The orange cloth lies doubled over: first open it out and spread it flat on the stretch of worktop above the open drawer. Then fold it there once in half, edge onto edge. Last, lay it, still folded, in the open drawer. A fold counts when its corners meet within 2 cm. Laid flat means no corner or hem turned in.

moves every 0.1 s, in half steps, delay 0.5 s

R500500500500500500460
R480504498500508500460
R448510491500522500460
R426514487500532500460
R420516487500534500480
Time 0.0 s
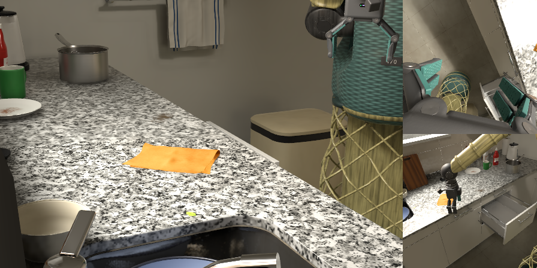C517 R588558576500600499406500534112e597441681

R420514489500534500500
R420514489500534502500
R420514487500534502500
R420516487500534500500
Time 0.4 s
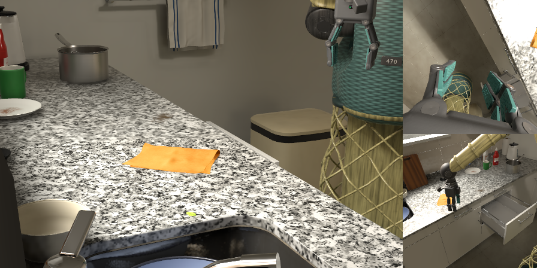C517 R578560574500600500412500547057e595443678

R420516487500534502500
R420514489500536502500
R420514489500536502500
R418516487500534502500
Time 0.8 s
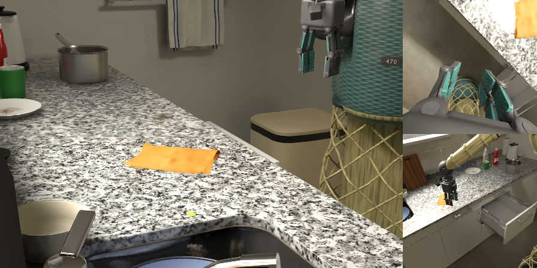C517 R560563572500600500427500569050e590447672

R416516487500534500500
R416516487500534500500
R416516487500534502500
R416516487498534502500
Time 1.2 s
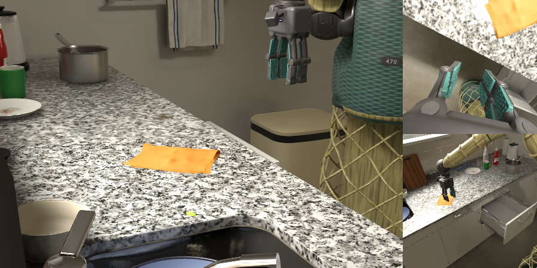C517 R542566569500600500449500586050e584452666

R420518489498534502500
R422520489500534502500
R426522487500532502500
R428528487500530502500
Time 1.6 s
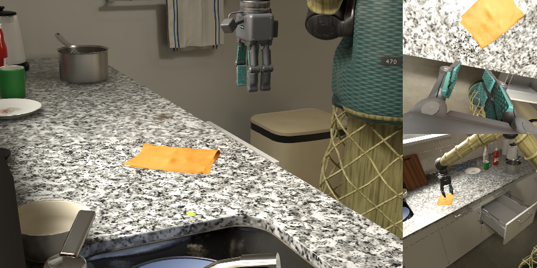C517 R523570566501600501473500596050e576460660

R426542489500526500500
R424556489498522500500
R428564489498520502500
R436564489500518502500
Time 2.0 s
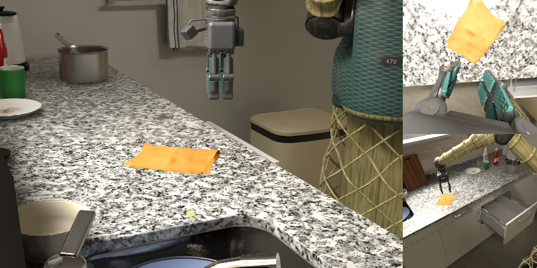C517 R505574563500600500499500600050e568469653

R458546493500514502500
R482520498
hold
hold
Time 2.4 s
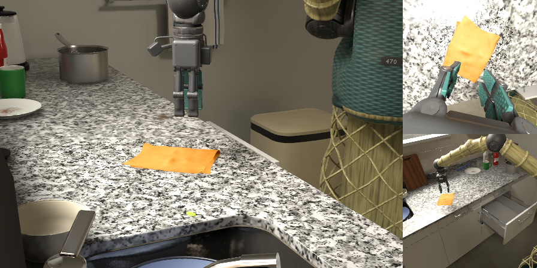C517 R488586561501600500517500598050e558482647

hold
hold
R504532498
R508562498
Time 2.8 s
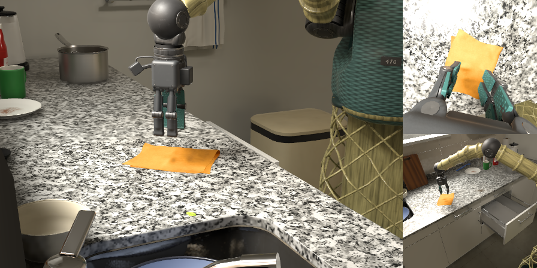C517 R482592560500600501524499597050e554489645

R508570496
R506558496
R504538500
R504526502
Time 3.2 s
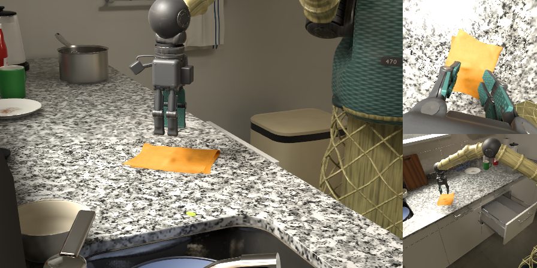C517 R482593560500600500523500597050e554488645

R502514500
hold
hold
hold
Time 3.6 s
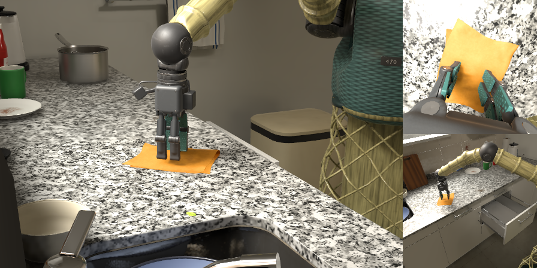C517 R484608559500600501523499597050e553495641

R494504516500508500500
R483504544500522500500
R475502566500532500500
R471502574502534500500
R469502571502536500500
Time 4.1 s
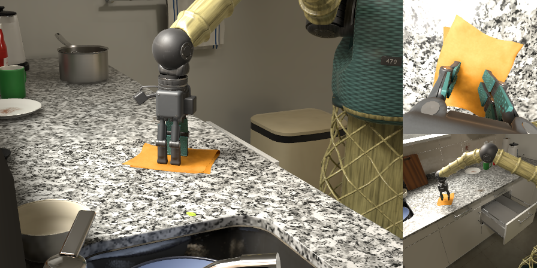C517 R484609559500600500523500597050e552496641

R471502570502536500500
R471502574500536500500
R471502574500536500500
R471502572502536500500
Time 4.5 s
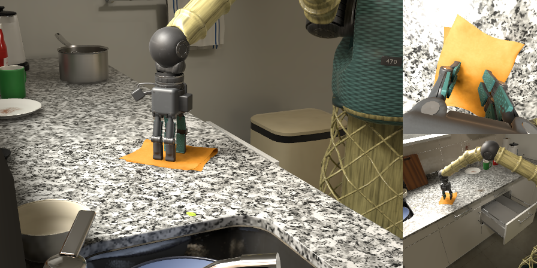C517 R480609569500600499540501592050e552490645

R471502570502534500500
R473502570502534500500
R471502572502536500500
R471502570500536500500
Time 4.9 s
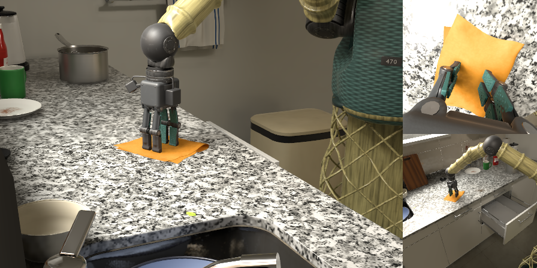C517 R474609585500600499563501577050e551484649

R471502572502536500500
R471502572502536500500
R471502570500534500500
R471502570500536500500
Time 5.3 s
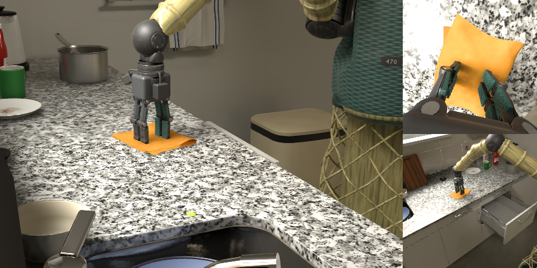C517 R468609600500600500581500558050e550480653

R473502570502536500500
R473502570502534500500
R471502572502534500500
R471502572502536500500
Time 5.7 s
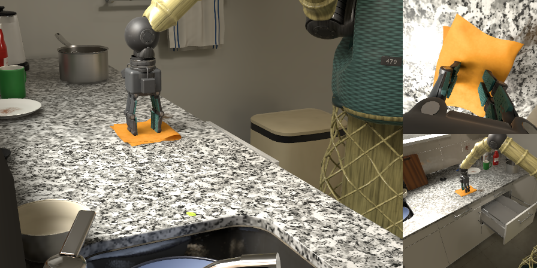C517 R461609616500600500594500533050e547477657

R471502570502536500500
R473502570500536500500
R473502570500536500500
R471502570502536500500
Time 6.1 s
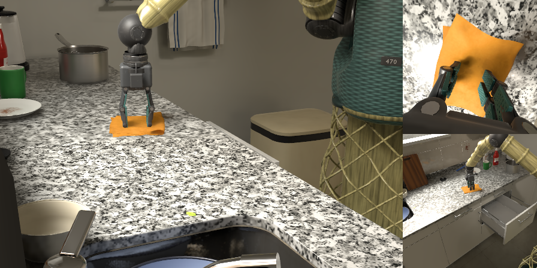C517 R455609631500600500600500507050e544476660

R471502570502534500500
R471502570500534500500
R471502572500536500500
R471502572502536500500
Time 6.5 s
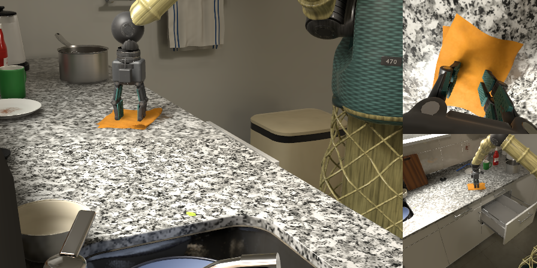C517 R449609646500600499598500480050e540476663

R473502570502536500500
R473502568500536500500
R471502572500534500500
R471502570502534500500
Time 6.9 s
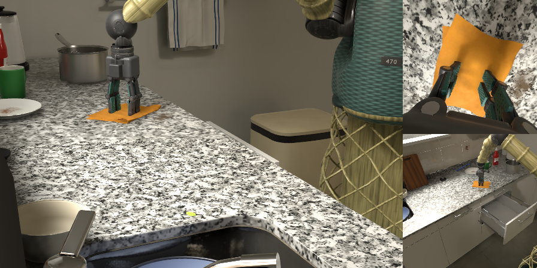C517 R443609662500600499589500455050e536476666

R473502566502534500500
R475502558500530500500
R479502552500526500500
R481502546502522500500
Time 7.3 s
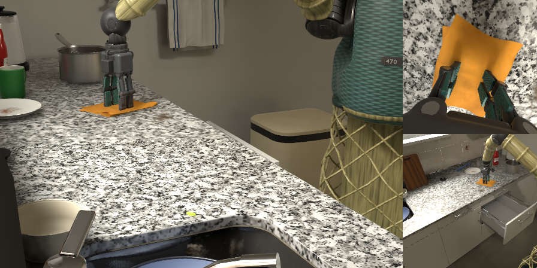C517 R437609677500600499573499432050e530478669

R485502538502518500500
R488502528500514500500
R492502524500512500500
R494502516500508500500
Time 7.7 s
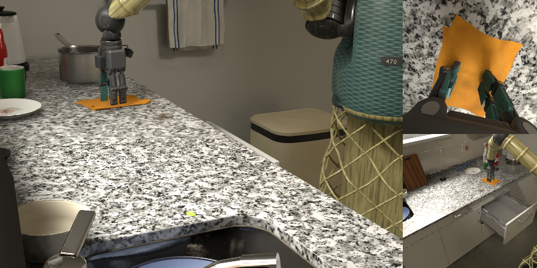C517 R431609691500600499555499417050e525480672

hold
hold
hold
R500492500
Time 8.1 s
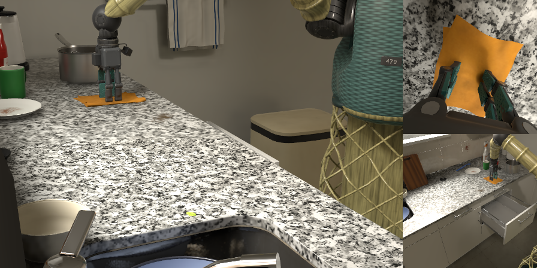C517 R428609698500600500544500410050e522482674

R500484500
R502476500
R500470504500500500486
R494470518500502500500
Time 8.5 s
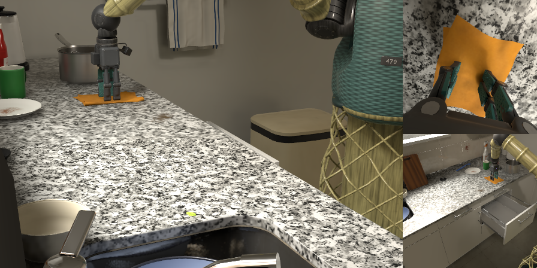C517 R427609700500600500541500409050e522482674

R487476534500504500500
R483484544500504500500
R481488544500504500500
R485492538
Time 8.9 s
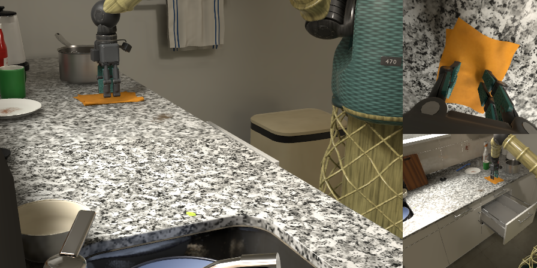C517 R427605700500600500541500409049e523480674

R489492532500502500500
R492494526
R494496518502502502500
R498498510
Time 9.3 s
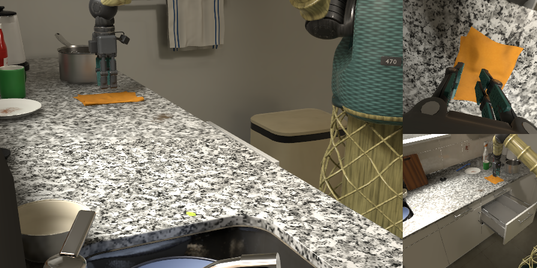C517 R423601709500600500539499408036e520479679

hold
R502498500
hold
hold
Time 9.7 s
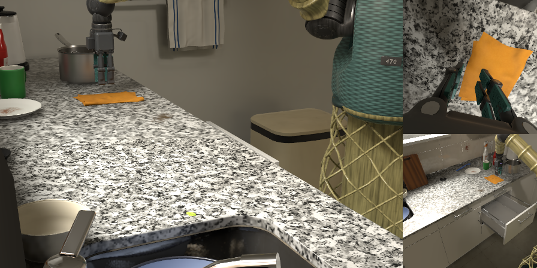C517 R421600715500600500537500407036e518479682

hold
hold
R504496498
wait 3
R500506502498502498492
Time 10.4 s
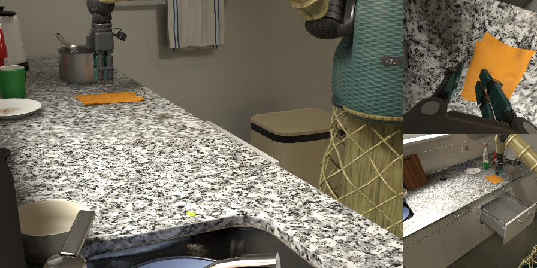C517 R421600715500600500537500407036e518479682

R500514502
R500522502498500498500
R500526500496500498500
R500528500
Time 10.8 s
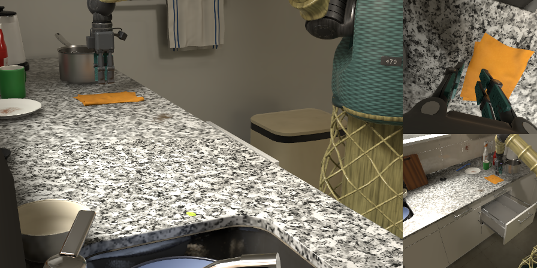C517 R421599715500600500537500407036e518478682

R500526502498500498500
R500522502
R500516500
R502506500
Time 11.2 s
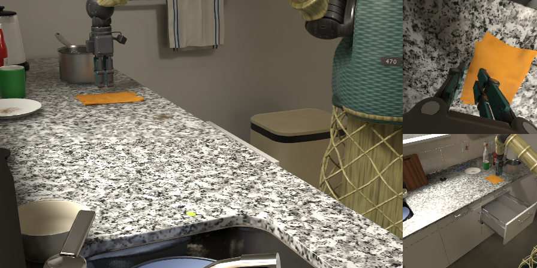C517 R421604715502600498536498407028e515480683

R502504500
hold
hold
R502508500
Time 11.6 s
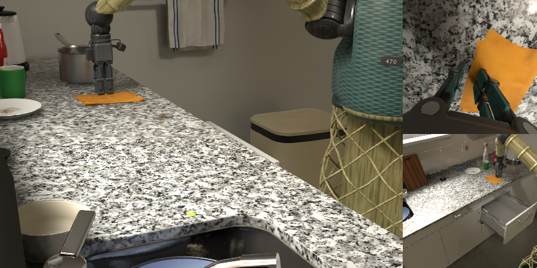C517 R421609715503600497536496407028e512483685

R502510500500502500472
hold
hold
hold
R500508502
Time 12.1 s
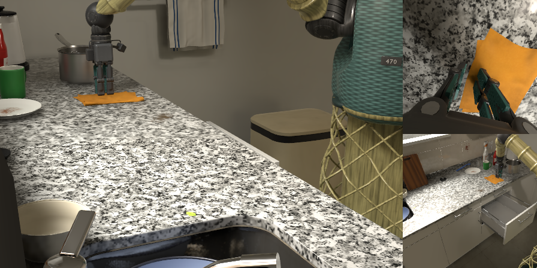C517 R421609715502600497536496407028e512483685

hold
hold
R502500500502500500500
R502492496
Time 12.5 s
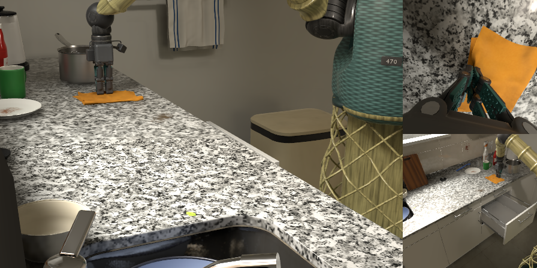C517 R421609715502600496536496407002e512482685

R504480492502500500500
R506468488
R508460486502500502500
R508456486
R506460486502500502500
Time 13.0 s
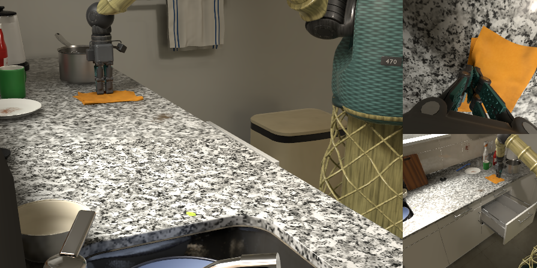C517 R421609715502600497536497407002e513482684

R506468490
R506474492502500500500
R504480494
R502490496
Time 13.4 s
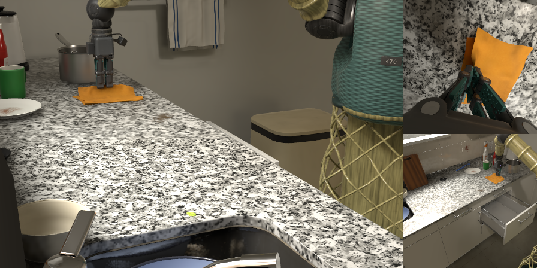C517 R422601712501600498536498407002e518479681

hold
hold
hold
hold
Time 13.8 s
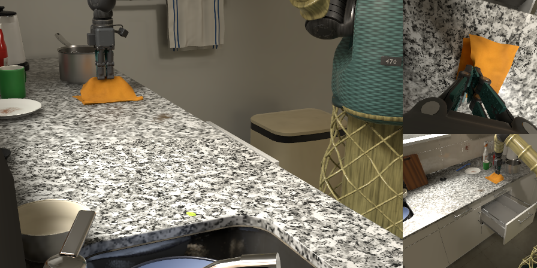C517 R423595710500600500536500407002e522477679

hold
R504492496
R506486490
R508480484
R510476480
R510472474
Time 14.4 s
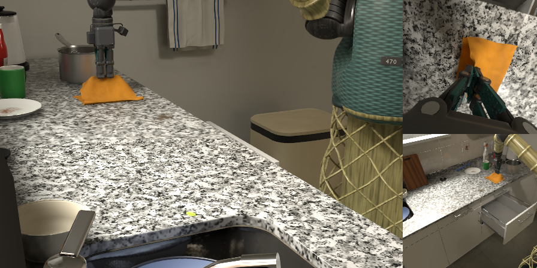C517 R423595710500600500536500407002e522477679

R513468470
R517464464
R519462456502498500500
R523464446504498502500
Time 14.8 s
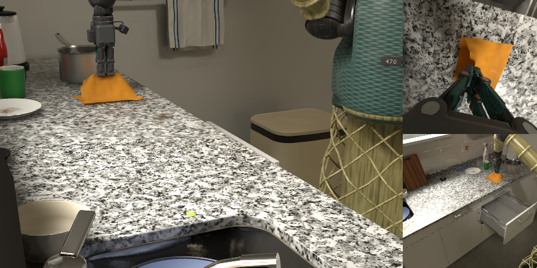C517 R424592707500600500536500407002e525475678

R527470438506500502500
R531480429510500504500
R531492421512500504500
R531512421518500506500
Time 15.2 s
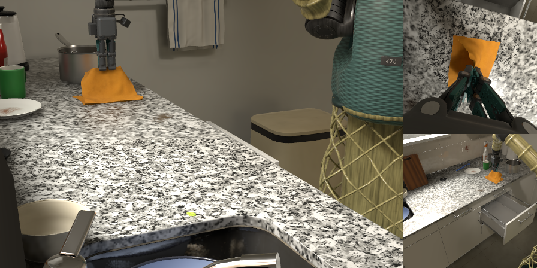C517 R427585700500600500536500407002e532472673

R531530425522498508500
R531540427524498510500
R531542427524500510500
R529544430526500510500
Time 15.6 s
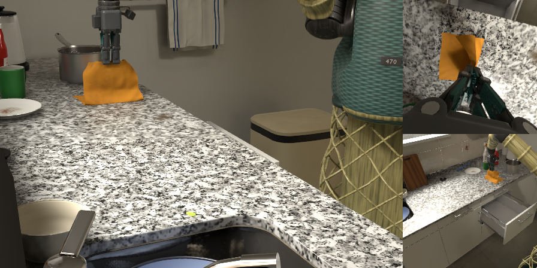C517 R433580686498600506536506407002e544474661

R527546434528500512500
R523548442530500513500
R519544454530498513500
R515538464530498513500
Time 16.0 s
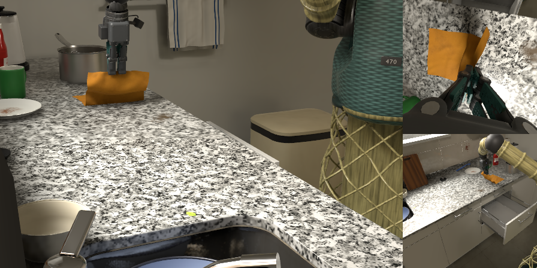C517 R439587669491597522536524410002e557489643

R512536472532500513500e543612457
R510534478530500513500e541628461
R508534480528500512500e543644467
R506524486520500508500e530610481
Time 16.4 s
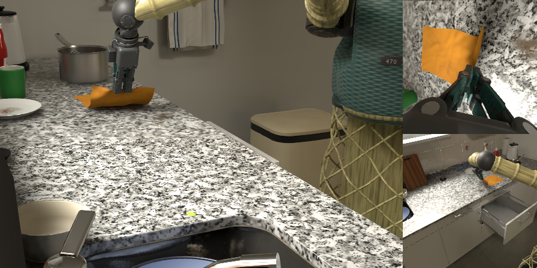C517 R444596656484590540533543416002e567505631

R504512494e512556492
Re502514498
hold
hold
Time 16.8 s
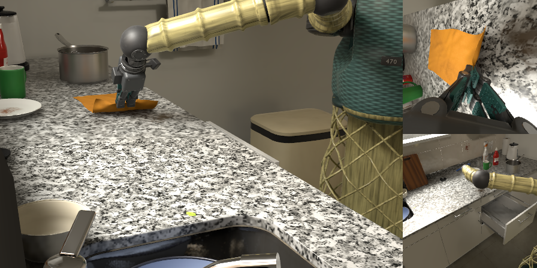C517 R447605649476576561528565430002e579537620

hold
hold
R500498502
hold
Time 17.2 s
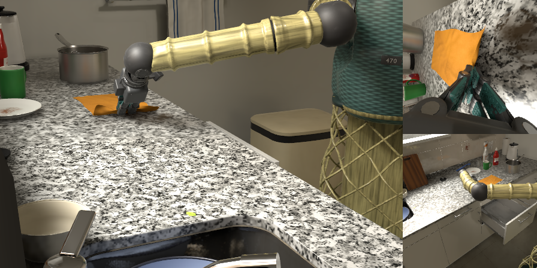C517 R447607648474571566527570434002e580544619

hold
R500498502502500500512
R500494502
R502490498500500500529
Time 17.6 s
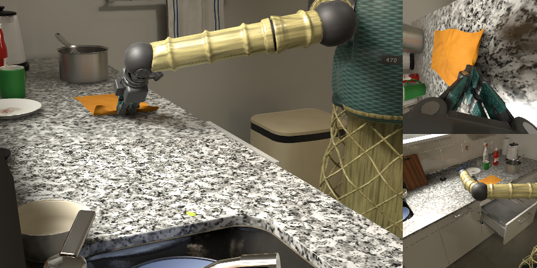C517 R447607648474571566527570434002e580544619

R506480490496500500500
R506468486492500498500
R498458508482500494500
R485454540474500490500
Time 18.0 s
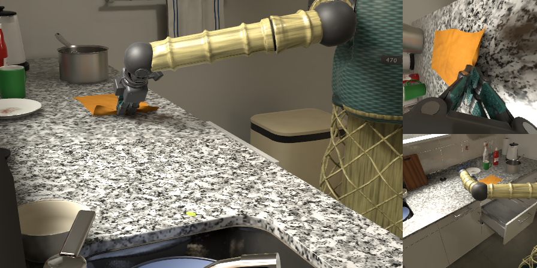C517 R447607648474571566527571435014e580544619

R477456558468500487500
R475460562466500485500
R475468568470500487500
R471476578476500490500e437422543
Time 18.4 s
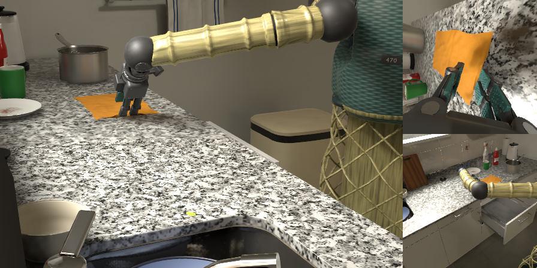C517 R448602646475574563528567432037e580536620

R466486587478500490500e429434547
R462494591476500492500
R462496591476500492500
R466496587478500492500
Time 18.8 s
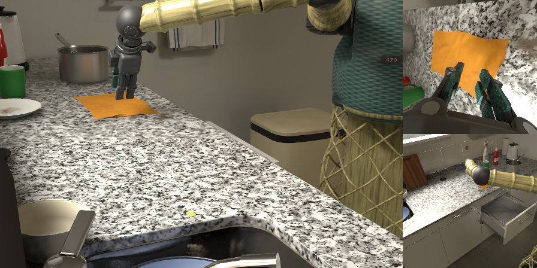C517 R443593659483588544533547418037e568513627

R471496580482500492500
R473498572484500494500
R475498564484500496500
R479496558486500496500
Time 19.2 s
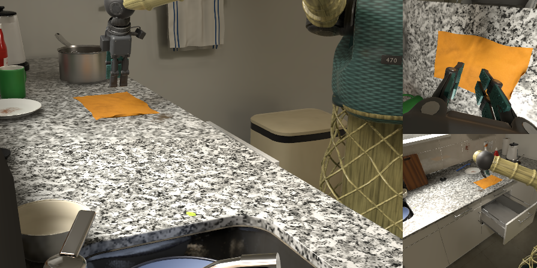C517 R435591678489596527536529411037e551498640

R483496552488500496500
R483498544490500496500e459488543
R485498536492500496500
R489498530492500498500
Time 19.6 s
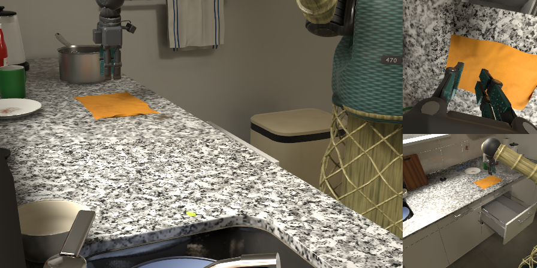C517 R428590695495599513537514408037e536488655

R494498524494500498500
R496496518496502498500
hold
hold
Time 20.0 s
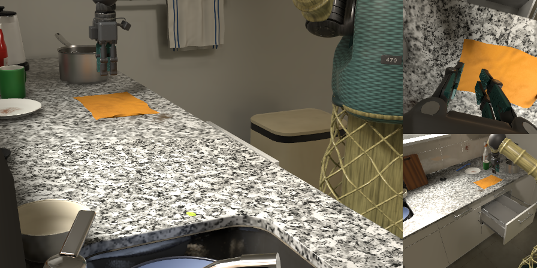C517 R424590706498600504538504407037e527484665

R500498500
hold
hold
hold
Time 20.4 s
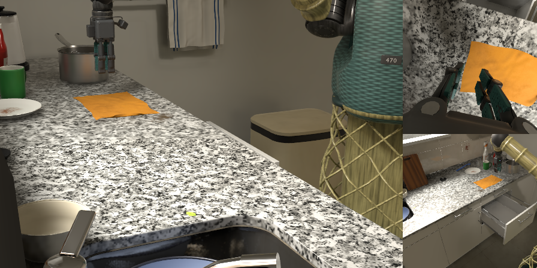C517 R422590711500600500537500407037e524483670

hold
R504498498
hold
hold
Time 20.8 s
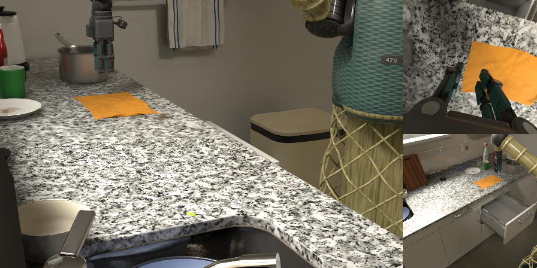C517 R422590711500600500537500407037e524483670

hold
R504500494500500500464
R506500486
R508502478500498500500
R512504472
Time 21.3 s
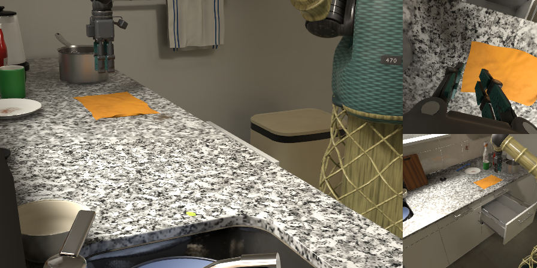C517 R422590711500600500537500407037e524483670

R515504466
R515504460
R517504454500498500500
R519506450
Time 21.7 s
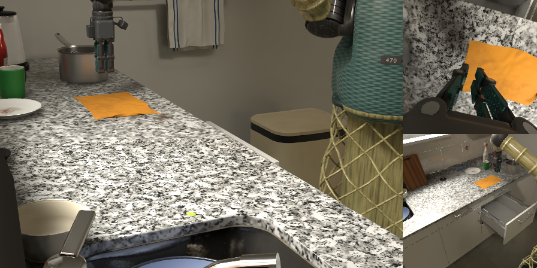C517 R423590708500600500537500407000e525483668

R523508442
R525508434500498500500e533512465
R527510426e537514461
R529512418500498500500e539514463
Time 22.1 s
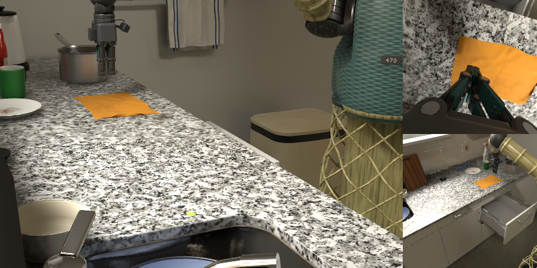C517 R426592699500600500538500408000e530483664

R531514415e541514463
R534518413498498500500e541516463
R531524417
R529530426500498500500
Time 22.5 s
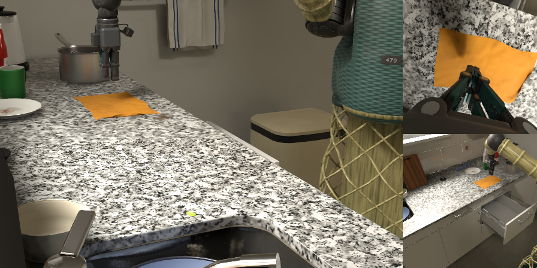C517 R431594685500600500539500408000e537486656

R527536440
R523538450
R515530468
R508524484
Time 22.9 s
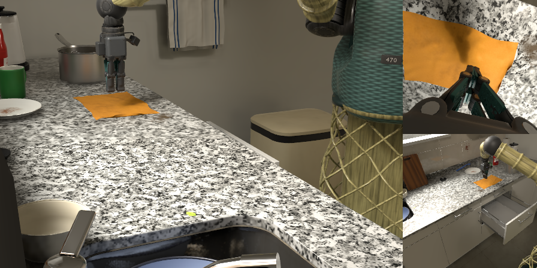C517 R438598666500600500540500408000e545489648

R504520494
R502518498498500500514
hold
R502502500500500500526
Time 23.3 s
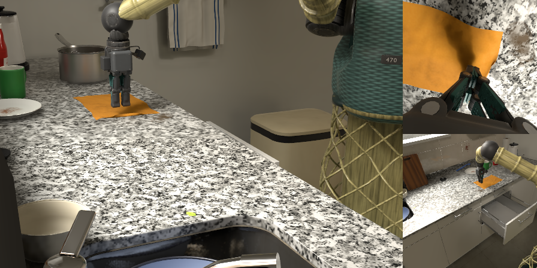C517 R442606655500600501541500409000e549494643

R500504500
R500504500
hold
R500504500500500500515
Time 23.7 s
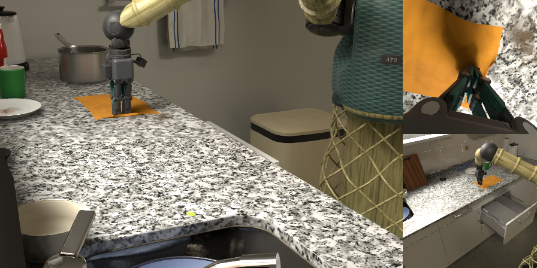C517 R443609654500600500541500409014e548495643

R500502500
hold
hold
R502502500500500500514
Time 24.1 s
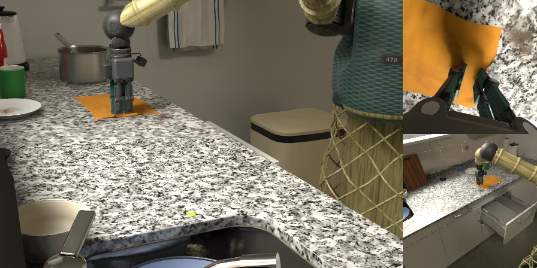C517 R443609654500600500541500409027e549495643

hold
hold
hold
R500500500500500500514
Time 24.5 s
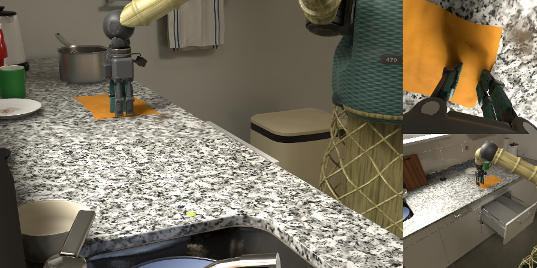C517 R443609654500600500541500409042e548495643

hold
hold
R502500500
hold
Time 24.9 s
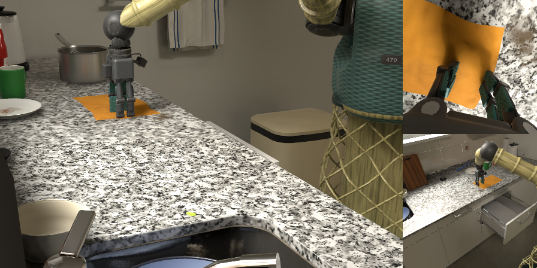C517 R443609654500600500541500409056e548495643

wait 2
R502476498
R502452498500500500466e518482502
R498440510e514478506
R492442526
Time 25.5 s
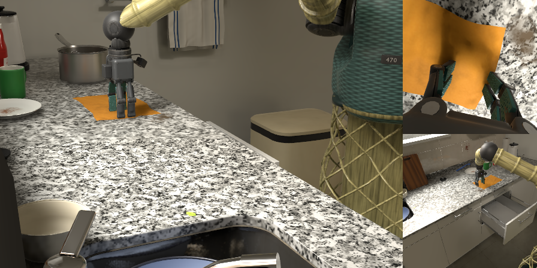C517 R443610654500600500541500409070e548495643

R477450552
R467462573
R462472589
R464478591500502500500
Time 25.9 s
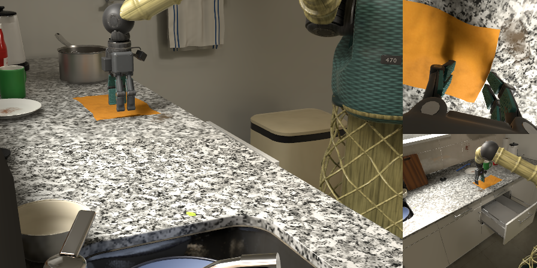C517 R443601655500600500541500409056e551492644

R468486591e457490533
R470490588502502500500
R473496582
R475496574500502502500
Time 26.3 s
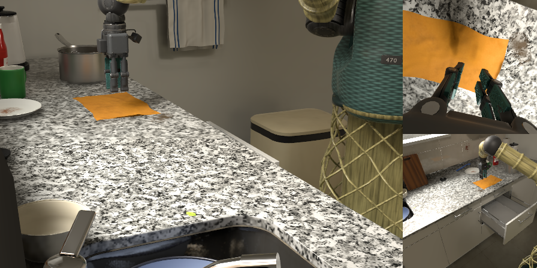C517 R436592670500600500541500409036e544486651

R481496566500502502500
R483496560
R485496550500502500500
R485498544
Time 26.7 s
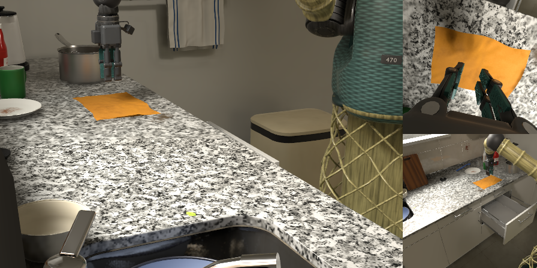C517 R429590689501600500540500408036e535483659

R487498538
R491498532502502500500
R496498524
R496498518
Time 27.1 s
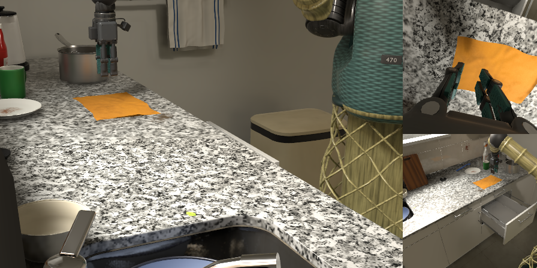C517 R425590702500600500538500408036e528482666

hold
hold
hold
R502498500
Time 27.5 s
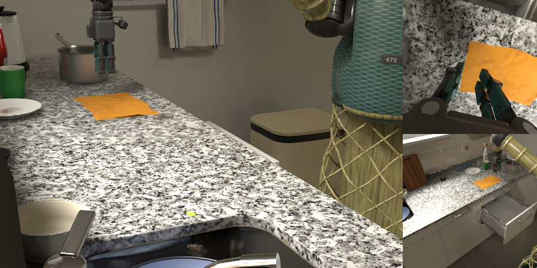C517 R423590710500600500537500407036e525482670

hold
hold
R502498500
hold
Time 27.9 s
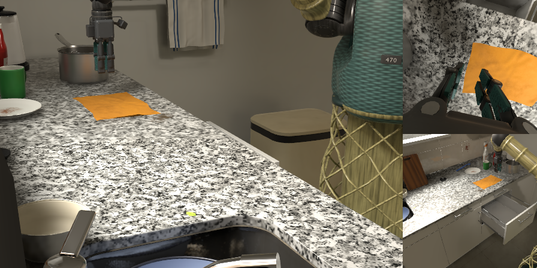C517 R422590711500600500537500407036e524482670

hold
R500506502500500500488
R498514500498498500500e492510500
R496522500498496500500
R494528500
R492536500498496500500
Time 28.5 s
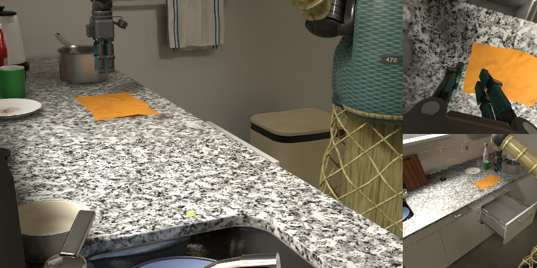C517 R422590711500600500537500407036e524482670

R490540500498494500500
R490542500498494500500
R492542500498494500500
R494534502
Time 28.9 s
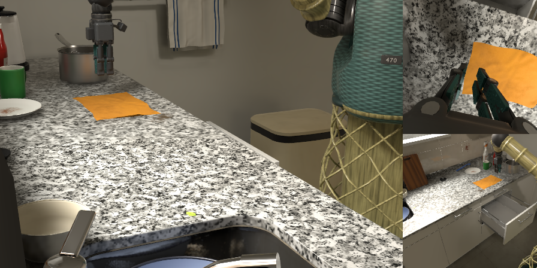C517 R422594711501600499539499408024e522484671

R496528500500498500500
R498522500500498500500
R500516500
hold
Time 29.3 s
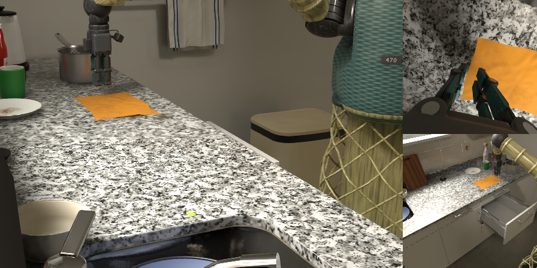C517 R419603711501600498543498410024e516488673

hold
hold
R502508500
R502512500500500500476
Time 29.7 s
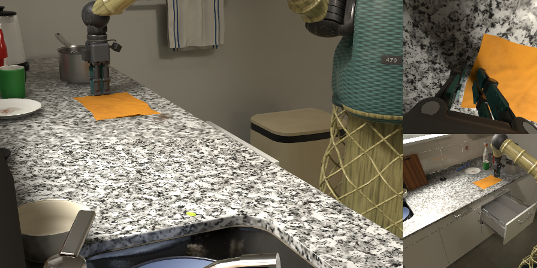C517 R418609711502600498544498410024e514491674

hold
hold
hold
R500508500
hold
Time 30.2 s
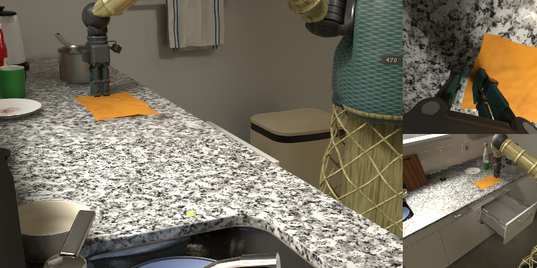C517 R418609711501600497544497410024e513491674

hold
R500508500498500498500
R500508500496500498524
hold
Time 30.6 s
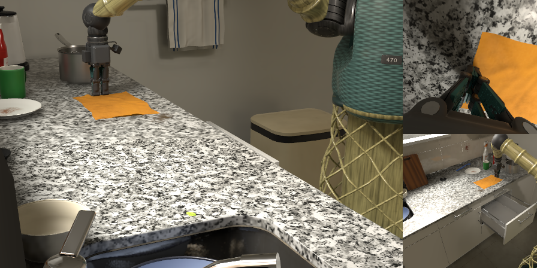C517 R418610711501600497544497410000e513491674

hold
hold
R502512500500500498490
R502512500500500498490
R500512500500500500490
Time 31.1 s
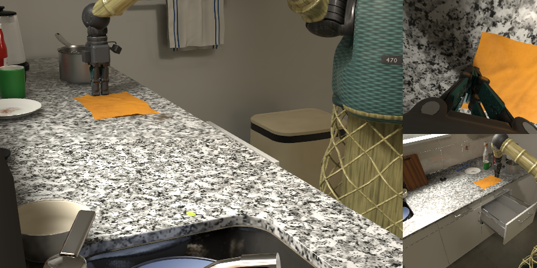C517 R418609711502600495544495411009e513490676

R500512502500500500493
R502512502500500500494
R502510500
R502510500502502498495
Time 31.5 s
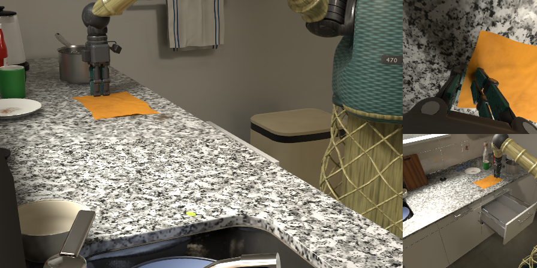C517 R418609711502600495545495411016e513490676

hold
R500510500500500500500
hold
hold
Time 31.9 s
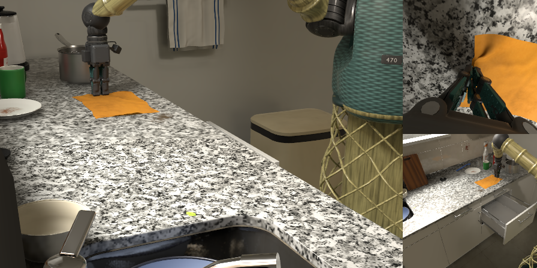C517 R418610711502600495545495411004e513490676

hold
R502502498
R504494496
R504484494502500500500
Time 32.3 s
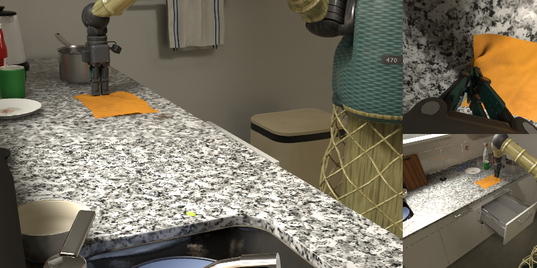C517 R418610711502600495544495410002e513490676

R506470490504500502500
R510460486e526490478
R512454484504500502500
R510450482504500502500
R512446478504500502500
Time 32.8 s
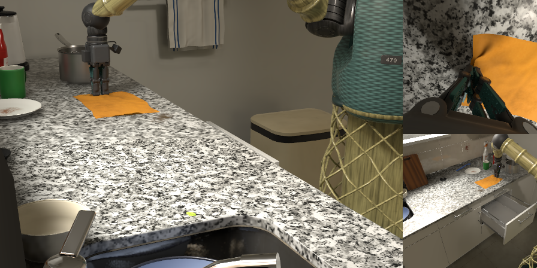C517 R418609710502600496544495410002e514489675

R519444468
R523442456
R527442444502502500500
R533448437
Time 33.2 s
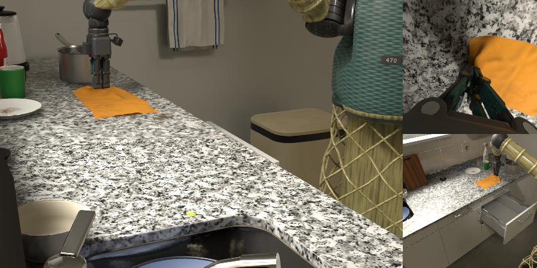C517 R420600707500600498544498410002e521486670

R537458431506500502500
R539470425510500504500
R539494425516500506500e569534429
R537518427520502508500e571556417
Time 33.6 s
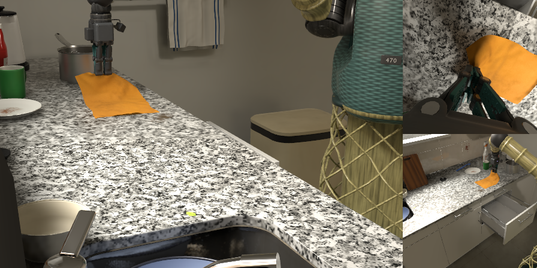C517 R424588699499600500544500410002e531481665

R533540435526502512500
R531552439530500515500
R531554437532500517500
R531550437530500517500
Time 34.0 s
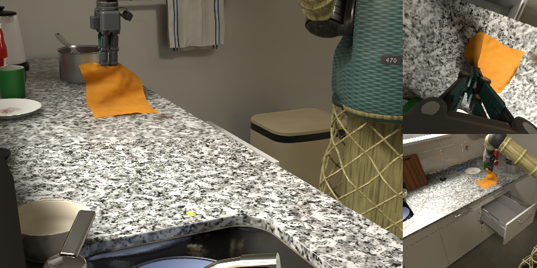C517 R432580683497600506544507410002e546483652

R529544442528500514500
R527542448528500514500
R523540456530500515500
R519538464530500515500
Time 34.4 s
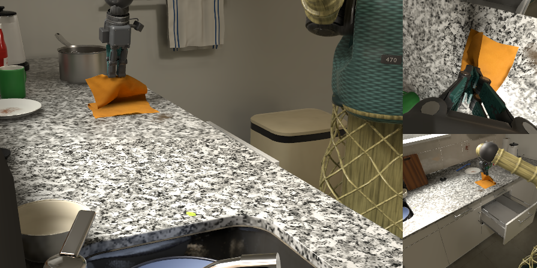C517 R439589669488596526541529413002e562502634

R517536470530500515500
R514534474528500514500
R508522486518500510500
hold
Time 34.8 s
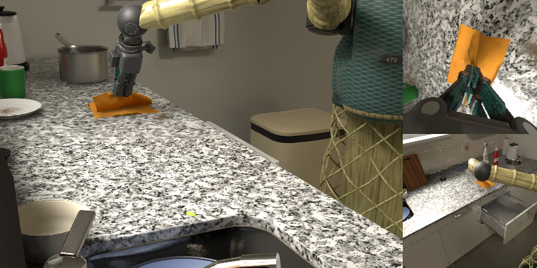C517 R445599656478586546536551422002e576524623

R500498502
hold
hold
R500496500500500500512
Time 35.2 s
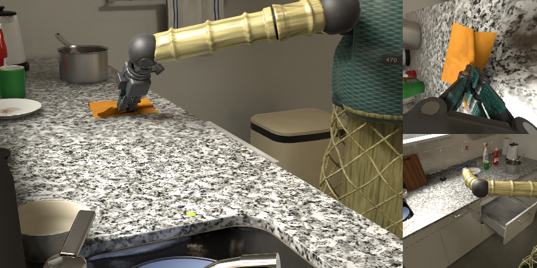C517 R448607650470572563530570435002e584542618

R502490500
R508482486
R514476474498500498527
R514474474488500494500
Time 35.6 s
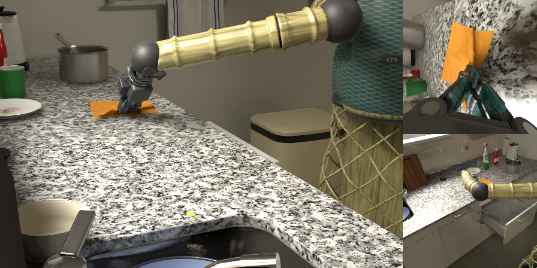C517 R448607650469571564530571436002e584542618

R508476484476500488500e492436510
R504476490470500485500
R504476492468500483500
R506476492468500483500
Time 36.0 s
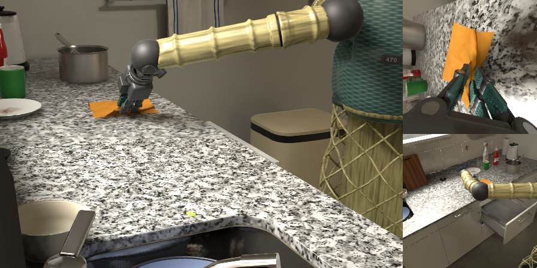C517 R449605648469571563530570436017e585540618

R504478494468500485500
R500482500468500485500
R500486502468500483500
R498490508470500483500
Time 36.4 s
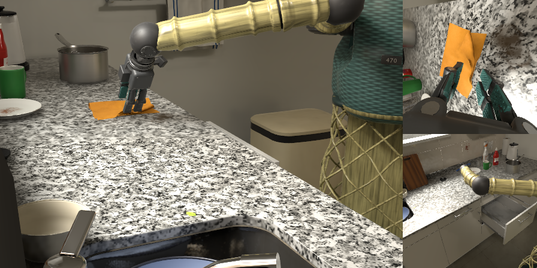C517 R451600644476583550535555425040e582524622

R494492512470500483500
R494494514468500483500
R494494514470500485500e447442545
R496496508482500492500e468468527
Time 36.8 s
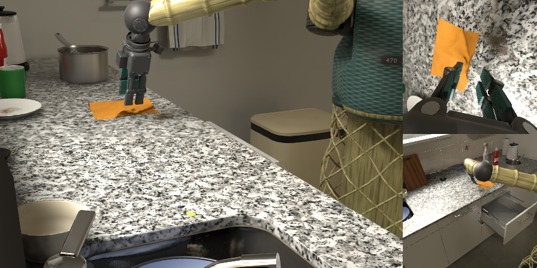C517 R451595643486595528541532414040e574506628

R500498502e488490510
Re498500502
hold
hold
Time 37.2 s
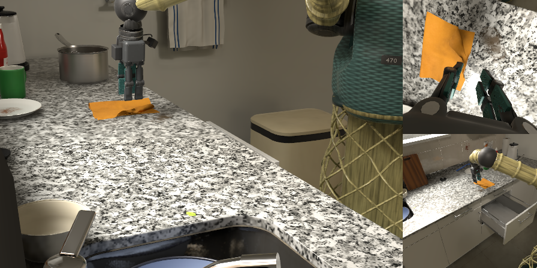C517 R450594646498600506543506410040e563492638

hold
R496522508498488500500
R492546518498476500500
R490552520500474500500
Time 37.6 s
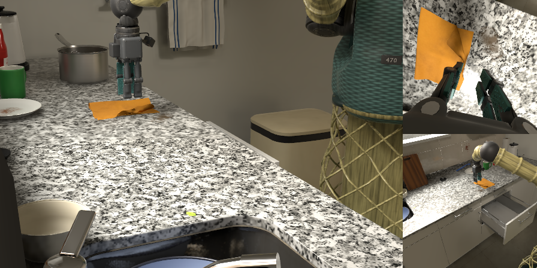C517 R450594646500600501543501410040e561491640

R490548516500476500500e474516502
R498538508500486500500
R500528504
R500514502
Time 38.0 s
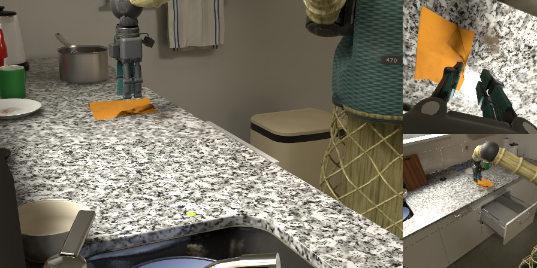C517 R449597648500600500549500413040e558491641

hold
hold
R502498500500500500460
R502498500
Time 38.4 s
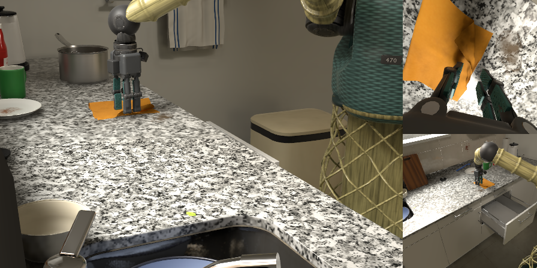C517 R447607650500600500560500420040e554495641

hold
hold
hold
hold
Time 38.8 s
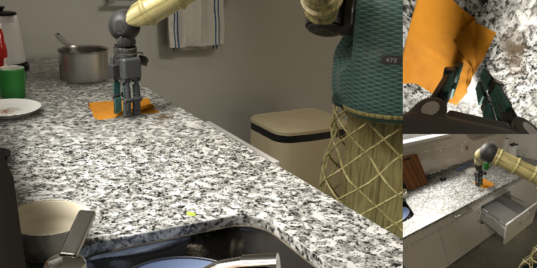C517 R447608651500600500560500420040e553495641

hold
hold
hold
R494476514506500502500
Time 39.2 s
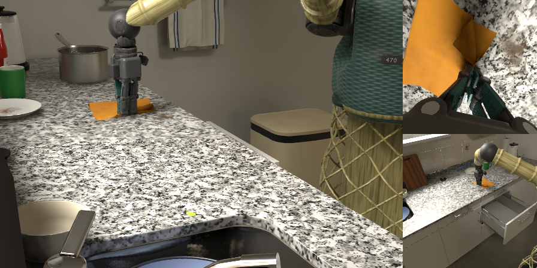C517 R447608651500600500560500420002e553495641

R487452530510500506500
R485438542512504508500
R485438550514512508500
R483442554516522508500
R479448558516528510500e512518486
R479450564516526510500e506522486
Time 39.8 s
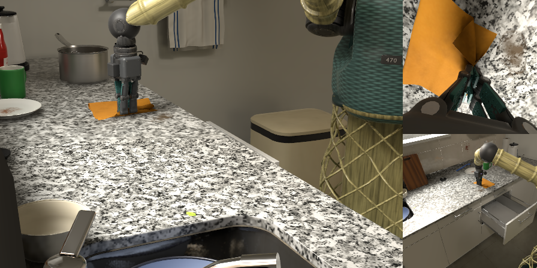C517 R446605653499600503560503420002e555493641

R479452566516520510500e500520488
R477458560518510508500
R479468552518504508500
R483476542514502506500
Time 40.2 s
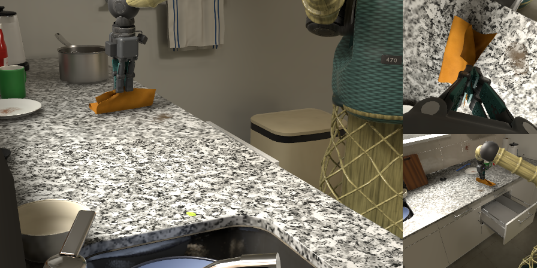C517 R442591664494599513550514414002e558493640

R487482530510500504500
R494490516
hold
hold
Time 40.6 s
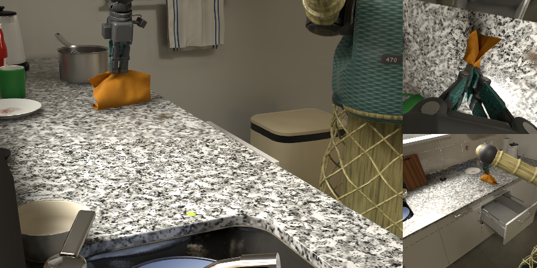C517 R437582678489596526538528412002e557497638

hold
R502498502
hold
hold
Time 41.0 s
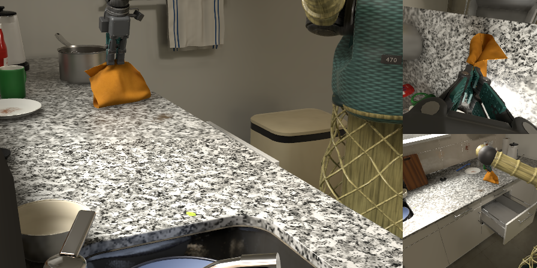C517 R435579683487594531537534413002e557498638

hold
hold
hold
hold
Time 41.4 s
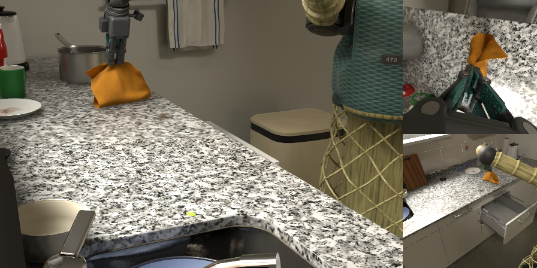C517 R435579683487594531537534413002e557498638

hold
hold
hold
hold
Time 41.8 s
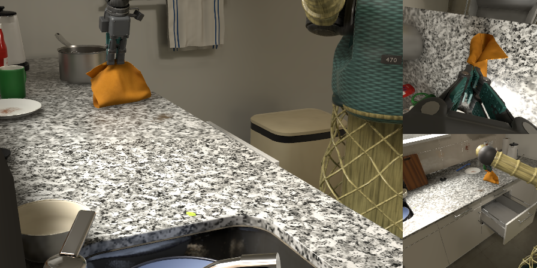C517 R435579683487594531537534413002e557498638

hold
hold
hold
R506508488502500502500
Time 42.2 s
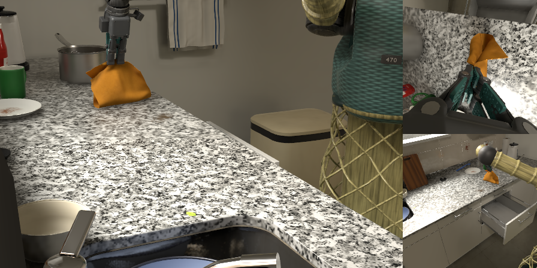C517 R435579683487594531537534413002e557498638

R510518476504500502500
R517526462506500502500
R521534452506500502500
R527542444506500502500
R529548436508500504500
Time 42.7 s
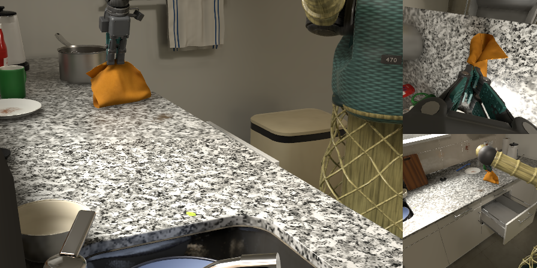C517 R435580682487594531536534413002e557498637

R529550434514500506500
R529550434518500508500
R527550440522500510500e553594463
R525550448524500510500e551602467
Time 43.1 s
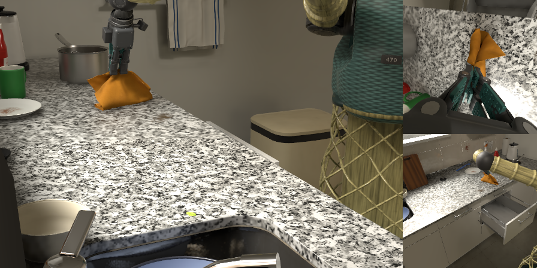C517 R440587672485592536536539415002e564506631

R519546458524498510500
R513540470520498508500
R506524484512500506500
hold
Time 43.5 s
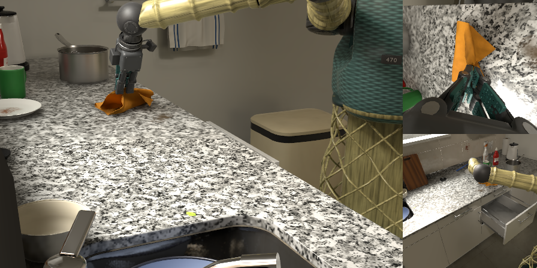C517 R446599658480586548533552421002e575524623

R502498500
hold
hold
hold
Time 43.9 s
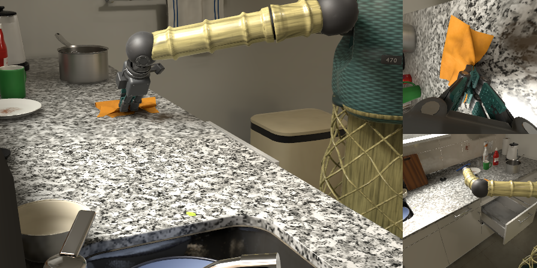C517 R449607651475576559530564430002e581540619

hold
R498498500
hold
R500500500
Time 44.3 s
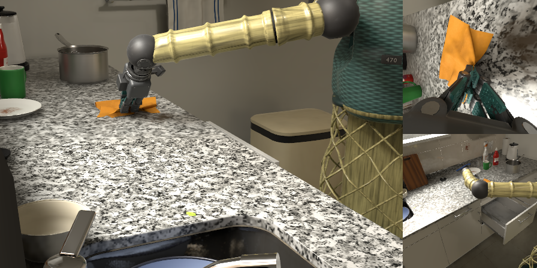C517 R449607651475576559530564430002e581540619

hold
hold
hold
R500496500500500500512
R502490498
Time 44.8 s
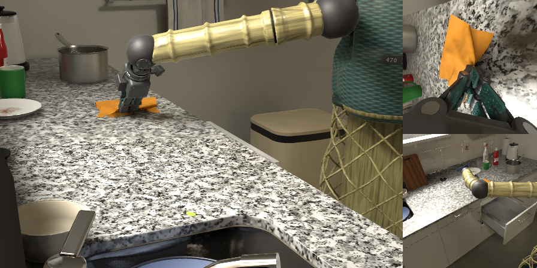C517 R448607651475577559530564430002e581540619

R508480486
R512474476498498498540
R508476482490492494540
R502480494482486490530
R498478502476482488500
R500478504474482486500
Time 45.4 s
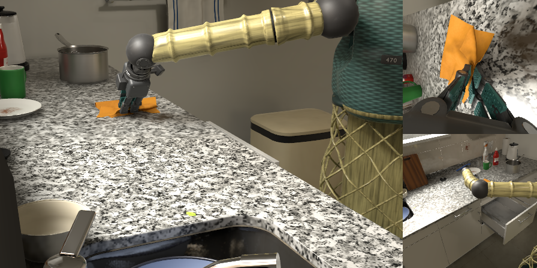C517 R449606651475577559530564429014e582539619

R500478506476482484500
R500480508476480484500
R500482510478478486500
R502484514482478486500
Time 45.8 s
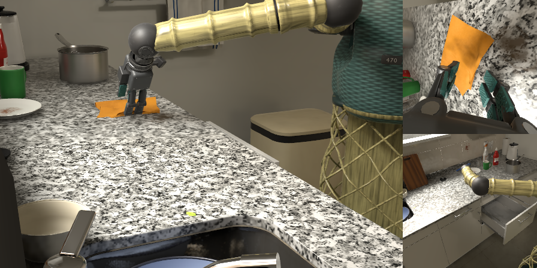C517 R450601647475583550539556427056e582526621

R504486514486474486500e475438532
R502488516490470488500e477446530
R502492520494470490500e475446534
R502492524494470488500e471446538
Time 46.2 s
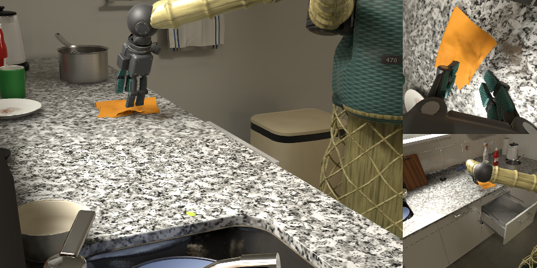C517 R450597649479593530556537425056e576506628

R504494522492468488500e469450537
R504494522492468488500e469450539
R506494522494470488500e467452541
R504494524494470488500e467454543
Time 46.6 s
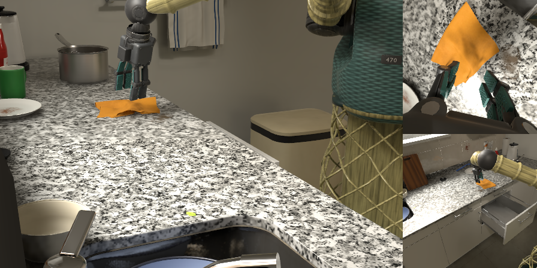C517 R450594652483597517573524436056e571493635

R504494522494470488500
R504494524494470488500
R504494524492468488500
R504494522492470490500
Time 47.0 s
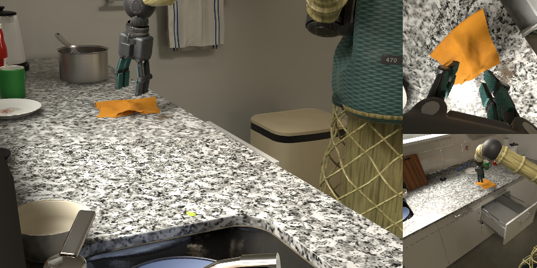C517 R451593657489599509588514455056e564482644

R504494512496484494500
hold
hold
R500500500500500500500
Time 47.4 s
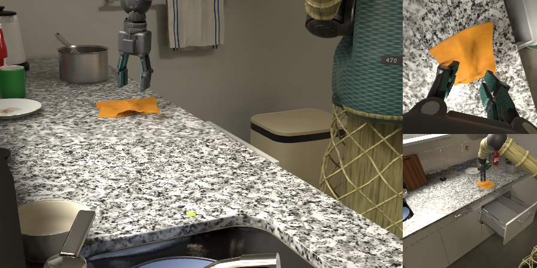C517 R451592662496600503597504477056e556473654

hold
R500500502500502500472
R498502508500514500500
R494506518500528500500
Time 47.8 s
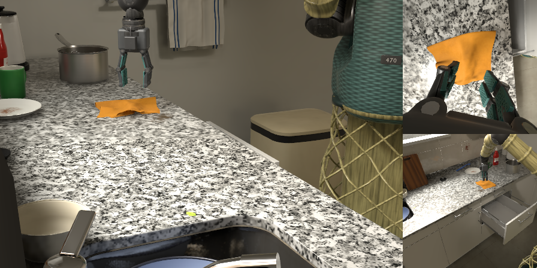C517 R452591664500600500599500487056e554471658

R490508522500534500500
R490508522500534500500
R492508522502534500500
R492508522500534500500e494524482
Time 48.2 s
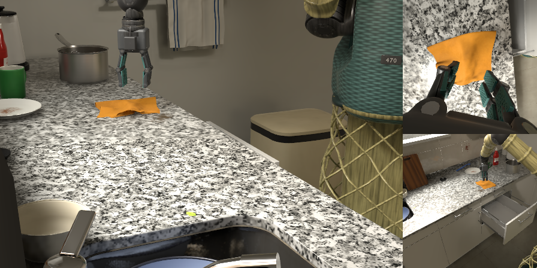C517 R451591665500600500599500485053e554471657

R490506520500534502500e494520486
R490508520500534502500e492518490
R492508522500534500500
R492508522500534500500
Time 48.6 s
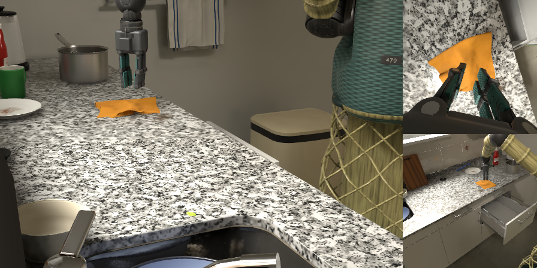C517 R449593670500600500592500461028e552475655

R492508522500534500500
R492508522500534500500
R492506520500534500500
R492508520502534500500
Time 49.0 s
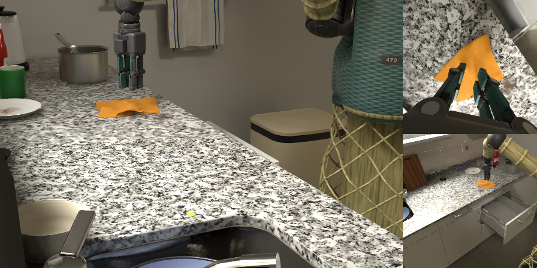C517 R447595674500600500579500438028e550479653

R492510518502534500500
R492512516500532502500
R494518516500520500500e488520494
R496524516498510500500e482518500
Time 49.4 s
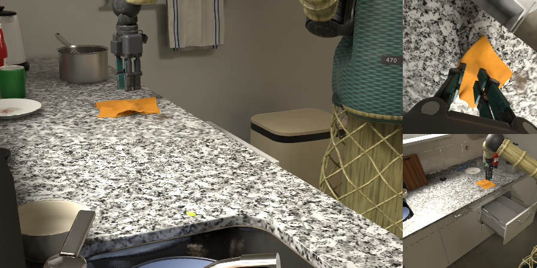C517 R445597679500600499560499420028e547483652

R496532514
R498536510498500500500
R498534506
R500524502
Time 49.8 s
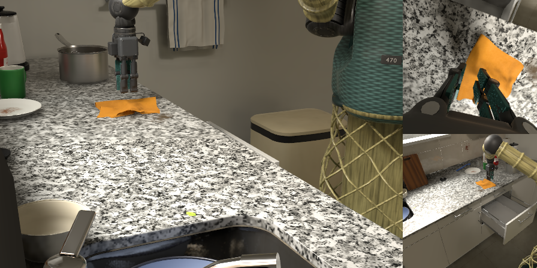C517 R443600683500600500538500408028e544488650

R502512500
hold
hold
hold
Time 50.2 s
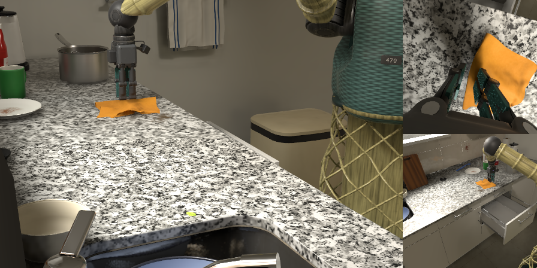C517 R442607686500600498536498407028e540490651

R502508500
R502510500500500500472
R502512500
hold
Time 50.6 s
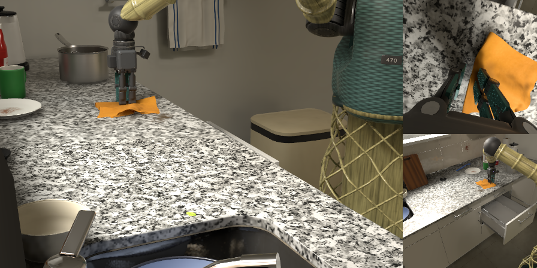C517 R442609686500600498536498407028e539491651

R500510502
hold
hold
hold
hold
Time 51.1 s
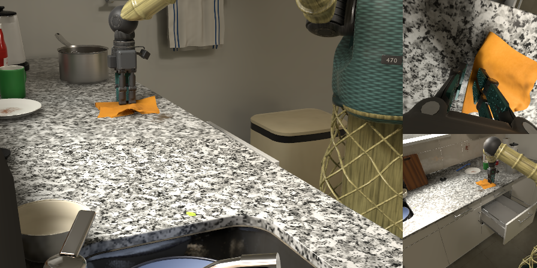C517 R442609686500600497536497407006e539491651

R502494496502500500500
R504478488
R508456480502500500500
R512440476502500500500e538484487
R513430470e544482485
R511428462502500500500
R511432456
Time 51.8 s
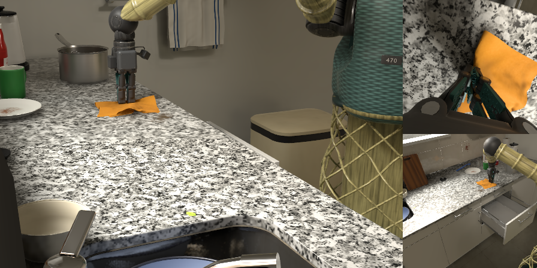C517 R442609685500600498536498407002e541490651

R513434452
R511434448
R509434444
R507438442e532494491
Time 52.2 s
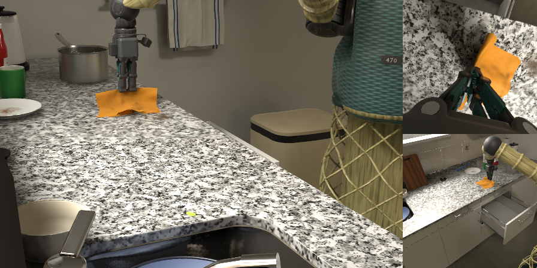C517 R444595679500600499536499407002e550486648

R505442440
R503452446
R503460458
R500478478
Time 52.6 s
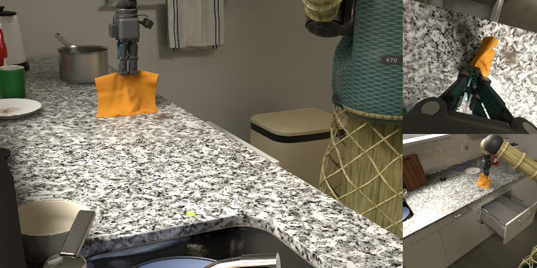C517 R446580668500600500536500407002e558481647

R500492492
hold
hold
hold
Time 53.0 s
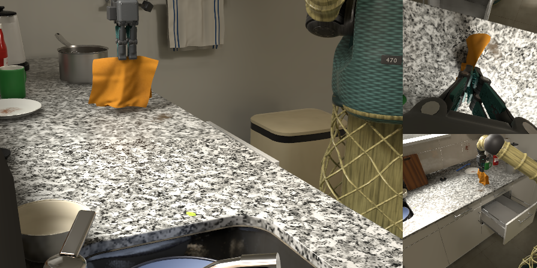C517 R447569656500600500536500407002e563481645

hold
hold
hold
hold
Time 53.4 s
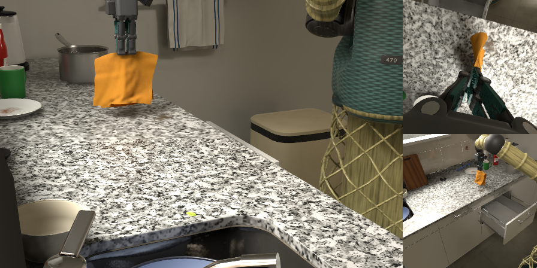C517 R447567654500600500536500407002e563480645

hold
hold
hold
hold
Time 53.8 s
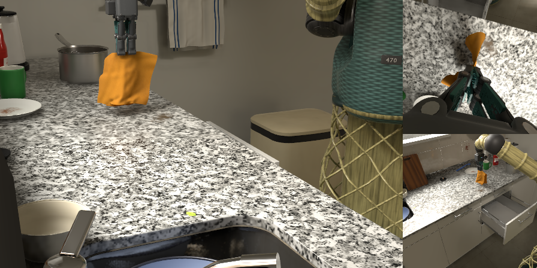C517 R447567654500600500536500407002e563480645

hold
hold
hold
hold
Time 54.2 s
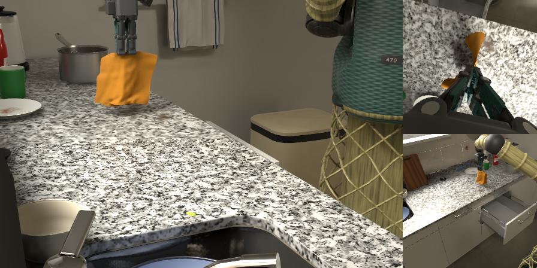C517 R447567654500600500536500407002e563480645

hold
hold
hold
hold
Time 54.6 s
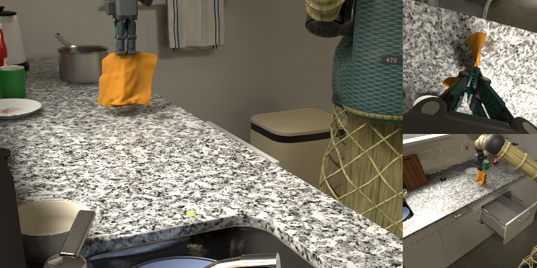C517 R447567654500600500536500407002e563480645

hold
hold
hold
hold
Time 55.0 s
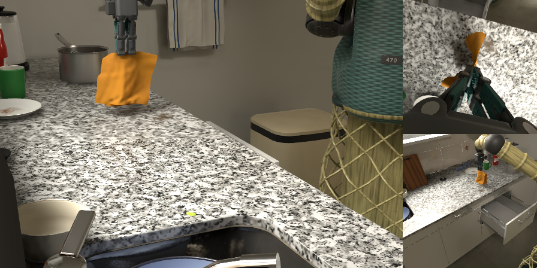C517 R447567654500600500536500407002e563480645

hold
hold
hold
hold
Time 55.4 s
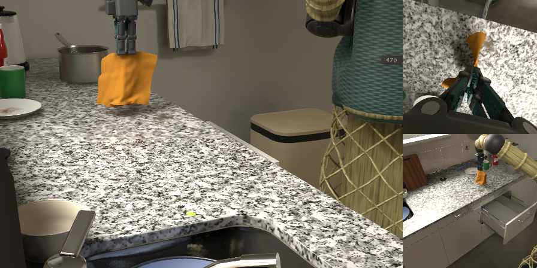C517 R447567654500600500536500407002e563480645

hold
hold
hold
hold
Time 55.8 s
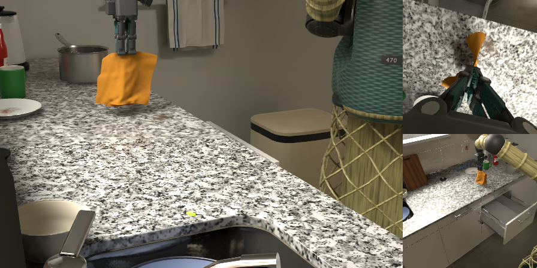C517 R447567654500600500536500407002e563480645

R494518508498496500500
R484538518498494500500
R476554528496492498500
R473558534494490498500e450510515
R477556540490494496500e446506521
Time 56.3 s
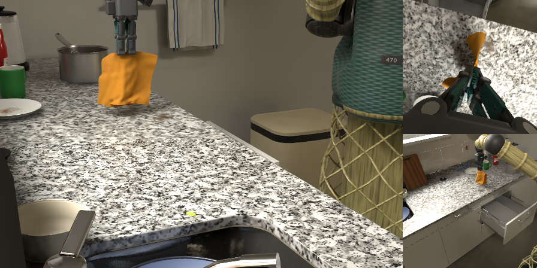C517 R447567654500600500536500407002e563480645

R479552544488498496500e439500531
R479550550486500496500e437496539
R481546550486500494500e439498539
R485542544488500494500
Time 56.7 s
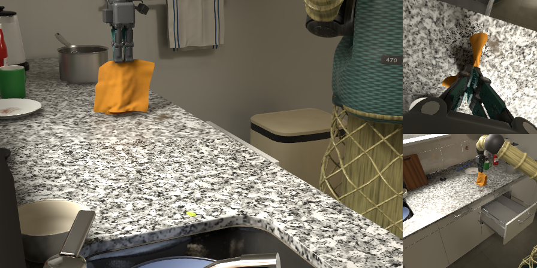C517 R443576659502600498541497409002e555482648

R489534538488500496500
R493524530490500498500
R498516522494500498500
R500508510498500498500
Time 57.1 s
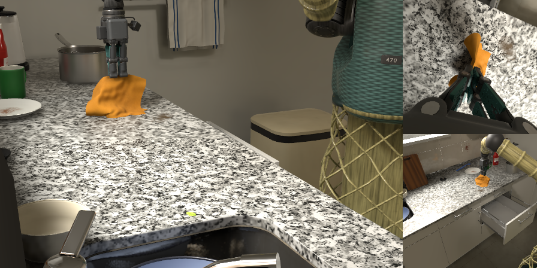C517 R438588668506599488542487410002e541482656

hold
hold
R502498502
hold
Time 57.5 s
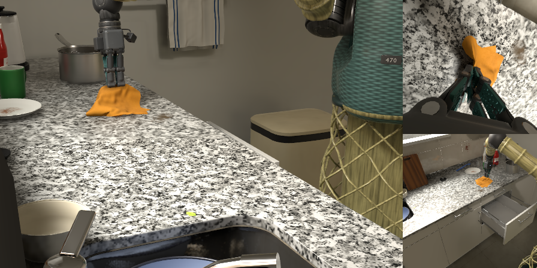C517 R436595676509598480542478412002e533481663

hold
hold
hold
R500506508496500498500
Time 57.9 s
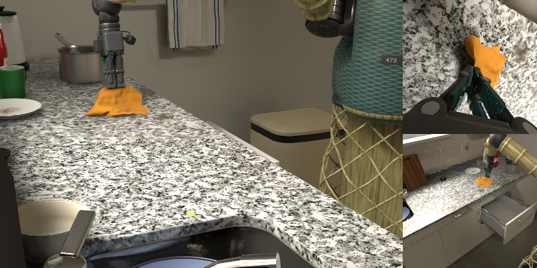C517 R435596677510598480541478412002e532482663

R500516516490500496500
R498524526486500494500
R495528530486500494500
R498528528484500494500
R500528524484500494500e455506543
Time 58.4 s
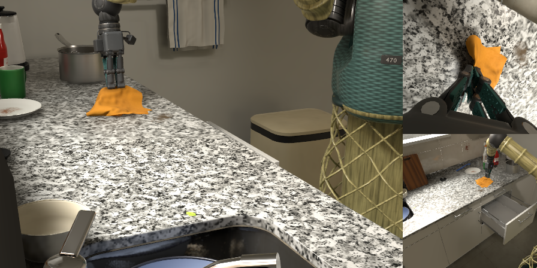C517 R435596677510597480541478412002e531482664

R500522520486500494500
R500516514490500496500
R500508508
R502500502
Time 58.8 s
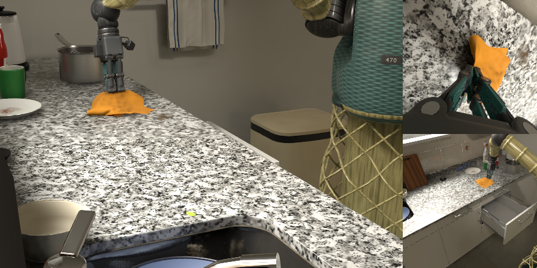C517 R434602683514594470540467414002e522481674

R502496498500500500500
hold
hold
R502496500500500500514
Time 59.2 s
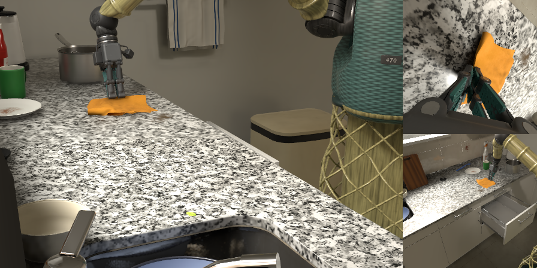C517 R434607687518591462539458418002e516482680

R502490500
R500482504
R498478510502500500528
R498472510506500502500
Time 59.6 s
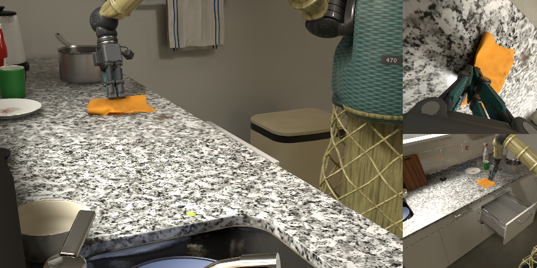C517 R434607687518591462539458418002e516482680

R498466504512500506500
R504462494522500510500
R510462484528500512512
R517468466526500512500
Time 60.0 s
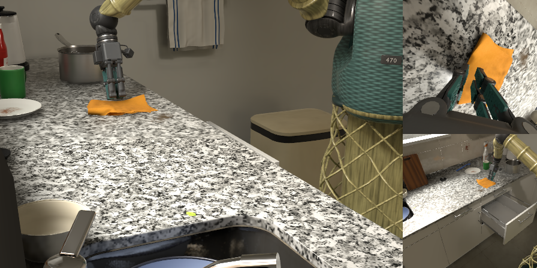C517 R434604687518591462539458418020e517481680

R521478452520500510500e569516425
R525488440518500508500
R529492426516500506500
R535492417516500506500
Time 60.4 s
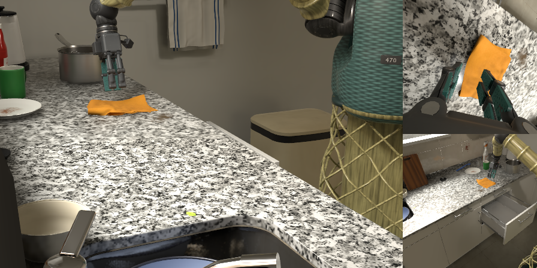C517 R434597687513595473541470414048e527479670

R535492417516500508500
R531494429512500506500
R523496446510500504500e549526461
R510498472e528518476
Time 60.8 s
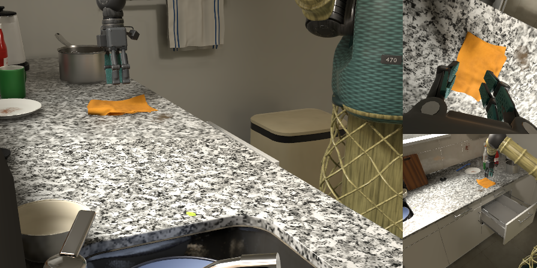C517 R438593676505599488542487410057e542483655

R504500490
hold
R502498502
hold
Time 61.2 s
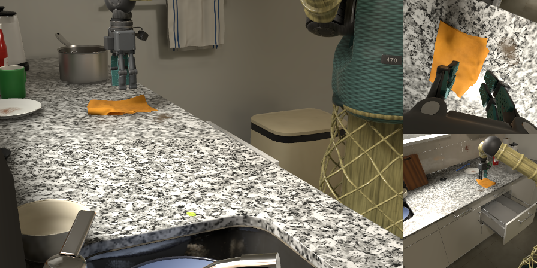C517 R445592659501600499542498409057e556489643

hold
hold
hold
hold
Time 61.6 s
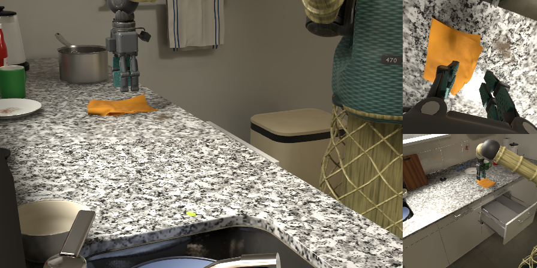C517 R446592657500600500542500409057e557489642

R528510506500492500466
R554522515500484500500
R576532519500480502500
R582540519500478500500
R560552513504484502500e532506485
R528560508506492504500e516530476
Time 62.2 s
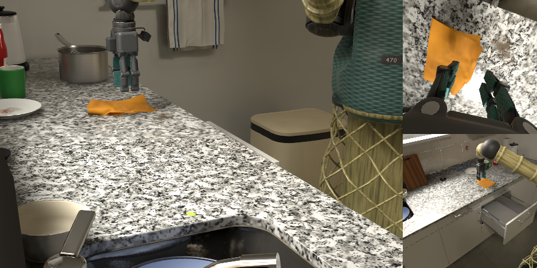C517 R447592657500600500543500410057e558488642

R508552502
R502532500502500500500
R502512502
hold
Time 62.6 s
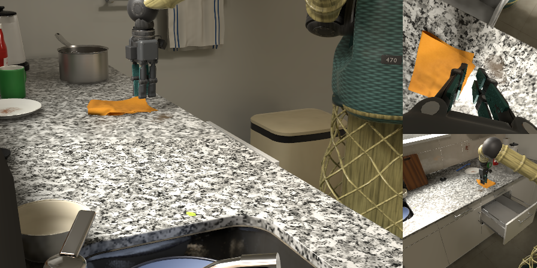C517 R462600661499600500556500417023e567486641

hold
hold
R500506500
R500508500500500498478
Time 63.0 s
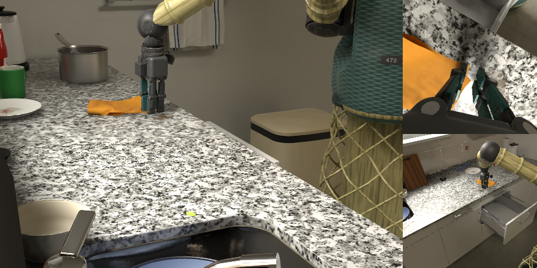C517 R464609662498600503558504418022e567490638

hold
hold
hold
hold
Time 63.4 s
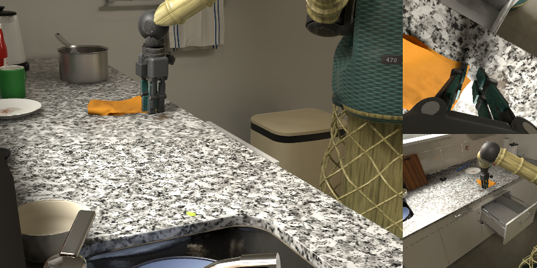C517 R464609662497600503558504418022e567490638

hold
R504494504498500498500
R506482508
R508472510496500496500
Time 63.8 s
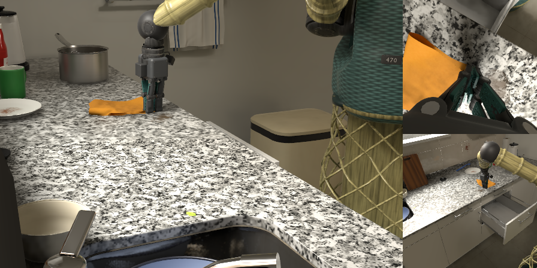C517 R464610662498600503558504418002e566490638

R508470510
R504480506498500498500
hold
hold
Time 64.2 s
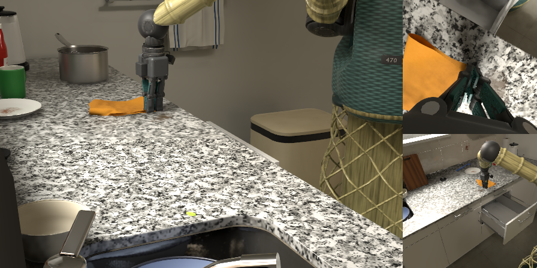C517 R465608662498600502558503418002e566488639

hold
hold
R508498510
R512500520
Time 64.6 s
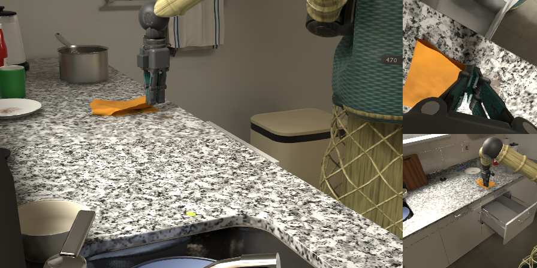C517 R466604664500600500558500418002e567485641

R512502522
R512506520e502500500
R510512514
R508514510
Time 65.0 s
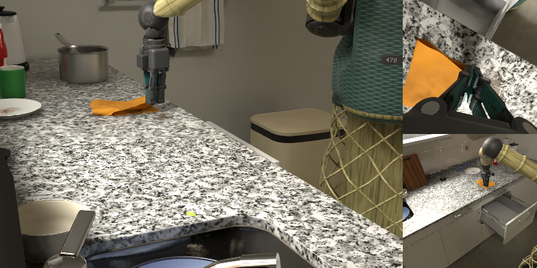C517 R466604665500600500558500418002e567484642

R504508506
hold
hold
hold
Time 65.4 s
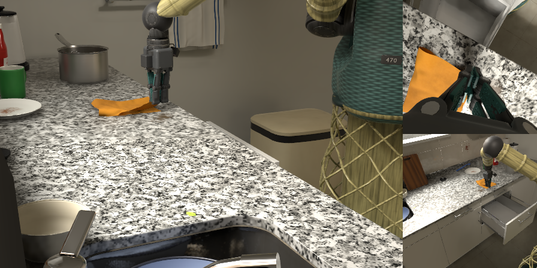C517 R469606669500600500558500418002e567484642

hold
R502498500500500500512
R502494498500500500540
R506482484500500500540
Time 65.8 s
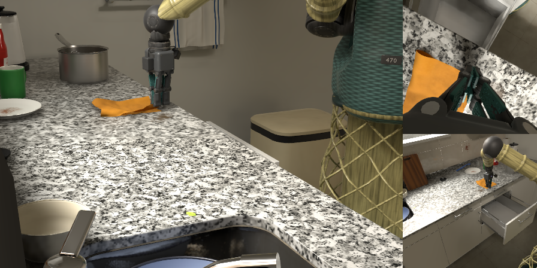C517 R469607670500600500558500418002e566484642

R509468468500500500520
R491454454500502500500
R467450445500504500500
R437462447500510500500e478522492
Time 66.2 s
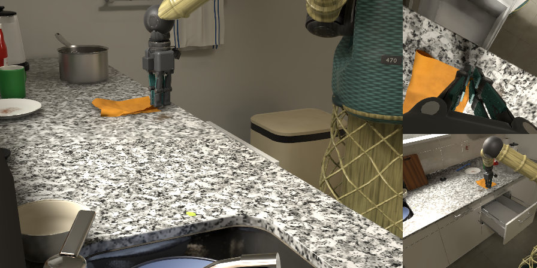C517 R469606669500600500558500418031e567484642

R421480453500514500500e456534491
R423488461500514500500e450532497
R438492471498512500500e456524501
R466492483
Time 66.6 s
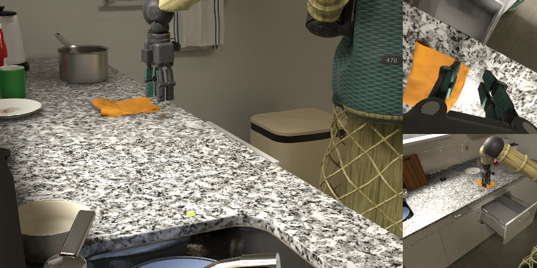C517 R467597660500600500557500418051e571483641

hold
R502498500500500502500
hold
R502504502500500502486
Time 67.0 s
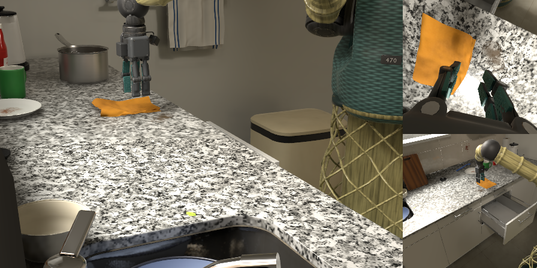C517 R451594651501600500548500412051e561490640

R502528510502500502500
R504554518504502502500
R506564520504502502500
R506558518504500502500
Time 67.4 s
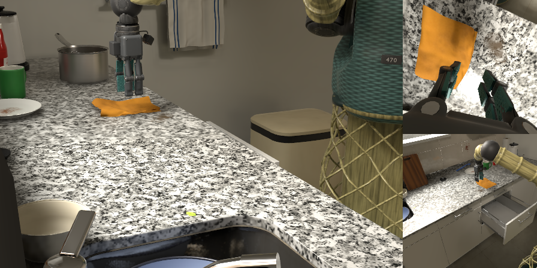C517 R449593651500600500547500412051e560490640

R504542512e496524490
R504528506
R502514502
hold
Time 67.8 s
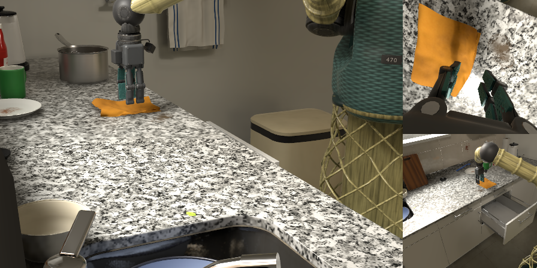C517 R450603654499600502547503412046e559494639

hold
R500508500
R500510500500502500464
R500512500
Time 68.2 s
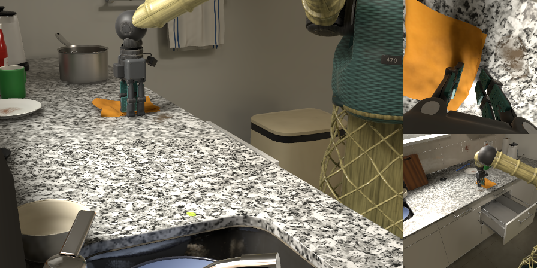C517 R450609655498600503547504412037e558497638

R500512500502500500500
hold
hold
hold
hold
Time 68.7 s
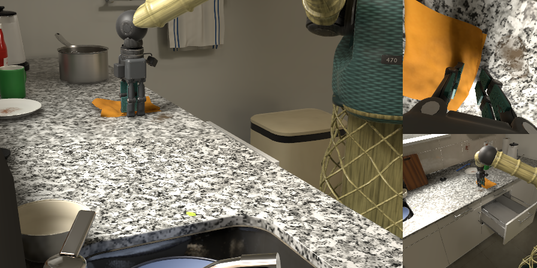C517 R451609655498600503546503411037e557497638

hold
hold
hold
hold
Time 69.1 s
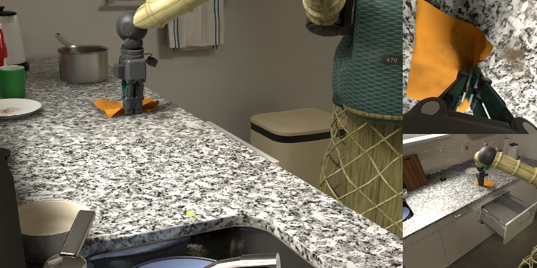C517 R450610656498600504546505411003e558498637

R496482508498500498500
R492454516494500496500
R490438520
R492438520496500498500e496468520
R496462510
hold
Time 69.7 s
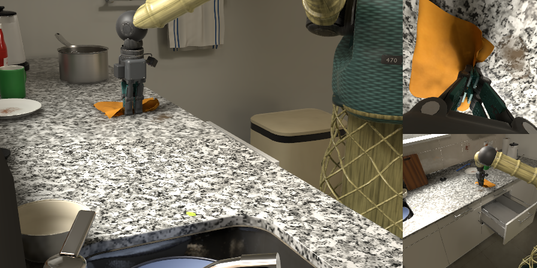C517 R450609656498600504546504411003e558497638

R500500500500500500500
hold
R502498500
hold
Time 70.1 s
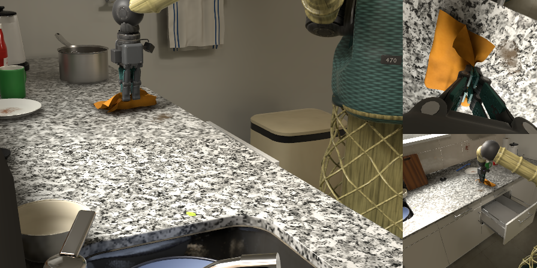C517 R448597660500600500546500411003e556490642

hold
hold
hold
hold
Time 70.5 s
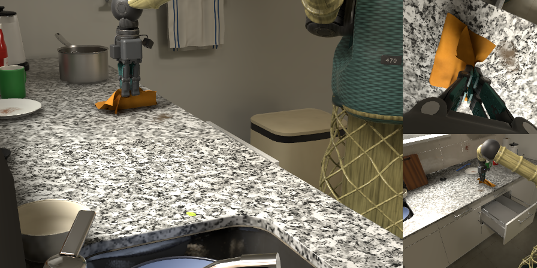C517 R448597660500600500546500411003e556489642

R494480512
R484460524
R477444536
R475438542
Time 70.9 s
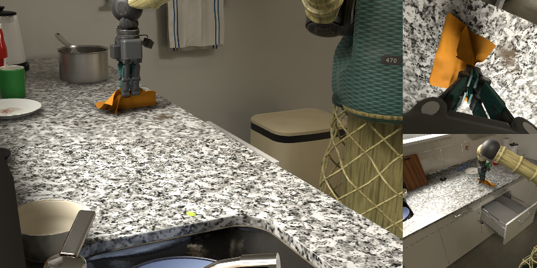C517 R448597660500600500546500411003e556490642

R473440548500502500500e480478524
R471444550500504500500
R473450544500506500500
R477458540
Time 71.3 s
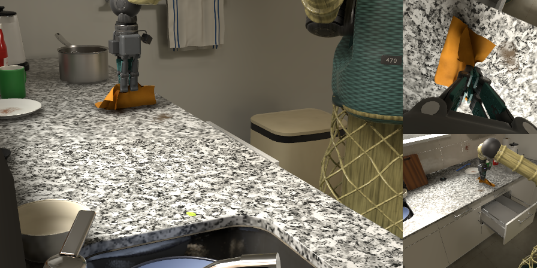C517 R446591663500600500546500411003e555486646

R483468532502502500500
R490476522500502500500
R496488510500502500500
hold
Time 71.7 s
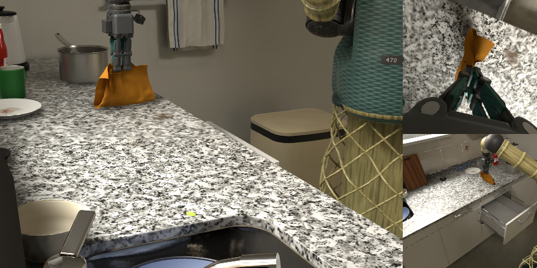C517 R439578673500600499545500410003e550480651

hold
hold
hold
hold
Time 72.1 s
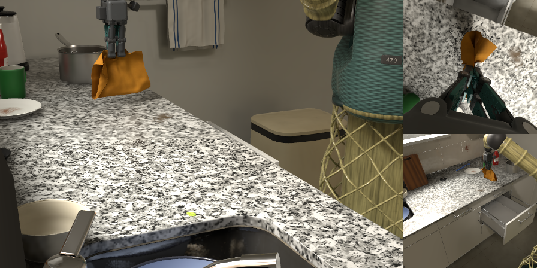C517 R436572680500600500543500410003e548478655

hold
hold
hold
hold
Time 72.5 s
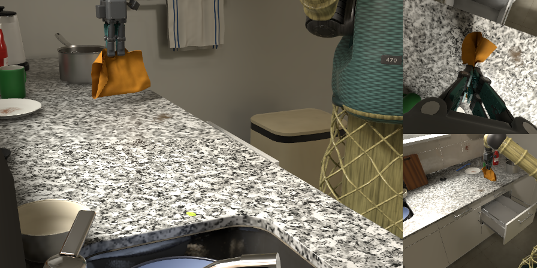C517 R436572680500600500542500409003e548478654

hold
hold
hold
hold
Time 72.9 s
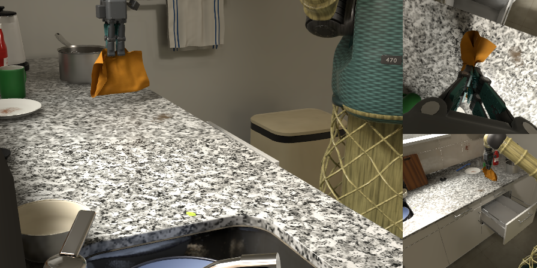C517 R436572680500600500542500409003e548478654

hold
hold
hold
hold
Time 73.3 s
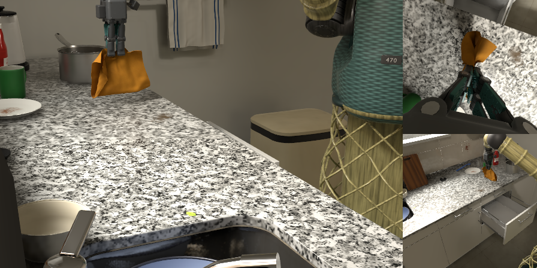C517 R436572680500600500542500409003e548478654

hold
hold
hold
hold
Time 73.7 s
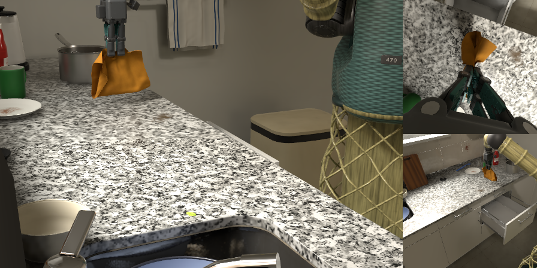C517 R436572680500600500542500409003e548478654

hold
hold
hold
hold
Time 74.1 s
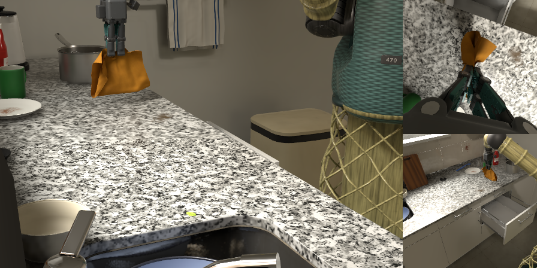C517 R436572680500600500542500409003e548478654

hold
hold
hold
hold
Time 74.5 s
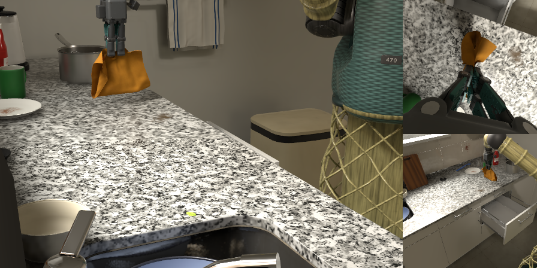C517 R436572680500600500542500409003e548478654

hold
hold
R504498496500484500500
R506498492500470500500
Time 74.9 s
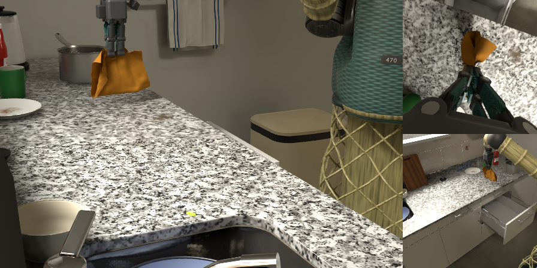C517 R436572680500600500542500409003e548478654

R506498490500466500500
R506498488500464500500e504488508
R506498488500464500500e504488508
R506498488500464500500e504486510
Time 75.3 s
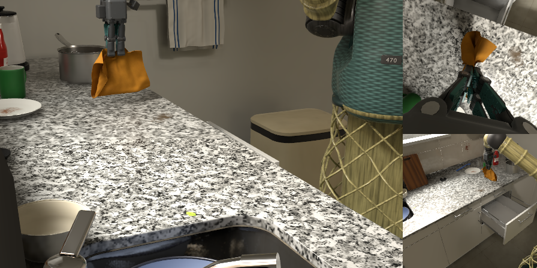C517 R436572680500600500544500410003e548478655

R506498490500464500500
R506498490500464500500
R506498488498466500500
R506498488500466500500
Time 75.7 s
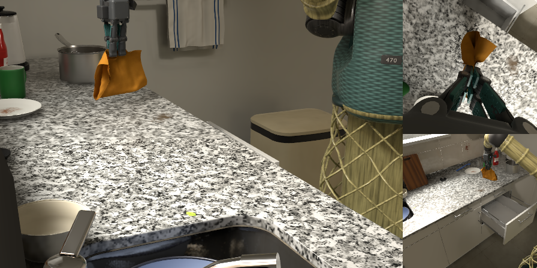C517 R437572677500600500566500425003e549474657

R508498488500464500500
R508498488500464500500
R506498490500464500500
R506498490500466500500
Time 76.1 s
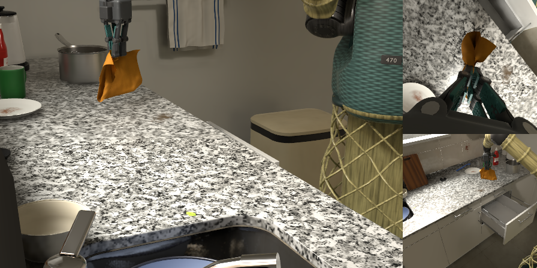C517 R438572675500600500584500446003e550471660

R506498488498466500500e500488512
R506498488500464500500
R506498490500464500500
R506498490500464500500
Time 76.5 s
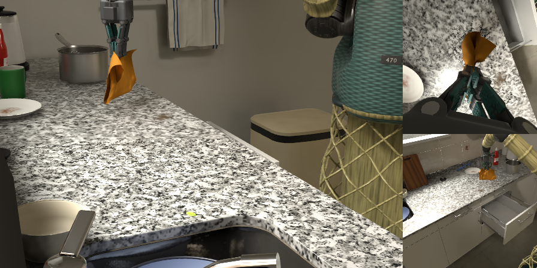C517 R439572672500600500596500471003e550467663

R506498490500466500500
R506498488500466500500
R506498488500464498500
R506498490500464500500
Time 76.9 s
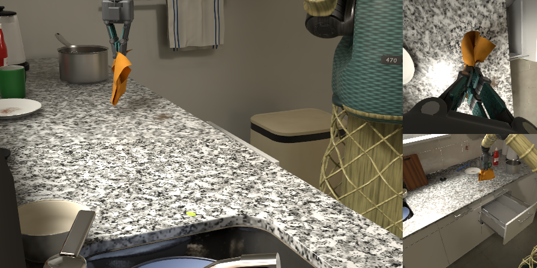C517 R440572670500600500600500498003e550464666

R506498490498464500500
R508498488500464500500
R506498488500466500500
R506498488500466500500
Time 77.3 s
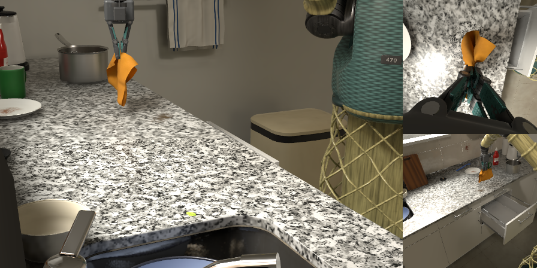C517 R442572667500600500597500524003e550461670

R506498490500464500500
R506498490500464500500
R506498488500466500500
R508498488500466500500
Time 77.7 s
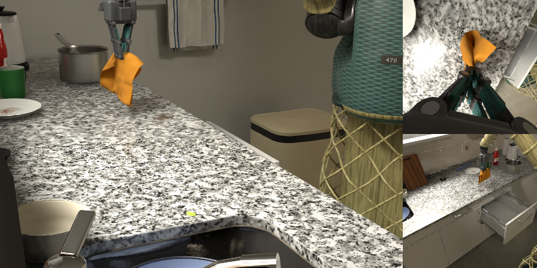C517 R443571665500600500587500550003e549458675

R506498490500464500500e496492516
R506498490500464498500e494492516
R506500488500466498500e492492518
R506500488498466500500e494490520
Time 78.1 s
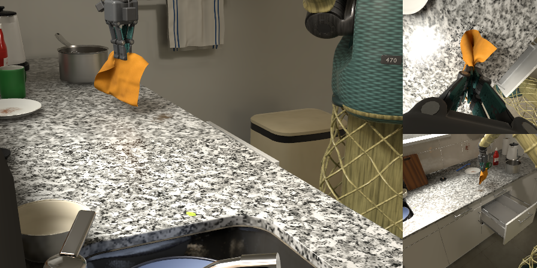C517 R444571662500600500570500571003e548455679

R506498488498464500500e494490520
R506496490500464500500e492492522
R506498490500464500500
R506500490500466500500
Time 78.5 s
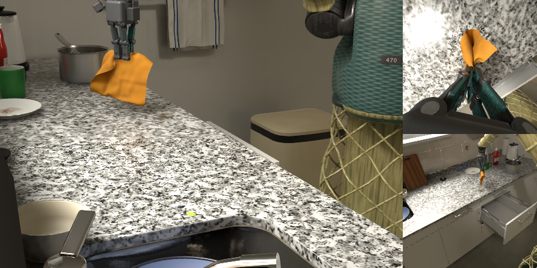C517 R445571660500600500548500588003e546453683

R508498488500466500500
R508498488500464500500
R506498488500464500500
R506498490500464500500
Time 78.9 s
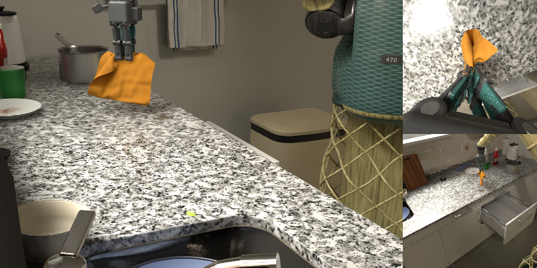C517 R446571657500600500523500597003e545452687

R506498490500466500500
R506498488500466500500
R506498488500464500500
R506498490498466500500
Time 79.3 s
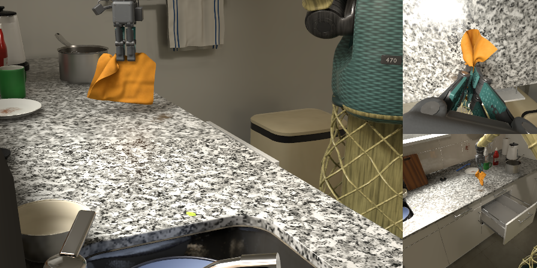C517 R447571655500600500495500600003e543450692

R504498494498480500500
hold
hold
hold
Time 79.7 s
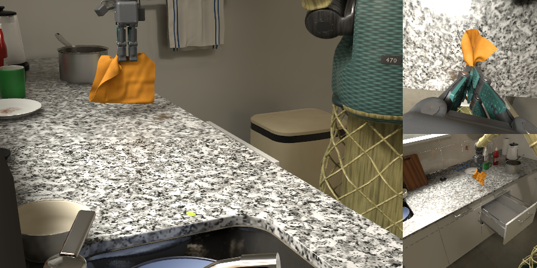C517 R448571652500600500469500595003e541449696

hold
hold
hold
hold
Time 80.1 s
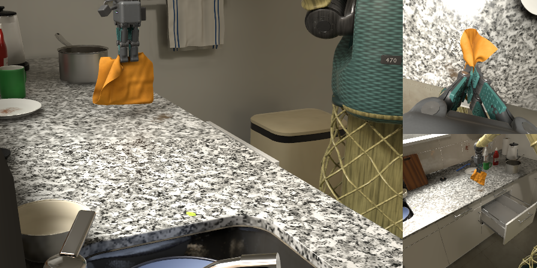C517 R449571651500600500457500590003e540449698

hold
hold
hold
hold
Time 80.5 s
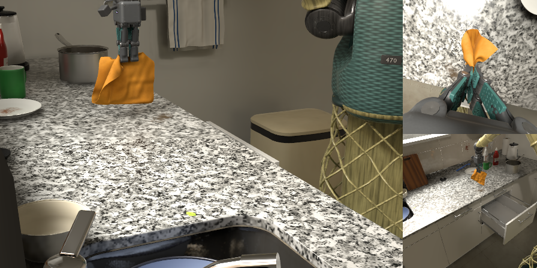C517 R449571651500600500458500591003e540449698

hold
hold
hold
hold
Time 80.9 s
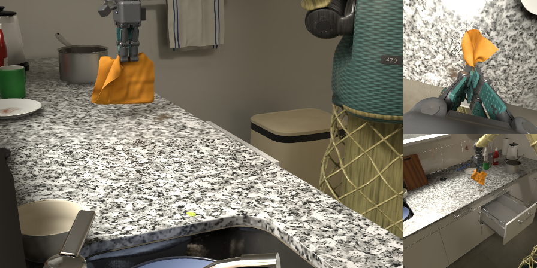C517 R449571651500600500458500591003e540449698

R498518520
R493538540
R489546552498500498500
R487544558496498498500
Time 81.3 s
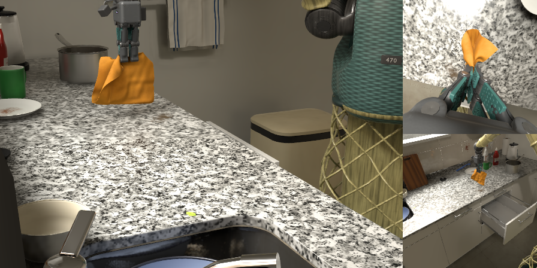C517 R449571651500600500458500591003e540449698

R489542560494500498500
R489534556494500498500
R491530548496500498500
R491524538496500498500
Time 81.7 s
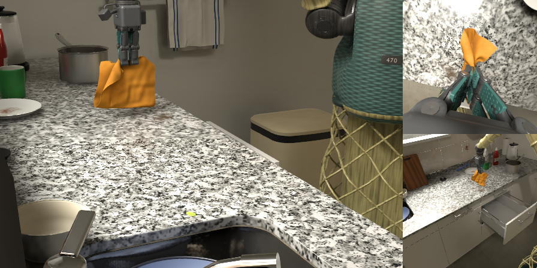C517 R448576657500600499458501591003e536450701

R496514522
hold
hold
hold
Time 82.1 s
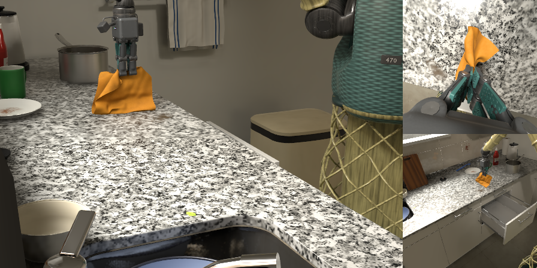C517 R445585669502600495457505590003e528452711

hold
hold
hold
hold
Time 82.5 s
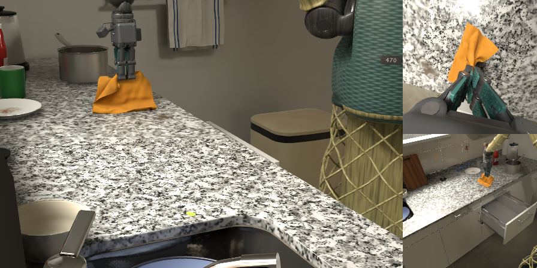C517 R444588673503600494458507590003e526452713

hold
R498512502498500500500
R494526504496500498500
R486530502
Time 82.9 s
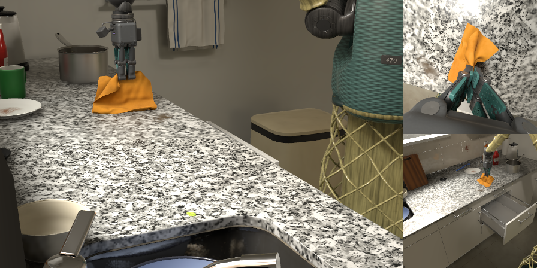C517 R444588673503600494458507590003e526452713

R480526500496500498500
R478522498
R476518498496500500500
R478516496
R480516496496500500500
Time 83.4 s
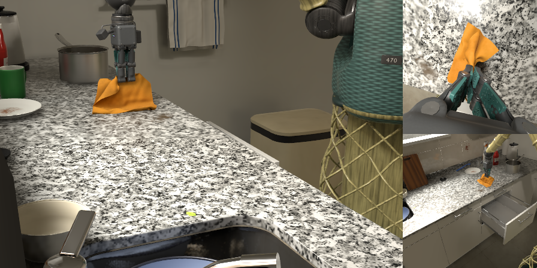C517 R443592674504600492458509590003e522455715

R490508498
R498500500
hold
hold
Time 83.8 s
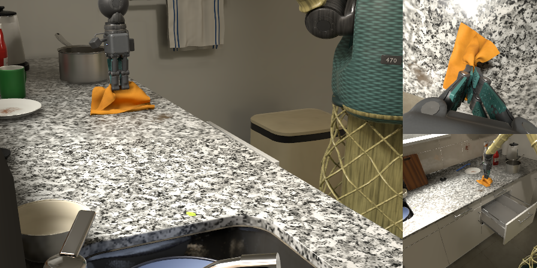C517 R437597673505599490458511590003e516460716

hold
hold
hold
R492504500498500498500
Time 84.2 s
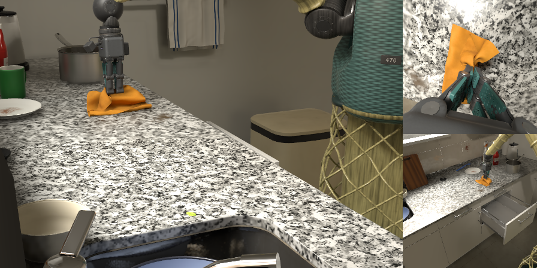C517 R435599673505599489458512590003e514461717

R480510500494500498500
R472516502492498496500
R470518505490498496500
R474516510488500496500
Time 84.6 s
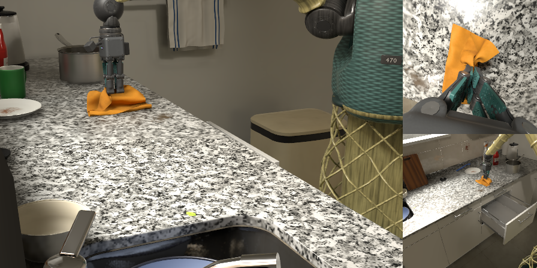C517 R435599673505599489458512590003e514461717

R480512514486502494500
R488510514488500496500
R490508510492500498500
hold
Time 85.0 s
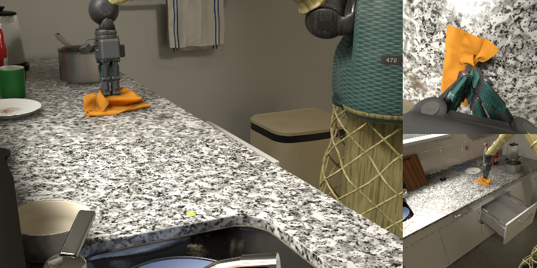C517 R430601673508599485458517589003e508467722

hold
R504496498500500500500
hold
hold
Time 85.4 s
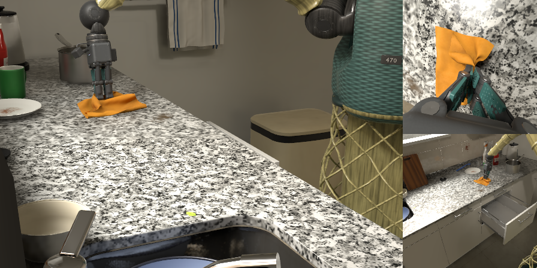C517 R426604676511596476459527587003e502471731

hold
R504498500
hold
hold
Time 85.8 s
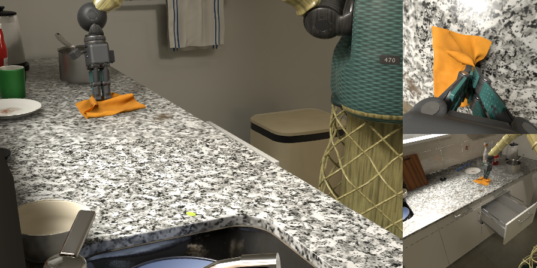C517 R425605676512596475459528587003e502471731

hold
hold
hold
hold
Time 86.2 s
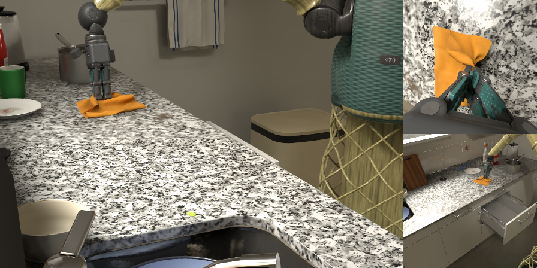C517 R426604676512596475459527587003e502471731

hold
R504490498502500502500
R506484496504500502500
R506480494506500502500
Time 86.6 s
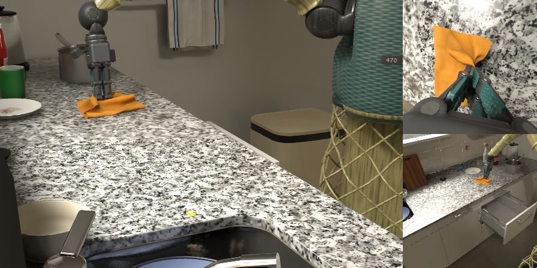C517 R426605676512596475459528587003e501472732

R506480492506500504500
R506480492506500504500
R506486496506500502500
R502496494
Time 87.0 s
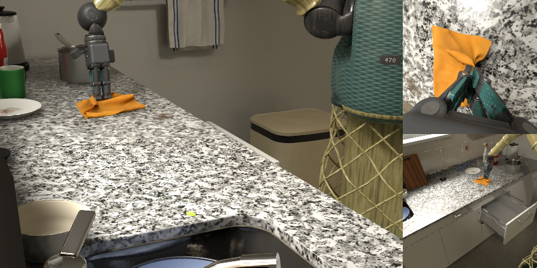C517 R425604676511596476459527587003e503470730

R498508494
R494516496
R496518496
R500512494
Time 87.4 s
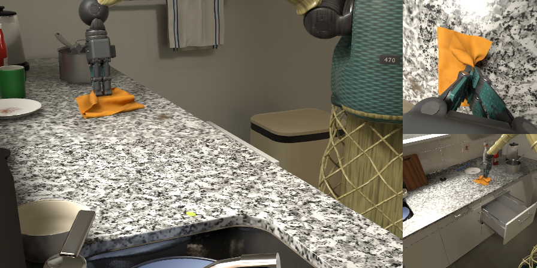C517 R426600675509598480459522588003e506467725

R502508494
R502508494
R502508496
hold
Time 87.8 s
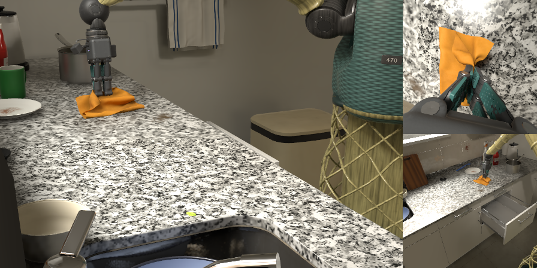C517 R426602674509598481459521589003e505469724

hold
hold
hold
hold
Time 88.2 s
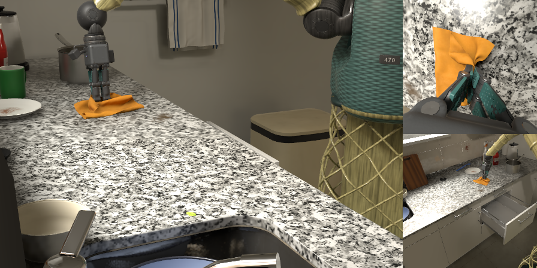C517 R425605673509598481459521589003e504470723

hold
R498502500
R500500500
R500500500
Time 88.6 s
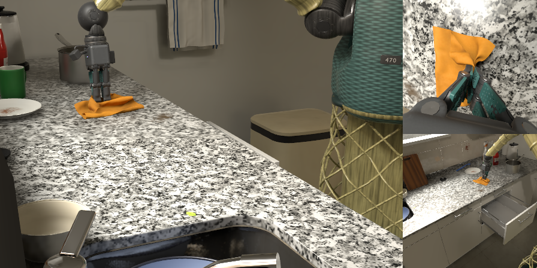C517 R426605672509598481459521589003e503471723

R502498500
hold
hold
hold
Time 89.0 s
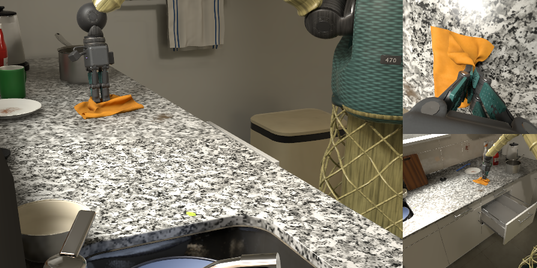C517 R425606673509598481459521589003e503472723

hold
hold
hold
hold
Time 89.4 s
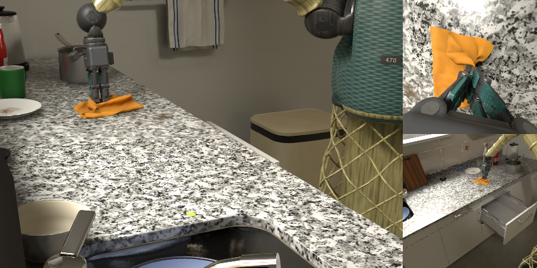C517 R425606672509598481459521589003e503472723

R504496498500500502513
R502494500500500502515
R500490502
R498484506
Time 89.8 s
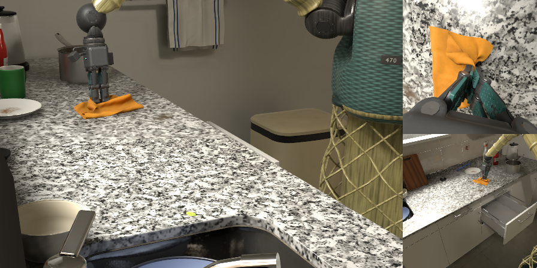C517 R424606673509598481459521589003e503472723

R498476508
R498470506502500500532
R500470504512500504500
R502472502522500510530
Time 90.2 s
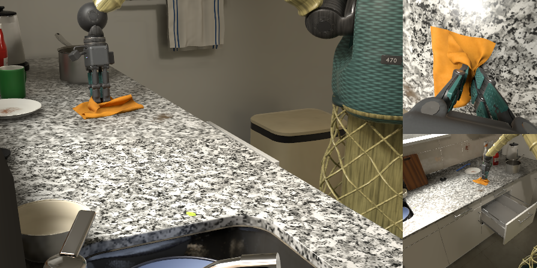C517 R425605673508598481459521589018e503471723

R506472496526500512500
R510470492522500510500
R514470486514498506500
R516474482
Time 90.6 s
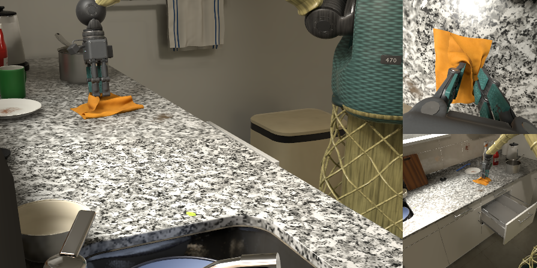C517 R423599674507599485458517589050e506468721

R512482482
R508490486
R508492490
hold
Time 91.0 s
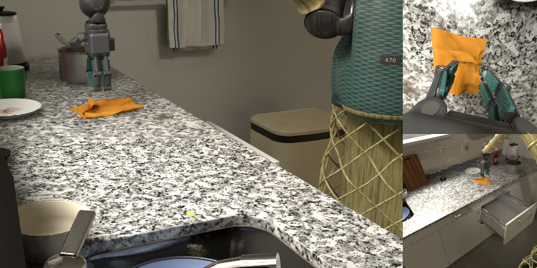C517 R425593673500600500457501590060e516464707

hold
hold
hold
hold
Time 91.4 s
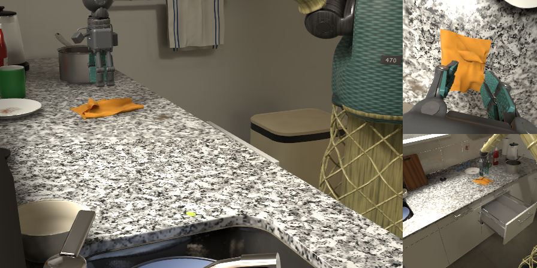C517 R427591669501600500457500590060e518462705

R504496498
R506494498
hold
hold
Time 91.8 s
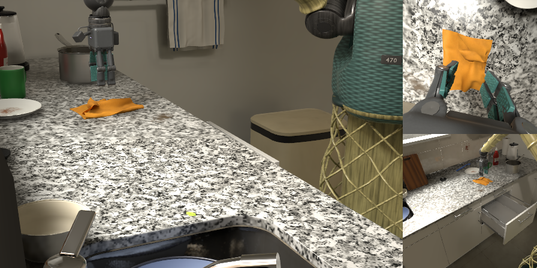C517 R427591669501600500457500590060e518462705

R500500500500516502500
R502500498500532502500
R502498496500536500500
R502498496500536500500
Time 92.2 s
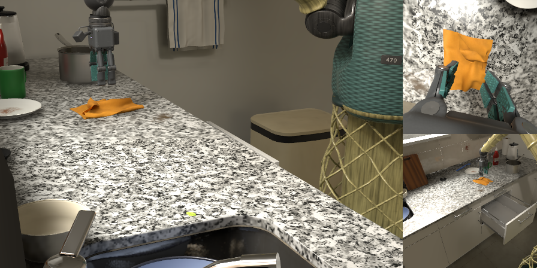C517 R428590669500600500457500590060e519462705

R500500496500536500500
R500500496500536500500
R500500498500536500500
R502500498500536500500
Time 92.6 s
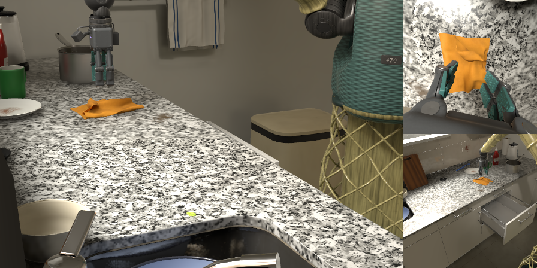C517 R428590669500600500475500597060e520462701

R502500496500536500500
R500498496500536500500
R500498496500536500500
R502500498502534502500
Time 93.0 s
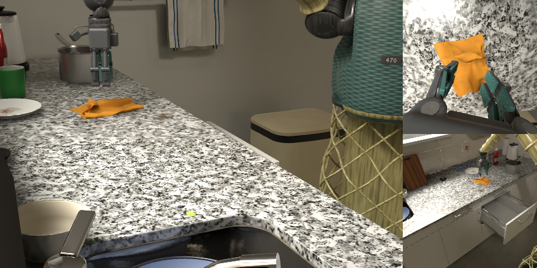C517 R428590668500600500503500600060e522464695

R502500498502534502500
R502500496500536500500
R500500496500536500500
R500500498500536500500
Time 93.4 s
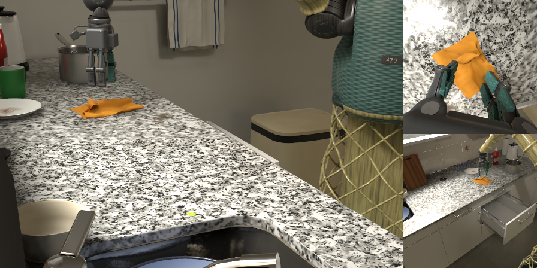C517 R428591667501600499531500595060e525465689

R502498496500536500500
R502500496500536500500
R500500498500536502500
R500500498500536502500
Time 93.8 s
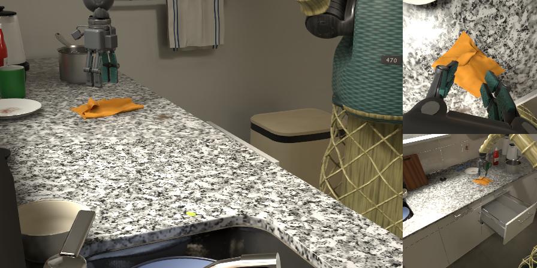C517 R428591667500600500555500583060e527468683

R502500496500534500500
R500498496500534500500
R500498498500536500500e511518470
R502500496500536500500
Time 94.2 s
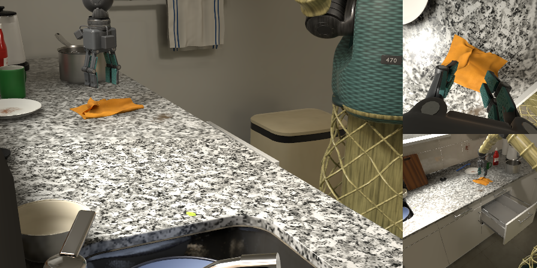C517 R427591666500600500576500564060e529470677

R502500496500536500500
R502500498500536500500
R500500498500536500500
R500500496500536500500
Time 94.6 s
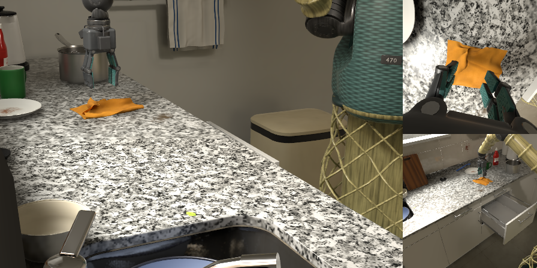C517 R427591665500600500591500541060e531473672

R502500496500536500500
R502500498500532502500
R500500500500520502500
hold
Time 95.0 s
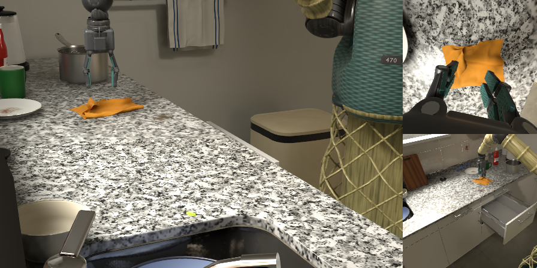C517 R427592665500600500599500514060e533477667

hold
R504510498500500500460
R506522496500500500460
R508536494500498500460
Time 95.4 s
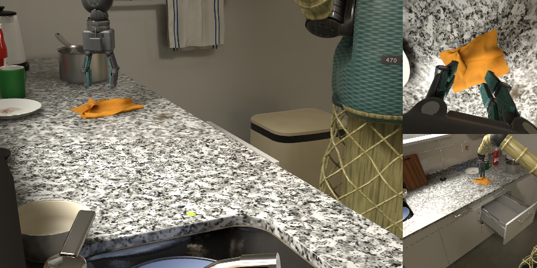C517 R427592664500600500600500492060e534479663

R508544494500498500460
R508544496500500500476
R508542496
R506534496
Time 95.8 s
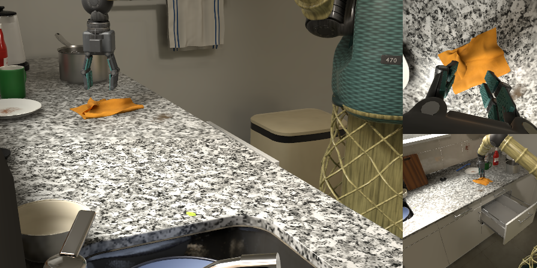C517 R428594664500600500600500491048e534480663

R504526498
R502520500
R502516500
R502510500e500510492
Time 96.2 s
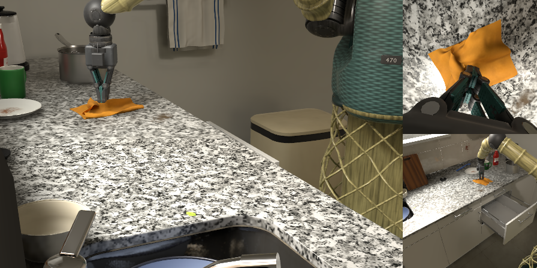C517 R429604662500600500600500492000e532484661

Re502508492
hold
hold
R494498500
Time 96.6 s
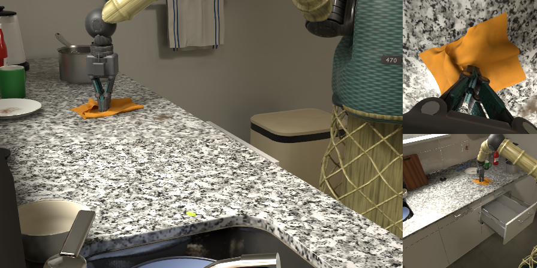C517 R429609662500600500600500492000e530486661

R484494500
R472496502
R464496503
R460496503
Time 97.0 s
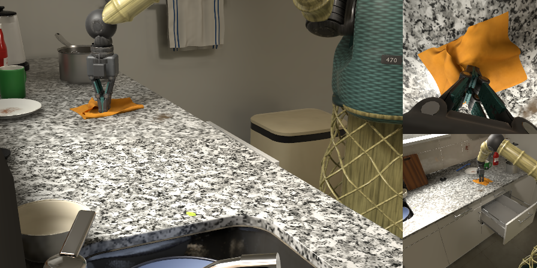C517 R429609662500600500600500492000e531487660

R458498505
R458500503
R456500503
R458498503
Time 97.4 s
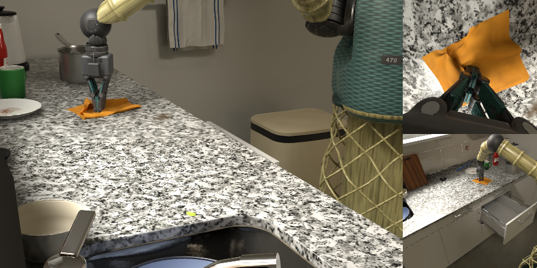C517 R424609662500600500600500492000e527490661

R460498505
R458498503
R458496503
R464488503
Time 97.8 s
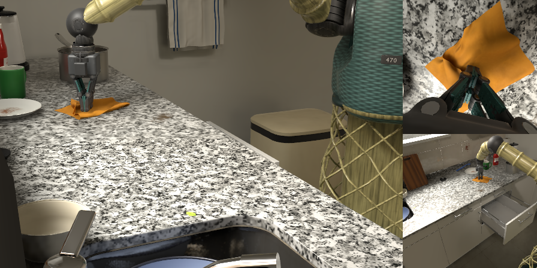C517 R414609663500600500600500492000e520495664

R472480504
R482466500
R492458500
R500462500
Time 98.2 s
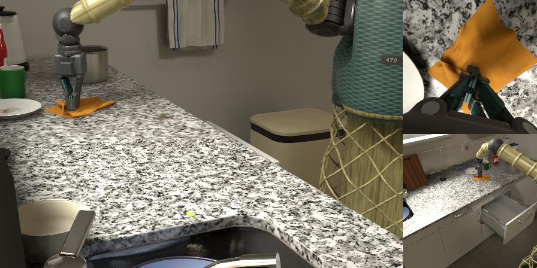C517 R404609664500600500600500492000e513500668

R504470498500498500540
R508476496500486500540e510486498
R510480496500474500540
R514482496500468500540
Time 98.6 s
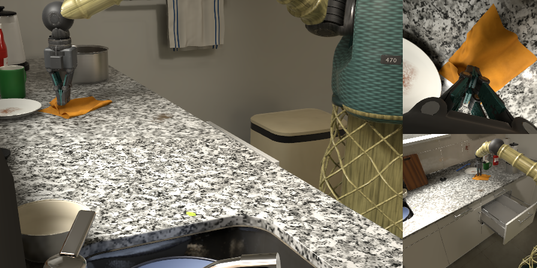C517 R399602664500600500600500492000e511500670

R518484496500466500540
R520486494500466500540
R522488494500464500540
R522488494500464500532
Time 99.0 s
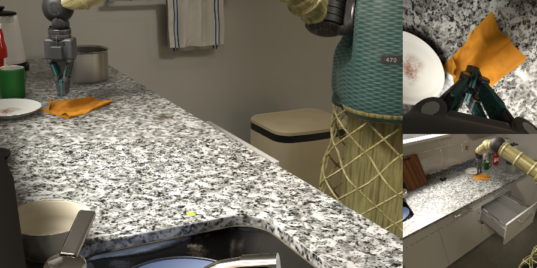C517 R401597664500600500600500502000e513496671

R520486496500466500500
R518488496500470500500
R516490496500474500500
R510494498
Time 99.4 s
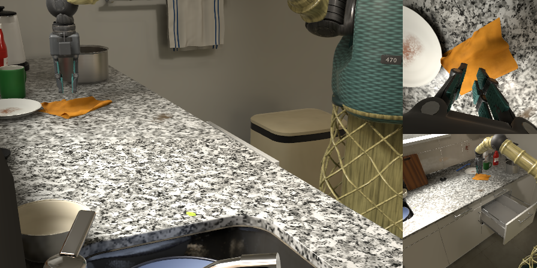C517 R405594663500600500596500529043e515490673

R504496500500496500500
hold
hold
R502506502500496500494
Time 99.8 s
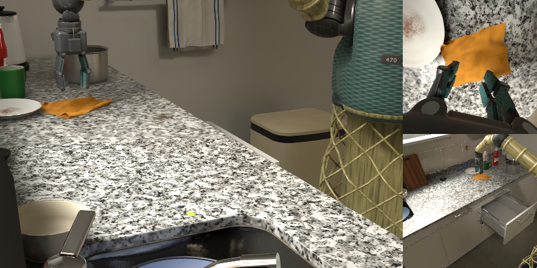C517 R408592662500600500586501551056e518485675

R504514506500488500500
R504522510500482500500
R502526512500478500500e490508506
R504532516500474500500
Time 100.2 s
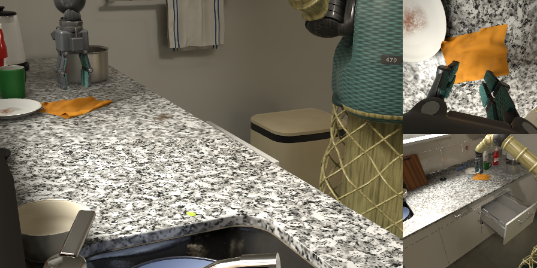C517 R409592662500600500585500552056e518484675

R506538518500470500500
R504536518500470500500
R502532514500474500500
R504526508500482500500
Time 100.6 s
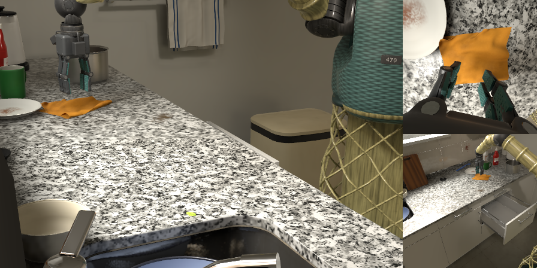C517 R409597664500600500578500562050e516485676

R504520504500490500500
R504516504
R502514502
R500508500
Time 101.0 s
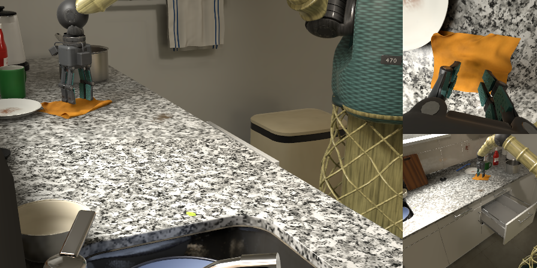C517 R409605667500600500563500578050e512486680

R502504500
hold
hold
R502504500500502500500
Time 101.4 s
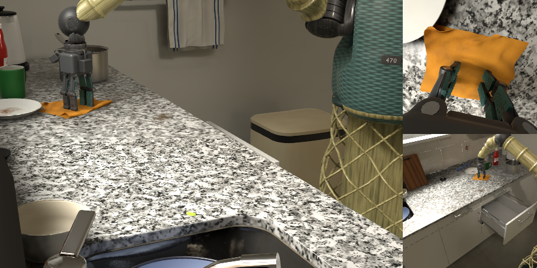C517 R410609668500600500559500581051e511488681

R508502502500514500500
R514502504500528500500
R516502504500534500500
R518502504500536500500
R518502504500536500500
R518500504500538500500
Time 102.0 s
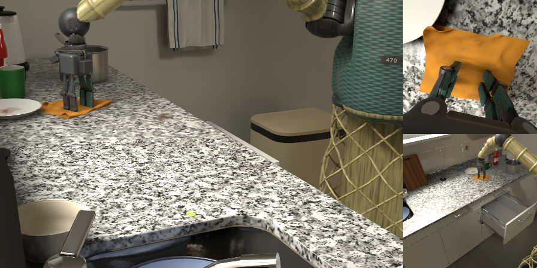C517 R410609668500600500561500580050e512487680

R518502504500538498500
R518502502500536498500
R516500504500536500500
R516502504502538500500
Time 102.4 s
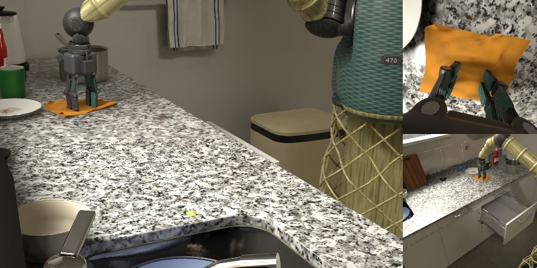C517 R413609669500600500579501562050e515487676

R518502504500538500500
R518500504500536500500
R516500504500536500500
R514502502500538500500
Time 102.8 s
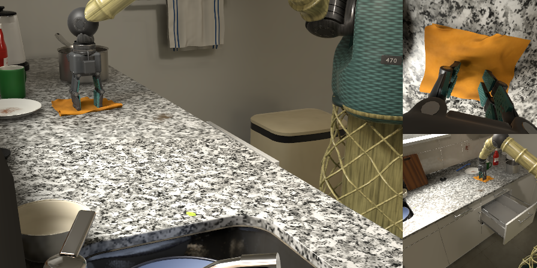C517 R417609670500600500593500538050e519487672

R516502502500538500500
R516502502500536500500
R514502504502536500500
R512500504500536500500
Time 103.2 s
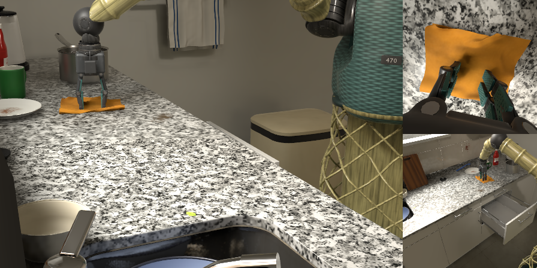C517 R420609671500600500599500511050e522487668

R512502502500538500500
R514502502500538500500
R514500502500536500500
R512502502500536500500
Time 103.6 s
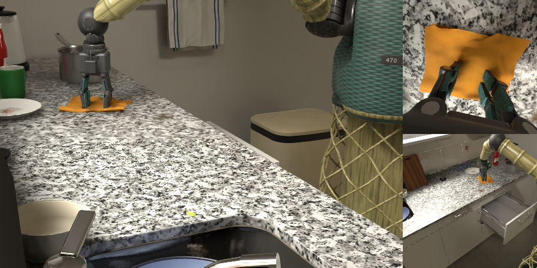C517 R423609671500600500599500483050e526489663

R512502502500536500500
R512502502500536500500
R512502502500538500500
R514502502500538500500
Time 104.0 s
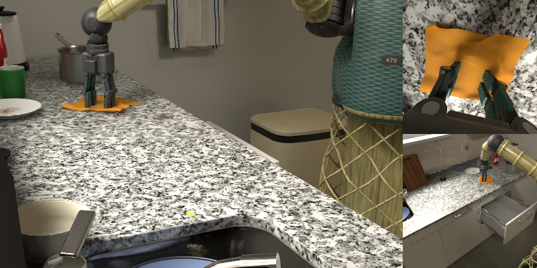C517 R425609672500600500590500457050e528490660

R514502502502536500500
R512502502502536500500
R512502502500538500500
R512502502500534500500
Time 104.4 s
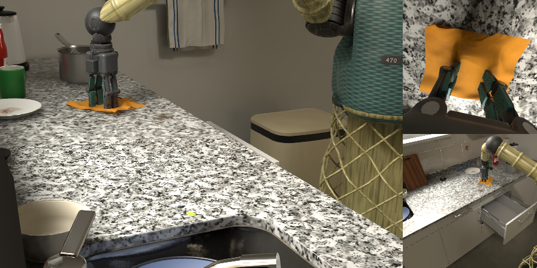C517 R428609673500600500575500434050e531492656

R508502502500522500500
hold
hold
R500488500
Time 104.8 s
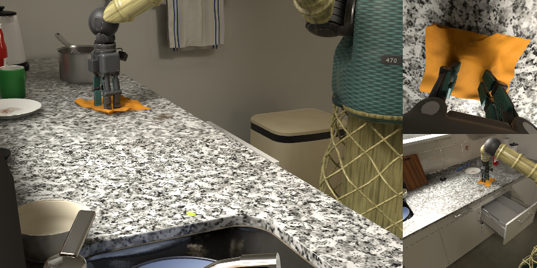C517 R430609673500600500554500416050e534494653

R502476498
R502462500
R502452506500500500506
R498452522
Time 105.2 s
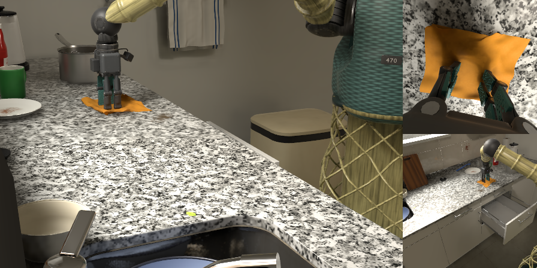C517 R431609674500600500542500409050e535494652

R495460540
R493470550
R493478552
R493482548e488490516
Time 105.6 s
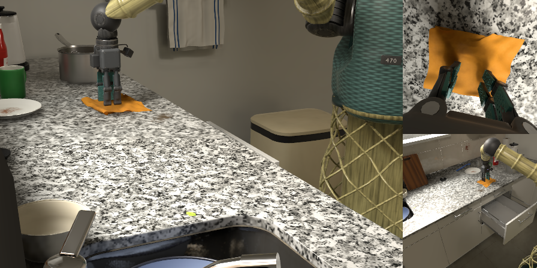C517 R431603674500600500542500409051e537490653

R495484540
R497488534
R497490530
R498492522500498500500
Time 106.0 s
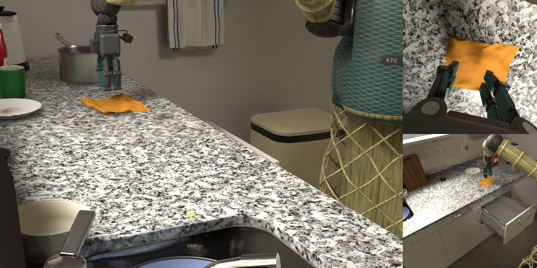C517 R430595683500600500542500409056e535485658

R500494514
R500496508
hold
R502498500
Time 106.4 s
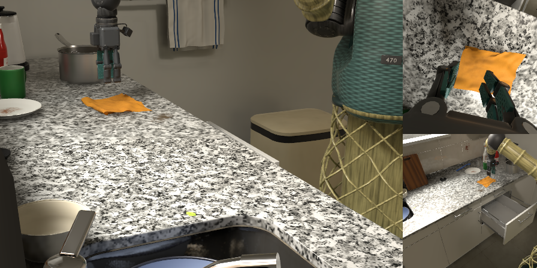C517 R429592691500600500542500409056e533483661

hold
hold
hold
hold
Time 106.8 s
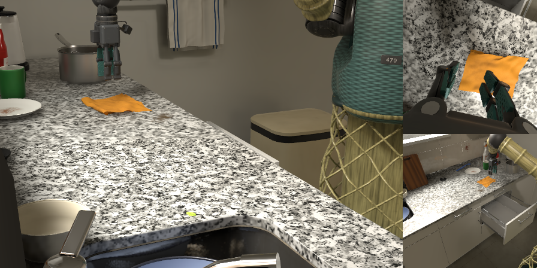C517 R428592694500600500543500410056e532482663

R502498498
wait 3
R498504500500500500474
R496512500
R494520500498500500500
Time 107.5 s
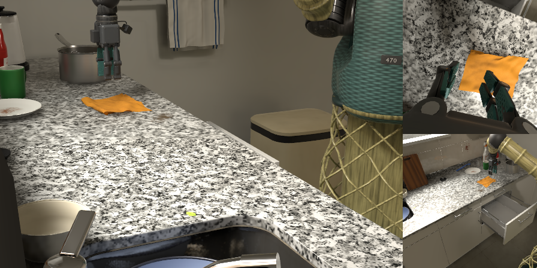C517 R429591694500600500543500410056e532482662

R494526502
R492532502496500498500
R490536500496500498500
R488538500496500498500
R490538500496500498500
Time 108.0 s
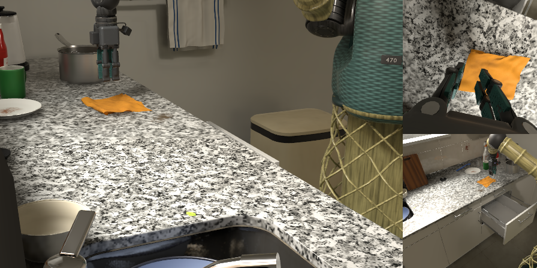C517 R428593694500600500543499410030e532483662

R492530502496500500500e480518506
R496526502
R500520498
R502514498
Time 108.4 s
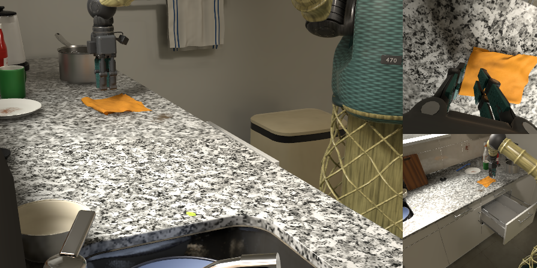C517 R425602694502600497543496410030e525487665

R502506502
R502502502
hold
hold
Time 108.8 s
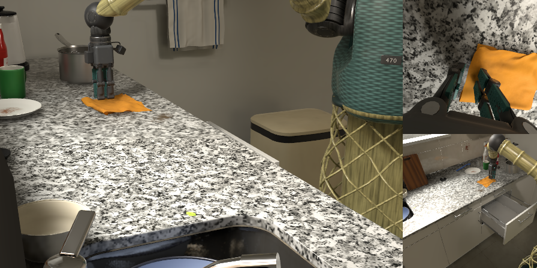C517 R424609694502600495543494410030e522490666

R502508502
R502512502500502498470
hold
R502512500
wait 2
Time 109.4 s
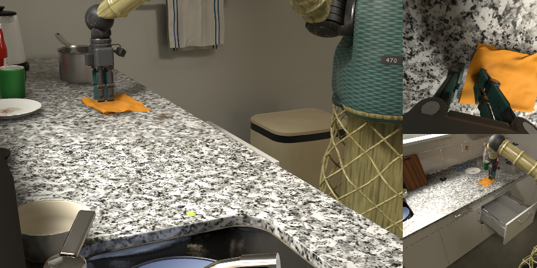C517 R424609694502600495543495410030e521491666

hold
R502502498
R502496496502500500500
R504486494
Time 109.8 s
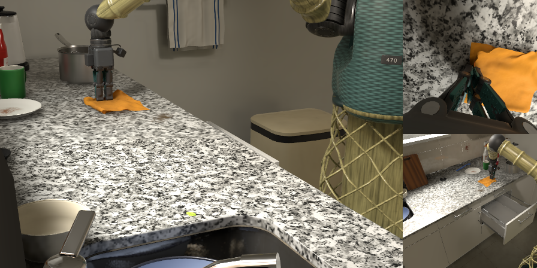C517 R424610694502600495542494410002e521491666

R506474494504500502500
R506464492504500504500
R506462490504500502500
R504466492504500502500
R504470492504500502500
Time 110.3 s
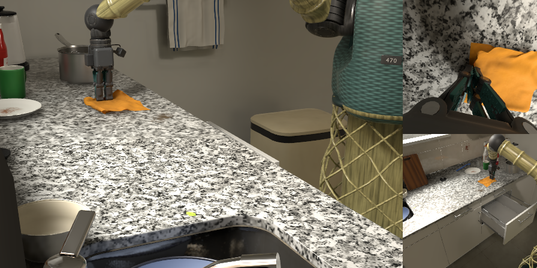C517 R424609694503600495542495410002e522490665

R504476494
R504482496502500500500
R502490498
hold
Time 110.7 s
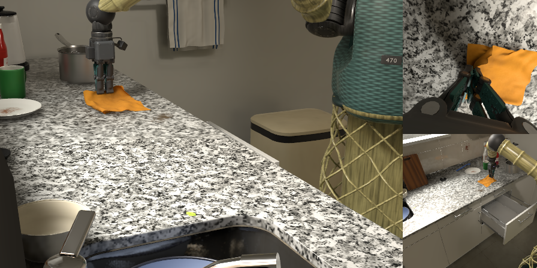C517 R425602692501600498542498409002e527488663

hold
hold
R504494496
R508488492
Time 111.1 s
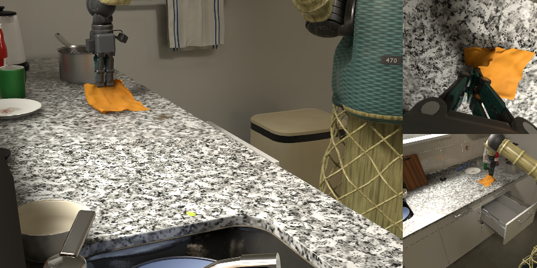C517 R425597691500600500542500409002e529486662

R512482488
R514478486
R516472484
R518468480e530490485
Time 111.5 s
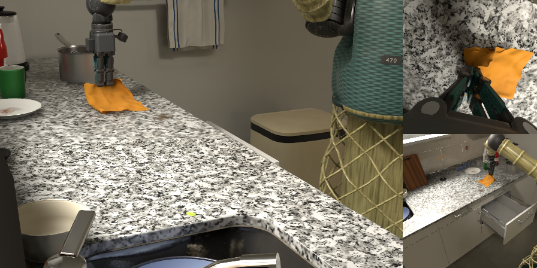C517 R425597691500600500542500409002e530486661

R522462474
R527458470
R529450464
R531446459
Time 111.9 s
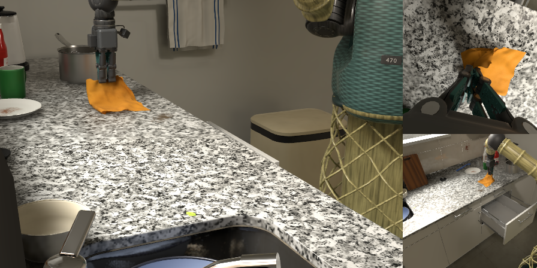C517 R428592687500600500542500409002e534484660

R529446450
R529446444
R529448442
R529450440
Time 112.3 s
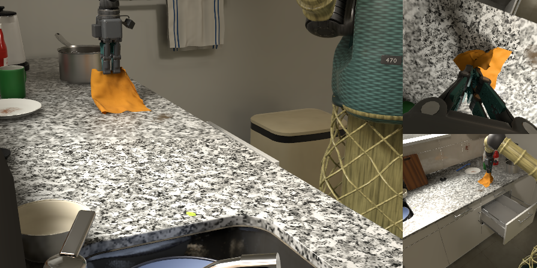C517 R433583681500600500542500409002e542480657

R529456440e544498481
R529464440
R529470440
R529472440
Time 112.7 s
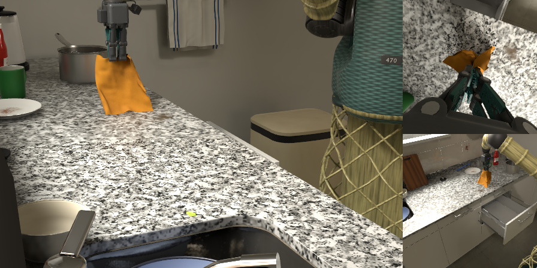C517 R440571669500600500542500409002e553476653

R529474442
R527478448
R517488470
R506496490
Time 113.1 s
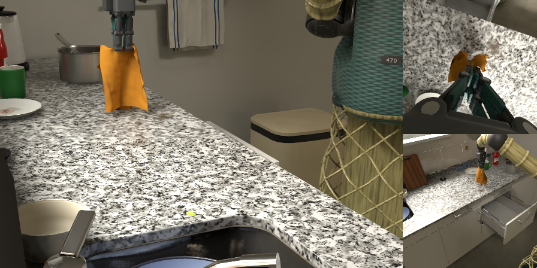C517 R446563656500600500542500409002e562476649

hold
hold
hold
hold
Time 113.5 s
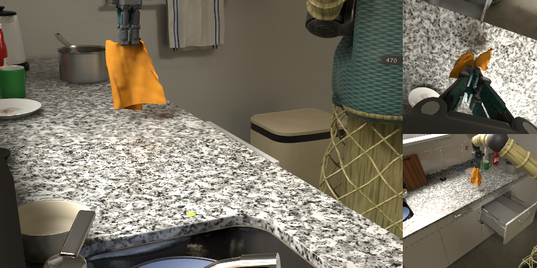C517 R451559645500600500542500409002e569476647

hold
hold
hold
hold
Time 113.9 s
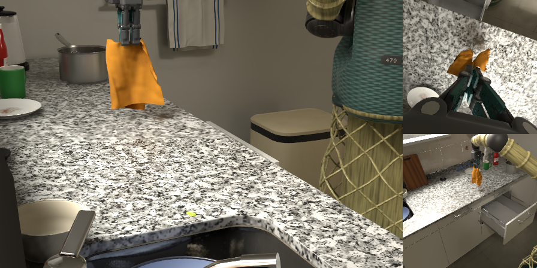C517 R451559645500600500542500409002e568476647

hold
hold
hold
hold
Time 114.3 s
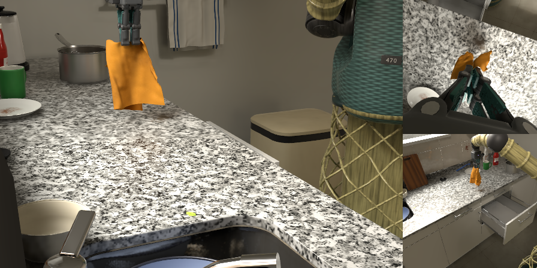C517 R451559645500600500542500409002e568476647

hold
hold
hold
hold
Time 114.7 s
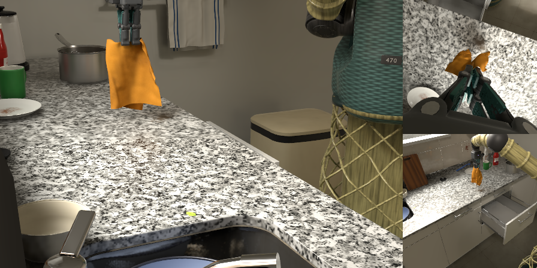C517 R451559645500600500542500409002e568476647

hold
hold
hold
hold
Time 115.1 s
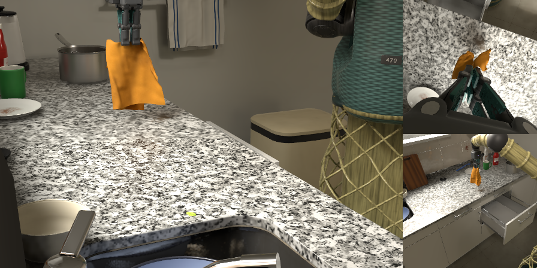C517 R451559645500600500542500409002e568476647

hold
hold
hold
hold
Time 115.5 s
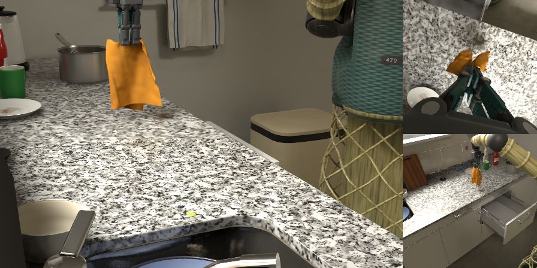C517 R451559645500600500542500409002e568476647

hold
hold
hold
hold
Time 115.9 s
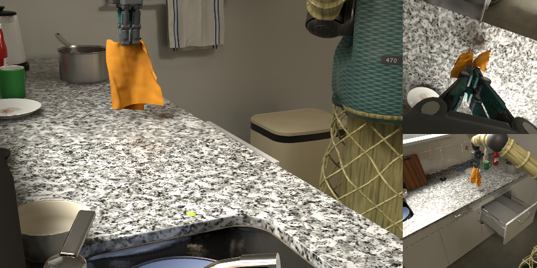C517 R451559645500600500542500409002e568476647

hold
hold
hold
hold
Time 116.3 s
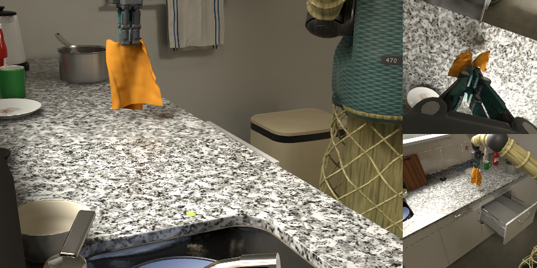C517 R451559645500600500542500409002e568476647

hold
hold
hold
hold
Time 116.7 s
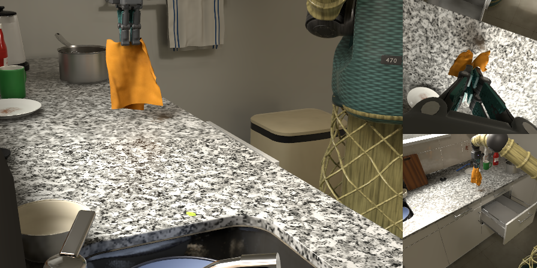C517 R451559645500600500542500409002e568476647

hold
hold
hold
R488498526496500512500
R475498550490500522500
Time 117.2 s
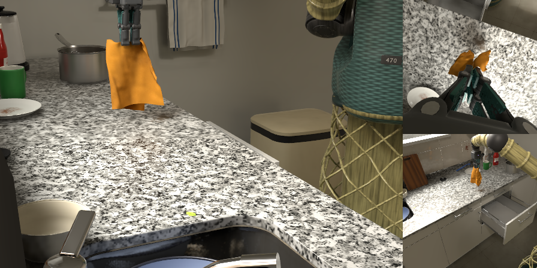C517 R451559645500600500542500409002e568476647

R471496564488500528500e514472518
R471496568487500530500e514470520
R469498565487500530500e508464528
R469496565487500530500e501460536
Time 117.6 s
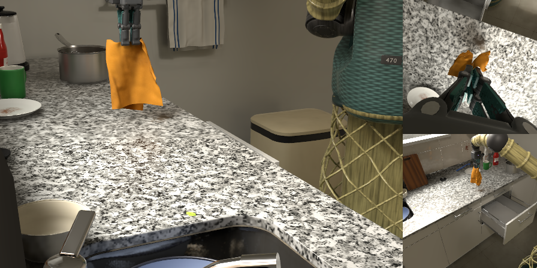C517 R450559647497600499542500409002e569475648

R469496569487500530500e495456546
R469496569485500532500e489448558
R469496563485500530500e483446566
R471496560488500528500e477446574
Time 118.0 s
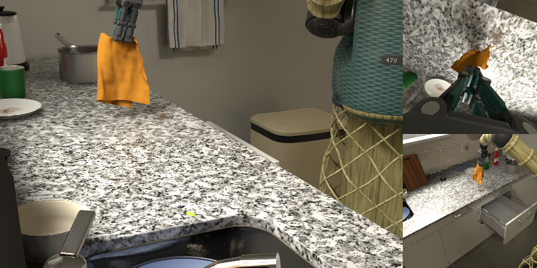C517 R443559661476597489542500409002e571467653

R475496552490500524500e477452572
R481498544492500520500
R487498532494500514500
R492496522496500510500
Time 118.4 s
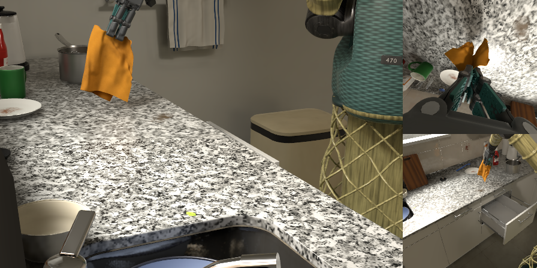C517 R436558676456587479543499410002e568456666

R496498512
R498500502500500502500
hold
R502498500
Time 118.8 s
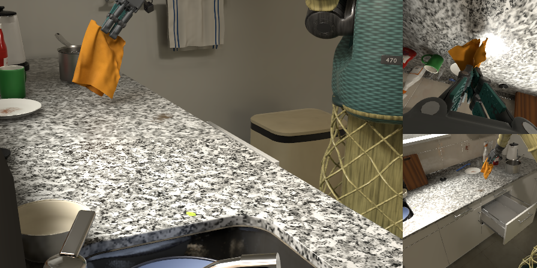C517 R431558685444578473543500410002e563448680

hold
hold
hold
hold
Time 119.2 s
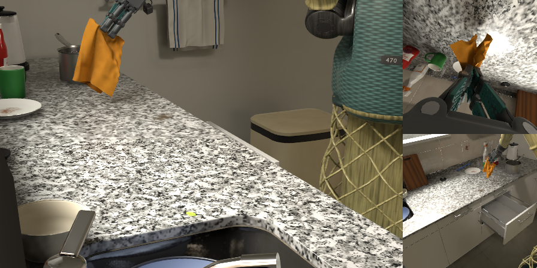C517 R431558687442577473543500410002e562447682

hold
hold
hold
hold
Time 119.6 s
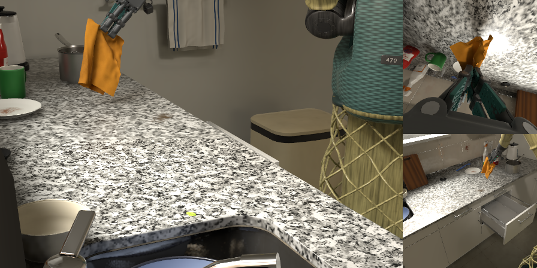C517 R431558687442577473543500410002e562446683

hold
hold
hold
hold
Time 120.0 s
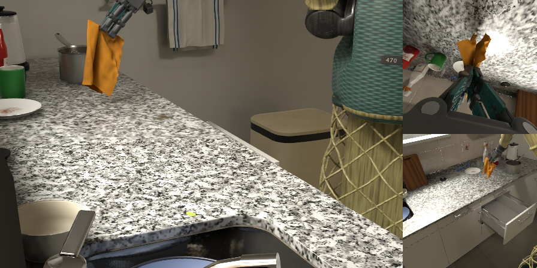C517 R431558687442577473543500410002e562446683

hold
hold
hold
hold
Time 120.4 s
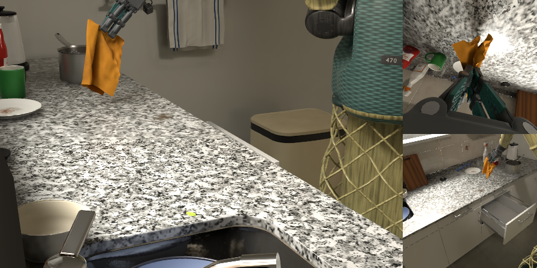C517 R431558687442577473543500410002e562446683

hold
hold
hold
hold
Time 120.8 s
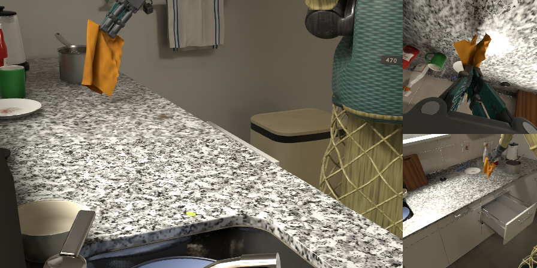C517 R431558687442577473543500410002e562446682

hold
hold
hold
hold
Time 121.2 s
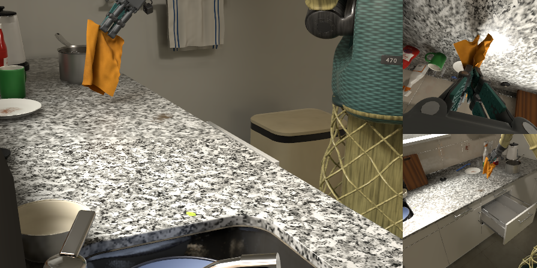C517 R431558687442577473543500410002e562446683

hold
hold
hold
hold
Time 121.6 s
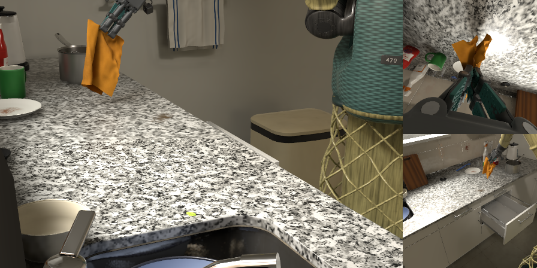C517 R431558687442577473543500410002e562446683

hold
hold
hold
hold
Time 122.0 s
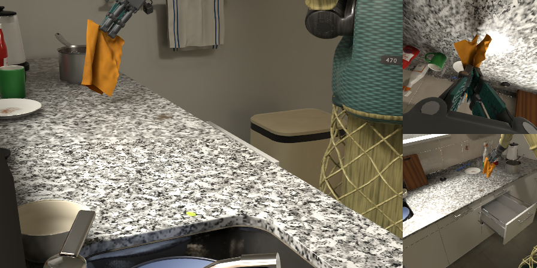C517 R431558687442577473543500410002e562446683

hold
hold
hold
hold
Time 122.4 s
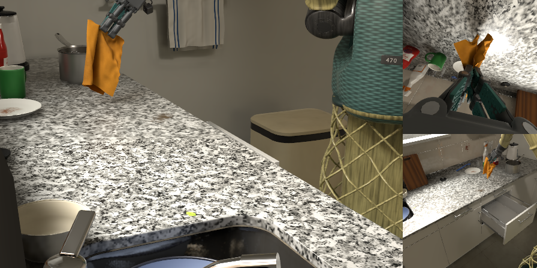C517 R431558687442577473543500410002e562446683

hold
hold
R504506492500500504500
R508512484500500508500
R514520476500500510500
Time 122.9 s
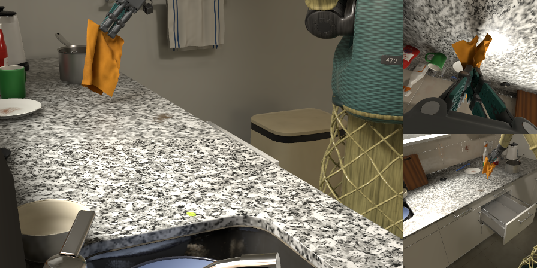C517 R431558687442577473543500410002e562446683

R519526470502500512500
R523534462504500514500
R525540456506500514500e534554409
R527544452510500510500e540566401
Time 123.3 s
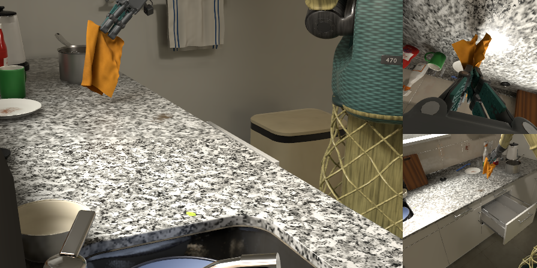C517 R431559685440575472543501410002e562446682

R529546450514500508500
R527544452516500506500
R525544454518502502500
R523546456520504498500
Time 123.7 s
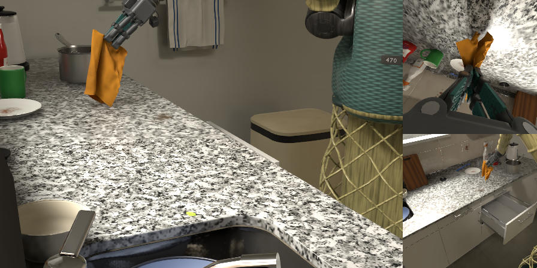C517 R436566677433570474542507410002e567453670

R521548458524504496500
R521546458524504494500
R519538464520504494500
R510520480512502496500
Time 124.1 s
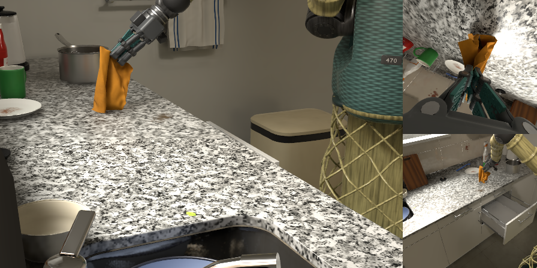C517 R441577667430570483542520411002e576466653

hold
R502500500
hold
hold
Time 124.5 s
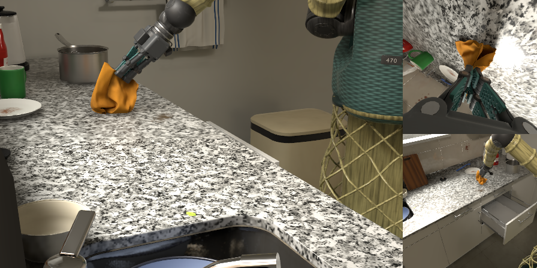C517 R446587658432574498539533414002e575466654

hold
hold
R498500502
hold
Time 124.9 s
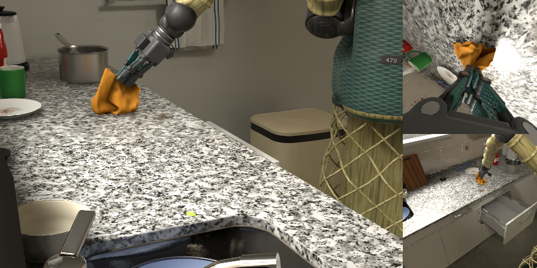C517 R446588657433574499540534415002e573464656

hold
R502498500
hold
R502506500504502498500
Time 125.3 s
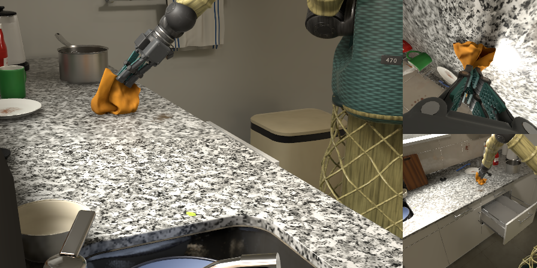C517 R446588657433574499540534415002e573464656

R506516492510504496500
R506516482514504494500e406444604
R510516478514506490500e396456608
R512522474518508488500e392482594
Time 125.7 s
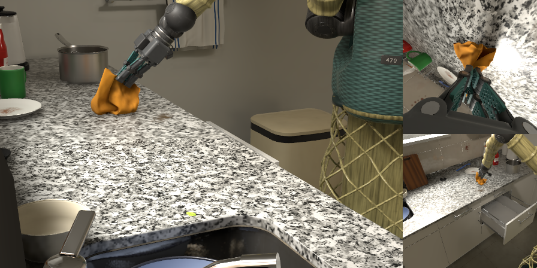C517 R446588657433574499540534415002e573464656

R515530470524510486500e403510560
R512530472526512484500
R510528476524514482500
R508524480522516482500
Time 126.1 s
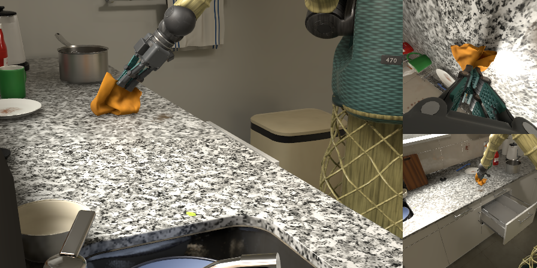C517 R447591655436576507538540417002e561456669

R506524482524518482500
R506526482524518482500
R504530480526516486500
R504530482526516488500
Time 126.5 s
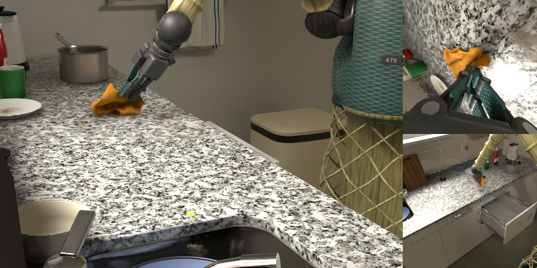C517 R450598648448580528537551422002e538459683

R504528484524516490500
R504516492516510494500
R502506498
hold
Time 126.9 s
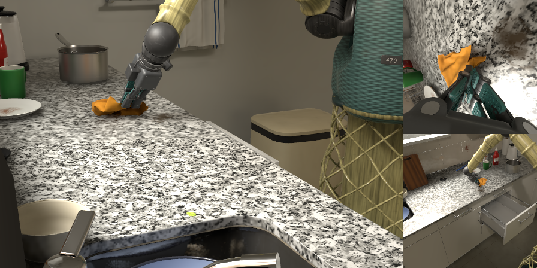C517 R451603644463579549534560428002e528471678

hold
hold
R500500500
hold
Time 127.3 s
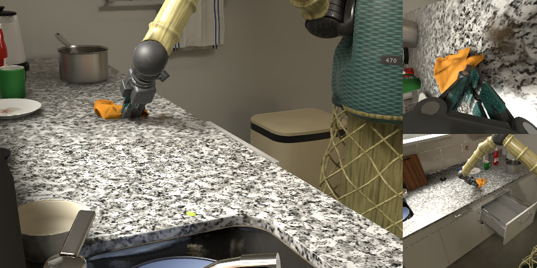C517 R451608642472574561532567433002e525480671

R502498500
hold
hold
hold
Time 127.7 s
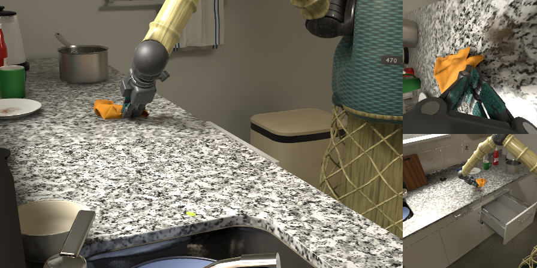C517 R452608642471574561532567433002e525480671

R502496500500500500512
R502490496
R508480486
R512474476498500500540
R510474480488500496540
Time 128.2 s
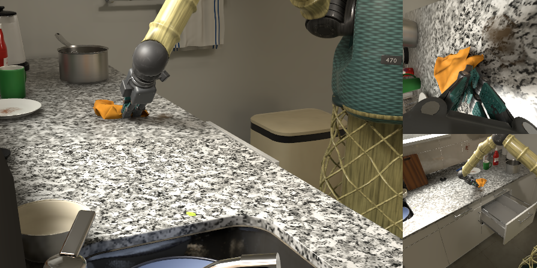C517 R452608642471574561532567433002e525480671

R506476490478500490530e483468552
R502476500472500486500e473464572
R500476502470500485500
R500476502470500485500
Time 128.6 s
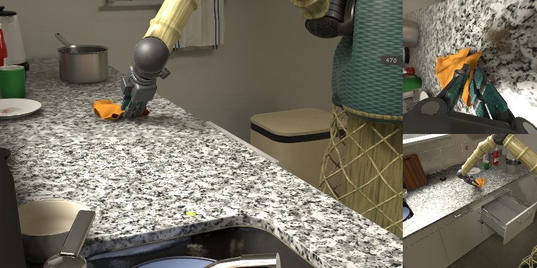C517 R453604639471575560532566433026e526479671

R500478506472502486500
R498480512472502486500
R498482514470500485500
R498484518470500485500
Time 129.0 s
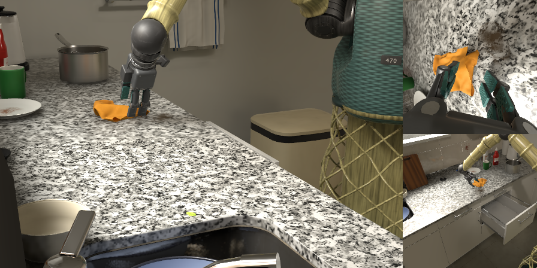C517 R453599638479587544537549421056e521471686

R496486520470500485500
R496490520470500485500
R496490518474500488500
R498494512484500492500
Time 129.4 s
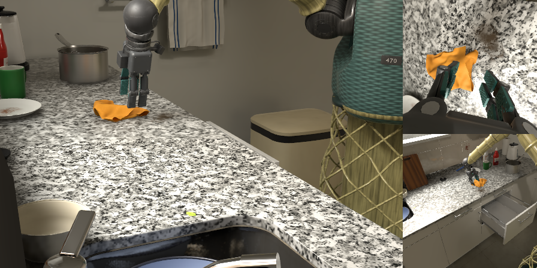C517 R453594640489596524541527413056e513467707

hold
hold
R504498498
R504496500
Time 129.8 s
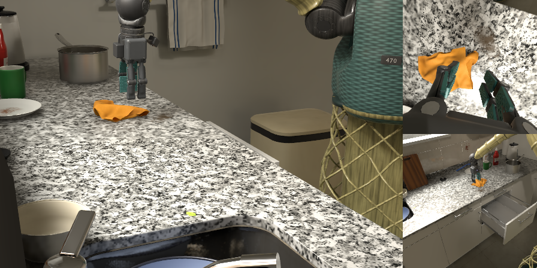C517 R452592644498600503543503410056e504469729

hold
R500500500
R502498500
hold
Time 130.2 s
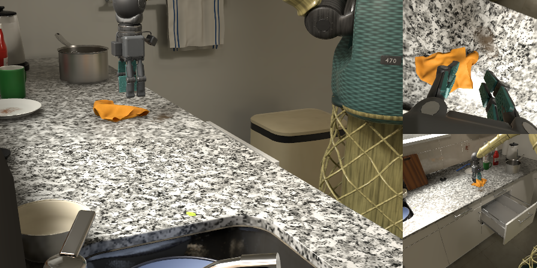C517 R452592644500600500543500410056e503470732

hold
hold
hold
R498510498500488500486
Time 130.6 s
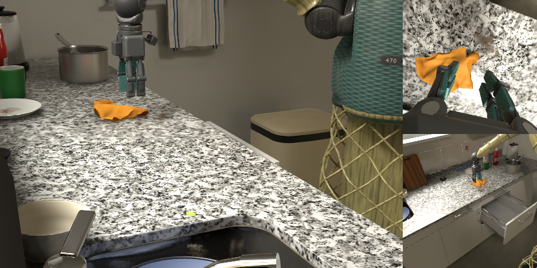C517 R452592645500600500543500410056e503470732

R496520496502476500500e486516496
R492526496502472502500e486518492
R492524496502472502500e486520496
R496522496502472502500e484522498
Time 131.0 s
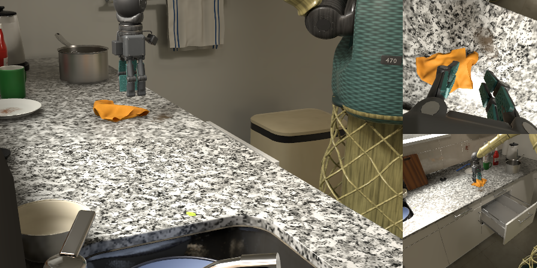C517 R452592645500600500543500410056e503470732

R496522496500472502500e484522498
R494524496500472502500
R494522496502474502500
R496514498502484500500
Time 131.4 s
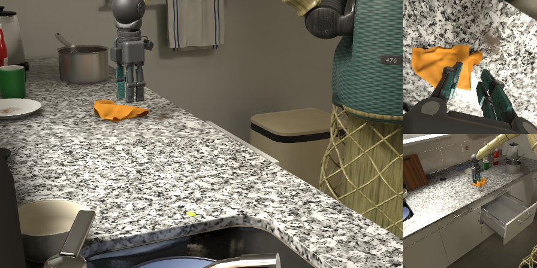C517 R450597644499600502560502420042e500474731

hold
hold
hold
hold
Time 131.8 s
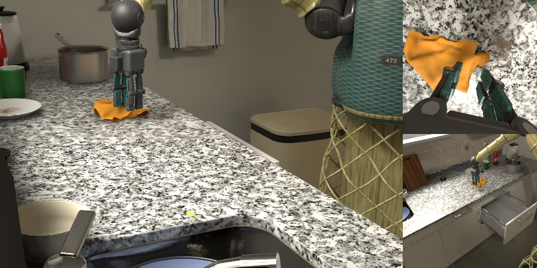C517 R449602643497600502575504434042e497478731

hold
R502510500
R504522500
R502524500
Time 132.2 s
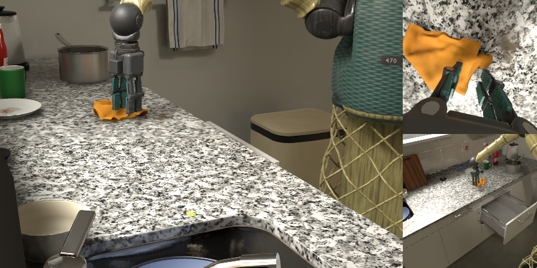C517 R448603643498600503577503436042e496479731

R502520500
R502516500
R502512500
hold
hold
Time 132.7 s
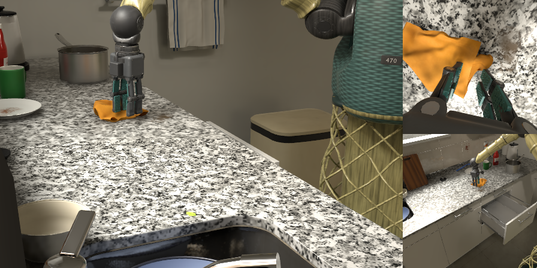C517 R449605643498600503577503436042e495480730

hold
R502508500500500500486
R502508500500500500490
R500508500500500498490
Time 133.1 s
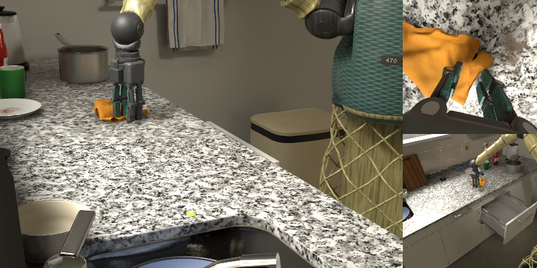C517 R449609643497600503577504436042e495482729

R500510500500500498490
R500510500498500500490
R502510500498500500490
hold
hold
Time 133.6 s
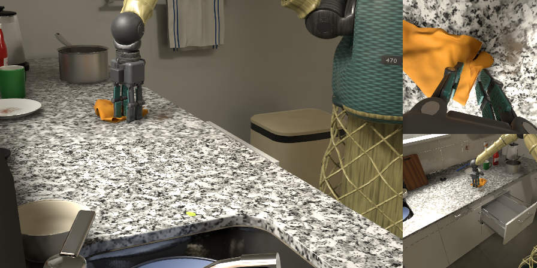C517 R449609643497600503577504436032e494482728

hold
R502508500498500500494
R502510500498500500494
hold
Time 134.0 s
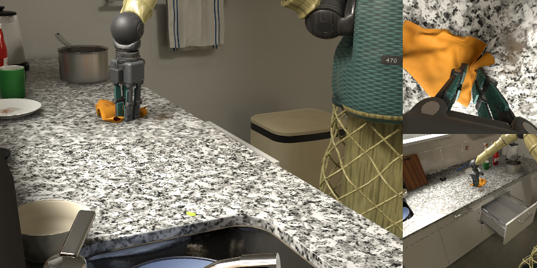C517 R449609643497600504577504436014e495482728

R502508500500500498500
hold
hold
hold
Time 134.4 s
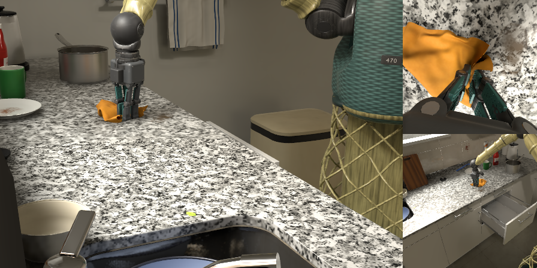C517 R449609643497600503577504436005e495482728

hold
hold
hold
hold
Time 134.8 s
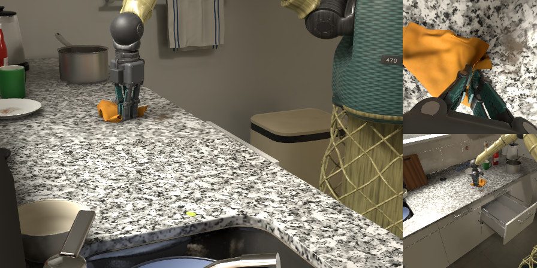C517 R449609643498600504577504436005e494482728

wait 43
R502484500498500500500
R504458498496500498500e508482520
R504440498496500498495
R504434498496500498500
R500434500498498498500
R496432504500496498500
R490428508500492498500
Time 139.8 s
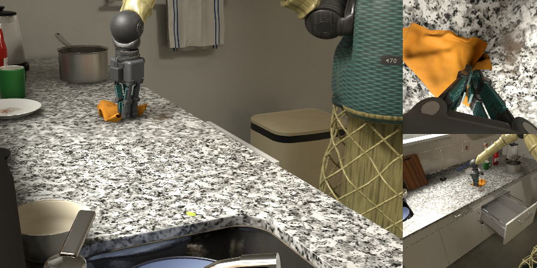C517 R449606642498600503577503436005e495482729

R486426512500490500500e512482528
R484424514500490500500e512480526
R484424514500490500500e510484526
R482424516502488500500
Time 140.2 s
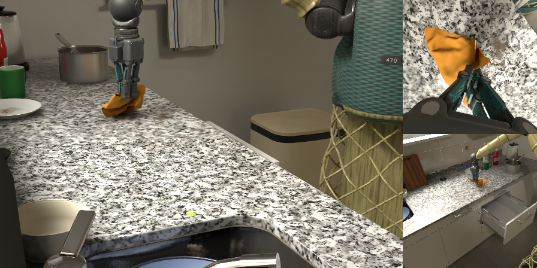C517 R448590643500600500578500437003e497476737

R482428516502488500500
R486436512500490500500
R490450510500494500500
R496472506500496500500
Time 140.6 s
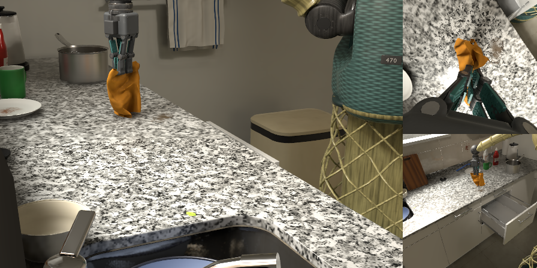C517 R445575645500600499582500443003e499473742

R500490500
hold
hold
hold
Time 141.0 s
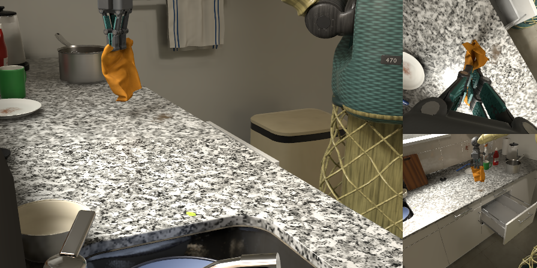C517 R441559649500600499586500450003e501471749

hold
hold
hold
hold
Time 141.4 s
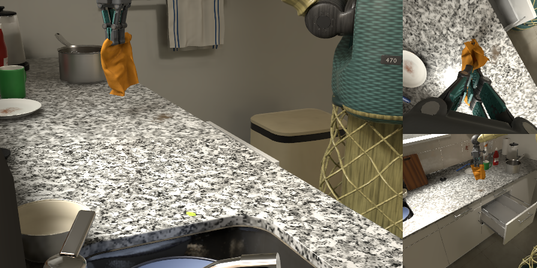C517 R441558649500600500587500450003e501471749

hold
hold
hold
hold
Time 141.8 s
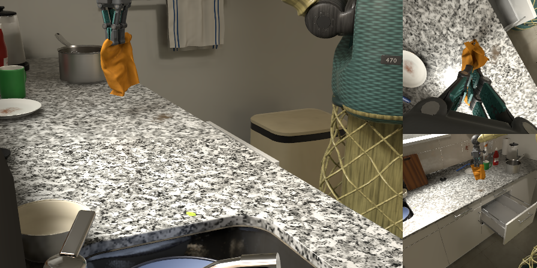C517 R441558649500600500587500450003e501471749

hold
hold
hold
hold
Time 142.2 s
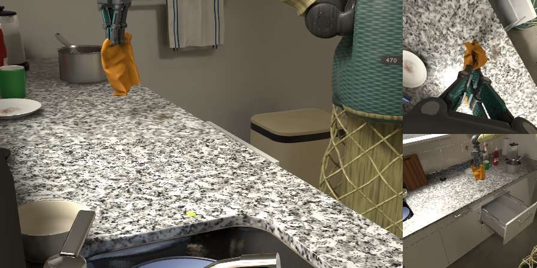C517 R441558649500600500587500450003e501471749

hold
hold
hold
hold
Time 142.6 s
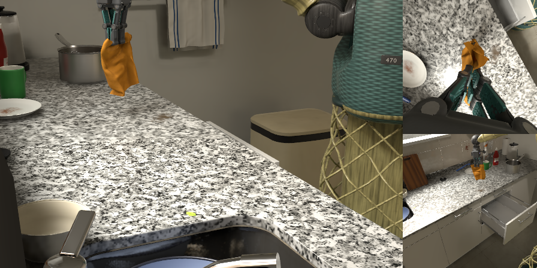C517 R441558649500600500587500450003e501471749

hold
hold
hold
hold
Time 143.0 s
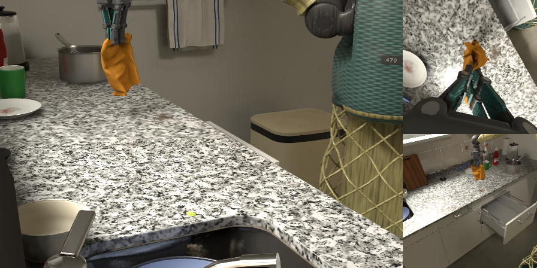C517 R441558649500600500587500450003e501471749

hold
hold
hold
hold
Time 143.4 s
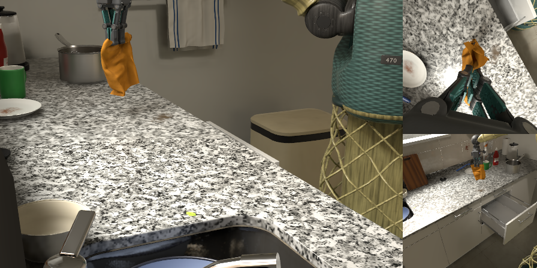C517 R441558649500600500587500450003e501471749

hold
hold
hold
hold
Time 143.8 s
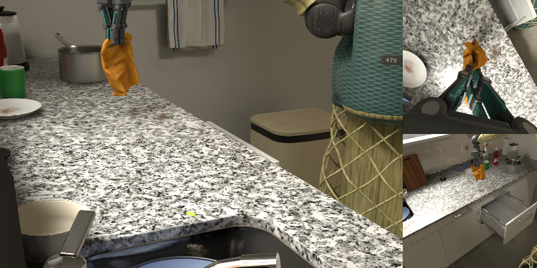C517 R441558649500600500587500450003e501471749

hold
hold
hold
Re492510504
Re482526516
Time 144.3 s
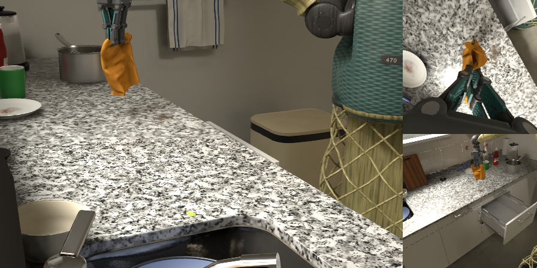C517 R441558649500600500587500450003e501471749

R500500500e474536524
Re472540524
Re472542522
Re472544520
Re474542518
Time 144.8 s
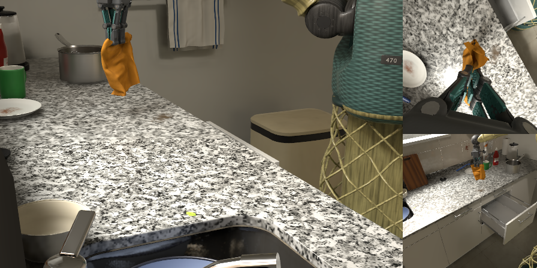C517 R441558649500600500587500450003e499473751

Re474544518
Re476544516
Re476544512
Re478544510
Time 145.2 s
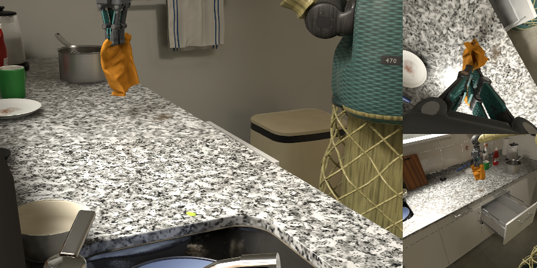C517 R441559649500600500587500450003e493482756

Re480544510
Re480544508
R504498498e482542506
Re482542504
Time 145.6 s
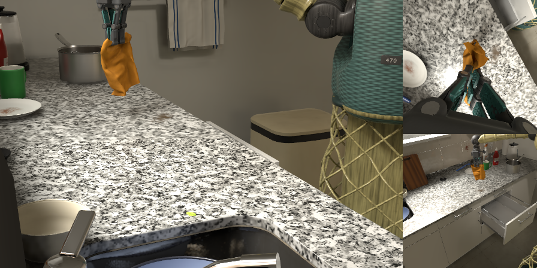C517 R441559649500600500587500450003e488492760

Re484542504
Re486538504
Re486538502
Re488534500
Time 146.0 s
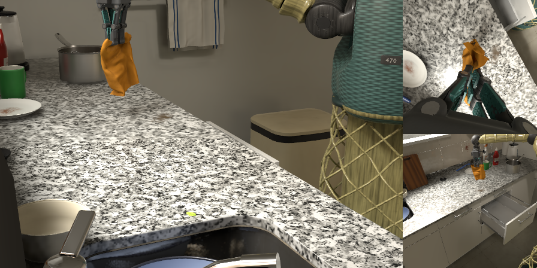C517 R441559649500600500587500450003e484501762

Re488536500
Re490532500
Re490532498
Re492530500
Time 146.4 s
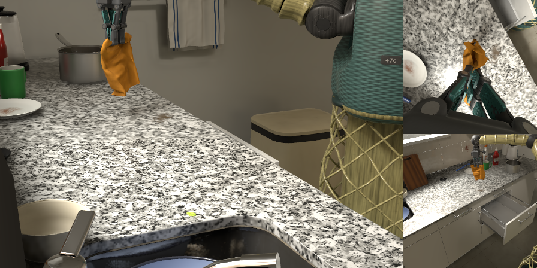C517 R441558649500600500587500450003e480510762

Re492528498
Re492528496
Re492530496
Re494526498
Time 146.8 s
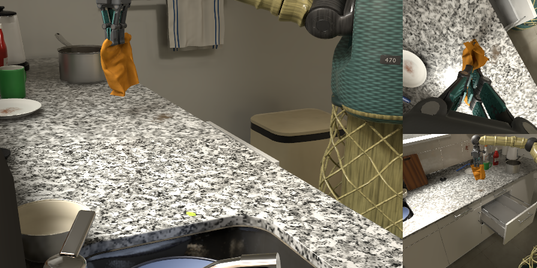C517 R441559649500600500587500450003e478517762

Re494526498
Re494524496
Re496522500
Re496522500
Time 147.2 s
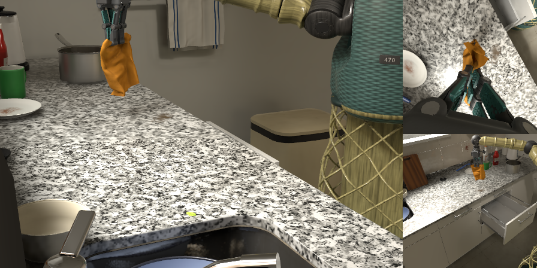C517 R441559649500600500587500450003e477523762

Re496522500
Re496524500
Re496524498
R502500500e496522498
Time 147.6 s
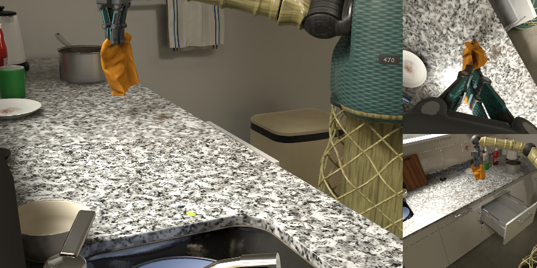C517 R441559649500600500587500450003e476527761

Re496520496
hold
Re498518500
Re496524496
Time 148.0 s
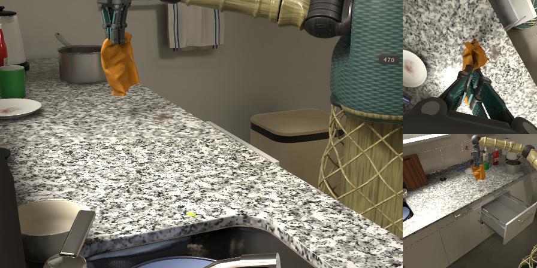C517 R441558649500600500587500450003e475532760

hold
Re498516498
Re498518498
Re498520498
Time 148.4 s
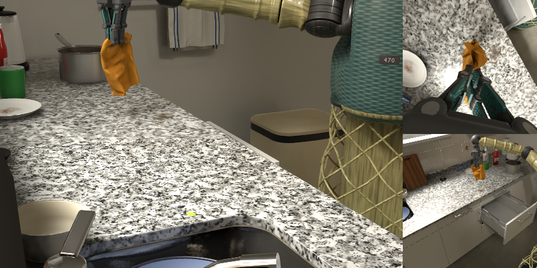C517 R441558649500600500587500450003e474535759

hold
Re498520498
hold
Re498518496
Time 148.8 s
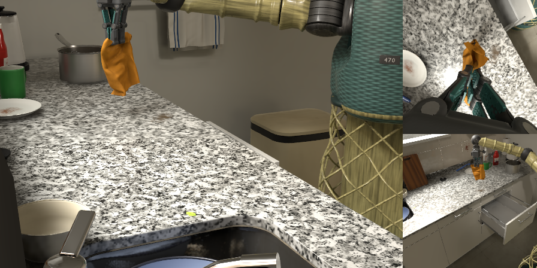C517 R441558649500600500587500450003e474538758

hold
Re498520496
hold
Re498516494
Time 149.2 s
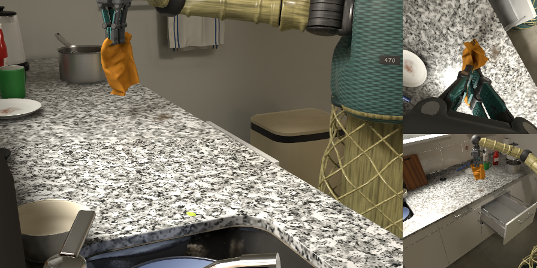C517 R441559649500600500587500450003e473542757

R512498512502492500500
R527498532502480500500
R539494553500472500500
R545496563500466500500
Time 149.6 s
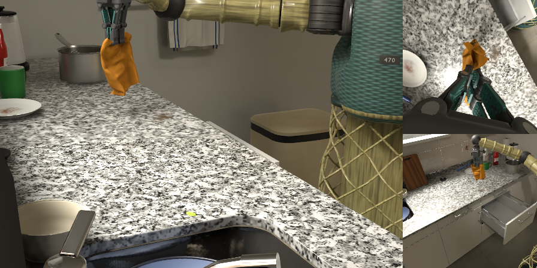C517 R441559649500600500587500450003e473545756

R547498565500464498500
R547498565500464498500
R547498565500464498500
R549498565502464498500
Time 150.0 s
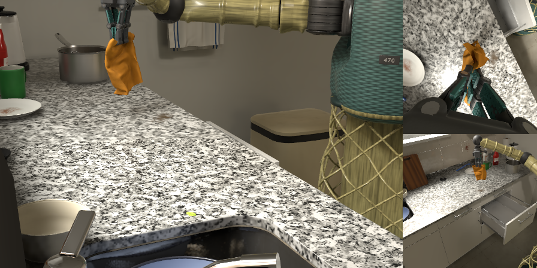C517 R444558654500600500591500459003e473546759

R551500569502464498500
R553502573502464498500
R557504581500466498500e532506589
R561508587500466498500e540504597
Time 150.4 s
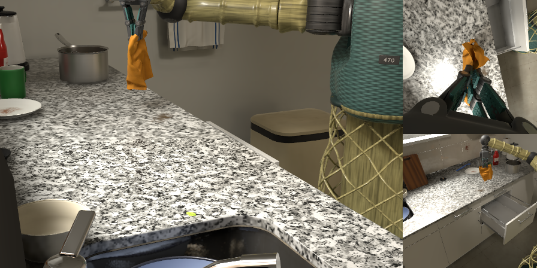C517 R455558670499600499599501488003e476548778

R561512587502464498500e542504597
R559518581502464498500e542512591
R547532565500472496500e543512581
R531554547500482496500e539508569
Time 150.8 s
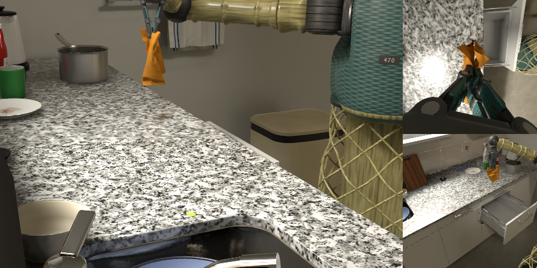C517 R467559686499600500599501515003e481550795

R516572526502490498500
R502578510
R490576500500500498500
R484570496500500496500
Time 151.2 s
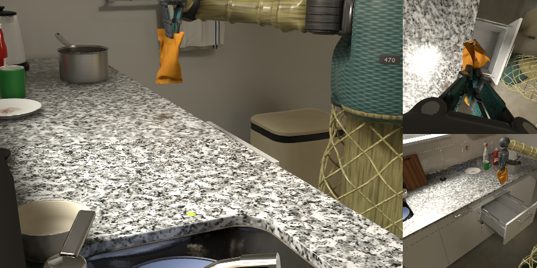C517 R479563703499600499592501539003e491551813

R476550490502500492500
R468528481504500490500
R474514484504500492500
hold
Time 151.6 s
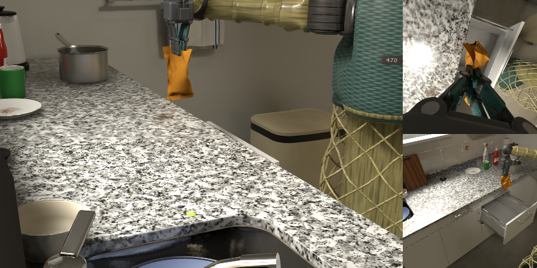C517 R480579706501600501590499543003e495552821

R504498498502500500500
hold
hold
hold
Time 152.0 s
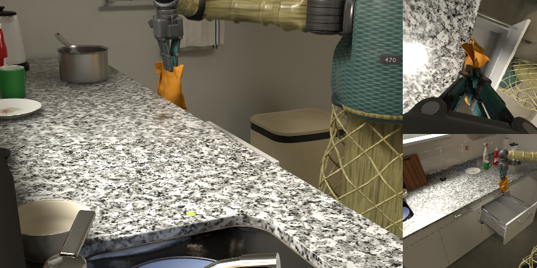C517 R473588703508600503590492542003e493552817

hold
hold
hold
hold
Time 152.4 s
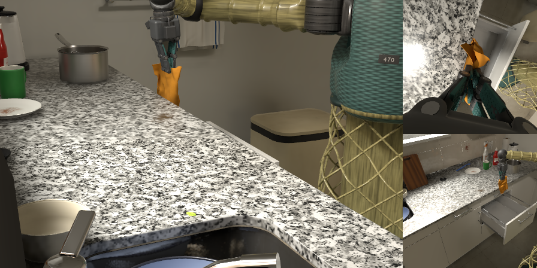C517 R473588703508600504590491542003e493552817

R500500500
hold
hold
hold
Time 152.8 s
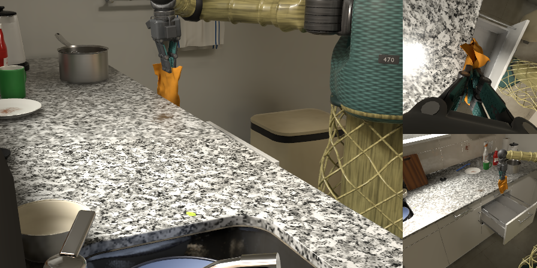C517 R474588703508600504590491542003e492552816

hold
Re506484508
Re506474508
Re506466508
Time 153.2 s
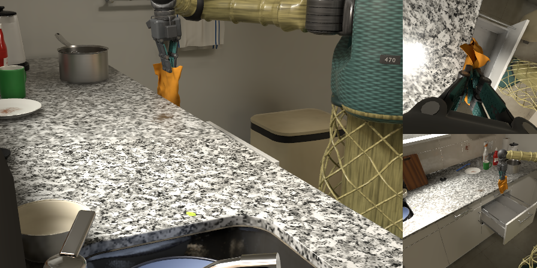C517 R474587703508600504590491542003e493552817

Re506458508
Re508444508
Re510432510
Re510436508
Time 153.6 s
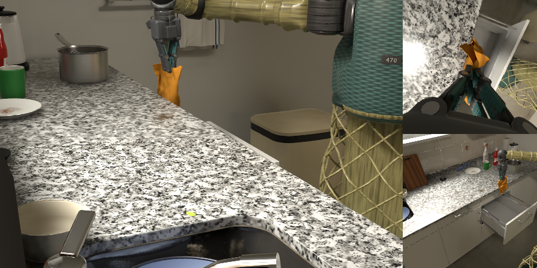C517 R474588703508600504590491542003e493551817

Re508448506
Re506454502
Re506458502
R504500500e508468506
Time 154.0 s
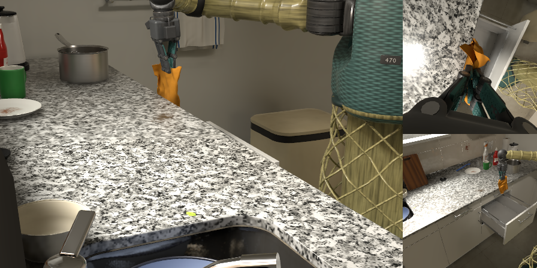C517 R473588703508600504590491542003e493545818

Re510464506
R502498500498500500500e510462504
R502500500e510460502
Re510458500
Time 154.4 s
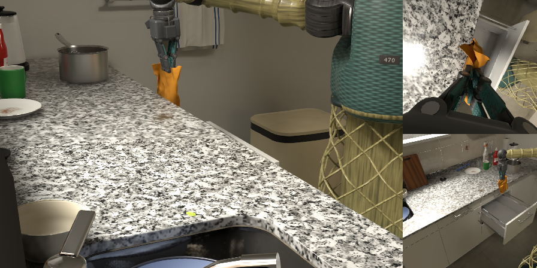C517 R474588703508600504590491542003e495535818

Re510458498
Re508460494
Re510458496
Re510456492
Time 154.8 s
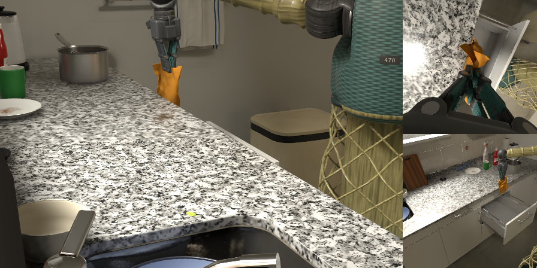C517 R474588703508600504590491542003e496527818

Re510456490
Re512452490
Re514448488
Re514448486
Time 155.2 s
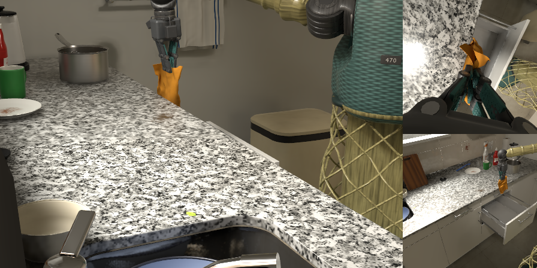C517 R474588703508600504590491542003e498518817

R504496500e514448484
Re516446482
Re516446480
Re516448478
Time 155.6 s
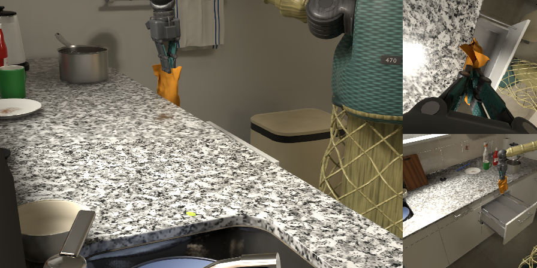C517 R473588703508600503590491542003e501507815

Re518448476
Re518446472
Re519448470
Re521448470
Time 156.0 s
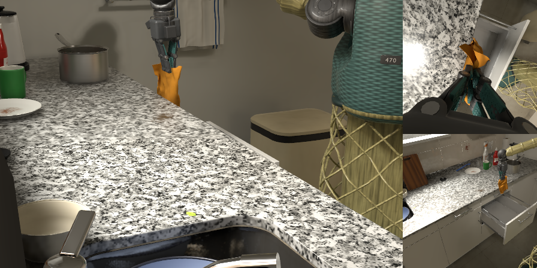C517 R474588703508600504590491542003e504496811

R502498500e521448466
Re521450466
Re521452464
Re523454462
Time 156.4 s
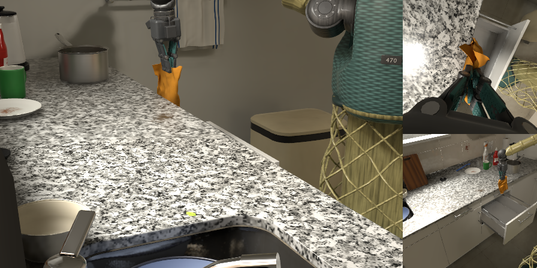C517 R474588703508600504590491542003e508484805

Re523454460
Re523456458
Re521458458
Re523460458
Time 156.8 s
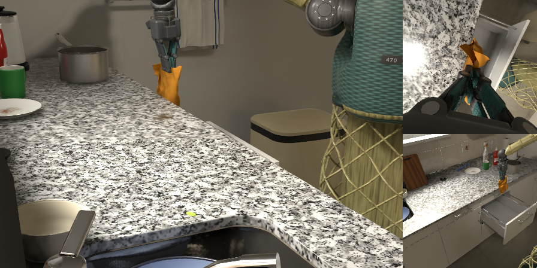C517 R474588703508600503590492542003e513472797

Re523462456
Re521466456
Re521468456
Re523468454
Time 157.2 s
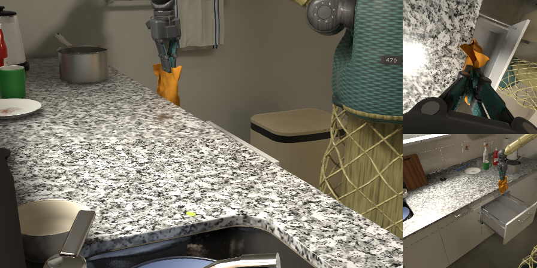C517 R474588703508600503590492542003e517462788

Re521470454
Re515480468
hold
hold
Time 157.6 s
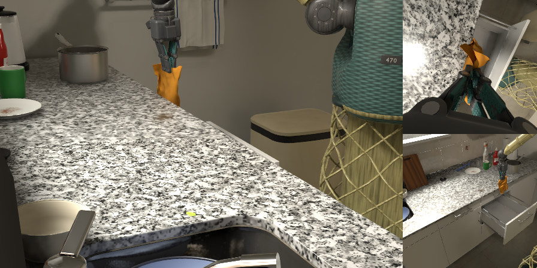C517 R474588703508600503590492542003e522454778

hold
hold
R502498500
hold
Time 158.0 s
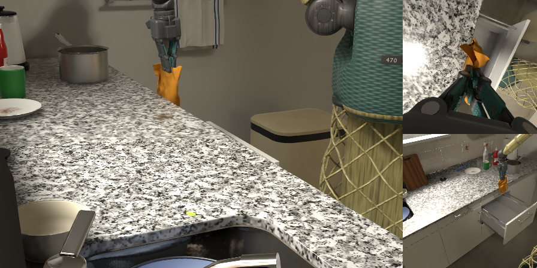C517 R474588703508600503590492542003e525450771

hold
hold
hold
Re496504506
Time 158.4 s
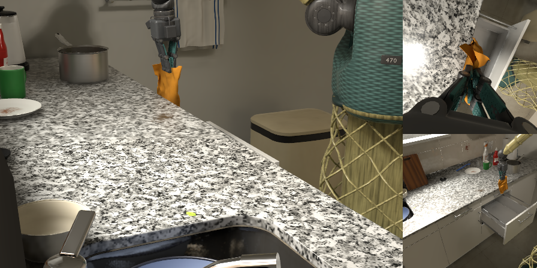C517 R474588703508600503590492542003e525450771

Re490514522
Re483522534
Re481526538
Re481528538
Re481530538
Re479532536
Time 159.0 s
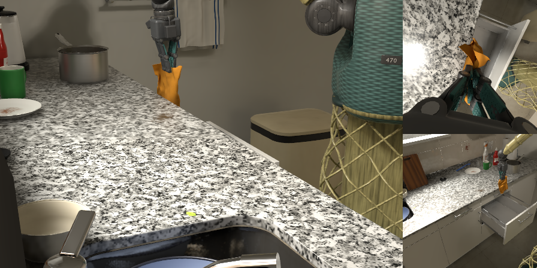C517 R474588703508600503590492542003e524451773

Re481532536
Re481534536
Re479536534
Re479536534
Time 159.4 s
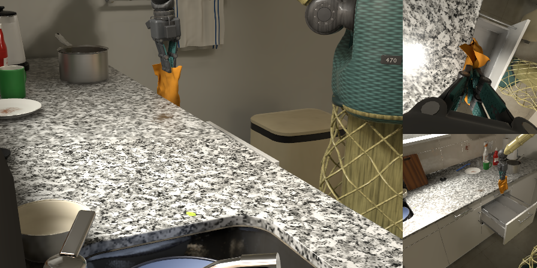C517 R474588703508600503590492542003e521457782

Re481538532
Re481540532
Re481540532
Re479542530
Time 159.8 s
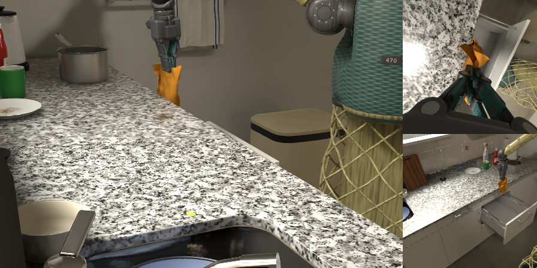C517 R474588703508600503590492542003e516465791

Re482542528
Re482542526
R502500498e482544526
Re482546524
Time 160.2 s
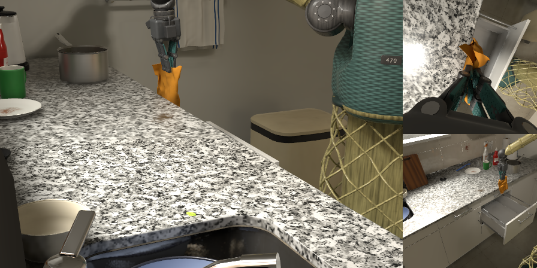C517 R474588703508600503590492542003e513473798

Re484546524
Re484546522
Re484546520
Re484546518
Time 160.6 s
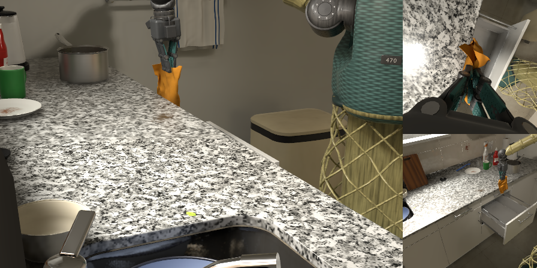C517 R474588703508600503590492542003e509482805

Re486542516
Re486544516
Re486546514
Re486546512
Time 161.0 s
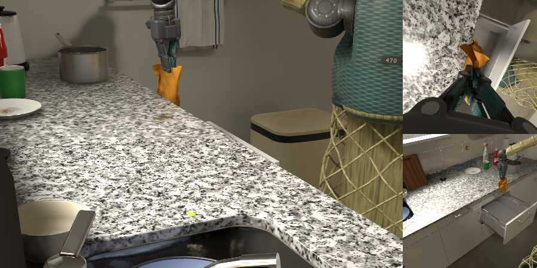C517 R474588703508600503590492542003e505493810

Re486546510
Re488544510
Re488544508
Re490540508
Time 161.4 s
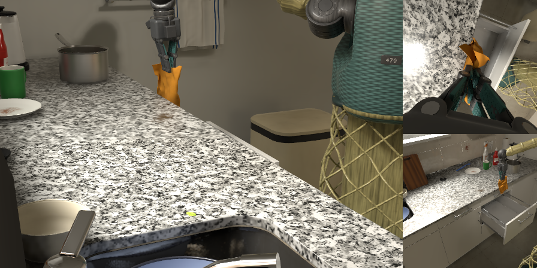C517 R474588703508600503590492542003e502502814

Re490538504
Re490538504
Re490540504
Re492536504
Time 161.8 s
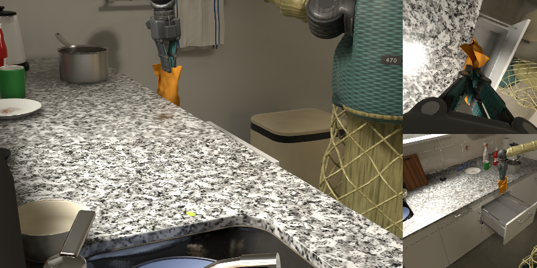C517 R474588703508600503590492542003e500512816

Re492534500
Re492534500
Re492534500
Re494534502
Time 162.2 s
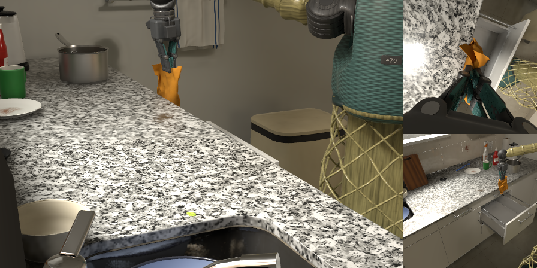C517 R474588703508600503590492542003e498521818

Re494532500
Re494528498
Re494528498
Re494530498
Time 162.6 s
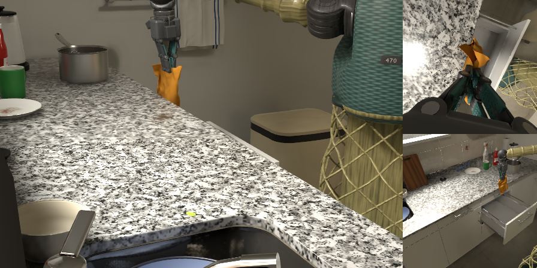C517 R474588703508600503590492542003e497528819

Re494530496
Re494530496
Re496526498
R502498498e496520496
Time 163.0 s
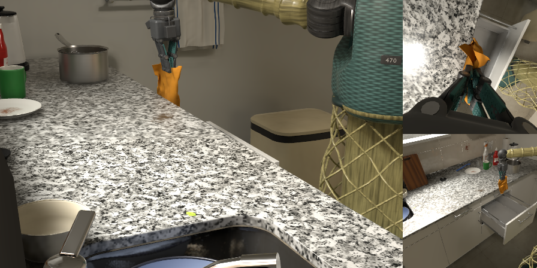C517 R474588703508600503590492542003e495535819

Re496526498
Re496524496
Re496524496
Re496528496
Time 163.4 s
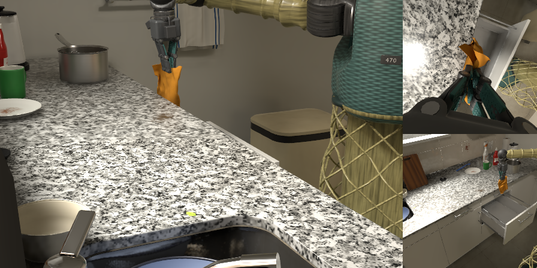C517 R474588703508600503590492542003e494541819

Re496526496
Re498520498
Re496518496
Re496522494
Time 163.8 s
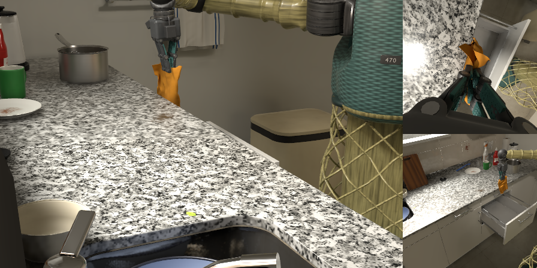C517 R474588703508600503590492542003e494546818

Re496522494
Re498526494
Re498530494
Re498526494
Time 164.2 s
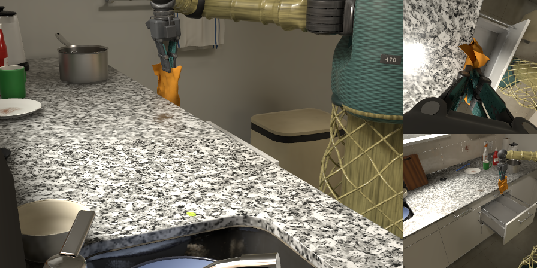C517 R474588703508600503590492542003e493552817

Re498520494
Re498522494
Re498524492
hold
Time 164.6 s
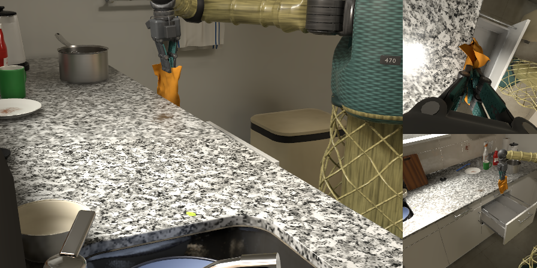C517 R474588703508600503590492542003e492557816

Re500518496
Re500526496
Re498528490
R504500494
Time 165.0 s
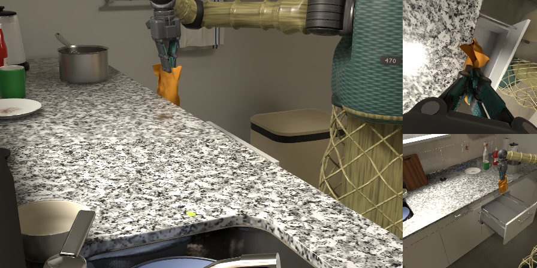C517 R474588703508600503590491542003e492562815

R515500470
R525500446
R525500432
R513500432502500498500
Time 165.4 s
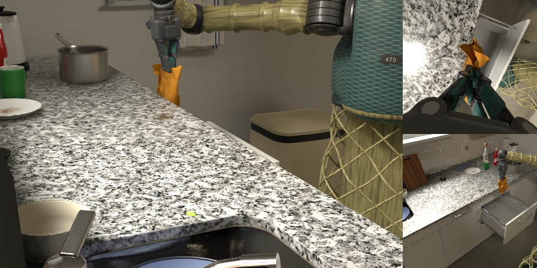C517 R474588703508600503590492542003e492566814

R485502442504500492500
R459506451504500486500
R443508459504500486500
R437508465506500488500
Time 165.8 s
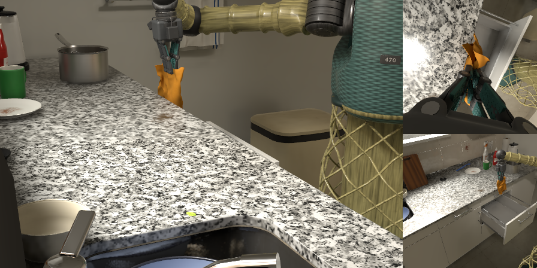C517 R477588695508600504590491542003e487563806

R433508469504500490500
R433506469504500492500
R435504469504500494500
R437502467504498494500
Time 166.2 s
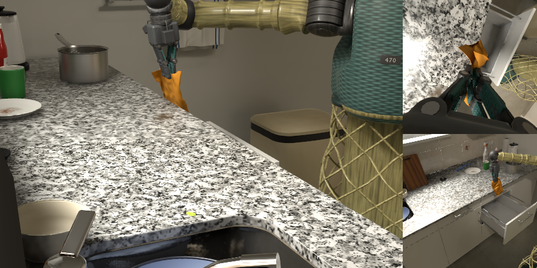C517 R471589683516599507589483542003e481556794

R441502467504498494500
R445500469504500494500
R454496473502500496500
R468496479502500498500
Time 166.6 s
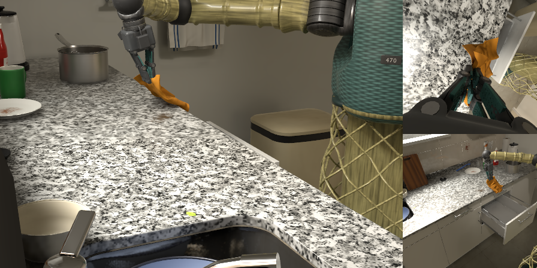C517 R456591676524596511587473541003e477550782

R490496488
hold
hold
hold
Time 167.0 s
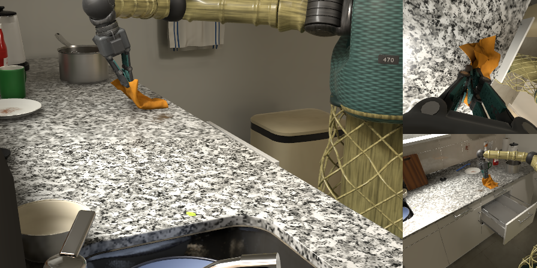C517 R441592669530594514585467540003e474545769

hold
hold
R508498498
R508500496
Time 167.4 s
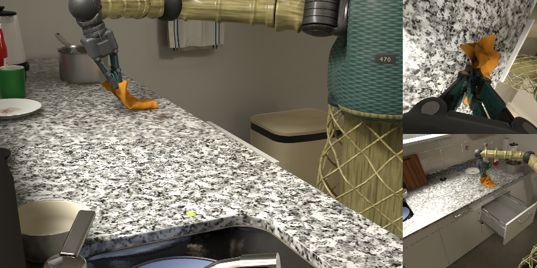C517 R437592668531594514585466540003e474544767

R506500496
hold
hold
hold
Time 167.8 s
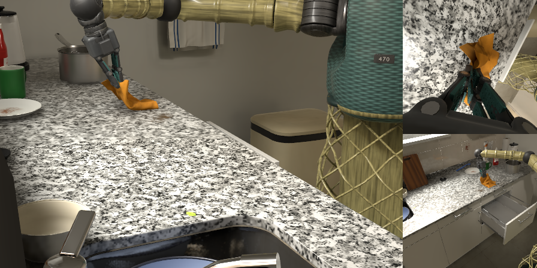C517 R438591667531594514585466540003e474544767

hold
hold
Re502490500
hold
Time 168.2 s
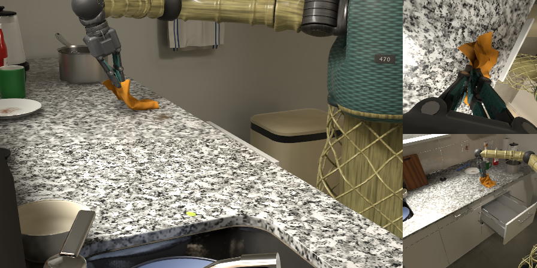C517 R439591667530594514585466540003e474544767

Re502482498
R502504500
Re502478498
hold
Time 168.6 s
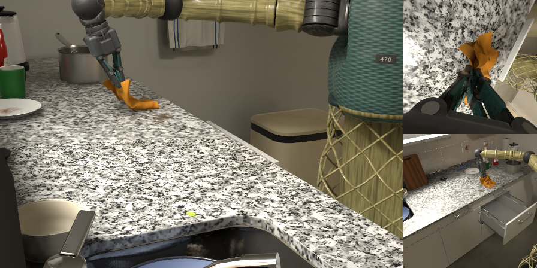C517 R439591667531594515585466540003e474543767

Re502478496
hold
Re502476494
Re502472492
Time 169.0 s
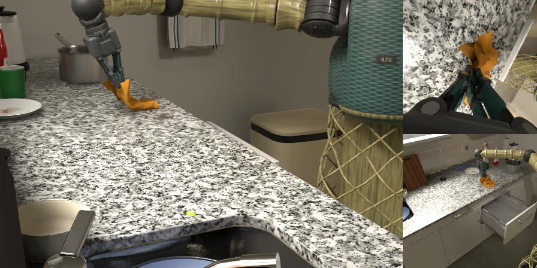C517 R439591667531594514585466540003e475539767

Re504470494
Re502474490
Re504472492
Re504468488
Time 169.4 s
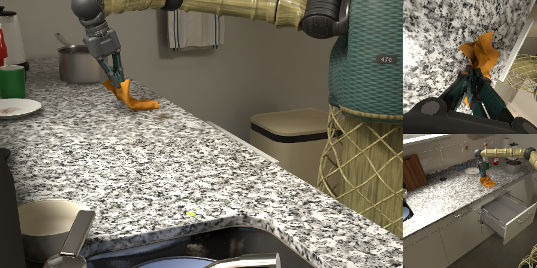C517 R439591667531594514585466540003e475534767

Re506464488
Re508460486
Re508458482
Re508458478
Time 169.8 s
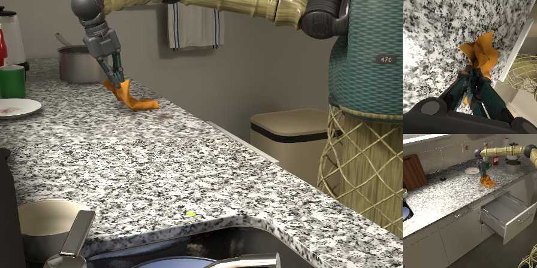C517 R439591667531594514585466540003e476527766

Re510456476
Re512456472
Re513458470
R502500500e513460468
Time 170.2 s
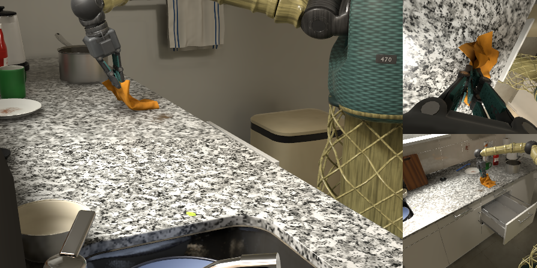C517 R439591667531594514585466540003e478517764

Re515460464
R502500502e515464462
Re515468460
Re515470458
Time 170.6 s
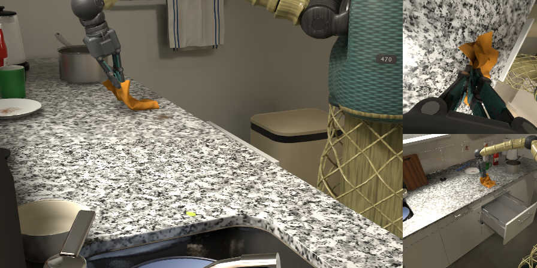C517 R439591667531594514585466540003e482504759

Re515470454
Re517470452
Re517474452
Re519476452
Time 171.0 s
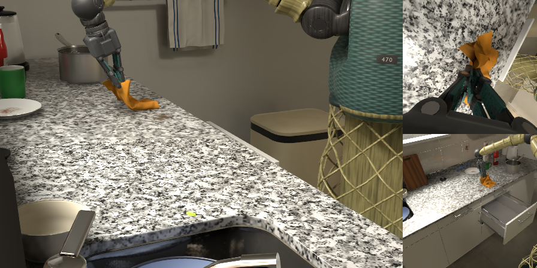C517 R439591667531594514585466540003e487492751

Re521476450
Re521476448
Re525476448
Re525478450
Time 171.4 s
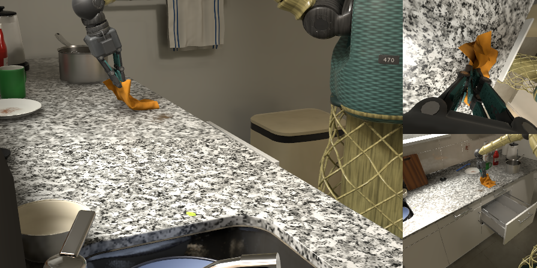C517 R440591666530594514585466540003e492483741

Re517486468
hold
R504496502
hold
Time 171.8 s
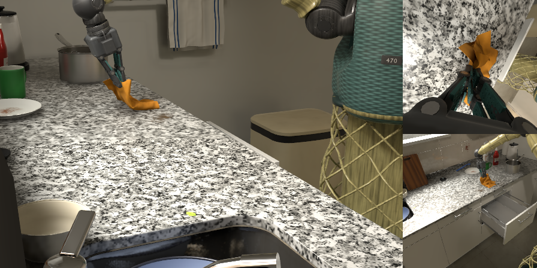C517 R439591666530594514585466540003e498477730

hold
hold
hold
R502500498
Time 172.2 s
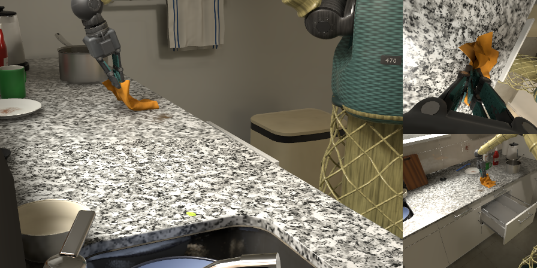C517 R439591667530594514585466540003e500475726

R490508494500500498500e482524504
R476518490502500496500e464546509
R464530485502500494500e452568513
R460534483502500494500e450578511
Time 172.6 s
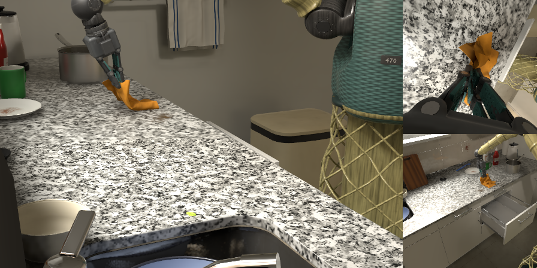C517 R439592667531594514585466540003e500475726

R462534483502502496500e456578503
R468530483502502496500e466570495
R476530484502500496500e470566491
R482528486502500496500e474562494
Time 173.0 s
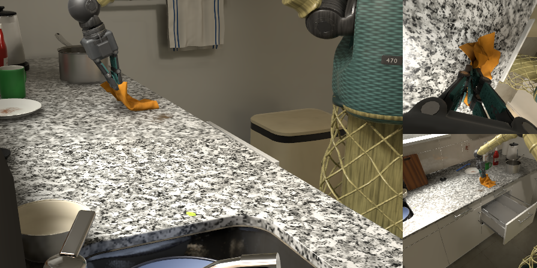C517 R435594665532593515584464540003e493484727

R488520490e480550494
R494514494500500498500e486542496
R502504496
hold
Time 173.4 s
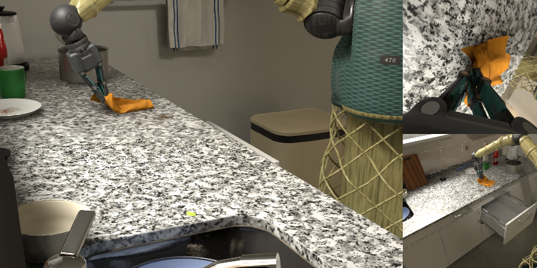C517 R426602662537591517583459538003e485500727

hold
hold
hold
hold
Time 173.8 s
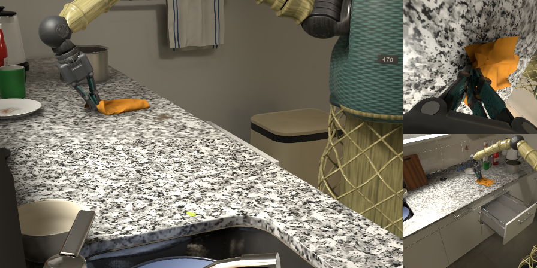C517 R422607660539590518582457538003e482506726

hold
R504498500500500500511e488532496
R502494500e486536500
R494492498e486540496
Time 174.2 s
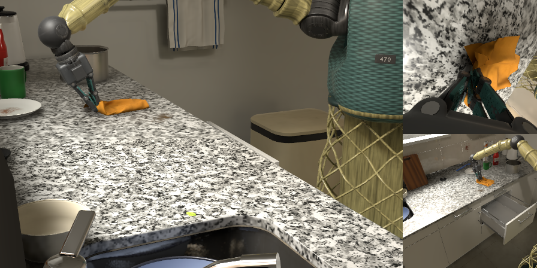C517 R423607660539590518582457538003e483505727

R486490494500500500521e488538490
R484482494498500506500e492520496
R490474498496500512500e498500514
R502466504492500518500e497490550
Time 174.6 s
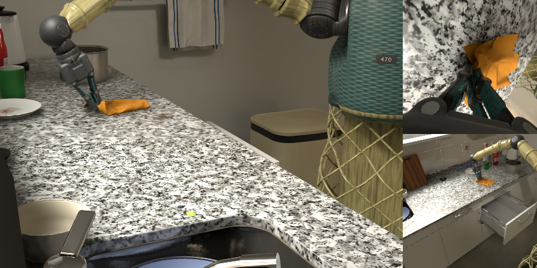C517 R423606660539590518582457538009e483505727

R514462510490500522500e497486580
R520460510488500524500e496492594
R522462508488500524500e496504596
R520466506490498522500e499508580
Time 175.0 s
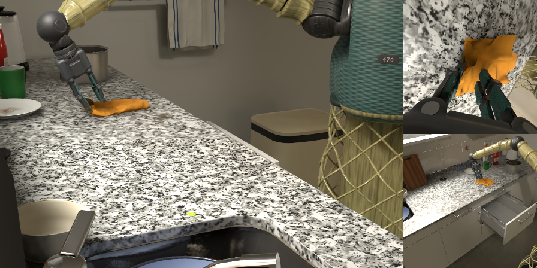C517 R421602658536592517583460539036e482506730

R516470504492498518500
R510482502494500510500
R506492500498500504500
R504500500
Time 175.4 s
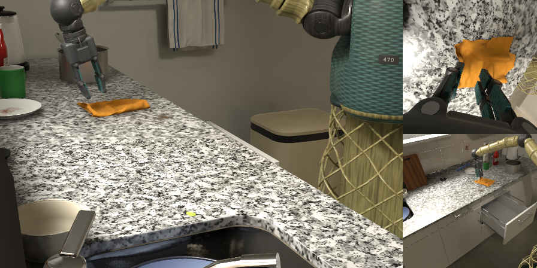C517 R423594660520598509589478541036e482503750

hold
hold
hold
R502502500
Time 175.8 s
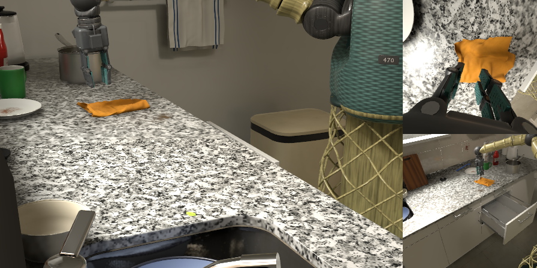C517 R426588661509600503590491542036e483501759

R498502502
hold
hold
R502500500
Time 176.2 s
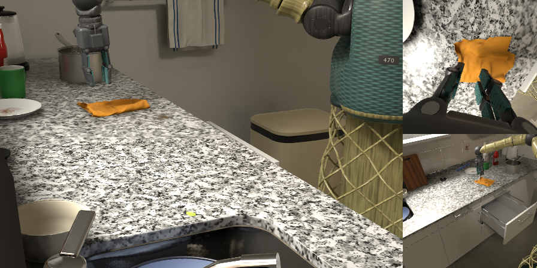C517 R426588661508600504590491542036e483501759

hold
hold
hold
R502498498500500502500
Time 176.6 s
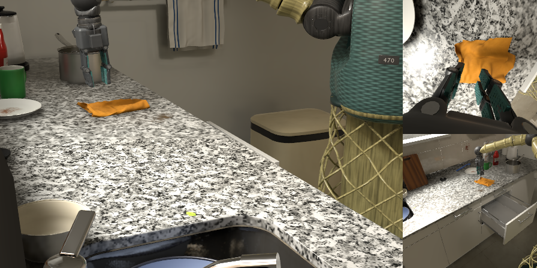C517 R425589662509600504590491542036e483502759

R500498494500498506500
R496496490498496512500
R494492486498494514500
R490488482498490518500e502492490
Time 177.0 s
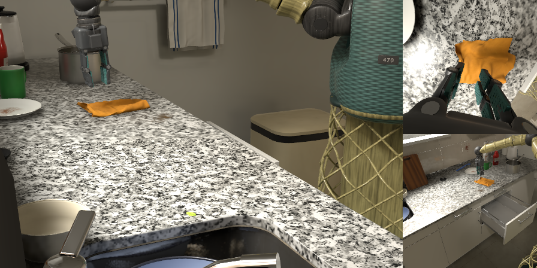C517 R425589662509600504590491542036e483501759

R488486476496488522500e506484490
R488482472496486526500e506484490
R487476468493482530500e508482490
R487472462493480532500e510480492
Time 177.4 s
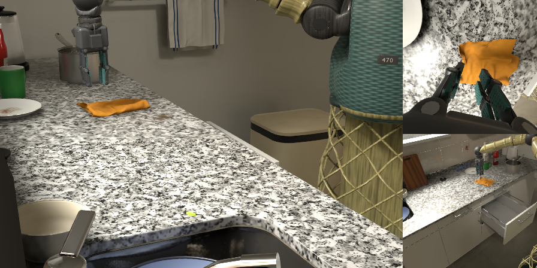C517 R423588660501600503589497545036e484500758

R489466458493476534500e512476490
R491462452491472536500e514474492
R495458448491468538500e516472492
R501452444491464538500e518470492
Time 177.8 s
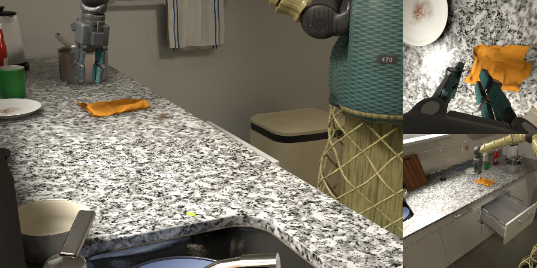C517 R420585654482598499582515554036e487492756

R509450440489460536500e522466494
R515452438489458536500e524464494
R517456440487460534500e526464492
R515464448484466526500e526464490
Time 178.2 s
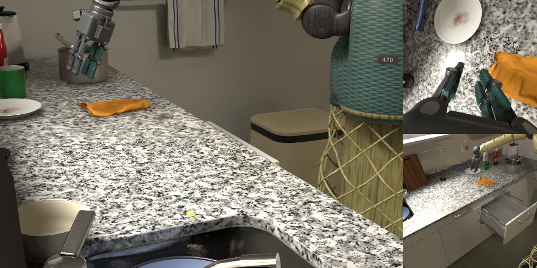C517 R418576643458590488562538568036e492483752

R505476458480472518500e526466486
R501488466476480508500e524470480
R502492472472486500500e524474476
R506494480474486496500e522476476
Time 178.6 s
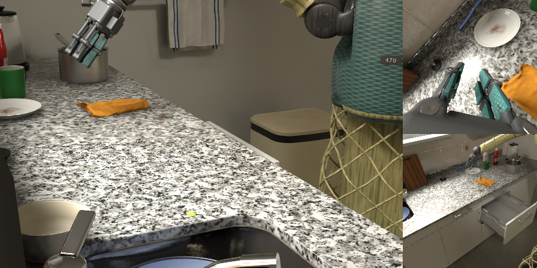C517 R422564629442574467527556578036e499474750

R510500490482480494500e518480480
R512506498492474496500e514486488
R514514508502470498500
R518518516508466500500
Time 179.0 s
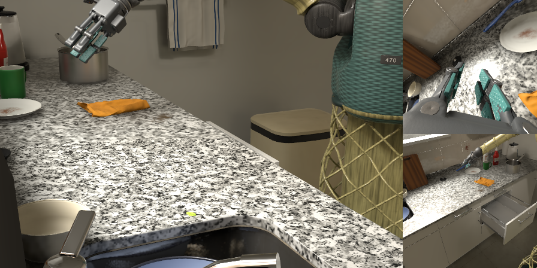C517 R422561621444562446510570570036e505466745

R524520524512468502500e504494504
R525526534516468502500e502496506
R523530542520470498500e506494500
R521536548524472496500e508494498
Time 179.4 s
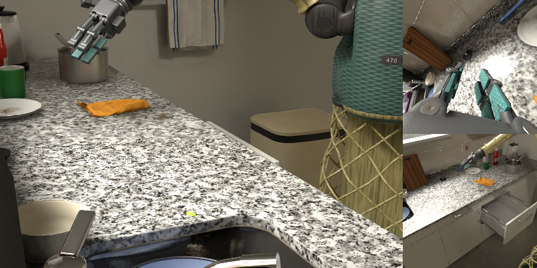C517 R424562620457560432499575566036e509462741

R521536556526474496500e506492496
R521536564528476494500e508492496
R517536570530480495500e508494496
R513536574532482495500e506494496
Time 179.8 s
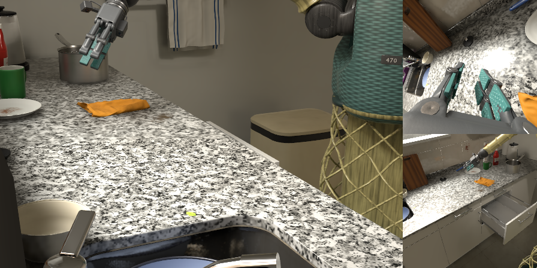C517 R430568628473567431482567572036e509461742

R511532578532484495500e506492494
R507528580532486495500e506494494
R505524580532488495500e506496494
R503520578532492497500e506494494
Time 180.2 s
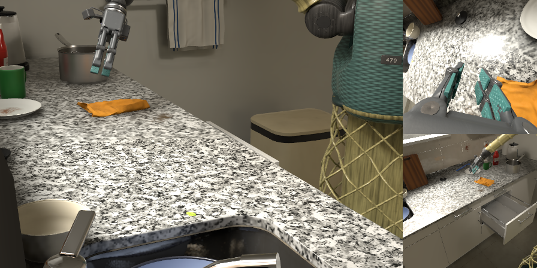C517 R434577641487581443470552580036e511460743

R501516576530492499500e506494494
R499510572528494498500e506496494
R499506566526496498500e504496494
R497504560524496498500e504496494
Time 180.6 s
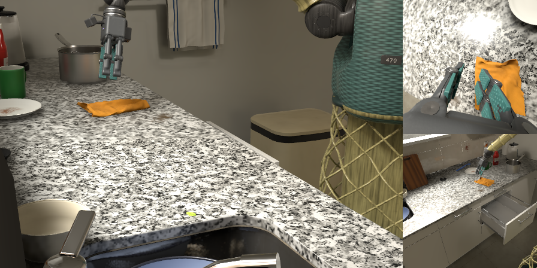C517 R435584659496593462463534587036e512459743

R497504554522498498500e502498494
R497502544518498500500e502498494
R497498534514498500500e502498494
R500498526512500500500e502500496
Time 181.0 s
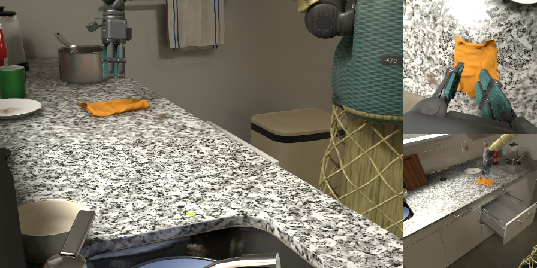C517 R435587675499598482459516590036e513458743

R500498520508500500500
R500498510504500500500
R500498502502500500500
hold
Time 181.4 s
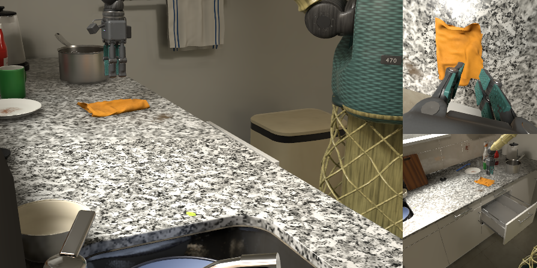C517 R434587686500600496457504590036e513457743

hold
hold
hold
hold
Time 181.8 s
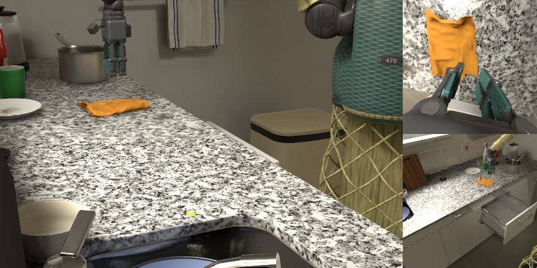C517 R434587688500600500458500591036e514457743

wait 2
R496506498500494500491
R488516496500486500500e486512492
R482526494498480498500e482518482
R478530492498474498500e478522478
R476534492498470500500e474528482
R474536490496470500500e468536495
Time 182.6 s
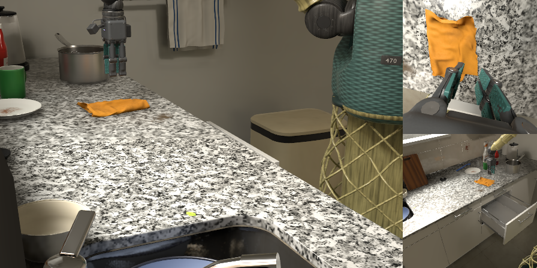C517 R434587688500600500457500590036e513458743

R476538492498472498500
R480534494498476498500
R490532496498486500500
R498526498
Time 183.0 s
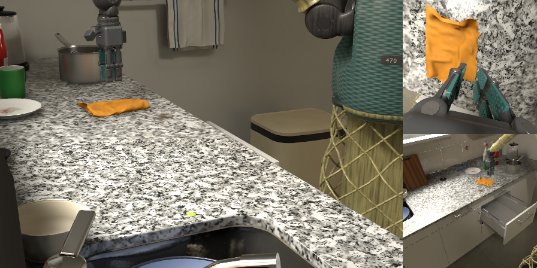C517 R429593687501600499442501581027e508463738

R502518498
R506512498
hold
hold
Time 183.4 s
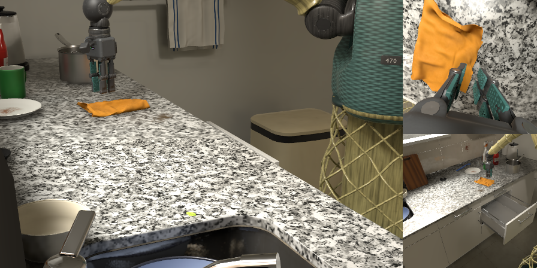C517 R424602685503600498427504569027e501471739

hold
hold
hold
hold
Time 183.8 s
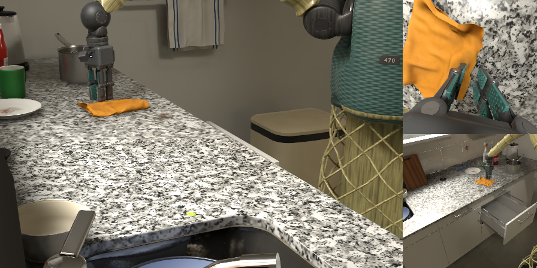C517 R424607685503600498427504568027e501472738

R500508502
R498516504
R496520504
R496518504
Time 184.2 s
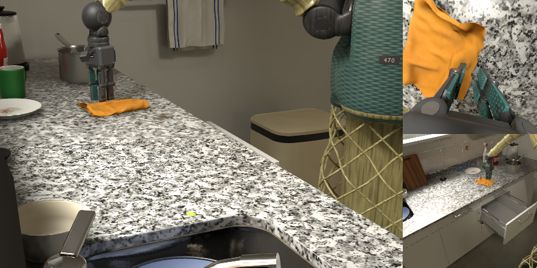C517 R424606685503600498427503568027e501471738

R500510502
hold
hold
hold
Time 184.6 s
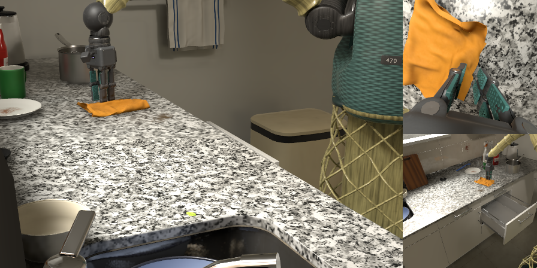C517 R424608685502600498427503568027e499474738

R502506500500498500500
R502508500498498500486
hold
hold
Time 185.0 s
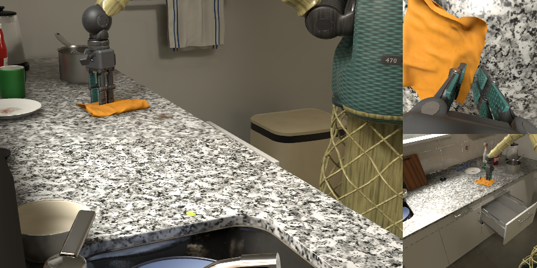C517 R424609685503600497427504568027e499474739

R502508500
R502508500500500500494
R502508500500500500494
R502508502
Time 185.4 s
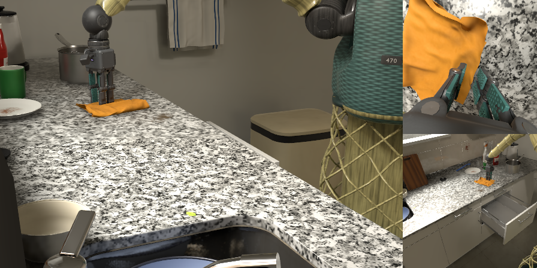C517 R424609685503600496426505568021e498475740

hold
hold
hold
hold
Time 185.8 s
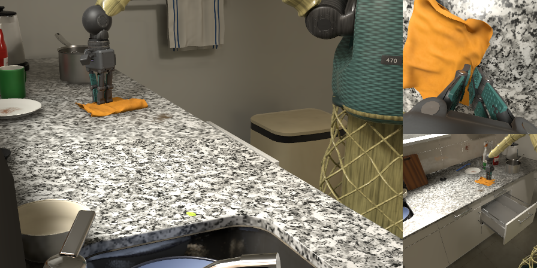C517 R424609685503600495426505567004e498475740

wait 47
R502502500502502502500
R506494498
R508484494502500502500
R510472492502498502495
R512462492504500502500
R514458490504500502500
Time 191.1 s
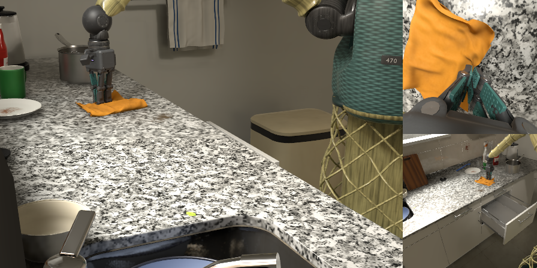C517 R424609685503600496427505568004e499474740

R516458488504500502500
R514462490e514482498
R510470492502500502500e508488502
R508480494
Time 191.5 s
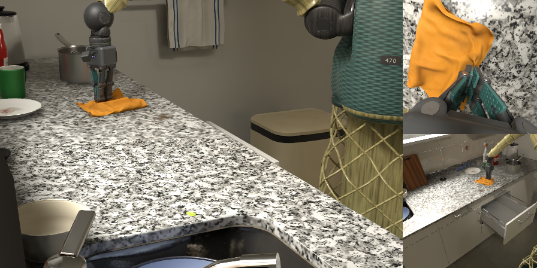C517 R425604684501600498427503568002e502470738

R502492498
R498500500
R500500500
hold
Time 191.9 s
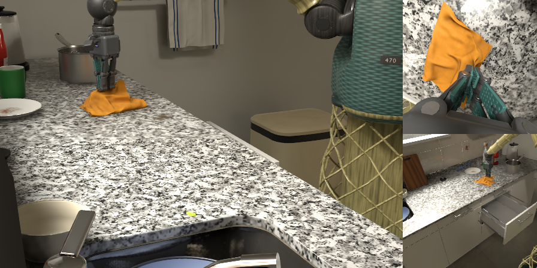C517 R428596682500600500427500568002e506465737

hold
hold
R504496500
hold
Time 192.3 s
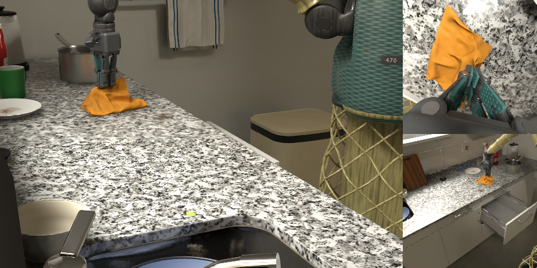C517 R428595682500600500427500568002e507464736

hold
R500500500
hold
hold
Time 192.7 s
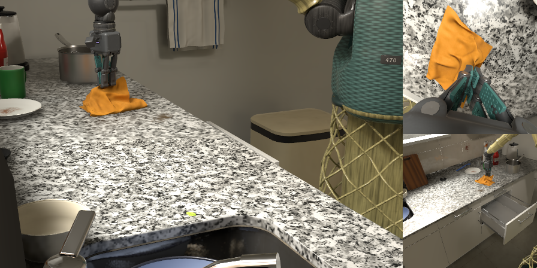C517 R429595681500600500427500568002e507464736

hold
R508492494500504500500
R512486488500508500500
R520478480500510500500
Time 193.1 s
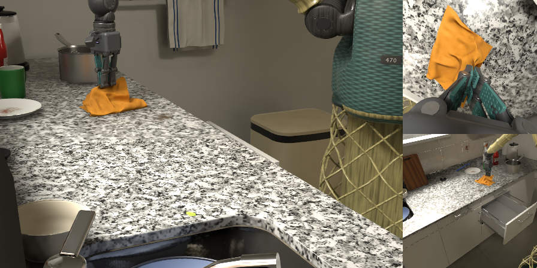C517 R428595681500600500427500568002e507464736

R526472474500514500500
R533464467502518500500
R539460461502522500500
R541460453502522502500
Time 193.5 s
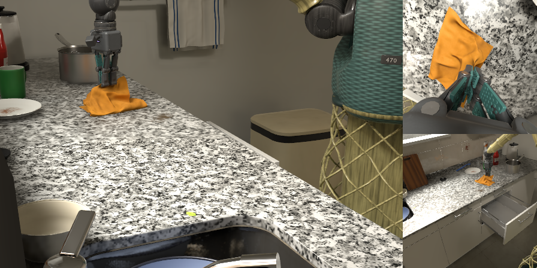C517 R430593680500600500429500570002e508463735

R543466449504522502500
R543472445508520504500
R541482441510516506500
R537492441512512508500
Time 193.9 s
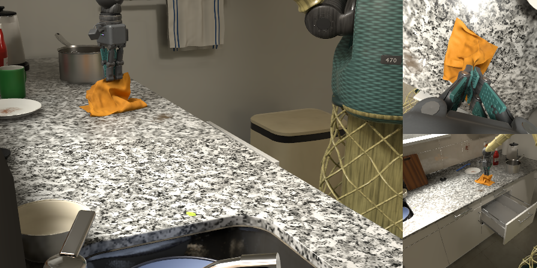C517 R436586673500600501439499579002e515457729

R533504447516510510500
R531512453518508512500
R527516456518506512500
R516510474512504508500
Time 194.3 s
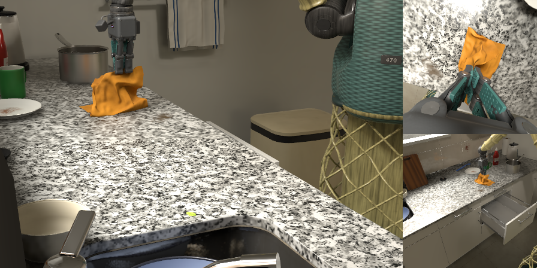C517 R445581661497600506451493587002e526452713

R506504492
hold
hold
hold
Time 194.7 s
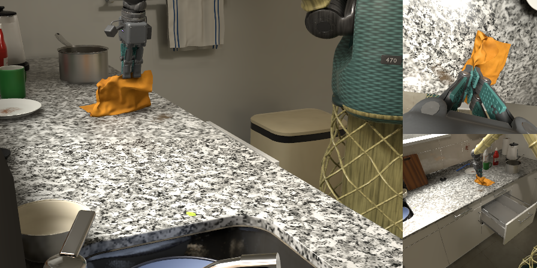C517 R452583650489598519458478588002e538454692

hold
R500498500
hold
R500500500
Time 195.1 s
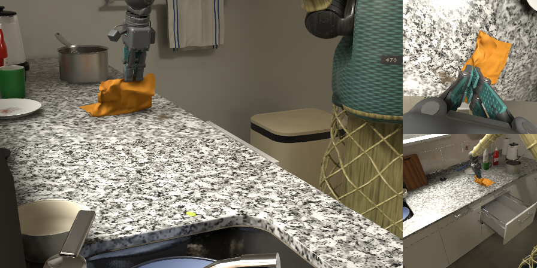C517 R452584649488597521459476588002e539454689

hold
hold
hold
hold
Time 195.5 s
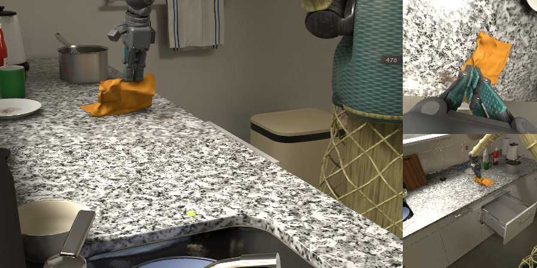C517 R452584649488597521459476588002e539454689

hold
hold
hold
hold
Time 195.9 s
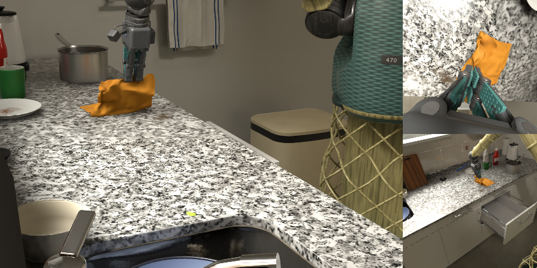C517 R452584649488597521459476588002e539454689

hold
hold
hold
R494494510488498494500
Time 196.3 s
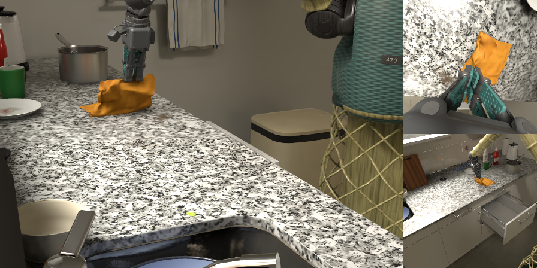C517 R452584649488597521459476588002e539454689

R486490522476498488500
R483490534472498484500
R483494532472498482500e432500625
R486500526472498484500
R483506530474498486500
R481516538476496488500
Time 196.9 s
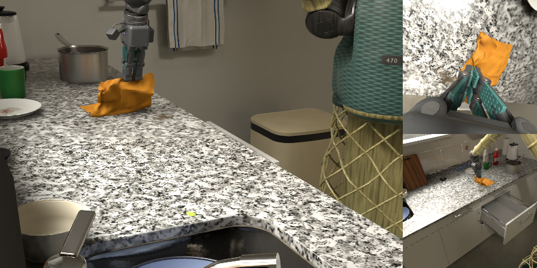C517 R451582651492599513457485589002e534453699

R479528540476496488500
R479532542476498488500
R479532542476498488500e455540575
R481530538478498488500e467532549
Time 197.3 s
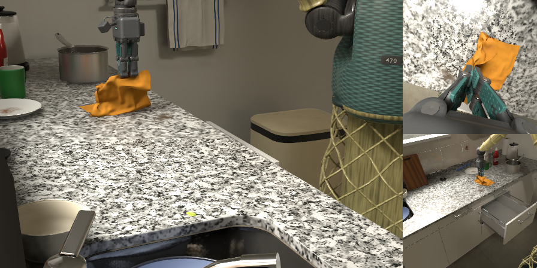C517 R447582658504600492455509589002e520454724

R483526532482498490500e473528540
R485524532484500492500e475528536
R485522532484500492500e477528532
R488518528486500494500e480526522
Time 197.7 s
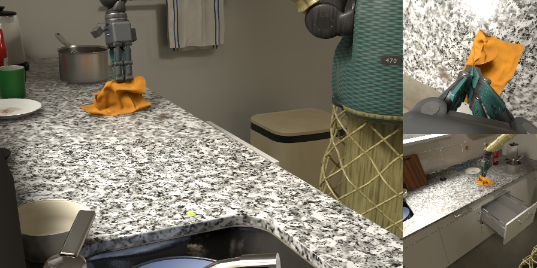C517 R442589667514596474455529584002e508463745

R492516522490500496500e486518512
R498510510494500496500e490512504
hold
R504498500
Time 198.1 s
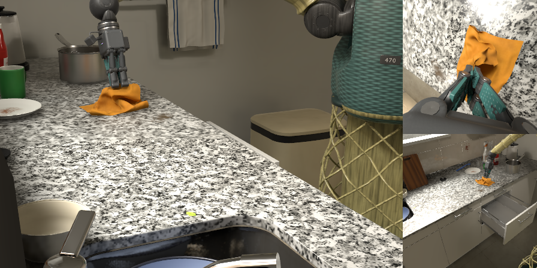C517 R438595674521590462457543579002e503469752

R504496500
hold
hold
hold
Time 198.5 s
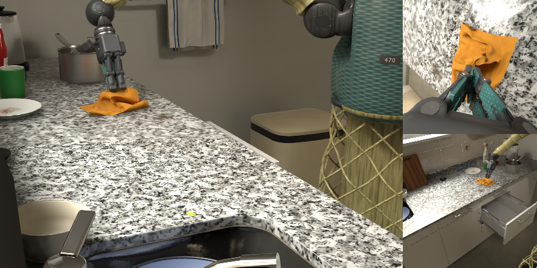C517 R436598677524587457458549577002e501471754

R506498500
R504500500
hold
hold
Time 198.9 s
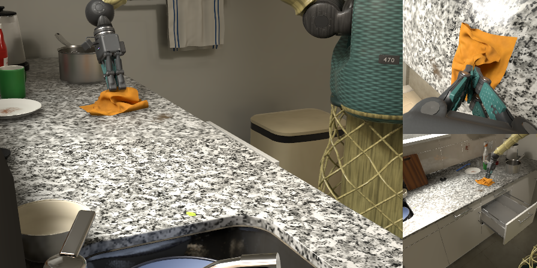C517 R436597677524587457458549577002e502470754

hold
hold
R498492494500502506500e508490492
R496482488498506512500e522472480
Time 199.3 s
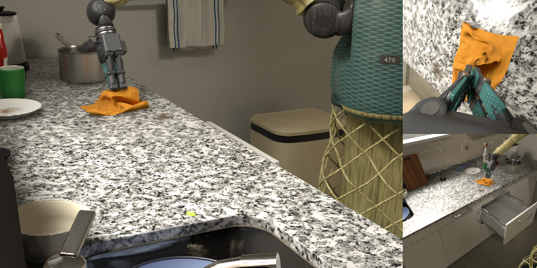C517 R437597677523587458458548577002e501470754

R498472480498508514500e533460469
R500468476498508518500e535460465
R494478478494510520500e524474478
R486490482488512520500e506494498
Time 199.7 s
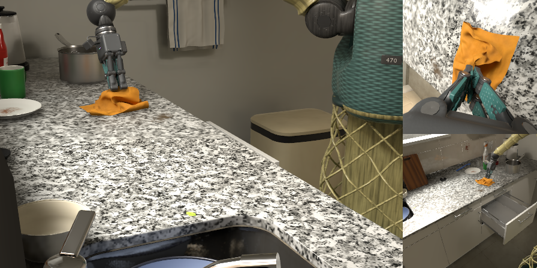C517 R436597677522588457458548577002e502470753

R482500490488510516500e490510512
R480506496490508512500e484518518
R486510498
hold
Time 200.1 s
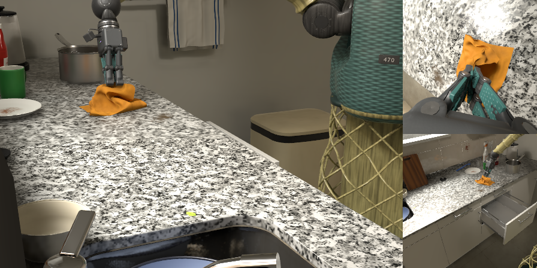C517 R434592673510589455457545578002e508463747

R496504502
hold
hold
hold
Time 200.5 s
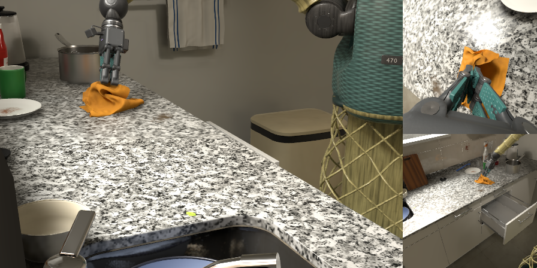C517 R431592671497585448457546578002e508463748

R508494496
R508494496
hold
hold
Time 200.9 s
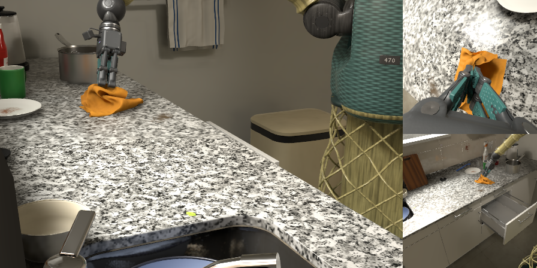C517 R430593671498585448458547578002e508463749

hold
hold
hold
R498502502498500500500
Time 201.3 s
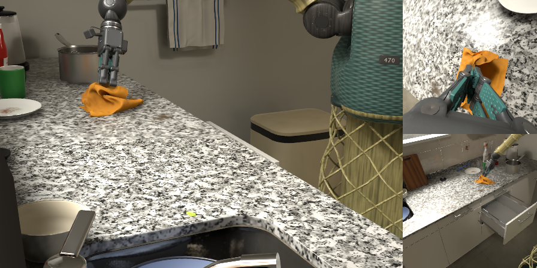C517 R431592671497585448458546578002e509462748

hold
hold
hold
hold
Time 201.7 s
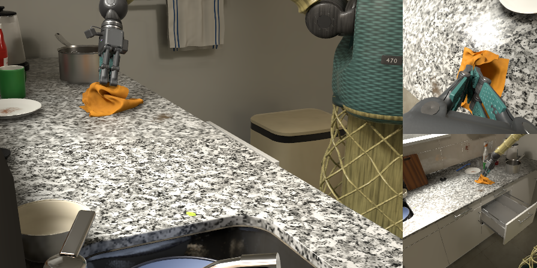C517 R431593671498585448458547578002e508463748

R504498498
hold
hold
hold
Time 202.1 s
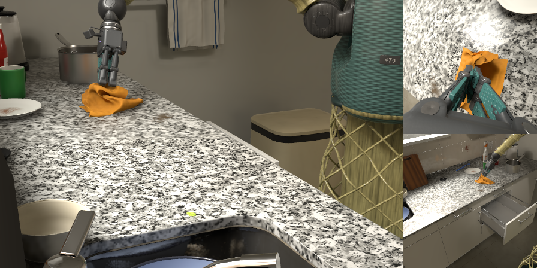C517 R430593671497585447458547577002e508463749

hold
hold
hold
hold
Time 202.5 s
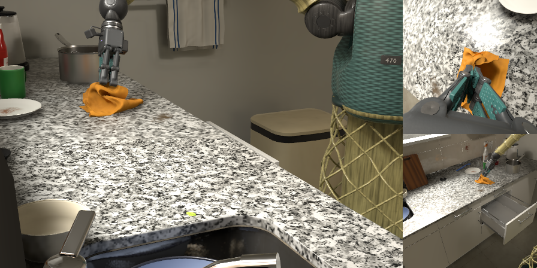C517 R431592670497585447458547577002e508463749

hold
hold
hold
hold
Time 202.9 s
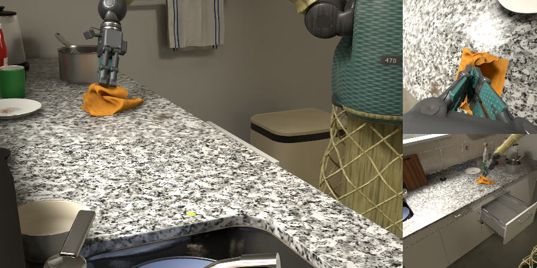C517 R430593671497585447458547577002e508463749

hold
R508494496506498500500
R520486488514496500500
R532478481522494500500
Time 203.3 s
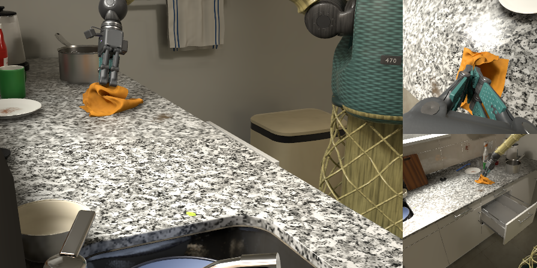C517 R431592671497585447458547577002e508463749

R540472477528494500500
R546466473532492501500
R549466469532492501500
R545472469532496503500
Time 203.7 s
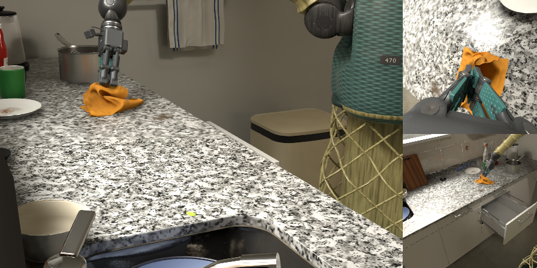C517 R432592670498587451457543579002e511460744

R539476469532500505500
R531482467532504507500
R523488466532506507500
R519498466532506507500
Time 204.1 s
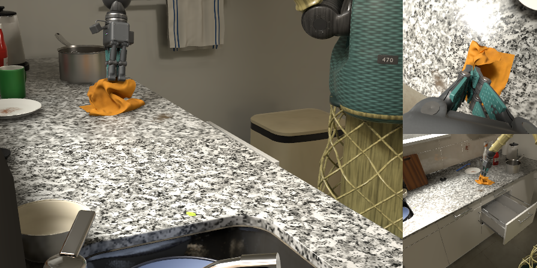C517 R440586665500596471452525584002e526451719

R523502464530506511500
R529506460530506513500
R531512461530506513500
R525522460528506512500
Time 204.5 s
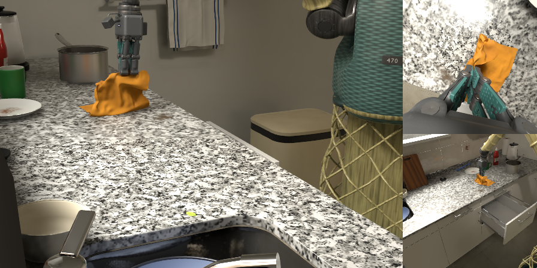C517 R449581657496600495454502589002e541452691

R519524464526506512500
R512514480516504508500
hold
R502496502
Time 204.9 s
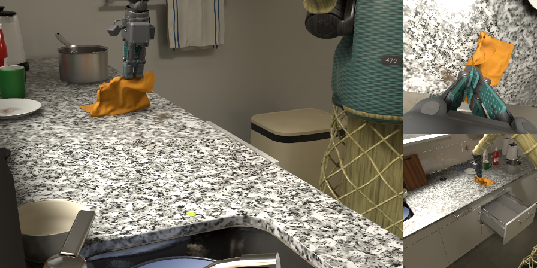C517 R454583648488598518459479589002e557461666

hold
hold
hold
R500498502
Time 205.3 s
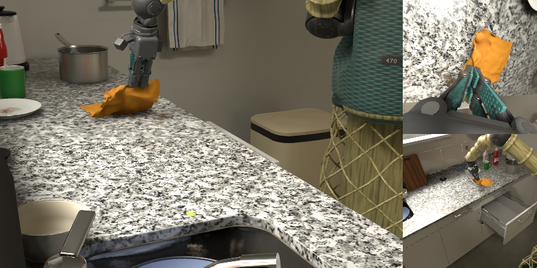C517 R457586643483594531463465586002e565469654

R496502504
R494504502
hold
hold
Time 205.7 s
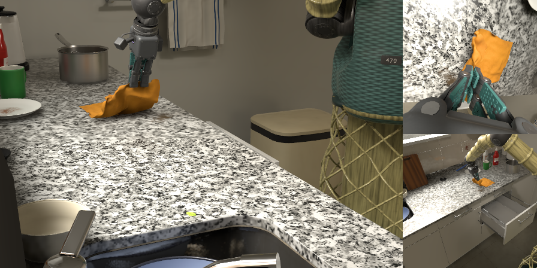C517 R457586643484594530463466586002e565469654

hold
hold
hold
hold
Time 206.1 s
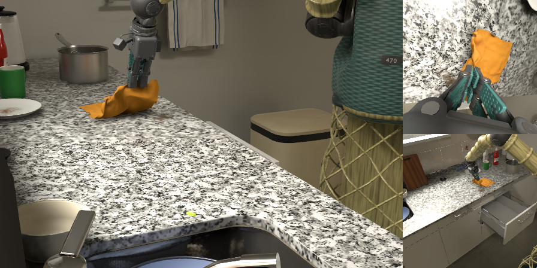C517 R455587644484594530463466586002e564470654

hold
hold
R492490516486496498500
R481482532472494494500e453438583
R475480542464494491500e436430609
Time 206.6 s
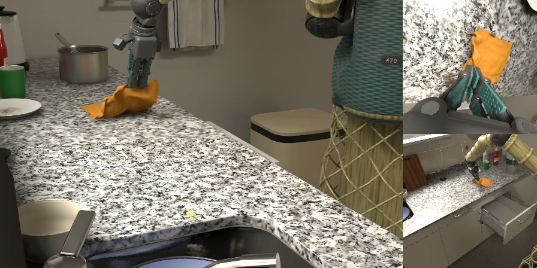C517 R456587644484594530463466586002e564470654

R475484542464492491500
R477492538466492493500
R477502538466492493500
R477512542464494493500
R477520544464494493500
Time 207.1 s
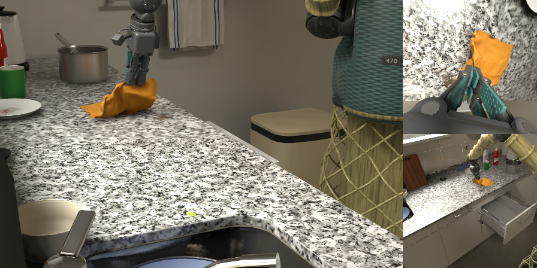C517 R453584648486598517460479589002e555459669

R477524542468492495500
R479524536470492495500
R481524532474494496500
R483522532478496496500
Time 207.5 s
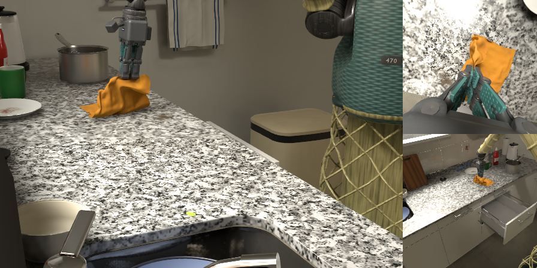C517 R448584657491599490454504589002e538450698

R483522532480494494500
R483522530482494496500e453536579
R484522528482494496500e465532553
R488518522484496496500e471528540
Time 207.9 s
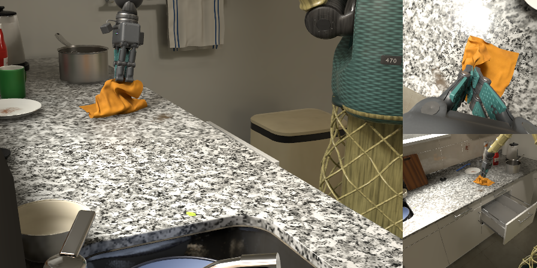C517 R442589665495594466450527582002e520453729

R494508512
hold
hold
hold
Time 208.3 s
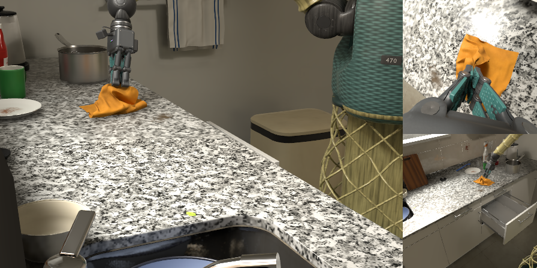C517 R438594672500588453448540575002e510460746

hold
R504498500
R504500500
hold
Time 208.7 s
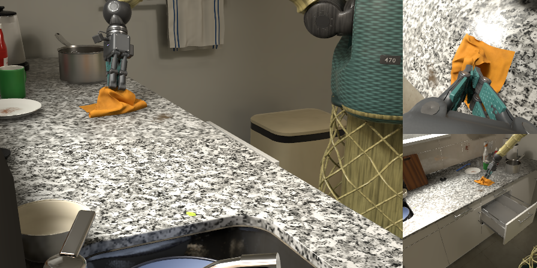C517 R436596675502585448447545572002e509462749

hold
R498502502
hold
hold
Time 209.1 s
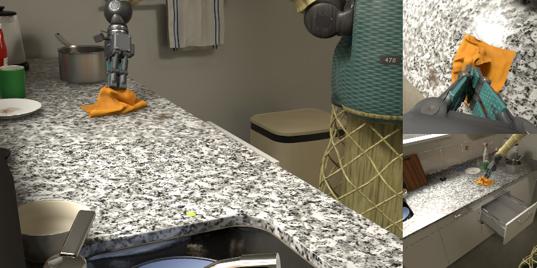C517 R437596675502586448447545572002e509462749

hold
R510486490508500500500e521480450
R516474478518502500500e546462393
R525464464526504502500e566454357
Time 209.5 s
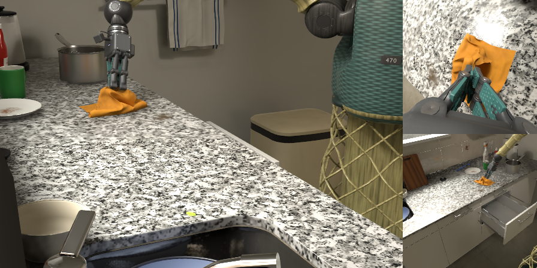C517 R437597675502586448447545572002e509462750

R531458459532506503500e579464343
R535456457536506505500
R533462455536504505500
R529468454536504507500
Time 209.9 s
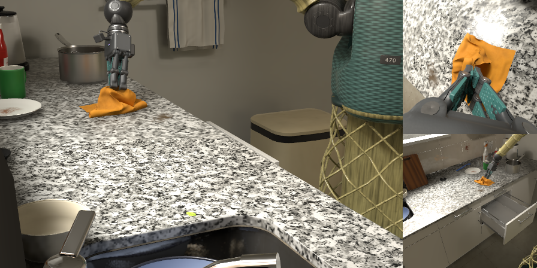C517 R437595674502587452448542574002e514457738

R523478456536504507500
R517490458534504507500e568530379
R515502458534502507500e568538387
R525512454532500509500
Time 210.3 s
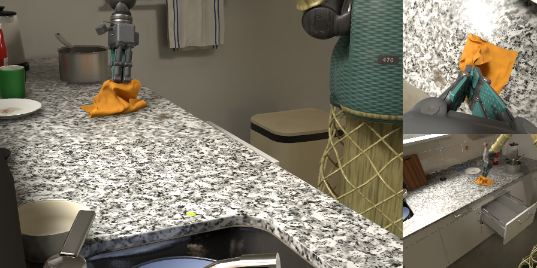C517 R443586665499597474450522584002e534450704

R533518449532500511500
R533524449530500513500
R525530454528502512500
R519534462524502510500
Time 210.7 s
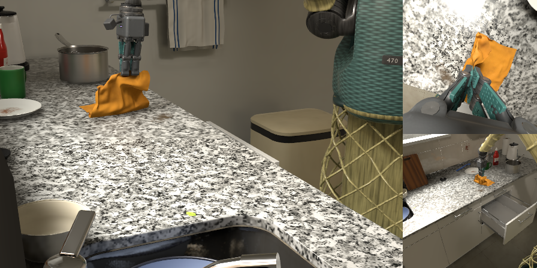C517 R449582655494600500452497588002e550457676

R519532464522500510500
R521530466520498510500
R521530468516500510500
R512520482510500506500
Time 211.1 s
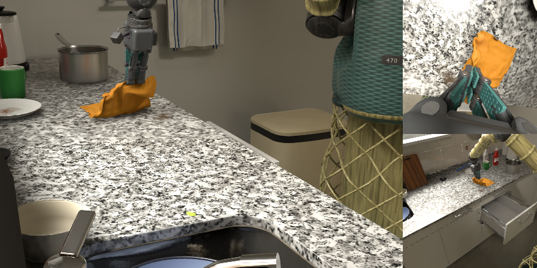C517 R455587644486596524454473584002e564471653

R504506496
hold
hold
hold
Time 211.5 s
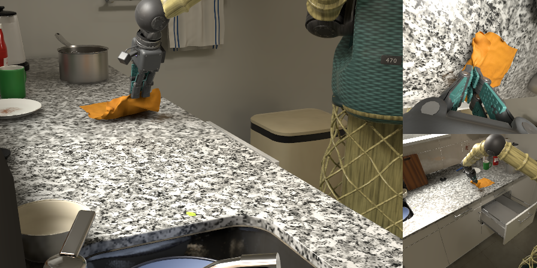C517 R459594636479590539457456579002e573485639

hold
R498500500
R496498500
hold
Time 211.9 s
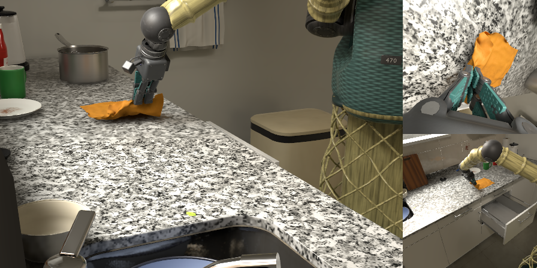C517 R460596635478588541457453577002e574486638

hold
hold
hold
R506516490510500506500
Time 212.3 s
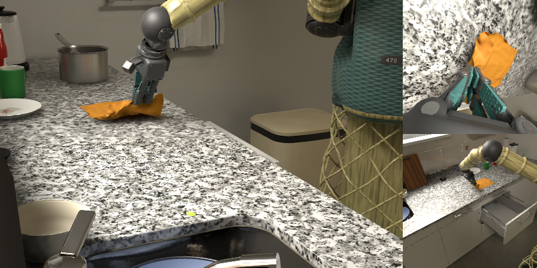C517 R460596634478588541457453577002e574486638

R512530480520500512500
R514536474524500514500
R514534476524500512500
R510532482524500512500
R510530484522500512500
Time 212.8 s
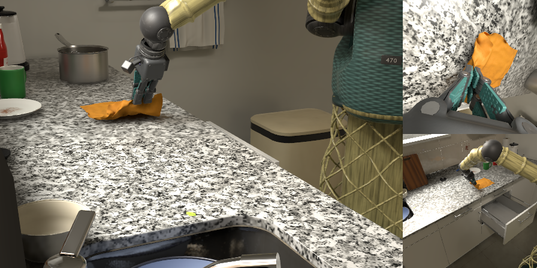C517 R459596634477588542458452577002e575489636

R508520488514500508500
hold
hold
hold
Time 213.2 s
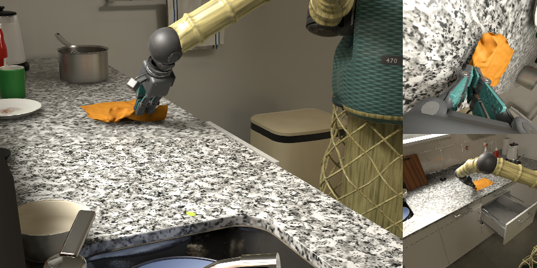C517 R462604629470577556463436567002e583506627

hold
R500496500500500500512
R500488498500500500534
R506480488498500500500e508494500
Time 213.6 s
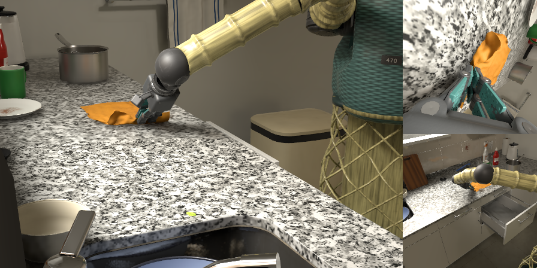C517 R463607627466570563466429562002e585512624

R510474478496500498500e508486504
R502472484486500492500e488460516
R490474496476500486500e465432531
R482476504470500483500
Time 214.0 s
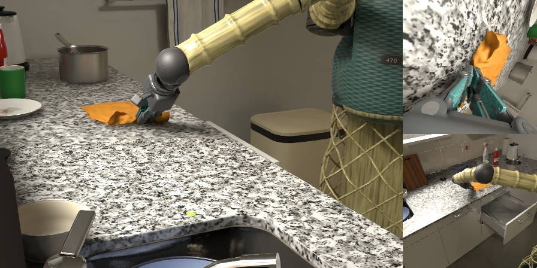C517 R463607627466570562466429562009e585512624

R480476506468500483500
R482474504470500483500
R482472504470500483500
R480474506470500483500
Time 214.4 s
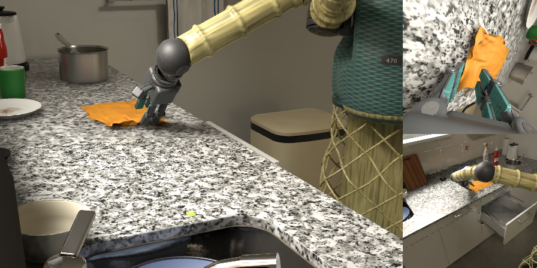C517 R464601624469576557463435567036e583503628

R480476506470500483500
R478480504470500481500
R476484504470500481500
R472488502470500483500
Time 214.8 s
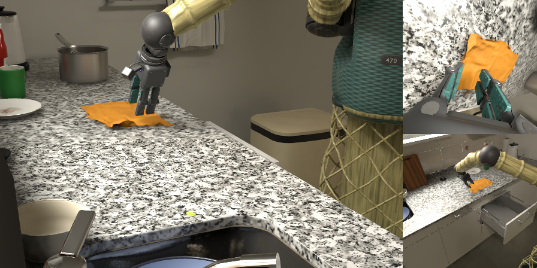C517 R460596625479590538457457579036e571486639

R472490500472500486500
R482494500482500490500
hold
R502498498498500500500
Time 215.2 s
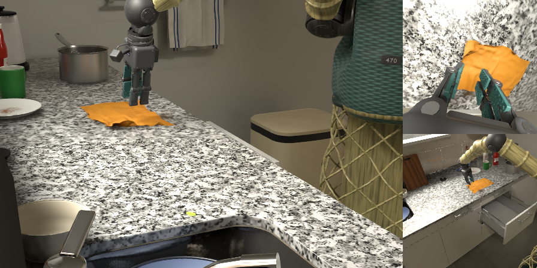C517 R455591626491598517452481586036e555474654

R504498498
R502500502500504500464
R498506502500514500500
R498510502500526500500
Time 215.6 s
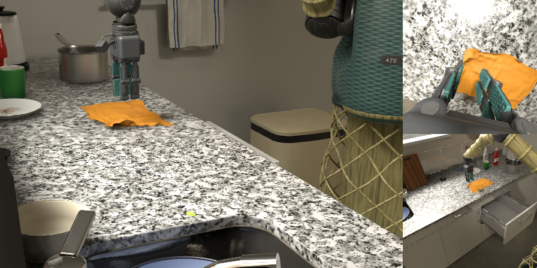C517 R450590626500600500452500588036e545470664

R498512502500532500500e510516476
R498510504500534502500
R498510504498534502500
R498512504498534500500
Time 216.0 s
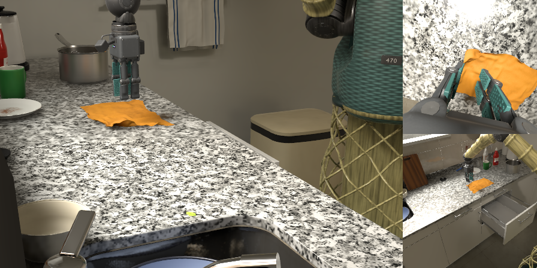C517 R450590626500600500454500589025e545470664

R496512504500534500500
R496512502500532500500
R498512500500532500500
R498510504500534500500
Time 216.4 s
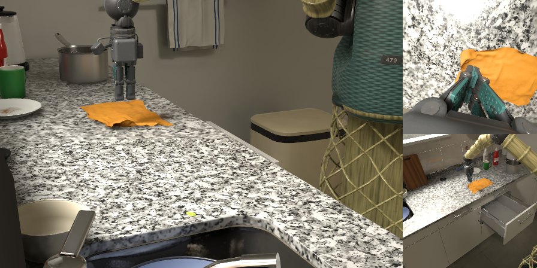C517 R449593626500600500477500597000e547473660

R498510504498534502500
R498512504498532502500
R498512504500534500500e508522480
R498512502500534500500
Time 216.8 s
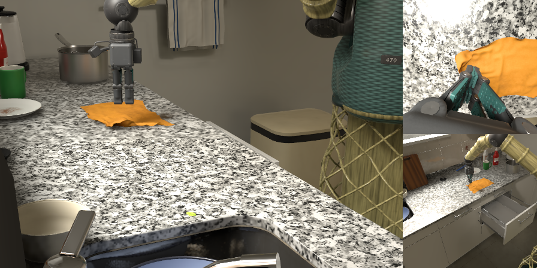C517 R448596627500600499502501600000e547477656

R498514500500528500500
R498518502500522500500
R498530502
R500538502
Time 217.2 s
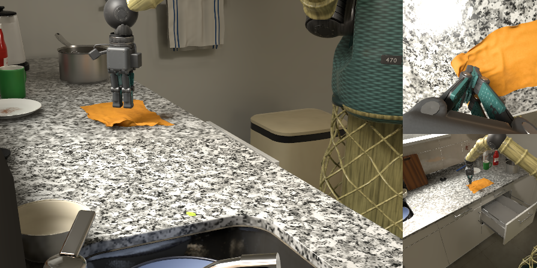C517 R447598628499600498528502596000e549480653

R500526502
R502508500
hold
hold
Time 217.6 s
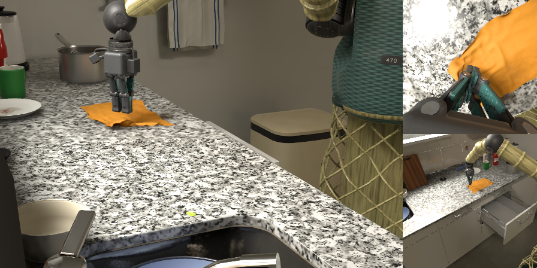C517 R447602628499600498546502589000e548484650

hold
hold
R500504500
R502508500
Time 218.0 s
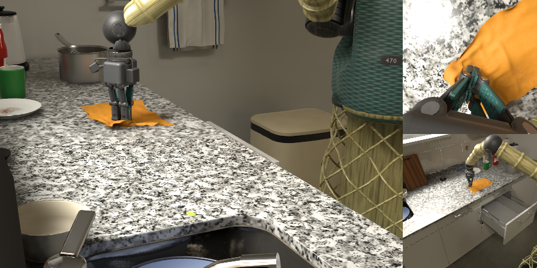C517 R447607628499600498546502589000e547486650

R502510500
R500510500
hold
hold
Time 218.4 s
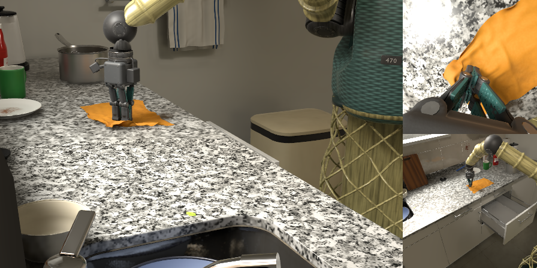C517 R447607628499600498546502589000e547486650

hold
hold
hold
hold
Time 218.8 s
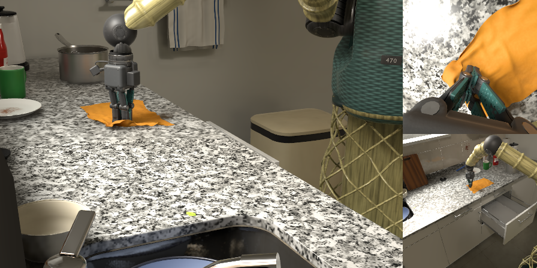C517 R447609628499600498546502589000e546487649

R502498502
hold
hold
R502500500
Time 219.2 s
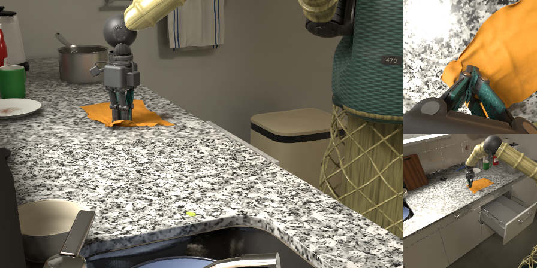C517 R447609628499600498546502589000e546487649

hold
hold
R502502500
hold
R502504500500502500500
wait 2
R500502500
hold
R498502496
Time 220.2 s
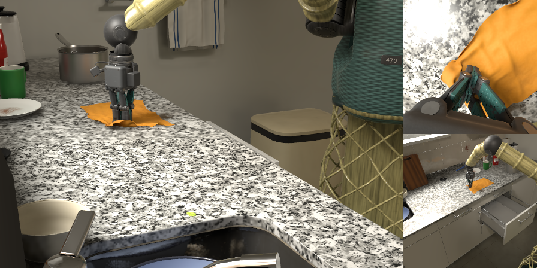C517 R447609628499600498547502588000e546487649

R496500490500500500512
R494500486
R494500488500500500522
R494500490e500510494
R494502488500500500514e500510494
R494502486e498508496
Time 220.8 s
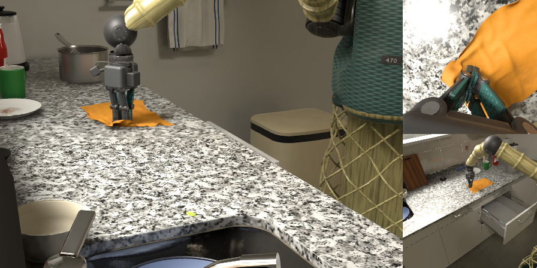C517 R447609628499600498547502588000e546487649

R494502488498500500513e498508496
R494502488e498508498
R494500488500500502513e498506498
R494502488e496506498
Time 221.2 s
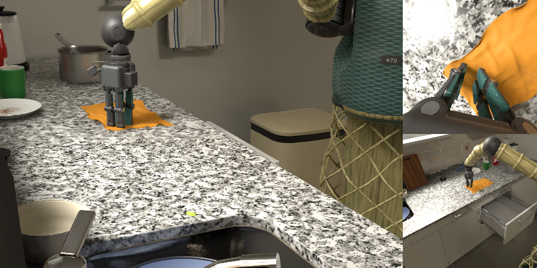C517 R445609625499600499547501588028e546489648

R496502490500500500512e496506498
R498500496e498506498
R500498498
hold
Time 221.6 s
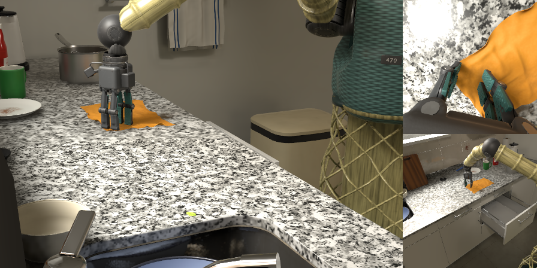C517 R444609622499600498547502588052e545491647

hold
hold
hold
hold
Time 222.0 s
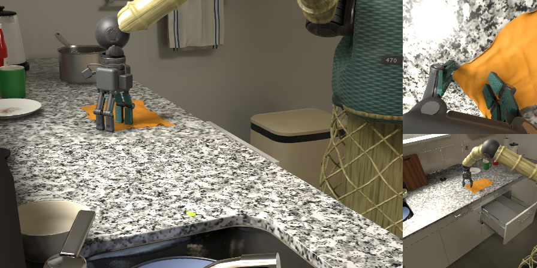C517 R443610621499600499547502588071e545492647

R502472500
R500446504500498500490
R500440516500492500470
R495448530500486500500
R491462546500476500500
R489474560502468500500
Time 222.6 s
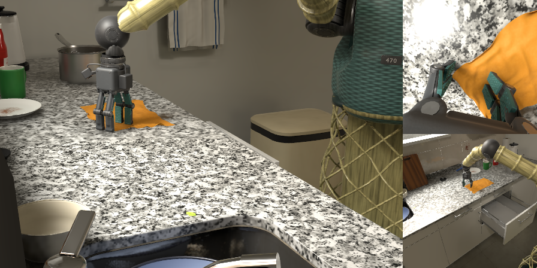C517 R443609621499600499547502588071e545491647

R487476564502466500500e483466536
R489476566502466498500e483468538
R489478566502466498500
R489482566502466500496
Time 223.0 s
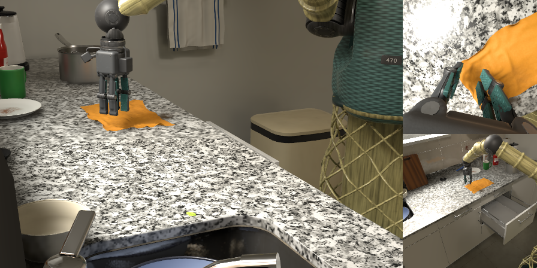C517 R442597625499600498539502592041e545482653

R487484568502466500500
R487486570502466500500
R487488574500466500500
R487492578500466500500
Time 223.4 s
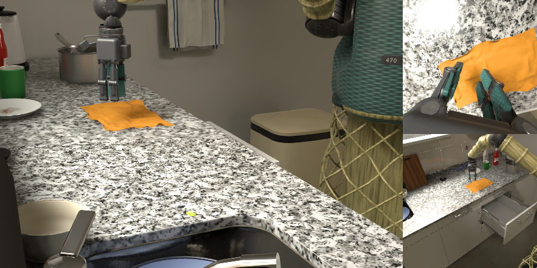C517 R439592639500600499514501599041e541474662

R485496580502466500500e473476554
R487498576502468500500e475482550
R489498564500472500500
R491498554500478500500
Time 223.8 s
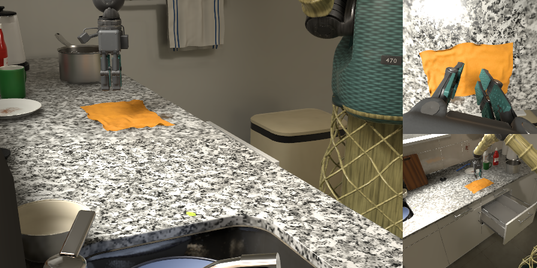C517 R436589655500600500487500599037e536467675

R493498542502484500500
R496498528502488500500
R498500514
hold
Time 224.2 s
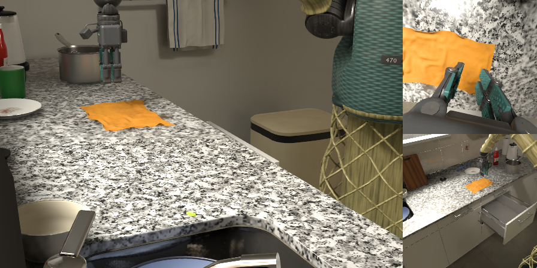C517 R433588672500600500463500593037e530462687

R502498500500500500500
hold
hold
hold
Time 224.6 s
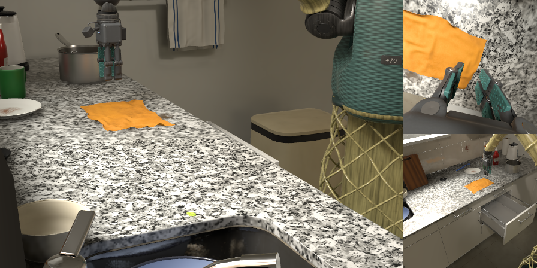C517 R431588680500600500452500588037e528460693

R500508502500502500488
R498518506498506500500
R496530510498510498500
R496536512496512498500
R496542512496512500500
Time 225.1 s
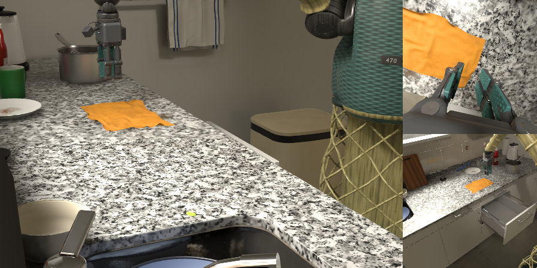C517 R431588680500600500452500588037e528460693

R496542512496512500500
R498538508498508498500
R498532504500504500500
R500526502
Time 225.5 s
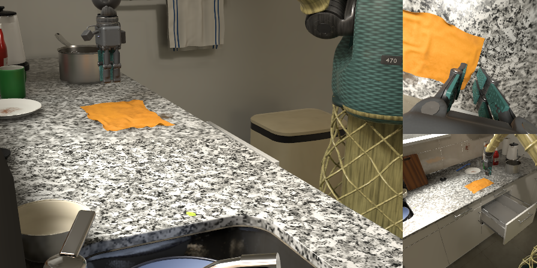C517 R431593682501600499457501590025e524463694

R502518500
R502508500
hold
hold
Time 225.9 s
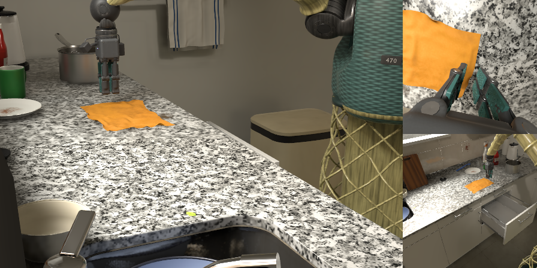C517 R430601684502600497463504593025e520466695

hold
hold
R502506502
R500514504e492508496
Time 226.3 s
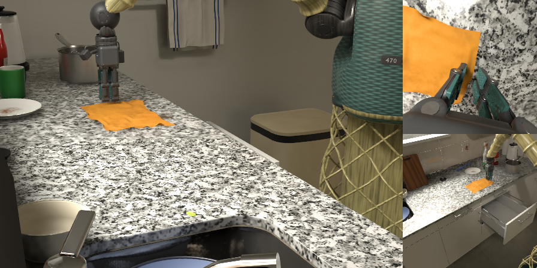C517 R429606684501600497464503593025e518468694

R500518504e492510496
R500514502e492508500
R502508500e496506500
Re498504500
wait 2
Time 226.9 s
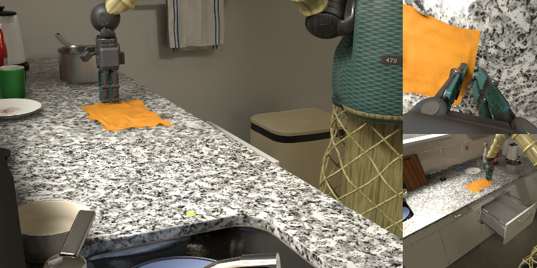C517 R429608684501600497464503593025e517470694

R502506500498500498500
R502508500496500498500
hold
R502508500498500500488
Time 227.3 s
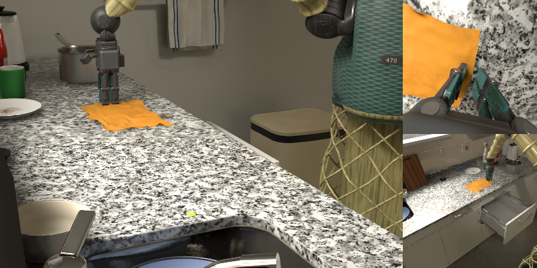C517 R429609684501600497464504593024e517470694

hold
hold
hold
R500508498500500500497
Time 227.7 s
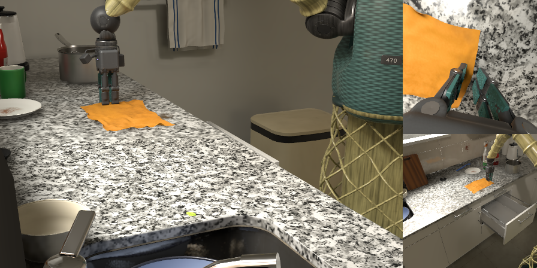C517 R429609684501600495464505593025e516470696

hold
R500508500500500500495
R500508502498500500495
hold
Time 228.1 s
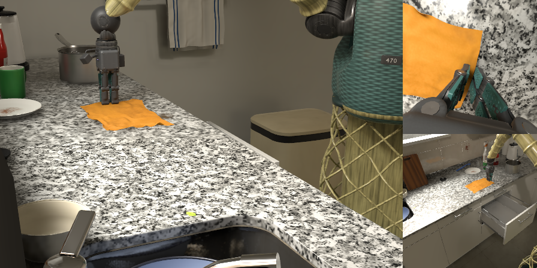C517 R429609685501600495464505593013e516470696

hold
hold
hold
hold
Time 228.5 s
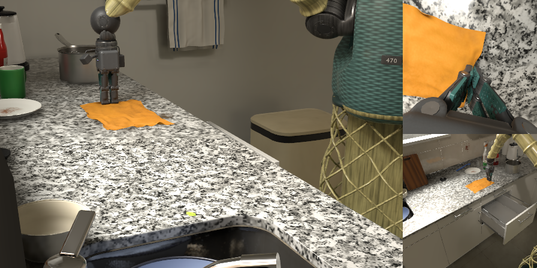C517 R429609684502600494463506593002e515470697

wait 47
R502498498502500500500
R504488494
R504472488504500502500
R506458486506500502500
R508452484506500502500
R508452482504500502500e536484473
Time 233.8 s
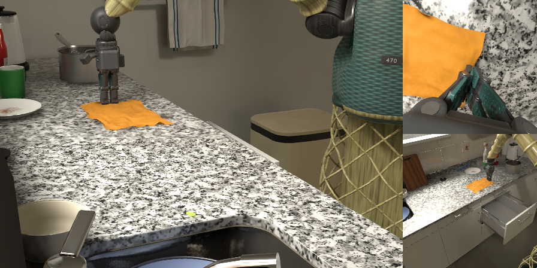C517 R429609684502600494464506593002e516470696

R506460486504500502500e530486477
R504470490e520490484
R504484494502500500500e510496492
hold
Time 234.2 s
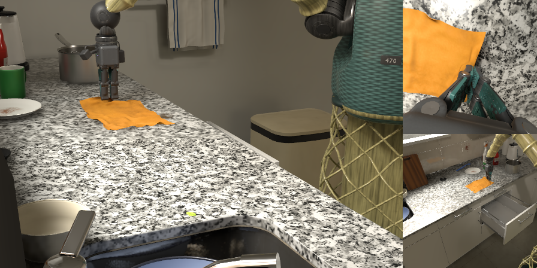C517 R430603682501600497464503593002e521466692

R500500500
hold
hold
hold
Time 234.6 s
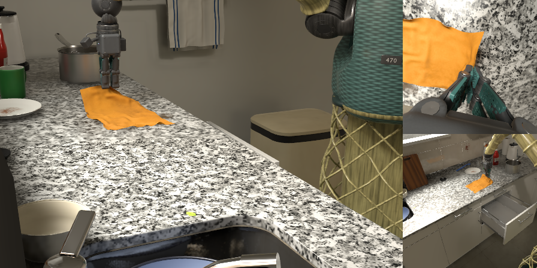C517 R431595679500600500463500593002e526464688

R502498500
hold
R504492496
R508484488
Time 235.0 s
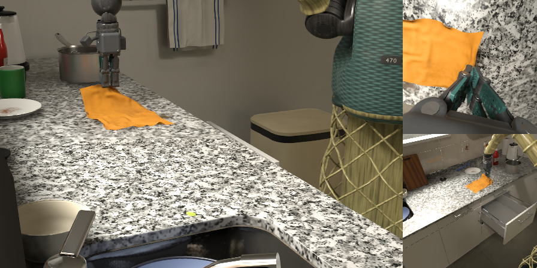C517 R431595679500600500463500593002e526464688

R514474480
R518466472
R525458462
R529452452500498500500
R533452441504498502500
R537460433506498502500
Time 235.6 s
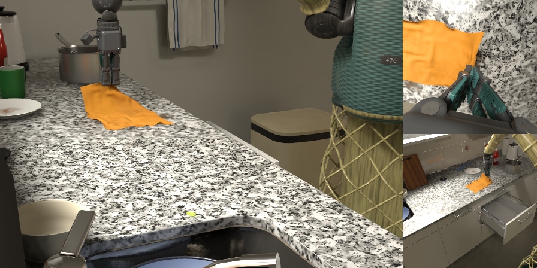C517 R433592677500600500463500593002e529463688

R539478427510498504500
R539496427516498506500
R537518429520498510500e568544403
R535538435524498512500
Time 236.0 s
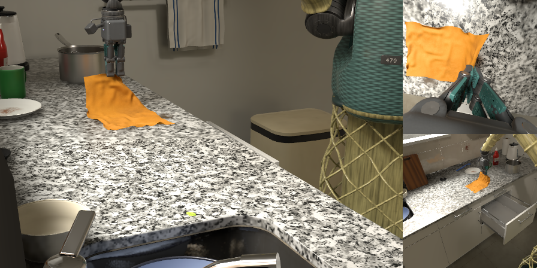C517 R438582666499600501463499593002e538459683

R533548441528498514500
R529548444528498514500
R527544448524498512500
R525534452520498510500
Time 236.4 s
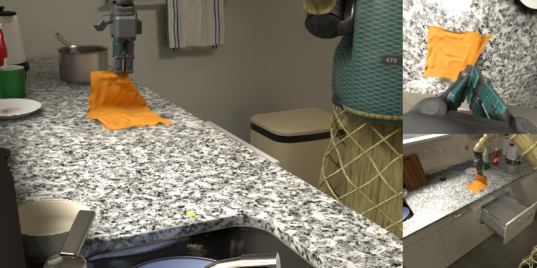C517 R447581650494599512462487591002e552464666

R519520470512500506500
R508508488
hold
hold
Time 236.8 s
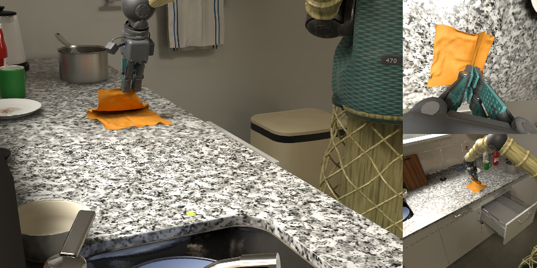C517 R453592638484594531463465586002e565480645

hold
R504500496502500502500
R510514484510500506500
R517528468520500510500
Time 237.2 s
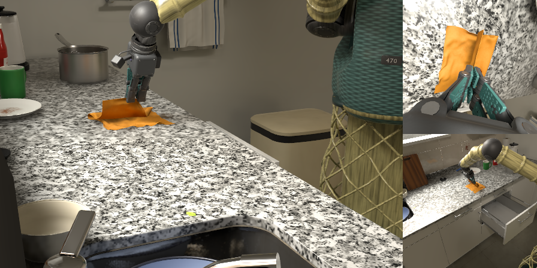C517 R455595634482591536464459584002e568486640

R521538460528500514500
R519538462532500517500
R517538468532500517500
R514534474528498514500
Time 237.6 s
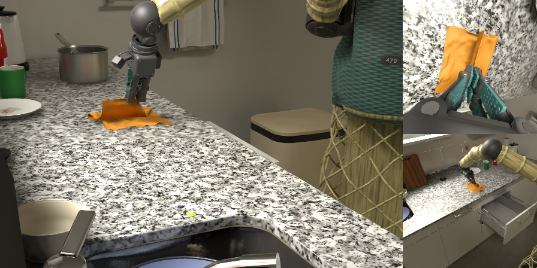C517 R456596632480590539465456583002e570488638

R510522486516498508500
R504506496506500504500
hold
hold
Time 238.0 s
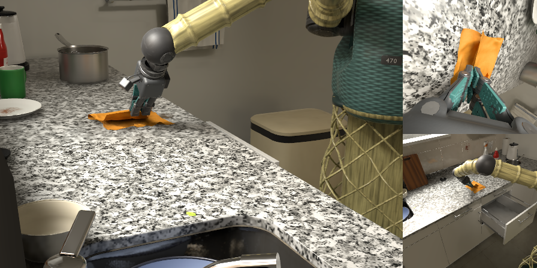C517 R460604624471576558471435571002e580509626

hold
R500496500500500500512
R502490498500500500534
R508480488
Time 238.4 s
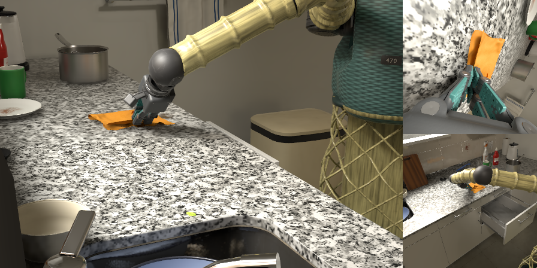C517 R461607623468571563473429565002e582516623

R512474476496500498500
R510472480486500492500e500462512
R504474494476500488500
R500474502470500485500
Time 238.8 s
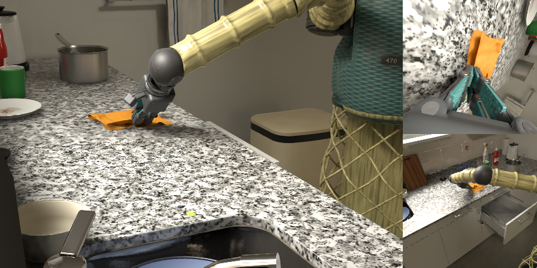C517 R461606622468571563473429565014e583516624

R502474502468500483500
R502474504468500483500
R502474508470500483500
R502474518470500483500
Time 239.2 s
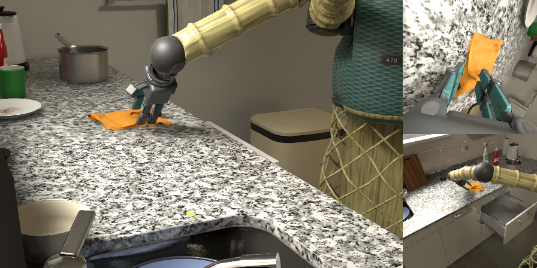C517 R463600618471578556470437572036e582507626

R504474528470500483500
R505474540470500483500
R507476550470502483500
R509478554470502483500
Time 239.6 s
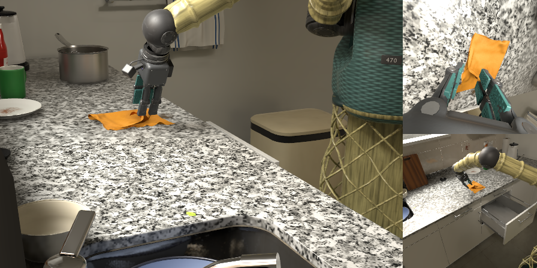C517 R463595619481592536463460584036e575489636

R509480548470500485500
R505488530482500490500
R502496510494500496500
hold
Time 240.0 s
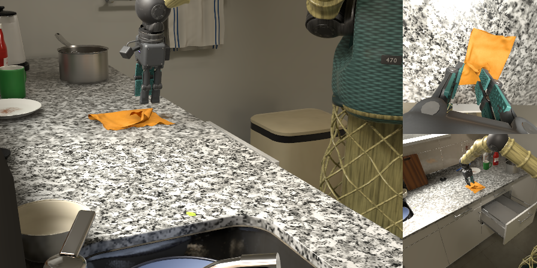C517 R464590628493599514460484590036e566470653

R502500498
hold
hold
R500498500
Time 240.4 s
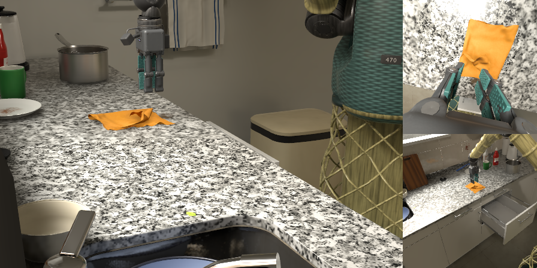C517 R465587635500600500460500591036e558460666

hold
hold
hold
R490508504500486500500e486506502
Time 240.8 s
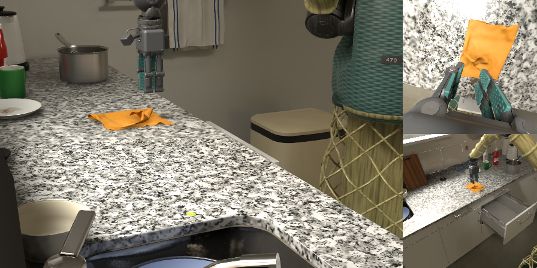C517 R465587635500600500460500592036e558460666

R478518506500472500500
R472524508500468500500
R472522508500466500500
R474518506500466500500
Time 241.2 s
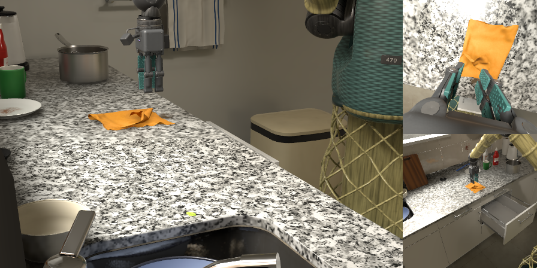C517 R465587635500600500460500592036e558460666

R476518506500468500500
R474520508500468500500
R474520508500468500500
R474520508498468500500
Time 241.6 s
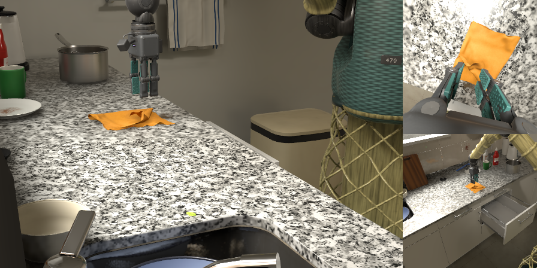C517 R459592636500600500439500580036e550462669

R476518506498468500500
R486510504500480500500
hold
R502498500
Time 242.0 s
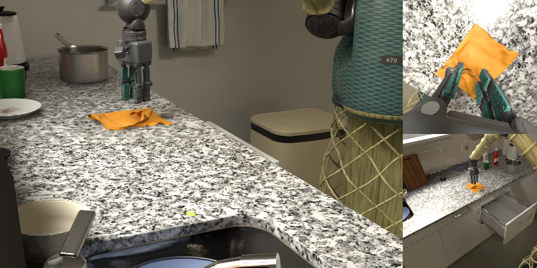C517 R454596638500600501422500562036e541464674

hold
R500500502
R500512500
R502522500
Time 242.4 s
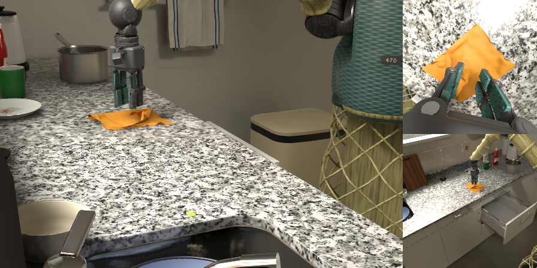C517 R450599639501600500413500549036e535465677

R504526500
R504526502e496512488
R504526502
R504524500
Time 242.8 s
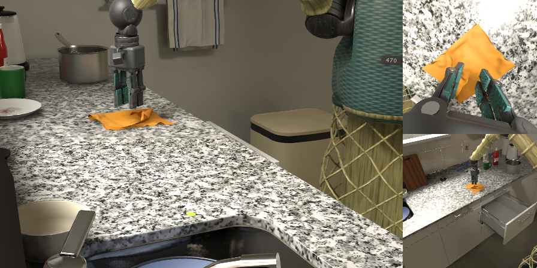C517 R450600639500600500413500550036e535466677

R502514500
hold
hold
hold
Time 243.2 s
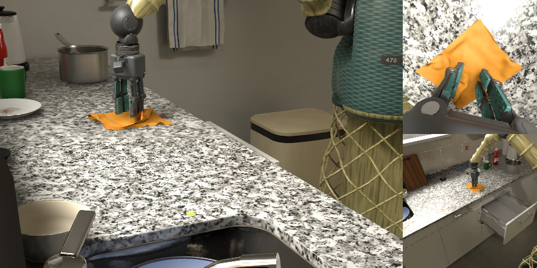C517 R450606639500600500413500550036e533469675

hold
hold
R502500498
hold
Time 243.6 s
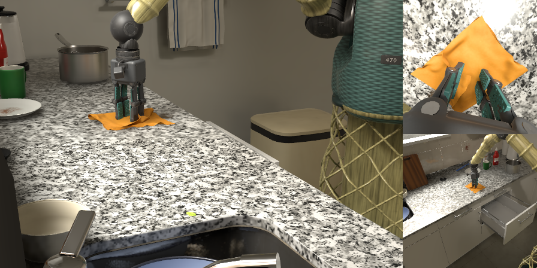C517 R450608639500600500413500550036e532470674

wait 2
R502500500498500500500
R502502498498500498500
R506502498
R510502496500500498490
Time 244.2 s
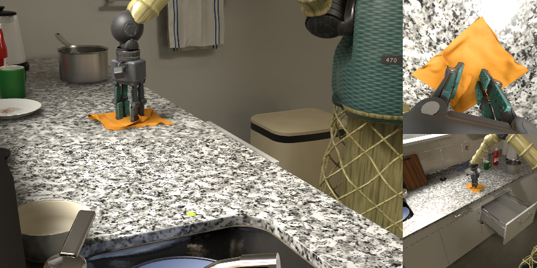C517 R451608639500600500413500550036e532470674

R514500494500500500490
R514500492500500500490
R512502492500500500490
R510502494500500500490
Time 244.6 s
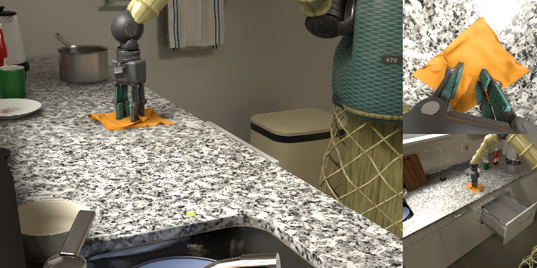C517 R451608638501600499413501550036e532470675

R508500496500500500495
hold
R500500500
R500500500500500500494
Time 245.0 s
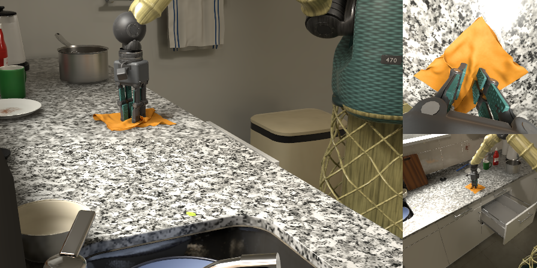C517 R454609637502600499413502550021e533469674

R500500500500500500494
hold
hold
hold
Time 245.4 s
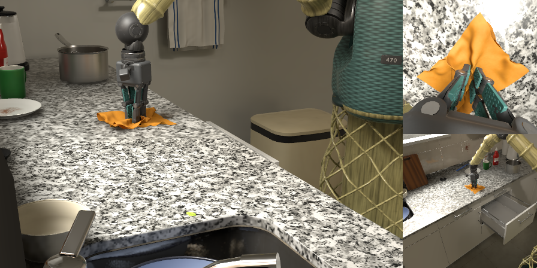C517 R455609636502600499413502550011e534469674

hold
hold
hold
hold
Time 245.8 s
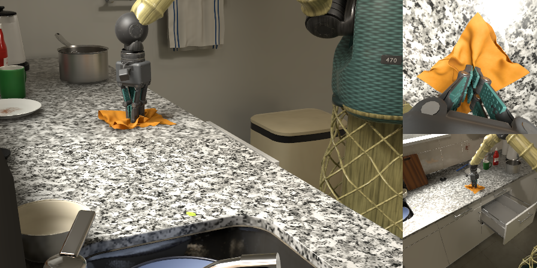C517 R454609636502600499413502550003e533469674

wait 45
R496500504
R492500506500500500509
R490498508
R488498508500500500521
R488498506
R490498506500500500533
R494498506
R498498504500500500514
hold
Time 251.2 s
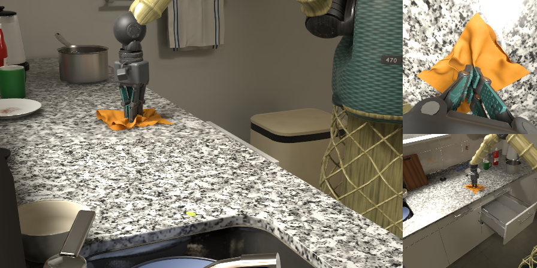C517 R452609638502600499413502550003e532470675

R500500500
hold
hold
hold
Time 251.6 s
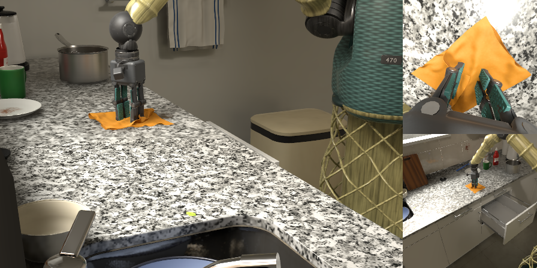C517 R450608639502600499413502550039e531470676

R502498498504500506500
R504496498506500512500
hold
R504496498502500504500
R502500500
R508502496502500502490
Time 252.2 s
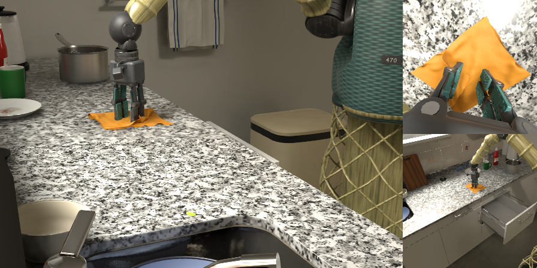C517 R450608639501600500413501550041e532470674

R512500492502500504500
R514500492502500504483
R512500494502500504500
R510502496502500504490
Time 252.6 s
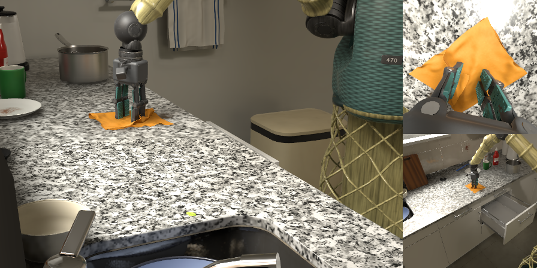C517 R451608639496600502413495550041e535470672

R510502494502500504500
R510500494502500504497
R508502496
hold
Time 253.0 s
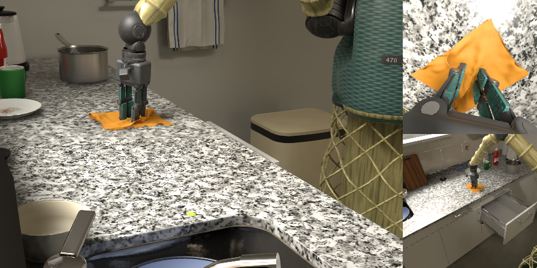C517 R453608637494600504413493550020e539470669

R500500500
hold
hold
hold
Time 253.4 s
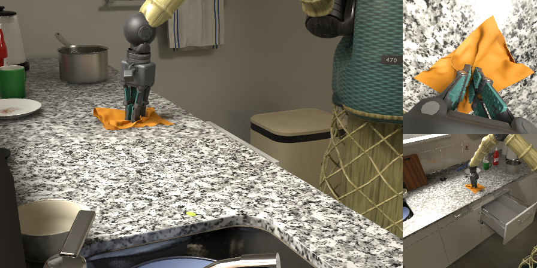C517 R455609636491599505414489549008e542470666

hold
hold
hold
hold
hold
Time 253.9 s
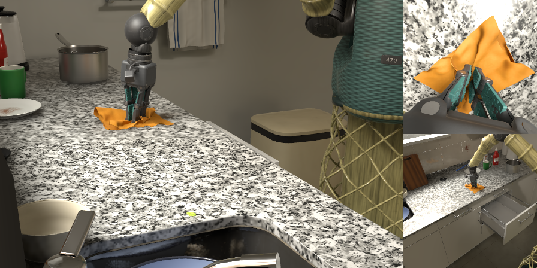C517 R455609636491599505414490549008e542470666

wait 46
R496502502496500494500
R492504506492500488500
R492504506490500484500
R498504502492500484500
R498502502496500490500
R496502502498500496506
R492502506
R490500508500500500519
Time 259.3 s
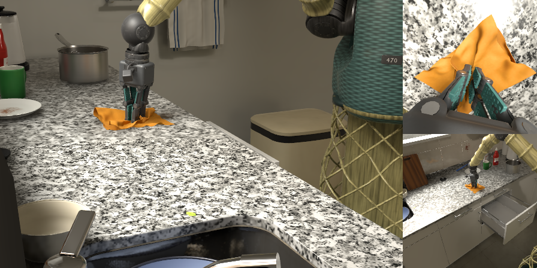C517 R454609637497600502413497550008e535469673

R488500508500500502500e500504498
R490502506500500502515
R498502502
R506502498502500500513
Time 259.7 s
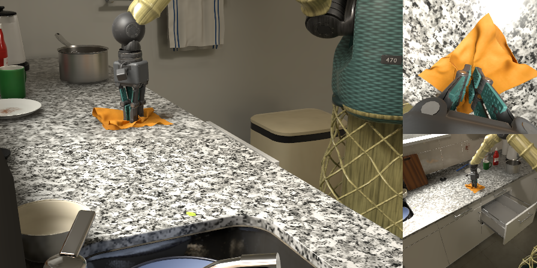C517 R453609637503600499413504550012e530470676

R512502496
R514500494500500500513
R512500494
R510500496500500500511
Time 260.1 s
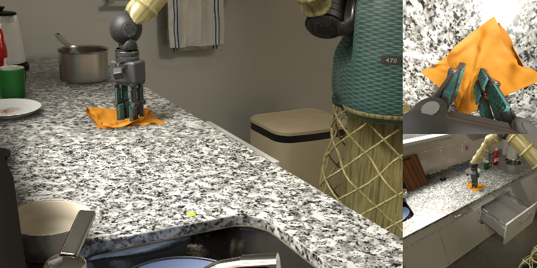C517 R451609638502600498413503550040e530470676

hold
hold
hold
hold
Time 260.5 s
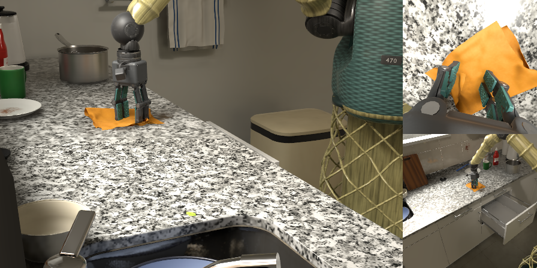C517 R453609637502600499413503550063e532470675

R502500498
hold
hold
hold
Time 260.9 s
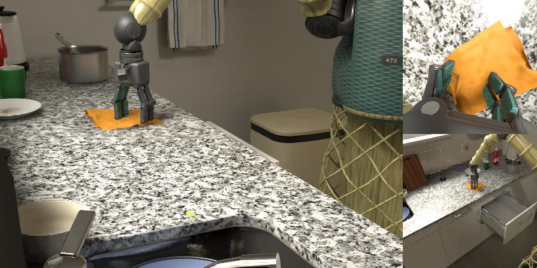C517 R454609637502600499413503550072e532470675

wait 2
R500482500
R502464500500500500490
R508454498500494502468
R516452494502488502500
R522454490502482502500
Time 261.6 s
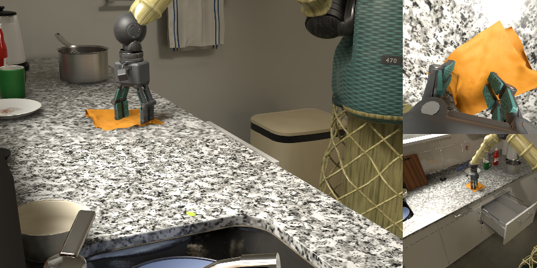C517 R454609637502600499413503550072e532470675

R522458488502480504500
R514474492502488502500
hold
hold
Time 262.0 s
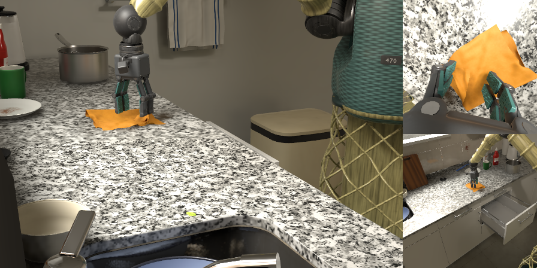C517 R455602636501600499412502547047e537465677

hold
R490520510498492498460
R478538518498484498500e456522511
R470548519498482498500e452528509
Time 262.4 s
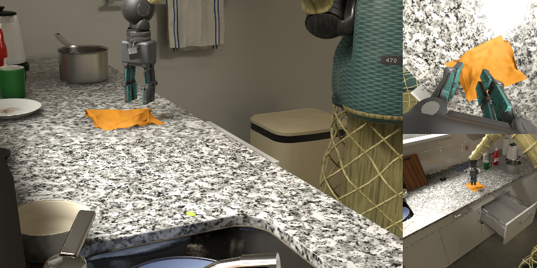C517 R458594635500600500407499537040e541461678

R470546515500482498500
R484534510500488498500
R496522506500494500500
R500518504
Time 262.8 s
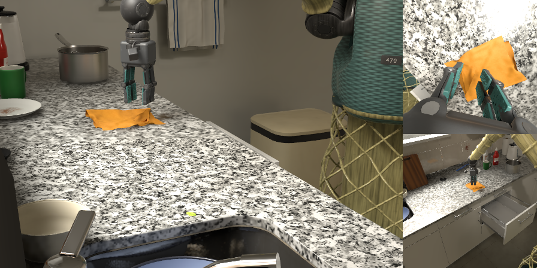C517 R457597636501600500406501533036e536463679

R500518500
hold
R502502500
hold
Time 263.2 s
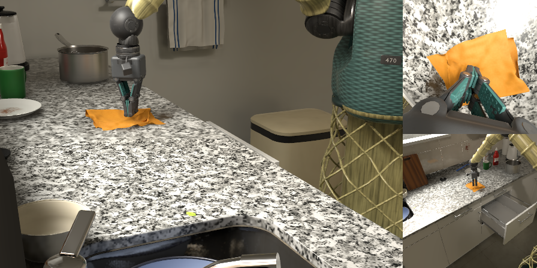C517 R451607639503600500403503523000e528468681

hold
R506502500
R512500498500500500512
R516500496
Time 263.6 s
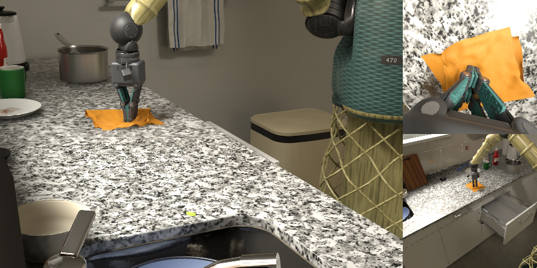C517 R451609639502600500403502522000e527469680

R516500496500500500521
R512502496
R512504498500500502512
R514504498
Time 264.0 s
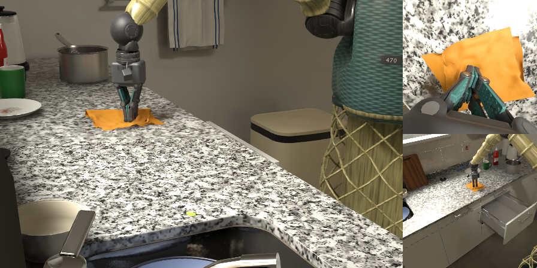C517 R452609639502600500403502522000e528469680

R514504498500500500513
R514504496
R512506496500500500513
hold
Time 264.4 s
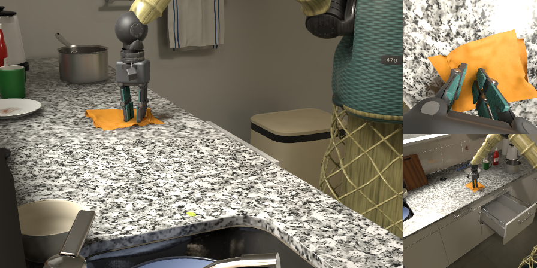C517 R454609638501600500402501522026e530467680

hold
R502502500
hold
hold
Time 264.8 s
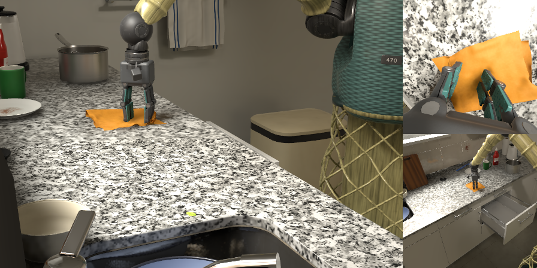C517 R457609638500600499402500522048e532466679

hold
R506504498500500498500
R512506498500500498510
R514508498
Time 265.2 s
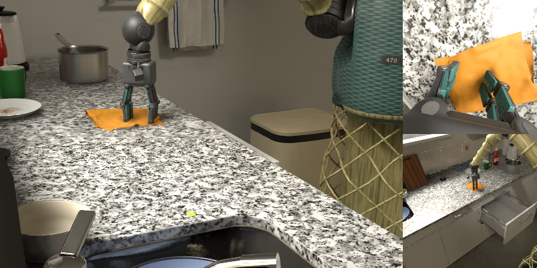C517 R458609637500600499402500522056e532466679

R514510498500500498519
R510508498
R508508498500500498508
R510508498
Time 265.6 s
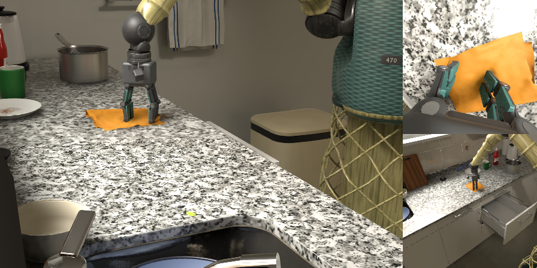C517 R459609637500600499402500522058e532466679

R508508498500500500507
R510508498
R508506498500502498506
R508508498
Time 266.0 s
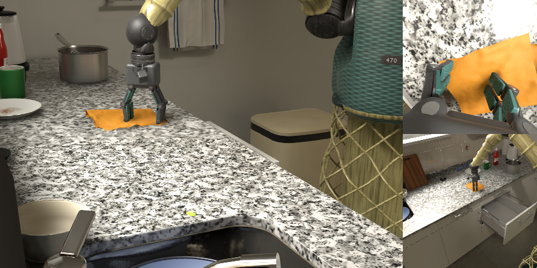C517 R461610637501600500402501522084e533466678

R506506498500500498505
hold
hold
hold
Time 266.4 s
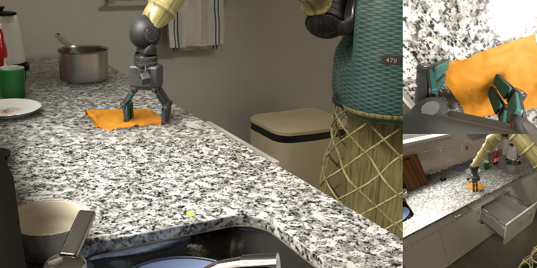C517 R463611636500600500403500522097e534466677

R502478498
R502456496500502498490
R500452494500512500490
R498460492500524500462
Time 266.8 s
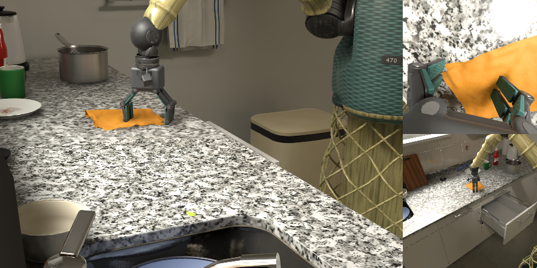C517 R463612636500600500403500522103e534466677

R492468488500532500500e530498477
R490472486502536500500e531502471
R490472486502536502500e526504474
R490474488500536502476e524504476
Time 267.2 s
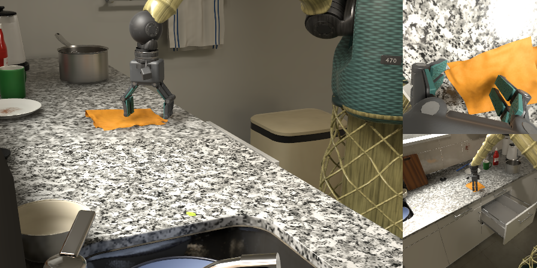C517 R463605636501600500404501526092e537463678

R490476488500536500500
R490480486500536500500
R488484486500536502500
R488486486500536502500
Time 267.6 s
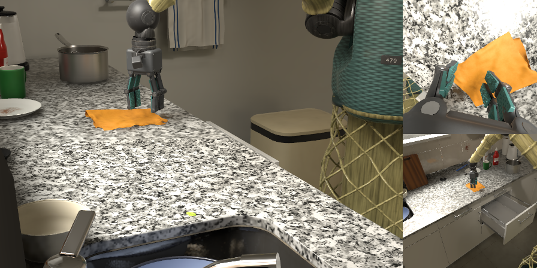C517 R461598633500600500414500551061e543463673

R488486486500536500500
R488488486500536500500
R486490486500536500500
R488492488500532500500
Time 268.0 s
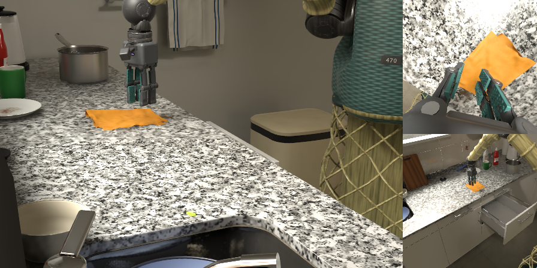C517 R459594630500600500431500573037e548464668

R494494492500520500500
hold
hold
hold
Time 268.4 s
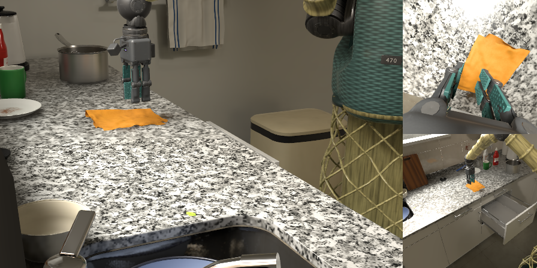C517 R456591627500600500454500589037e550468663

hold
R478508490500486500500
R454518481502472498500e454534497
R442526479502466498500e444542497
R444526477500464498500e442542503
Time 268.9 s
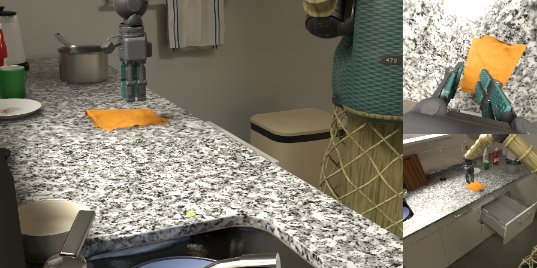C517 R455591626500600500462500593037e550469661

R448520477500466498500e444542507
R448518479500466500500
R448520479500468500500
R454520483500472498500
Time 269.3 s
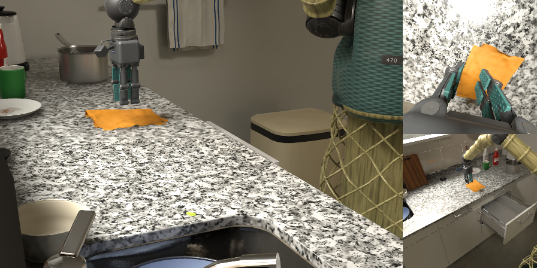C517 R447594623501600502447499585037e542475661

R474512490500484500500
R494500496
hold
hold
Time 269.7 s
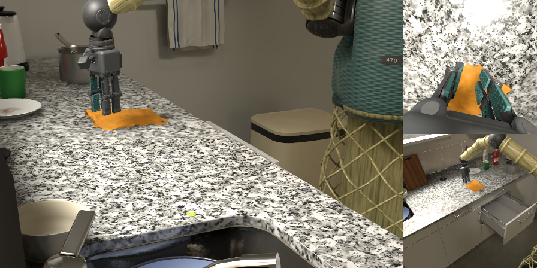C517 R435599618502600503427500568037e530485662

R500518498500500500500
R498536496
R500534496
R502520498
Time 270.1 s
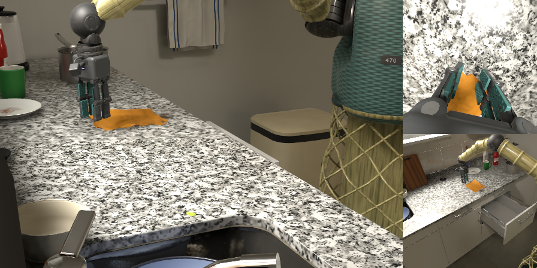C517 R431600616502600503422500563037e526489663

R504514500
R502514500
hold
hold
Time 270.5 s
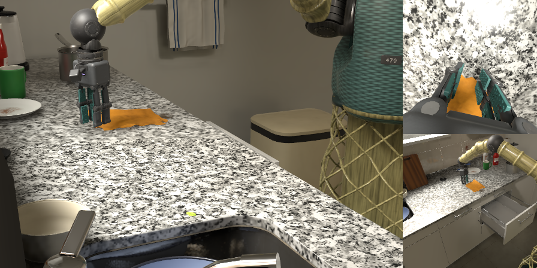C517 R431606616502600503422500563037e525492662

hold
R502502500
R502504498
R502504496
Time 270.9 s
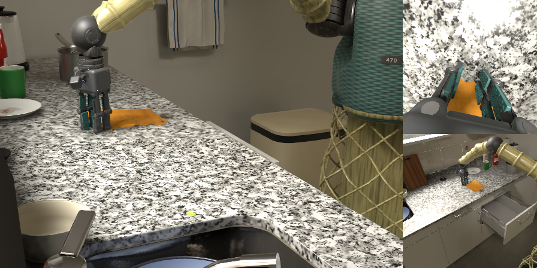C517 R431609616502600503422500563037e524493661

R500504494500500500493
R500504492
R500504492502500500490
R500504492
R498504494500500500495
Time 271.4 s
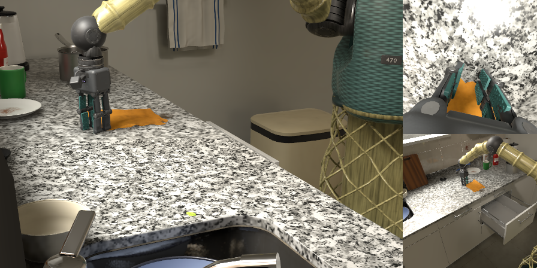C517 R431609616502600503422500563037e524493661

hold
hold
R500504498
hold
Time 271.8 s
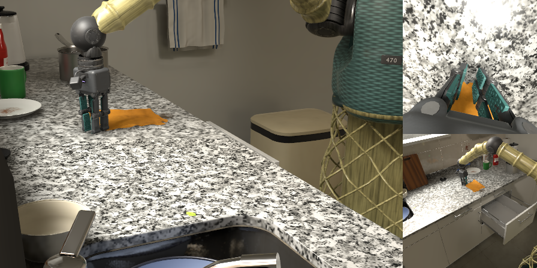C517 R431609614502600503422500563023e524494661

hold
R500494502500500502519
R500486504498500502500
R502482510494500504500
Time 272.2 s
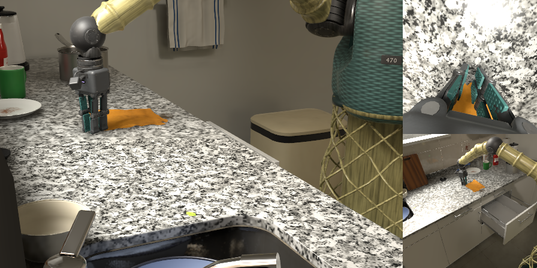C517 R431609614502600502422500563018e524495661

R506484514492500508500
R504490510494500506500
hold
hold
R500500500
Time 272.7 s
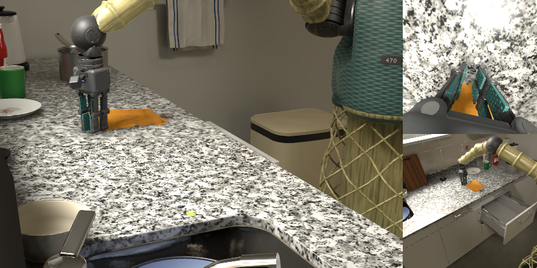C517 R431608614501600501422500563037e525491662

hold
R504502500
R502510500
R500516502e500508494
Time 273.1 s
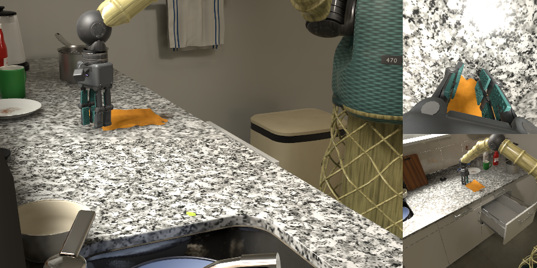C517 R431606616498600498422500563037e525488664

R500514502e502508494
hold
hold
hold
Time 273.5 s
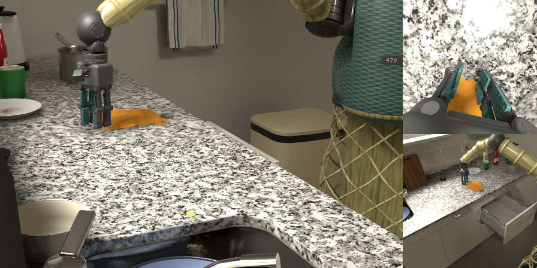C517 R432607616498600498422500563037e525489664

R502504500
hold
R502506498
R500506496500500500493
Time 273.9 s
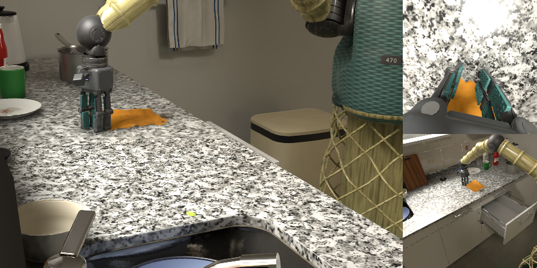C517 R431609616498600498422500563037e525490663

R500504494
R500506492498500502490
R500506492
R500506494500500500494
R500506496
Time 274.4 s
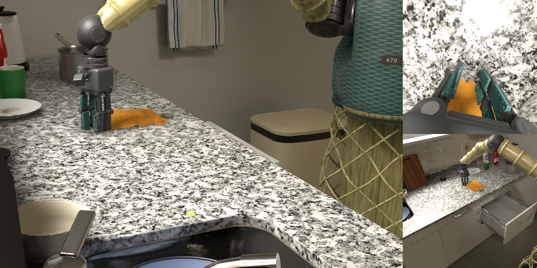C517 R431609616498600498422500563036e525490663

hold
hold
R502486500
R504468500500502500516
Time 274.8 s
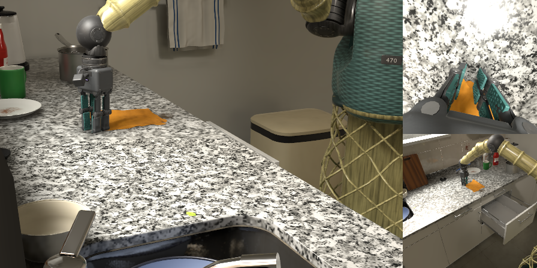C517 R431609614498600498422500562021e525491662

R516452506500510500500
R532450515502520500500
R546450519502528498500
R556456521504534496500
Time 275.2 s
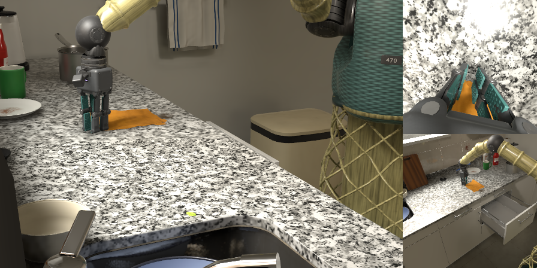C517 R431608614498600498422500562020e526490662

R560466523504536498500
R562474523502536498500e566462487
R566480523500536498500
R562484523500534500500
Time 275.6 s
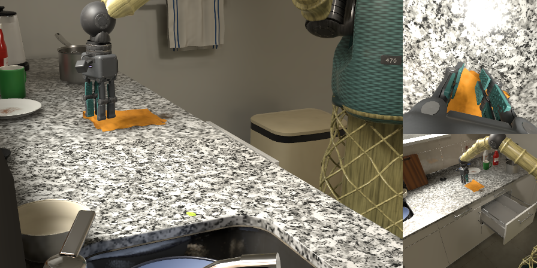C517 R437598617499600499431500573036e533481663

R540492515502520500500
hold
hold
R498500500500500498500
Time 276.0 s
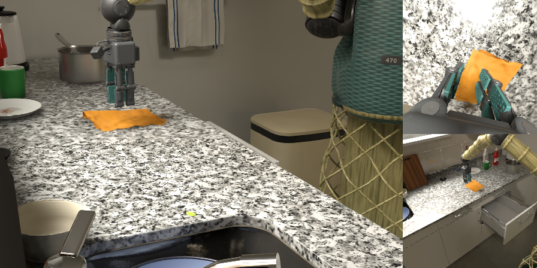C517 R451592622500600500454500589036e547472661

R502504500500500500504
R502534500502498502500
R502566498504498504500
R500574498504498504500
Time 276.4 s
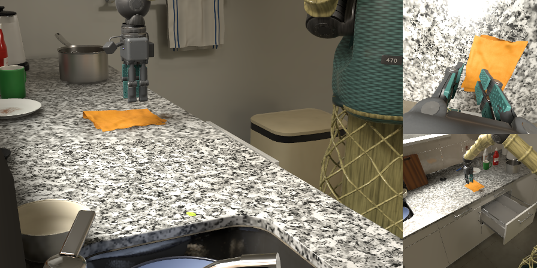C517 R456591624500600500462499593036e552470660

R500562500504498502500
R502542502
R502526502500500502500e498516488
R502514502
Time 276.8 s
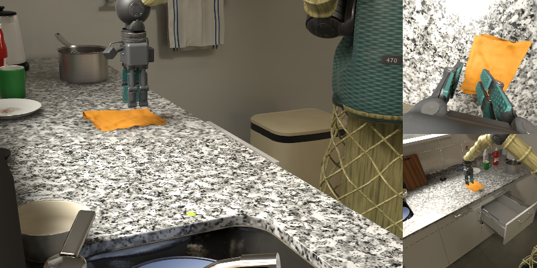C517 R456598623499600502461498592040e550474657

R502504500
hold
hold
R502506502500500500500
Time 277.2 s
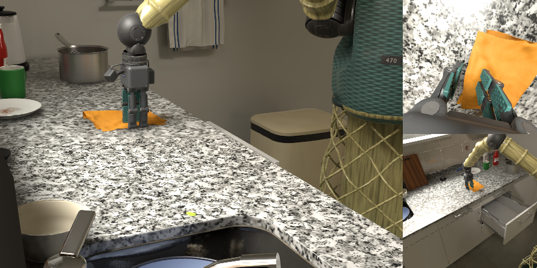C517 R456609623497600504461496592040e548479654

R500508502500500498500
hold
hold
R502508500
R502508500500500500490
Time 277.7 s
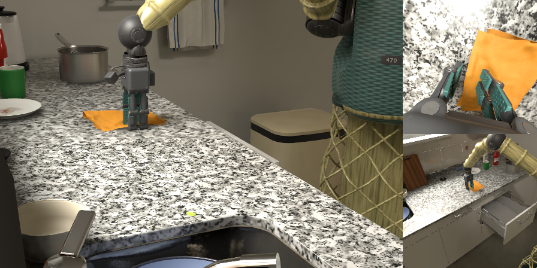C517 R456609623497600503461496592040e548479654

hold
R502508500502500502479
R502508500504500502500
R502508498502500500490
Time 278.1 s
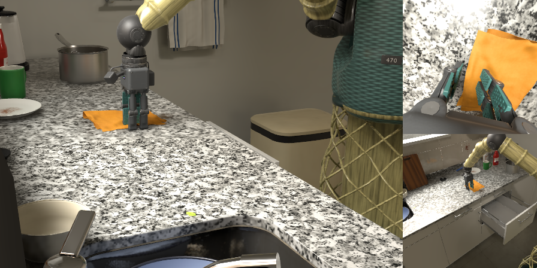C517 R456609623498600503461497592040e547479654

R500510500502500500490
R500510500500500500494
R500510500500500500500
R500508500
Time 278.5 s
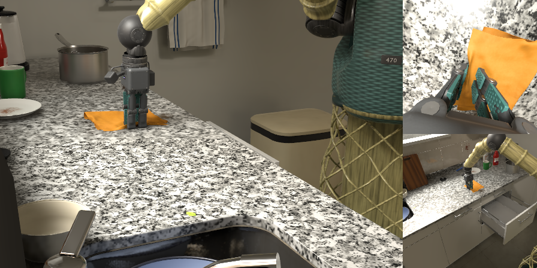C517 R456609624497600504461495592019e548480653

hold
hold
R498480508496500498500
R494450518494500496500
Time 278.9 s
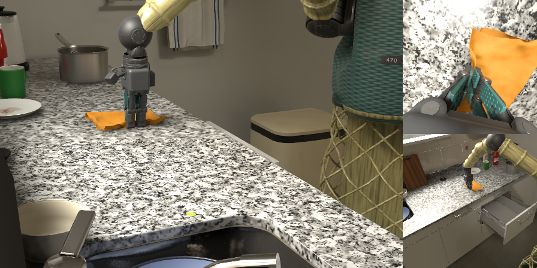C517 R456609623497600505461494592004e549480652

R492432524494500496500
R494434520494500496500
R498460508
R498488502
hold
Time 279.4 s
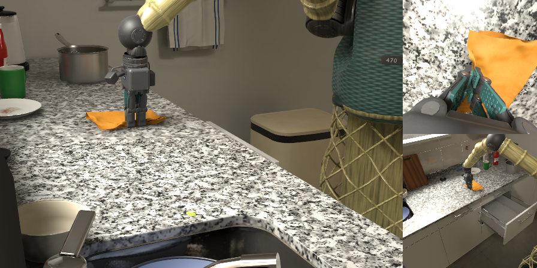C517 R455606624498600504461496592003e548476656

R500500500
hold
hold
hold
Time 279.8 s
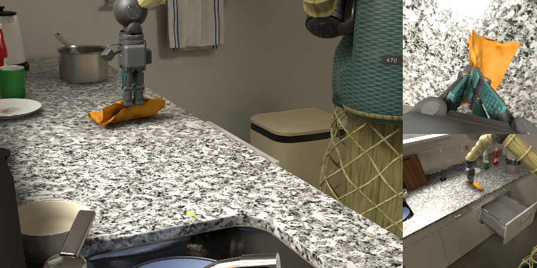C517 R454595628500600500461500592003e548471661

hold
hold
R502498500
R498488506
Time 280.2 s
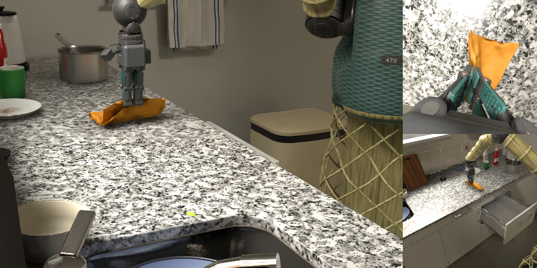C517 R454596628500600500461500592003e548471661

R490464524500496500500e504480516
R483442544e503468530
R483434552500496500500e503462538
R487434556500496500500e505460542
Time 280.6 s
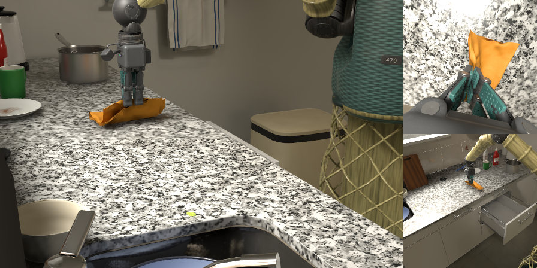C517 R454596628500600500461500592003e548471661

R493436564e509456544
R503442572e515454544
R521456578e525454542
R539474581e531456543
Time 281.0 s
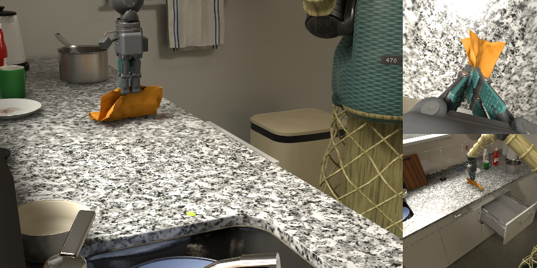C517 R451585636500600500458500591003e548464667

R549488581e533458541
R553496581e535460539
R555498581e535462539
R555498579e533466539
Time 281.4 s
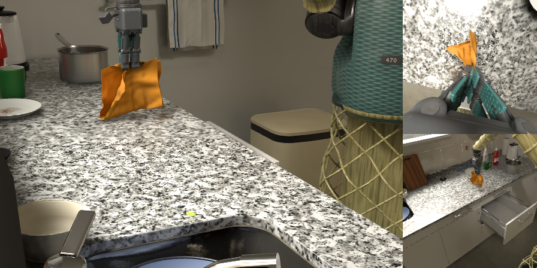C517 R452573652500600500458500591003e552454678

R555498579e533468541
R555500579e533468541
R555500579e531470541
R555498579e531472541
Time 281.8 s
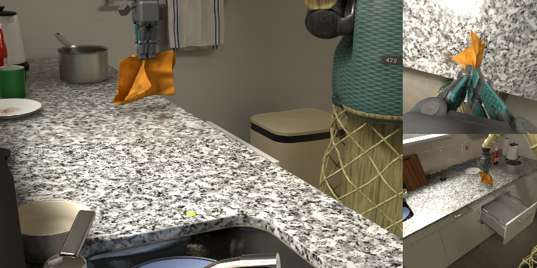C517 R463572670500600500458500591003e560445687

R555498577e533474541
R555502579e531478541
R553506581e532488515
R545516581e524496492
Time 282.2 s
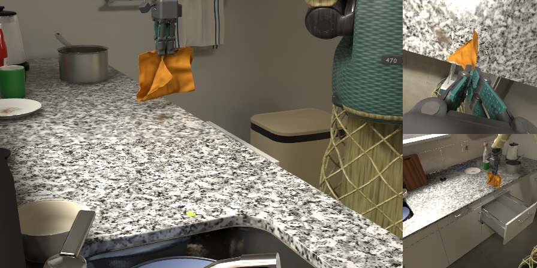C517 R475572687499600500458500591003e567437697

R537530579e500504486
R525546574e472506506
R511562570e442508525
R497572562e419514535
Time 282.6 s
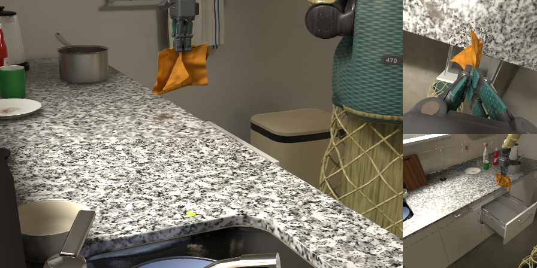C517 R487572705499600500458500591003e574432705

R489578552e405520534
R483584544500500500500e399528536
R481584542
R479582542
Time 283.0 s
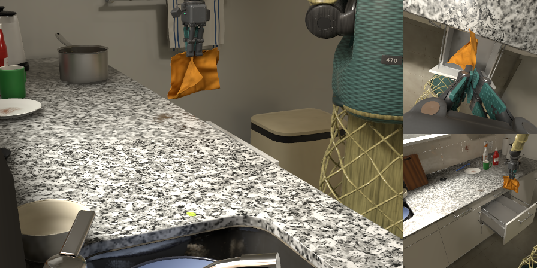C517 R493582722500600500458500591003e569432708

R479582542
R479584540
R481584540
R481582538
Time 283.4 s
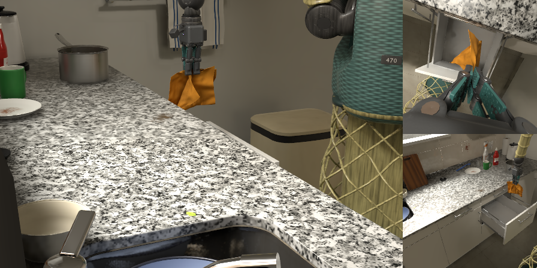C517 R489601732500600500458500591003e547438718

R483584534
R487586530
R490588522
R492586514
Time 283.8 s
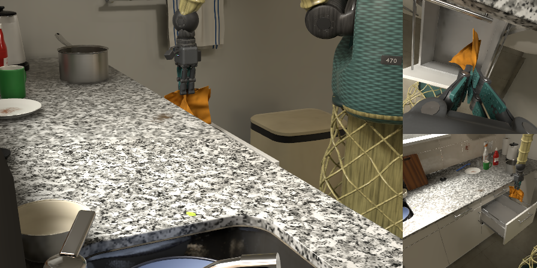C517 R485619742501600500458500591003e525449729

R496584506
R500578502
R502568500
R502558500
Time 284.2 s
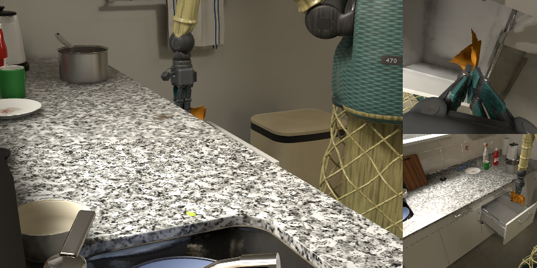C517 R482639748501600500458500591003e507464741

R502542500
R500526500
R502512500
hold
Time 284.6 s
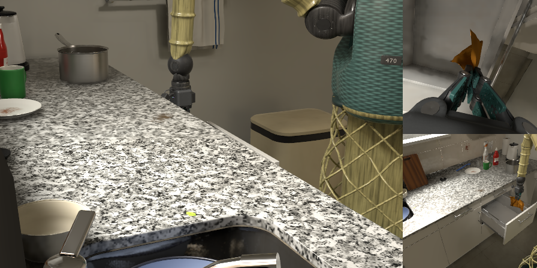C517 R481656749500600500458500591003e495479747

hold
hold
hold
hold
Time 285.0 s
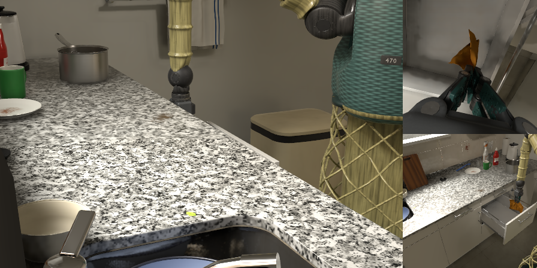C517 R481664749500600500458500591003e491486749

hold
hold
hold
hold
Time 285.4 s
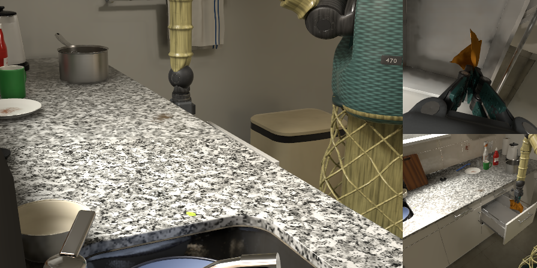C517 R481663749500600500458500591003e491486749

hold
hold
hold
hold
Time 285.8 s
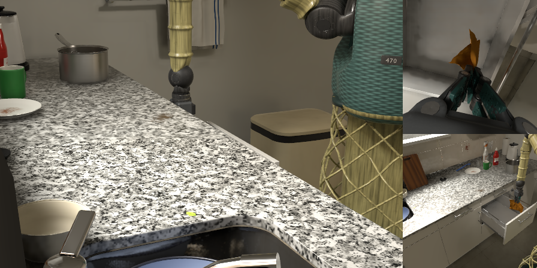C517 R481663749500600500458500591003e491486749

hold
hold
hold
hold
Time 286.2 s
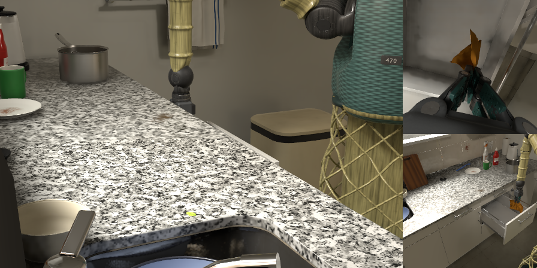C517 R481663749500600500458500591003e491486749

hold
hold
R506484498502498498500
R510468494502498496500
R516450488502500494500
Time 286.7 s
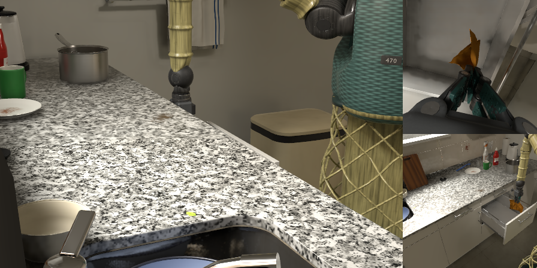C517 R481663749500600500458500591003e491486749

R522438486504500492500
R528424486506500490500
R530418483506500488500e560438411
R532420475504500486500e562448405
R535424467504500482500e562458403
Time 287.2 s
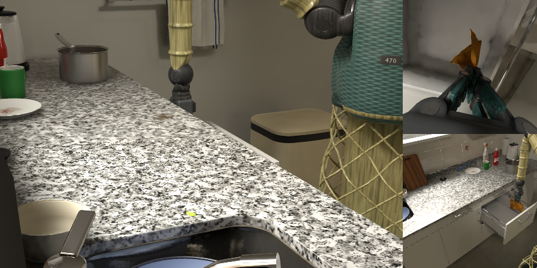C517 R482659748502600501457500590003e494480743

R535434459504498472500e556474403
R535444453503498464500e546490411
R537448447501498462500e539498421
R541450443501498462500e531500437
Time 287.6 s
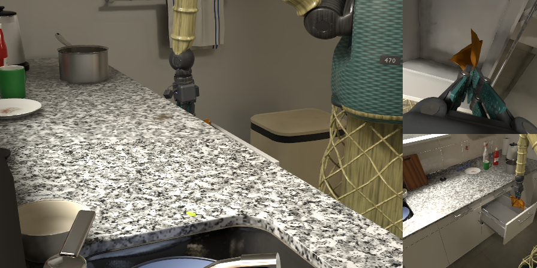C517 R488642745510599505457500590003e507466725

R541456443501498462500
R535466445497496464500
R529480448485496470500
R525488452472500478500
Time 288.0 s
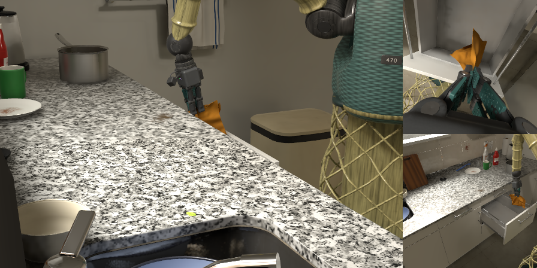C517 R496628735530595507457507590003e519462705

R525494456466500479500
R525498456466500479500
R521502452466500481500
R519502454468500483500
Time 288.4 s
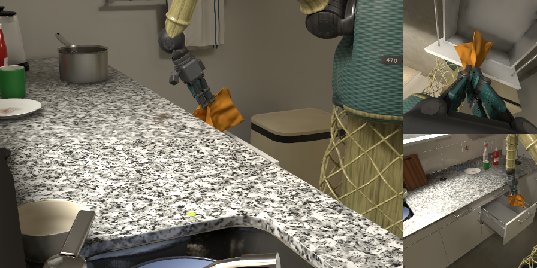C517 R504620723553584507457520588003e521462701

R512500474480500488500
hold
hold
hold
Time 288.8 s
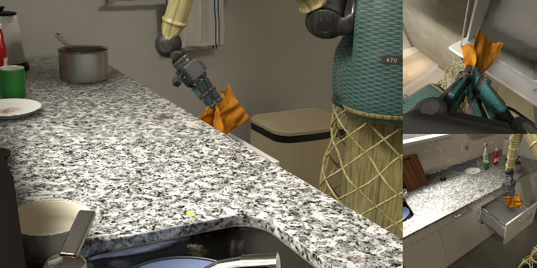C517 R510619712565575488462546580003e512463719

hold
hold
hold
hold
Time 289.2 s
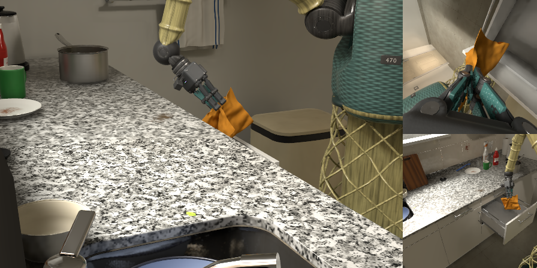C517 R511619708570569480465557574003e508465725

hold
hold
hold
hold
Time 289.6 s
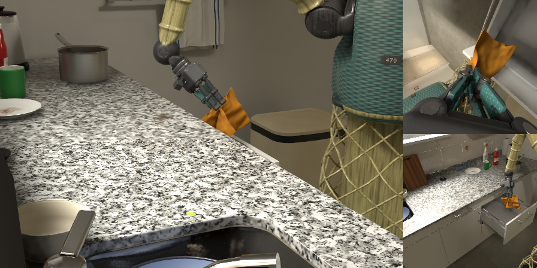C517 R511619708570568480465557574003e508465726

hold
hold
hold
hold
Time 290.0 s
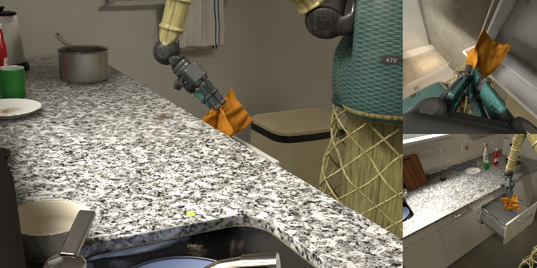C517 R511619708570569480465557574003e508465726

hold
hold
hold
hold
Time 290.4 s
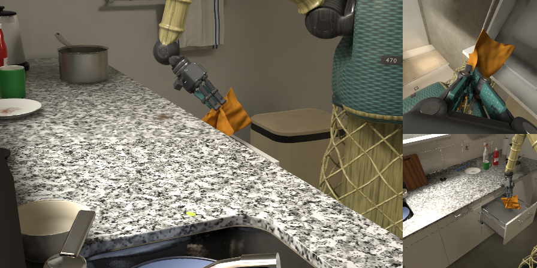C517 R511619708570569480465557574003e508465726

hold
hold
hold
hold
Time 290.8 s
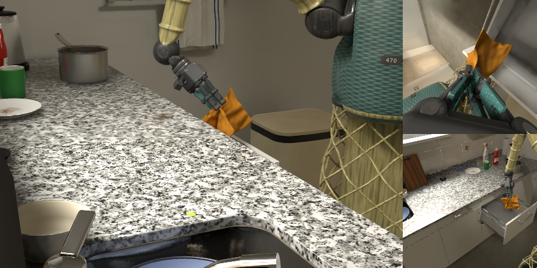C517 R511619708570569480465557574003e508465726

hold
hold
hold
hold
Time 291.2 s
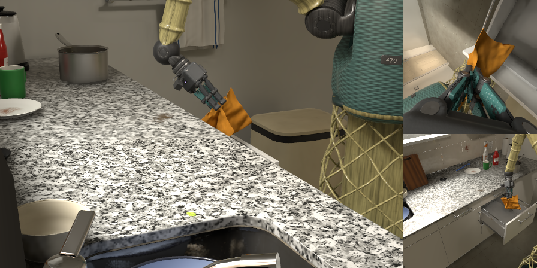C517 R511619708570569480465557574003e508465726

hold
hold
hold
R502500496504504514500
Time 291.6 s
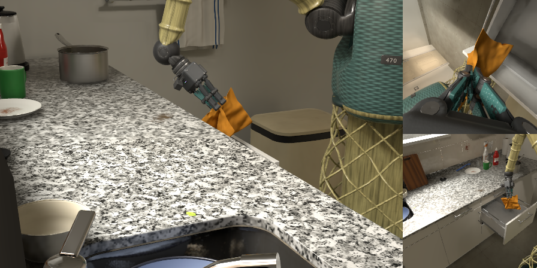C517 R511619708570569480465557574003e508465726

R500502492508508526500e540464475
R502502490509508530500e547462469
R504502490511508530500
R500502492511510530500
R496504494509510532500
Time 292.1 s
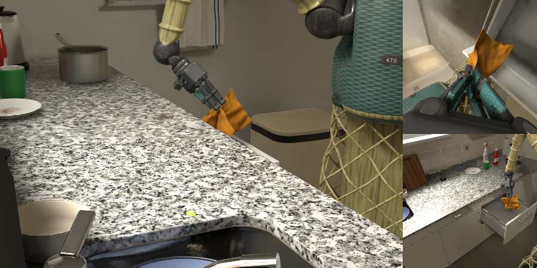C517 R511619708567571480464555575003e510463725

R498504494509508532500
R500504492509508530500
R500504492509508530500
R500508494511508530500
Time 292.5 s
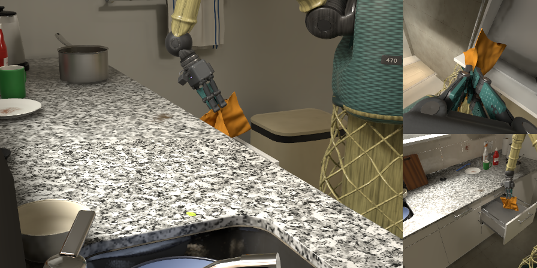C517 R511620705548586482459540582003e520456719

R500518492512508524500
R500528488510504518500
R500548490512502514500
R502564490512500510500
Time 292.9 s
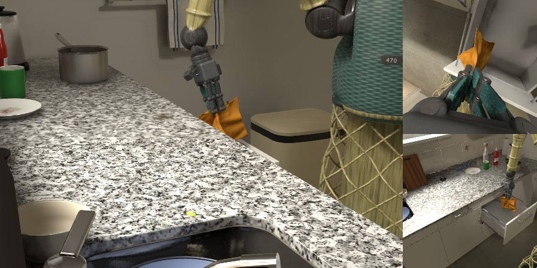C517 R511621704525596487457524587003e528450715

R502570488512500508500
R502570490512500506500
R502570490512500506500
R502570488512500508500
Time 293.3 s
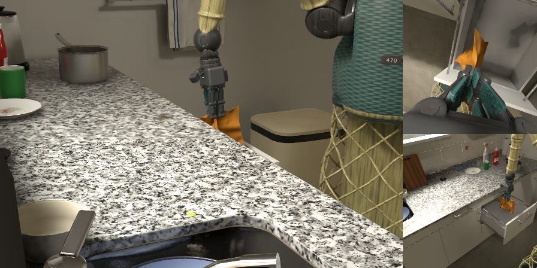C517 R511628702510599495457509590003e528453707

R502570490512500508500
R502562490510500508500
R502536494
R500510498
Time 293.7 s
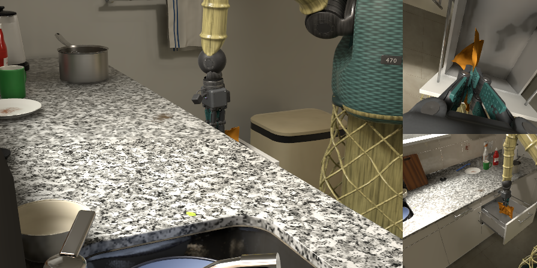C517 R511644699505600504457498590003e520467694

R500498500500500500500
hold
hold
hold
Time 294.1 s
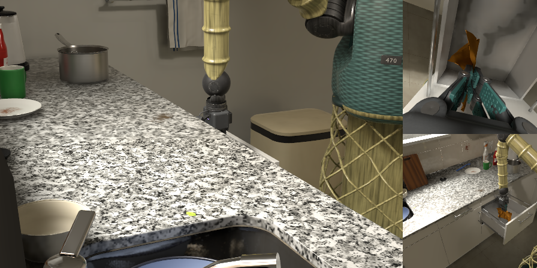C517 R511657697500599512458489590003e516480682

hold
hold
hold
hold
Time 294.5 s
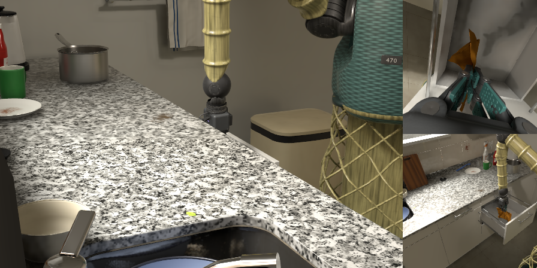C517 R511657697500599512457489590003e516480681

hold
hold
hold
hold
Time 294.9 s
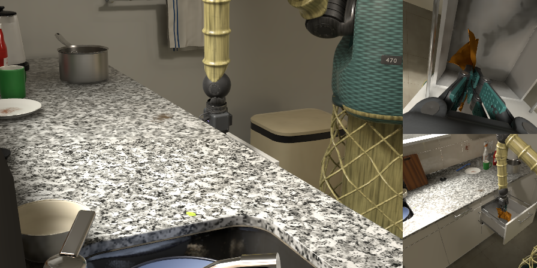C517 R511657697500599512457489590003e516480681

R502504500498500500500
R502526498492500498500
R502550496486500496500
R502562496482500496500e398564602
R504566496480500496500e404576606
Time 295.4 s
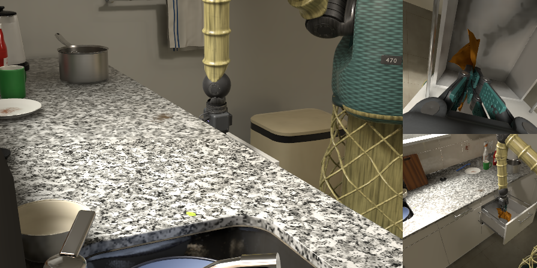C517 R511657697500599512457489590003e516480681

R506568494480500496500e410586608
R504570500480500496500e418594613
R502574506478500494500e424600623
R494566518480500494500e440590619
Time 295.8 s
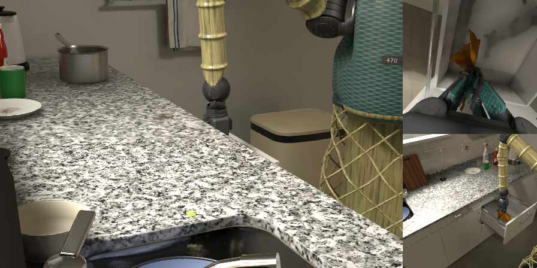C517 R511665697503600505457497590003e500489697

R485550534486500496500e460566605
R481536546490500498500e474550598
R479530550492500498500e482542594
R477528552494500498500e486536594
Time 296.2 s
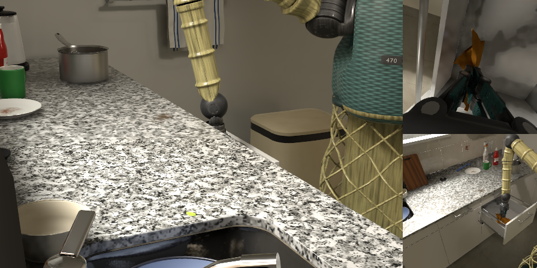C517 R512680696506599490457511590003e483509720

R475530552494502498500e490536592
R475534554492502498500e494538590
R477534554494500498500e498538588
R477534550494500498500e502542588
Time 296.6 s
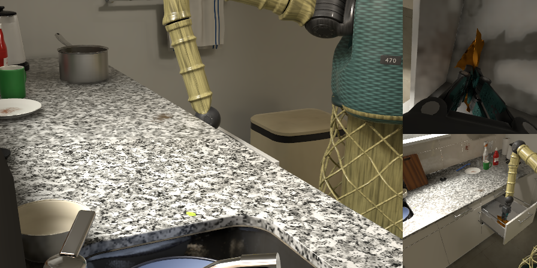C517 R508691704509598481458521588003e476521741

R479538544492500496500e505546582
R483540538492500496500e507548576
R487538530494500498500
R490536524494500498500
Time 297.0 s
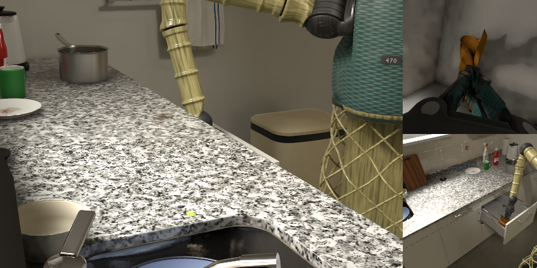C517 R503698716511596476459527587003e475529762

R492536520
R496534514496500500500
R498526512496500500500
R496520506
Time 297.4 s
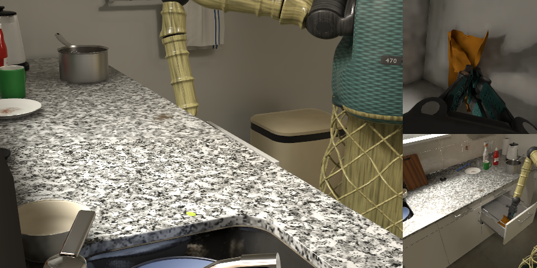C517 R498707725514594470460533586003e477539778

R500512504
R502502502500500500500
hold
hold
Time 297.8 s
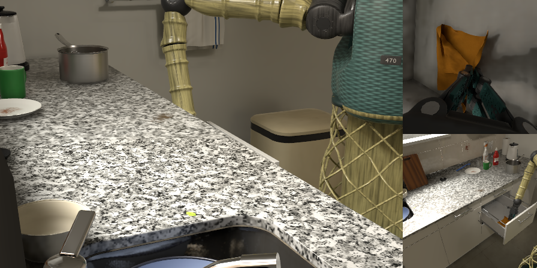C517 R496715729516593467460536584003e478547786

hold
hold
hold
R502500498
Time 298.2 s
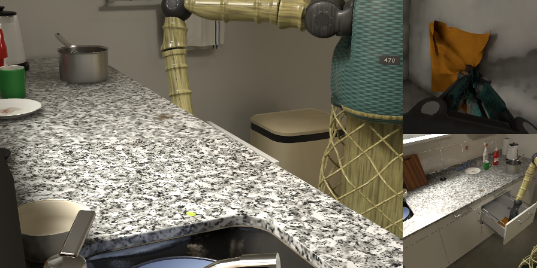C517 R496717730516593466460537584003e479549787

R502500498
hold
hold
R500502498500500500512
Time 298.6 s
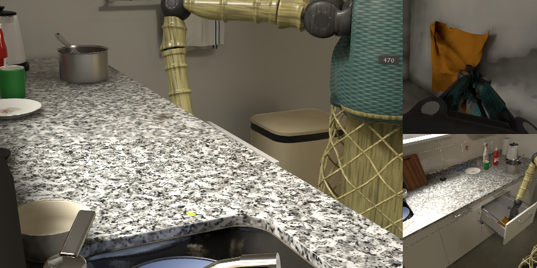C517 R496717730516593466460537584003e479548787

hold
R500502500
R496502504502500500500
R494500508504502502500
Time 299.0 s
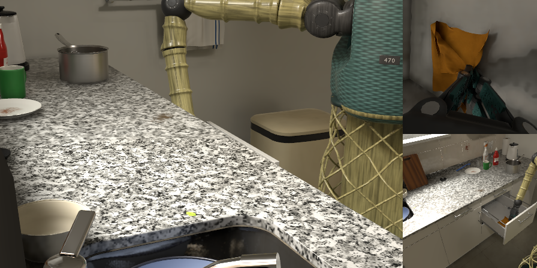C517 R496717730516593466460537584003e479549787

R496498508506502502500
R498498502506500502500
R502502502506498502500
R504502500506498502500
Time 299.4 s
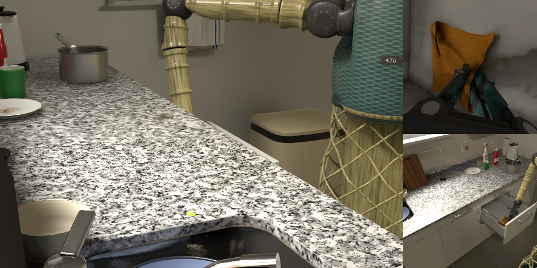C517 R496717730516593467460537584015e478549786

R500500502506500504500
R498498504506500504500
R500496504504500502500
R500496502506500502500
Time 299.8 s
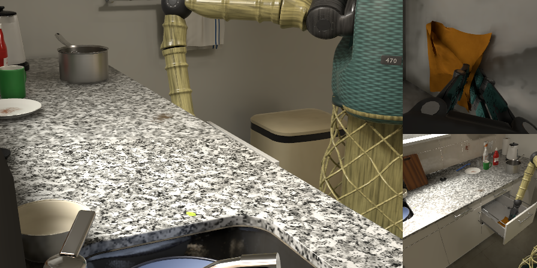C517 R495717731514595471460533586015e477547781

R500498502506500504500e496496480
R500500506508500504500
R496500512512500506500
R492498518518500508500e491488434
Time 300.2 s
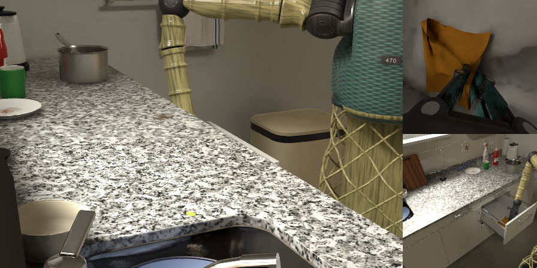C517 R495717732512596474459528587015e476546776

R494494516520500510500e491480420
R496484512520500510500e494474412
R498474504518500506500e499472422
R500464492512500504525e503464436
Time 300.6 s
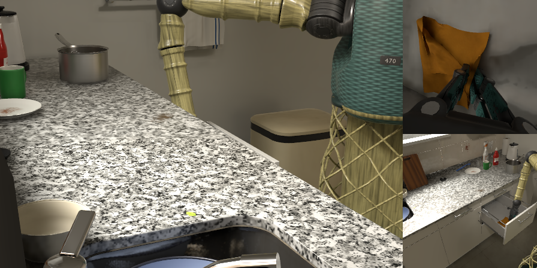C517 R494717733509598481458521588015e474544769

R502454482508500504500e507458436
R504448474506500504500e509450430
R509450466506500502500e511450430
R511450454
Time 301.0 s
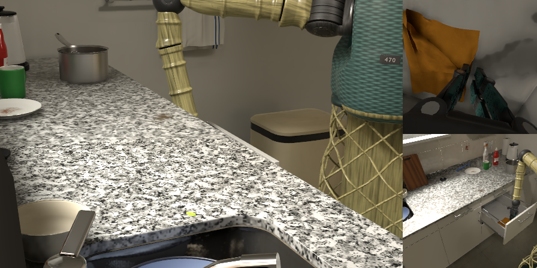C517 R493714736503600495458506590015e473538752

R509454452
R509466462
R504480476
R504490490
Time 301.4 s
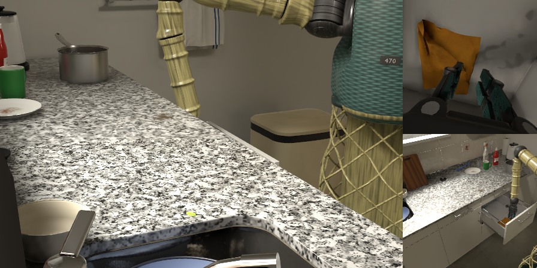C517 R494704730500600500458500591040e475527738

R502496498
hold
hold
hold
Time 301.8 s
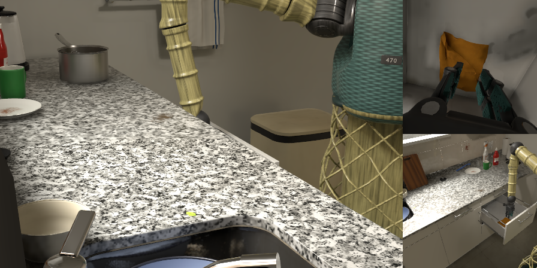C517 R496696722500600500458500591040e478520729

hold
R500500500
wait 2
R502500500500498500460
R512506494500486500500
R520512486500474502500
R526516482500468502500
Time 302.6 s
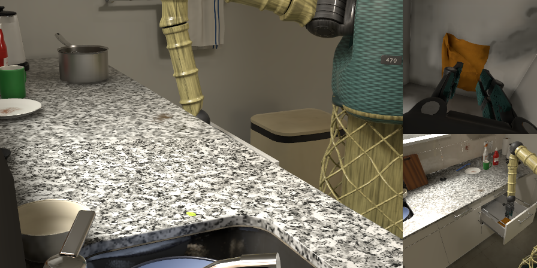C517 R496696722500600500457500591040e478520728

R526516482500466502500
R526514482500466500500
R526514482500468500500
R526516482500468502500
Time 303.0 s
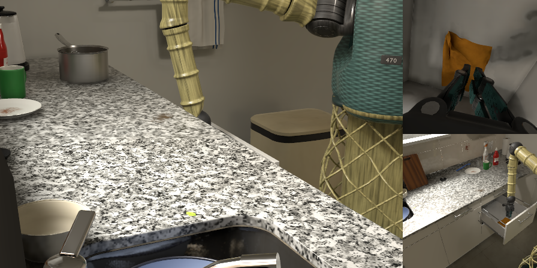C517 R498698720500600500448500586000e478521726

R526516482500466502500
R526516482500466500500
R524516482500468500500
R524516482500468500500
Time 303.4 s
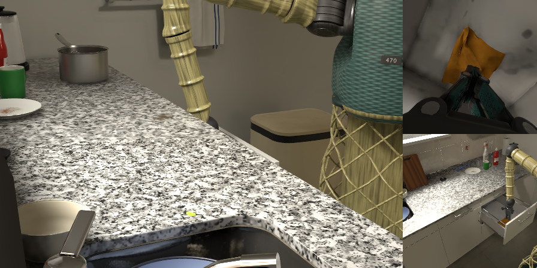C517 R504701716499600500428499570000e478526717

R526516482500468500500e511522460
R522520484500472500500
R516524488500476502500
R510534494500486502500
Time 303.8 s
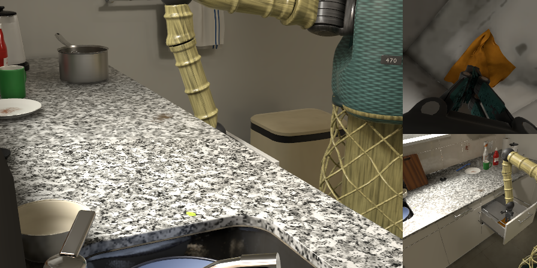C517 R509705712498600500413498549000e480531707

R504540498
R502526500
hold
hold
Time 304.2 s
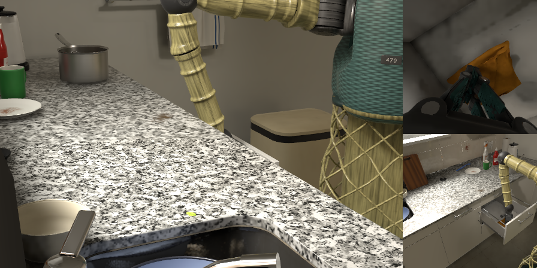C517 R514710709497600500404497529000e483537698

hold
hold
R500500500
R500502500
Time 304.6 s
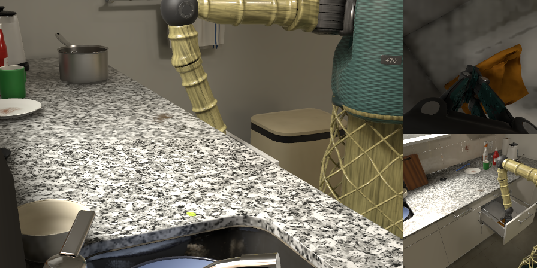C517 R514716708497600500404497527000e483543696

R500504500
R500504500
hold
R502502500
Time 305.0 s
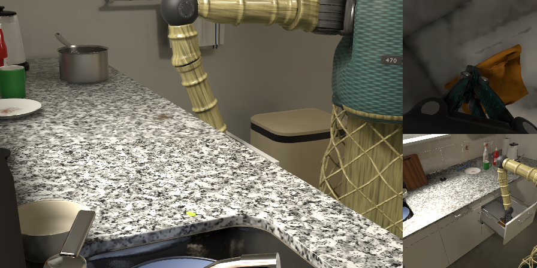C517 R514716708497600500404497527000e483543696

R502504500
R500504500
R500504500
hold
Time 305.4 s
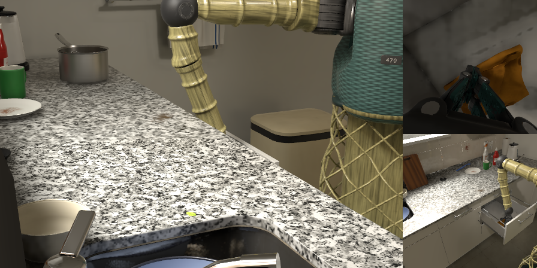C517 R514717708497600500404497527000e483544696

R500502500
R500502500
R502504500
hold
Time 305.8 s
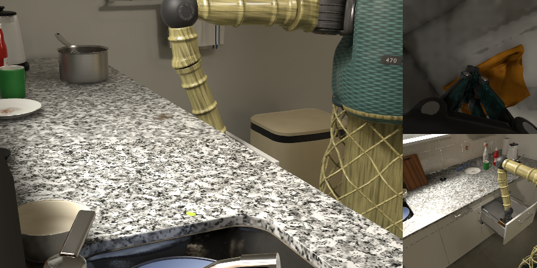C517 R514718708497600500404497527000e483545696

R500502500
R500504500
R500504500
R500504500
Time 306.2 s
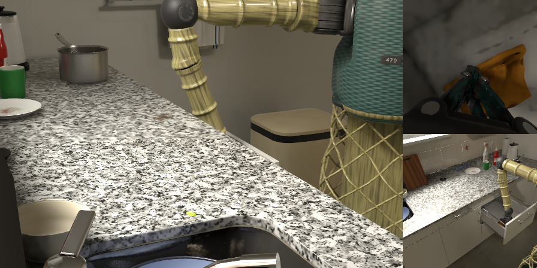C517 R514718708497600500404497527000e483546696

R500504500
hold
R502502500
R502504500
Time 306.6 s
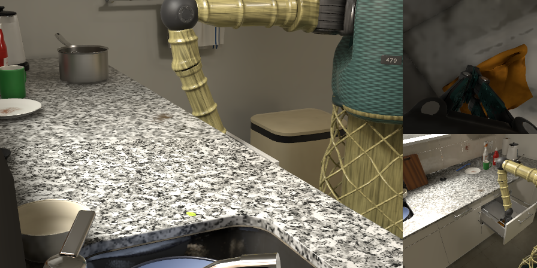C517 R514719708497600500404497527000e483547696

R500504500
R500500500
hold
hold
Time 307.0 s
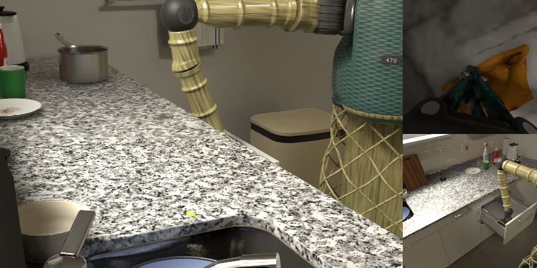C517 R514720708497600500404497527000e483548696

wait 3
R494500502500500498500
R490500504500500498512
R488498504500500498500
R488498504500500498523
R488500504
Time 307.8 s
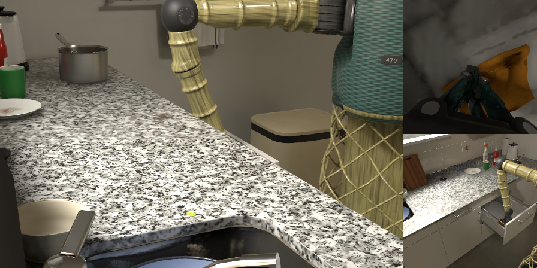C517 R514720708497600500404497527000e483548696

R488502504498500500512
R488502502
R488502502500500498513
R488502502
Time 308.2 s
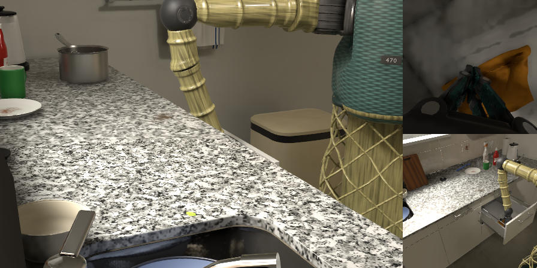C517 R512720709498600500404499527017e482547699

R488504504500500500512
hold
hold
hold
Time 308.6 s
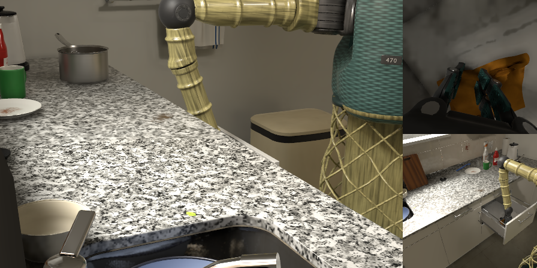C517 R510720710499600499404499527037e481546701

hold
hold
hold
R500500500500500504500
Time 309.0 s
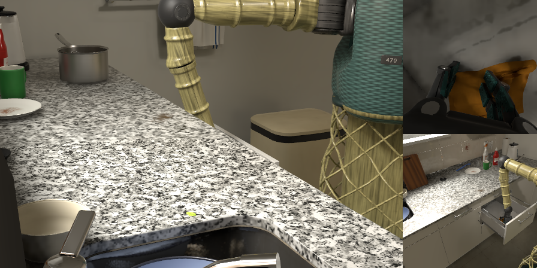C517 R508720710500600499404500527056e480546702

R500500500502500506500
R496502500
R492504502500500500510
R490506504
R488508504500500500517
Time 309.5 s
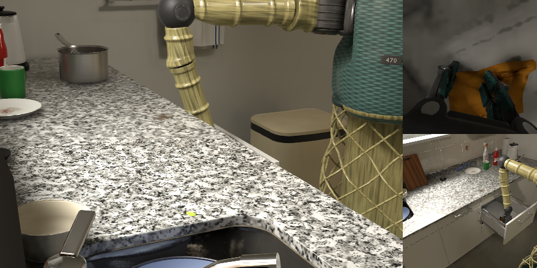C517 R508720710499600499404499527056e481546702

R488506502
R492506502500500502509
R492506502
R492506502500500500507
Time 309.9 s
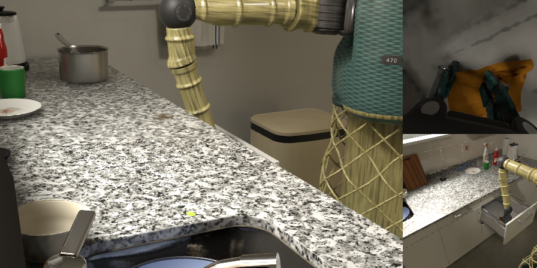C517 R506720711498600500404498528065e481546701

R492506502
R494506502500498502506
R492506502
R494506502500500500506
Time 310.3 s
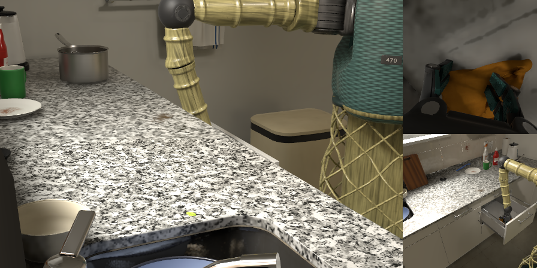C517 R504722711498600500404498528085e480547702

hold
hold
hold
R500500500500500502500
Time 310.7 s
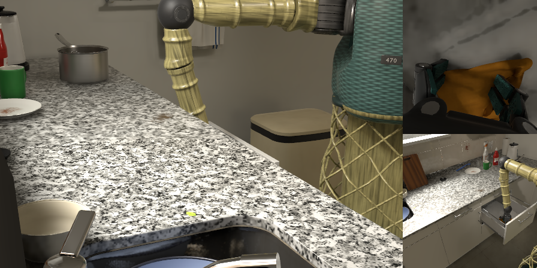C517 R503723712499600500404499527098e480547703

R500498500498500498500
R500492500496500488500
R498488500498502486500
R496488500498506492500
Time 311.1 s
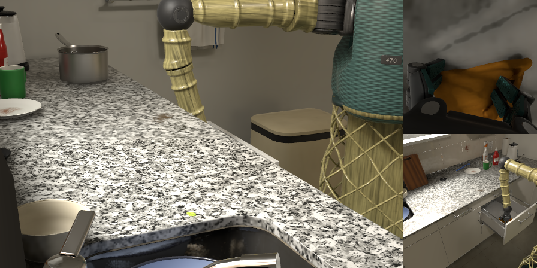C517 R502723712499600500404499527104e480548704

R492490498498512496493
R488490496500518498500
R486492496500520498487
R488494498500520498500
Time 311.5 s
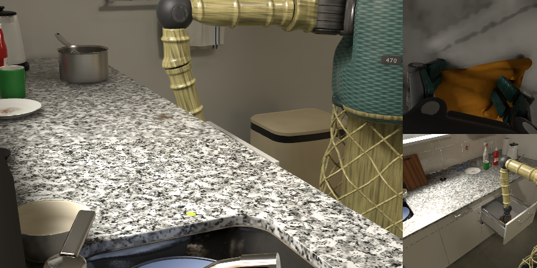C517 R502722712504600498404505527103e478546710

R490496498498518500494
R492496498498518500500
R492496500500518498492
R490496502500520498500
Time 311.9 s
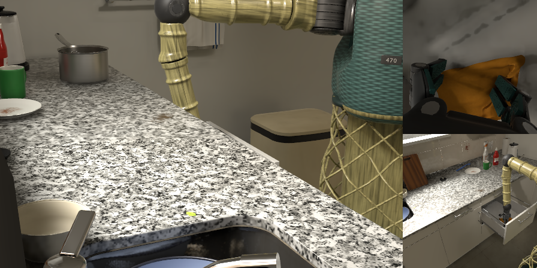C517 R499720711507600497408508537093e477544715

R490496502498520498492
R490496502498518498500
R490496502500518500490
R492498502500518500500
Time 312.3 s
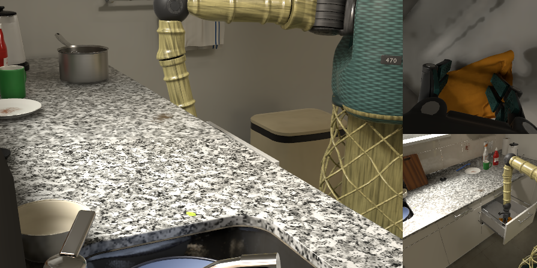C517 R497719711508600495414509550081e476543719

R494500504500518500491
R492500506500518500500
R492500504502518502484
R494500504504520504500
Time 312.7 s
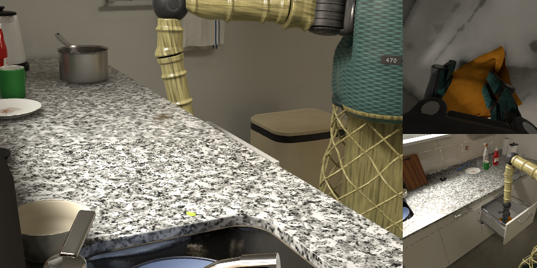C517 R495719712509599493422511562065e475542724

R496500504508514508490
R498502502512506510490
R502504498512502510500
R504504498510500508500
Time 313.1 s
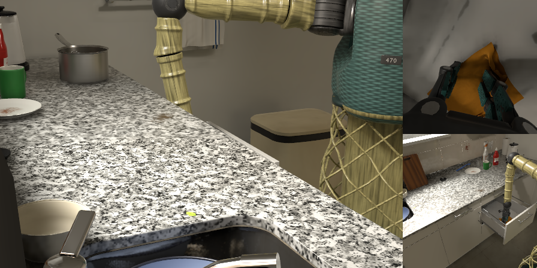C517 R493719713508599492432511573047e474542727

R502504500506500506500
hold
hold
R502502500502500500497
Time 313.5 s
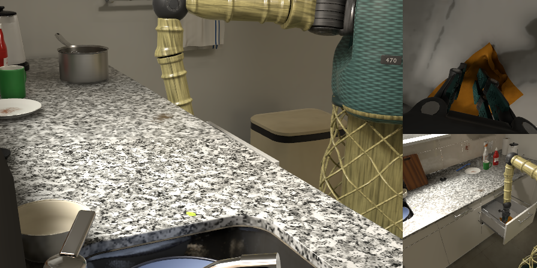C517 R492719713501600498438502579025e476543717

R502502500502500500490
hold
R500502500500500500509
R500502500
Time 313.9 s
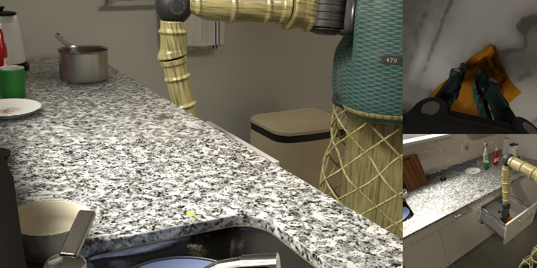C517 R492720713498600502438497579025e477543712

hold
R500502500
hold
hold
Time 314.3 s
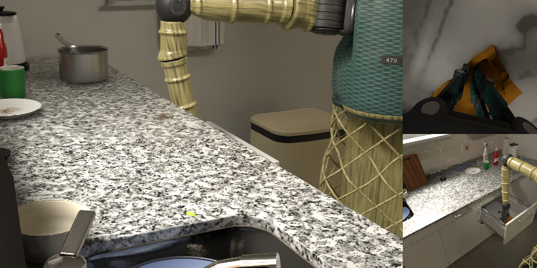C517 R492720713498600502438497579015e478543711

R498502504
R494502508498500500512
R492502510
R492504512498500500522
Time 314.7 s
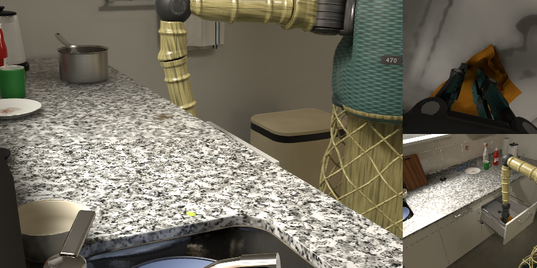C517 R492720713498600502438497579024e478543711

R492504510
R492504508500500500511
R492506510
R494504510500500500510
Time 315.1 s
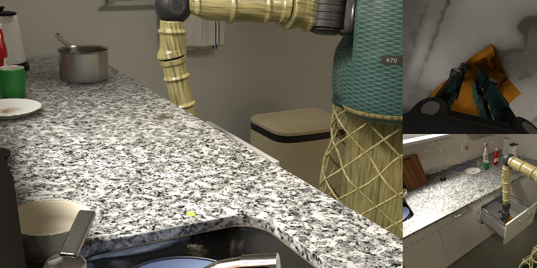C517 R491720714498600501438498579035e477543715

R494506510
R494506508500498500511
R496506506
hold
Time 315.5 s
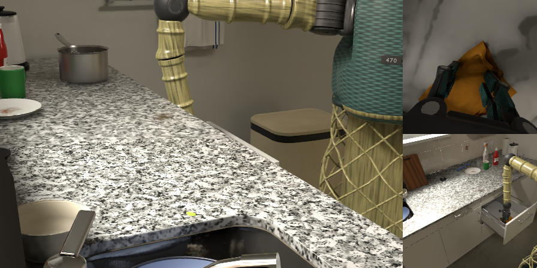C517 R490720716499600501438499579057e476543718

hold
hold
hold
R498504504
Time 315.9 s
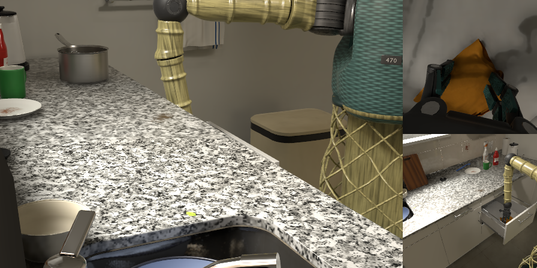C517 R488721718499600500438500578077e475544720

R496506506500500502507
R494506508
R496508508502500500509
R496508506
R496506504500500500506
R494506506
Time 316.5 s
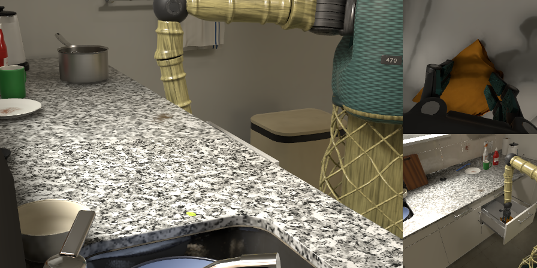C517 R488721719499600500438500578082e475544722

R496506506500500502506
hold
hold
hold
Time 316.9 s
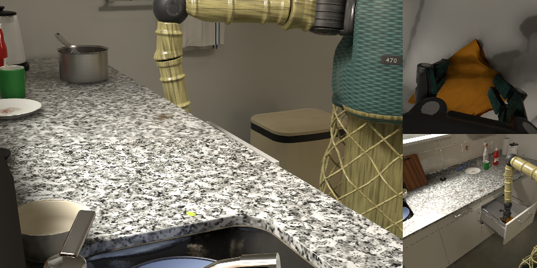C517 R487723720499600500438500578097e475545723

R500494500
R500486500
R500476500
R502466500
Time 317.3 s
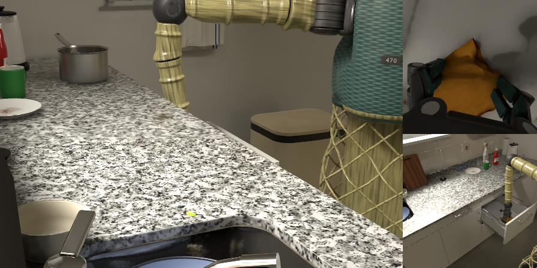C517 R486723721499600500438500578103e475546724

R506460504
R512456506
R518450510500500498500e504452512
R522444514e506448516
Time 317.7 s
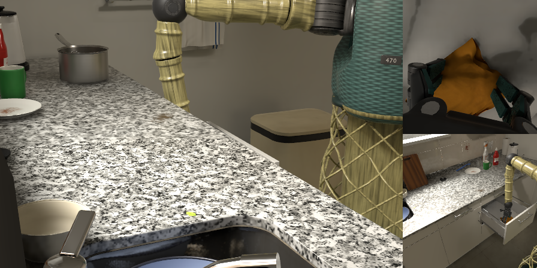C517 R486720721499600500438499578103e475543724

R526442518e506444520
R528440518e508442518
R524448514e510452510
R518462510502502498500e508464506
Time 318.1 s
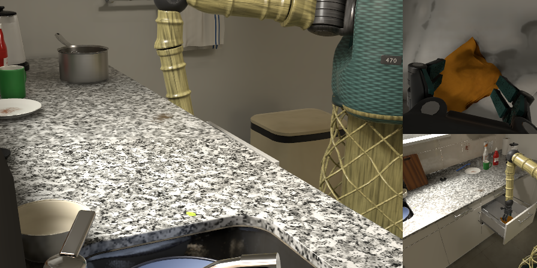C517 R488711722499600500438500578103e476533725

R510480506e504480502
Re502494498
hold
hold
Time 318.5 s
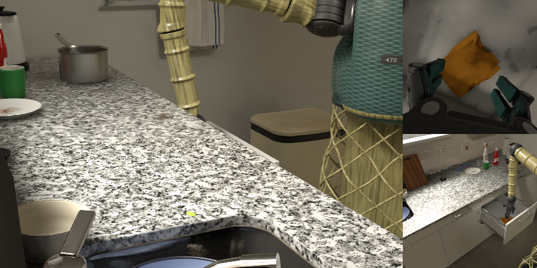C517 R494698726499600499438500578103e477521730

R492506506500512502460
R482516512498526504460
R476522514498532504460
R476522514500534504460
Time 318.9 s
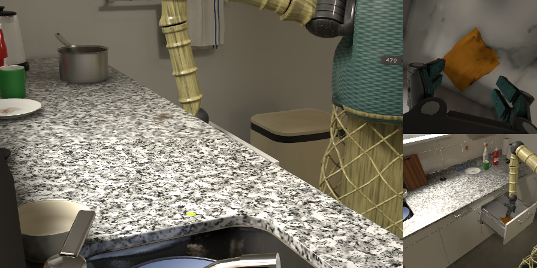C517 R495696727500600500438500579103e478519730

R478520512500534504473
R478520512500532506500
R476520514498532506500
R476520514498534504500
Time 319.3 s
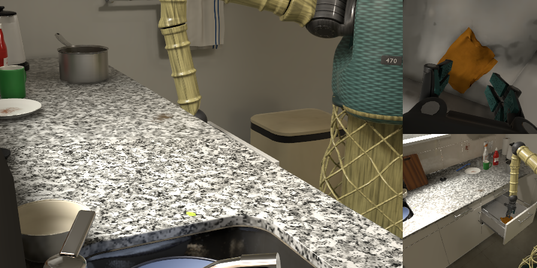C517 R491699729498600499452500588061e476522736

R476522512500534504500
R476522510500534506500
R472520512500532506500
R470520511500530504500
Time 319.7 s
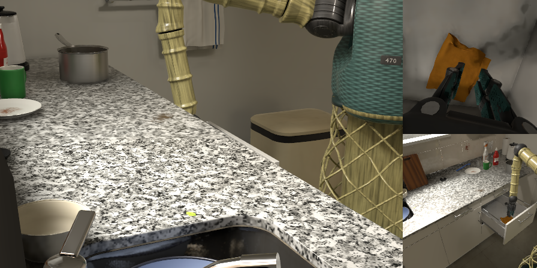C517 R486704732495600500476499597034e475527743

R466522509500528504500
R468522507500528504500
R470520505498526504500
R474516508498522504500
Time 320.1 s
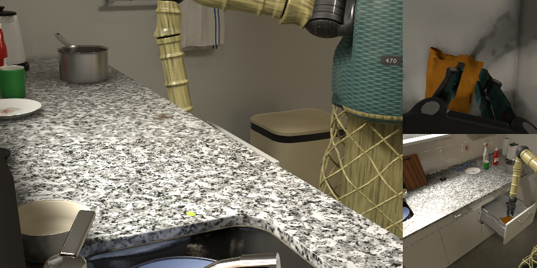C517 R480709734492600501502499600034e474532748

R482512504500516504500
R486508502500512502500
hold
R500498500500502502500
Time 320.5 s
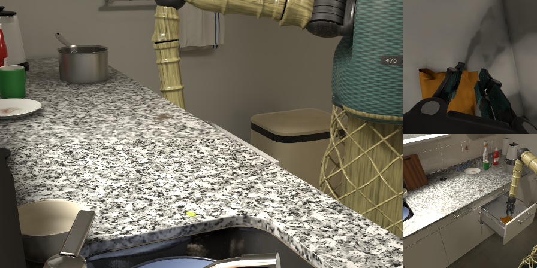C517 R473714736490599503523500597034e473537751

hold
hold
hold
hold
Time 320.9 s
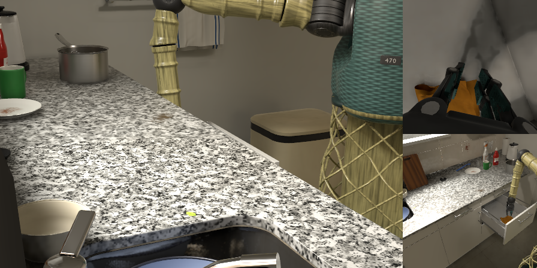C517 R469716737489599503532500595034e473539752

hold
R504498498
R504498498
hold
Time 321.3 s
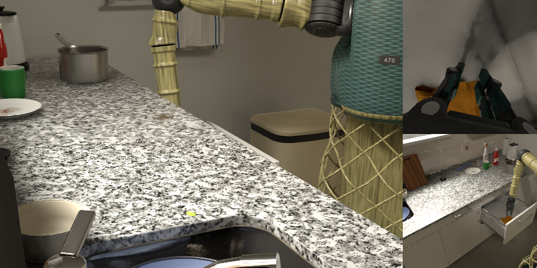C517 R469716737488599504532500595034e473539753

hold
hold
R498502498500490500497
R496506496500482500500
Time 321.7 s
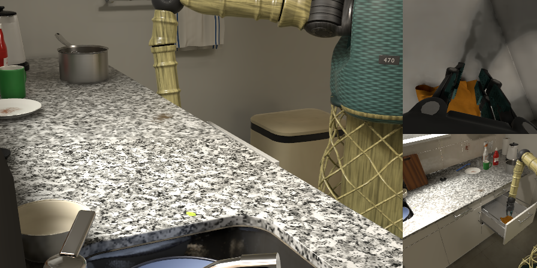C517 R470716737488599504532500595034e473539753

R496510498500482500500
R496510498500486500500
R496508498500492500500
R498506498
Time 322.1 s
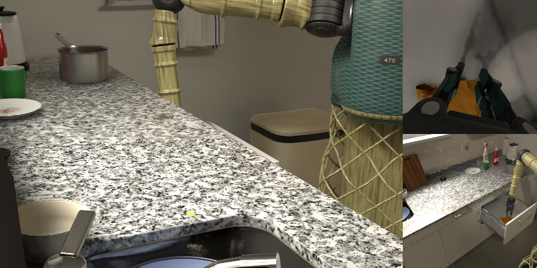C517 R470716736488599503529500596032e473539752

R500504502
hold
hold
hold
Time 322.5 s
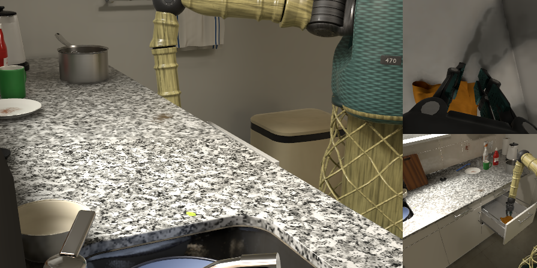C517 R469718736488599502519500598031e473541751

hold
hold
hold
hold
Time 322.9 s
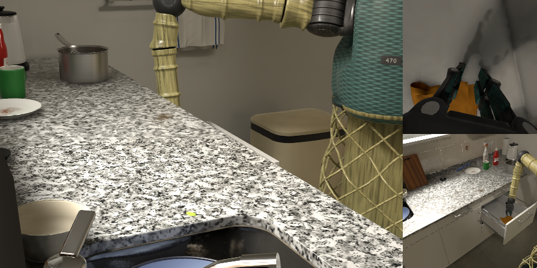C517 R468719736488599502519500598031e473542751

R500500500
R500502500
R502502500
hold
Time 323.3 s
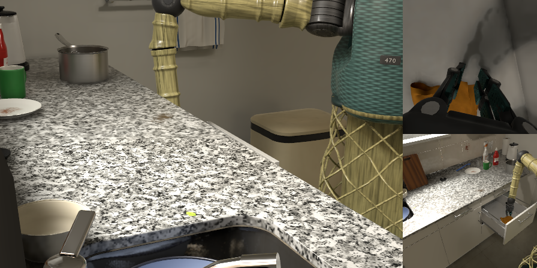C517 R468719736488599502519500598031e473542751

hold
hold
hold
hold
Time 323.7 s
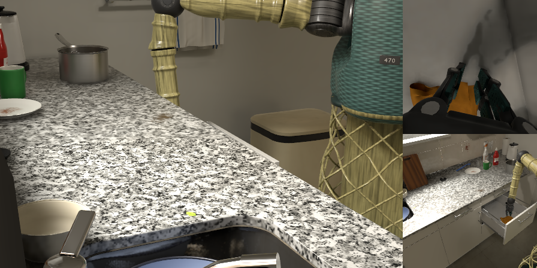C517 R468719736488599502519500598031e473542751

R500502500
hold
hold
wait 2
R500504502
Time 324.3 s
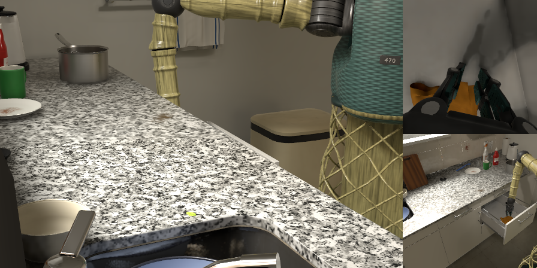C517 R468719736488599502519500598031e473543751

hold
R500506502
hold
hold
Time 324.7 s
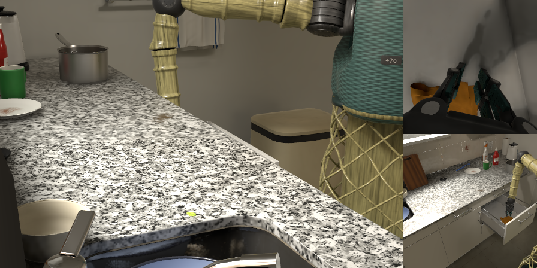C517 R468719736488599502519500598031e473543751

hold
hold
R500504502
R500502504500498500495
R502502506
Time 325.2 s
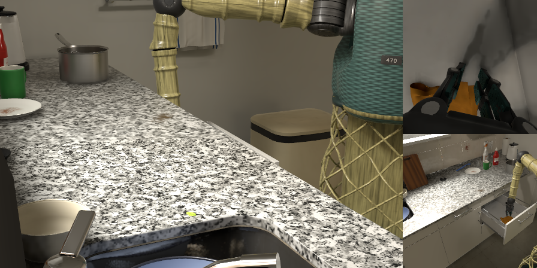C517 R468719736488599502519500598031e473543751

R502504506500500502496
R500504506
R500504504500500502495
R502504504
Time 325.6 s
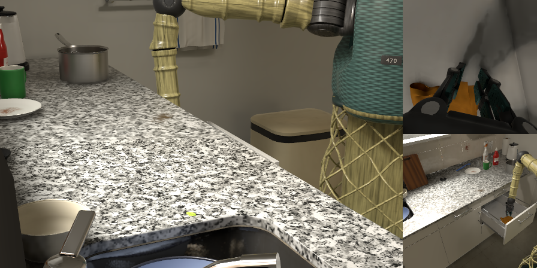C517 R468719736489599502519500598027e473543751

R502504504500500500496
hold
hold
hold
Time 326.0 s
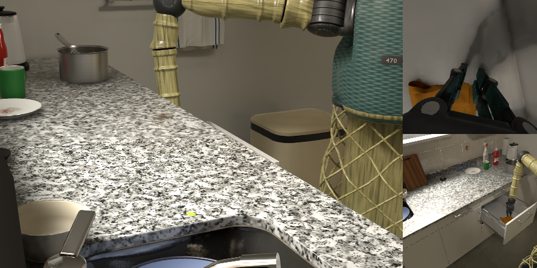C517 R469719737488599502518501598018e473543753

R500496502
R500490502502500502540
R502486500502500502540
R504482498500500500540
R508476498500500500532
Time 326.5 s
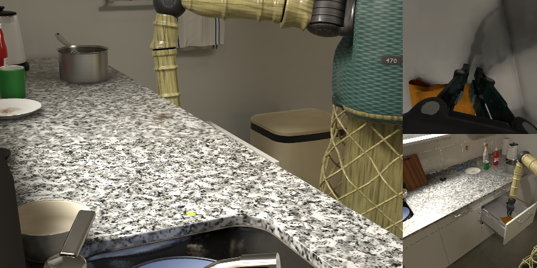C517 R469719738489599501519501598014e473543753

R512472500
R514470500
R514470500
R514474498
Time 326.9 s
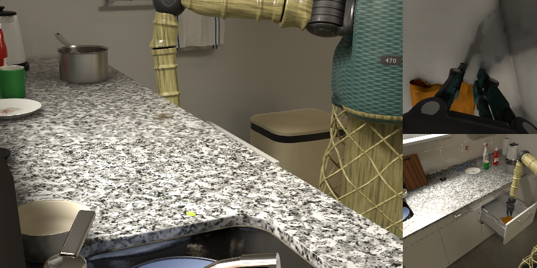C517 R469718738488599502519500598051e473540753

R512480498
R508490500
hold
hold
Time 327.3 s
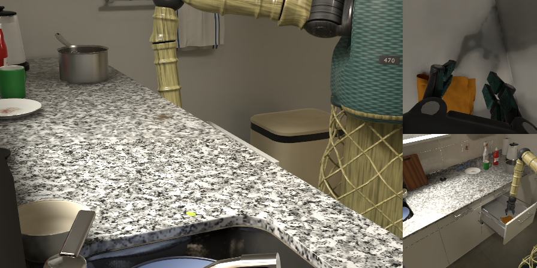C517 R471712738488599502519500598070e474534753

hold
hold
hold
R498504502
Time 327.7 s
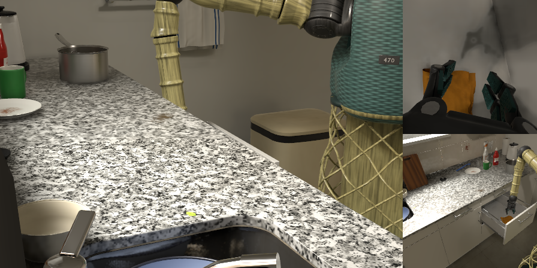C517 R473708738488599502519500598070e474531752

hold
hold
hold
hold
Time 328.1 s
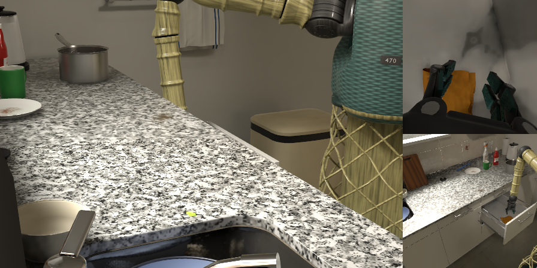C517 R473708738488599502519500598070e474532752

R500500494500496502484
R498502488500492504500
R498504482500488504500
R496506476500484504500
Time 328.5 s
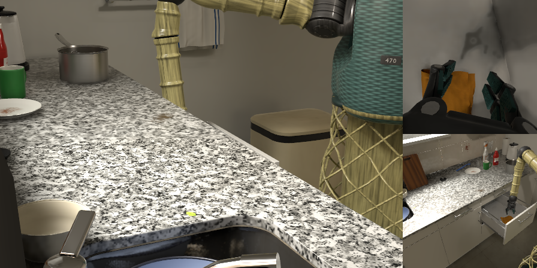C517 R472709738488599502519500598070e474532752

R492510472500480506500
R493512470500476506500
R493514470500476506500e496522500
R491514470500478506500e498526502
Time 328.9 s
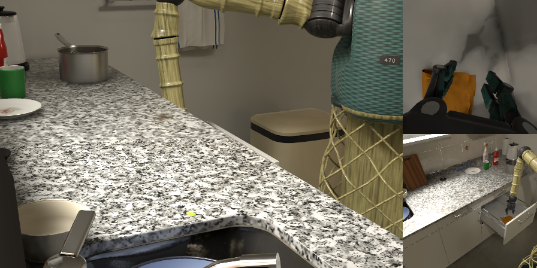C517 R472710737487599502514500599054e474533752

R492516478498482506500e498526500
R496516486498488504500e498522500
R498514490e498520504
R498516500e498518504
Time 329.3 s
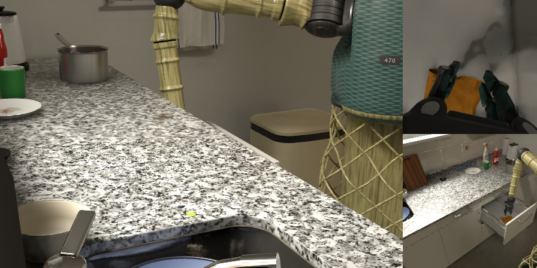C517 R470712730483599499498500600054e473537750

R498508500500500500500e500510508
Re500502504
hold
hold
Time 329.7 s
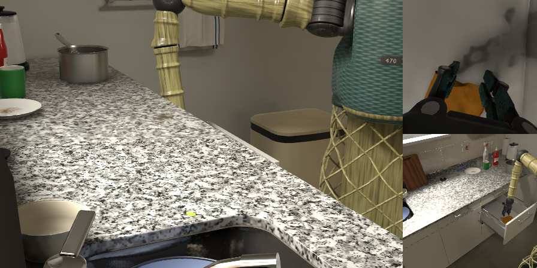C517 R469716726480598497486500599054e473542749

hold
hold
R504496500
R506494498
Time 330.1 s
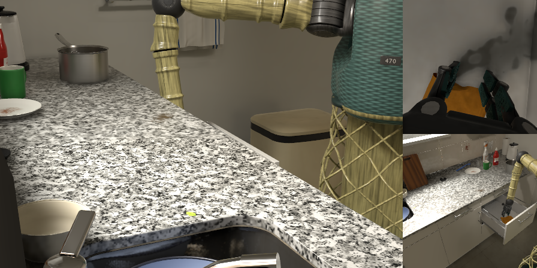C517 R468718726480598497486500599054e473543750

hold
hold
hold
R502502500500498500500
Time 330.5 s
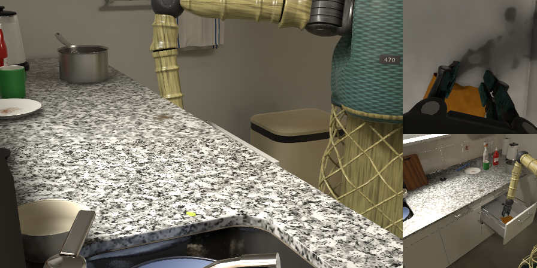C517 R468717726480598497486500599054e473542750

R502506500500496500500
R502508500
R500508500
R500506500
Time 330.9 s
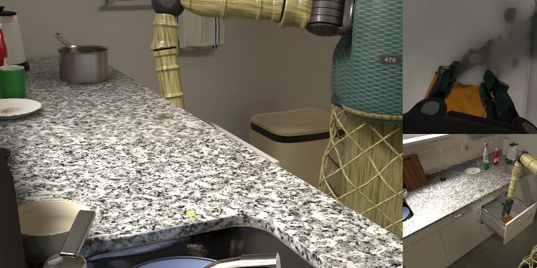C517 R469717725479598497486500599054e473542750

R502504500
hold
R502500500
hold
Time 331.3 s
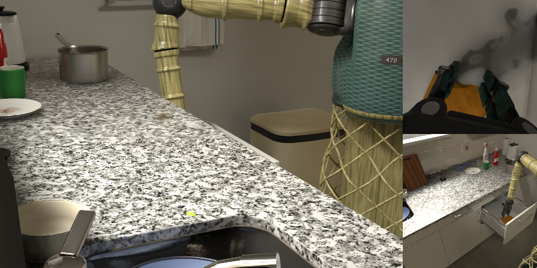C517 R469718725480598497485500599054e473544750

hold
hold
R500500500
R498502500
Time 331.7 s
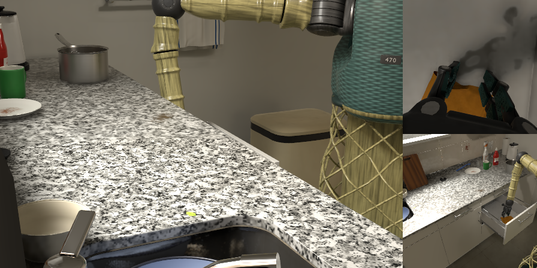C517 R469719725480598497485500599054e473545750

R498502500
R498502500
hold
hold
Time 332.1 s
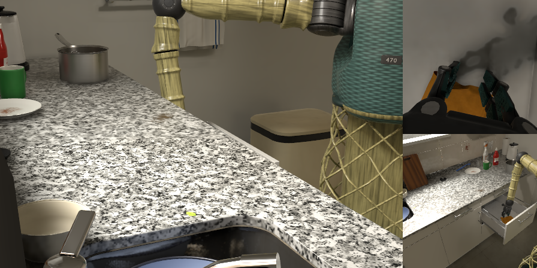C517 R469719725480598497485500599054e473545750

hold
R498504500502500502500
R498504502
R498504504500500500504
R498504508
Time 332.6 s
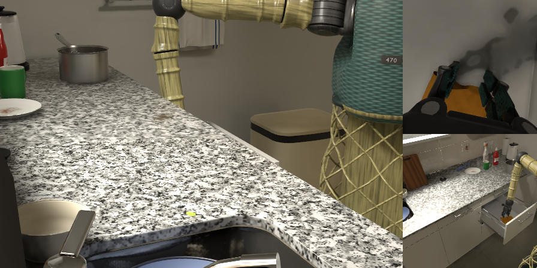C517 R469719725480598497485500599054e473545749

R498504508500500502507
R498504506
R498504506502500502505
R498506508
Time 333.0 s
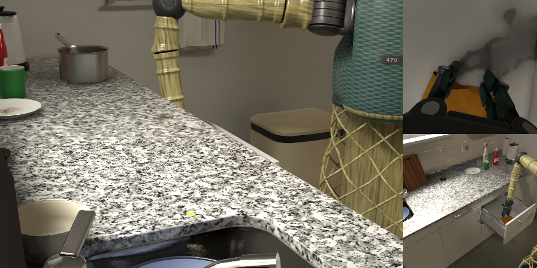C517 R469719726480598497485500599056e473545749

R498504506500500500504
hold
hold
R500502502
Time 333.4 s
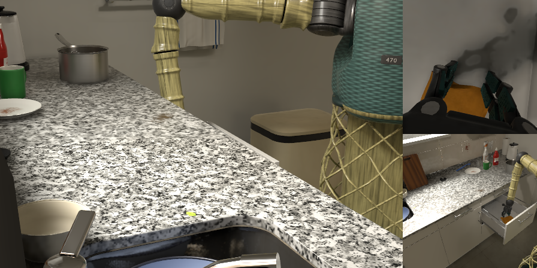C517 R469720727480598497485500599069e473545749

hold
hold
hold
R500496502
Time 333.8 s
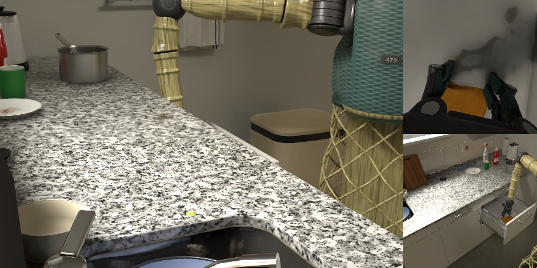C517 R468720727480598497485500599073e473545750

R500488502500500502537
R502482500
R504480498
R512478500502496498500
R518476500502492496500
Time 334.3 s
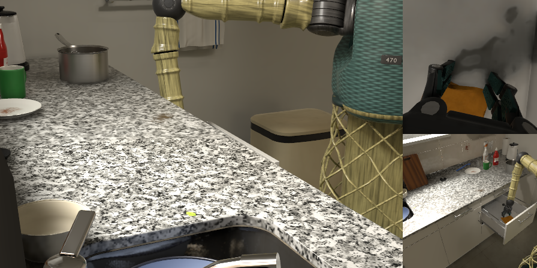C517 R468720728480598497485500599073e473545750

R524472498502488494500
R532470501504486492500
R538466501504484492500
R542464501504482490500
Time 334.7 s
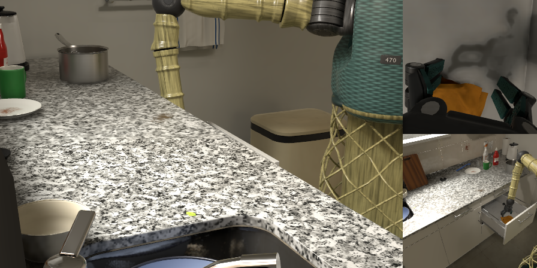C517 R469717728480598497484500599110e473541750

R548458503504480488500
R552456505504478488500
R554458503504480488500
R550460503504482488500
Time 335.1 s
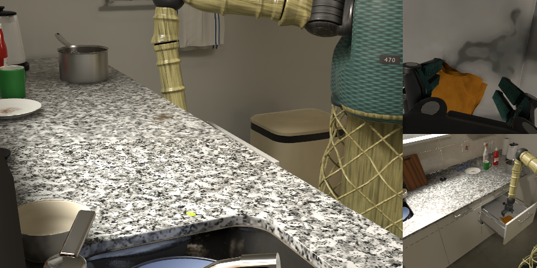C517 R475710728485599497475499597110e474533745

R540468503502484490500
R528478502502488492500
R514490502502494496500
hold
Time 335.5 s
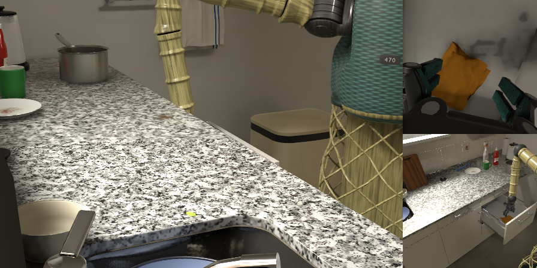C517 R485701728494600498460499592110e476523738

hold
R502498500
hold
hold
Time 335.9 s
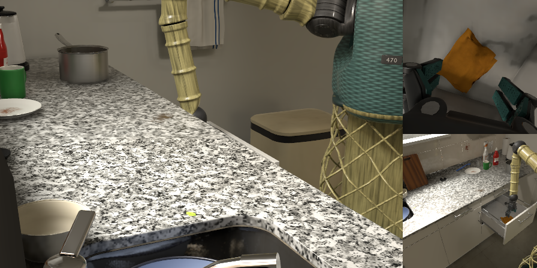C517 R493695729500600499450500587110e478518734

R488508498500504502460
R474518496498510506460
R460528495496516508460
R450534493496520510460e489536536
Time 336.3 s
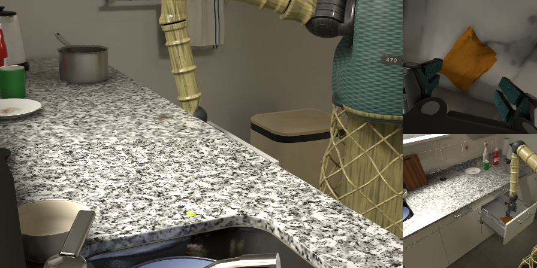C517 R494695729500600500450500587110e478518733

R448534493496520512483
R450532493496520512500
R456530493496518510500
R464528493496516510500
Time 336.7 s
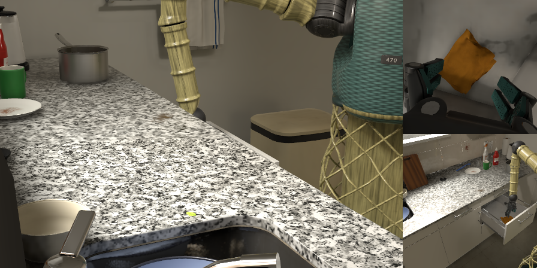C517 R490698728497600499455500589087e476522736

R470528495498516510500
R474528496498514508500
R478526494498512506500
R484524494498510506500
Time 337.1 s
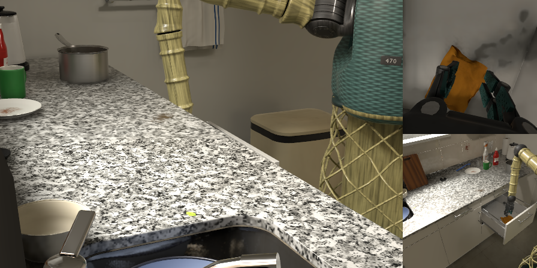C517 R478705727489599497469499595057e474530742

R488520496498508506500
R490514498498506504500
hold
hold
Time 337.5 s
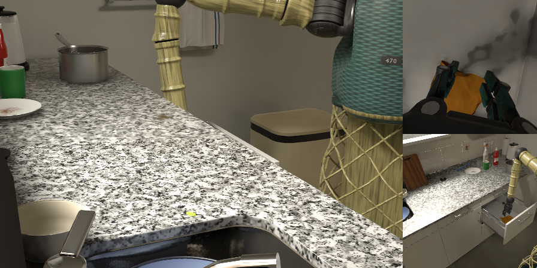C517 R471712726483599497480500598057e473537746

hold
hold
hold
R504498498
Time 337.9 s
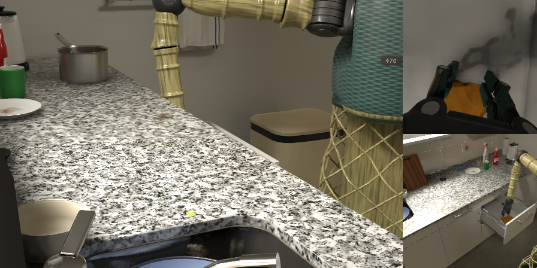C517 R468716725480598497486500599057e473541748

hold
hold
R500498500
hold
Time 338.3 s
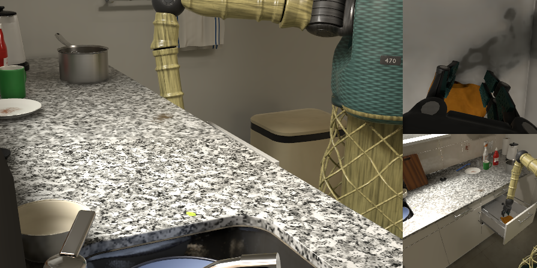C517 R469716725480598497486500599057e473541748

R500500500
R500506500500496500500
R500510498502494500500
R500510498
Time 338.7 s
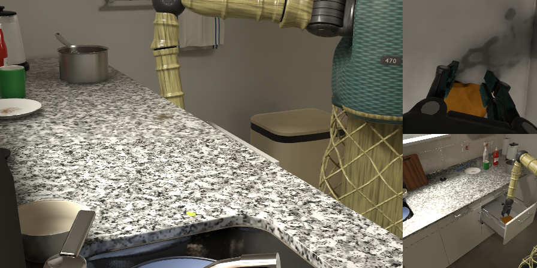C517 R469716725480598497486500599057e473541748

R500508498500498502500
R502506500
R502504500
hold
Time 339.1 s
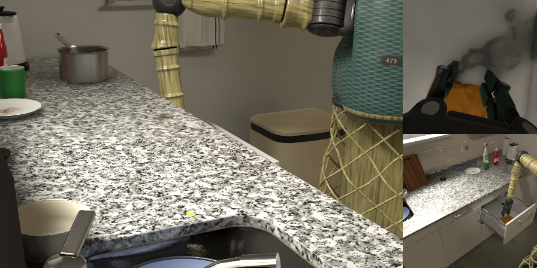C517 R469717725480598497483500599057e473543747

hold
R500502500
hold
R500504504500502500500
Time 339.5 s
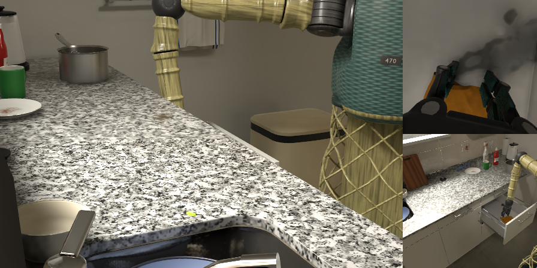C517 R469719724479598497482500598058e473544747

R500504506500504500504
R500504508
R500504508502504500508
R500504508
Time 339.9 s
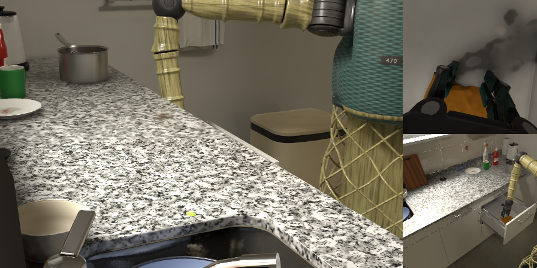C517 R469719724480598496482500598058e473545748

R500504506500504502505
R500504508500504502500
R500504508500504500504
R500504506502504500500
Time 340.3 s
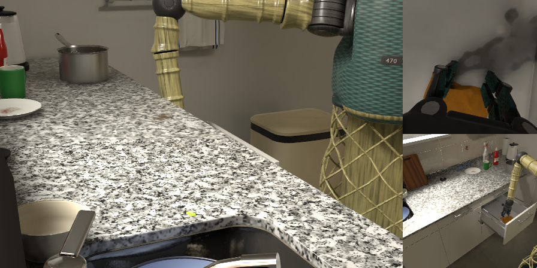C517 R469720726480598497485500599066e473545748

R500504506502504502504
R500504506
R500502504500502500500
hold
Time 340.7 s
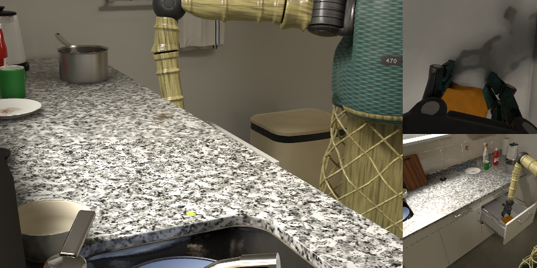C517 R469720727480598497488501599076e473546750

hold
R500500500e500504506
Re500502506
R500498502
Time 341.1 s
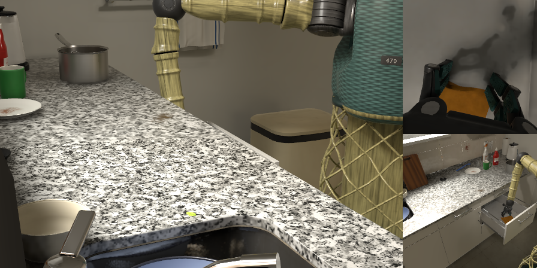C517 R469720728480598498490500599081e473546751

hold
R500496498
hold
R502496500
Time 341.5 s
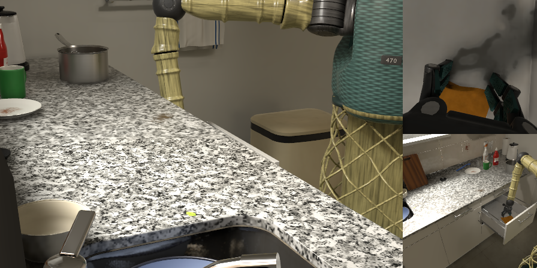C517 R469720728480598498490500600081e473546752

R502494500
R500492500
R500490500
R502488500
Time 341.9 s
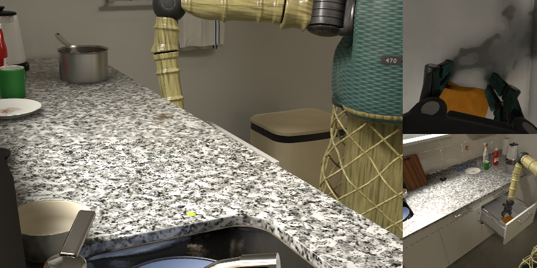C517 R469720728480598498490500600080e473545751

R502486500
R502484500
R502486498
R500490498
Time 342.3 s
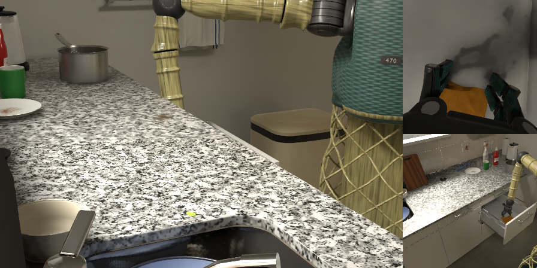C517 R468719728480598498490500600080e473544751

R500496500
hold
hold
hold
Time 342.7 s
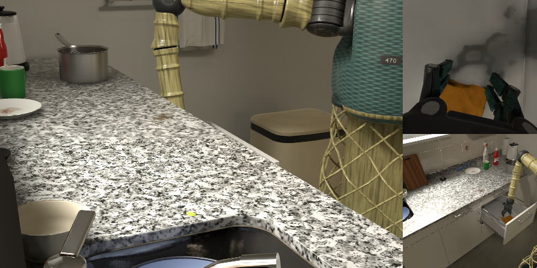C517 R469716728480598498490500600080e473541751

hold
R500500500
R500500500
hold
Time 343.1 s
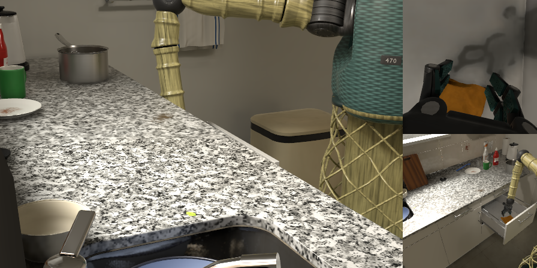C517 R469715728480598498490500600080e473541750

hold
R502492500
R504484502
R506476502
R510472500500498500500
R520472500502492498500
R532474503502486494500
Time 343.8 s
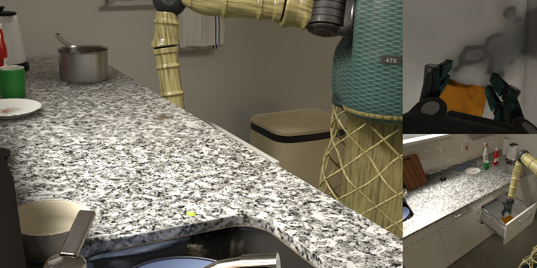C517 R468715728480598498490500600080e473540750

R540474503502482492500
R548472505504480490530
R554468503504476488500
R556464501504472486500
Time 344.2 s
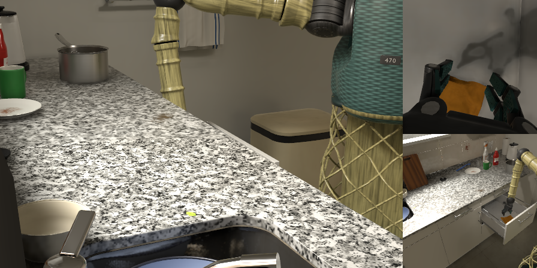C517 R470710728480598498489500599080e474534749

R556464501504472486500
R552466501504474486500
R542472501504478488500
R532478501504484490500
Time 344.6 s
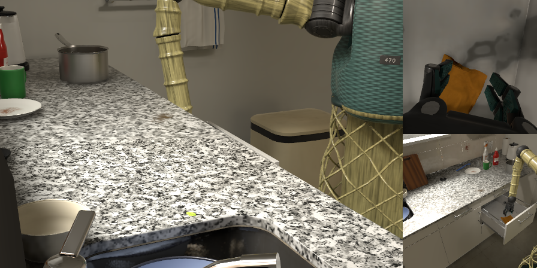C517 R479705729487599497474499597086e475527744

R518490502502492494500
R506496500
hold
hold
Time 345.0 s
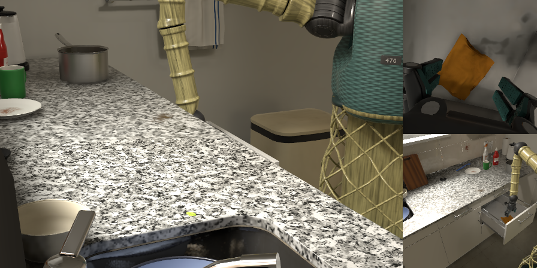C517 R491697729497600498455500589110e477519736

R500482498
R502462496
R504440496
R506426494
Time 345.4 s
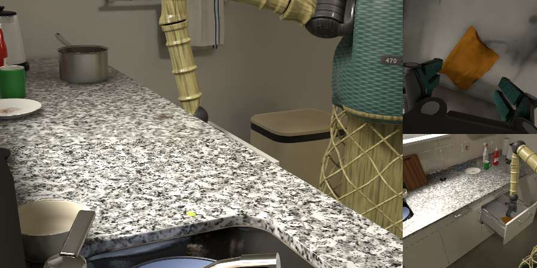C517 R494695729500600500450501587110e478518734

R504414492
R506410494
R506408494
R504408494
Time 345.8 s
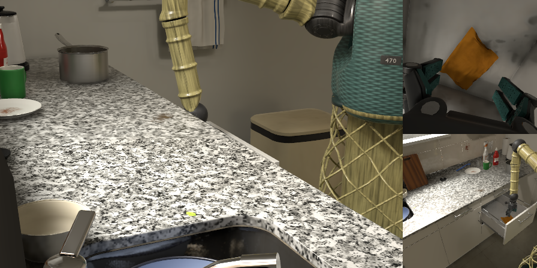C517 R494689729501600499450501587110e480510733

R502408494
R504404492
R506404492
R504406492
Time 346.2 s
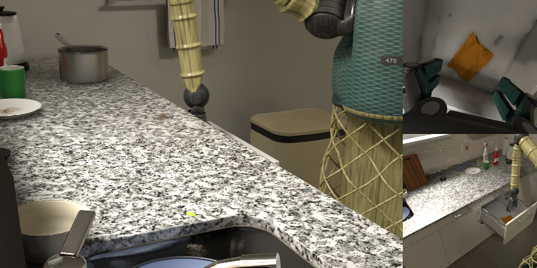C517 R496670727500600499450501587110e489490731

R504412494
R504422494
R502452496
hold
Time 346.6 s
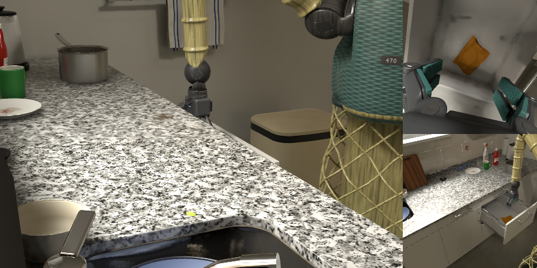C517 R496649726500600499450501587110e504469729

hold
hold
R502498500
hold
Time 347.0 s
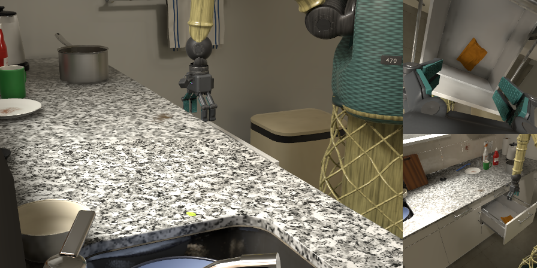C517 R497631725500600499450501587110e518455727

hold
hold
hold
hold
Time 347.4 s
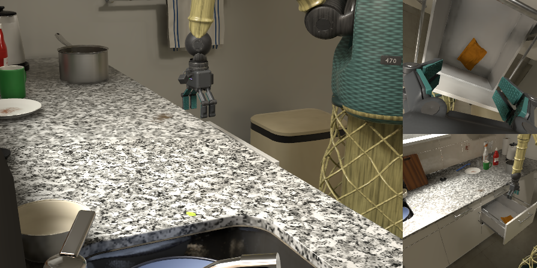C517 R497631725501600500450501587110e518455727

hold
hold
hold
hold
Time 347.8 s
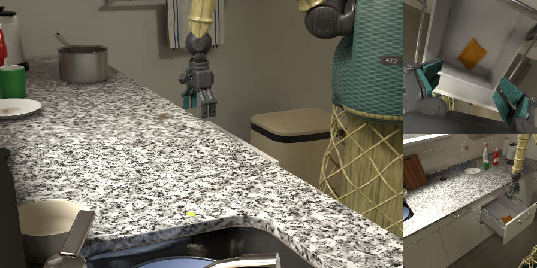C517 R497631725501600500450501587110e518455727

hold
hold
hold
hold
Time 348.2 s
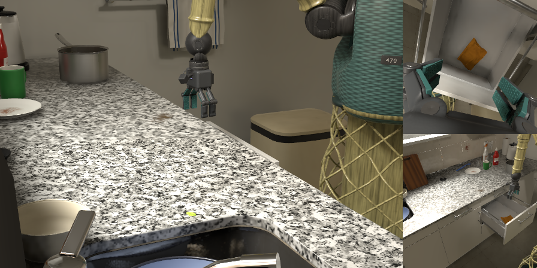C517 R497631725501600500450501587110e518455727

hold
hold
hold
hold
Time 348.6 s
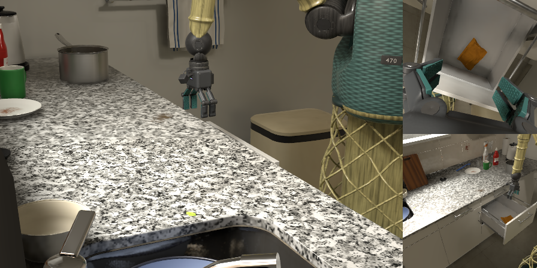C517 R497631725501600500450501587110e518455727

done
